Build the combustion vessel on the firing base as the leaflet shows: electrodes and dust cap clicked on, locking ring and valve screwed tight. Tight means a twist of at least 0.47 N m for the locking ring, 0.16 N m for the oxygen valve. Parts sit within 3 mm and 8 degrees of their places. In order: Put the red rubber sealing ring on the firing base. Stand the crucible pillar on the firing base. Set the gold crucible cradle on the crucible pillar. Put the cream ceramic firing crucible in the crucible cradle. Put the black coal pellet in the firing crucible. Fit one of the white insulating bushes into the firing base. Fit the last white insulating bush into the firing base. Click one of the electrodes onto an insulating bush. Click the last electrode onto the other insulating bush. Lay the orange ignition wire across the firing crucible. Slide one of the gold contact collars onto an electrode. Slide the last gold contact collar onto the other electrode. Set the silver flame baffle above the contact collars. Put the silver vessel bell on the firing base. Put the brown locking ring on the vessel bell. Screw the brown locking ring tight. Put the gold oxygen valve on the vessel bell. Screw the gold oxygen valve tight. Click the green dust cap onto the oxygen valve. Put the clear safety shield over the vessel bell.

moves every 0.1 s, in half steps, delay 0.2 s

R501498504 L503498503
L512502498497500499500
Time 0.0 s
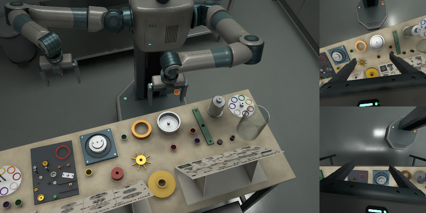C559 R402809458500600500599500517128e350766521 L519801432500600500598500517128e599741460

L526510489493500498500
L550522474484498497500
L573532461478498497500
L589538453473498497500
L599540450473498495500
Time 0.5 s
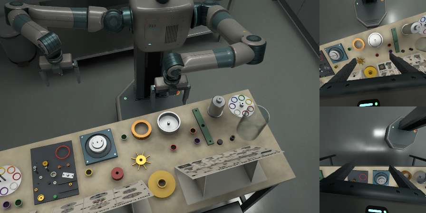C559 R402810458500600500599500517128e350766521 L525804428502600493598500518128e605742462

L600540447470498494500
R501498502 L601540445470496494500
L601540445470496494500e573522527
L602540447470498494500
L602538447470498494500
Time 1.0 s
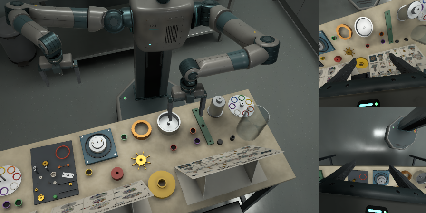C559 R402809458500600500599500517128e350766521 L545813417506596473598500520128e621747466

L601538445470498494500
L599538445470496494500
L597540446470498494500
L598540448470498494500
L599538450470498494500
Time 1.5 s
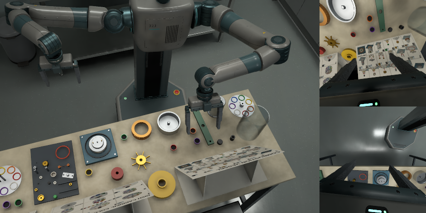C559 R402809458500600500599500517128e350766521 L566821405511588454598500522128e635754473

L594536454473498495500
L587530458475498496500e550538533
L573526466478498497500
L556518472482498496500
L538514482
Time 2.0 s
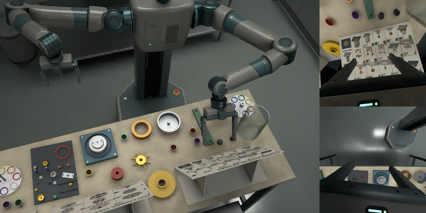C559 R402809458500600500599500517128e350766521 L585829396514578439597500523128e647762480

hold
hold
L503498501498500501500
hold
L501498504
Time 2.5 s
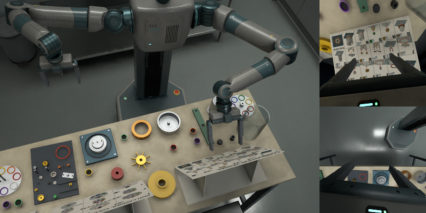C559 R402809458500600500599500517128e350766521 L589831393516575435597500524128e649765482

L499498504501500502460
L488494508502502506460
L473488514505506513460
L453478523506512523460
L439470532510514533460
L429468538511518536463
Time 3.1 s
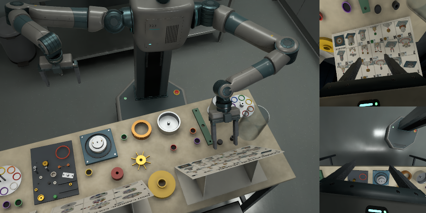C559 R402809458500600500599500517128e350766521 L586830394511576436597504522059e650765483

L425466540513518538500
L421466539513518538500
L421462539514518540500e511502513
L423462540512518540500
L424462542512518540500
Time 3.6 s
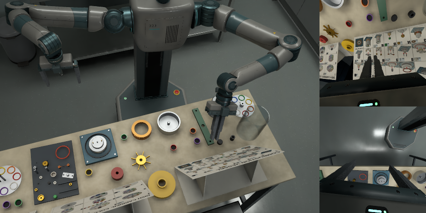C559 R402809458500600500599500517128e350766521 L571824401484580443596527512010e653765486

L426464543512520540500
L428464543513520538500
L433468539513518536500
L441470536511514532500
L451474530508512527500e504514501
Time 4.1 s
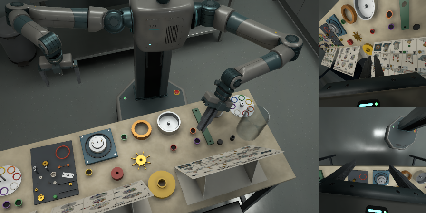C559 R402809458500600500599500517128e350767521 L555816409456577454586552503010e656768488

L466478525505508520500
L480484516502506512500
hold
hold
hold
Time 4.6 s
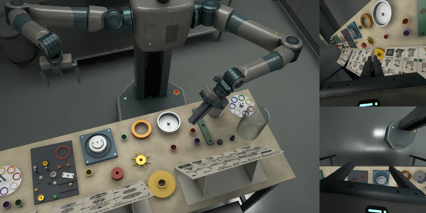C559 R402809458500600500599500517128e350765522 L547812414442571460577564501010e656769489

hold
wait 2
L502498506
hold
L504498505
hold
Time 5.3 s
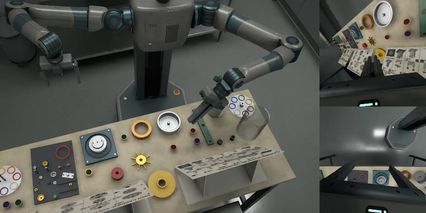C559 R402809458500600500599500517128e350765522 L547812414441571461577564500010e656770489

hold
hold
B500499500
B500494500
B501484500
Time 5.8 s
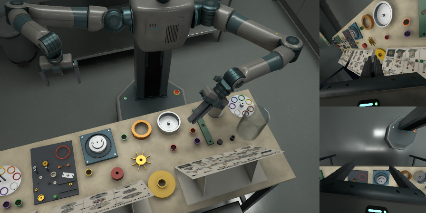C559 R402809458500600500599500517128e350765522 L547812414441571461577564500010e657770489

B501472500
B502462500
B502453500
B503446500
B503440500
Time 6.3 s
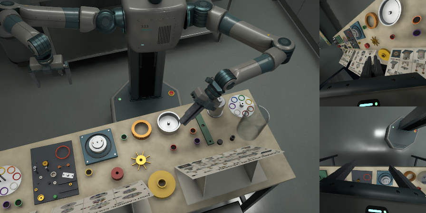C559 R387809455500600500599500517128e334765518 L531812411441570461576565500010e641770485

B503436499
L499498503 B502434499
B503434500
B503436500
B503440500
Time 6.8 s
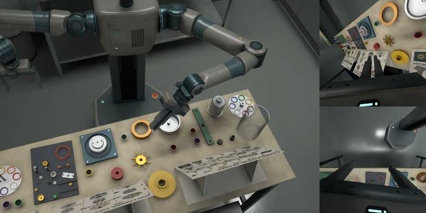C559 R353810448500600500599500517128e301765511 L497812403441571461577564500010e607770478

B502446500
B502453500
B502461500
B501471500
B501481500
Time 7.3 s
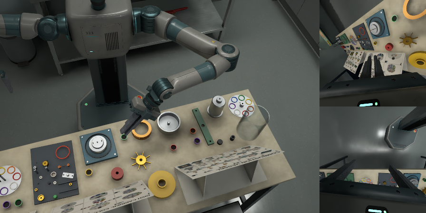C559 R325810442500600500599500517128e274765505 L470812397441571461577564500010e580770472

hold
hold
hold
hold
hold
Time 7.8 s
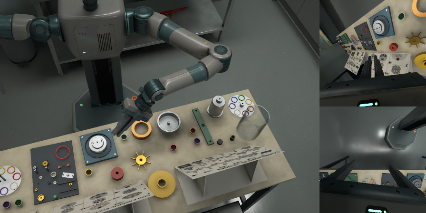C559 R322809441500600500599500517128e269766504 L466812396441570461576564500010e576770471

hold
hold
hold
hold
R509500495500500500472e501514478 L501502502501500502500
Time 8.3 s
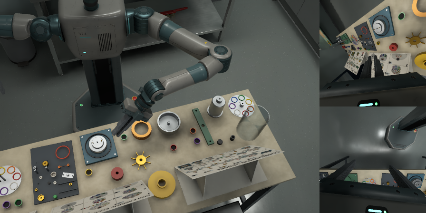C559 R321809441500600500599500517128e269765504 L465812396441571461577564500010e575770471

R514502486500502500500e503522461 L498506501501502504500
R520506478e504524452 L497510497502502506500
R523508475500504500500 L499510496502504506500
R525508474 L497510497503504508500
R527506473 L496510499503504508500
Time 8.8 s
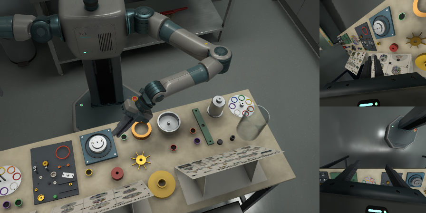C559 R324810437500600501599500516100e270768498 L465814396439570462575566500010e575772471

R528504473498504501500e522406490 L496512499501504508500
R528506471e525408487 L497512499501504508500
R530508466497504499500 L497514497503504508500
R539510450497504499500 L494522496504504511500
R550514433497506499500 L489528493505506515500
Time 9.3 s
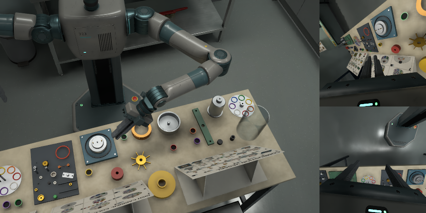C559 R329812431499600501599501513100e274752495 L464816395434567465571570499010e576776470

R561518421498508501500 L488534490507508519500
R571520413498510501500 L488536490507510521500
R575522412497510499500 L489536487507510521500
R574524410497510499500 L487536488507510521500
R572526415497508499500 L487536488507510521500
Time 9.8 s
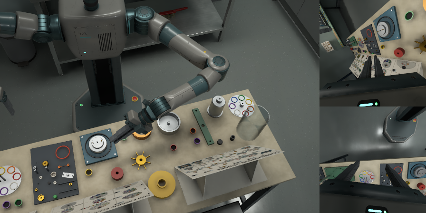C559 R341816415499600501600501508100e287733479 L461823392425560473562578499010e575787469

R571528419497508499500 L488536490507510521500
R574536427497510499500 L490536489507508521500
R578542432497510499500 L488536490507508521500
R583548436497510499500 L488536490507508521500
R587548439497510499500e578512408 L488536490507510521500
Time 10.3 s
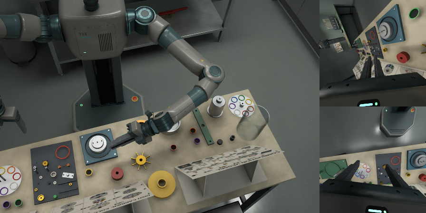C559 R356823399499600501600501501100e304726459 L459831389415549481550586500010e571801467

R587550441497510499500e571528409 L488534490507510521500
R587550441497510499500 L488534490507510521500
R580548444497508499500 L488532490505508520500
R573542448497508499500e564536430 L491530493504508518500
R558534460e544544444 L494524494505506513500
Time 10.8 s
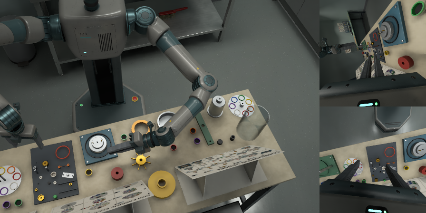C559 R374834386499600501600501494100e320729441 L456839387408537490537593501010e565814465

R544524469497504499500 L494518496503504509500
R527514482 L495508498
R513506493499502498500
hold
R501498502
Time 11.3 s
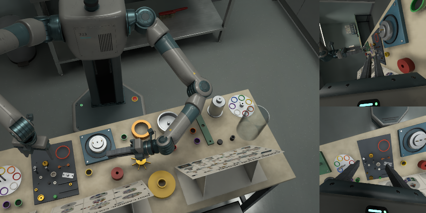C559 R383840380499600501600501491100e327735433 L455842385405531493531595502010e561820464

hold
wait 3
R499496504 L498498501
hold
hold
hold
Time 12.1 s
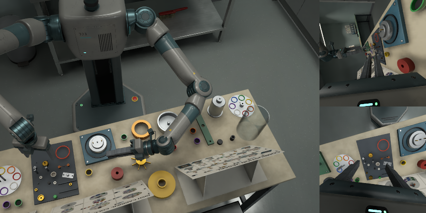C559 R383840380500600501600500491100e327735433 L455842385405531493531595502010e561820464

R503500508498506501486
R506500511498514501500
R510502516500526500500
R514502521500534500500
R514504522500540500500e504504494
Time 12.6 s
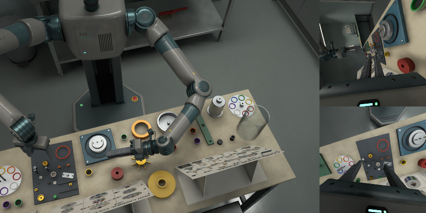C559 R383840381500600500599500484086e328734434 L455842385405531493531595502010e561821464

R516504522500542500500e495514493
R514506522499542498500
R515508524499542498500
R516508528500542500500e504506494
R521508529500542500500e502514493
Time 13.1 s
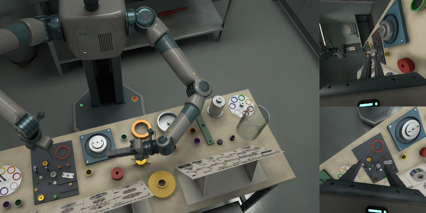C559 R386841385500600500590500456086e327734434 L455842385405531493531595502010e561820464

R521510529500542500500 Le496496495
R518514527499542498500
R518516527499542498500e514502491
R516520526500542500500e507514489
R517520524500542500500e502524487
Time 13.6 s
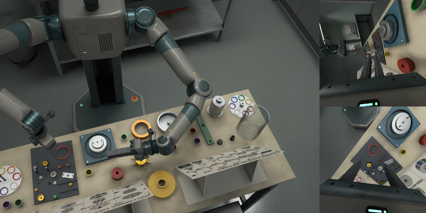C559 R390844391500600500573500431086e329734433 L455843385405531493531595502010e561820464

R515524524500542500500
R516530526500542500500
R518534527500542500500
R519536529500538500500e513522483
R520532527499534498500e504534482
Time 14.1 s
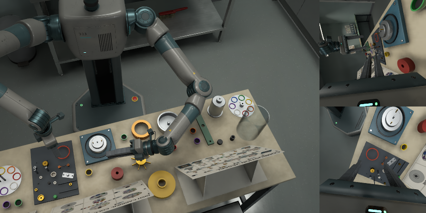C559 R393850396500600500549500413086e331736431 L455842385405531493531595502010e561820464

R514526522499528498500
R510518516499520498500
R506512511500512500500
hold
hold
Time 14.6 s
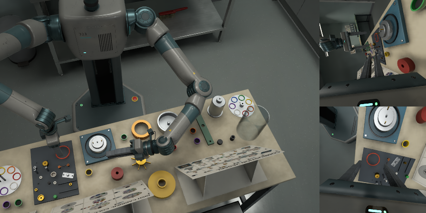C559 R396855400500600500532499405086e331740429 L455842385405531493531595502010e561820464

hold
R499498503
hold
R499502503500500500496
R500512500
R500528500
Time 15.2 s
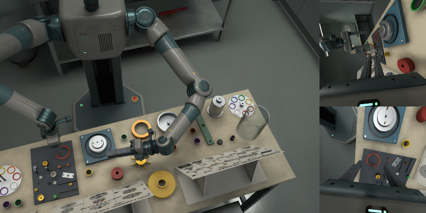C559 R397856400500600500531500405082e332740428 L455842385405531493531595502010e561820464

R501542497
R499550498e510538480
R501554497
R500554500
R500554500
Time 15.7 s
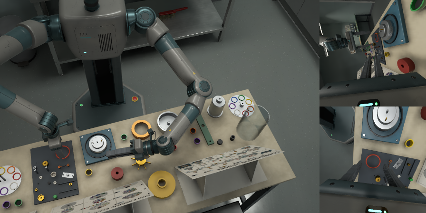C559 R397864399500600500531500405082e334745425 L455843385405531493531595502010e561820464

R501548502
R498536501499500498500
R496522501
hold
R499502503
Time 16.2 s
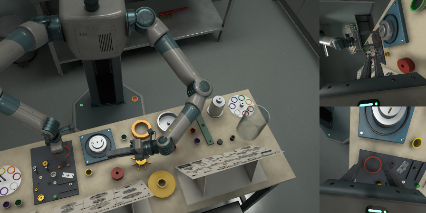C559 R397873399500600500531500405082e336750423 L455842385405531493531595502010e561820464

hold
hold
hold
R501498502498500501495
hold
R501498502500500500495
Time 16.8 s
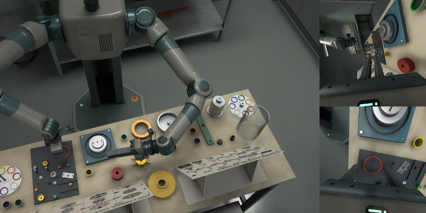C559 R396874399501600500531500405077e335751422 L455842385405531493531595502010e561820464

hold
R499498503500500500495
R499498503
R499498503500500500495
hold
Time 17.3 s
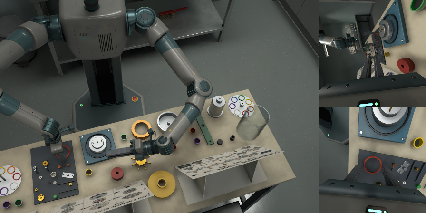C559 R397874399501600500531499405069e336751422 L455842385405531493531595502010e561820464

hold
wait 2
R502480499
R500458500e492484507
R497430503
R488414508
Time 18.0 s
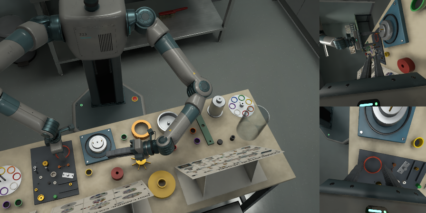C559 R397873399501600500531500405068e335749423 L455843385405531493531595502010e561820464

R471408519
R455410529501498502500e442458551
R432420541
R417430553
R406436559
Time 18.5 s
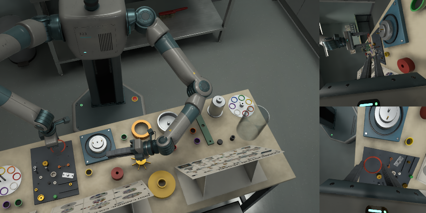C559 R392856402501600499531499405068e324740432 L455843385405531493531595502010e561820464

R407440561
R405442560
R406442557
R405444555
R407446555e408530599
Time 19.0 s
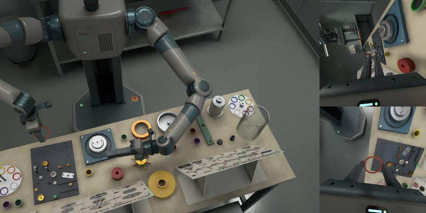C559 R373843413501600499531499405068e303737451 L455842385405531493531595502010e561820464

R413450553
R421456547
R439464537
R455474529
R474484518
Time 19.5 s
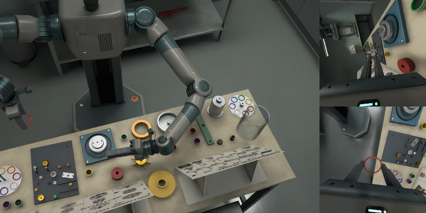C559 R355832422501600499531499405068e285745471 L455842385405531493531595502010e561820464

R488490508
hold
hold
hold
hold
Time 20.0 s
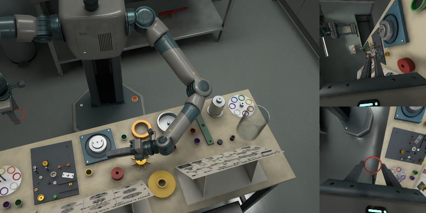C559 R350830425500600500531500405068e283747474 L455843385405531493531595502010e561820464

R499498503
R497498503498502501500
R491496505
R486496507498504501500e493502511
R478496510
R474494511499504503500e490504520
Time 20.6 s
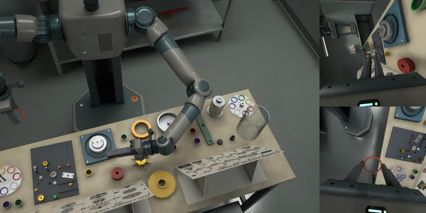C559 R349829425500600499530499405068e282748476 L455842385405531493531595502010e561820464

R471494513499506503500e489506523
R467494514499506503500e489506527
R464496517499508503500
R462496520499508503500e484516533
R463498522e484518533
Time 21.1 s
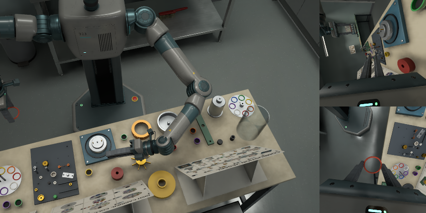C559 R343829427499600499527499404068e279750480 L455842385405531493531595502010e561820464

R463500522501506502500e484518533
R466504523501506502500e484526531
R468506522501506502500e485532529
R472508523e484536527
R478508523502504499500e485538522
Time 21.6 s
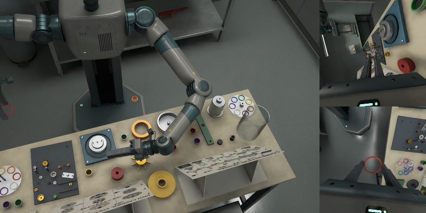C559 R335830431499600498522499402068e273758490 L455842385405531493531595502010e561820464

R482510521e487540517
R488512519502500499500
R492514518502498499500
R497514516e492546503
R501514515502496499500e493550498
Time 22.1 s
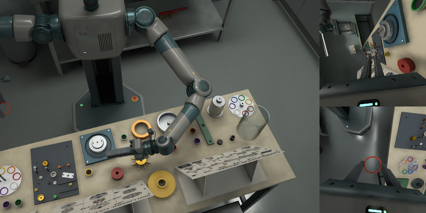C559 R331832434499600499521499402068e271767494 L455842385405531493531595502010e561820464

R502512512e495554493
R505512509502494499500e497552491
R507510508500494500500e500552487 Le497504497
R510510505500492500500
R510506503500492500500e503544484
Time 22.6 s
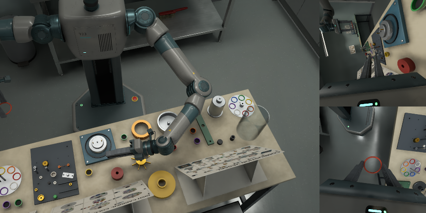C559 R332835436500600500524500403068e270776493 L455843385405531493531595502010e561820464

R511506502500492500500
R510504503500494500500e505528483 Le497498497
R511504500500494500500
R509500501
R509500501500496500500
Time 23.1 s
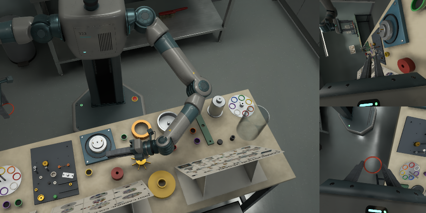C559 R334837436500600500529500404068e270783490 L455843385405531493531595502010e561820464

hold
Re502506493
hold
hold
hold
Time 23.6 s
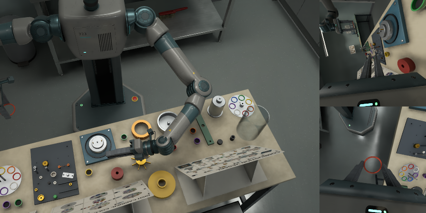C559 R335837435500600500530500405068e271784489 L455842385405531493531595502010e561820464

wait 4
R503496503
hold
hold
hold
R518502498e507536472
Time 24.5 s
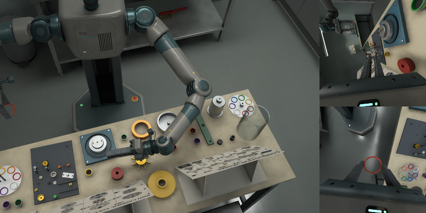C559 R335837435500600500531500405068e271785489 L455842385405531493531595502010e561820464

R538508495
R567514486
R588520479e554598385
R599522473e564578377
R604522471498498501500e568550380
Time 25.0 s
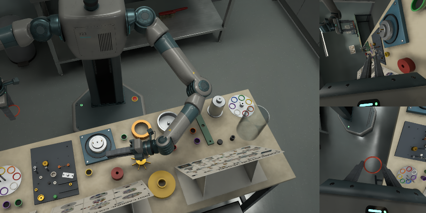C559 R343839434501600500530500405068e276797477 L455842385405531493531595502010e561820464

R606520475e568530388
R606518477e569516395
R608514474e572502398
R607512472e577492400
R607508472e578482404
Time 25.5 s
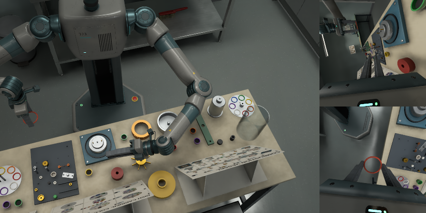C559 R365844428500600500531500405068e290804454 L455842385405531493531595502010e561820464

R608504474e580472408
R610502475e583464411
R610502475e587456416
R611502473e591460421
R611504473
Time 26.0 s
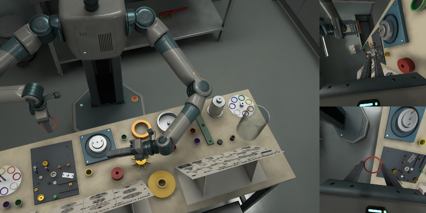C559 R387845422500600500531500405068e307798435 L455843385405531493531595502010e561820464

R609504474e597472433
R608504476e599472439
R606502475
R606502475
R611502473
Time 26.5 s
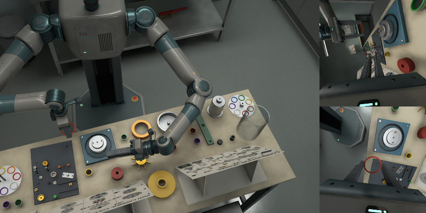C559 R410847417500600500531500405068e327792421 L455842385405531493531595502010e561819464

R615504472
R613508472
R605512473
R577518479
R548524487
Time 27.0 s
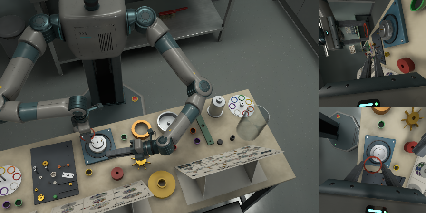C559 R433848411500600500531500405068e350793413 L455843385405531493531595502010e561819464

R522530496
R508532499
R501522502
R499512503
hold
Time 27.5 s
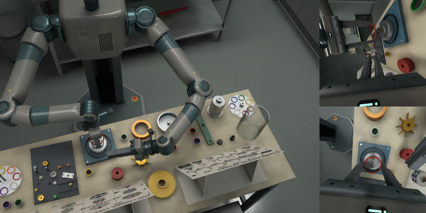C559 R440854409500600500531500405068e356796412 L455842385405531493531595502010e561819464

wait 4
R498498501
R496498499
hold
hold
hold
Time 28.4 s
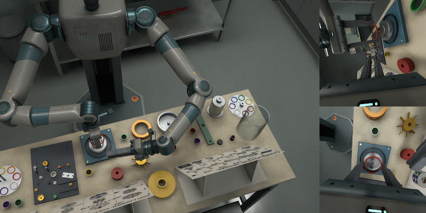C559 R439855409500600500531500405068e355797413 L455842385405531493531595502010e561819464

hold
R499502503
R499506503
R497510503
R497512503
R497512503
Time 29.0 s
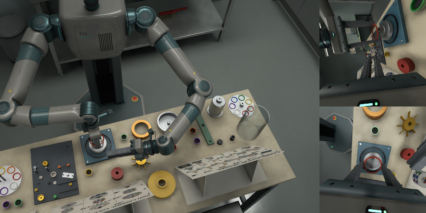C559 R439856409500600500531500405068e355797413 L455842385405531493531595502010e561819464

R497514503
R499514503500502500500
R498514501
R498512501
R499512503500500500500
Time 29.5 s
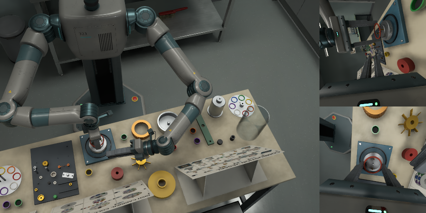C559 R439859409500600500531500405068e355799413 L455842385405531493531595502010e561819464

R499512503
R499514503
R499514503
R499514503
R499510503
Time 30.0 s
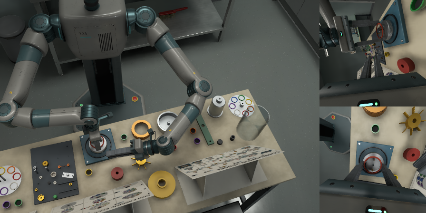C559 R439862409500600500531500405068e355801413 L455842385405531493531595502010e561819464

R499508503
R501506502
R499506503
R499506503
R499498503500500500500
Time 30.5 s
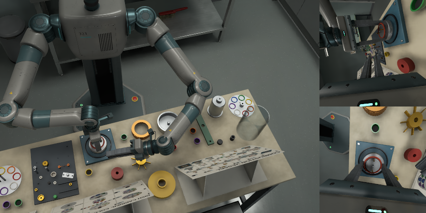C559 R439864409500600500530499405068e354802414 L455842385405531493531595502010e561819464

hold
hold
hold
hold
hold
hold
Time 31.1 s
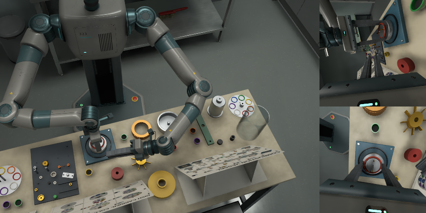C559 R439864409500600500531500405068e355802414 L455842385405531493531595502010e561819464

hold
R498498501
hold
R498500501
R498502501
R499504503
hold
R499502503
R499502503
R499504503
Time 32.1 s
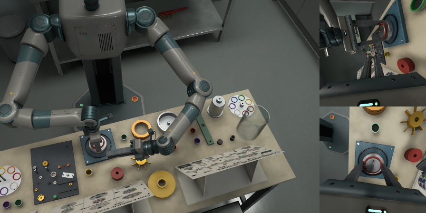C559 R439864409500600500530499405068e355803414 L455842385405531493531595502010e561819464

hold
R499504503
R499506503500500500500
R499498503
hold
hold
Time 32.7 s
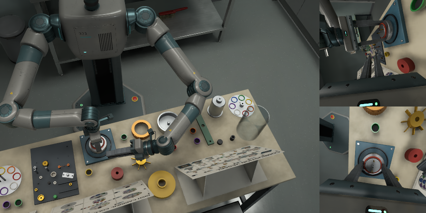C559 R439865409500600500530500405068e355803414 L455842385405531493531595502010e561819464

hold
hold
hold
R498498501500500500514
R498498501500500500508
hold
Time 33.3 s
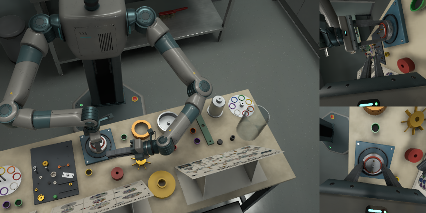C559 R439865409500600500530500405083e355803414 L455842385405531493531595502010e561819464

hold
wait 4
R499480503
R499458503
R492432501
R480420497500504500500
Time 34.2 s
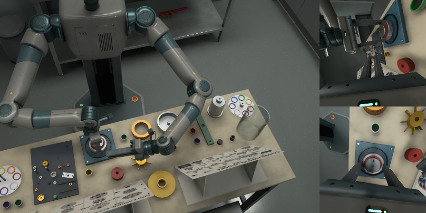C559 R439862409500600500530500405076e355801413 L455842385405531493531595502010e561819464

R450432486500512500500
R421456475500520500495
R401476466500528500500
R391486463500530500495
R388490461500532500500
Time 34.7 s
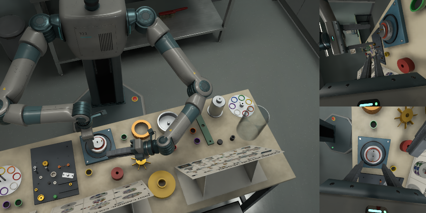C559 R428851405500600500521499402071e345795415 L455842385405531493531595502010e561819464

R388492461500532500495
R389494463500532500500
R389496463501532502495
R391502463501534502500
R394506459500536500495
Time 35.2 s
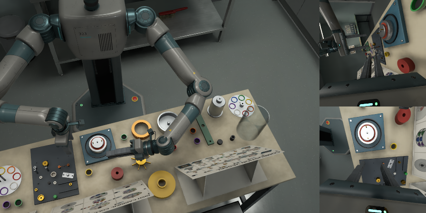C559 R406849396501600500499500400056e325794422 L455842385405531493531595502010e561819464

R396510459500538500500
R400512457500540500495
R402512459500542500500
R405514460498542501495
R411514464499540503500
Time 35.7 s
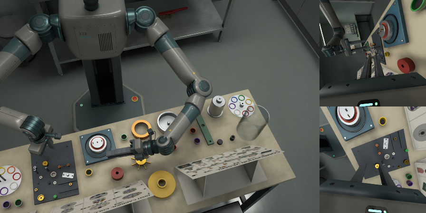C559 R385852387501600500471501404046e312794431 L455842385405531493531595502010e561819464

R420514467499536503500e470496523
R436510474500528500500
R453506481498522501500
R473502490
R488500496498506501503
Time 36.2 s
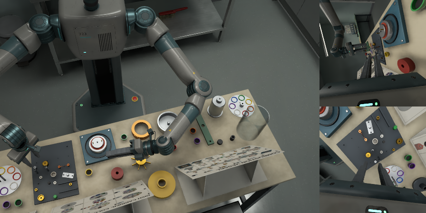C559 R369855380501600500449501414041e305794436 L455842385405531493531595502010e561820464

hold
R501498502500500500495
hold
hold
hold
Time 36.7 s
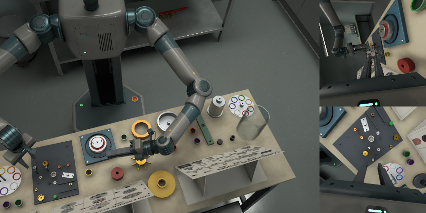C559 R367855379501600500447500415039e304794437 L455842385405531493531595502010e561820464

hold
hold
hold
R503496503
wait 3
R503508501500500500495
R504518499
R504534499501502502495
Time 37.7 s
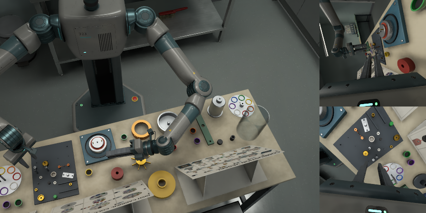C559 R368855379501600500447500415035e304794436 L455842385405531493531595502010e561820464

R503544497
R504552499498502501494
R504554501
R503556503
R503554503
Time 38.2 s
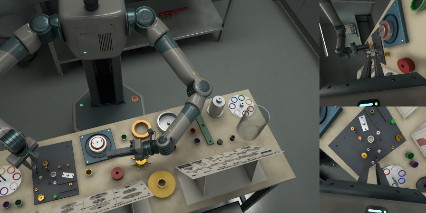C559 R368864379500600500446500416024e306798436 L455843385405531493531595502010e561820464

R501544502
R500530500
hold
hold
hold
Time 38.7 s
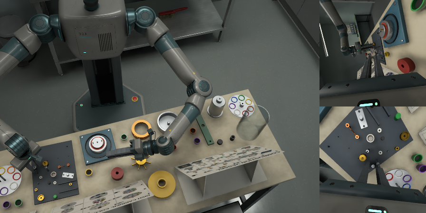C559 R369873379500600500446500416024e306802436 L455842385405531493531595502010e561820464

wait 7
R499498503500500500495
hold
hold
R501498502500500500495
hold
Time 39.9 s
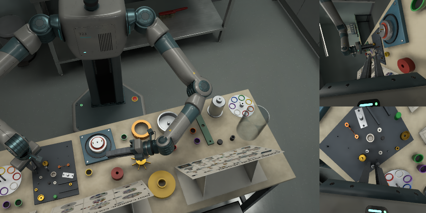C559 R368873379500600500446500416019e306802437 L455842385405531493531595502010e561820464

R501498502500500500496
hold
R501498502500500500496
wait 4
R501480502
R499462503
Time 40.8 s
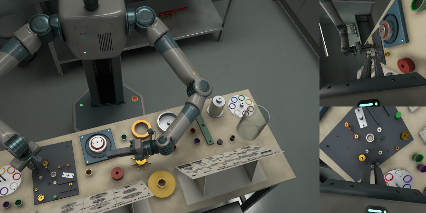C559 R368873379500600500446500416012e306802437 L455842385405531493531595502010e561820464

R496434501
R495414504
R498404505
R506406511501498502500
R528426518501488502500
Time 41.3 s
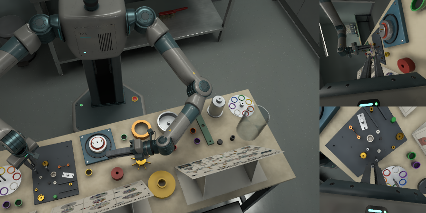C559 R368861379500600499446500416012e305797437 L455842385405531493531595502010e561820464

R552450528503478501500
R574472535502468499500
R585484542502464499500e538494469
R590490544500462500500
R593490545500462500500
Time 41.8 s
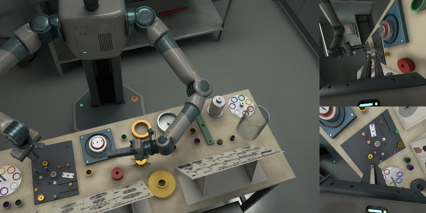C559 R376851383500600500457500410012e308793434 L455842385405531493531595502010e561820464

R595490545500462500500
R596490544500462500500
R594492543502462499500
R594492543502464499500
R593494541502466499500
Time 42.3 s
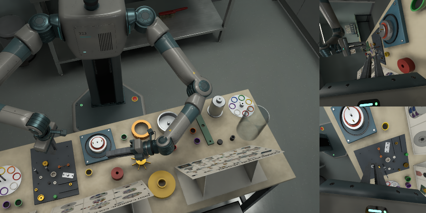C559 R395849392499600500483500401012e317793427 L455843385405531493531595502010e561819464

R595494540500468500500
R597496540499470498500
R599498539499472498500
R598500537499472498500
R596502538500472500500
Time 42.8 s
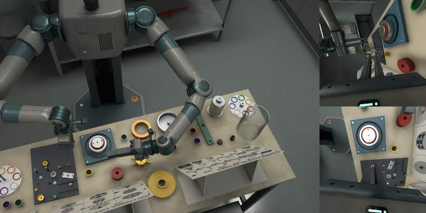C559 R417848401500600500509500400012e335794418 L455842385405531493531595502010e561819464

R596504536500472500500
R591508535500474500500
R572518529499480498500
R550528520499486498500e542514491
R526536512
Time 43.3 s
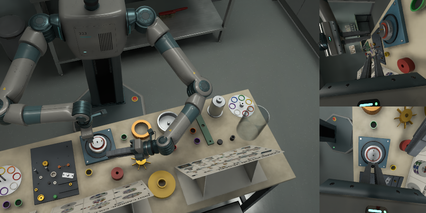C559 R436850408499600500528500404012e353795413 L455842385405531493531595502010e561819464

R511536507
R501524504
hold
hold
hold
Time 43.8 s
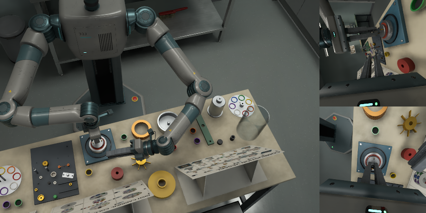C559 R439856409500600500531500405012e355798413 L455842385405531493531595502010e561820464

hold
R499498503
hold
R497498503
R496498501
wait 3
R500502500500498500500
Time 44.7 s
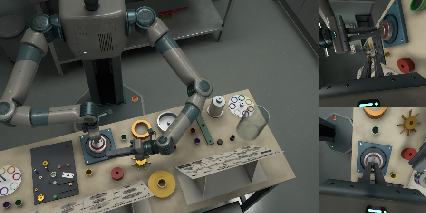C559 R439856409500600500531500405012e355798413 L455842385405531493531595502010e561820464

R502504499
R502504499
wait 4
R501498502
hold
R501500502
hold
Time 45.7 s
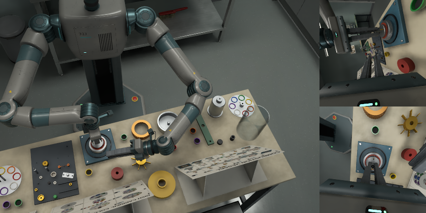C559 R439857409500600500531500405012e355798413 L455842385405531493531595502010e561820464

R499502503
R499502503
R499504503
hold
R499502503
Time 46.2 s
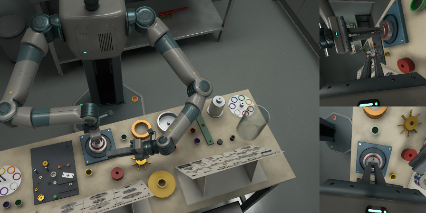C559 R439858409500600500531500405012e355799413 L455842385405531493531595502010e561820464

R499502503
R499502503
R498502501
R498504501
R498504501
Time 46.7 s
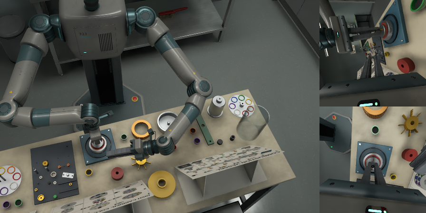C559 R439858409500600500531500405012e355799413 L455842385405531493531595502010e561820464

R499504503
R501504502
hold
R501502502
R498502501
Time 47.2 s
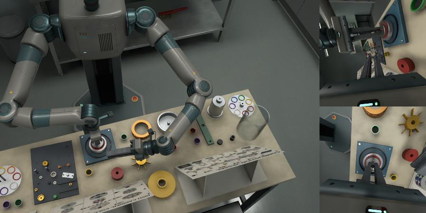C559 R439860409500600500531500405012e355800413 L455842385405531493531595502010e561820464

R498504501
R498504501
R499504503
hold
R499502503
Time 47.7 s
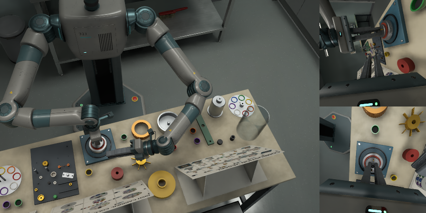C559 R439861409500600500531500405012e355801413 L455842385405531493531595502010e561820464

R499502503
hold
R499498503
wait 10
R501498502500500500514
R501498502500500500508
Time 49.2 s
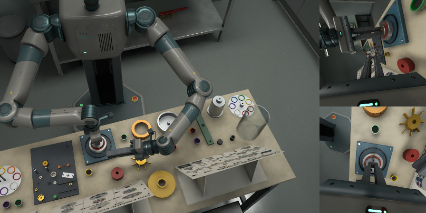C559 R439861409500600500531500405012e355801413 L455842385405531493531595502010e561820464

hold
hold
hold
hold
hold
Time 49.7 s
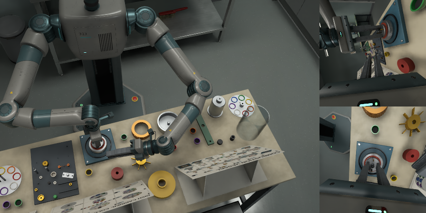C559 R440861409500600500531500405026e356801413 L455842385405531493531595502010e561820464

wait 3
R496480501
R496460499
R489440493
R478436485500500500522
R458448466
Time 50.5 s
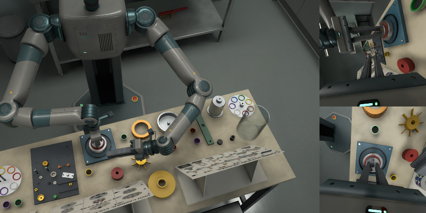C559 R439858409500600500531500405020e355799413 L455842385405531493531595502010e561820464

R439468448
R425484433
R419494427
R421496426500502500500
R422496426
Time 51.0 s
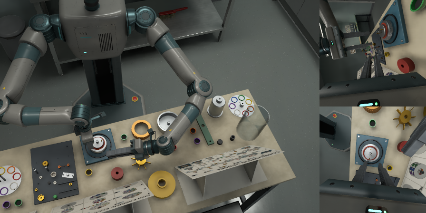C559 R429849399500600500531500405042e345793414 L455842385405531493531595502010e561820464

R422498426
R420498425
R419498423
R421498422
R423502421
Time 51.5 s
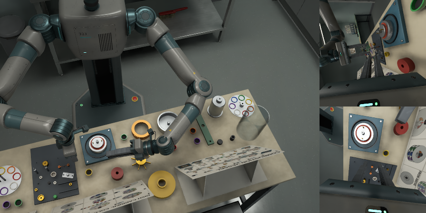C559 R413849383500600501531501405042e336792417 L455842385405531493531595502010e561820464

R427508420
R431514419
R432518418
R432520418
R434522417
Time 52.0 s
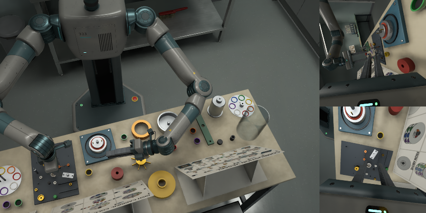C559 R398851366500600501531501405042e333792419 L455842385405531493531595502010e561820464

R437522419
R440526422
R451542435
R464562451
R477576472
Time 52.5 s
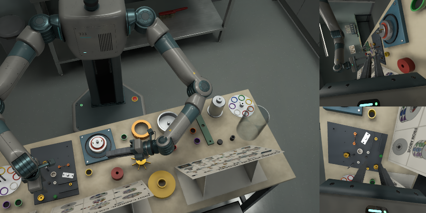C559 R385856348501600501531501405042e336793417 L455842385405531493531595502010e561819464

R490578489
R496566499
R499550503
R499528504497500499500
hold
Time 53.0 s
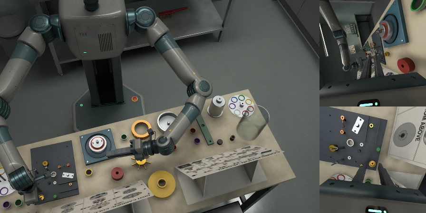C559 R381871343500600501531501405042e339799417 L455842385405531493531595502010e561819464

R501502502
hold
R501498502
hold
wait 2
R497500503
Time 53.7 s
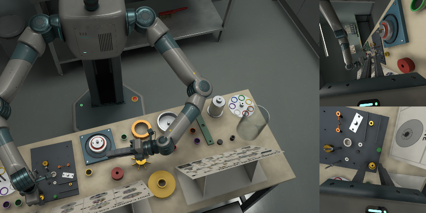C559 R382874343501600500531500405042e339800417 L455842385405531493531595502010e561820464

R497502503500500500495
hold
R499500504500500500495
R499498504
R499498504500500500495
hold
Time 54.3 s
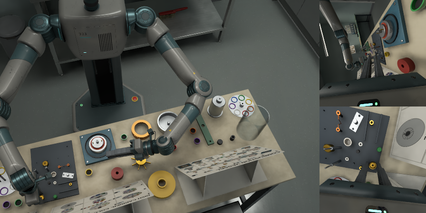C559 R381874343501600500531500405032e338801418 L455842385405531493531595502010e561820464

R499498503500500500495
hold
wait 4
R499480503
R499458503
R501428502
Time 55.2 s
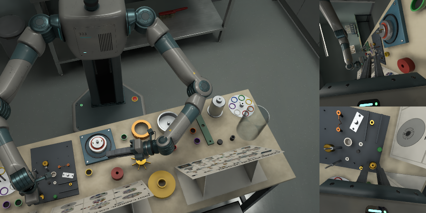C559 R381874344501600500531500405026e338800418 L455842385405531493531595502010e561820464

R502406506
R508400510
R515404518
R529428540
R546450562
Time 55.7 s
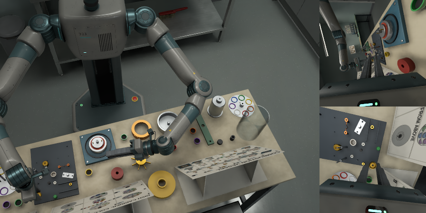C559 R381859344501600500531500405026e336792417 L455842385405531493531595502010e561820464

R556470580
R565478587
R568484590
R568486590
R569486592
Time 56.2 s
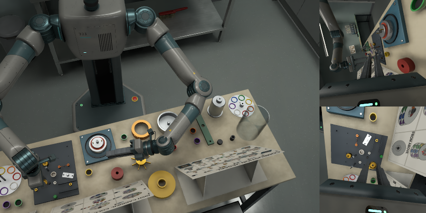C559 R391850357500600499531499405026e332790419 L455842385405531493531595502010e561820464

R567486593
R569488592
R570492590
R575494586
R579496584
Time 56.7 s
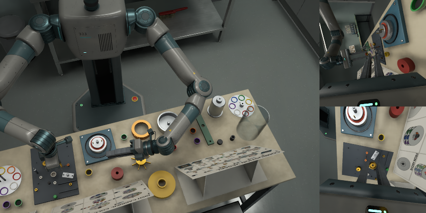C559 R405848376500600499531499405026e333791419 L455842385405531493531595502010e561820464

R582498581
R583500579
R585500576500500500500
R585502576
R583504577
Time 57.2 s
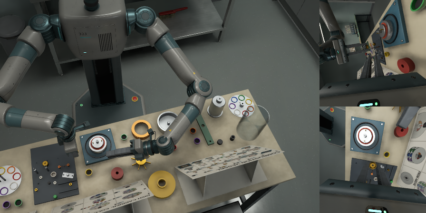C559 R421847392500600500531500405026e342793415 L455842385405531493531595502010e561820464

R579508574
R565518562
R546528545e542514493
R525534527
R509534514
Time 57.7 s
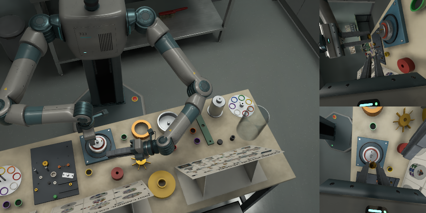C559 R437850407500600499531500405026e354795412 L455842385405531493531595502010e561819464

R500526506500500500500
hold
hold
hold
hold
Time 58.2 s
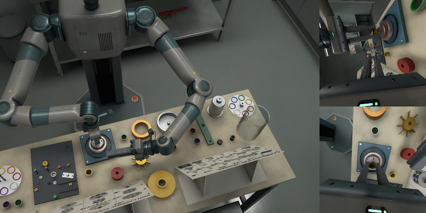C559 R439855409500600500531500405026e355797413 L455843385405531493531595502010e561819464

hold
R498498501
hold
R496498499
R496500501
R496502501
hold
R499502503
R499502503
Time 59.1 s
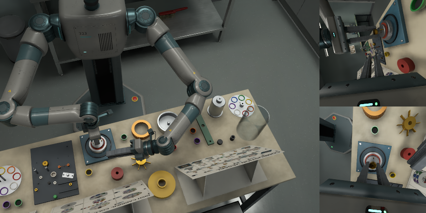C559 R439856409500600500531500405026e355797413 L455842385405531493531595502010e561819464

R499502503
R499502503
R499502503
R499504503
hold
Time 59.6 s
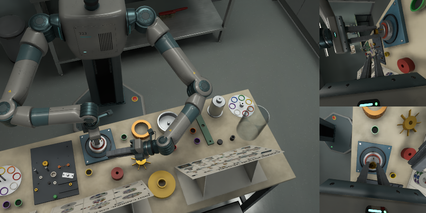C559 R439856409500600500531500405026e355798413 L455842385405531493531595502010e561819464

R501504502
hold
R499504503
R499498503
hold
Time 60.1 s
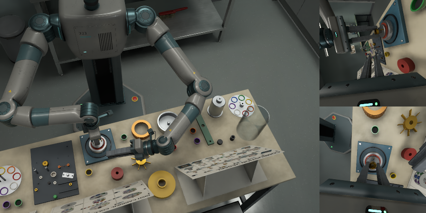C559 R439857409500600500531500405026e355798413 L455842385405531493531595502010e561819464

hold
hold
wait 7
R500498500500500500515
R500498500500500500509
hold
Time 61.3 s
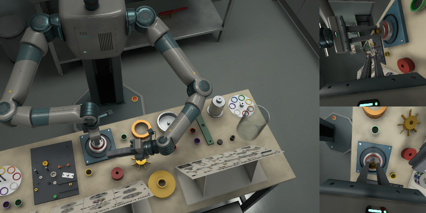C559 R439857409500600500531500405042e355798413 L455842385405531493531595502010e561819464

hold
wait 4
R499480503
R496464499
R483450489
R467452474
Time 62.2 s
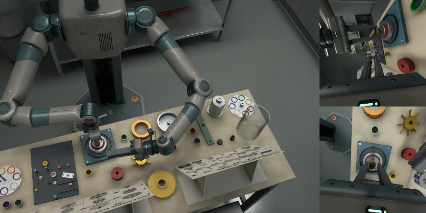C559 R439856409500600500531500405035e355797413 L455842385405531493531595502010e561819464

R444468456
R426484442
R416498432
R413502429
R413502429
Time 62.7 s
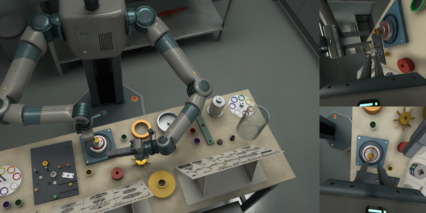C559 R430849401500600500531500405035e346793414 L455842385405531493531595502010e561819464

R413500429
R412502434
R411506436
R408510439
R408512439
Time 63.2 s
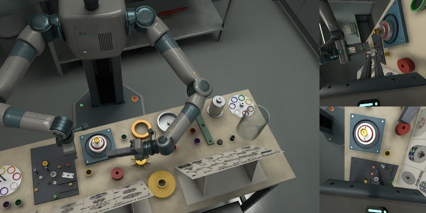C559 R412850386500600500531500405035e334792418 L455842385405531493531595502010e561819464

R409516441
R417526447
R437548461
R459570474
R481582490
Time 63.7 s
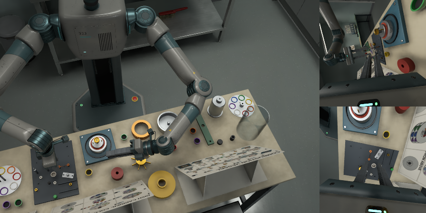C559 R395854373500600500531500405035e325794423 L455842385405531493531595502010e561819464

R493580498
R499566503
R501550504
R501528502
hold
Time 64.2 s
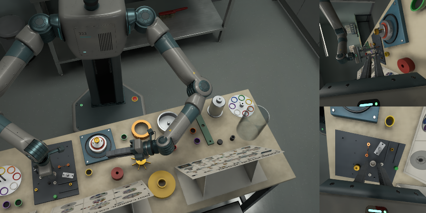C559 R391869371500600500531500405035e325801424 L455842385405531493531595502010e561819464

hold
R501500502
hold
hold
hold
R501496502
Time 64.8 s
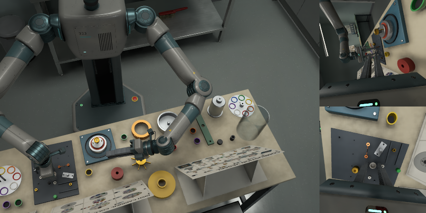C559 R391872370500600500531500405035e325802424 L455842385405531493531595502010e561819464

R503496501500500500496
hold
R501496502500500500496
hold
R499498503500500500496
hold
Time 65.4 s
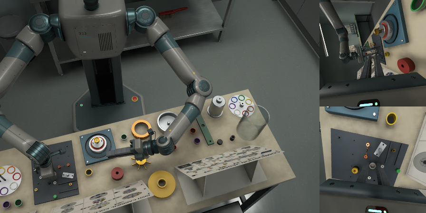C559 R391872370500600500531500405027e325802424 L455842385405531493531595502010e561819464

R501498502500500500496
hold
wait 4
R501480502
R501460502
R500432500
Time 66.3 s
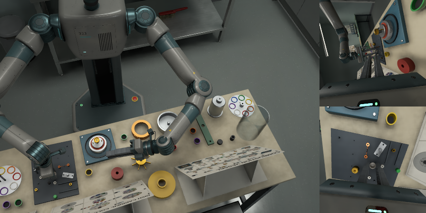C559 R391871370500600500531500405023e325802424 L455842385405531493531595502010e561819464

R500414500
R501402502
R505404507
R522418520
R540436535
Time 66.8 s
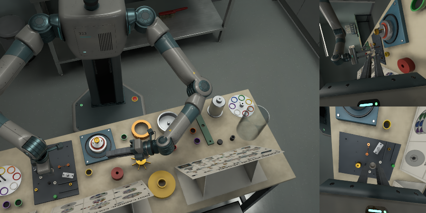C559 R391855370500600500531500405023e324794423 L455842385405531493531595502010e561819464

R561456551
R574468558
R581476565
R582480568
R582484568
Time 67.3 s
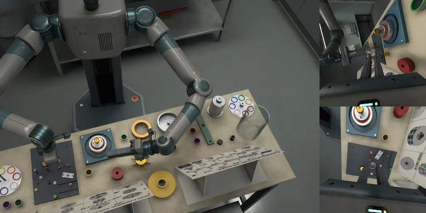C559 R403846380500600500531500405023e329790420 L455842385405531493531595502010e561819464

R584488568
R581492567
R581494567
R581498565
R582500564
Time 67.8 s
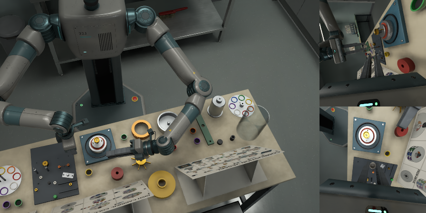C559 R420844393500600500531500405023e340790416 L455842385405531493531595502010e561819464

R583502566e563486480
R579506567e563478482
R562516554
R542526540
R523534522501500497500
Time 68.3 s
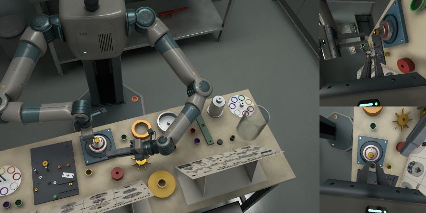C559 R435844405500600500531500405023e350789413 L455843385405531493531595502010e561820464

R510536511
hold
R499512503
R499502503
hold
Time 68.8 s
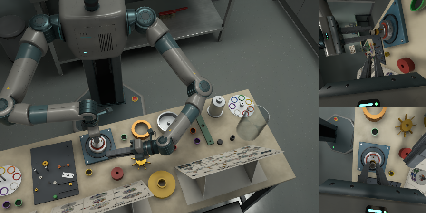C559 R439851409501600500531500405023e355792412 L455842385405531493531595502010e561820464

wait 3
R500498500
hold
R501500502
R499502503
hold
R499502503
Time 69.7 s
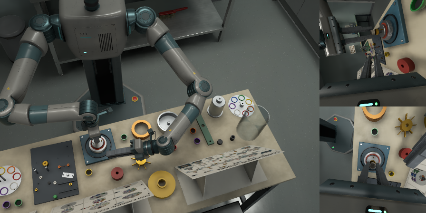C559 R439851409501600500531500405023e355792412 L455842385405531493531595502010e561820464

R499502503
R499504503
R499504503
R499504503
R499504503
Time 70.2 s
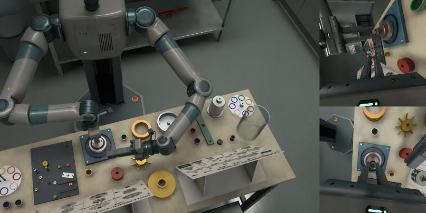C559 R439852409501600500531500405023e355793412 L455842385405531493531595502010e561820464

R498504501
R498504501
hold
R499504503
hold
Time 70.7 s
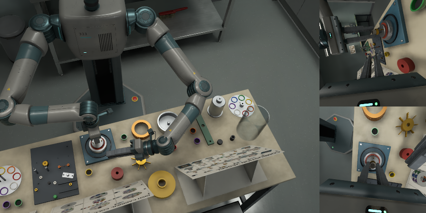C559 R439853409501600500531500405023e355793412 L455842385405531493531595502010e561820464

R499504503
R499498503
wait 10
R498498501500500500514
R498498501500500500509
hold
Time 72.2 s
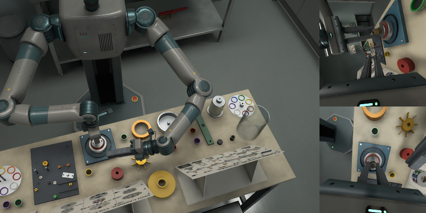C559 R439853409501600500531500405023e355793412 L455842385405531493531595502010e561820464

hold
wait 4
R501482502
R497464499
R482454485
R463456467500500500496
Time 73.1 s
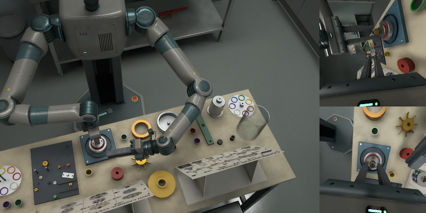C559 R439852409500600500531500405032e355792412 L455842385405531493531595502010e561820464

R441470449
R429482438500500500496
R422490430
R421494426
R418496425498500501500
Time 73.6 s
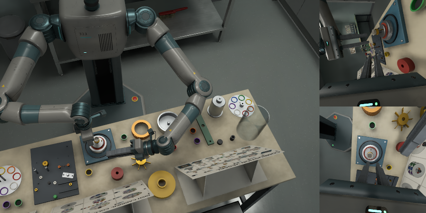C559 R430846400501600500531500405024e346788414 L455842385405531493531595502010e561820464

R416498426
R414504427
R414508427
R414516427
R414522427
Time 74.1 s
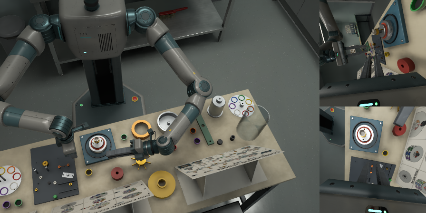C559 R414846384501600500531500405024e335788417 L455842385405531493531595502010e561820464

R417526430
R418530432
R421532435
R425538440
R443554454
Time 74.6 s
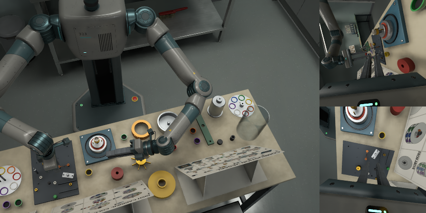C559 R398850370501600500531500405024e330790420 L455842385405531493531595502010e561820464

R465572472
R483584489
R494582496
R501568502
R501550502
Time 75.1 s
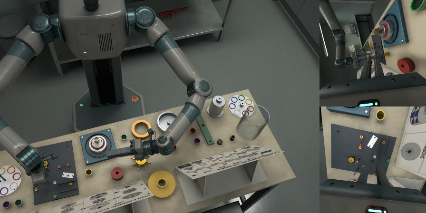C559 R387864360500600500531500405024e328797421 L455842385405531493531595502010e561820464

R501530502
R501512502
hold
hold
hold
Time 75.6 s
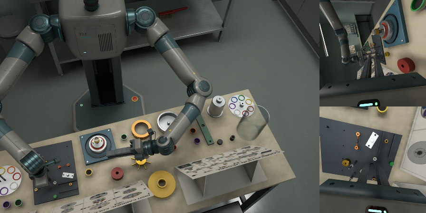C559 R388873360500600500531500405024e328800422 L455842385405531493531595502010e561820464

R498500505
R496502506
R496502506
hold
hold
R501498504500500500497
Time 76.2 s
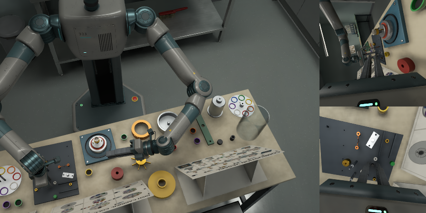C559 R387873361500600500531500405024e327801422 L455842385405531493531595502010e561820464

hold
R501498502500500500497
hold
R499498503500500500497
hold
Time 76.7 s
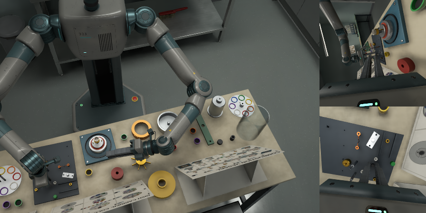C559 R387874361500600500531500405018e328801422 L455842385405531493531595502010e561820464

R499498503500500500497
R501498502
R501498502500500500497
hold
hold
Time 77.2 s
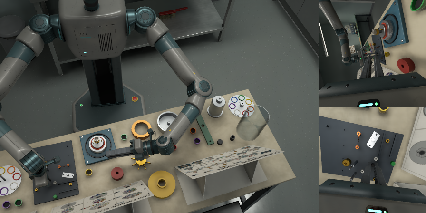C559 R387874361500600500531500405012e327801422 L455842385405531493531595502010e561820464

hold
R501498502500500500497
R501498502500500500507
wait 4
R499480504
R499458504
R499428504
R499408504
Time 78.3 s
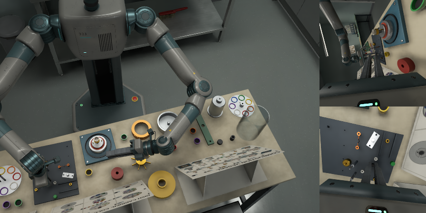C559 R387871361500600500531500405011e327800422 L455843385405531493531595502010e561820464

R501396502
R504396505
R516408515
R532426529e512462492
R553448547
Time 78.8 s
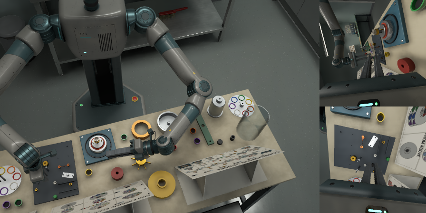C559 R387854361500600500531500405011e326792422 L455842385405531493531595502010e561820464

R567466561
R576478569
R579482572
R579482572
R577482572
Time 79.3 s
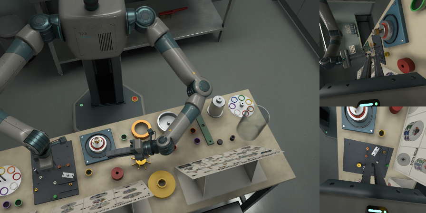C559 R400845373500600500531500405011e330787420 L455842385405531493531595502010e561819464

R578486574
R576492577
R578498576
R578500576
R580500575
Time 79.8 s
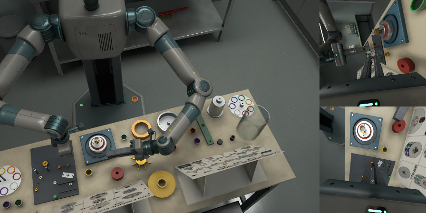C559 R416843388500600499531499405011e337787417 L455842385405531493531595502010e561819464

R580500575500500500500
R580500575
R578502574
R562514561e555506487
R543526544
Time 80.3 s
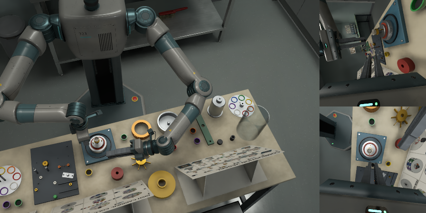C559 R433843403500600499531499405011e350788413 L455842385405531493531595502010e561819464

R523534524
R511534513
R504524505
hold
R499504503
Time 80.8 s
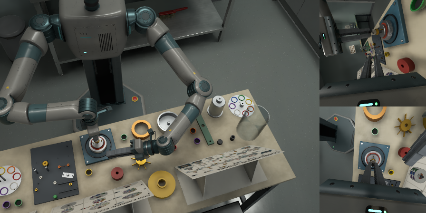C559 R439849409500600500531500405011e355790412 L455842385405531493531595502010e561820464

hold
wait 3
R499500503
R501502502
hold
R501504502
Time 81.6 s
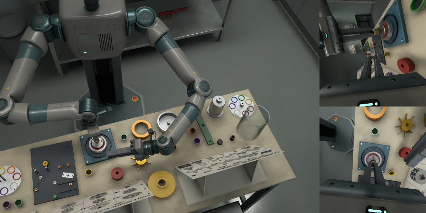C559 R439850409500600500531500405011e355791412 L455842385405531493531595502010e561820464

hold
R501504502
hold
R499502503
R499502503
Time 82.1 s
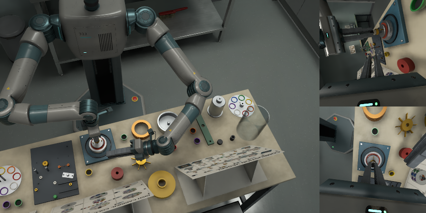C559 R439851409500600500531500405011e355792412 L455842385405531493531595502010e561820464

R499504503
R499498503
hold
hold
hold
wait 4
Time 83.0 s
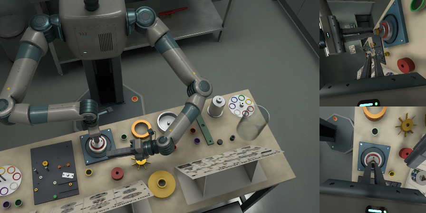C559 R439851409500600500531500405011e355792412 L455842385405531493531595502010e561820464

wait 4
R498498501
R500498500
hold
hold
hold
R499498503500500500514
R499498503500500500505
hold
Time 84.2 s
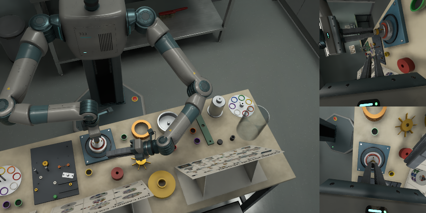C559 R439851409500600500531500405011e355792412 L455842385405531493531595502010e561820464

hold
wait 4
R496482501
R492468496500500500510
R475460479
R455466457
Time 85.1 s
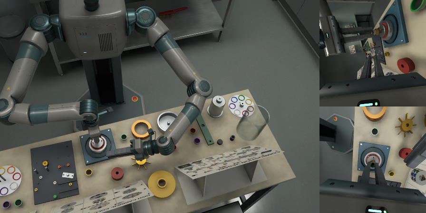C559 R439849409500600500531500405026e355790412 L455842385405531493531595502010e561820464

R437474437
R425482427
R419488423
R415490422
R415492422
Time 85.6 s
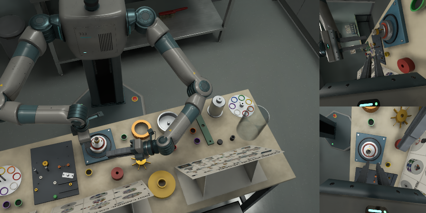C559 R427844396500600500531500405026e345787414 L455842385405531493531595502010e561820464

R415498424
R420510425
R422522426
R426532423
R427538420
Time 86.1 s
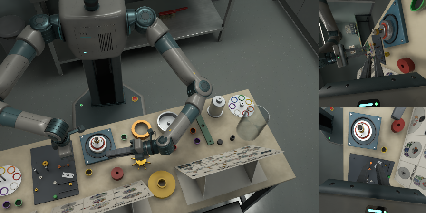C559 R411845380500600501531500405026e335788417 L455842385405531493531595502010e561820464

R430544423
R435548430
R447562447
R464576464
R481586481
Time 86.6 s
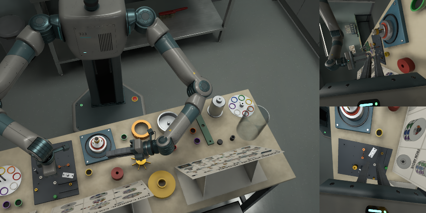C559 R397855364500600501531501405026e332792419 L455842385405531493531595502010e561820464

R493586492
R499570498
R500552500
R501530502
R501514502
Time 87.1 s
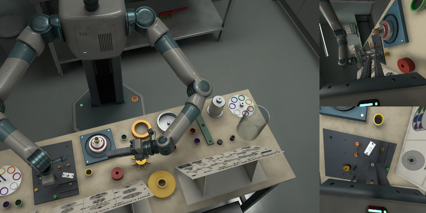C559 R395871361500600500531500405026e333799420 L455842385405531493531595502010e561820464

hold
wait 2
R499502503
R499498503
R496496501
R492496501
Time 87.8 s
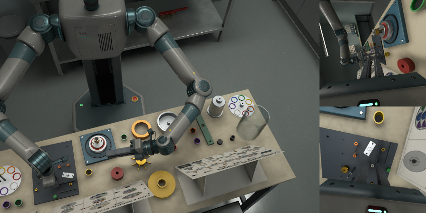C559 R395872361500600500531500405026e333800420 L455842385405531493531595502010e561820464

R489496500500500500500
R487498500
R489500500
R492504501
R496508501
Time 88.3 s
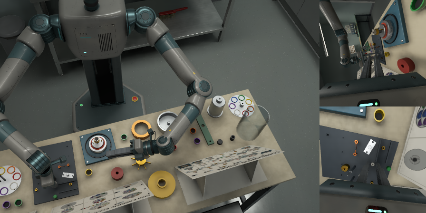C559 R393872361500600500531500405026e332800420 L455842385405531493531595502010e561820464

R498512501
hold
R501504502
hold
hold
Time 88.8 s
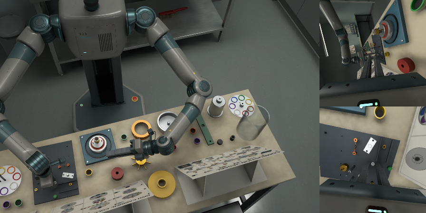C559 R392874361500600500531500405026e332801420 L455842385405531493531595502010e561820464

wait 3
R501498504499500498496
hold
hold
R501498502500500500500
hold
R501498502500500500496
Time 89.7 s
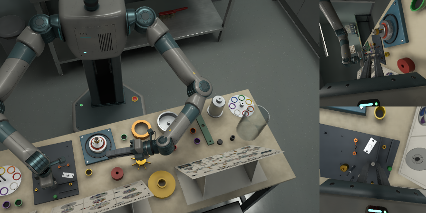C559 R392874361501600500531499405026e331801421 L455842385405531493531595502010e561820464

hold
R499498503500500500496
hold
R499498503500500500496
hold
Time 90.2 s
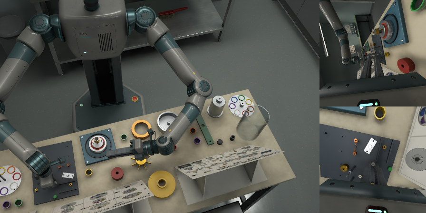C559 R393874361501600500531500405014e331801421 L455842385405531493531595502010e561820464

R501498502500500500497
hold
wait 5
R499482503
R499462503
R499432503
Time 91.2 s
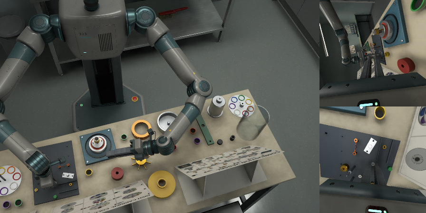C559 R393874361501600500531500405011e331801420 L455842385405531493531595502010e561820464

R497410503
R499396503
R500394506
R511406517
R522422531
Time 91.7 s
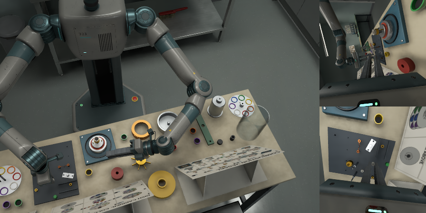C559 R392859361501600500531499405011e330793420 L455842385405531493531595502010e561820464

R540444552
R556462567
R568476578e516488492
R571480581
R574482582
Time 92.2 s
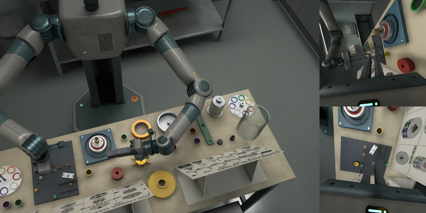C559 R399846369501600499531499405011e330788419 L455842385405531493531595502010e561820464

R574484582
R574488582
R573492580
R574496582
R573498584
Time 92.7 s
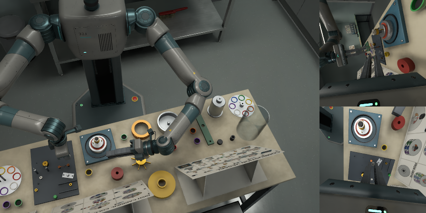C559 R414843386500600499531499405011e336786417 L455842385405531493531595502010e561820464

R573500586
R571504581500500500500
R557516565
R540528545
R520536525
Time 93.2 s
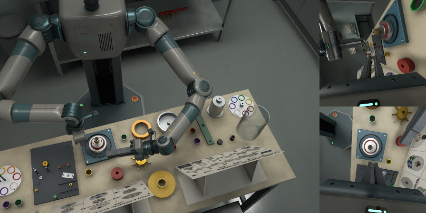C559 R427843401500600499531499405011e344787414 L455842385405531493531595502010e561820464

R509536514
R502526506
hold
hold
hold
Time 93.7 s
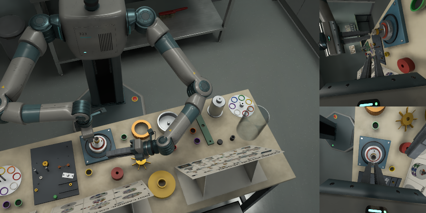C559 R433850407500600500531500405011e349791413 L455842385405531493531595502010e561820464

hold
R498500501
R496504501
R496508501
R496510501
R498512501
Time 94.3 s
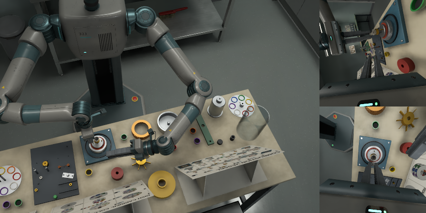C559 R432851406500600500531500405011e348792413 L455842385405531493531595502010e561820464

R498512501
R499512503
R499512503
R499512503
R499512503
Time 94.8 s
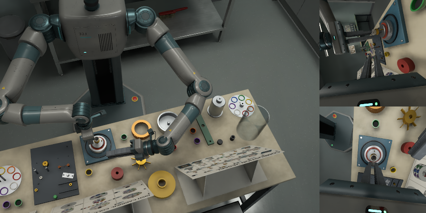C559 R432854406500600500531500405011e348794414 L455842385405531493531595502010e561820464

R498512501
R498512501
R498512501
R499510503
R499508503
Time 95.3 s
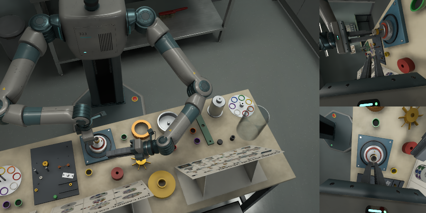C559 R432856406500600500531500405011e348795414 L455842385405531493531595502010e561820464

hold
hold
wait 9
R501496504
R504496505
hold
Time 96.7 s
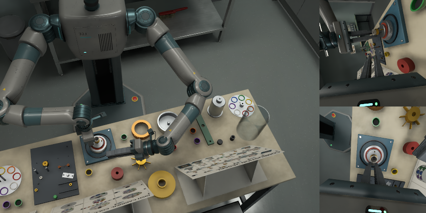C559 R432858406500600500531500405011e348796414 L455842385405531493531595502010e561820464

hold
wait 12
R499500503
R499502503
R499504503
hold
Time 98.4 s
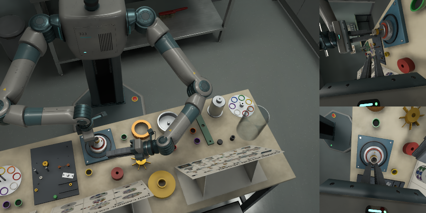C559 R433858407500600500531499405011e348796414 L455842385405531493531595502010e561820464

R499504503
hold
R499504503
R499498503
hold
hold
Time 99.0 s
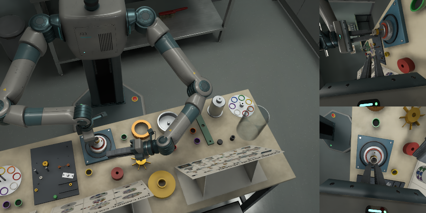C559 R433859407501600499531499405011e348797414 L455842385405531493531595502010e561820464

hold
hold
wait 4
R499498503501500502500
hold
hold
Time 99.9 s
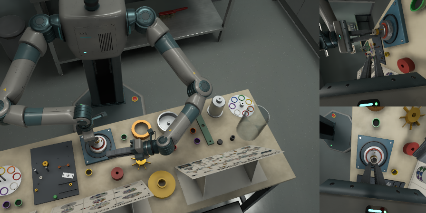C559 R433858407500600500531500405011e349796414 L455842385405531493531595502010e561820464

hold
R498500501
hold
R498502501
R498504501
hold
R496504501
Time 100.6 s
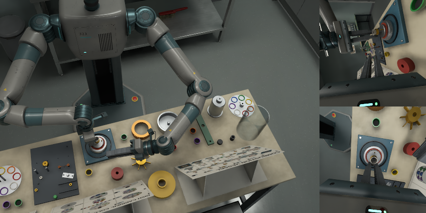C559 R433858407500600500531500405011e349796414 L455842385405531493531595502010e561820464

R496502501
R497504503
R497504503
R496504501500500500500
R496504501
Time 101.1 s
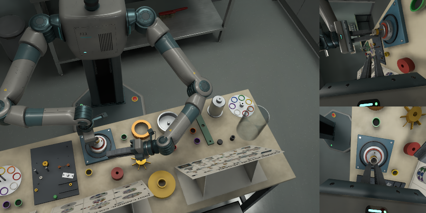C559 R433859407500600500531500405011e349797414 L455842385405531493531595502010e561820464

R496504501
R496504501
R496504501
R496504501
R496504501
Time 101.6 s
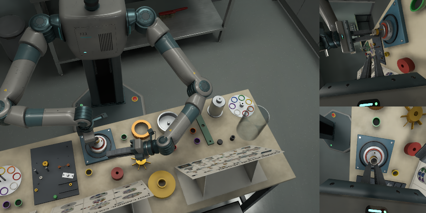C559 R433860407500600500531500405011e349798414 L455842385405531493531595502010e561820464

hold
R496504501
R496504501
R496504501
hold
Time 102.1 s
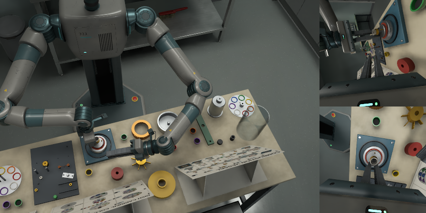C559 R433861407500600500531500405011e349798414 L455842385405531493531595502010e561820464

R496502501
R496504501
R498504501
R498506501
R498498501
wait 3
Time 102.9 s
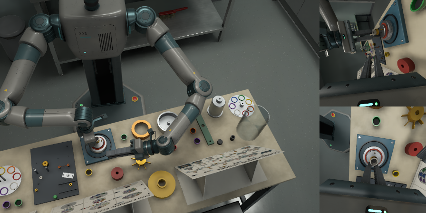C559 R433862407500600500531500405011e349798414 L455843385405531493531595502010e561820464

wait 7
R496498501500500500508
hold
hold
hold
hold
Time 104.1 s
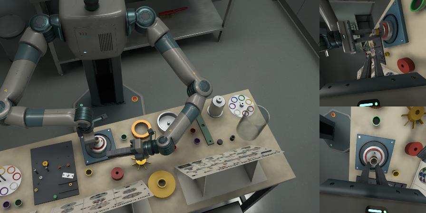C559 R433862406500600500531500405019e348798414 L455842385405531493531595502010e561820464

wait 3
R499484503
R496466501500500500504
R494442500
R487428498
R472432487500502500497
R455448474
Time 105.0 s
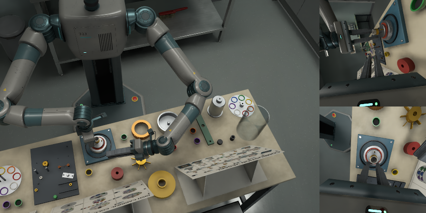C559 R432856406500600500531500405023e348794414 L455842385405531493531595502010e561820464

R436470459500504500500
R425484450500504500500
R419490446500504500500
R417494447500504500500
R417494447498506501500
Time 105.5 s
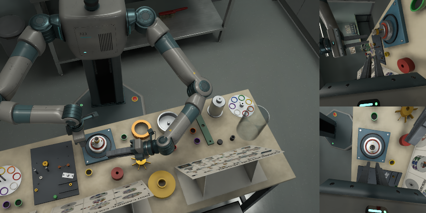C559 R423848400500600500529500404020e340790416 L455842385405531493531595502010e561820464

R420496448
R422496447498506501500
R421498445
R419500446
R419502446500502500500
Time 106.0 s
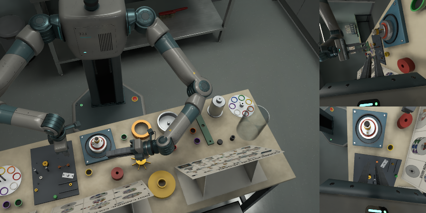C559 R405847387500600500525500403020e327789421 L455842385405531493531595502010e561820464

R420502448
R420500448
R420500448
R420502448
R434514458498500501500
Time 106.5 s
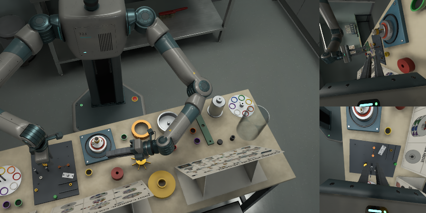C559 R389848376501600501524500403020e319789425 L455842385405531493531595502010e561820464

R453524470
R473532484
R488532491
R497522499
hold
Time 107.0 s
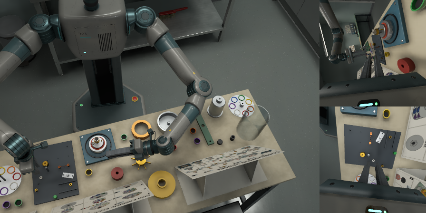C559 R378852368501600500524500403020e316791427 L455842385405531493531595502010e561820464

hold
hold
R501498502
hold
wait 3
R503498503
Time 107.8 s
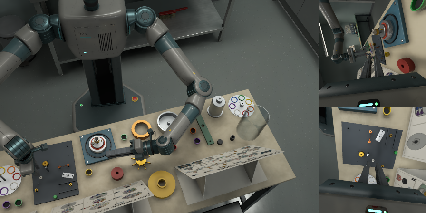C559 R377854368500600500524500403020e316792427 L455842385405531493531595502010e561820464

hold
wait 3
R501506502
R502514499
R504530499
R506540498
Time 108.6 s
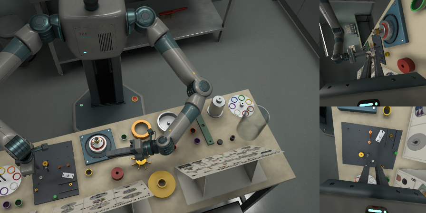C559 R378855368500600500524500403020e317792427 L455842385405531493531595502010e561820464

R504548499e509518497
R502548499
R500548500
R501548502
R501546502
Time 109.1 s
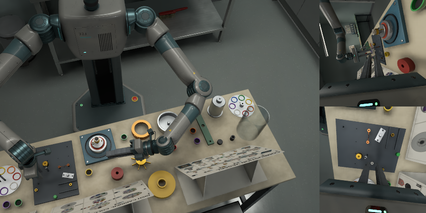C559 R378865367500600500524500403020e318796427 L455842385405531493531595502010e561819464

R501540502
R503530501
R503522503
R501512504
R501504502
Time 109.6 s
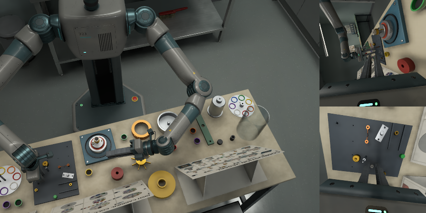C559 R379872367500600500524500403020e318799427 L455842385405531493531595502010e561819464

R501500502
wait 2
R499498503
R498498505
R496498506
hold
R499498503
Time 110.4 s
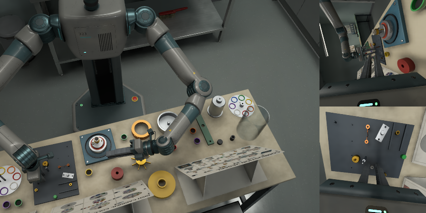C559 R378874367500600500524500403020e318800428 L455842385405531493531595502010e561819464

hold
R501498502500502500496
hold
R501498502500500500496
hold
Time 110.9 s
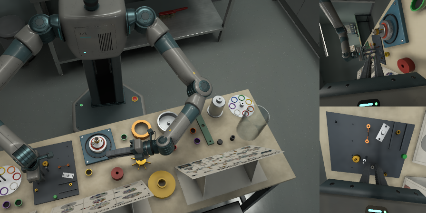C559 R378874367500600500524500403016e318800428 L455842385405531493531595502010e561819464

R501498502500500500497
hold
R499498503500500500497
R499498503500500500497
R499498503500500500497
R501498502500500500497
R501498502500500500497
R501498502500500500497
R501498502498500501497
R501498502498500501497
R501498502500500500497
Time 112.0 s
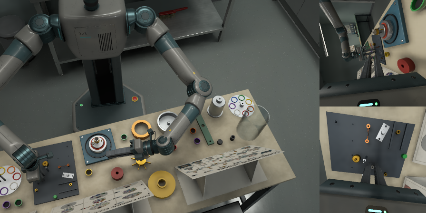C559 R378874367500600500524500403012e318800428 L455842385405531493531595502010e561819464

R501498502500500500497
R501494502500500500497
R501478502500500500497
R499456503500500500497
R499426503500500500497
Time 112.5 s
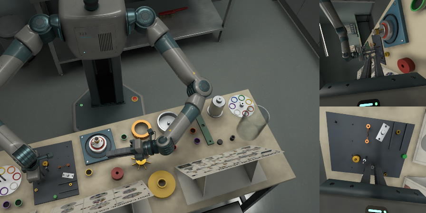C559 R378873367500600500524500403012e318800428 L455843385405531493531595502010e561819464

R499404503500500500497
R501390504
R507390508500500500497
R522406520500500500497
R541428532500498500497
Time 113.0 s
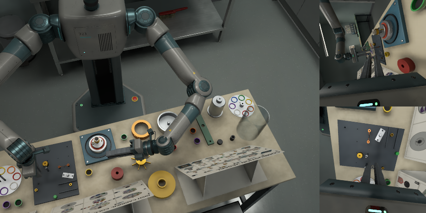C559 R378855367501600499524499403012e317792427 L455842385405531493531595502010e561819464

R564452547501498502497
R580468556501498502497
R589478564
R592482567502496499500e541492477
R593484569
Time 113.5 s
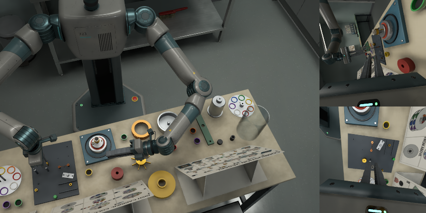C559 R391845376500600499525499403012e321788424 L455842385405531493531595502010e561819464

R593486569
R594490568500498500500
R596490566500496500500
R596496561
R597502559
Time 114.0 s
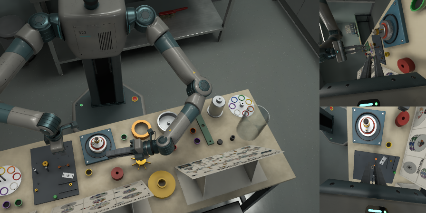C559 R410842390500600499527499404012e331787419 L455843385405531493531595502010e561819464

R599508558501498497500
R601510557501496497500
R601512557
R601512557500496500500e593504475
R596516555
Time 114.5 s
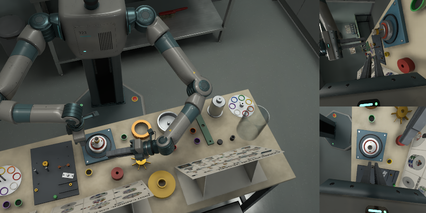C559 R430844402500600500529500404012e347789414 L455842385405531493531595502010e561819464

R588522549
R562538535
R535554521499498498500
R512558510
R501548504
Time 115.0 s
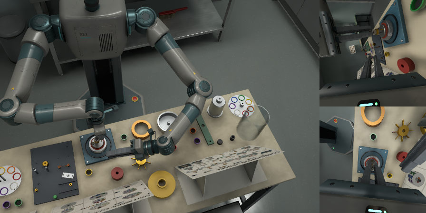C559 R446850411500600500530500405012e362791411 L455842385405531493531595502010e561820464

R499530503500500500497
R499512503500500500497
hold
hold
R498498501500500500497
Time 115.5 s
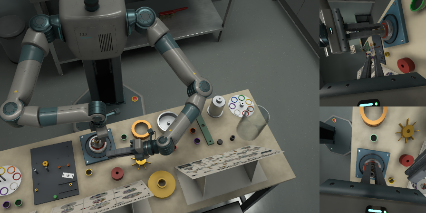C559 R447857411500600500531500405012e362795411 L455842385405531493531595502010e561820464

R498498501500500500497
R498498501500500500497
R499498503500500500497
R499498503500500500497
R499498503500500500497
R499498503500500500497
R499498503499500498497
R496500501499500498497
R496500501500500500497
R496500501500500500497
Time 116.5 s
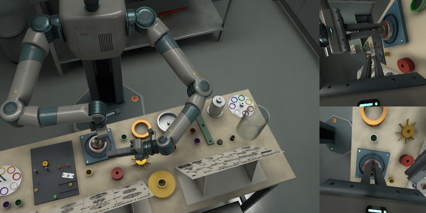C559 R447857411500600500531500405012e362796411 L455842385405531493531595502010e561820464

R499498503500500500497
R499498503500500500497
R499498503500500500497
R498498501500500500497
R498498501500500500497
R496498501500500500497
R494498502500500500497
R494500502500500500497
R494500502500500500497
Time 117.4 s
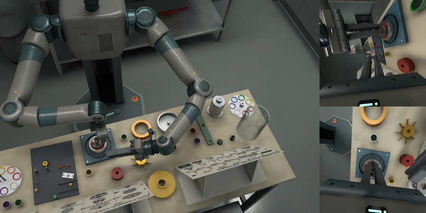C559 R446857411500600500531500405012e362796411 L455842385405531493531595502010e561820464

R497500503500500500497
R497498503500500500497
R499498503500500500497
R499498503500500500497
R498498501500500500497
R498498501500500500497
R498498501499500498497
R499498503499500498497
R499498503500500500497
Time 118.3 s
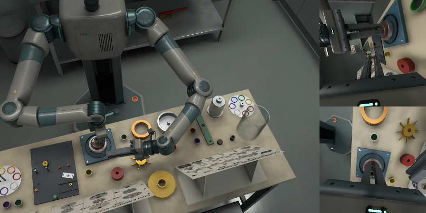C559 R446857411500600500531500405012e361796411 L455842385405531493531595502010e561820464

R499498503500500500497
hold
R499498503498500501497
R499498503498500501497
R499498503500500500497
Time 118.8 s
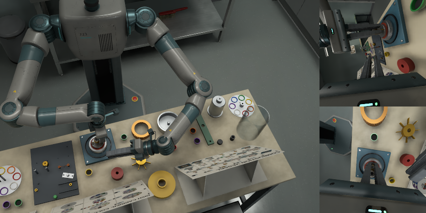C559 R446857411500600500531500405012e361796411 L455842385405531493531595502010e561820464

R498498501500500500497
R498500501500500500497
R498500501500500500497
R498500501500500500497
R498500501500500500497
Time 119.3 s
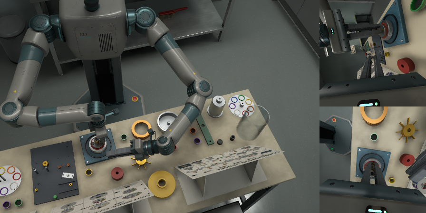C559 R446857411500600500531500405012e361796411 L455842385405531493531595502010e561820464

R499502503500500500497
R499504503500500500497
R499504503500500500497
R499504503499500498497
R498502501499500498497
R496504501500500500497
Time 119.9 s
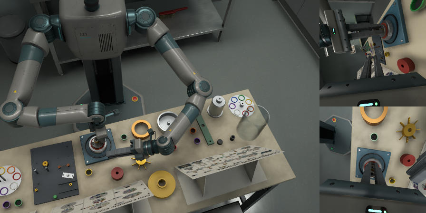C559 R446858411500600500531500405012e361796411 L455842385405531493531595502010e561820464

hold
R497504503500500500497
R497504503
R497504503
R496504501
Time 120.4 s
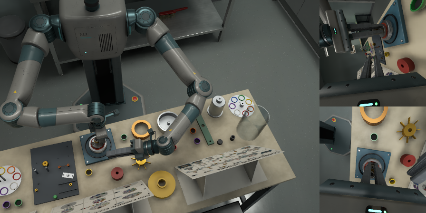C559 R446859411501600500531500405012e361797412 L455842385405531493531595502010e561820464

hold
R496504501
R496504501
R497504503
R497504503
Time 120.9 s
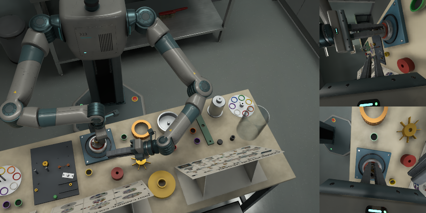C559 R446860411501600500531500405012e361798412 L455842385405531493531595502010e561820464

R496504501
R496506501
hold
R496504501
R496504501
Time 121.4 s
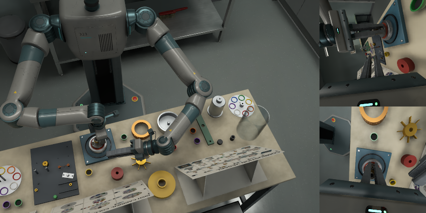C559 R446861411501600500531500405012e361798412 L455842385405531493531595502010e561820464

R496504501501500502497
R496506501501500502497
R496506501498500501497
R496504501498500501497
hold
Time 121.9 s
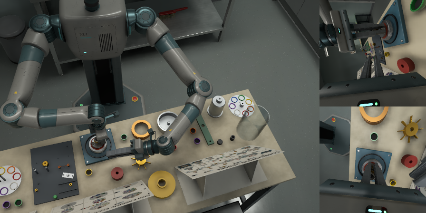C559 R446862411500600500531500405012e361799412 L455842385405531493531595502010e561820464

hold
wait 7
R496502501500500500514
R496500501500500500508
hold
hold
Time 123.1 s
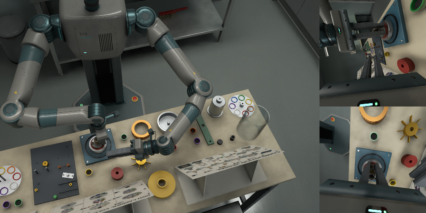C559 R446862411500600499531499405026e361799412 L455842385405531493531595502010e561820464

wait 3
R501486502
R501468504500500500506
R503440503
R503420503
R497414499
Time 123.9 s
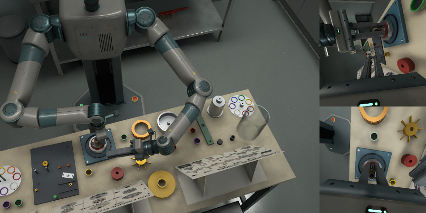C559 R446859411500600500531500405026e361796411 L455843385405531493531595502010e561820464

R487422494
R463444486
R440466475
R423484468
R417494464
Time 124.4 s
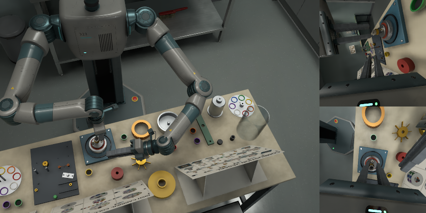C559 R443844409500600500531500405026e358788411 L455842385405531493531595502010e561820464

R414496463
R414498461
R413498459
R413498459
R411498460
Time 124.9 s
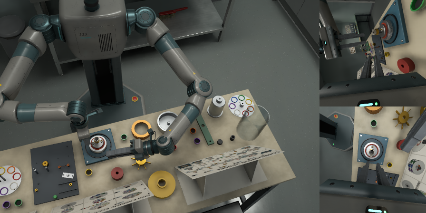C559 R428843402500600500531500405026e345788414 L455842385405531493531595502010e561820464

R412500461
R412502461
R414504461
R414506461
R416506460e454498525
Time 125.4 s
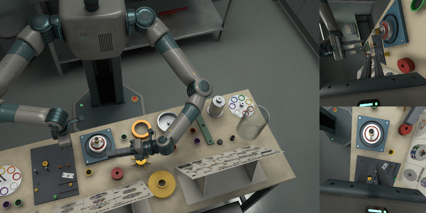C559 R408844392500600500531500405026e328788421 L455842385405531493531595502010e561820464

R415508458
R417508458
R417510458
R416510460
R416510460
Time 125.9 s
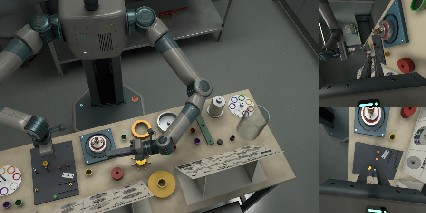C559 R391846383500600500531500405026e317788426 L455842385405531493531595502010e561820464

R418512461
R424520466
R435530472
R456550484
R476568494500500500500
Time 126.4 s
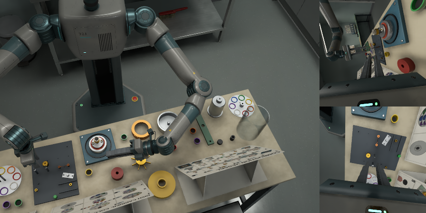C559 R376848375501600500531500405026e312789430 L455842385405531493531595502010e561820464

R491576499
R498572501
R501558502
R501544502
R501526502
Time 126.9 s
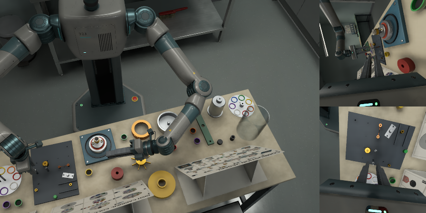C559 R370863372501600501531500405026e310796432 L455842385405531493531595502010e561820464

hold
hold
hold
hold
hold
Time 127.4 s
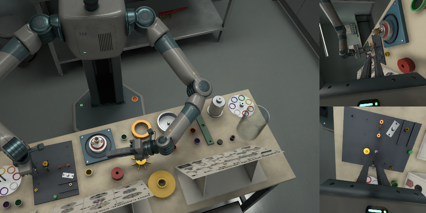C559 R370868372501600500531500405026e310798433 L455842385405531493531595502010e561820464

hold
R503496503
hold
hold
R503496501
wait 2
R499498503
R498498501
hold
R499498503500500500473
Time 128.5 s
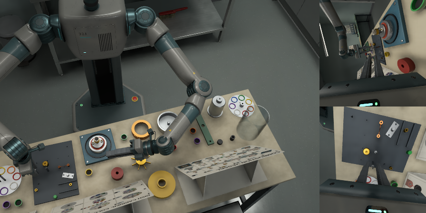C559 R370867372501600500531500405026e310798433 L455842385405531493531595502010e561820464

R501498502
hold
hold
hold
hold
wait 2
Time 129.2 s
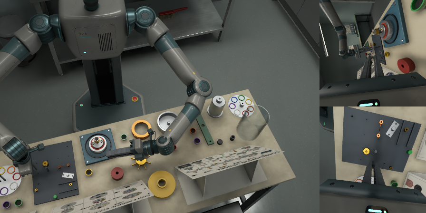C559 R370867372501600501531500405007e310798433 L455842385405531493531595502010e561820464

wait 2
R501480502
R501460502e502478495
R499430504
R499408504
R501394502
R503392503
R519406510
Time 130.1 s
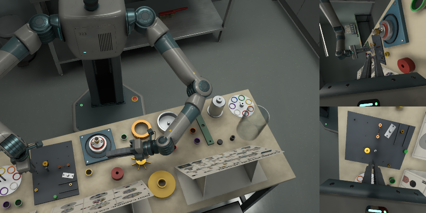C559 R370856372501600500531500405007e309791432 L455842385405531493531595502010e561819464

R537424521
R561444533501500502500
R578460544
R591474552
R596482555
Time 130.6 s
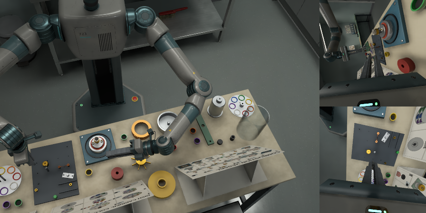C559 R377840376500600500531500405007e313785429 L455842385405531493531595502010e561819464

R598486554
R595490553e554494466
R595492553
R594494554
R595496553
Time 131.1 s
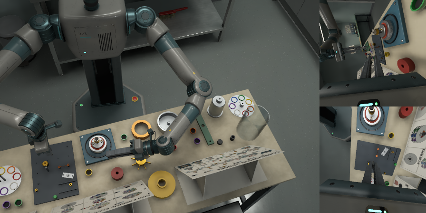C559 R394837385500600500531500405007e320784424 L455842385405531493531595502010e561820464

R596498555
R598500554
R598500554
R598502554
R593506552
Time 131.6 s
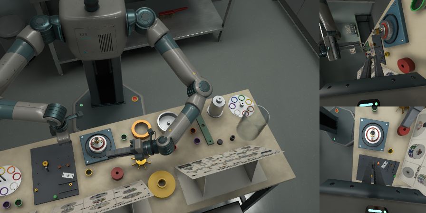C559 R416836397500600500531500405007e337784417 L455842385405531493531595502010e561820464

R575516543
R551528530
R528534518
R512534510
R504522505
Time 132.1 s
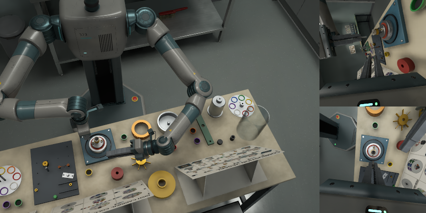C559 R432840406499600500531501405007e349786413 L455842385405531493531595502010e561820464

hold
hold
hold
hold
hold
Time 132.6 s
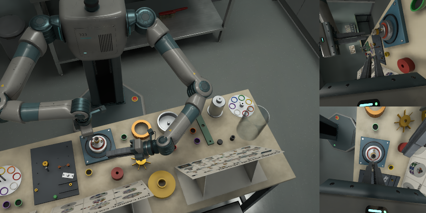C559 R433844406500600501531501405007e349788413 L455842385405531493531595502010e561820464

hold
R497500503
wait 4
R499502503498500501500
R501506502
R501510504
R501510504
R501510502
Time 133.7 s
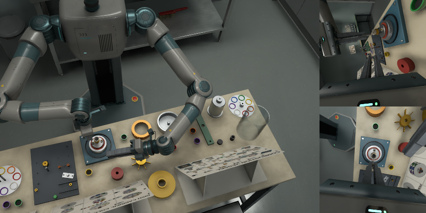C559 R433844407500600500531500405007e349788413 L455842385405531493531595502010e561820464

R499510503
R499510503
R499510503
R501510502
R501512502
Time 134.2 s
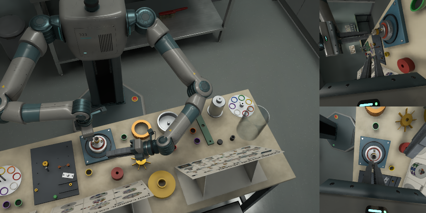C559 R433847407500600500531500405007e349790413 L455842385405531493531595502010e561820464

R501512502
R501512502
hold
hold
hold
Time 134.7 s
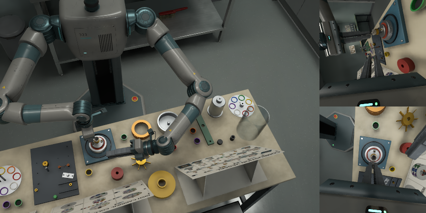C559 R433850407500600500531500405007e350791413 L455842385405531493531595502010e561820464

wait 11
R499500504
hold
R499502503
hold
hold
R499500503
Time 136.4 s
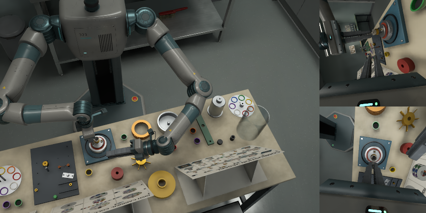C559 R433850407500600500531500405007e350792413 L455842385405531493531595502010e561820464

R499502503
hold
R501502502
R499502503
R499502503
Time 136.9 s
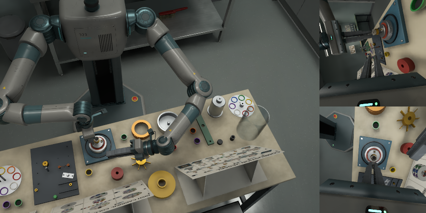C559 R433851407500600500531500405007e350792413 L455842385405531493531595502010e561820464

R498502501
R498504501
hold
hold
R499502503
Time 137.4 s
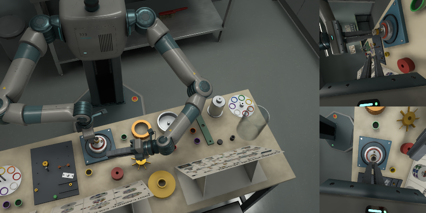C559 R433852407500600500531500405007e349793413 L455842385405531493531595502010e561820464

R499502503
R499504503
hold
R499502503
R499502503
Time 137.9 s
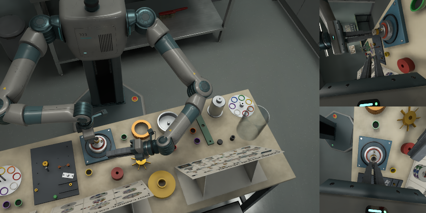C559 R433853407500600500531500405007e349793413 L455842385405531493531595502010e561820464

R499504503
hold
R497504503
R497506503
R499498503500500500500
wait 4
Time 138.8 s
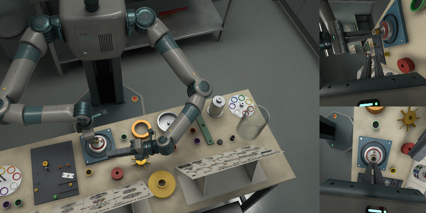C559 R433853407500600500531500405007e349793413 L455842385405531493531595502010e561820464

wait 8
R499500503
hold
R499502503
hold
hold
R499504503
hold
hold
R499506503
hold
hold
hold
R499504503
hold
R497502503
hold
R497500503
hold
R499498503
hold
R499496503
hold
hold
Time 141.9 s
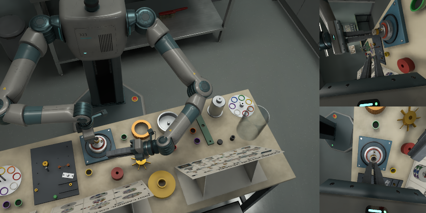C559 R433853407500600500531500405007e349794413 L455842385405531493531595502010e561820464

R496494501
hold
hold
hold
R499498503
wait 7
R499498503500500500514
hold
hold
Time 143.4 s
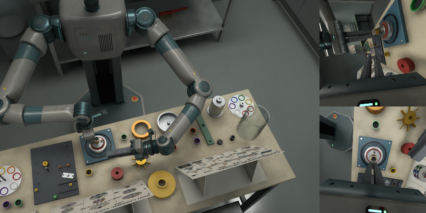C559 R433853407500600500531500405022e349794413 L455842385405531493531595502010e561820464

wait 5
R496482501
R494466500500500500505
R487444498
R475434496
R460434489
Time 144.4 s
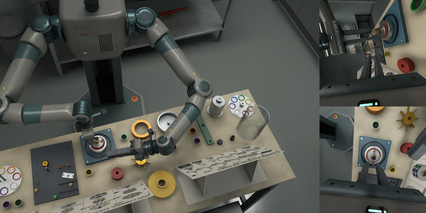C559 R433849407500600500531500405026e349791413 L455842385405531493531595502010e561820464

R446444479
R434466470
R427484462
R423498457
R421504456
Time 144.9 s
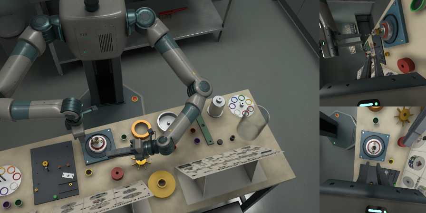C559 R422839402500600500531500405026e340786416 L455842385405531493531595502010e561820464

R420508454
R420510454
R421508452
R424508453
R426512452
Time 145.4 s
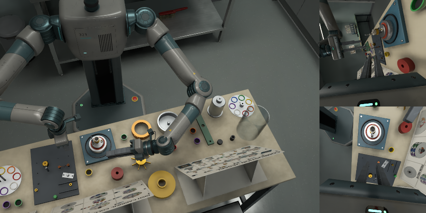C559 R406841391500600500531500405026e327787421 L455842385405531493531595502010e561820464

R426518454
R429524455
R431528457
R440536462
R451546471
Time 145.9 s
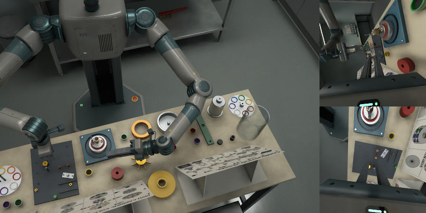C559 R391845381500600500531500405026e319789425 L455842385405531493531595502010e561820464

R468562482
R483572489
R494576496e499530504
R497570499
R499556503
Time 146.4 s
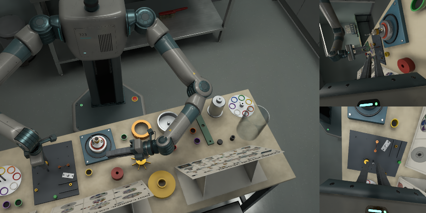C559 R384858377500600500531500405026e316795427 L455842385405531493531595502010e561820464

R499540504
R501524504
hold
hold
hold
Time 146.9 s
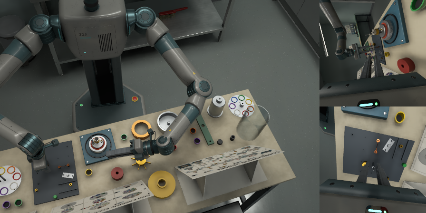C559 R384866377500600500531500405026e316798428 L455842385405531493531595502010e561820464

hold
hold
hold
R503496501
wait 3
R501500502
R502504499
hold
hold
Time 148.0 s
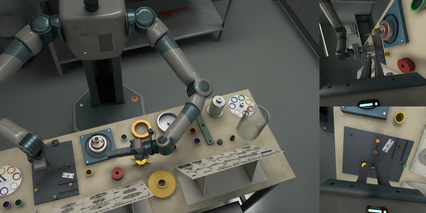C559 R385866377500600500531500405026e317798428 L455842385405531493531595502010e561820464

hold
R501498502500500500473
hold
hold
hold
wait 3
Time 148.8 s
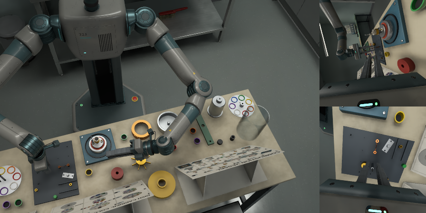C559 R385867376500600500531500405019e317798428 L455842385405531493531595502010e561820464

hold
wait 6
R501480504
R501460504
R501430502
R501408502
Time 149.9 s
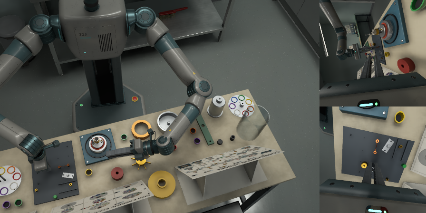C559 R385866376500600500531500405007e317797428 L455842385405531493531595502010e561820464

R499394504
R499388503
R499390504
R506396506
R524412515
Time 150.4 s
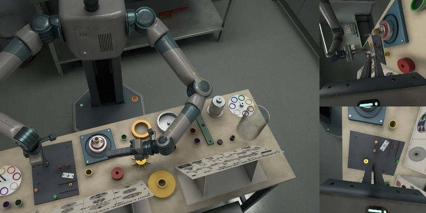C559 R385847376500600500531500405007e317788427 L455842385405531493531595502010e561820464

R545434526
R567456538
R583472547500500500500e546482473 Le497502497
R591478552e550466474
R597480557e551460475
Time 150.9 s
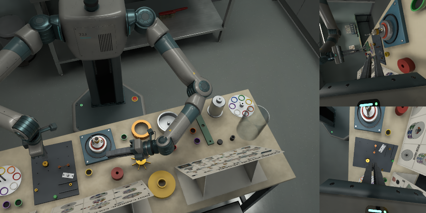C559 R392832381500600500531500405007e322782423 L455842385405531493531595502010e561820464

R597482557
R597486559
R595490557
R594496555
R596502555
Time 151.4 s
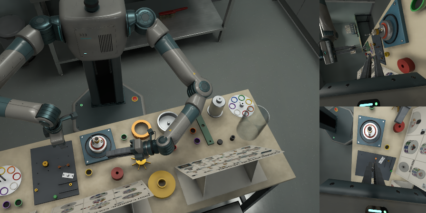C559 R410829391500600500531500405007e332776419 L455842385405531493531595502010e561820464

R598508554499500498500
R595510553
R593512552
R590514549
R585520546
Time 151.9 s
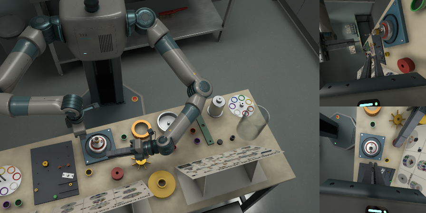C559 R430830402500600500530500405007e347776414 L455842385405531493531595502010e561820464

R564540537
R543560525
R520574514
R506576506e503542497
R499566503
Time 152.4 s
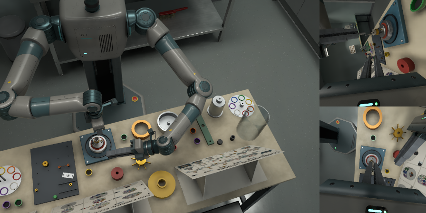C559 R446838410500600500531500405007e362781411 L455842385405531493531595502010e562820464

R499550503
R499530503
hold
hold
hold
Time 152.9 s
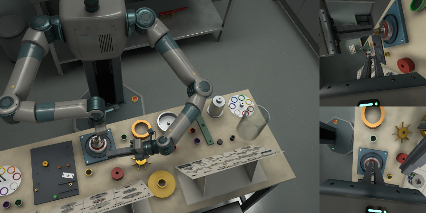C559 R447849411500600500531500405007e362786411 L455842385405531493531595502010e561820464

hold
hold
hold
R496498501
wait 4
R497500503
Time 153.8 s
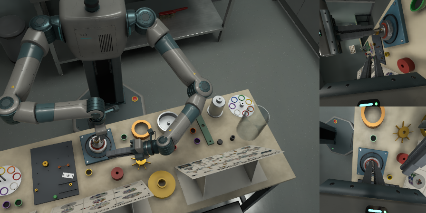C559 R446849411500600500531499405007e361786411 L455842385405531493531595502010e561820464

hold
R495500504
R496500506
hold
R497500503
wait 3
R499498503
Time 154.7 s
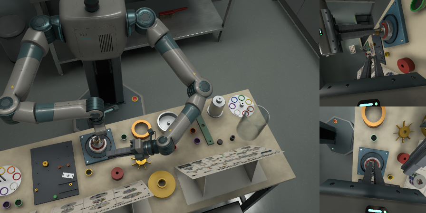C559 R446850411500600500531499405007e361786411 L455842385405531493531595502010e561820464

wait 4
R501498502
hold
hold
R499500503
hold
R499502503
R498502501
R498504501
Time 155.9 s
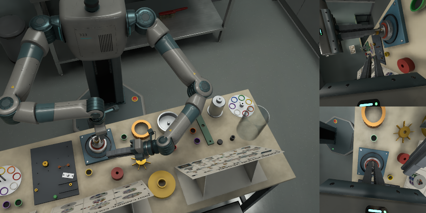C559 R446850411500600500531499405007e361787411 L455842385405531493531595502010e561820464

hold
R499502503
R499502503
hold
R499502503
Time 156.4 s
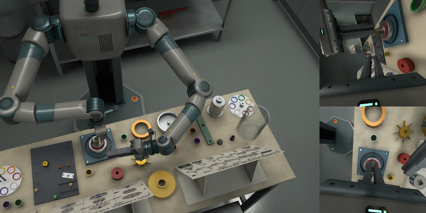C559 R446851411500600500531499405007e361787411 L455842385405531493531595502010e561820464

hold
R499502503
hold
R501502502
hold
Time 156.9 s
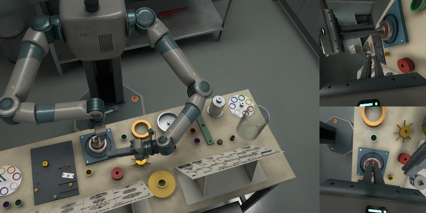C559 R446852411500600499531499405007e361788411 L455842385405531493531595502010e561820464

R499502503
R499502503
R499502503
R499502503
hold
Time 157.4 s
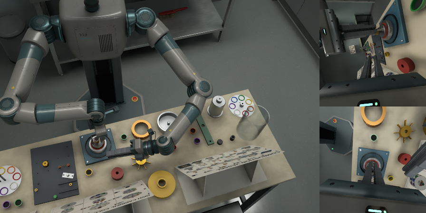C559 R446852411500600499531499405007e361788411 L455842385405531493531595502010e561820464

R499504503
R499504504
hold
R499498503
hold
hold
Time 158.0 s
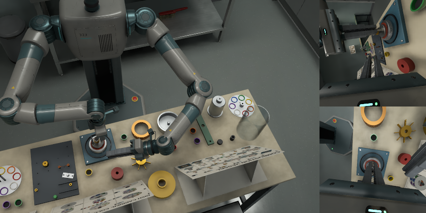C559 R446853411500600500531499405007e361788411 L455843385405531493531595502010e561820464

hold
hold
hold
hold
R499498504
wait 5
R499500504
hold
R501502504
hold
hold
R501504504
hold
R499506504
hold
hold
R499508504
hold
hold
R499498503
hold
hold
hold
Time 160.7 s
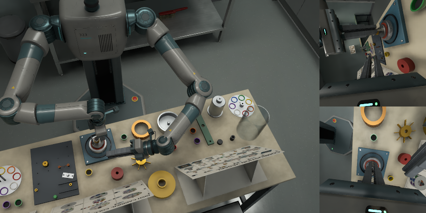C559 R446853411500600499531499405007e361788411 L455842385405531493531595502010e561820464

hold
hold
R501498504
R499498504
hold
R499496504
hold
hold
R499498503
R499498504
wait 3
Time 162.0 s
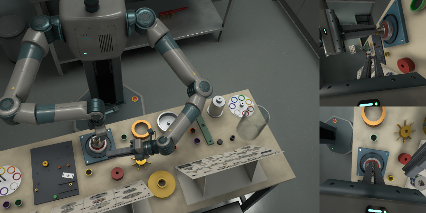C559 R446853411500600499531499405007e361788411 L455842385405531493531595502010e561820464

hold
R499498504500500500515
hold
hold
hold
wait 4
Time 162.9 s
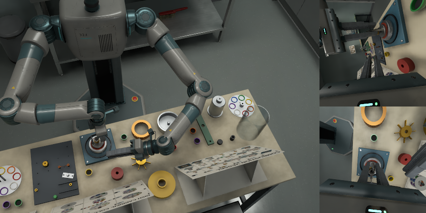C559 R446853411500600500531499405022e361788411 L455842385405531493531595502010e561820464

R499482503
R501466502
R503440501
R503426501
R495426498500494500500
R484438491500486500540
R464460481500476500540
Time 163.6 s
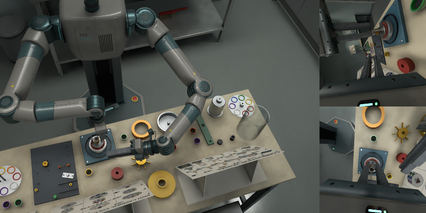C559 R446843411500600499531499405022e362782411 L455842385405531493531595502010e561820464

R449478471500466500540
R441490466500460500515
R438494463500458500500
R438494463500458500500
R440494462500458500500
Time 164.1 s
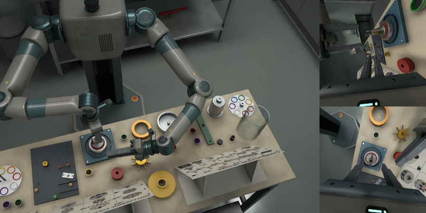C559 R439837406501600500549499413069e353780412 L455842385405531493531595502010e561820464

R440496464500456500500
R444498467500456500500
R447506470500456500500
R450512473498458501500
R455520476498458501500
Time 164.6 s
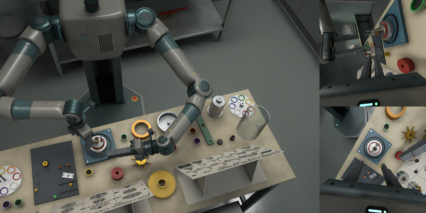C559 R427836398501600500574499432069e343781415 L455842385405531493531595502010e561820464

R458524479498458501500
R463526479500458500500
R463524479501456502500
R465524479500456500500
R464524477498456501500
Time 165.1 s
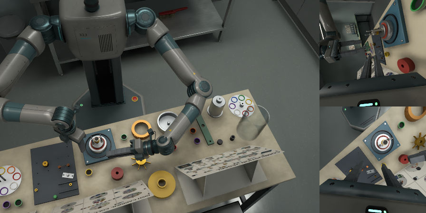C559 R418841392501600500591499458069e336784417 L455842385405531493531595502010e561820464

R462526477498458501500
R463526479498458501500
R463528479500458500500
R463528479500458500500
R463528479500456500500
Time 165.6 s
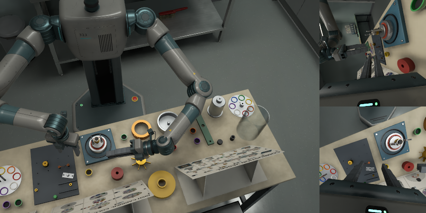C559 R411847387501600500599499488069e331787419 L455842385405531493531595502010e561820464

R461530480498458501500
R466536482498460501500
R471544485498464501500
R481556490498476501500e495522504
R490568495
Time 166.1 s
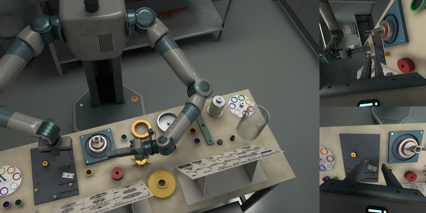C559 R403853383501600500598499518069e327791421 L455842385405531493531595502010e561820464

R496572499500496500500
R498570501
R499558503
R501544502
R501526502
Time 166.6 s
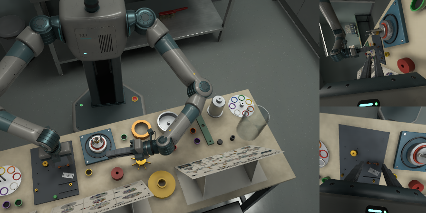C559 R401867381500600500597499526069e326797422 L455842385405531493531595502010e562820464

hold
hold
hold
hold
hold
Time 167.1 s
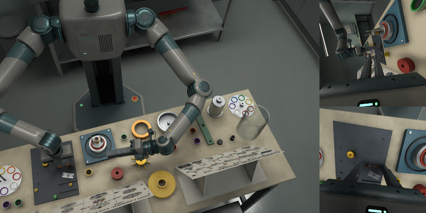C559 R402872381500600500597499526069e326799422 L455842385405531493531595502010e562820464

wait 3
R501498502500500500496
hold
hold
R501498502500500500496
hold
R501498502500500500496
hold
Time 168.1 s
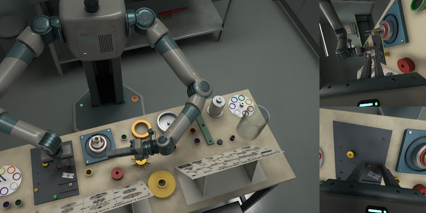C559 R402872381500600500597499526061e327799422 L455842385405531493531595502010e562820464

R501498502498500501496
hold
R499498503500500500496
hold
hold
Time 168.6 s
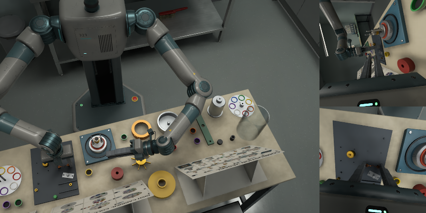C559 R402872381500600500597500526052e327799422 L455842385405531493531595502010e562820464

hold
R501496502500500500496
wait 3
R501480502
R501458502
R501428502
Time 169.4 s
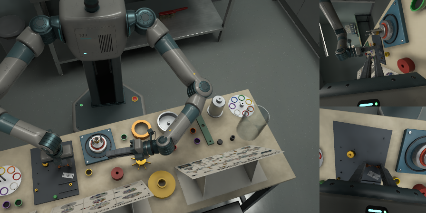C559 R402872381500600500597500526052e327799422 L455842385405531493531595502010e562820464

R499406504
R501390504
R501384504
R501386504
R506392506
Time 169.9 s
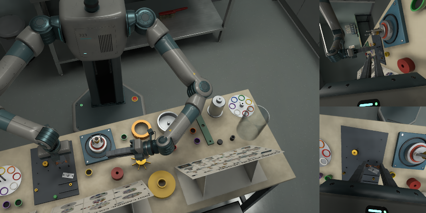C559 R402856381501600500597499526052e326790421 L455842385405531493531595502010e562820464

R521406518500498500500
R541424530
R563444545500496500500e544466480
R578460557
R587474565500496500500
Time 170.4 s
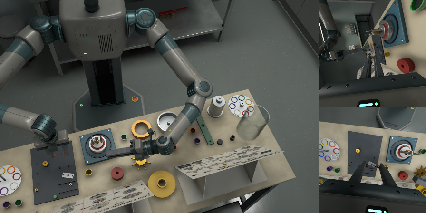C559 R406836384501600500596499527052e330781419 L455842385405531493531595502010e561820464

R591484569500496500500
R593494569500496500500
R594502566500496500500
R592508567500496500500
R588514566
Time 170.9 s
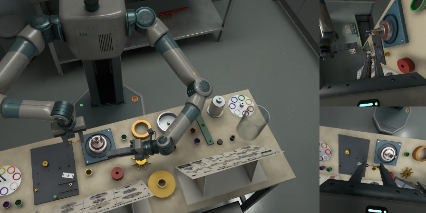C559 R424832397500600500596500529052e343778415 L455843385405531493531595502010e561820464

R570524553
R550534539502498499500
R525540523
R510538511
R501526504
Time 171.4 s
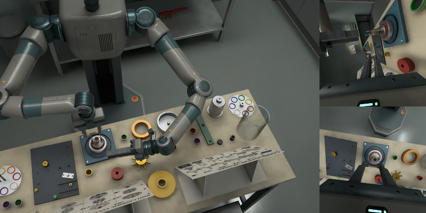C559 R439837408499600500595501531052e355781412 L455842385405531493531595502010e561820464

R499514503
hold
hold
hold
hold
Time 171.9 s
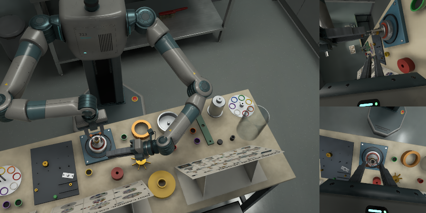C559 R440841409500600500595500531052e355783412 L455842385405531493531595502010e561820464

hold
R497498503
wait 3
R498502501
R498504501
R496506501
R497506503
R497508503
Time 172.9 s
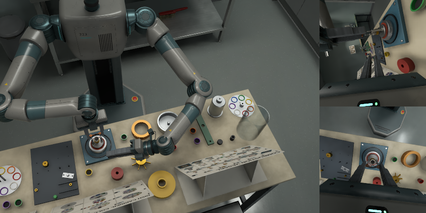C559 R440842409500600500595500531052e355784412 L455842385405531493531595502010e561820464

R497508503
hold
hold
hold
hold
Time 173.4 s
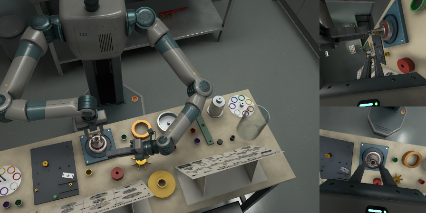C559 R439844409500600500595500531052e355785412 L455842385405531493531595502010e561820464

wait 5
R501498502
hold
hold
R501500502
R499502503
R499504503
R499504503
hold
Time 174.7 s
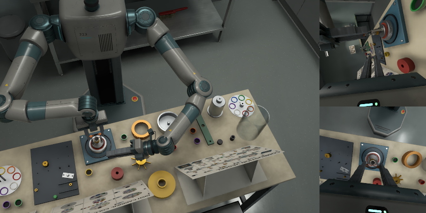C559 R439844409500600500595500531052e355785412 L455842385405531493531595502010e561820464

R498502501
R498502501
R498502501
R499502503
R499502503
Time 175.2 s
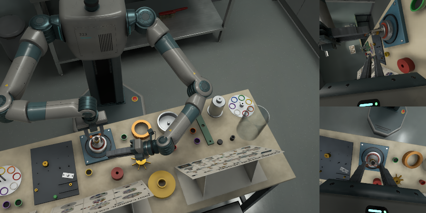C559 R439845409500600500595500531052e355785412 L455842385405531493531595502010e561820464

R499504503
R499504503
R499502503
R499502503e502496499
R499502503
R499502503
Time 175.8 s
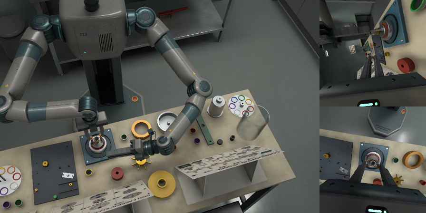C559 R439846409500600500595500531052e355786412 L455842385405531493531595502010e561820464

R499502503
R499504503
R501504502
R501504502
hold
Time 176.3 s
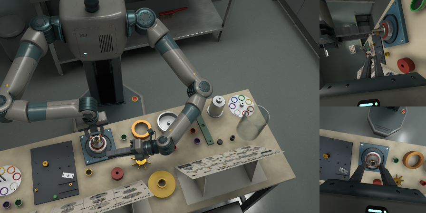C559 R439847409500600500595500531052e355786412 L455842385405531493531595502010e562820464

R498502501
R498502501
R498502501
R499502503
R499504503
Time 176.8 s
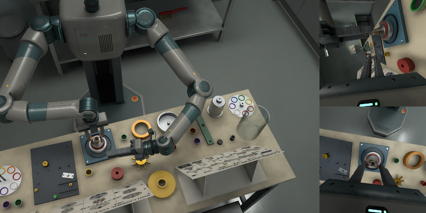C559 R440848409500600500595500531052e355786412 L455842385405531493531595502010e562820464

hold
R499504503
hold
R499504503
R499504503
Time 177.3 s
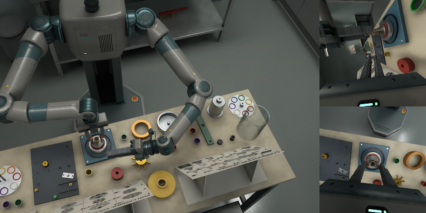C559 R440849409500600500595500531052e355787412 L455842385405531493531595502010e562820464

hold
R499502503
R499502503
R499502503
hold
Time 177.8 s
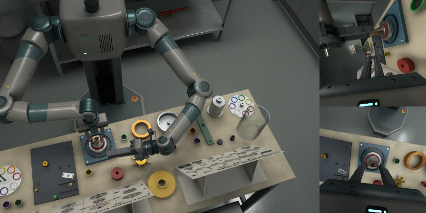C559 R440850409500600500595500531052e355787412 L455842385405531493531595502010e562820464

hold
hold
R498500501
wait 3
R499500503500500500514
R499500503500500500510
hold
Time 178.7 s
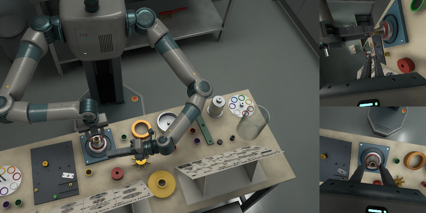C559 R440850409500600500595500531067e355788412 L455842385405531493531595502010e562820464

hold
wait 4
R498482501
R498464501
R497440497
R493430492500500500496
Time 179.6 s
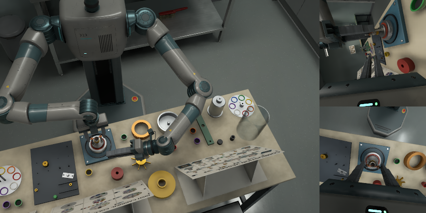C559 R440850409500600500595500531062e355787412 L455842385405531493531595502010e562820464

R480440469498502501500
R467460448500504500496
R454480430500506500500
R446488421500506500496
R445494418500506500500
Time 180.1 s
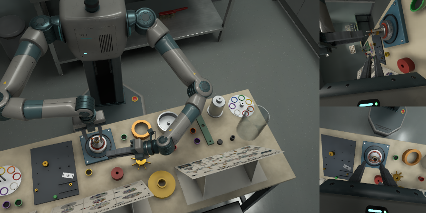C559 R437838403500600500595500530054e352781412 L455842385405531493531595502010e562820464

R447498417498506501496
R449510416498506501500
R452524419498504501496
R457540422
R458550424498500501496
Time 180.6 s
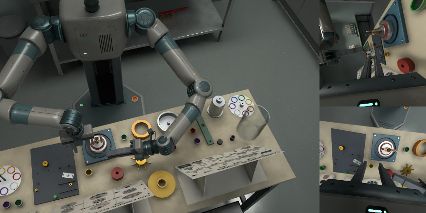C559 R426838386500600501597500526042e346782414 L455842385405531493531595502010e562820464

R460556425
R461560427498500501496
R464560428
R465560432497500499496
R470564441
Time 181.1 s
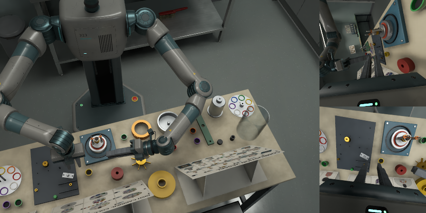C559 R418849369500600501597500526034e346788414 L455842385405531493531595502010e562820464

R474570452498500501496
R483576470
R492574484
R498562494
R500544500
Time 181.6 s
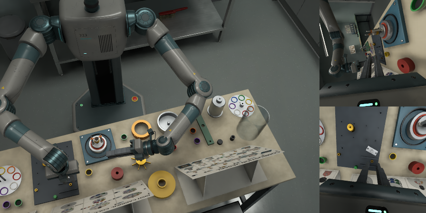C559 R413864358500600501597500526026e348795414 L455842385405531493531595502010e562820464

R501526502
hold
hold
hold
hold
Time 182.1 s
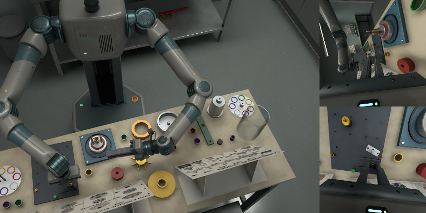C559 R413871358500600500597500526026e348798414 L455842385405531493531595502010e562820464

R499500503
R498502501
R498506501
R498506501
R501506502
R501506502
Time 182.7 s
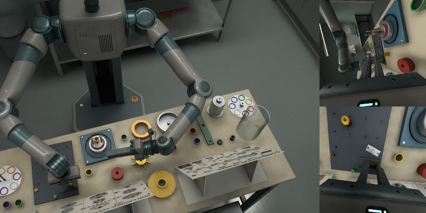C559 R413873358500600500597500526026e348799414 L455842385405531493531595502010e562820464

hold
hold
hold
R499498503499500498496
hold
hold
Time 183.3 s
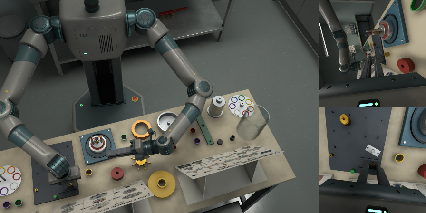C559 R413874358500600500597500526026e349799414 L455842385405531493531595502010e562820464

R499498503500500500496
hold
R499498503500500500496
hold
R499498503500500500496
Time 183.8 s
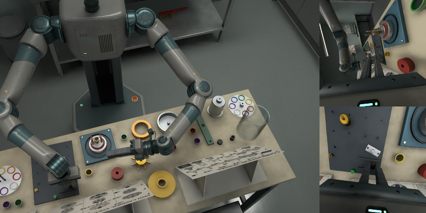C559 R413874358500600500597500526014e348799414 L455842385405531493531595502010e562820464

hold
R501498502500500500497
hold
hold
R499498503
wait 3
R501480502
R501460502
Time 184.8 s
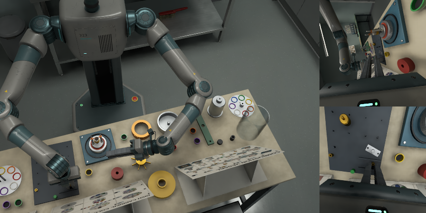C559 R413874358500600500597500526011e348799414 L455842385405531493531595502010e562820464

R501430504
R499410504
R499396504
R498392505
R499390504
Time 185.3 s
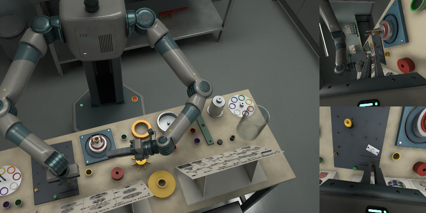C559 R413863358500600500597500526011e347793414 L455842385405531493531595502010e562820464

R503394508
R512408521
R520424538
R530444561501498502500
R537460580e500478500
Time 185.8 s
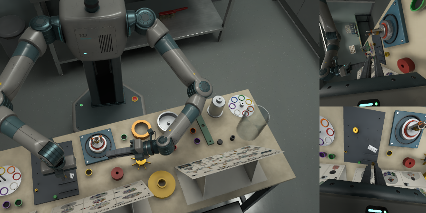C559 R414842360501600500597500526011e347782413 L455842385405531493531595502010e562820464

R543470591500496500500
R547476596500496500500
R546484598502496499500
R546488598
R544492599502496499500
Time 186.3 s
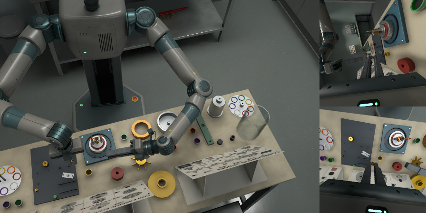C559 R422834376500600499596500528011e346779414 L455842385405531493531595502010e561819464

R545496601
R543500603502496499500
R542504600e526500495
R535516579
R524528555503498501500
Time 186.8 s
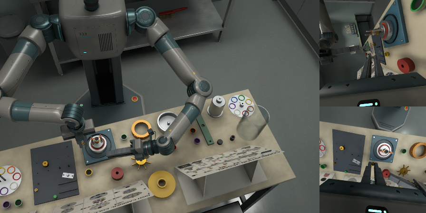C559 R431834396500600499595500530011e349779413 L455842385405531493531595502010e561820464

R515534531
R505536515
R500526506
hold
hold
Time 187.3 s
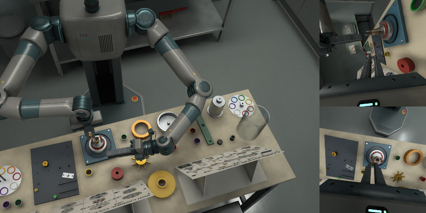C559 R435840405499600500595501531011e351782412 L455842385405531493531595502010e562821464

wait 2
R499498503
hold
R498500505
R498502505
hold
R499504503
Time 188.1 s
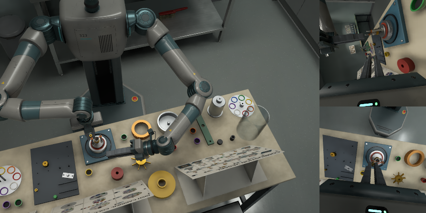C559 R435841405499600501595500531011e351782412 L455842385405531493531595502010e562821464

R499504503
R499504503
R499504503
hold
R501504502
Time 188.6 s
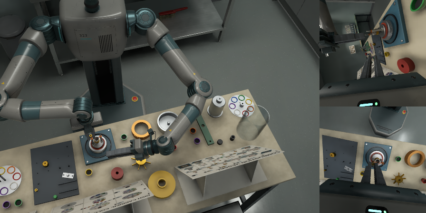C559 R435842406499600501595500531011e351783412 L455842385405531493531595502010e562821464

R501504502
R501504502
R499504503
R499506503
R499498503
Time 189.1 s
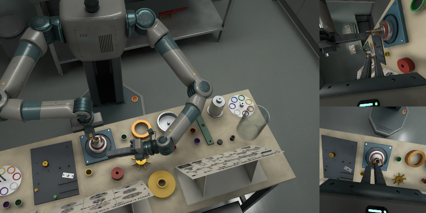C559 R435843406499600500595500531011e351783412 L455842385405531493531595502010e562821464

hold
hold
hold
hold
hold
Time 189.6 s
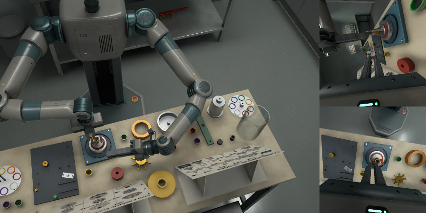C559 R435843406499600501595500531011e351783412 L455842385405531493531595502010e562821464

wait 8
R499500503
hold
R499502503
R499504503
hold
R496506501
R496506501
R498504501
R499502503
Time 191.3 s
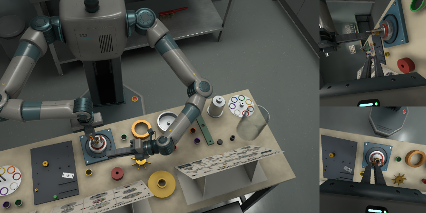C559 R435844406499600500595500531011e351784412 L455842385405531493531595502010e562821464

R499504503
R499504503
R499504503
R499504503
hold
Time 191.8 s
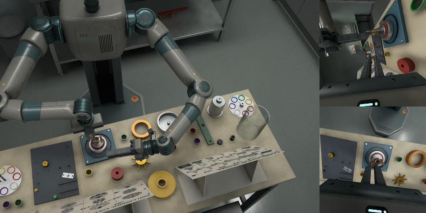C559 R435845405500600500595500531011e351785412 L455842385405531493531595502010e562821464

R497502503
R497504503
R497504503
R497504503
R499504503
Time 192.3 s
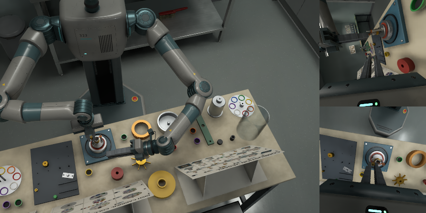C559 R435846405500600500595500531011e351785412 L455842385405531493531595502010e562821464

R499504503500500500497
hold
R498502501
hold
hold
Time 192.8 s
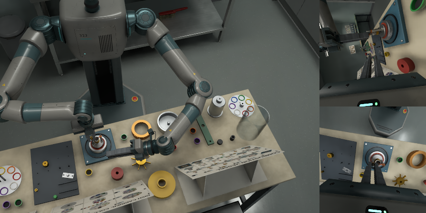C559 R435847406500600501595500531010e351786412 L455842385405531493531595502010e562821464

hold
hold
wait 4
R499500503498500501509
hold
hold
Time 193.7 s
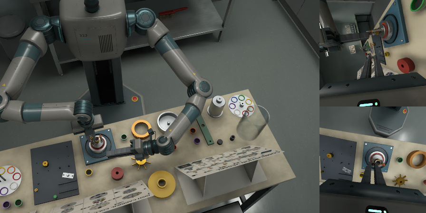C559 R435847406500600501595500531010e351786412 L455842385405531493531595502010e562821464

hold
hold
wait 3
R498480501
R498462501
R489446493
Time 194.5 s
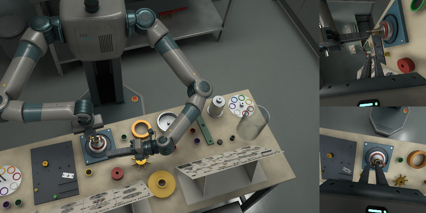C559 R435847406499600500595501531019e351786412 L455842385405531493531595502010e562821464

R478444487499500498507
R456460467
R437480448e452488513
R424496436
R421502433
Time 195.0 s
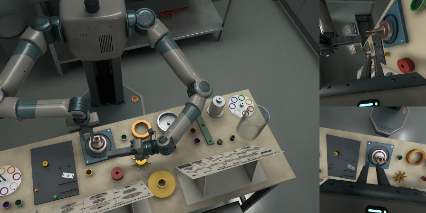C559 R429838401500600500595500531026e346781414 L455842385405531493531595502010e562820464

R421506433
R421504435
R421504435
R421506435
R421514435
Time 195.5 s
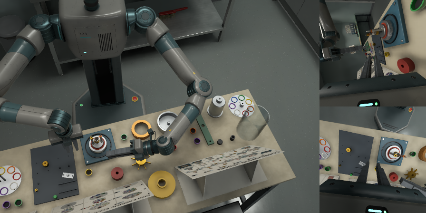C559 R414839386500600500595500531026e335781417 L455843385405531493531595502010e561819464

R424520436
R427528439
R430534440
R430538440
R430542440
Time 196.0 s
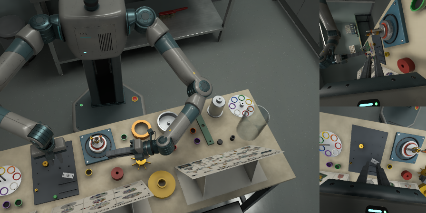C559 R398843372500600500595500531026e328784420 L455842385405531493531595502010e561819464

R426542442
R426540442
R425540440
R429542443
R440552451
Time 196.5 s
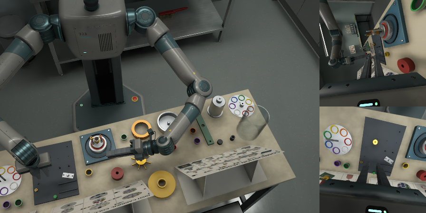C559 R383852360500600501595499531026e325788422 L455842385405531493531595502010e561819464

R455564463
R473572478
R488572490
R495562498
R498546501
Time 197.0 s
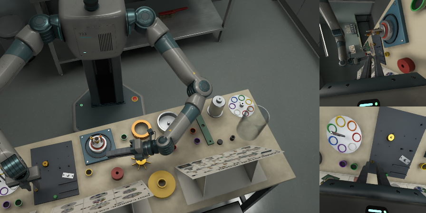C559 R375864352500600500595500531026e325792422 L455842385405531493531595502010e561819464

R499528503
hold
hold
hold
hold
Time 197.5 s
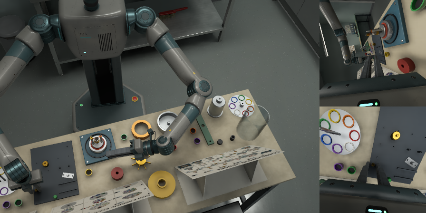C559 R374872352500600500595500531026e326797422 L455842385405531493531595502010e561819464

hold
hold
R503496501
hold
hold
R501502504
R501504504
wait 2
R501500504500500500496
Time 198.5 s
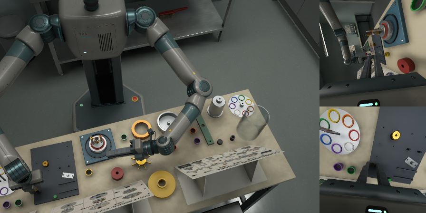C559 R375873352500600500595500531026e326797422 L455842385405531493531595502010e561819464

hold
R501498502500500500496
R499498503
R499498503500500500496
hold
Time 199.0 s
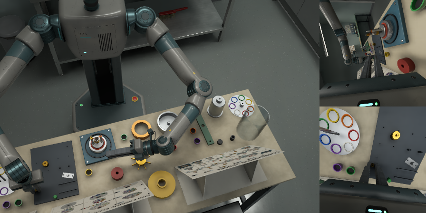C559 R375873352500600500595500531018e326797422 L455842385405531493531595502010e561819464

R501498502500500500496
hold
R501498502500500500497
hold
hold
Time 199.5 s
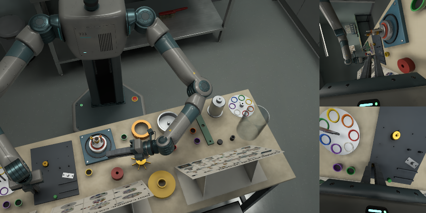C559 R375873352500600500595500531011e326797422 L455842385405531493531595502010e561819464

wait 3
R501480504
R501460504
R501430504
R499408504
R499394504
R499388503
R501388502
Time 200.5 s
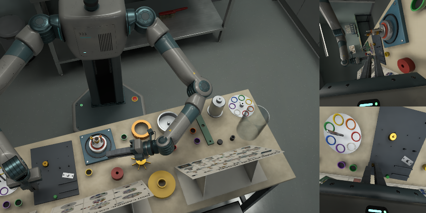C559 R375862352500600500595500531011e325791422 L455842385405531493531595502010e561819464

R504392505
R517408517
R535428532
R555452548e509476497 Le496502495
R570468560
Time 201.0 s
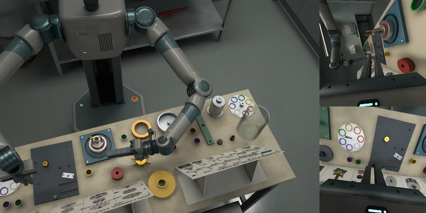C559 R375843352500600500595500531011e325783422 L455842385405531493531595502010e561819464

R581480571
R584482574
R585484576
R584486574
R583488572
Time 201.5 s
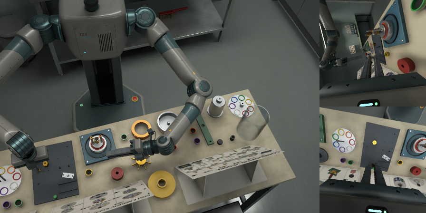C559 R391835366500600499595500531011e326779421 L455842385405531493531595502010e561819464

R584488570
R587490571
R585492572
R585496572
R583498572e553494481
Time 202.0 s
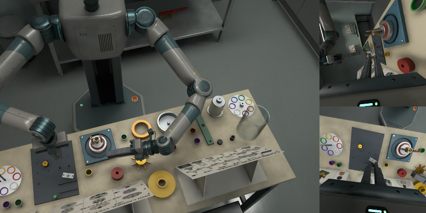C559 R408833380500600499595500531011e333779418 L455842385405531493531595502010e561819464

R586500573
R586500573
R586498573
R584502574
R584504574
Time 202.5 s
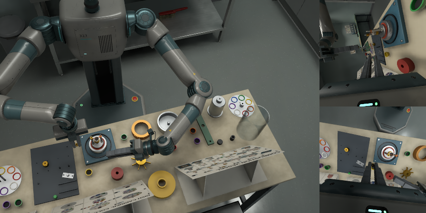C559 R425833395500600500595500531011e345777414 L455843385405531493531595502010e562821464

R583506570
R568516559
R549528542
R526536525
R510536511
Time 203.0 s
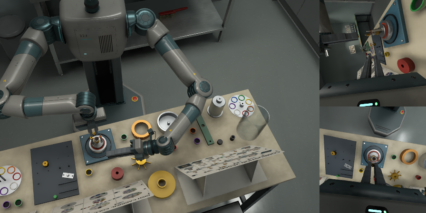C559 R442835409500600500595500531011e358778411 L455842385405531493531595502010e562821464

R501524504
R499512503499498498500
R499502503
hold
hold
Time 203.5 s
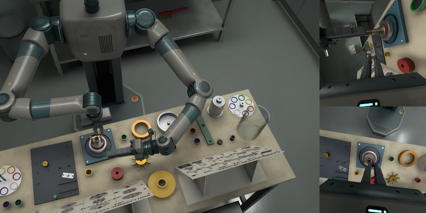C559 R444841410500600500595500531011e359781411 L455842385405531493531595502010e562821464

hold
hold
hold
R496500501
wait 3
R500498500
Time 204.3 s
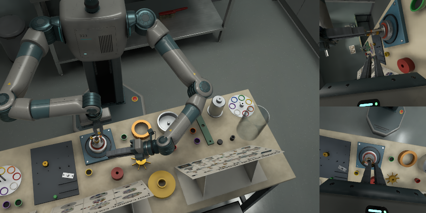C559 R444841410500600500595500532011e359781411 L455842385405531493531595502010e562821464

hold
R502498499
R502498499
hold
hold
hold
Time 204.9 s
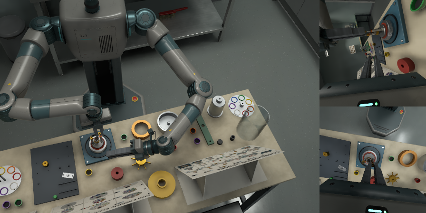C559 R444841410500600500595500532011e359781411 L455842385405531493531595502010e562821464

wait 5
R501498502
R501500502
R501502502
R499504503
R499504503
R499504503
R499504503
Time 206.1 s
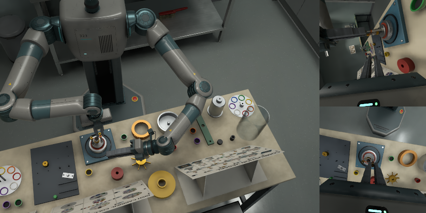C559 R445842410500600500595500532011e360782411 L455842385405531493531595502010e562821464

R499504503
hold
R498502501
R498502501
R498504501
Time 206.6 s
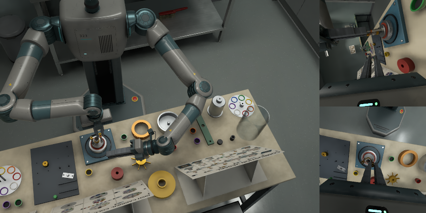C559 R445843410500600500595500532011e360783411 L455842385405531493531595502010e562821464

R498504501
R498504501
hold
R498504501
R499504503
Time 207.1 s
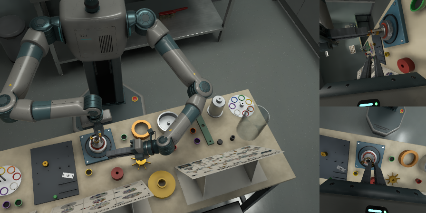C559 R445844410500600500595500532011e360783411 L455842385405531493531595502010e562821464

R499504503
R499504503
R499504503
R499504503
R499504503
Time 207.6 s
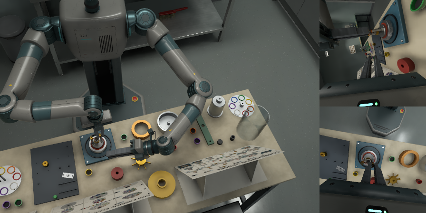C559 R445845410500600500595500532011e360784411 L455842385405531493531595502010e562821464

R499504503
R499504503
hold
R498502501
R500502500
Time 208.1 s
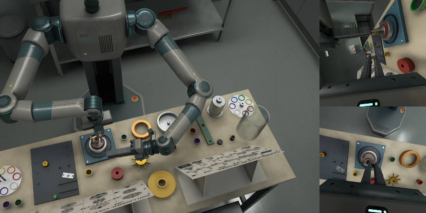C559 R445846410500600500595500532011e360784411 L455842385405531493531595502010e562821464

R500504500
R498504501
R498504501
hold
hold
hold
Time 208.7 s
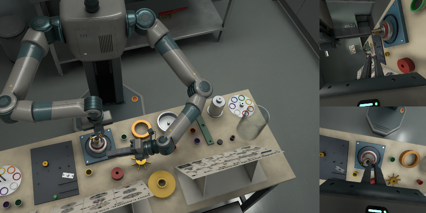C559 R445847410500600500595500532011e360785411 L455842385405531493531595502010e562821464

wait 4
R498500501500500500509
hold
hold
R497496503
hold
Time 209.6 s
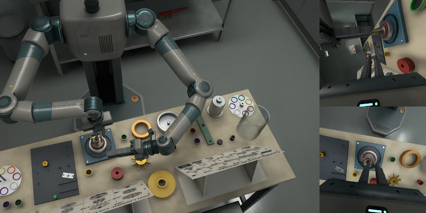C559 R445847409500600500595500532020e360785411 L455843385405531493531595502010e562821464

hold
R499498503
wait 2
R499484503 Le493494498
R498468501
R497450499500502500500
R495446498500506500500
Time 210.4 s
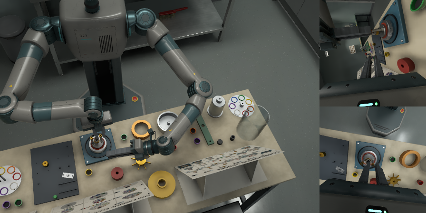C559 R445846410500600500595500532020e360783411 L455842385405531493531595502010e562820464

R485452488500520500500
R474468480500534500505
R466484472500544500500
R461496469500546500497
R461500469500546500500
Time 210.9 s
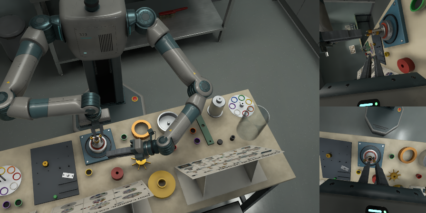C559 R442837407500600500598500520025e357779411 L455842385405531493531595502010e561820464

R461502469501548502500
R461502469501548502500
R461502469500548500500
R461502469500548500500
R461502469500548500500
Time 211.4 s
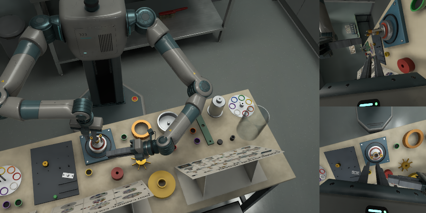C559 R435837400500600500599500486022e351779413 L455842385405531493531595502010e562820464

R463504469500548500500
R463506469500548500500
R466510470500548500500
R466514470498548501500
R468520471498548501500
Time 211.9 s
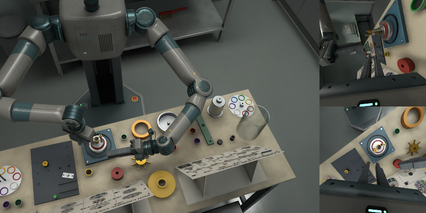C559 R427838393500600501588500453022e345780414 L455842385405531493531595502010e562820464

R470524470498548501500
R472526470500548500500e486510503
R472526470500548500500
R473526472500546500500
R473528472498546501500
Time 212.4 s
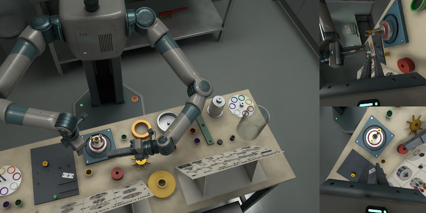C559 R421843387500600501567501426022e341782415 L455842385405531493531595502010e561819464

R473526472498548501500
R472526470498548501500
R470526470500548500500
R471526472500548500500
R471526472500548500500
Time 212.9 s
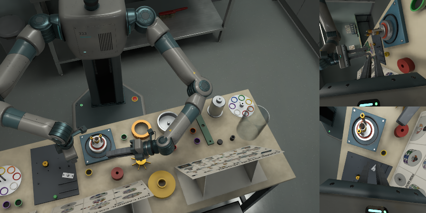C559 R415849380500600501538501408022e338785416 L455843385405531493531595502010e561819464

R473526472498548501500
R472530470498548501500
R473534472498546501500
R475544479500538500500
R483550487500526500500
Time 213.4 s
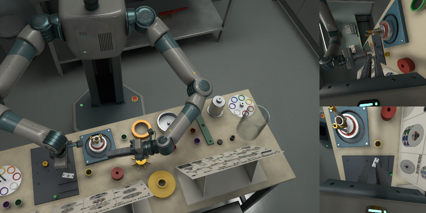C559 R410855374500600501505501400022e337788417 L455842385405531493531595502010e561819464

R490560495
R494562500498506501500
R496554501
R498540501
R499522498
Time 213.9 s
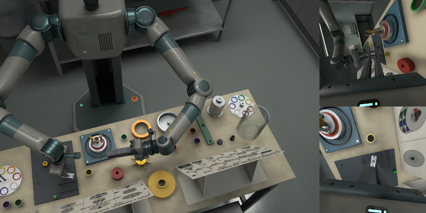C559 R407867371500600501490501401022e336795418 L455842385405531493531595502010e561819464

R500510500
hold
hold
hold
hold
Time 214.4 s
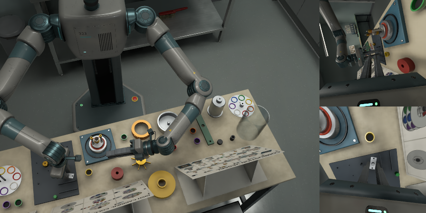C559 R407871371500600500490500401022e336796418 L455842385405531493531595502010e561819464

R503502501
R504504501
R506506500
R504506501
R503506501
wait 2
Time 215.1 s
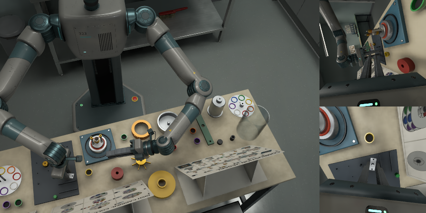C559 R408872371500600500490500401022e337797418 L455842385405531493531595502010e561819464

hold
hold
R499498503500500500495
hold
R499498503500500500495
hold
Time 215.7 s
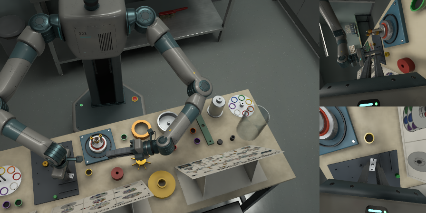C559 R408873371500600500490500401017e337797418 L455842385405531493531595502010e561819464

R501498502500500500497
hold
R501498502500500500497
hold
R499498503500500500497
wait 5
R501482502
R501462502
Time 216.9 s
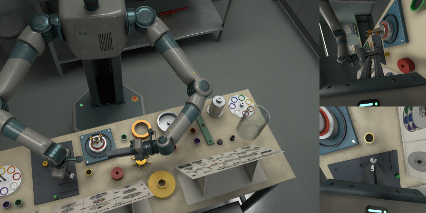C559 R408873371500600501490501401011e337797418 L455842385405531493531595502010e561819464

R503432501
R501412504
R501400504
R499396503
R499394503
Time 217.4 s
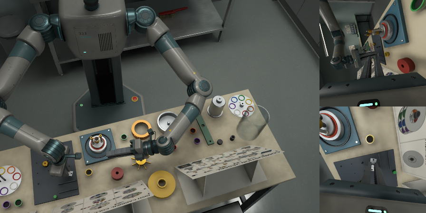C559 R408862371500600500490500401011e337793417 L455842385405531493531595502010e561819464

R501394504
R509402514500498500500
R520416527500494500500
R534438547500486500500
R548454563500480500500
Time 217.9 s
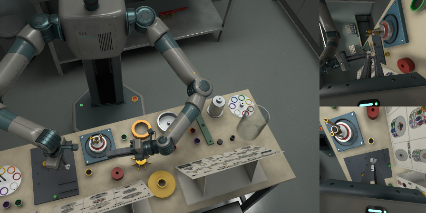C559 R409840372500600500491500400011e337781417 L455842385405531493531595502010e561819464

R559470577500476500500
R564476579500476500500
R566482583500474500500
R568488582500474500500
R568494584500474500500
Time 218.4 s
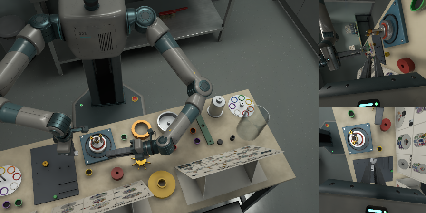C559 R420833386500600500506500400011e341778415 L455842385405531493531595502010e561819464

R568498584500474500500
R568502584500474500500
R567506580502476499500
R555518563502480499500
R540530545501486497500
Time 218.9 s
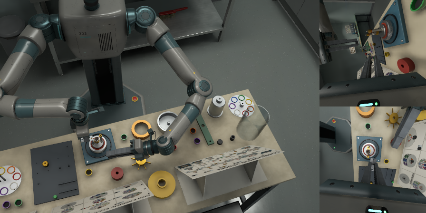C559 R434833403500600499525499403011e351777412 L455842385405531493531595502010e561819464

R521538524
R510536511
R503524503
hold
R499502503
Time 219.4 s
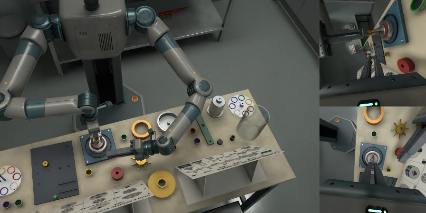C559 R440840409500600499531499405011e356782411 L455842385405531493531595502010e561819464

hold
hold
R496502501500498500500
R496506501501496502500
R496506501
hold
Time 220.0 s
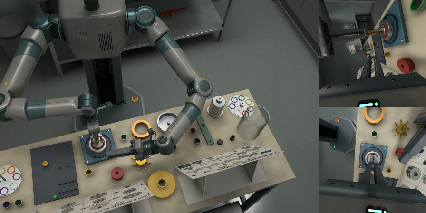C559 R440841409500600500532500405011e355782412 L455842385405531493531595502010e561819464

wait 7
R497498503
hold
R497500503
hold
R499502503
hold
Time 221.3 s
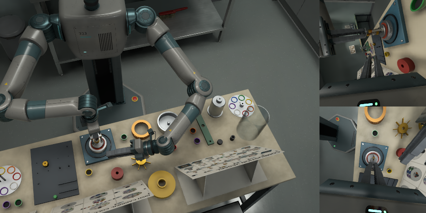C559 R439842409500600500532500405011e355783412 L455842385405531493531595502010e561819464

R501502502
R499502503
R499502503
R499502503
R499502503
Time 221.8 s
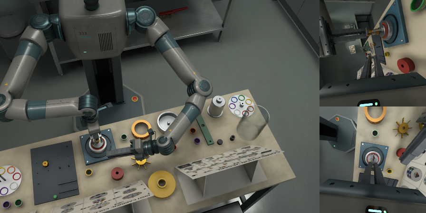C559 R439842409500600500532500405011e355783412 L455842385405531493531595502010e561819464

R499502503
R499502503
R499502503
R499502503
R499502503
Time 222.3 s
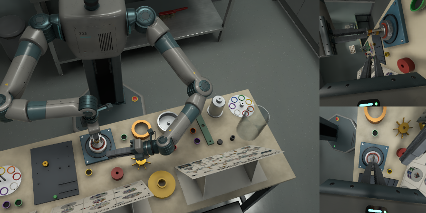C559 R439843409500600500532500405011e355784412 L455842385405531493531595502010e561819464

hold
R498502501
hold
R496504501
hold
R498498501
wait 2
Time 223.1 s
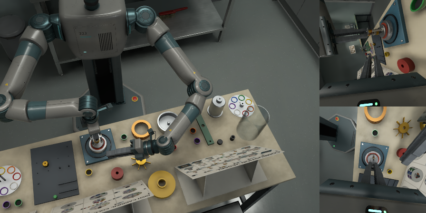C559 R439844409500600500532500405011e355784412 L455842385405531493531595502010e561819464

R499498503
hold
hold
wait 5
R499498503500500500511
hold
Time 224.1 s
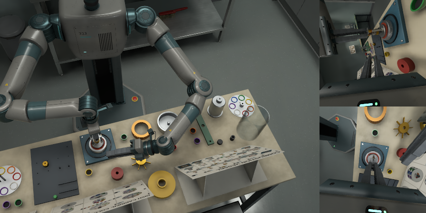C559 R439844409500600500532500405011e355784412 L455842385405531493531595502010e561819464

hold
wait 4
R499488503
R499476503
R499458503
R497450503
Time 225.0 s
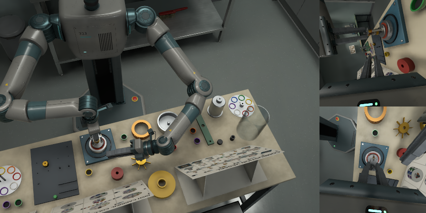C559 R439842409500600500532500405022e355783411 L455842385405531493531595502010e561819464

R497460503
R497476503
hold
hold
hold
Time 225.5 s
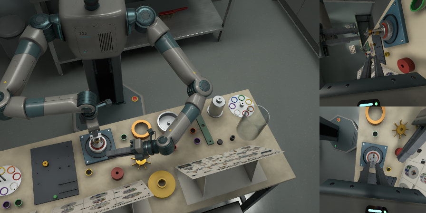C559 R439836409500600500532500405022e356779412 L455842385405531493531595502010e561819464

R490498497499494496500 L515492512502498495500
R481496494496488495500 L535486521504494488500
R466492489495480493500 L563476535508490480500
R457490488493474492500 L583468547510488473500
R450490484492470490500 L596462555511488471500
R447490483492468490500 L601462557512486468500
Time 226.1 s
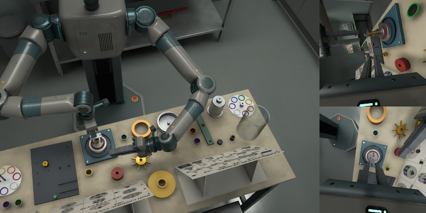C559 R436835407503600498539497408022e349780413 L462840388408538491537593506010e570811469

R448490480492466490500 L602464559512486468500
R451492481492466490500 L604466560514486467540
R453494483492466490500 L606470564514486467540
R455498482492466490518 L606472564514486467540e550428567
R455502482492466490500 L610478565512488468540
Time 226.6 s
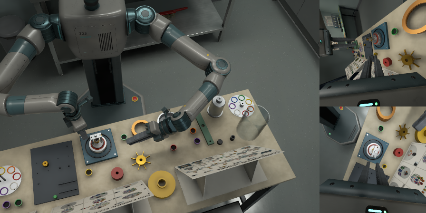C559 R426833403511599494559489420022e334782417 L483833400420558486555581519033e584794483

R453508483492466490500 L612482564513488470540
R455510482494466489500 L615488565513488470500
R458516483494466489500 L613494568513488472500
R462522484492468490500 L612496568511488473500e528472571
R465526485492468488500 L608498570511488473500
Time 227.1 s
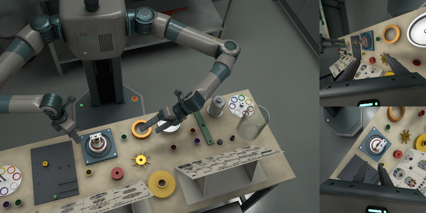C559 R418834399519598493574481436040e324786422 L503830412434574484568567530098e591785496

R465526485492468488500 L608498570511488471500
R465528485492466490500 L610500571513488470500
R464526483492466490500 L610500571513488470500
R464528483492466490500 L611498573513488472500
R463528486492466488500 L611498573511488473500
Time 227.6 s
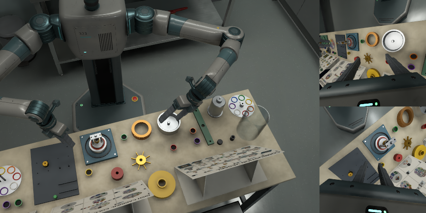C559 R410840395529596494586471458040e312792430 L529830428453587486577548543098e597780515

R463528486492466488500 L611496573511488473500
R464528488492468490500 L612496570511488471500
R467528486492468490500 L612494570513488470500
R467528486492468490500 L610494571513488470500
R469528484492466488500 L610494571513488470500
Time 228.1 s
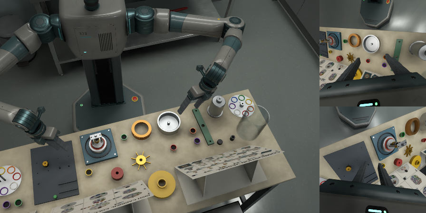C559 R403846392537593497591463482040e304796437 L552829443472595490580529553098e599780530

R465528485492466490500 L613498572513488470500
R465528485492466490500 L613502572511488473500
R466528487492466490500 L607514568510490475500
R464528488492468490500 L597528559510492480500
R466526489492470490500 L580542546
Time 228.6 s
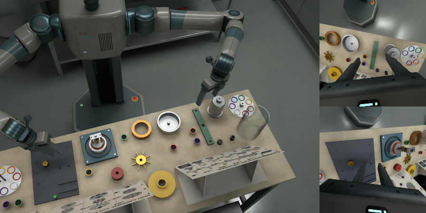C559 R396852388544590502589456506040e301800441 L575829457492600496578508562098e599780542

R469524490492474490500 L563552533504498492500
R476520492495478493500 L546548522e499514526
R481514494496484495500e500508500 L533540516
L519524510
hold
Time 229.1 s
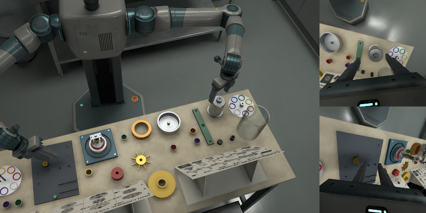C559 R390858386549587508583450525040e299804443 L589838465499600500577501564098e599782550

hold
hold
L498498501
hold
hold
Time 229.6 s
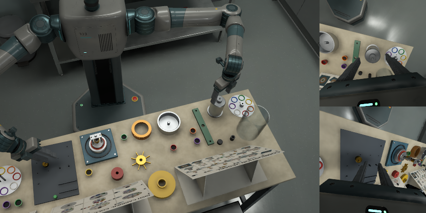C559 R390858385550586509582450528040e299803443 L591841466500600500577500564098e599783551

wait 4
L497508503500500500488
L499522503
L499542503
L501556502
L499564503
L499568504
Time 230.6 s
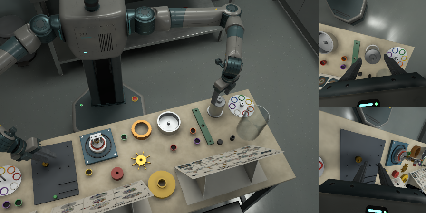C559 R390858385550586509582450528040e299803443 L591845466500600500577500564086e599783551

L497570503
L499568503
L498554501
L498538501
hold
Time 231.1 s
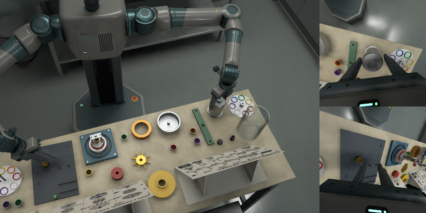C559 R390858385550586509582450528040e299803443 L591860466500600500577500564086e599784551

L499508503
hold
hold
hold
L498498501499500498460
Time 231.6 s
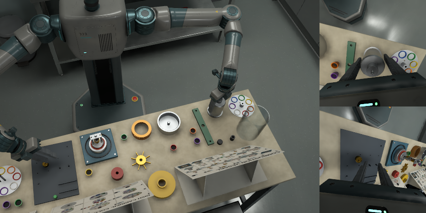C559 R390858385550586509582450528040e299803443 L591864466500600500577500564086e599784551

L498498501499500498460
L499498503500500500460
L499498503500500500490
L499498503500500500490
L499498503500500500490
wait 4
L498480501
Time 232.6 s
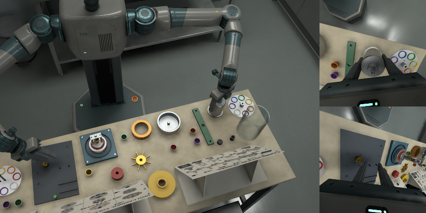C559 R390858385550586509582450528040e299803443 L591864466500600500577500564072e599784551

L496462501
L496432501
L492408501
L480394499
L465398491499502498500
L447410483500506500500
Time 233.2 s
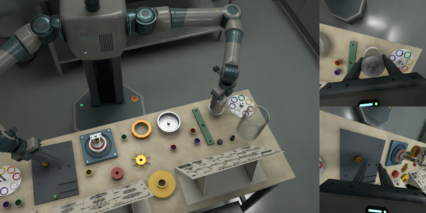C559 R390858385550586509582450528040e299803443 L591855467500600500577500564072e599784551

L429422472500508500500
L416432468500510500500
L409438467500510500500
L410442468498510501500
Re503500497 L410442468498510501500e499488426
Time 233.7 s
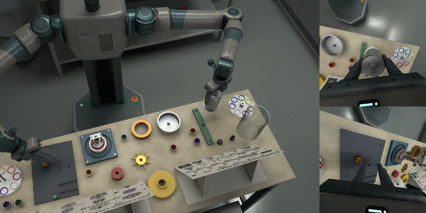C559 R390858385550586509582450528040e299803443 L577839461500600501580499560072e599783542

L408442469498510501500
L404440469500510500500
L403442471500510500500
L401444472500510500500e486476407
L403450471500510500500
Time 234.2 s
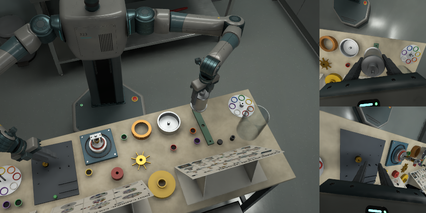C559 R390858385550586509582450528040e299803443 L559829454500600500584500554072e599780526

L404458469500510500500
L404466469498510501500
L402474469498510501500
L399480468498512501500
L397484469500512500500
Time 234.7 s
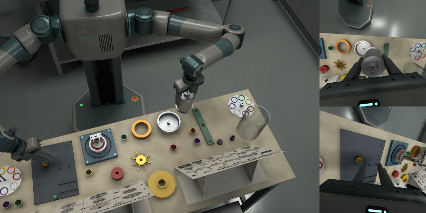C559 R390858385550586509582450528040e299804443 L539823447500600500588500548072e595776507

L399484466500510500500e455482397
L399484468500510500500
L399484468498510501500
L400484470498510501500e443484406
L400484470498510501500
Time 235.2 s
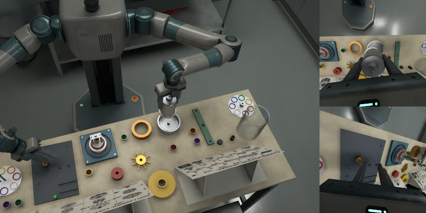C559 R390858385550586509582450528040e299803443 L519821439500600501591499541072e586773487

L399484468500510500500e433482409
L399484466500510500500
L398482464498510501500
L398482464498510501500e422484418
L401486466498512501500
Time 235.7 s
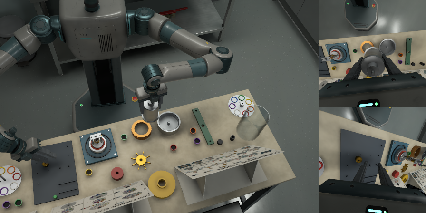C559 R389859385550586509582450528040e299803443 L498820432500600501594499535072e572770468

L403488467498510501500e419488429
L404490469498510501500
L402486469498510501500e414488437
L400484470500510500500
L402484469500510500500
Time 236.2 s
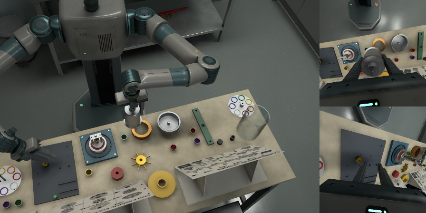C559 R389859385550586509582450528040e299803443 L478820424500600500596500528072e556768453

L402486469498510501500e407490448
L399488468498512501500
L397490467498510501500e401492455
L401500467498510501500
L411508470
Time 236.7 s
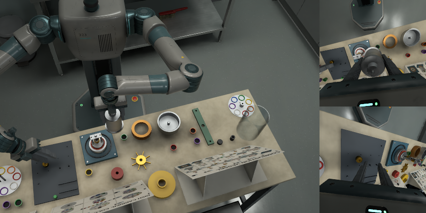C559 R389858385550586509582450528040e299803444 L457819416501600501598499520072e536766441

L427520475
L441524479498502501500
L456524484
L467518491
L480508497
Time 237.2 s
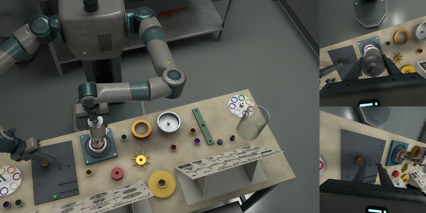C559 R389859385550586509582450528040e299803443 L441824410501600501598499517072e521769435

hold
hold
hold
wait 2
L504490505
L506490504
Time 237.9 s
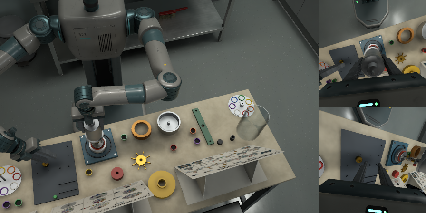C559 R389858385550586509582450528040e299803444 L439827409501600500599499517072e519770434

hold
hold
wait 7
L502494506
L504498505501500502500
L505504507
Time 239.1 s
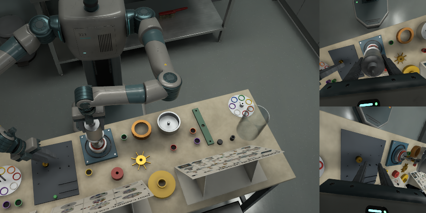C559 R389859385550586509582450528040e299803443 L439827409501600500599499517072e519770435

L505504507
L505504507503500501500
L504502505
L503498503
hold
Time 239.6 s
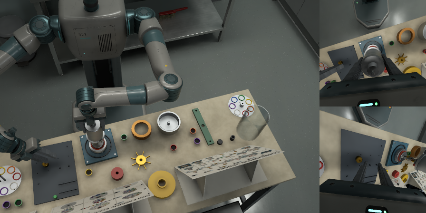C559 R389858385550586509582450528040e299803443 L440830410500600502599500517072e520773435

hold
L501490504
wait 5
L501490504e496496499
L501492504
L501494504
L501494504
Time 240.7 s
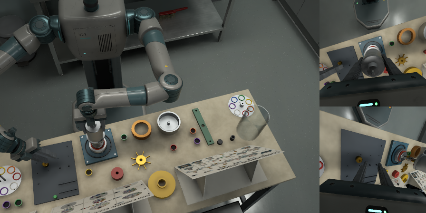C559 R389859385550586509582450528040e299803443 L440831410500600502599500517072e521773435

L501494504
L501494504
L501494504
L501494504
L501494504
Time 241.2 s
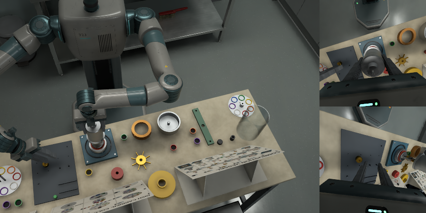C559 R389858385550586509582450528040e299803443 L440832410499600502599500517072e521773435

L501494502
L501494502
L501494502
hold
L501494504
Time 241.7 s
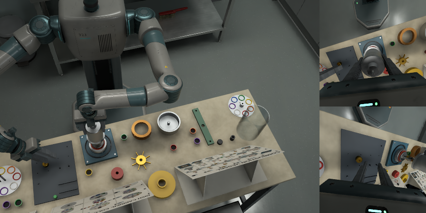C559 R389858385550586509582450528040e299803443 L439833410499600502599500517072e520774434

L501494504
L501496504
L501498504
L501500504
L501502504
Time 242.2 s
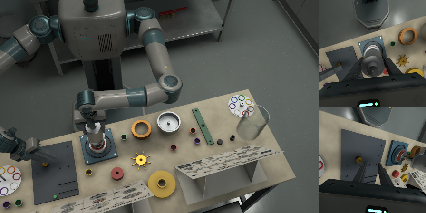C559 R389858385550586509582450528040e299803443 L439834410499600502599500517072e520775434

L502502506
L502504506
L501504504
L503504503
L503502501
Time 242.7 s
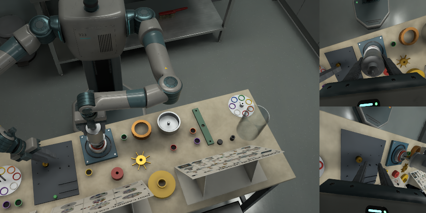C559 R389858385550586509582450528040e299803443 L439837410499600502599500517072e521777434

L503502503
L503502503
L501504504
L501504502
L501504502
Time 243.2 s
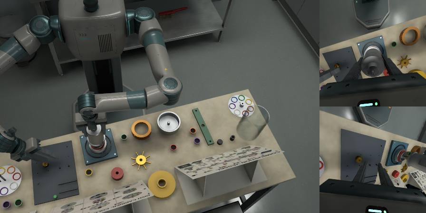C559 R389858385550586509582450528040e299803443 L440840410499600502599500517072e521778434

L501504502
L501504504
L501502504
L501502504
L501502502
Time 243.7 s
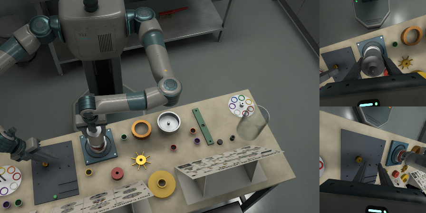C559 R389859385550586509582450528040e299803443 L439843410499600502599500517072e521780434

L501504502
L501504504
L501502504
L501502504
L503504503
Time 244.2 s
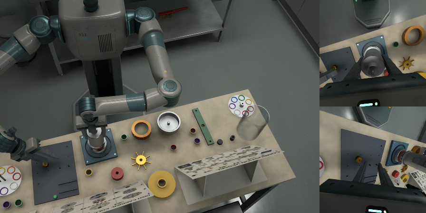C559 R389859385550586509582450528040e299803443 L439846410500600502599500517072e521782434

L503504503
L503502503
L501498504
hold
hold
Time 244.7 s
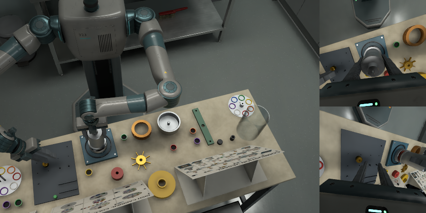C559 R389859385550586509582450528040e299803443 L439849410499600502599500517072e521784434

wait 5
L501490502
L501492502
hold
hold
L501492504
L501494504
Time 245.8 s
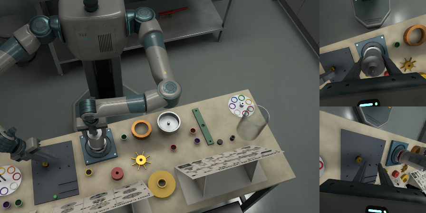C559 R389859385550586509582450528040e299803443 L439849410499600502599500517072e521784434

hold
hold
L503492503
hold
L503494503
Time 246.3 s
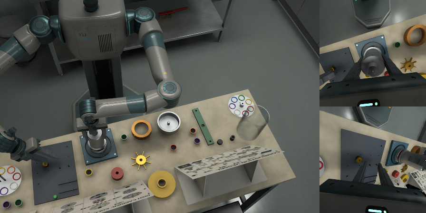C559 R389859385550586509582450528040e299803443 L439850410499600502599500517072e521785434

hold
hold
L501492504
L501492504
L501494504
hold
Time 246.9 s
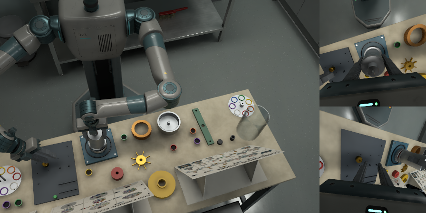C559 R389859385550586509582450528040e299803443 L439851410499600502599500517072e521785434

L501494504
hold
L501492504
L501492504
L501494504
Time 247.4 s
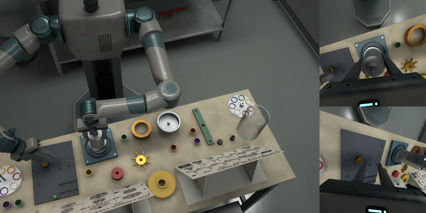C559 R389858385550586509582450528040e299803443 L439851410500600502599500517072e521786434

hold
hold
L501496504
hold
L501498504
hold
L501500504
hold
L501490502
L501490504
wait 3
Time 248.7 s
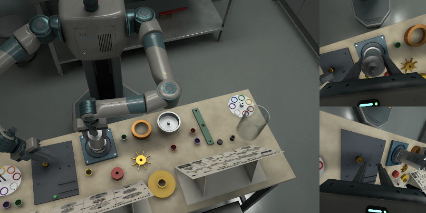C559 R389859385550586509582450528040e299803443 L439851410500600502599500517072e521786434

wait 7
L501492504
L501502504500500500520
hold
hold
L503504501
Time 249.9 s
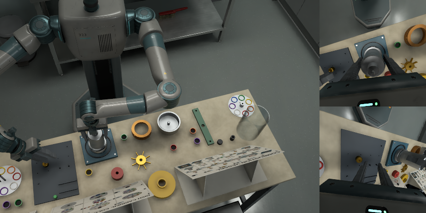C559 R389858385550586509582450528040e299803443 L439851410500600502599500517092e521786434

hold
hold
hold
hold
L503482503498494501500
L503462503498488501500
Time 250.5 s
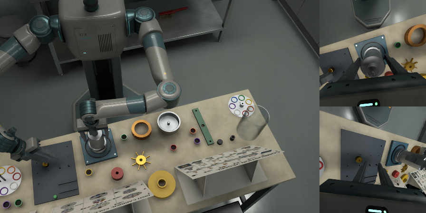C559 R389858385550586509582450528040e299803443 L439852410500600502599500517092e521786434

L503432501498480501500
L503412503498476501528
L504398501497472499500
L510398503497468499500
L520412508500466500500
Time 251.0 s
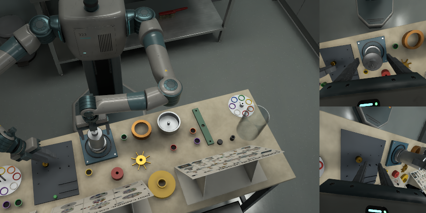C559 R389858385550586509582450528040e299803443 L440839410499600501595500530120e521778434

L535434515500462500500
L556462525500460500500
L573486531500458500500
L583500536500458500500
L586506537500456500500
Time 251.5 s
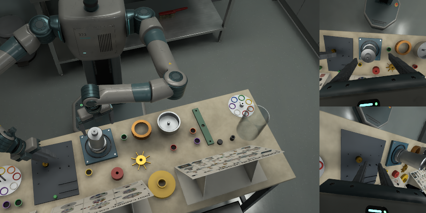C559 R389858385550586509582450528040e299803443 L446827412500600500585500552120e525771436

L586508539500456500500
L587510541502456499500
L587512541502456499500
L587512541502456499500e580504546
L587512541502456499500
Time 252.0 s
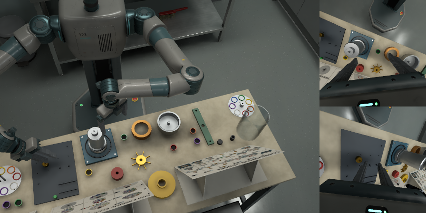C559 R389858385550586509582450528040e299803443 L465829421499600499563501578120e546772445

L584512540500458500500
L577516538500458500500
L570524536500456500500
L558536530502456499500
L547548526502456499500
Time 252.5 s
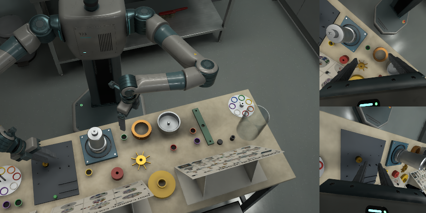C559 R389858385550586509582450528040e299803444 L481832428499600499536501593120e561773456

L536558519502456499500
L531566516500456500500
L526572514500456500500
L524576515500458500500e519542519
L519580512500458500500
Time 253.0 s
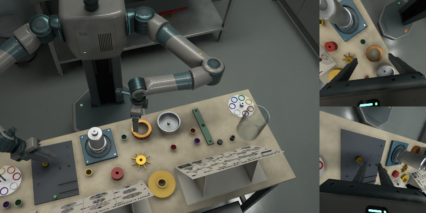C559 R389858385550586509582450528040e299803443 L489845432500600500504500600120e569781462

L516582509500458500500
L508580506500460500500
L505574502500464500500
L503560501498470501500
L503546501498478501500
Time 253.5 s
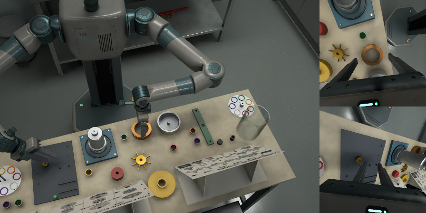C559 R389858385550586509582450528040e299803443 L492861433500600500475500597120e571790465

L503528501
hold
L501504502
hold
hold
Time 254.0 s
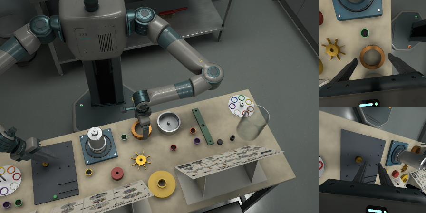C559 R389858385550586509582450528040e299803443 L492868433500600500466500594120e571795465

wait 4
L500498500
hold
hold
hold
L500502500498500505500
L500506500495500510500
L500510500494500519500
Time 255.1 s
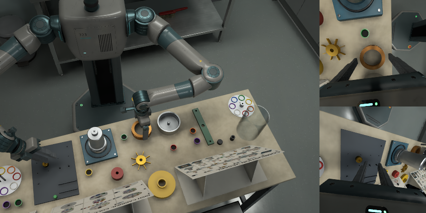C559 R389858385550586509582450528040e299803443 L492868433500600500466500594120e571795465

L502514499492500524500
L501516497489500529500
L500518500490500531500e547522566
L500516500488500532500
L499516498490500531500
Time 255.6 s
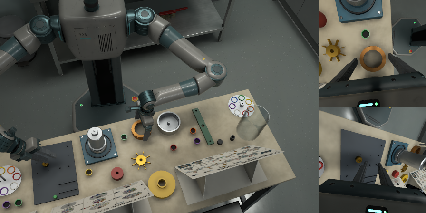C559 R389858385550586509582450528040e299803443 L492871432485599494466500594120e579799476

L499512498490500525500
L500508500494500519500
hold
hold
hold
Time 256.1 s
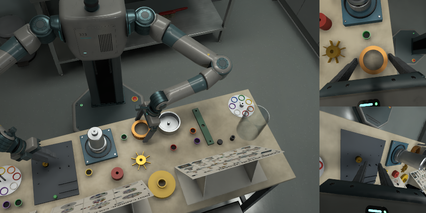C559 R389858385550586509582450528040e299803443 L492874432467594489466500594120e585802486

hold
hold
L501500502
hold
hold
L499500503
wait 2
L499500504498500501488
L499500504498500501460
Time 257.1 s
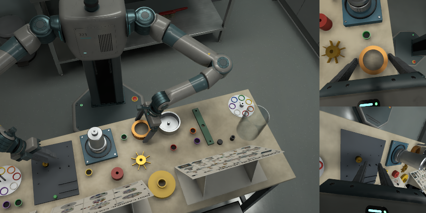C559 R389858385550586509582450528040e299803443 L491874432466593488466499594120e585803487

L501500504500500500460
L501500502500500500490
L501500502500500500490
L501500502500500500490
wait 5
L501484502500498500500
L498464501500496500500
L497434499498492501500
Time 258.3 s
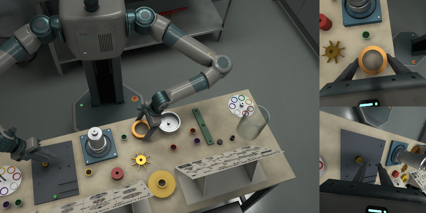C559 R389858385550586509582450528040e299803443 L491874432466593488466500594103e585803487

L496410501498488501500
L492394501498484501500
L485392499500478500500e494448479
L476396494500470500500
L471404491500462500500
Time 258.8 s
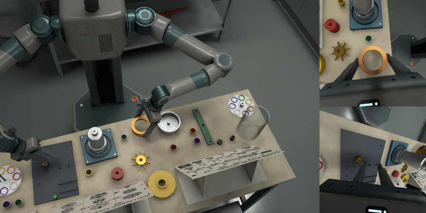C559 R389858385550586509582450528040e299803443 L491860432467593485459500591103e585796486

L468406488498456501500
L464406488498454501500
Re505502496 L464404488498454501500e463442445
L464406488500456500500
L459414485500456500500
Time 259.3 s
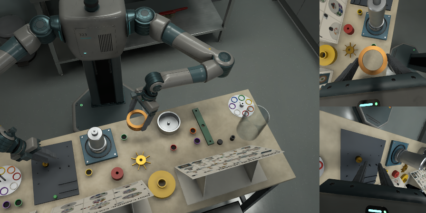C559 R389858385550586509582450528040e299803443 L485843430472593477437500578103e582788479

L449426482500456500500
L434444475498456501500
L423460470498458501500e410458415
L415472465498458501500
L411478464499460503500
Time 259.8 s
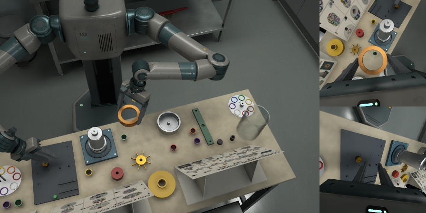C559 R389858385550586509582450528040e299803443 L474826425482593469414500551103e567774461

L410482462499460503500
L410484462498460501500e384472431
L410484462498458501500
L413484463498458501500
L416488466498458501500
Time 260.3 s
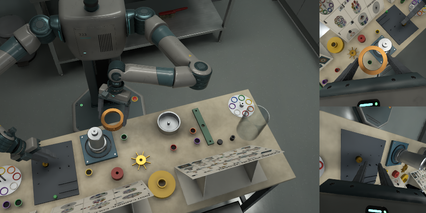C559 R389858385550586509582450528040e299803443 L458823417490593466404500527103e548769447

L428500471498460501500
L446526479498458501500
L467548486498458501500
L485564495498460501500
L497568499498464501500
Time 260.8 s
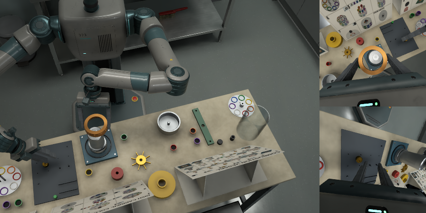C559 R389858385550586509582450528040e299804443 L441824409503593464400500493103e522767436

L501558502498470501500
L501544504500478500500
L501524504500486500500
hold
hold
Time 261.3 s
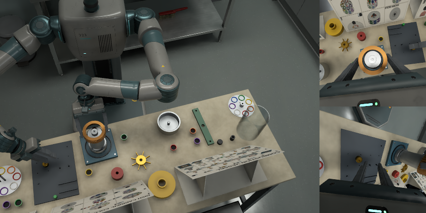C559 R389858385550586509582450528040e299804443 L439837408511593465404500471103e517774434

L501496504
hold
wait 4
L504492505
hold
hold
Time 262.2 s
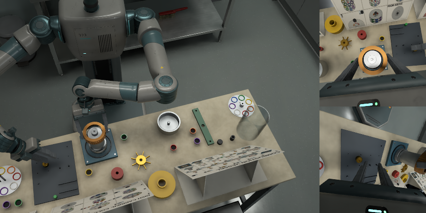C559 R389858385550586509582450528040e299804443 L439839408511593466405500469103e517774433

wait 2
L503496501
L503498501
L504500499
L504502501
L504504501e502502499
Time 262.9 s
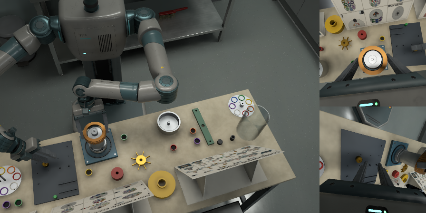C559 R389858385550586509582450528040e299804443 L440839408511593466405500469103e517775434

L503504501
L503504501498500501500
L501506504
L501506504
L501504502
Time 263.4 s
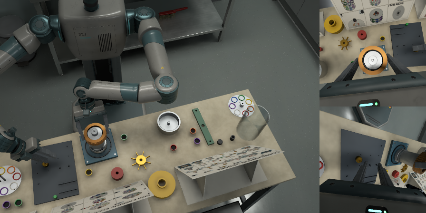C559 R389858385550586509582450528040e299803443 L440840407511593465405500469103e517775433

L501506502
L501508502
L501508502
L503508503
L503508503
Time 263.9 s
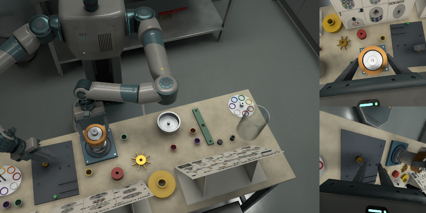C559 R389858385550586509582450528040e299803443 L440843407511593465405500469103e517777433

L503508503
L501508502
L501510502
L501510502
L501512504
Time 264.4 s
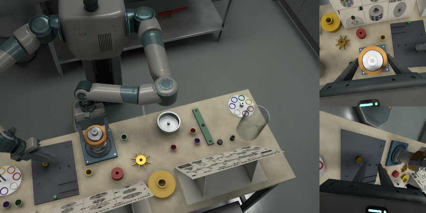C559 R389858385550586509582450528040e299803443 L440846407511593465405500469103e517779433

L501510504
L501510504
L501508504
L501508504
L501508504
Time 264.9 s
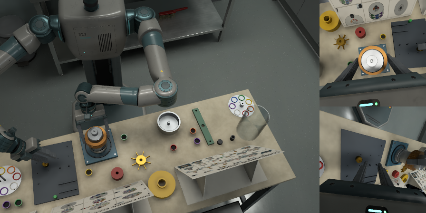C559 R389858385550586509582450528040e299803443 L440849407511593465405500469103e517781433

L501510504
L501510504
L501510504
L501510504
L501510504
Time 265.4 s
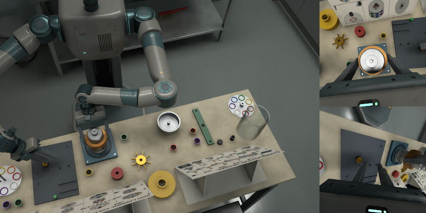C559 R389858385550586509582450528040e299803443 L440852407511593465405500469103e517783433

L501510504
L501508504
L501508504
L501508504
L503510503
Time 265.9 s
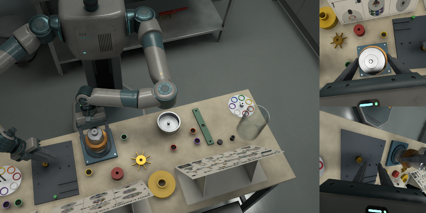C559 R389858385550586509582450528040e299803443 L440855408511593465405500469103e517785433

L503510503
L503508503
hold
hold
hold
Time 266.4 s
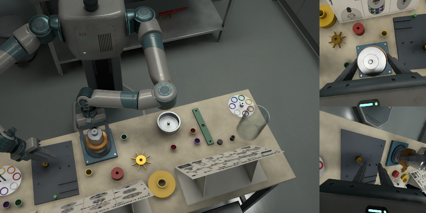C559 R389858385550586509582450528040e299803443 L440858408511593465405499469103e517787433

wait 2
L501496504
L501498504
L501502502
L501504502e496502499
L501504502
L501504504
L501504504
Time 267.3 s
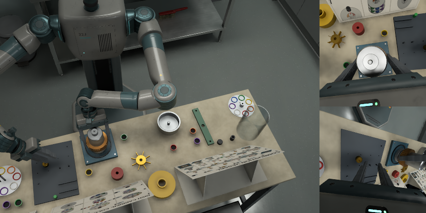C559 R389858385550586509582450528040e299803443 L440859407511593465405500469103e517788433

L501506504
L501504504
L501502504
L501500504
L501500504
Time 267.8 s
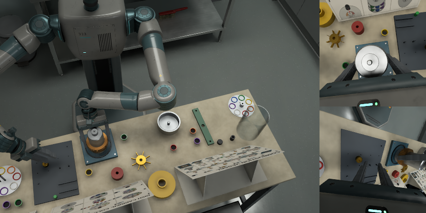C559 R389858385550586509582450528040e299803443 L440861408511593465405500469103e517789433

hold
L501498502
L501498502
hold
L499498504
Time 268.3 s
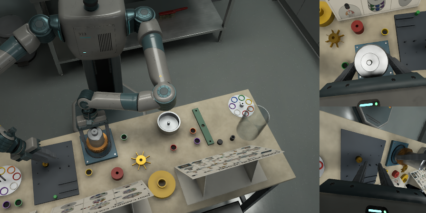C559 R389858385550586509582450528040e299803444 L440862408511593465405500469103e517790433

L501500504
L501500504
L501500504
L501498504
L501498504
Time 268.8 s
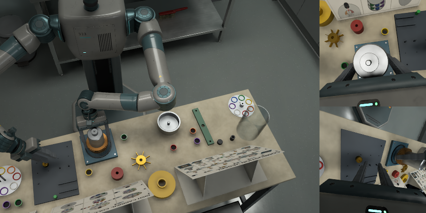C559 R389858385550586509582450528040e299803443 L440863407511593465405500469103e517790433

hold
L499498504
L499500504
hold
L501502504
hold
L501494504
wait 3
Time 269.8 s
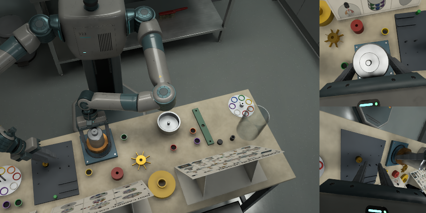C559 R389858385550586509582450528040e299803444 L440864407511593465405500469103e517791433

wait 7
L499496504500506500500
L499496503500520500500
L499498503500536500500
L499500503500546500500
L499498504500550500500
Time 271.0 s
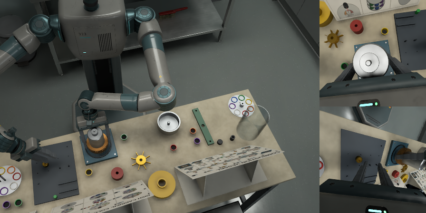C559 R389858385550586509582450528040e299803443 L440864407509593464403500474103e519790434

L499498504500552500500
L499498504500552500500
L499498504500550500500
L499498504500550500500
L501498504500550500500
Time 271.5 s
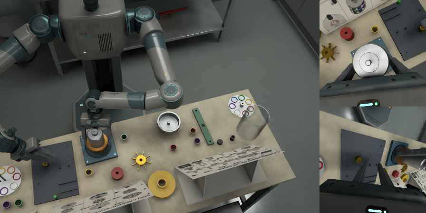C559 R389858385550586509582450528040e299803444 L440864407497593463400500507103e525789436

L501496504500550500500
L501496504500550500500
L501498504500550500500
L501498504500550500500
L501496504500550500500
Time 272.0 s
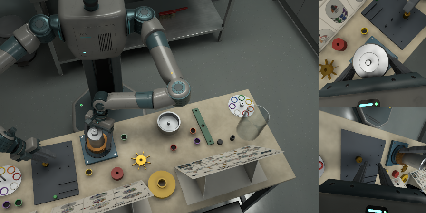C559 R389858385550586509582450528040e299803444 L439864408484593467411500545103e534788439

L501496504500550500500
L501498504500550500500
L503498503500550500500
L503496503500550500500
L503496503500550500500
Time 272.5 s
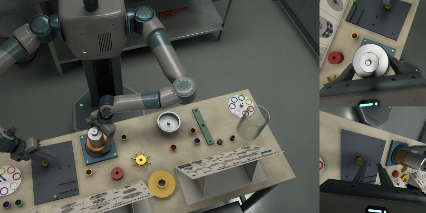C559 R389858385550586509582450528040e299803444 L439864408473593475432500574103e539787441

L503498503500550500500
L503498503500550500500
L503496503500550500500
L503496503500548500500
L505498502500548500500
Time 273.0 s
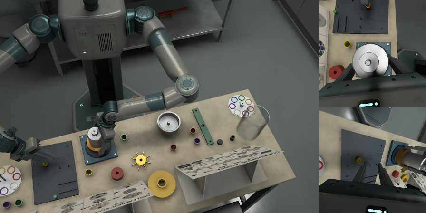C559 R389858385550586509582450528040e299803444 L438864408466593487464500593103e542787442

L505498502500550500500
L505496502500550500500
L505496502500550500500
L505496502500550500500
L505498502500550500500
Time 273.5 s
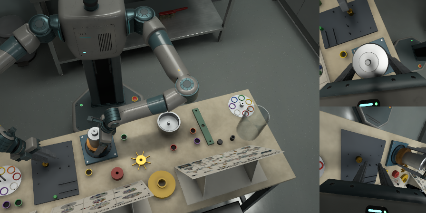C559 R389858385550586509582450528040e299803444 L438864409463593500499500600103e541788442

L505496502500544500500
hold
hold
hold
hold
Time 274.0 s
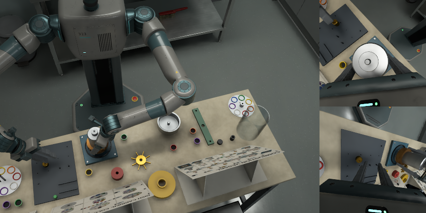C559 R389858385550586509582450528040e299803443 L438864409464593510528500596103e538790441

hold
L506496500499506498500
L506498500499522498500
L506498500497536499500
L506498500497546499500
L506496500497548499500
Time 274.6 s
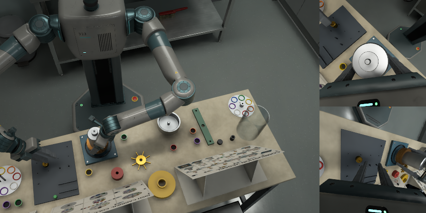C559 R389858385550586509582450528040e299803443 L438864409465593512533500594103e537790440

L506496500497550499500
L506496500497550499500
L506496500497550499500
L506496500497550499500
L506496498497550499500
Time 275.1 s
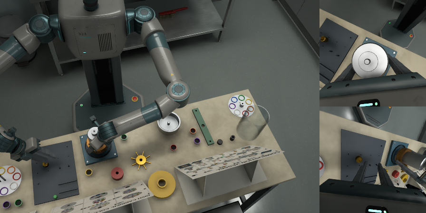C559 R389858385550586509582450528040e299803443 L439864410472593524566500575103e530792437

L506496498499550498500
L506498498499550498500
L506496498497548499500
L506496498497548499500
L506496498497550499500
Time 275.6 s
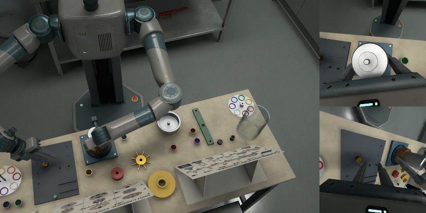C559 R389858385550586509582450528040e299803443 L439864410482593533588500547103e521792435

L506498498497550499500
L506496498497550499500
L505496496497550499500
L505496496497550499500
L503496497497550499500
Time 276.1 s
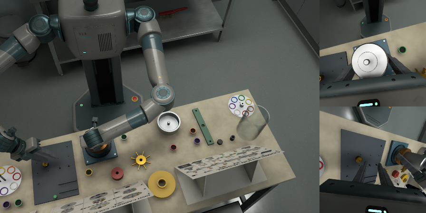C559 R389858385550586509582450528040e299803443 L439864410495593536599501513103e513792433

L503496497497550499500
L503496497497550499500
L503496497497550499500
L503496497497550499500
L503496497497550499500
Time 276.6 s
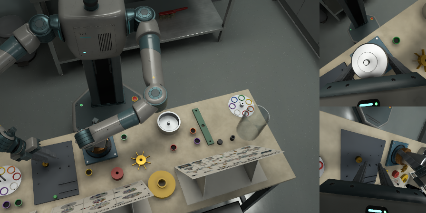C559 R389858385550586509582450528040e299803443 L440864410507593536598501481103e507791432

L503496497497550499500
L503496497497550499500
L503496497497550499500
L503496497498550501500
L501496497498550501500
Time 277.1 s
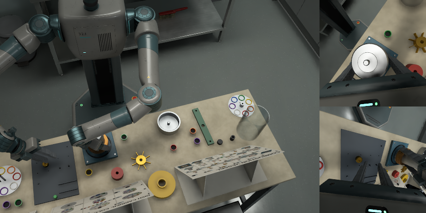C559 R389858385550586509582450528040e299803443 L440864410520593531583501444103e500790431

L501496497498544501500
L501496497498530501500
hold
hold
hold
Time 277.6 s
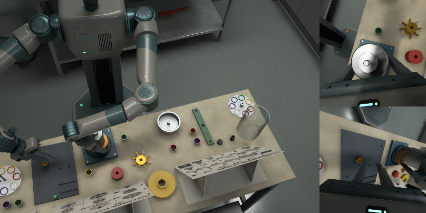C559 R389858385550586509582450528040e299803443 L441864410528593523563501422103e498788430

hold
L501496502500500500500
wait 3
L501498502500500500517
hold
hold
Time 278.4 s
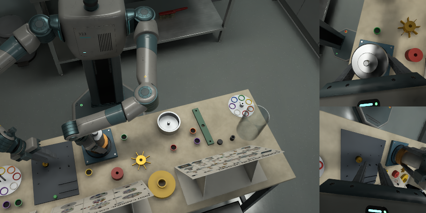C559 R389858385550586509582450528040e299803443 L441864410528593523562501421104e498788430

hold
L503498503500496500500
L503498501498482501500
L502498499498466501500
L500498500498446501500
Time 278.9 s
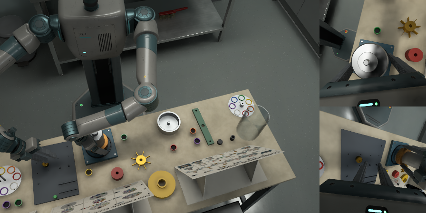C559 R389858385550586509582450528040e299803443 L440864409528593524564501423120e498788430

L501498502500434500500
L499498503500426500500
L499498503500422500500
L501498502500420500500
L499498503500420500500
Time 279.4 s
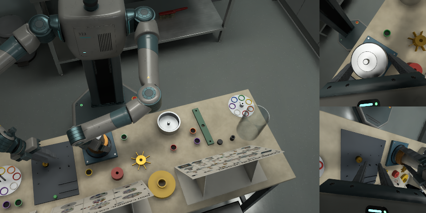C559 R389858385550586509582450528040e299803443 L440864409515593533591500458120e503791431

L499498503500422500500
L498498505501422502500
L499498504501422502500
L499498504501422502500
L501498502501422502500e560504514
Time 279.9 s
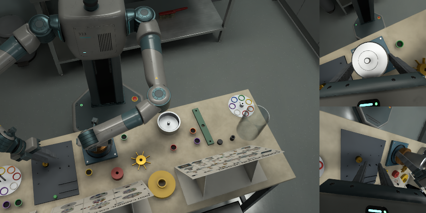C559 R389858385550586509582450528040e299803443 L440864409495593535599500514120e514793433

L501498502500420500500
L500498500500420500500
L500498500501420502500
L500498500501422502500
L501496502501422502500
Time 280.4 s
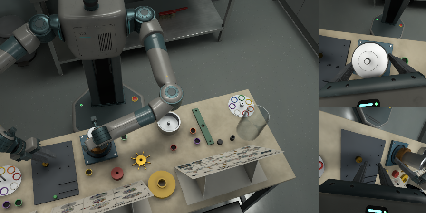C559 R389858385550586509582450528040e299803444 L439864409477593527576500565120e527794437

L501498502501422502500
L499498503501420502500
L500498500501420502500
L500496500501422502500e533486514
L502496499501422502500
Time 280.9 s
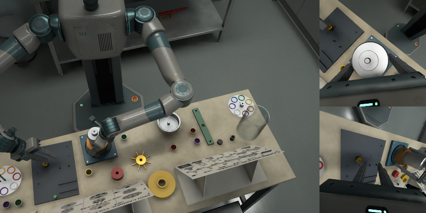C559 R389858385550586509582450528040e299803444 L439864409465593510529500596120e538793441

L500496500501422502500
L501498502500420500500
L501498502500420500500
L502498499500420500500
L502498499501422502500
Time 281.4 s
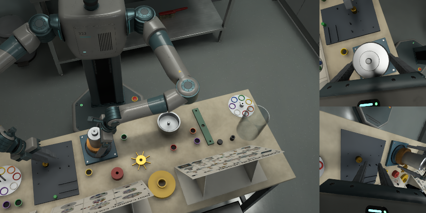C559 R389858385550586509582450528040e299802444 L439864408465593490473500596120e542790443

L502498499501422502500
L503498501501422502500e474506488
L503498501500420500500
L503498501500420500500
L503496501498420501500
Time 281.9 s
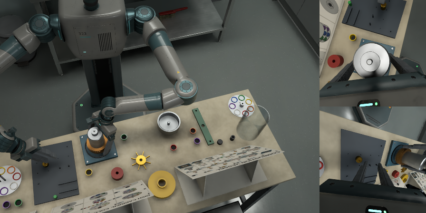C559 R389859385550586509582450528040e299803444 L439864408475593473426500567120e539791441

L503498501498420501500
L503498501500420500500
L503498501500420500500e435514479
L503498501500422500500
L503498501500424500500
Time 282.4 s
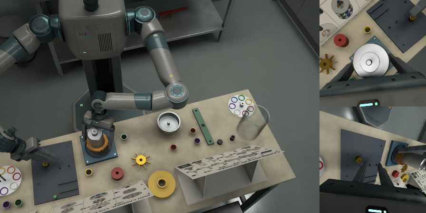C559 R389858385550586509582450528040e299803443 L439864408494593464401499516120e528795437

L503498503499432498500
L503498503499444498500
L501500504499466498500
L503498503500484500460
L503498503498494501460
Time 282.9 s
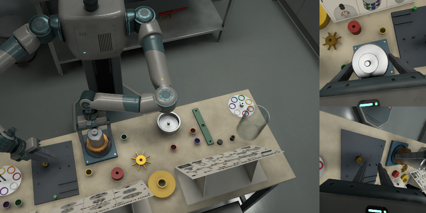C559 R389858385550586509582450528040e299803443 L440864407510593465404500471120e517797434

L503498503498498501460
L499498503498500501490
L499498503499500503490
L499498503501500502490
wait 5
L499498503498504501500
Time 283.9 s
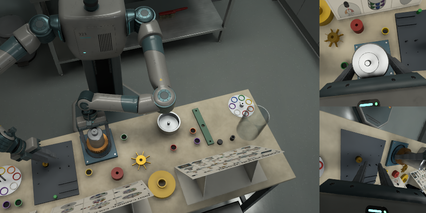C559 R389858385550586509582450528040e299803443 L440864408512593466405500469104e517798434

L499498503499518503500
L499500503499534503500
L498502501501546502500
L499502503501550502500
L499504503501550502500
L499504503501552502500
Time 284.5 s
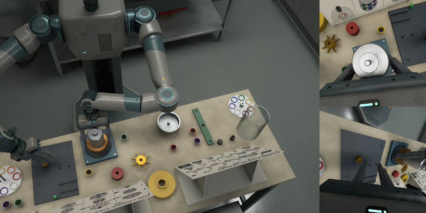C559 R389858385550586509582450528040e299803443 L440864408504593464401500490104e522796435

L499502503501552502500
L499502503501552502500
L499502503501550502500
L499502503501550502500
L499502503501550502500
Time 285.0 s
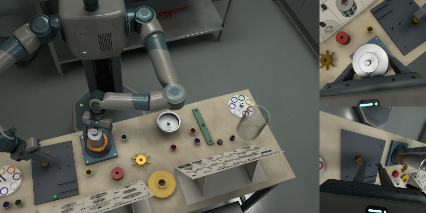C559 R389858385550586509582450528040e299803443 L439864408491593465404500526104e530795438

L499502503501550502500
L499502503501552502500
L499502503501552502500
L499502504501550502500
L501502504501550502500
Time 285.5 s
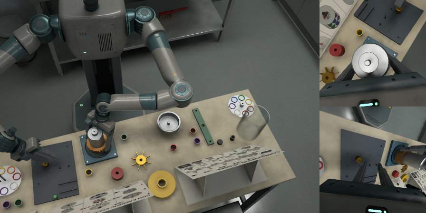C559 R389858385550586509582450528040e299803443 L439864408479593470419500559104e537794440

L501502504501550502500
L501502504501550502500
L501502504501550502500
L501502504501550502500
L501502504500550500500
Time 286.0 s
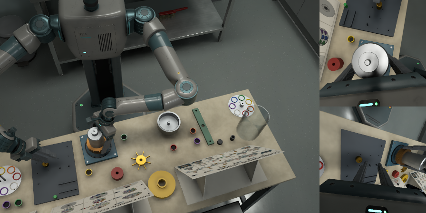C559 R389858385550586509582450528040e299803443 L439864408470593480445500584104e541793442

L501502504500550500500
L501502504500550500500
L501502504500550500500
L501502504500550500500
L503502503500550500500
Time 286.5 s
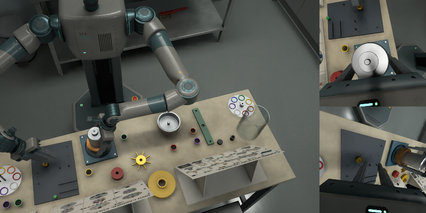C559 R389858385550586509582450528040e299803443 L439864408464593492478500598104e542793443

L503502503500552500500
L503502503500552500500
L503502503500550500500
L503502501500546500500
L503502501500532500500
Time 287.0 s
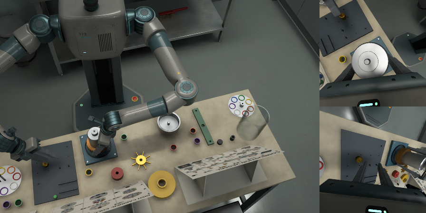C559 R389858385550586509582450528040e299803443 L438864409463593505515500599104e540794442

hold
hold
L503502501499502498500
hold
hold
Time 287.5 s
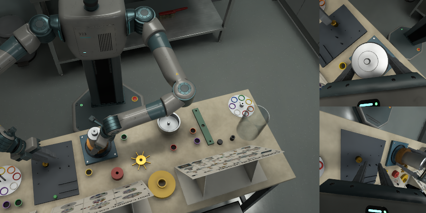C559 R389858385550586509582450528040e299803443 L439864409464593510529500596104e538794441

L503502501499510498500
L503502501499526498500
L503500501499540498500
L503500501500548500500
L504500501500550500500
L504500501500550500500
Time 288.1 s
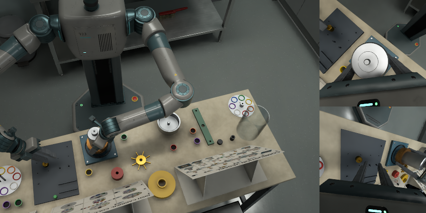C559 R389858385550586509582450528040e299803443 L439864409467593517546500589104e535795440

L504500501499550498500
L504500501499550498500
L504500501499550498500
L504500499499550498500
L504500499499550498500
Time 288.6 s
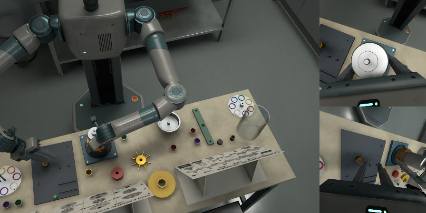C559 R389858385550586509582450528040e299803443 L439864410474593527572500569104e529795437

L504500499497550499500
L504500499497550499500
L504500499497550499500
L504500499498550501500
L504500499498550501500
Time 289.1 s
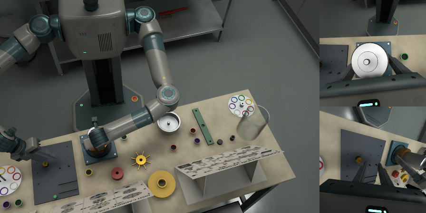C559 R389858385550586509582450528040e299803443 L439864410487593534593500536104e519795434

L504500499498550501500
L504500499497550499500
L504500499497550499500
L504500499497550499500
L501500497497552499500
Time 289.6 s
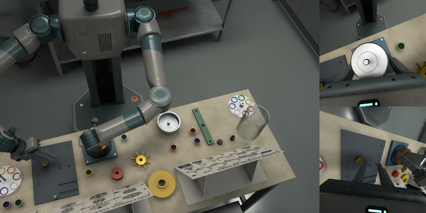C559 R389858385550586509582450528040e299803443 L440865410499593537600500501104e511794432

L501500497497552499500
L501500497498552501500
L501500497498550501500
L501500497498550501500
L501500497497550499500
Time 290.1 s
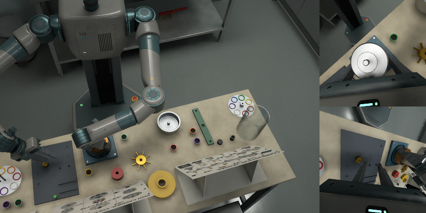C559 R389858385550586509582450528040e299803443 L440865410512593534594501465104e504793431

L501500497497550499500
L501498497497550499500
L501500497498550501500
L501500497498550501500
L501500497498542501500
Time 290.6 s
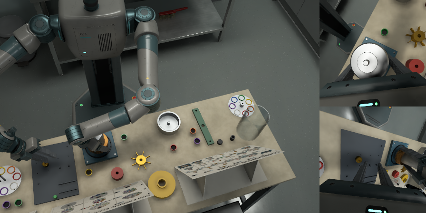C559 R389858385550586509582450528040e299803443 L440865410523593529578501437104e500792431

hold
hold
hold
hold
L501498502500500500500
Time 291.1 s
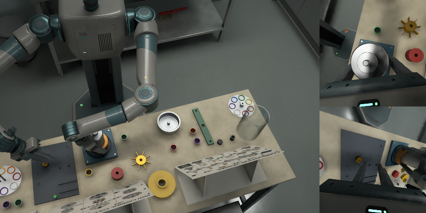C559 R389858385550586509582450528040e299803443 L441865409528593523562501422104e498790431

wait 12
L501498502500500500516
hold
hold
L503498503
L503498503498492501500e500498500
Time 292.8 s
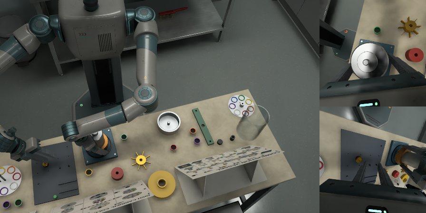C559 R389858385550586509582450528040e299803443 L440865409529593523562501421120e497790431

L501498502498478501500e497484499
L500498500498458501500
L498498501498440501500e513492500
L499500503500428500500
L499498503500424500500
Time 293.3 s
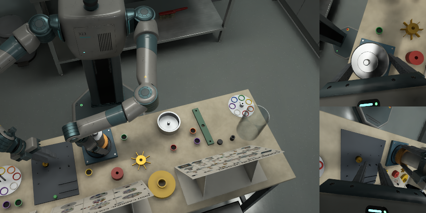C559 R389858385550586509582450528040e299803443 L440865409525593526573500431120e499788431

L501496502500422500500
L501496504500422500500
L499498504501422502500
L499498504501422502500
L499500503501422502500
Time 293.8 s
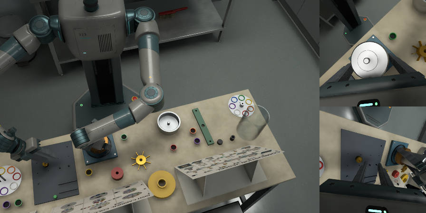C559 R389858385550586509582450528040e299803443 L440865409508593535598499479120e507790431

L499498503500420500500
L499498503500420500500
L499498503500420500500
L499498503501422502500
L501498502501422502500
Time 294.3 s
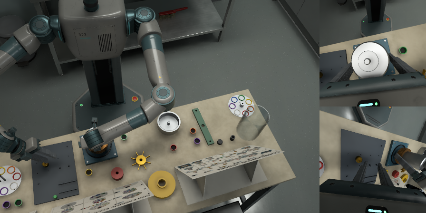C559 R389858385550586509582450528040e299803443 L439865409488593534594500535120e520792434

L500498500501422502500
L500498500501422502500
L501498502501420502500
L501498502500420500500
L501498502500420500500
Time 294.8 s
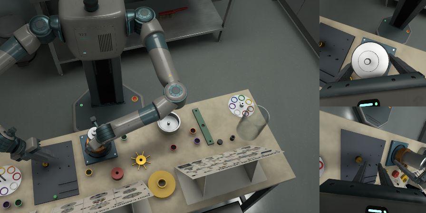C559 R389858385550586509582450528040e299803443 L439865409471593522560500580120e532792438

L500498500501422502500
L500498500501422502500
L502496499501422502500
L502496499501422502500
L502498499500420500500
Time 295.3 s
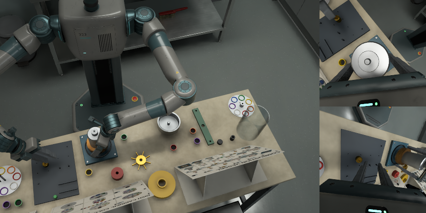C559 R389858385550586509582450528040e299803443 L439865409464593503508500600120e541790442

L500498500500420500500
L500496500500420500500
L501496502501422502500
L503498501501422502500
L501498502500420500500
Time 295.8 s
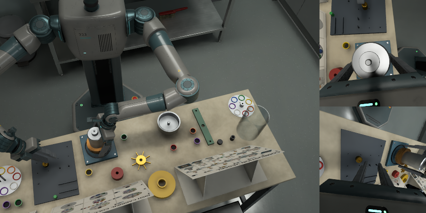C559 R389858385550586509582450528040e299803443 L439865408468593483453500588120e541788442

L503498501500420500500
L503498501498420501500
L503498501498420501500
L503498501500420500500
L503498501500422500500e439512479
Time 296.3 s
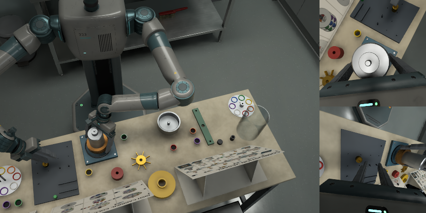C559 R389858385550586509582450528040e299803443 L439865408482593469413500549120e534792439

L504498501500422500500
L505498502500422500500e436498481
L503498503500426500500
L503498503499436498500
L503498503499452498500e458502490
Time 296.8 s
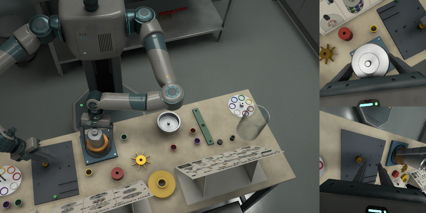C559 R389858385550586509582450528040e299803443 L440865408501593464400499495120e522793435

hold
L503498501498488501460
L503498503498496501460
L503498503500500500460
L499498503500500500490
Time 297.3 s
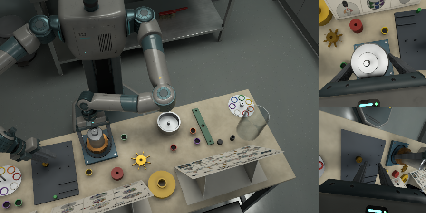C559 R389858385550586509582450528040e299803443 L440865408511593465405500469104e517793433

L499498503500500500490
L499498503500500500490
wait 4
L499498503500510500500
L499498503500524500500
L499500503500540500500
L499500503500548500500
L499502503500552500500
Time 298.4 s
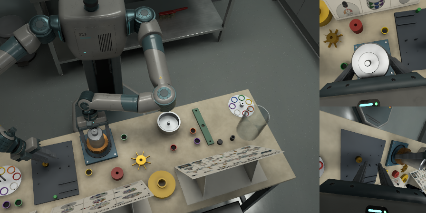C559 R389858385550586509582450528040e299803443 L440865408510593465404500473104e518793434

L499502503500552500500
L499502503500550500500
L499500503501550502500
L499500503501550502500
L499500503501552502500
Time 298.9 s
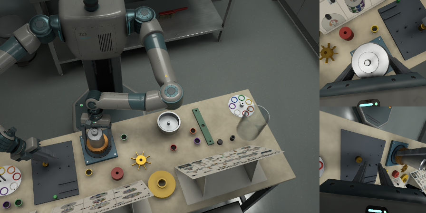C559 R389858385550586509582450528040e299803443 L440865408496593464401500511104e527791436

L499502503501552502500
L499500503501550502500
L499500503501550502500
L499502504501550502500
L499500504501550502500
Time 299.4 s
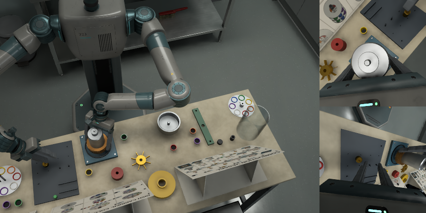C559 R389858385550586509582450528040e299803443 L439865408484593467411500546104e534790439

L499500504501550502500
L499502504501550502500
L499500504501550502500
L501500504501550502500
L501500504501550502500
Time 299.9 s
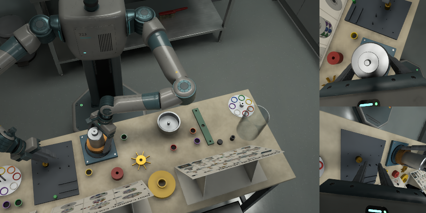C559 R389858385550586509582450528040e299803443 L439865408474593474430500572104e539789441

L501502504501550502500
L501500504500550500500
L501500504500550500500
L501500504500550500500
L501500504500550500500
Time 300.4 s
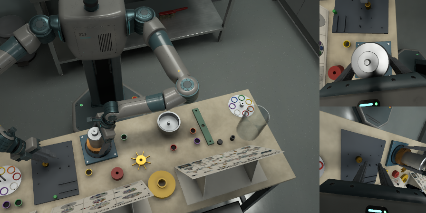C559 R389858385550586509582450528040e299803443 L439865408466593487464500593104e542789442

L501500504500550500500
L501500504500550500500
L501500504500550500500
L503500503500550500500
L503500503500550500500
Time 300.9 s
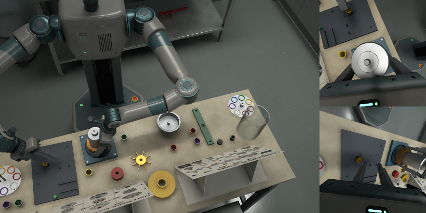C559 R389858385550586509582450528040e299803443 L438865409463593500500500600104e541790442

L503500503500542500500
hold
L503500501
hold
hold
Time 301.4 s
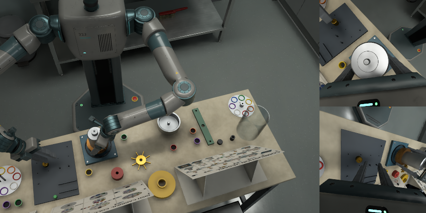C559 R389858385550586509582450528040e299803443 L439865409464593510528500596104e538792441

hold
L503500501500510500500
L503500501500524500500
L503502501500538500500
L503500501499546498500
L503500501499550498500
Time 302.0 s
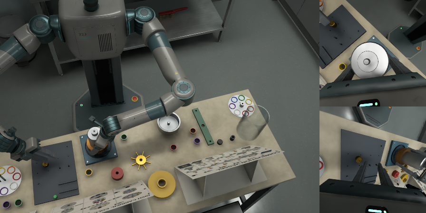C559 R389858385550586509582450528040e299803443 L439865409465593512533500594104e537792440

L503500501499550498500
L503500501499550498500
L503500501499550498500
L503500501499552498500
L504500501500552500500
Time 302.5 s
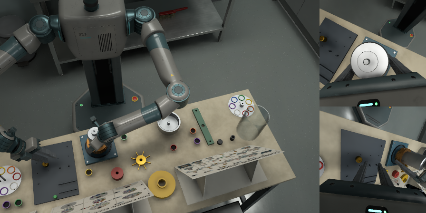C559 R389858385550586509582450528040e299803443 L439865409471593523563500578104e531793438

L504500501500550500500
L504498501499550498500
L504500501497550499500
L504500499497550499500
L504498499497550499500
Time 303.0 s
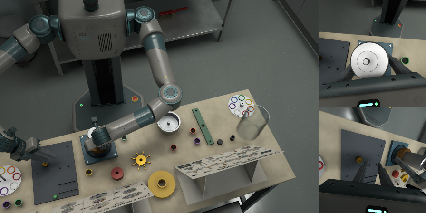C559 R389858385550586509582450528040e299803443 L439865410482593533588500547104e521794435

L504500499497550499500
L502500499497552499500
L502498499499552498500
L502500499499552498500
L502500499499550498500
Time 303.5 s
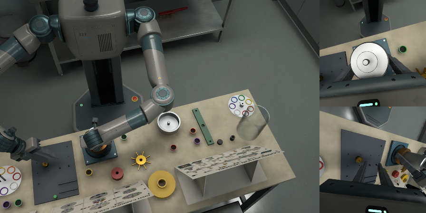C559 R389858385550586509582450528040e299803443 L439865410494593536599500516104e514794433

L502500499497550499500
L502498499497550499500
L502500499497550499500
L502500499497550499500
L502498499497550499500
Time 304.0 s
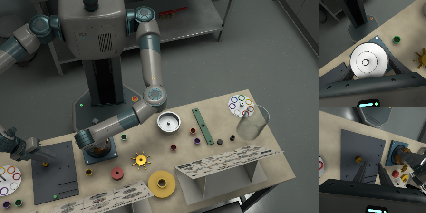C559 R389858385550586509582450528040e299803443 L440865410508593536597501476104e505792431

L502500499498552501500
L502500499498552501500
L501500497497552499500
L501498497497550499500
L501500497499550498500
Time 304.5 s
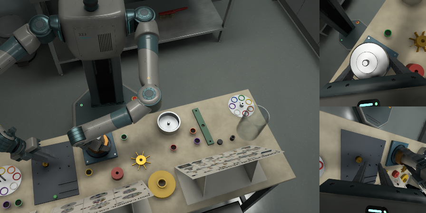C559 R389858385550586509582450528040e299803443 L440865410520593530582501443104e500791431

L501500497498542501500
L500500500498528501500
hold
L500500500498504501500
hold
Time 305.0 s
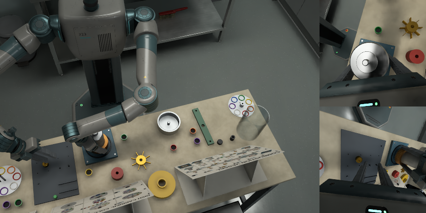C559 R389858385550586509582450528040e299803443 L440865409528593523563501422104e497790430

hold
L501498502500500500500
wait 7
L501498502500500500517
hold
hold
L503498503
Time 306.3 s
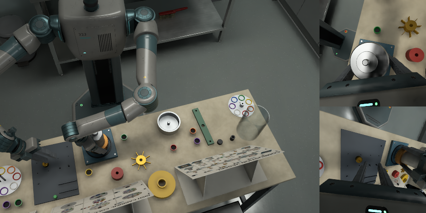C559 R389858385550586509582450528040e299803443 L440865409529593523562501421107e497790430

L503498503498496501500
L501498502498484501500
L498498501498466501500
L498498501498448501500
L501498502500434500500
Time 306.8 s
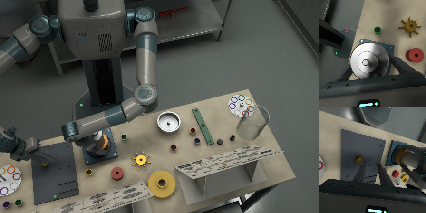C559 R389858385550586509582450528040e299803443 L440865409528593524564500423121e497790430

L499498504500426500500
L499498504500422500500
L499498504500420500500
L499498503501420502500
L499498503501422502500
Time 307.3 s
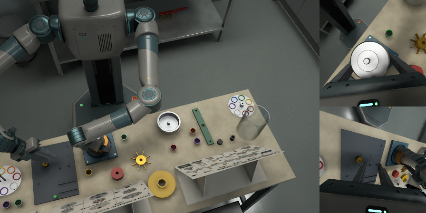C559 R389858385550586509582450528040e299803443 L440865409513593534593500464121e504793431

L499498503501422502500
L501500502500422500500
L499498503500420500500
L499498503500420500500
L501498502501420502500e563502516
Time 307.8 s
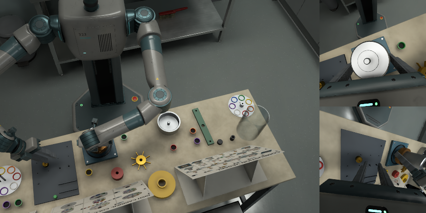C559 R389858385550586509582450528040e299803443 L439865409493593535598500520121e516795433

L501498502501422502500
L501496502501422502500
L500496500500422500500
L500496500500422500500
L500498500501420502500
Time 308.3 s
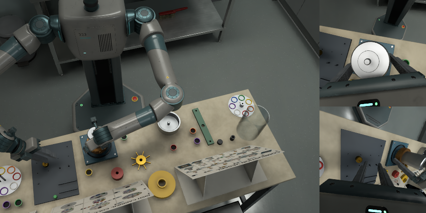C559 R389858385550586509582450528040e299803443 L439865409475593526572500569121e529795437

L500498500501420502500
L501498502501420502500
L500496500501422502500
L500498500501422502500
L500498500501422502500
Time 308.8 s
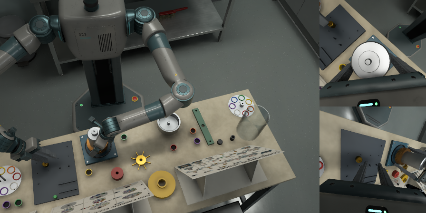C559 R389858385550586509582450528040e299803443 L439865409465593508523500597121e539794441

L501498502500422500500
L501496502500420500500
L503496501500420500500
L503498501500420500500
L503498501501422502500
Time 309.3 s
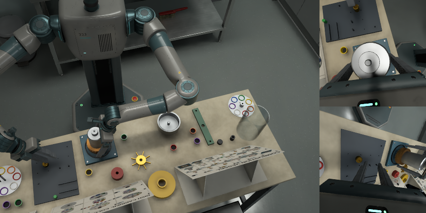C559 R389858385550586509582450528040e299803443 L439865408466593488467500595121e542793443

L503498501501422502500e473506489
L503498501498420501500
L503498501498420501500
L504498501500420500500
L504496499500420500500
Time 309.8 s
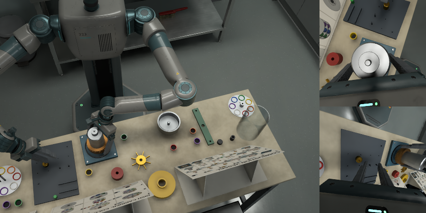C559 R389858385550586509582450528040e299803443 L439865408477593472422500562121e537794441

L504496499500420500500e441512479
L503498501500420500500
L503498501500422500500
L503496503500424500500
L503498503499432498500
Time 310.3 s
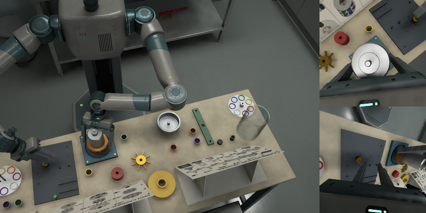C559 R389859385550586509582450528040e299803443 L439865407496593464400499510121e526797436

L504498505497444499500
L501498504497466499500
L503498503500484500460
L503498503500494500460
L503498503500498500460
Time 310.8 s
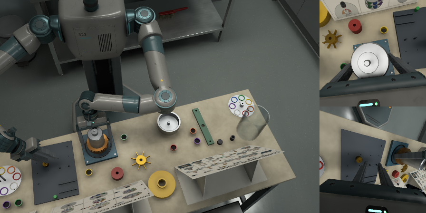C559 R389858385550586509582450528040e299803443 L440865408511593465405500470121e517800434

L501498502500500500490
L501498502500500500490
L501498502500500500490
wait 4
L499498503500504500500
L499498503500518500500
L499500503500534500500
L499500503500546500500
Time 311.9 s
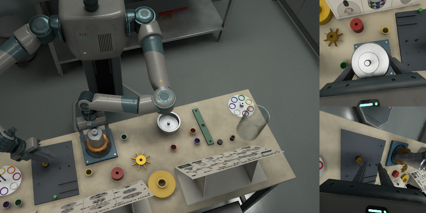C559 R389858385550586509582450528040e299803443 L440865408511593466405500469103e517800434

L499502503500550500500
L499502503500550500500
L499502503501550502500
L499500503501552502500
L499500503501552502500
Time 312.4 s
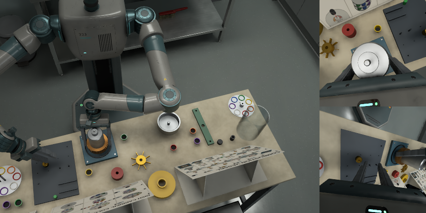C559 R389858385550586509582450528040e299803443 L440865408500593464400500501103e525798436

L499500503501552502500
L499502503501550502500
L499502503499550503500
L499500503499550503500
L499500503501550502500
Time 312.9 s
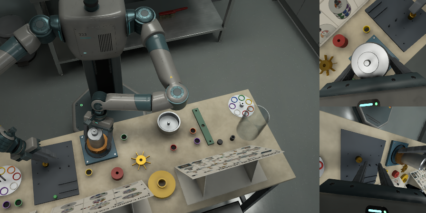C559 R389858385550586509582450528040e299803443 L439865408487593466407501537103e533796439

L499500504501550502500
L499500504501550502500
L499500504501550502500
L499502504501550502500
L499500504503550501500
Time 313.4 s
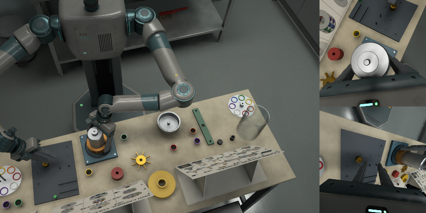C559 R389858385550586509582450528040e299803443 L439865408476593472426501567103e539795442

L499500504503550501500
L499500504502550499500
L499500504500550500500
L501502504501550502500
L501500504501550502500
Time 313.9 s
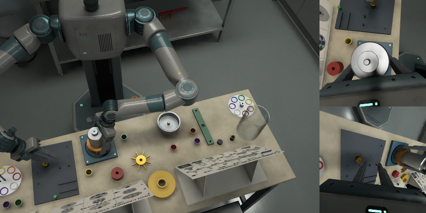C559 R389858385550586509582450528040e299803443 L439865408468593483455500589103e542794443

L501500504500550500500
L501500504502550499500
L501500504502550499500
L501500504500550500500
L501500504500550500500
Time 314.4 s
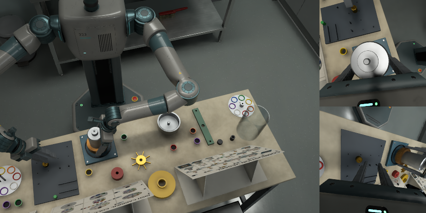C559 R389858385550586509582450528040e299803443 L439865409463593496490500599103e542795443

L501500504500550500500
L501500504500546500500
L501500504500532500500
hold
hold
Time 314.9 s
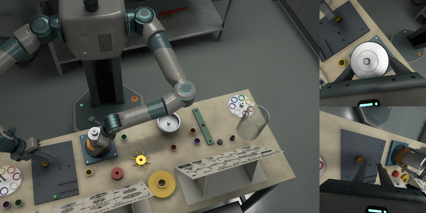C559 R389858385550586509582450528040e299803443 L439865409464593509524500597103e539796441

hold
hold
L501500502499504498500
L501500502499518498500
L501500504499534498500
L503502503500544500500
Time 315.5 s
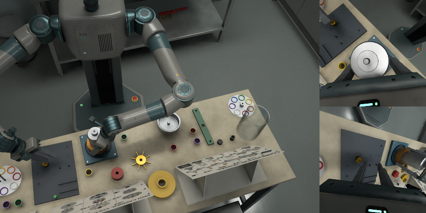C559 R389858385550586509582450528040e299803443 L439865409465593511531500595103e538796441

L503500503500550500500
L503500503500550500500
L503500503500552500500
L503500503499550498500
L503500503499550498500
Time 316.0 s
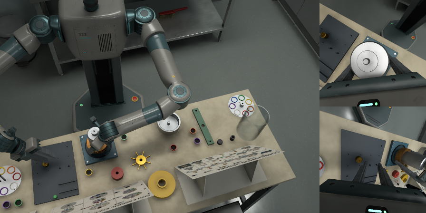C559 R389858385550586509582450528040e299803443 L439865409470593522561500579103e532797439

L503500501499550498500
L503498501499552498500
L503498501499552498500
L503500501499550498500
L503500501499550498500
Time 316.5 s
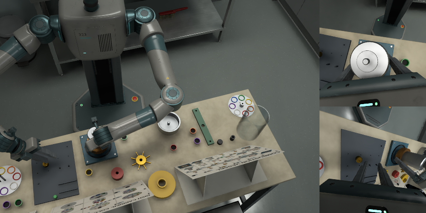C559 R389858385550586509582450528040e299803443 L439865410479593531583500556103e525797436

L503500501499550498500
L503498501499552498500
L503498501499552498500
L503500501497550499500
L503500501497550499500
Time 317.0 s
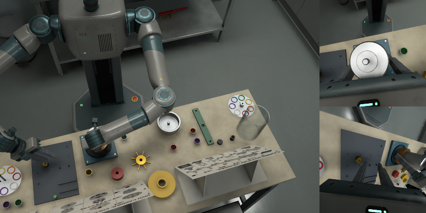C559 R389858385550586509582450528040e299803443 L439865410493593536598500519103e515796433

L503500501498550501500
L503500501500552500500
L503498501500552500500
L502500499500552500500
L502498499497550499500
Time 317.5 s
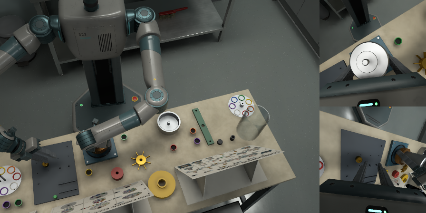C559 R389858385550586509582450528040e299803443 L440866410506593536598501482103e507795432

L502498499497550499500
L502500499498550501500
L502500499498550501500
L502500499498552501500
L502498499498552501500
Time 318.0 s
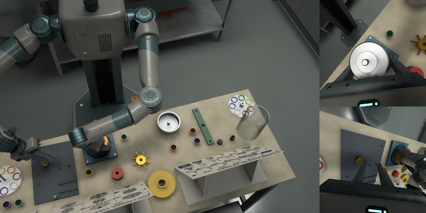C559 R389858385550586509582450528040e299803443 L440866410518593532586501449103e501793431

L502500499497552499500
L502500499497546499500
L500500500497532499500
L500498500498518501500
hold
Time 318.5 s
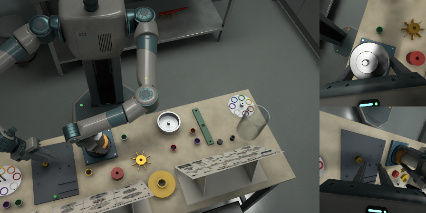C559 R389858385550586509582450528040e299803443 L440866409527593524566500425103e498792431

hold
hold
L500498500500500500517
hold
hold
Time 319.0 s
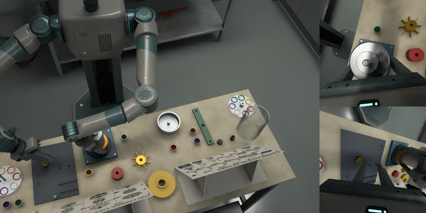C559 R389858385550586509582450528040e299803443 L440866409529593523562500422105e497792431

L503498503498490501500e502494499
L501498504498476501500e502482499
L501498504498456501500
L501498504500440500500
L499498504500428500500e524502502
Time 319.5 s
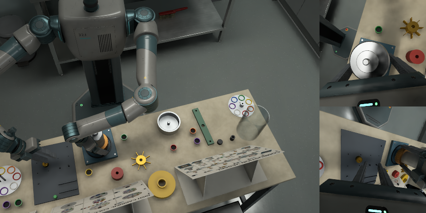C559 R389858385550586509582450528040e299804443 L440866409527593524568500426120e498790430

L499498504501424502500
L499496503501422502500
L501496502501420502500
L499498503500420500500
L499498504500420500500
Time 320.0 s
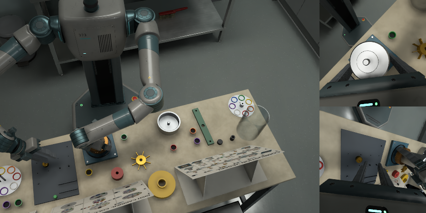C559 R389858385550586509582450528040e299804443 L440866409509593535597500475120e505790431

L499498503500422500500
L499496503501422502500e558520513
L501498502501422502500
L501498502501422502500
L499498503500422500500
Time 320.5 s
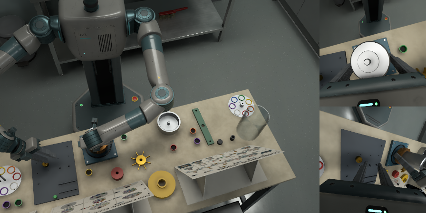C559 R389858385550586509582450528040e299803443 L439866409489593534595500531120e517793434

L498498501500420500500
L500496500500420500500
L500498500501420502500
L501498502501422502500
L500498500501422502500
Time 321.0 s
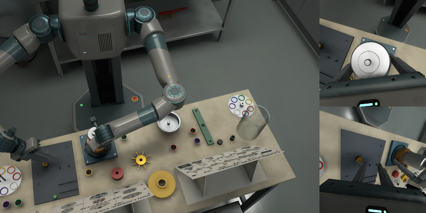C559 R389858385550586509582450528040e299803444 L439866409472593523563500577120e530794438

L500498500501422502500
L502498499501422502500
L503496501501422502500
L503496501500420500500
L501496502500420500500e517486507
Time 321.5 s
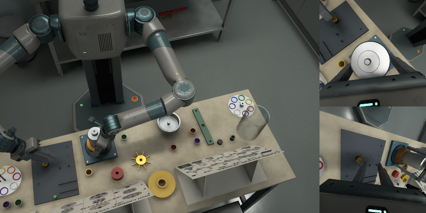C559 R389858385550586509582450528040e299803444 L439866409464593504512500599120e540793442

L501498502500420500500
L500498500501422502500
L500496500501422502500
L503498501501420502500
L503498501500420500500
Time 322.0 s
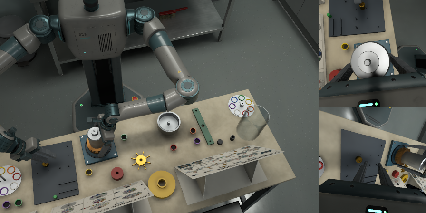C559 R389858385550586509582450528040e299803443 L439865408467593484457500590120e542791443

L503498501500420500500e469506485
L502498499500422500500
L502498499500420500500
L503498501498420501500
L503498501498420501500
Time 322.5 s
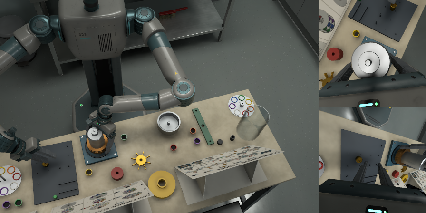C559 R389858385550586509582450528040e299803443 L439866408479593471418500558120e538792441

L503498503500422500500e438514480
L503498503500422500500
L505498502499420498500e433496479
L505498502499426498500
L503496503499438498500
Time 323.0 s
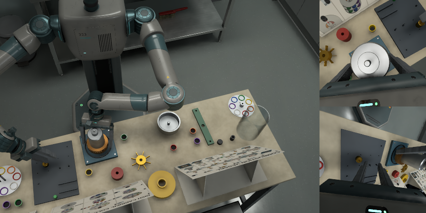C559 R389858385550586509582450528040e299803443 L440866408500593464400499499120e524795436

L503496503500456500500
L503498503498474501460
L503498503498490501460
L501498504500498500460
L501498502500500500490
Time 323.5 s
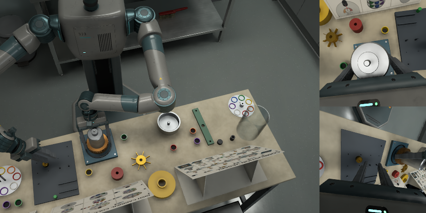C559 R389858385550586509582450528040e299803443 L440865408511593465405500469104e517796434

L501498502500500500490
L501498502500500500490
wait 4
L501498502500502500500
L501500502500512500500
L499500503500524500500
L499502503500532500500
L499502503500536500500
L499502503500536500500
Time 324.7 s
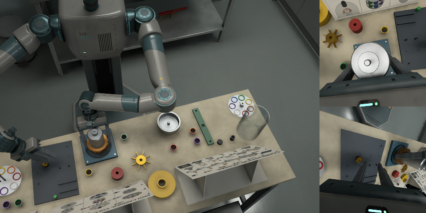C559 R389858385550586509582450528040e299803443 L440865408509593465403500476104e519795434

L499500503500538500500
L499500503500538500500
L499500503501538502500
L499500503501536502500
L499500503501536502500
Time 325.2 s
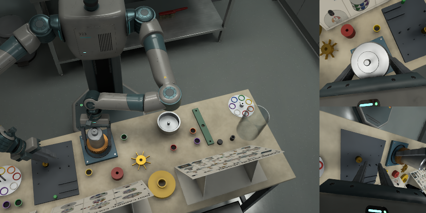C559 R389858385550586509582450528040e299803443 L440865408500593464400500502104e525794436

L499500503501536502500
L499500503501536502500
L499500503501536502500
L499500503501536502500
L499500504501536502500
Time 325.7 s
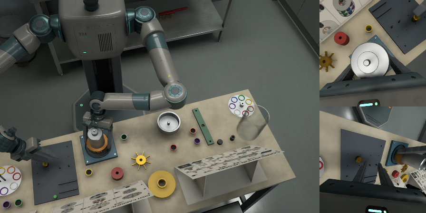C559 R389858385550586509582450528040e299803443 L439865408491593465404501527104e530793438

L499500504501536502500
L499500504501536502500
L499500504501536502500
L499500504501536502500
L499500504501536502500
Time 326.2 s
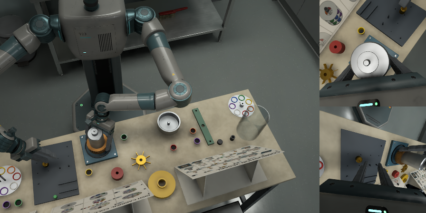C559 R389858385550586509582450528040e299803444 L439866408482593469414501551104e535792440

L499500504501536502500
L499500504501536502500
L499500504501536502500
L499500504501536502500
L499500504501536502500
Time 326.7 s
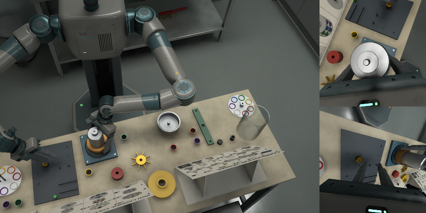C559 R389858385550586509582450528040e299803444 L439866408474593474430501571104e539791441

L499500504503536501500
L499500504503536501500
L499500504503536501500
L501500504503536501500
L501500504501536502500
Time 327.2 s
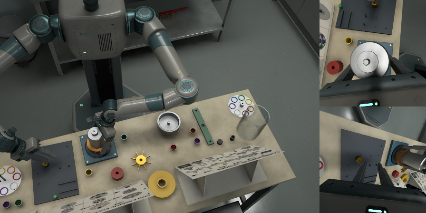C559 R389858385550586509582450528040e299803444 L439866408469593482451501587104e541790442

L501502504501536502500
L501500504502536499500
L503498501500492500500
hold
hold
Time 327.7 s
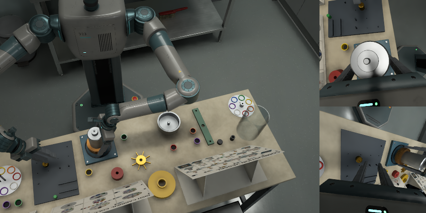C559 R389858385550586509582450528040e299803444 L439866408465593489472500596104e542791443

hold
hold
L503498503500496500500
L503496503500498500500
L503496503500500500500
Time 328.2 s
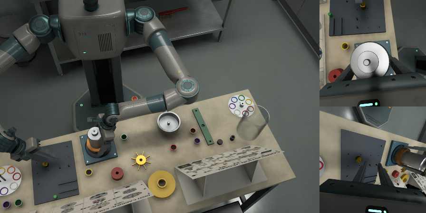C559 R389858385550586509582450528040e299803444 L439866408466593487465500594104e542790443

L503496503500502500500
L503496503500504500500
hold
hold
hold
L503498503497504499500
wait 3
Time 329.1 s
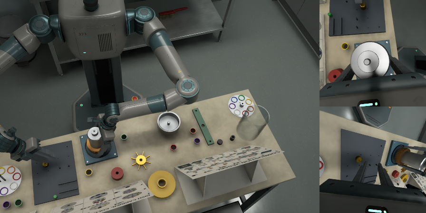C559 R389858385550586509582450528040e299803443 L439866408465593487466500594104e542791443

L503498503497504499500
L503498503497506499500
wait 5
L503498503499504498500
L503498503499506498500
hold
hold
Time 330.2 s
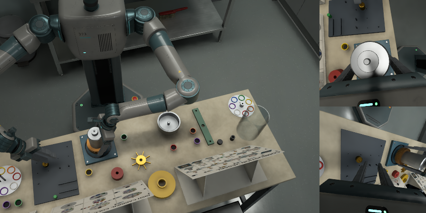C559 R389858385550586509582450528040e299803444 L439866408465593488467500595104e542791443

hold
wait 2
L503498503498504501500
L503498501498506501500
hold
L501498502497506499500
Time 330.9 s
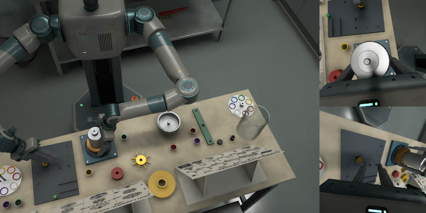C559 R389858385550586509582450528040e299803443 L439866408465593489469500595104e542791443

L501498502497508499500
hold
hold
hold
hold
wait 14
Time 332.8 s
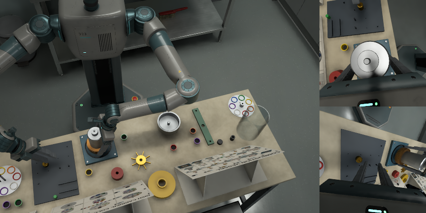C559 R389858385550586509582450528040e299803443 L439866408465593489470500596104e542791443

hold
hold
hold
L501498502498504501520
hold
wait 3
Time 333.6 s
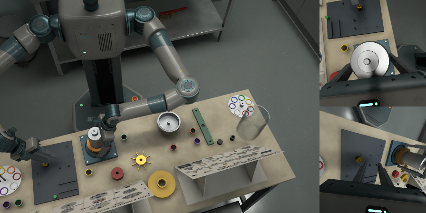C559 R389858385550586509582450528040e299803444 L439866408465593489472500596124e542791443

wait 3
L508478506500502500504
L518456508
L534432511499502498500
L548416517501502497500
L569406522502506493500
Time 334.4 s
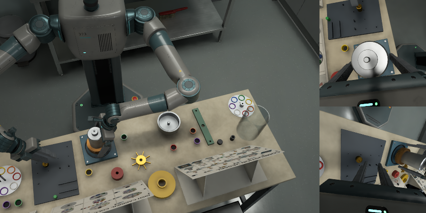C559 R389858385550586509582450528040e299803443 L440862409465593489473501596128e545787444

L591402529503510490500
L601404534504512488500e563430545
L606408534504514488500
L606416534503514486500
L607422532503516486500
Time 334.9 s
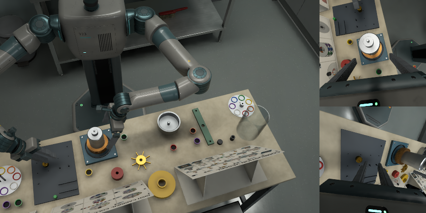C559 R389858385550586509582450528040e299803444 L456843414469595492478501598128e557774452

L611434530503518486500
L618446528502520489500e558470560
L624462526500522489500
L630472524500524489500
L631480521500526489500
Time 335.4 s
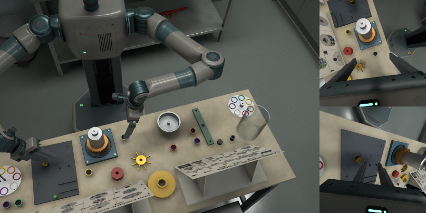C559 R389858385550586509582450528040e299803444 L479829420477597497490501600128e570766465

L632480519500526489500
L632482519498526488500e553502572
L635484520498526488500
L635486520498526488500
L636484519499524490500
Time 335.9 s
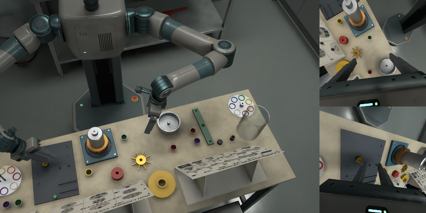C559 R389858385550586509582450528040e299803444 L505825424484599499509502600128e582767481

L636484517499524490500e538504569
L636482517499524490500
L636484517498526488500
R499498503500500500503 L636484519498526488500
R498500501499500504500 L636484519498526488500
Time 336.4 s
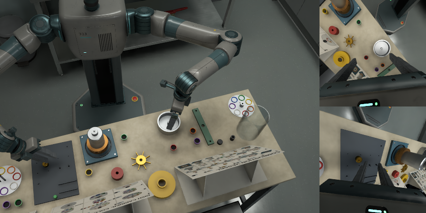C559 R389858385550586509582450528040e299803443 L533822428490599500527502596128e590768497

R494504500499500509495 L635482520498526488500
R492508501497500514500 L633484520498524488500e518506551
R487512500496500518500 L631486521499524490500
R485512501495500523500 L631490521499524492500
R485512499496500525500 L632494519500524494500
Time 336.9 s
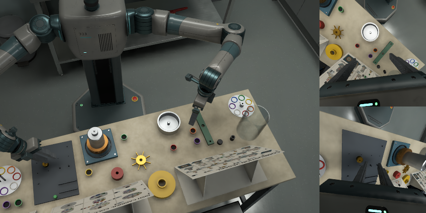C559 R389859385545589508585455528038e300802442 L561819431497600500544501590128e595770510

R483512500496498525500 L635500515501522496500
R482512498498500524500 L636504511501522497500e506504528
R482512498498500524500 L635504509499520498500
R484512497496500525500 L632502506499522498500
R485512499496500525500 L629502505499522498500
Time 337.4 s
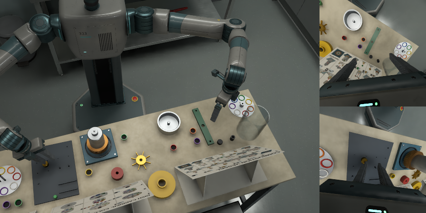C559 R385862384530595505591470529038e303801439 L589819435499600501559500581128e597772517

R483510500495500523500 L632504506499522496500
R483510500495500523500 L634508507499520496500
R482508498495498523500 L635514509499520496500
R484506497495498523500 L615524508499518498500
R485506499497500520500 L589532504499514498500
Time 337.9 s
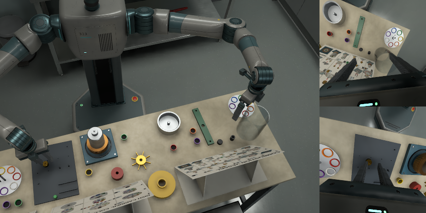C559 R382865384513599502594487530038e307799435 L617820436499600500571500571128e597773516

R487506500497500516500 L559536500499510496500
R490506501498500511500 L538532499499506496500
R492504503 L520522501
hold
hold
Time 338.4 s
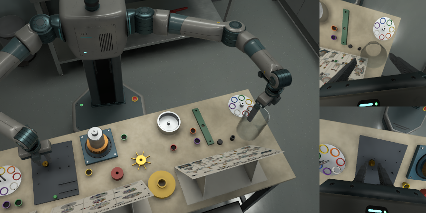C559 R380866383501600500595499531038e310799433 L633827437500600500576500564128e596774513

hold
hold
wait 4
L494496500
hold
L494496500
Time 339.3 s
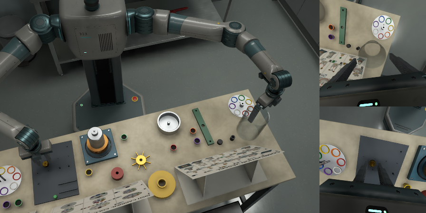C559 R380867383500600500595500531038e310799433 L633828437500600500577500564128e596775513

hold
hold
R498500501500500500497
R498502501500500500507
R498508501
R496514501
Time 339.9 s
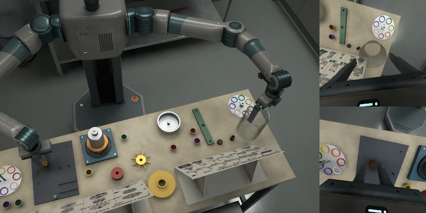C559 R380867383500600500595500531035e310799433 L633828437500600500577500564128e596775513

R496520501
R496524501
R496524501
R497520499
R497512499
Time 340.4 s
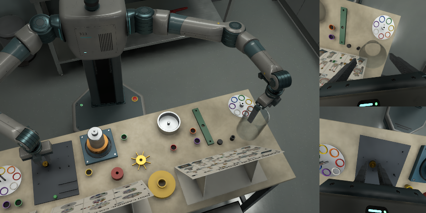C559 R380870383500600500595500531035e310801433 L633828437500600500577500564128e596775513

R498506501
hold
hold
hold
hold
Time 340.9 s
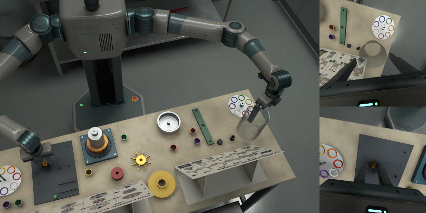C559 R380873383500600500595500531035e310802433 L633828437500600500577500564128e596775513

hold
R499500503500500500465
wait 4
R499500503
hold
hold
R499482503500498500500
R499462503
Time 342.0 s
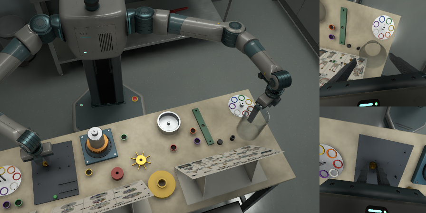C559 R380873383500600500595500531026e310802433 L633828437500600500577500564128e596775513

R498430501500496500500
R499408503500494500500
R501394504500492500500
R504392505500490500500
R516396509500488500500e517450481
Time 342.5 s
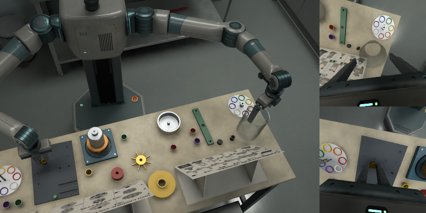C559 R380860383500600500594500534026e310796432 L633828437500600500577500564128e596775513

R530404513500486500500 Le498492494
R549412519500482500500
R564418524500478500500
R573426531500476500500
R578430534500474500500
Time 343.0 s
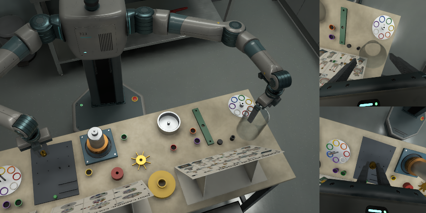C559 R387840386500600500590500544026e314786428 L633828437500600500577500564128e596774513

R581432537502474499500e560450466
R581432537502474499500 Le499500490
R583434541500474500500
R585436542500476500500e566438472
R588452543500476500500e571442472
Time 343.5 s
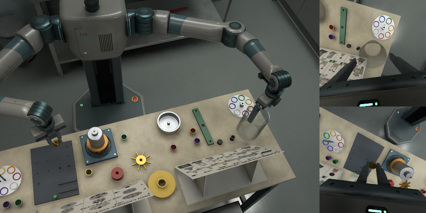C559 R402828392500600500581500558026e323779423 L633828437500600500577500564128e596775513

R591466542500476500500
R595478540502474499500
R598492541502474499500
R602500542499474498500e590492472
R600510543499476498500
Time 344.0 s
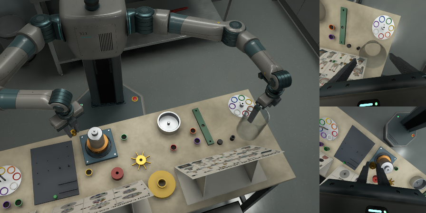C559 R424819402499600500568500573026e341768416 L633828437500600500577500564128e596774513

R583516536499480498500
R558524526499486498500
R531528515499492498500
R512532509
R502524506
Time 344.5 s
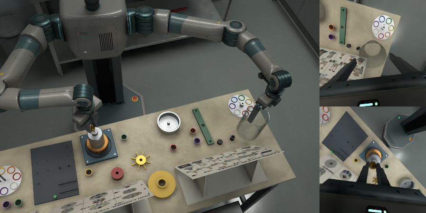C559 R440823408499600500558501582026e355768412 L633828437500600500577500564128e596773514

hold
hold
hold
R496498501
hold
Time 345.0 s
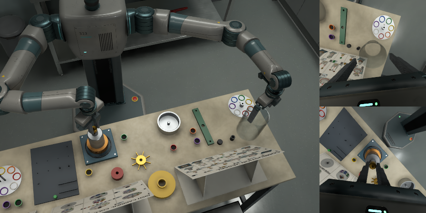C559 R440827409500600500557500582026e356770412 L633828437500600500577500564128e596773514

hold
hold
R494500502
R492502503502500499500
hold
hold
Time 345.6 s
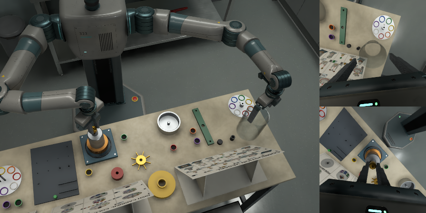C559 R440827408500600500558500582026e355770412 L633828437500600500577500564128e596773514

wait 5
R499498503
hold
R501498502
R499500503
hold
R498502501
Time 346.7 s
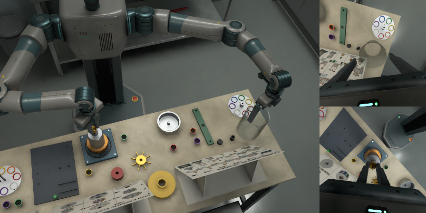C559 R440827409500600501557499582026e355771412 L633828437500600500577500564128e596773514

hold
R498502501
R497502503
hold
hold
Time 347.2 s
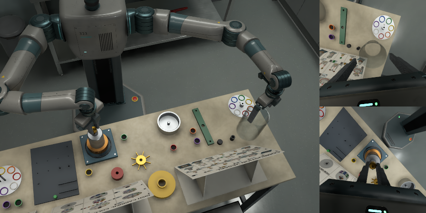C559 R440828408500600501558499582026e355771412 L633828437500600500577500564128e596773514

R496500501
R496502501
hold
R499502503
hold
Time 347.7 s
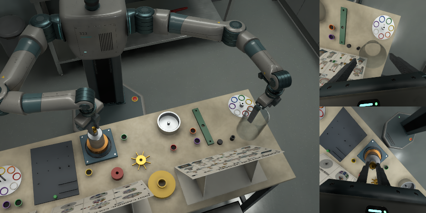C559 R440829408500600501557499582026e355772412 L633828437500600500577500564128e596773514

R497502503
hold
R496502501
hold
hold
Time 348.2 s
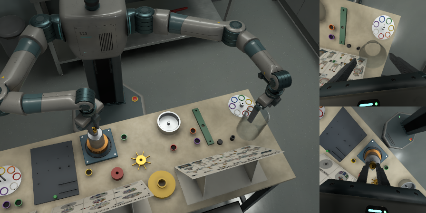C559 R440829409500600501557499582026e355772412 L633828437500600500577500564128e596773514

hold
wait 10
R496498501500502500505
R496498501500520500500
R496500501500546500500
R496500501499570503500
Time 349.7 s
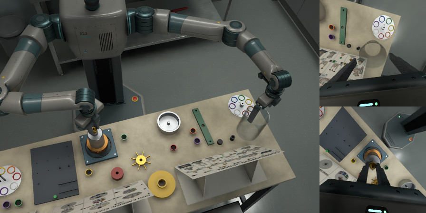C559 R440829409500600501560499580026e355772412 L633828437500600500577500564128e596773513

R496502501499588503500
R496502501501596502500
R498500501500600500500
R498500501500600500500
R498500501500600500500
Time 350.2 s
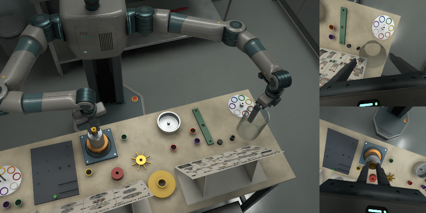C559 R440830409500600501591500541026e355771412 L633828437500600500577500564128e596773513

R496500501500600500500
R496500501498600501500
R496500501498600501500
R496500501500600500500
R498500501500600500500
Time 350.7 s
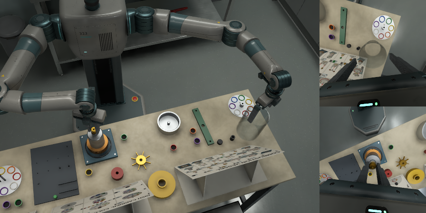C559 R439830409500600501596500471026e355770412 L633828437500600500577500564128e596773513

R498500501500600500500
R498500501500600500500
R498500501500600500500
R498500501500600500500
R498500501501600502500
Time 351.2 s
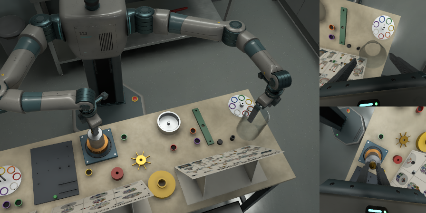C559 R439830409500600501547500411026e354768413 L633828437500600500577500564128e596773513

R498500501500600500500
R498500501500600500500
R498500501498600501500
R498498501498600501500
R498500501498600501500
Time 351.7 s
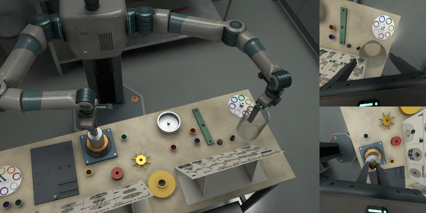C559 R439830409500600501477501403026e354766413 L633828437500600500577500564128e596773513

R498500501500602500500
R498500501500602500500
R498500501500600500500
R498498501498600501500
R498500501498600501500
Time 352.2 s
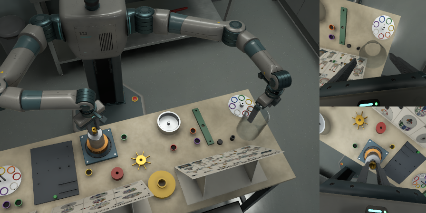C559 R439830409500600501418500442026e354764413 L633828437500600500577500564128e596773513

R498500501498600501500
R498500501500600500500
R498500501500600500500
R498500501500600500500
R498500501501600502500
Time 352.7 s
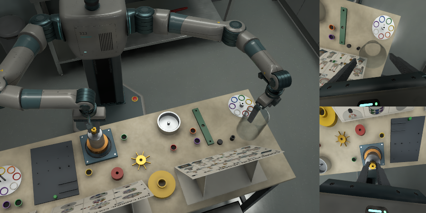C559 R440830409500600500400500510026e354762414 L633828437500600500577500564128e596773513

R498500501501600502500
R498500501499600503500
R498500501498600501500
R496500501498598501500
R498500501500592500500
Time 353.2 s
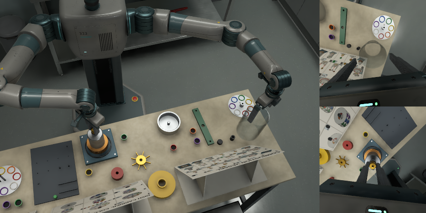C559 R440830409499600500431499573026e355759414 L633828437500600500577500564128e596773513

R498500501500576500500
R498500501500550500500
hold
hold
hold
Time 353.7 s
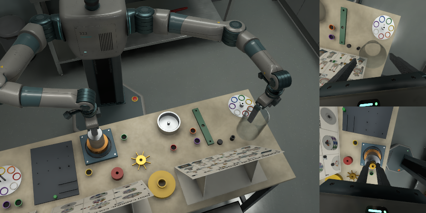C559 R440830409500600501472499596026e355757415 L633828437500600500577500564128e596773513

hold
R498498501
R498498501500500500515
R498498501500500500510
hold
hold
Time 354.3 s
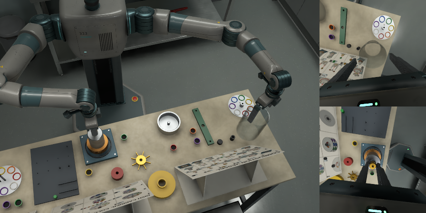C559 R440830409500600501474499597041e355757415 L633828437500600500577500564128e596773513

R497496503500492500500
R497498503499454498500
R496498501499412498500
R496500501499380498500
R498498501500364500500
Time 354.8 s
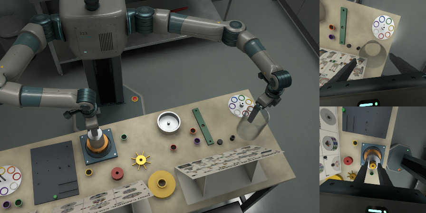C559 R440830409500600501462499592036e354758414 L633828437500600500577500564128e596773514

R499498503500360500500
R499498503500358500500
R499498503499358498500e505520496
R496498501499358498500
R496498501499358498500
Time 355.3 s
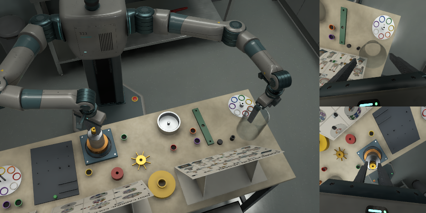C559 R440830409500600501402499521036e355763413 L633828437500600500577500564128e596773513

R496498501500358500500
R496500501500358500500
R498500501500358500500e505518496
R498500501499360498500
R498498501499360498500
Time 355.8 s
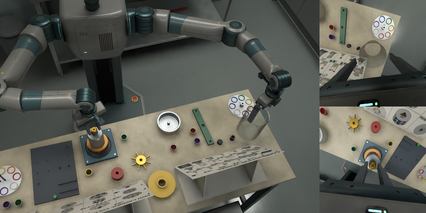C559 R439830409500600500430500428036e355767413 L633828437500600500577500564128e596774513

R497498503500358500500
R497498503500358500500
R497500503500358500500
R497498503500358500500e503514497
R496498501500358500500
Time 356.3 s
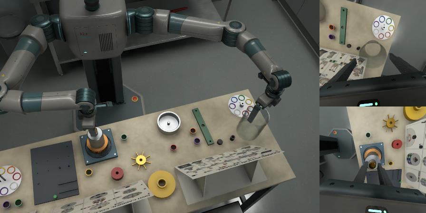C559 R439830409500600500514500401036e355770412 L633828437500600500577500564128e596774513

R497498503502358499500
R497500503502358499500
R496500501500358500500
R498498501500358500500
R499498503500360500500
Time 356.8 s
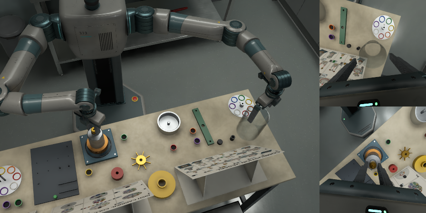C559 R439830409500600501595500469036e355774412 L633828437500600500577500564128e597773514

R499498503500360500500e504508499
R499498503499358498500
R498498501499358498500
R498498501500366500500
R498500501500404500500
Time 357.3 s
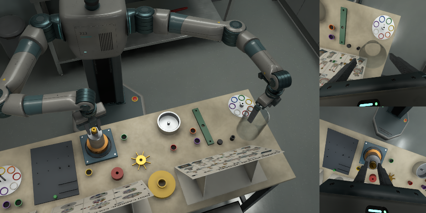C559 R440830408500600501577500564036e355776412 L633828437500600500577500564128e596773514

R499500503500446500500
hold
hold
hold
R497498503500500500495
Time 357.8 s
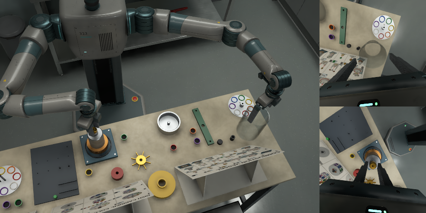C559 R440830408500600501534500594036e356777412 L633828437500600500577500564128e596773514

hold
R496498501500500500495
hold
R498498501500500500495
hold
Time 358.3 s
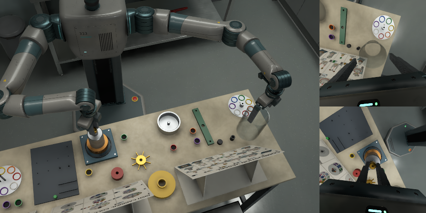C559 R440830409500600501534500594027e356777412 L633828437500600500577500564128e596773514

hold
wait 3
R498498501500514500500
R496500501500538500500
R496500501500564500500
R498502501498584501500
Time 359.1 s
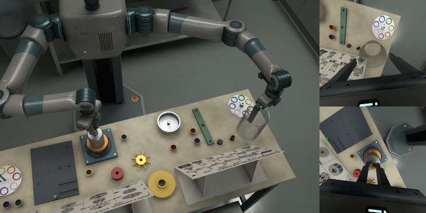C559 R440830409499600501540499591026e356777412 L633828437500600500577500564128e596773513

R498502501498594501500
R498502501500598500500
R498502501500598500500
R498502501500598500500
R498502501500598500500
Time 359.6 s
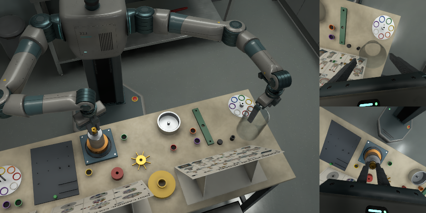C559 R440830409499600501583500555026e356777412 L633828437500600500577500564128e596773513

R498500501498600501500
R498500501498600501500
R498500501498600501500
R498500501500600500500
R498500501500598500500
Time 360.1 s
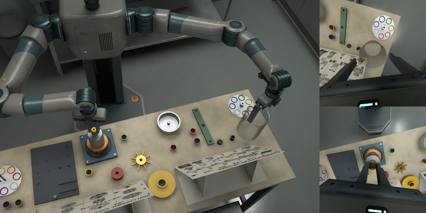C559 R439830409499600501598501481026e356775412 L633828437500600500577500564128e596773513

R498500501500598500500
R498500501498598501500
R498500501498600501500
R498500501498600501500
R498502501499600498500
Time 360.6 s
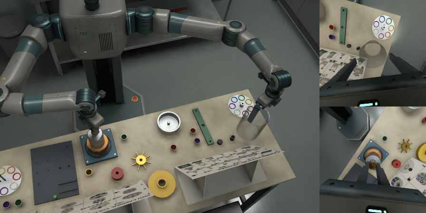C559 R439830409499600501562501422026e356774412 L633828437500600500577500564128e596773513

R498500501499598498500
R498500501499598498500
R498500501498598501500
R498500501498600501500
R498502501498600501500
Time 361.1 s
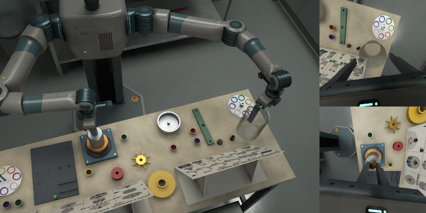C559 R439830409500600501496501400026e355773412 L633828437500600500577500564128e596773513

R498500501500600500500
R498500501500598500500
R498500501500598500500
R498500501498598501500
R498500501498600501505
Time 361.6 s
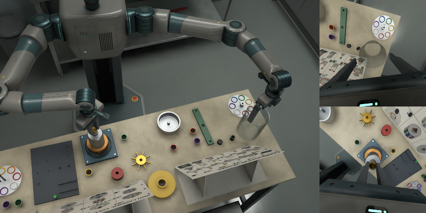C559 R439830409500600501432500427026e355771412 L633828437500600500577500564128e596773513

R498502501498600501500
R498500501500600500500
R498500501500598500500
R498500501500598500500
R497500499498598501500
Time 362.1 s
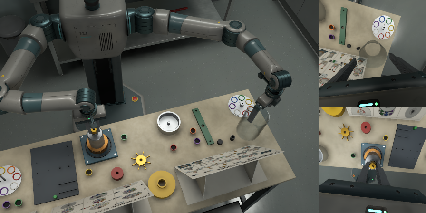C559 R440830409500600501401500489026e355770412 L633828437500600500577500564128e596773513

R497500499498600501500
R497500499498600501500
R498502501500600500500
R498502501500598500500
R498500501500598500500
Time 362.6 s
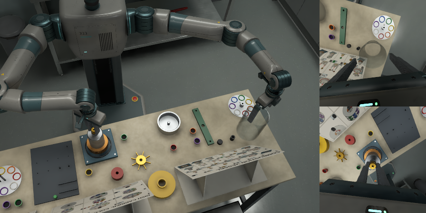C559 R440830409500600500417500556026e355768413 L633828437500600500577500564128e596773513

R498500501500594500500
R498500501500588500500
R498500501500566500500
hold
R498500501500516500500
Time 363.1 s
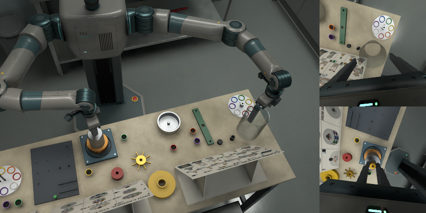C559 R440830409500600501467499595026e354766413 L633828437500600500577500564128e596773513

hold
hold
hold
R498498501
R498498501500498500515
R498498501498498501510
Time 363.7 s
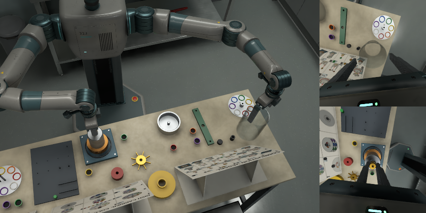C559 R440830409500600501475499597026e354766413 L633828437500600500577500564128e596773513

hold
hold
R497498503500492500500
R497498503500456500500
R496500501502412499500
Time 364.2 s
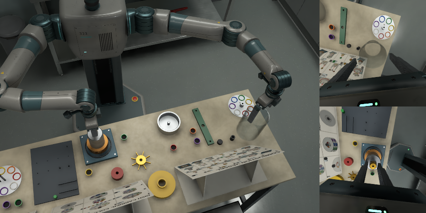C559 R440830409500600500474500596036e355765413 L633828437500600500577500564128e596773514

R498500501500380500500
R498500501500364500500
R499498503499360498500
R499498503499358498500
R497500503500358500500
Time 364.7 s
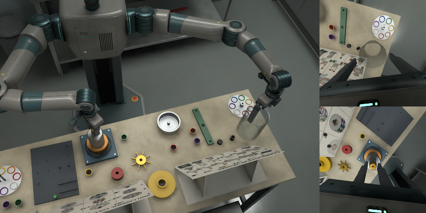C559 R440830409499600500419499558036e355769412 L633828437500600500577500564128e596773513

R496500501500358500500
R497498503500358500500
R497498503502358499500e504510499
R499498503502358499500
R499496503499358498500
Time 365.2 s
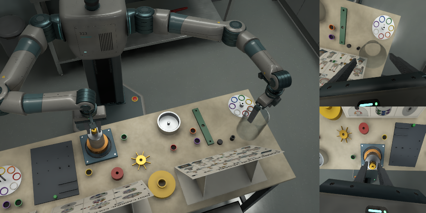C559 R439830409500600500408500462036e355772412 L633828437500600500577500564128e596773514

R499498503499360498500
R496498501499360498500
R496500501500358500500
R498498501500358500500
R499498503500358500500
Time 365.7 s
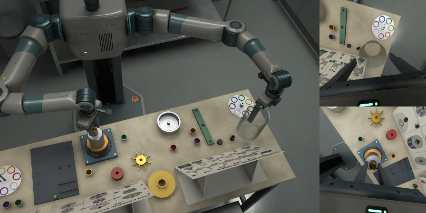C559 R439830409500600500473500404036e355774412 L633828437500600500577500564128e596774513

R499498503500358500500
R499498503500358500500e504506499
R498498501502358499500
R496498501502358499500
R498500501500358500500e498486501
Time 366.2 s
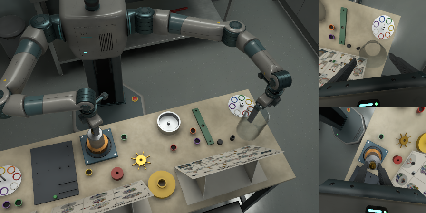C559 R439830409500600500575500434036e356777412 L633828437500600500577500564128e596774513

R496500501500358500500
R496498501500360500500e498486501
R496498501500360500500
R496498501499358498500
R498498501499358498500
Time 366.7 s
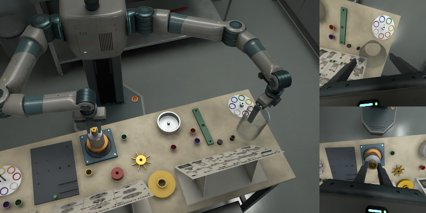C559 R440830408500600501596500528036e355775412 L633828437500600500577500564128e596773514

R498498501500366500500
R499498503500404500500
R499500503500446500500
hold
hold
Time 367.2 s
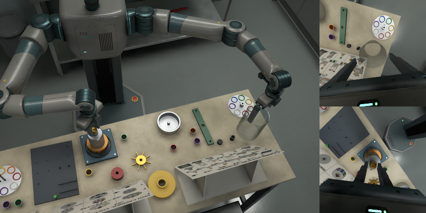C559 R440830408500600500543500590036e356777412 L633828437500600500577500564128e596773513

hold
R496498501500500500495
hold
R496498501500500500495
hold
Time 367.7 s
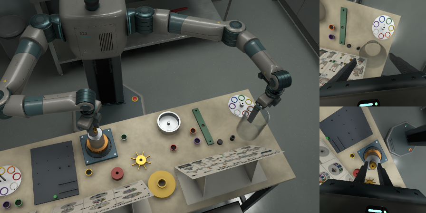C559 R440830408500600501534500594031e356778412 L633828437500600500577500564128e596773513

R498498501500500500495
hold
hold
hold
R497498499500502500495
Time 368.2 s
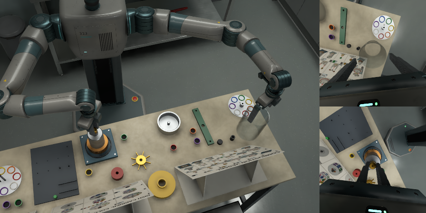C559 R440830409500600501534499594026e356778412 L633828437500600500577500564128e596773513

hold
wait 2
R497498499497512499500
R497500499497534499500
R497500499498560501500
R496502499500580500500
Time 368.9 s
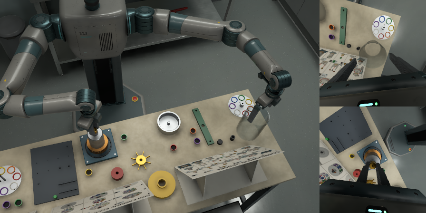C559 R440830409500600501537499593026e356778412 L633828437500600500577500564128e596773513

R498502501500594500500
R498502501498600501500
R498502501498602501500
R498502501500604500500
R498500501500604500500
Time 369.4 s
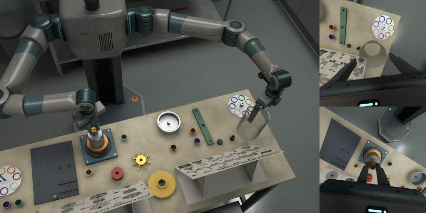C559 R440830408500600501582500557026e356777412 L633828437500600500577500564128e596773513

R498500501500604500500
R498500501500604500500
R498500501500604500500
R498500501500604500500
R498500501500604500500
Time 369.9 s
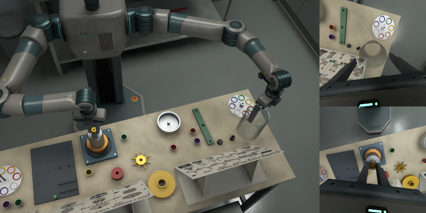C559 R439830408500600501598500480026e355776412 L633828437500600500577500564128e596773513

R498500501498604501500
R498500501498604501500
R498500501500604500500
R500502500500602500500
R500500500500602500500
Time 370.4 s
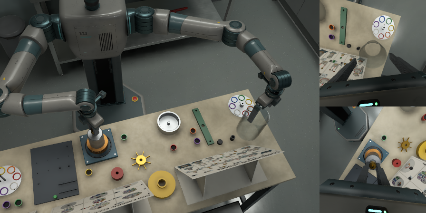C559 R439830409500600500559501419026e355775412 L633828437500600500577500564128e596773513

R500500500500602500500
R500500500500604500500
R500502500498604501500
R500500500498604501500
R500500500498604501500
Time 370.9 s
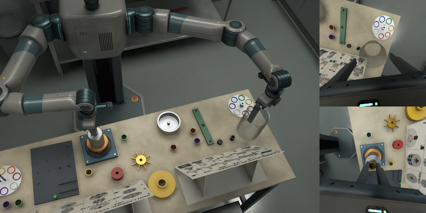C559 R439830409500600501490501400026e355773412 L633828437500600500577500564128e596773513

R499500498497604499500
R499500498497602499500
R499500498497602499500
R499500498498602501500
R499500498498604501500
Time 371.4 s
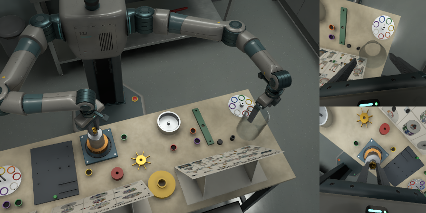C559 R439831409500600501432500427026e355772412 L633828437500600500577500564128e596773513

R499502498498604501500
R499502498498604501500
R499500498498604501500
R499500498498604501500
R499500498498604501500
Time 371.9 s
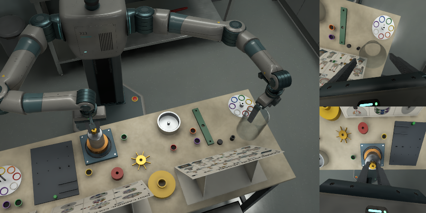C559 R440831409499600501400499499026e355770412 L633828437500600500577500564128e596773513

R497500499497602499500
R497500499497602499500
R497500499500602500500
R497500499500604500500
R497502499500598500500
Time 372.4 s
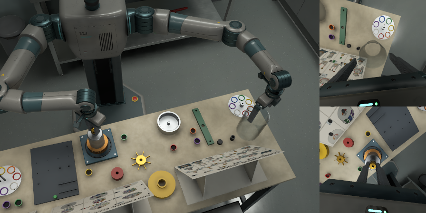C559 R440831409500600501424499565026e355768413 L633828437500600500577500564128e596773513

R497500499498590501500
R497500499498568501500
R497500499498542501500
hold
hold
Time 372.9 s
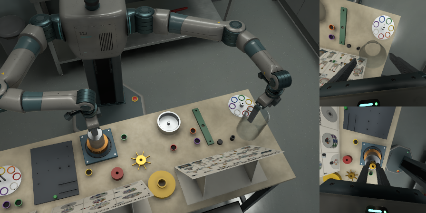C559 R440831409500600501469499595026e355767413 L633828437500600500577500564128e596773513

hold
hold
R498498501500500500500
R498498501500500500514
R498498501500500500510
hold
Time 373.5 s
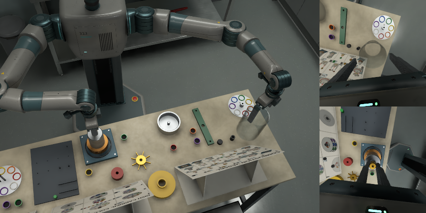C559 R440831409499600501474499597026e355767413 L633828437500600500577500564128e596773513

R496498501
R497498503499492498500
R496498501499454498500
R496498501499412498500
R496498501500378500500
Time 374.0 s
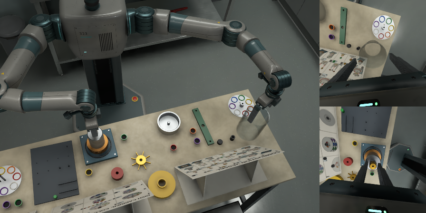C559 R440831409500600501468499595036e354767413 L633828437500600500577500564128e596773513

R499498503500364500500
R499498503500360500500
R499500503499358498500
R499500503499358498500
R497498503499358498500
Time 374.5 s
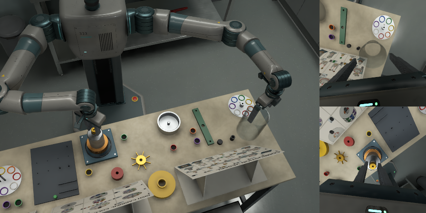C559 R440831409500600501405499531036e355771412 L633828437500600500577500564128e596773513

R497498503500358500500e506510498
R498500501500356500500
R498498501500356500500
R498498501499358498500
R496498501499358498500
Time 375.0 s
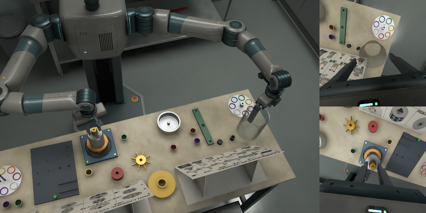C559 R440831409500600500424500435036e355773412 L633828437500600500577500564128e596774513

R496500501500358500500
R496500501500358500500
R499498503500358500500
R499498503502358499500
R499498503502358499500e504508499
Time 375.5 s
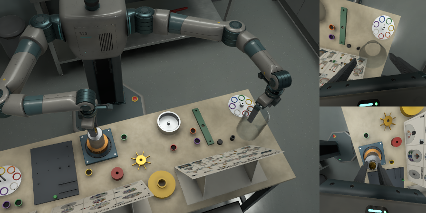C559 R439831409500600500505500400036e355776412 L633828437500600500577500564128e596774513

R497498503500358500500
R497498503499358498500
R497498503499356498500e502502499
R497500503500356500500e498482501
R496500501500358500500
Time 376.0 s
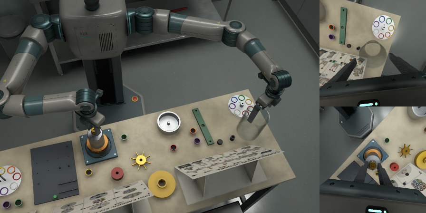C559 R439831409500600500592500461036e355778412 L633828437500600500577500564128e596773513

R498498501500366500500
R498498501500404500500
R498498501500446500500
hold
hold
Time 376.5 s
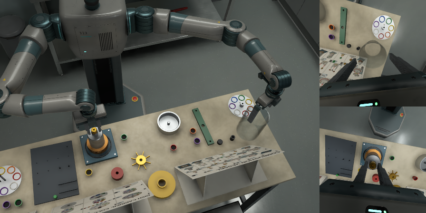C559 R440831408500600501592500540036e355776412 L633828437500600500577500564128e597773514

hold
R497498503500500500495
hold
R497498503500500500495
hold
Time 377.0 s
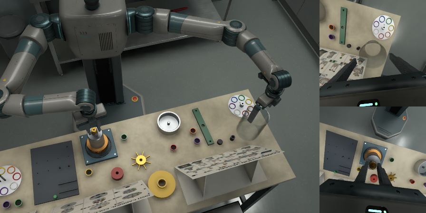C559 R440831408500600501591500542031e355776412 L633828437500600500577500564128e597773514

R498498501500500500495
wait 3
R498498501500500500495
hold
hold
R498498501499510498500
R498500501499524498500
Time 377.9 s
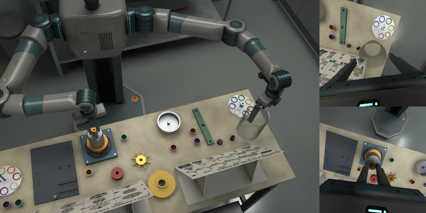C559 R440831409499600501591500542026e356776412 L633828437500600500577500564128e597773514

R498500501500544500500
R498502501500560500500
R498502501500568500500
R498502501498572501500
R498502501498574501500
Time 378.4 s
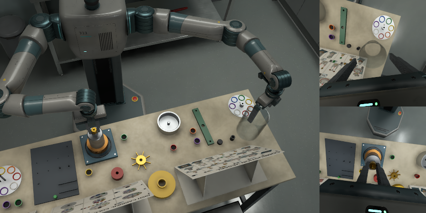C559 R439831409500600501598500518026e355776412 L633828437500600500577500564128e596773514

R498502501498576501500
R498502501500576500500
R498500501500576500500
R498500501500576500500
R498500501500576500500
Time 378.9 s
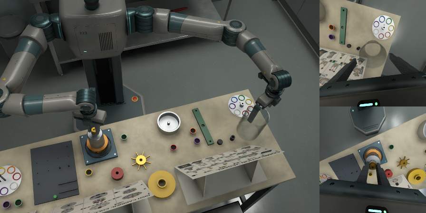C559 R439831409500600501594501466026e355775412 L633828437500600500577500564128e596773513

R498500501498576501500
R498500501498574501500
R498500501498574501500
R498502501500574500500
R498500501500576500500
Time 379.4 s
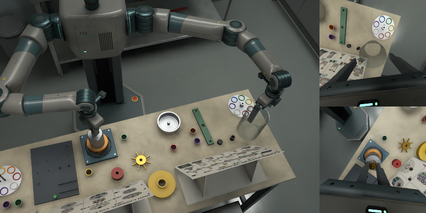C559 R439831409500600501564501423026e355774412 L633828437500600500577500564128e596773513

R498502501500576500500
R498500501500576500500
R498502501500574500500
R498502501498566501500
R498498501500480500500
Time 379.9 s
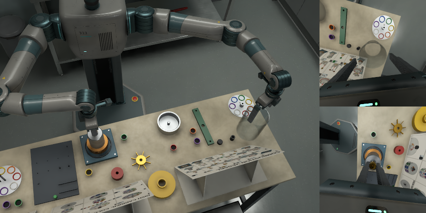C559 R439831409500600501515501401026e355773412 L633828437500600500577500564128e596773513

hold
hold
R496498501
hold
R496498501500498500490
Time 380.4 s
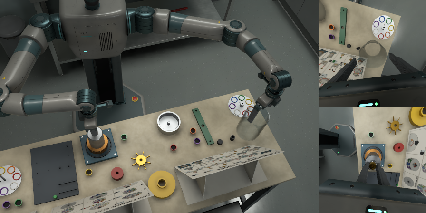C559 R439831409500600501518501402027e355774412 L633828437500600500577500564128e597773514

hold
R496498501500500500500
R496498499500502500500
R496498499500504500500
R496498499500506500500
R496498499500506500500
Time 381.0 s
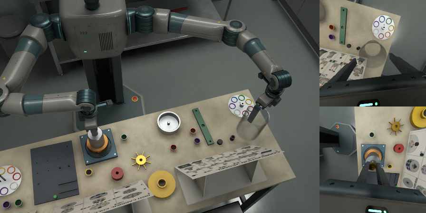C559 R439831409500600501518501402026e355774412 L633828437500600500577500564128e597773514

hold
hold
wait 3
R496498499500504500500
R496498499498506501500
R496498499498508501500
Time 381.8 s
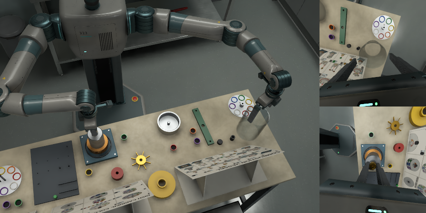C559 R439831409500600501516501401026e355774412 L633828437500600500577500564128e597773514

hold
R496498499500508500500
hold
R496498499500506500500
hold
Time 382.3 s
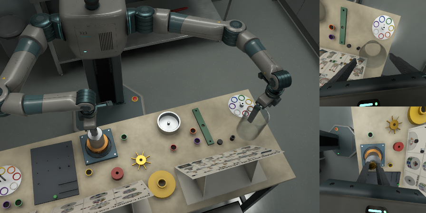C559 R439831409500600501511501401026e355774412 L633828437500600500577500564128e596773514

hold
hold
hold
R496498501500504500500
hold
R496498501500506500500
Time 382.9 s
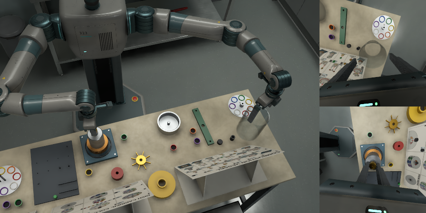C559 R439831409500600501509501400026e355774412 L633828437500600500577500564128e597773514

R496498501500508500500
R496498501500508500500
R498498501500508500500
hold
hold
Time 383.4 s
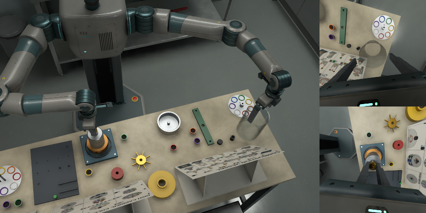C559 R439831409500600501505501400026e355774412 L633828437500600500577500564128e597773514

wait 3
R498498501500504500500
R499498503500506500500
hold
R499500503500506500500
hold
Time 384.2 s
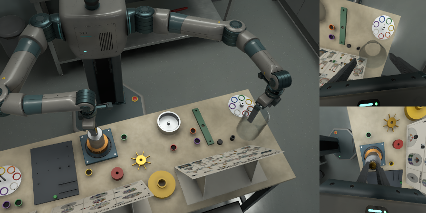C559 R439831409500600501503501400026e355774412 L633828437500600500577500564128e596773514

R499500503500504500500
hold
hold
hold
R498500501500504500500
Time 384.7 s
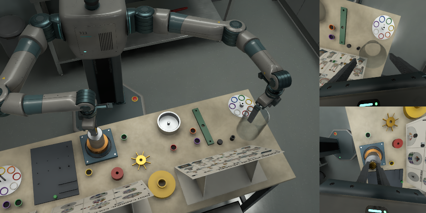C559 R439831409500600501501501400026e355774412 L633828437500600500577500564128e597773514

R498500501500506500500
R498500501500508500500
R499498503500508500500
hold
hold
hold
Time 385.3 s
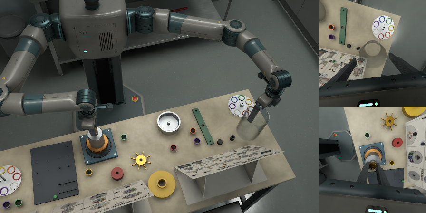C559 R439831409500600501497501400026e355773412 L633828437500600500577500564128e597773514

hold
hold
R498498501500502500500
R498498501500504500500
hold
R498498501500506500500
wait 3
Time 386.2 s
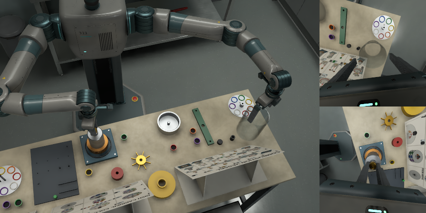C559 R439831409499600501495501400026e355773412 L633828437500600500577500564128e597773514

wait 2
R498498501499504498500
hold
R498498501499506498500
R498498501500506500500
hold
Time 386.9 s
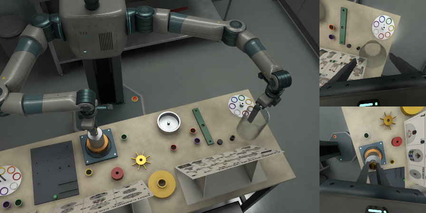C559 R439831409500600501493501400026e355774412 L633828437500600500577500564128e597773514

hold
hold
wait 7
R498498501499502498514
R498498501499502498512
hold
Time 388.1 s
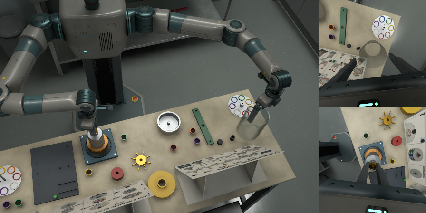C559 R439831409500600501492501400026e355773412 L633828437500600500577500564128e597773514

hold
hold
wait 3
R496480501 Le496510489
R496462501
R492446494500496500500
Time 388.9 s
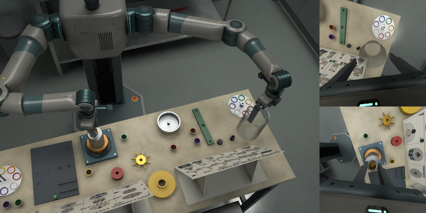C559 R439831409500600501491501400038e355773412 L633828437500600500577500564128e596773514

R486442484500492500488
R470460464500480500500
R456482443498470501500
R447502428498462501500
R441514419498458501500
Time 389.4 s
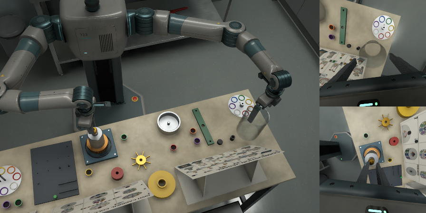C559 R437822405500600501498501400026e353770413 L633828437500600500577500564128e596774513

R439518418499458498500
R439518418497456499500
R439518418497458499500
R441520417497456499500
R442524415498458501500
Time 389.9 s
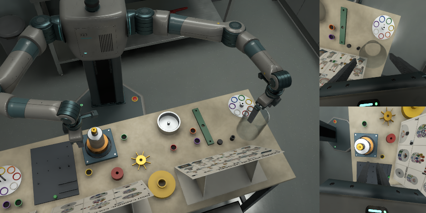C559 R425825388501600501527501404026e345774414 L633828437500600500577500564128e596774513

R442532416498460501500
R445544422498462501500
R445554428498464501500
R446562432498466501500
R447564434497466499500
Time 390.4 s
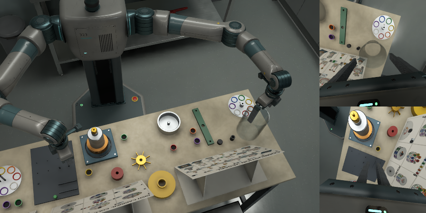C559 R414831370501600501554500416026e342779415 L633828437500600500577500564128e596774513

R447566436497468499500
R449566435497468499500
R449568433498466501500
R451568435498466501500
R456574442498472501500
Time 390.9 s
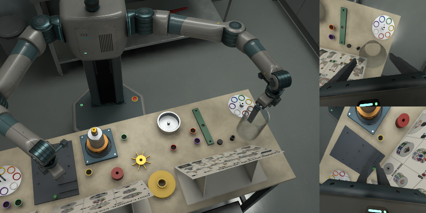C559 R404845356501600501572500431026e342786415 L633828437500600500577500564128e596774513

R464578453498478501500
R477578470498486501500
R486574484
R492562494
R496548499
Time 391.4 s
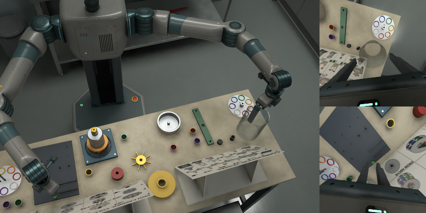C559 R397861345501600501583500444026e346793414 L633828437500600500577500564128e596774513

R499528503
hold
hold
hold
hold
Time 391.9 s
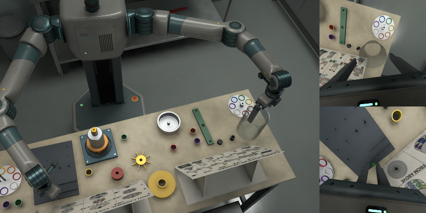C559 R397869345500600500583500445026e346796414 L633828437500600500577500564128e596774513

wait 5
R498500501
R500506500
R500510500
R502514499
R500514500
R500514500
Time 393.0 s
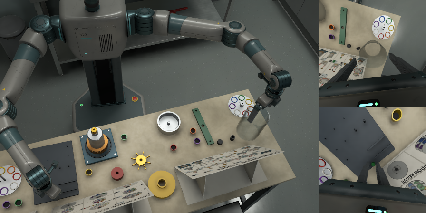C559 R397870345500600500583500445026e347797414 L633828437500600500577500564128e596774513

R500512500
R501510502
R499508503
hold
hold
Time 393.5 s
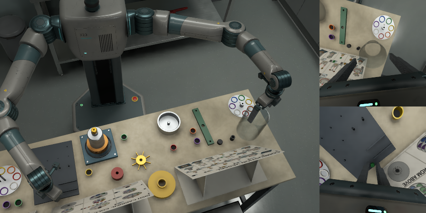C559 R397873344500600500583500445026e348799414 L633828437500600500577500564128e596774513

hold
hold
hold
R499498503500500500474
hold
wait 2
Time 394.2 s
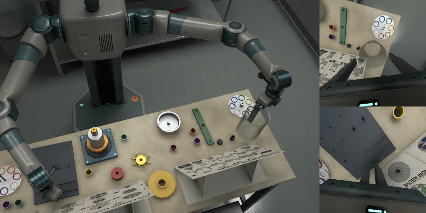C559 R397874344500600500583500445015e347799414 L633828437500600500577500564128e596774513

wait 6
R499482503
R497460503
R498428505
R498404507500498500500
R503390509
R507388514500498500500
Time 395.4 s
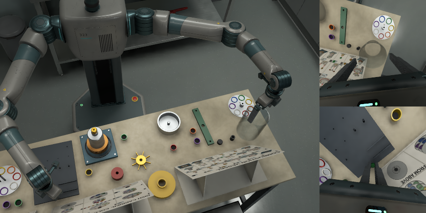C559 R397867345500600500583500444015e346794414 L633828437500600500577500564128e596774513

R513394525
R520400538
R528412554e489454504
R537422568
R541430574
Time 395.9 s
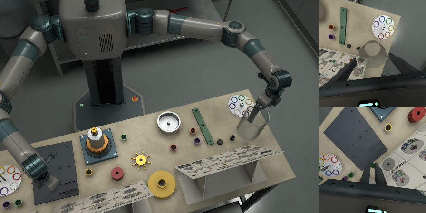C559 R400845349500600499584499445015e343783414 L633828437500600500577500564128e596774513

R543436578
R545434579
R547434579
R548432581
R548432581e513452502
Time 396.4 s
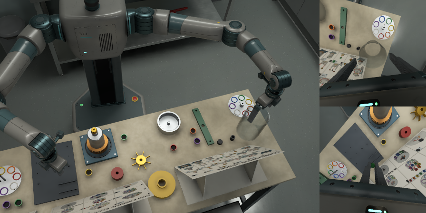C559 R409831364500600499584499445015e341776415 L633828437500600500577500564128e596773514

R547438583e514442503
R549446582
R553460587
R558474590
R563488592
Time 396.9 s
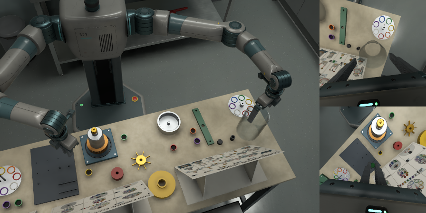C559 R419818380500600499584499445015e343767416 L633828437500600500577500564128e596774513

R565498593
R567506597
R565510598e545494488
R550516580
R535522557
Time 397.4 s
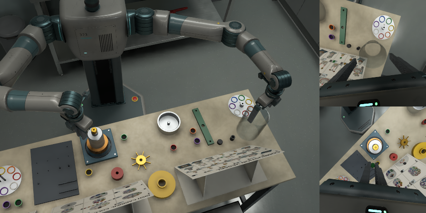C559 R431817397500600499584500445015e349765415 L633828437500600500577500564128e596774513

R515530531
R505532513
R499524504
hold
hold
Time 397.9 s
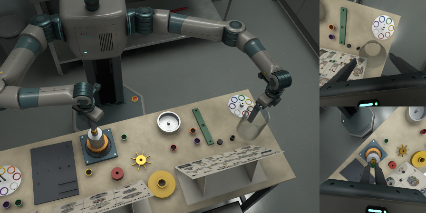C559 R439822408500600500584500445015e354766413 L633828437500600500577500564128e596773513

hold
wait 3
R499500503
R501502504
hold
R501500502
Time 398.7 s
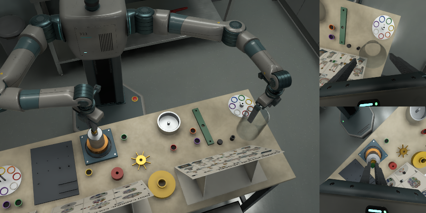C559 R439823409500600500584500445015e354767413 L633828437500600500577500564128e596773513

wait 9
R498500501
hold
R498502501
hold
R497502503
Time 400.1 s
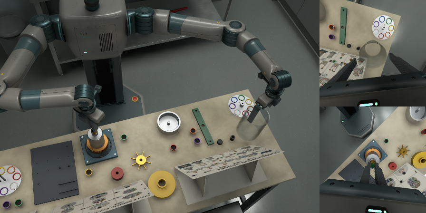C559 R439824408500600500584500445015e355767413 L633828437500600500577500564128e596773513

R497502503
hold
R498502501
hold
R499502503
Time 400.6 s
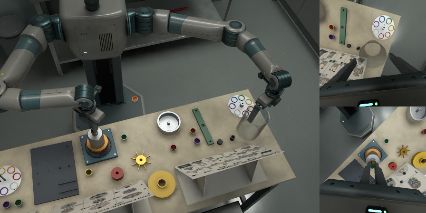C559 R439825409500600500584500445015e355768413 L633828437500600500577500564128e596773513

hold
R497500503
R496500501
R498502501
R498502501
hold
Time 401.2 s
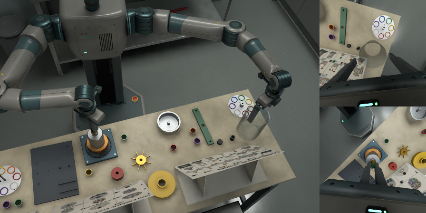C559 R439825409500600500584500445015e355768413 L633828437500600500577500564128e596773513

R499502503
hold
R496502501
R496502501
R496502501
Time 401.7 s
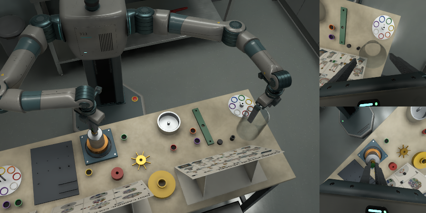C559 R439826408500600500584500445015e355768413 L633828437500600500577500564128e596773513

R497502503
hold
R499502503
R499502503
R497502503
R497504503
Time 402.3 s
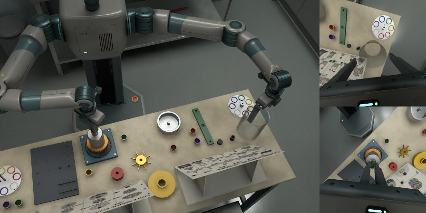C559 R439827409500600500584500445015e355769413 L633828437500600500577500564128e596773513

hold
R496498501
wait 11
R499500503
hold
R499502503
hold
hold
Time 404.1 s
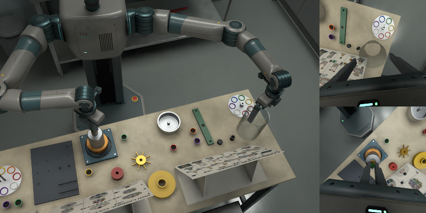C559 R439827409500600500584500445015e355769413 L633828437500600500577500564128e596773513

R499504503
hold
hold
R498506501
hold
R496508501
hold
R496510501
R498510501
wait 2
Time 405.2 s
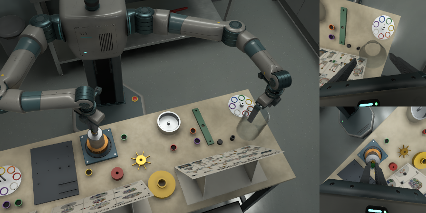C559 R439827408500600500584500445015e355769413 L633828437500600500577500564128e596773513

hold
hold
R499508503
R499506503
R498504501
hold
R498502501
hold
R499500503
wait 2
R499498503
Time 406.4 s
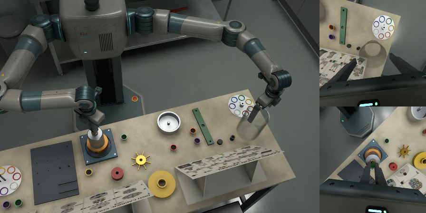C559 R439827408500600500584500445015e355769413 L633828437500600500577500564128e596773513

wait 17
R498498501
hold
R498496501
hold
hold
R498498501
hold
hold
hold
hold
hold
R498498501499500498515
hold
hold
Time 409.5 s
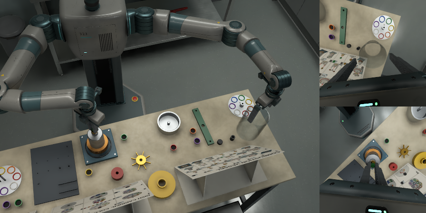C559 R439827408500600500584500445028e355769413 L633828437500600500577500564128e596773513

hold
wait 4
R497480503
R497462503500498500510
R489450498499494496500
R478454491498488494500
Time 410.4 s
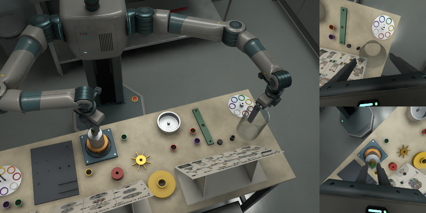C559 R439826408501600500584499445032e354768413 L633828437500600500577500564128e596773513

R452470479496478489500
R432488471494470483500
R418504466494466479500
R415514465494464479500
R417522464494464479500
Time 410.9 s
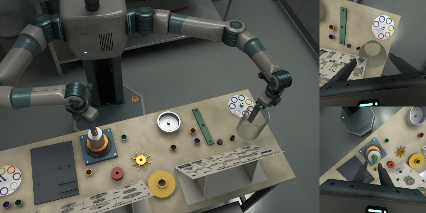C559 R432819405508600498590492457040e341769416 L633828437500600500577500564128e596773513

R420528465493464479500
R423540468493464479500
R426548471493464479500
R430564472493466481500e420556550
R433576473493466481500
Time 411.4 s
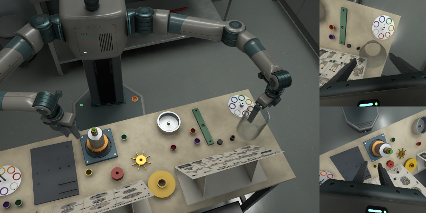C559 R416825397524597498595476482040e319781425 L633828437500600500577500564128e596773513

R434584475493466481500 L497500503
R432586476494466479500 L497504503
R432588476494466479500 L497510503
R432588476493468479500 L497516503
R437580478493470481500 L497518503
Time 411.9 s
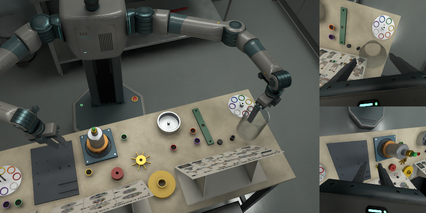C559 R403841391538593503592462507040e305793436 L633828437500600500577500564128e596774514

R442570480494472483500 L497518503
R454554485495478487500 L496514501
R464540489495484491500 L496510501
R479524495496490495500
L499500503
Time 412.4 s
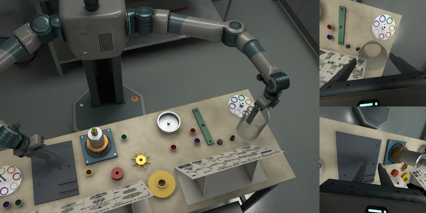C559 R391856386548587508584452526040e299801443 L632832437500600500577500564128e597775514

hold
hold
hold
hold
hold
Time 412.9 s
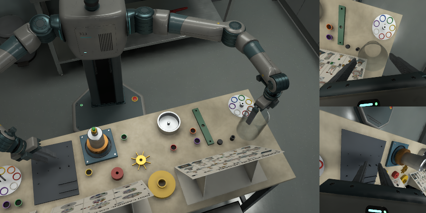C559 R389858386549587509582451529040e299802443 L633833437500600500577500564128e597775514

L496504501
L496510501
L498516501
L499520503
L499526503
L497532503
L497538503
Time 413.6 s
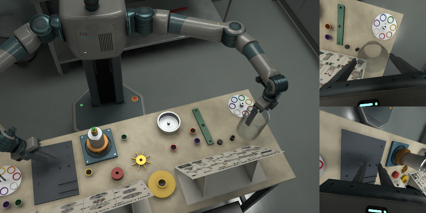C559 R389858386549587509582451529040e299802443 L633837437500600500577500564128e597777515

L496540501
L496536501
L496528501
L498520501
L498512501
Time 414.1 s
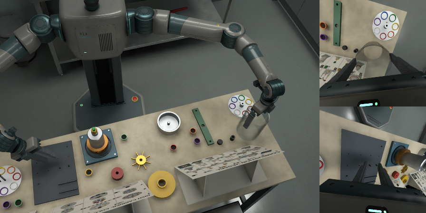C559 R389858386549587509582451529040e299802443 L632844437500600500577500564128e597779515

L499506503
hold
hold
hold
hold
L498498501
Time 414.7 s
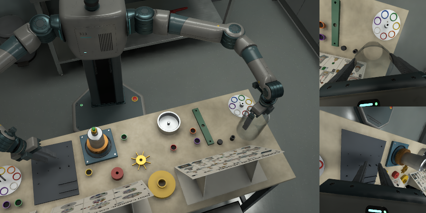C559 R389858386549587509582451529040e299802443 L632847437500600500577500564128e597780515

L498498501500500500492
hold
L496498501500500500492
hold
hold
hold
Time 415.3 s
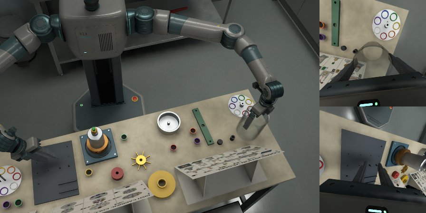C559 R389858386549587509582451529040e299802443 L632847437500600500577500564119e597780515

L499496503500502500492
hold
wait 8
L499474504
L498450505
L493414505
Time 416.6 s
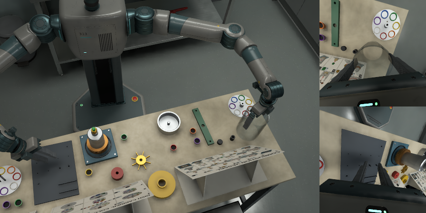C559 R389858386549587509582451529040e299802443 L632846437500600500577500564119e597780515

L485388505
L465384502
L440398498500504500500
L409422494500506500500e499476504
L387440494500510500500
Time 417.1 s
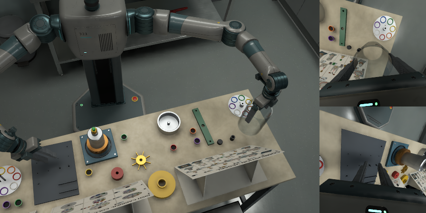C559 R389858386549587509582451529040e299802443 L628827437500600500577500563119e597775516

L372450493501510502500
L368456494501510502500
L363458492501510502500
L363456492501510502500e493482481
L358456489501510502500
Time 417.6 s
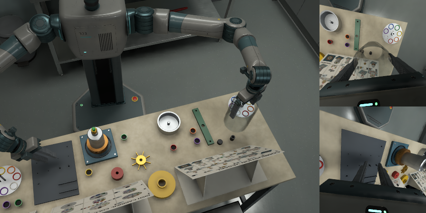C559 R389858386549587509582451529040e299801443 L607818435501600500581499559119e597772517

L356454490501510502500
L354454489501512502500
L356454488501512502500
L358454489501512502500e477466442
L358458489501510502500
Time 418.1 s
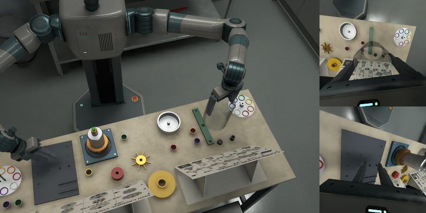C559 R389858386549587509582451529040e299802443 L575808432501600500586499552119e595767510

L361458490501510502500
L361458490501510502500
L361458490501510502500e459448432
R499498503e503496497 L361460490499510503500e453436434
L362464488498510501500
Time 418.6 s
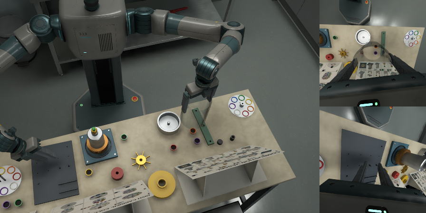C559 R389858386549587509582451529040e299802443 L547800429500600500589500545119e589760497

L362468483498512501500
L363476479501512502500e434456415
L362480475501512502500
L363482475501510502500
L363482475500510500500e417464415
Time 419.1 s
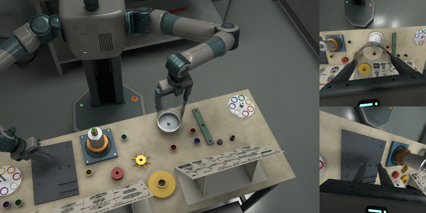C559 R389859386549587509582451529040e298801443 L519795424500600500592500538119e577749482

L364484476500510500500
L364484476498512501500
L361484480498512501500e403470424
L360482484498512501500
L362480483501512502500
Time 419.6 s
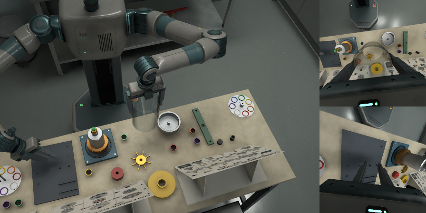C559 R389858386549587509582451529040e298801443 L491792418500600500595500531119e560742465

L364482481501510502500e388474436
L365484478501510502500
L366484476498510501500
L368486475498512501500
L373494477498512501500e383492457
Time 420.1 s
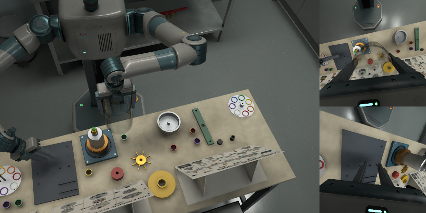C559 R389859386549587509582451529040e298801443 L462789413500600501597500524119e536736452

L392518483498510501500
L418544489
L450570497
L477582500
L492578503
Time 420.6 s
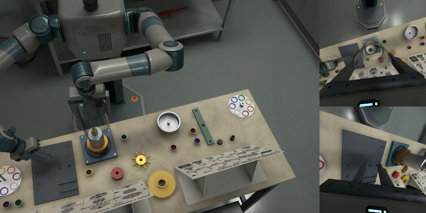C559 R389859386549587509582451529040e298801443 L441794409500600500598499518119e518737444

L497560503
L499536503
hold
L501504504
hold
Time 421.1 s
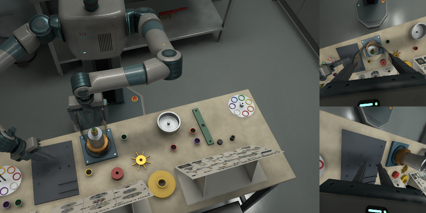C559 R389859385549587509582451529040e298801443 L439806409500600500598500518119e518743441

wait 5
L503496503
L506496504
hold
hold
hold
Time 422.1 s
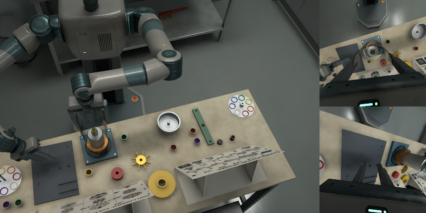C559 R389859386549587509582451529040e298801443 L440807409500600500598500518119e519744441

hold
L503510501
L503526501e501514496
L503546501
L501560502
L501568502
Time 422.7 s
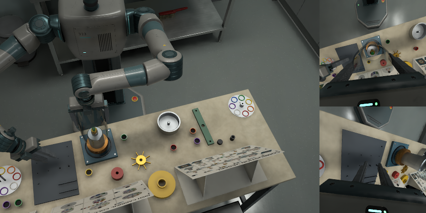C559 R389859386549587509582451529040e298801443 L440809409500600500598500518119e519746441

L501570502
L501560502
L501550504
L502536506
L501524504
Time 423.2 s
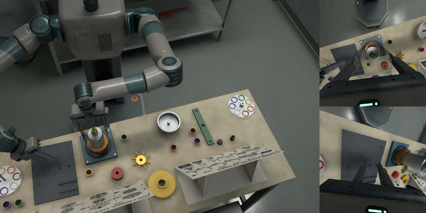C559 R389859386549587509582451529040e298801443 L440822408500600500598500518119e520752438

L503512503
hold
hold
hold
hold
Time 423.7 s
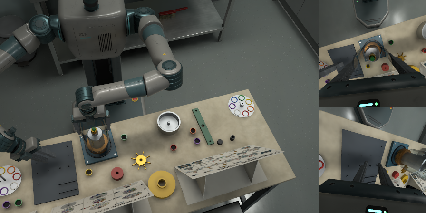C559 R389859386549587509582451529040e298801443 L440828409500600500598500518119e520756438

L501500502
L501506502
L501510502
L501512504
L501512504
L501512504e497506499
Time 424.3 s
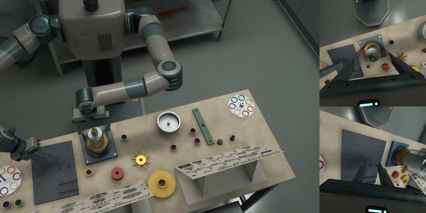C559 R389859386549587509582451529040e298801443 L440830408500600500598500518119e520757437

L501510504
L503510503
L503510503
L503512503
L501512504
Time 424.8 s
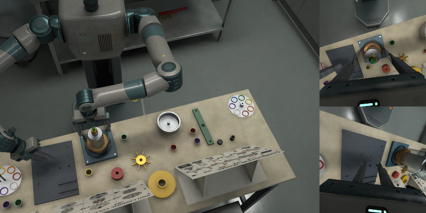C559 R389859386549587509582451529040e298801443 L440833409500600500598500518119e520758437

L501510502
L501510502
L501510502
L501510504
L501510504
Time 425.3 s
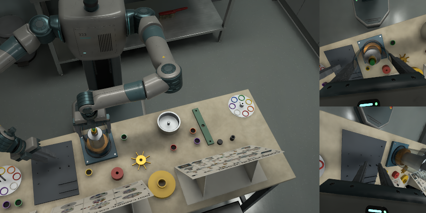C559 R389859386549587509582451529040e298801443 L440836408500600500598500518119e520760437

L501510504
L501510504
L501512502
L501512502
hold
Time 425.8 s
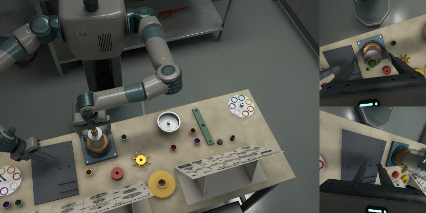C559 R389859386549587509582451529040e298801443 L440839409500600500598500518119e520761436

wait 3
L503496503
hold
hold
L501496504
hold
L500496506
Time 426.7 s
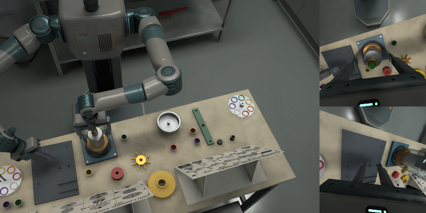C559 R389859386549587509582451529040e298801443 L440840409500600500598500518119e520762436

L501498504
hold
L503500501
L503500503
L501500504
L501500504
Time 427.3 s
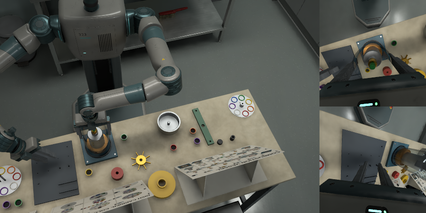C559 R389859386549587509582451529040e298801443 L440840409500600500598500518119e520763436

L501500502
L501500502
L501500502
hold
L501500504
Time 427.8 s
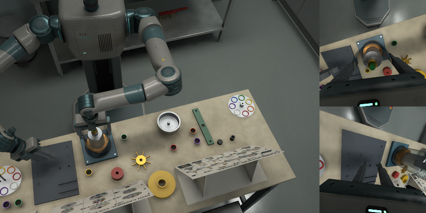C559 R389859386549587509582451529040e298801443 L440841409500600500598500518119e520763436

hold
L501500504
L501500502
L501500502
L501500502
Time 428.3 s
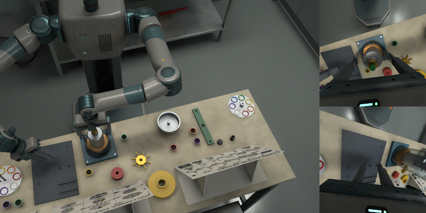C559 R389859386549587509582451529040e298801443 L440842409500600500598500518119e520763436

hold
L503500503
L503502503
hold
L503504501
L503496501
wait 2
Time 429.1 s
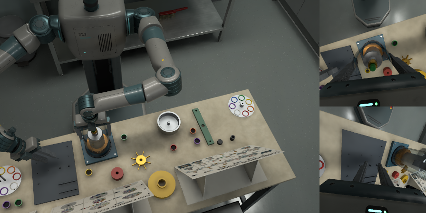C559 R389858386549587509582451529040e298801443 L440842409500600500598500518119e520764436

hold
hold
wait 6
L501500504500502500515
hold
hold
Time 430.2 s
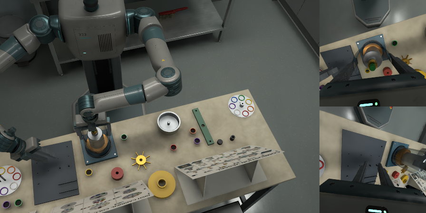C559 R389859386549587509582451529040e298801443 L440842409500600500598500518119e520764436

hold
hold
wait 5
L503488503
L503476503
L501458504
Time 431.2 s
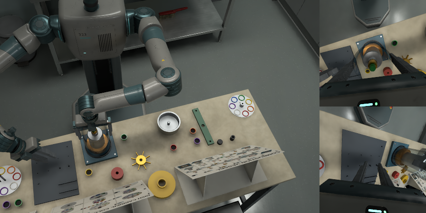C559 R389859386549587509582451529040e298801443 L440842409500600500599500517128e520764436

L501444504
L501428504
L501418504
L501418502
L503426501
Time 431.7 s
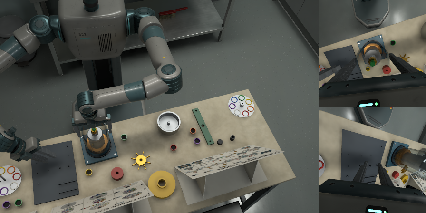C559 R389859386549587509582451529040e298801443 L440833409500600500599500517128e520758437

L510426505500498500500
L522422513
L549436529500496500500e543462525
L573456544500494500500
L594480554500494500500
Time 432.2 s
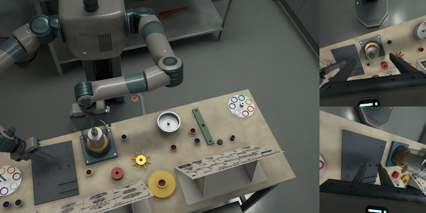C559 R389859385549587509582451529040e298801443 L441817410500600500598500518128e523749440

L604494558500492500500
L606502560500492500500e602504548
L605506562502492499500
L605504562502492499500
L604502560502492499500e598508560
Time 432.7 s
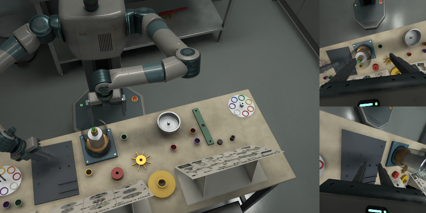C559 R389859386549587509582451529040e298802443 L460813420500600499597501523128e543748450

L606502560502492499500
L606502560502492499500
L602502559502492499500
L592500554e578514570
L573500544502496499500
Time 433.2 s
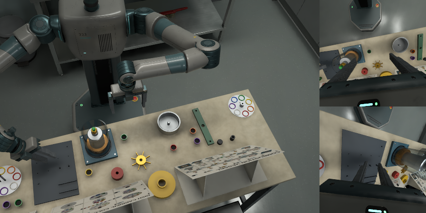C559 R389858386549587509582451529040e298801443 L482814433500600499596501528128e563750465

L555500534502496499500
L531500521
hold
L504498505
hold
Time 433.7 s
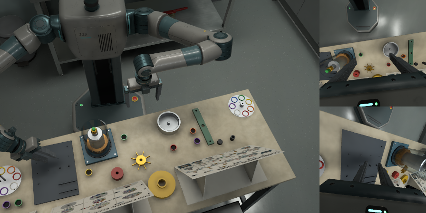C559 R389858386549587509582451529040e298801443 L494815440499600500595501531128e572752474

hold
hold
hold
hold
hold
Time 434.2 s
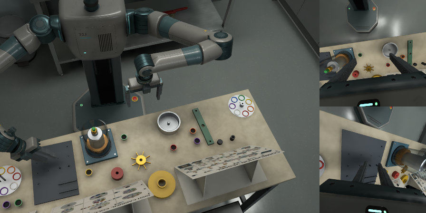C559 R389858386549587509582451529040e298801443 L494815440500600500595500531128e572751474

hold
hold
hold
hold
hold
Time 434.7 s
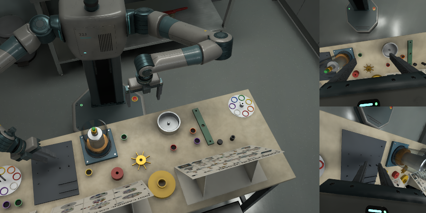C559 R389858386549587509582451529040e298801443 L494815440500600500595500531128e572751474

done
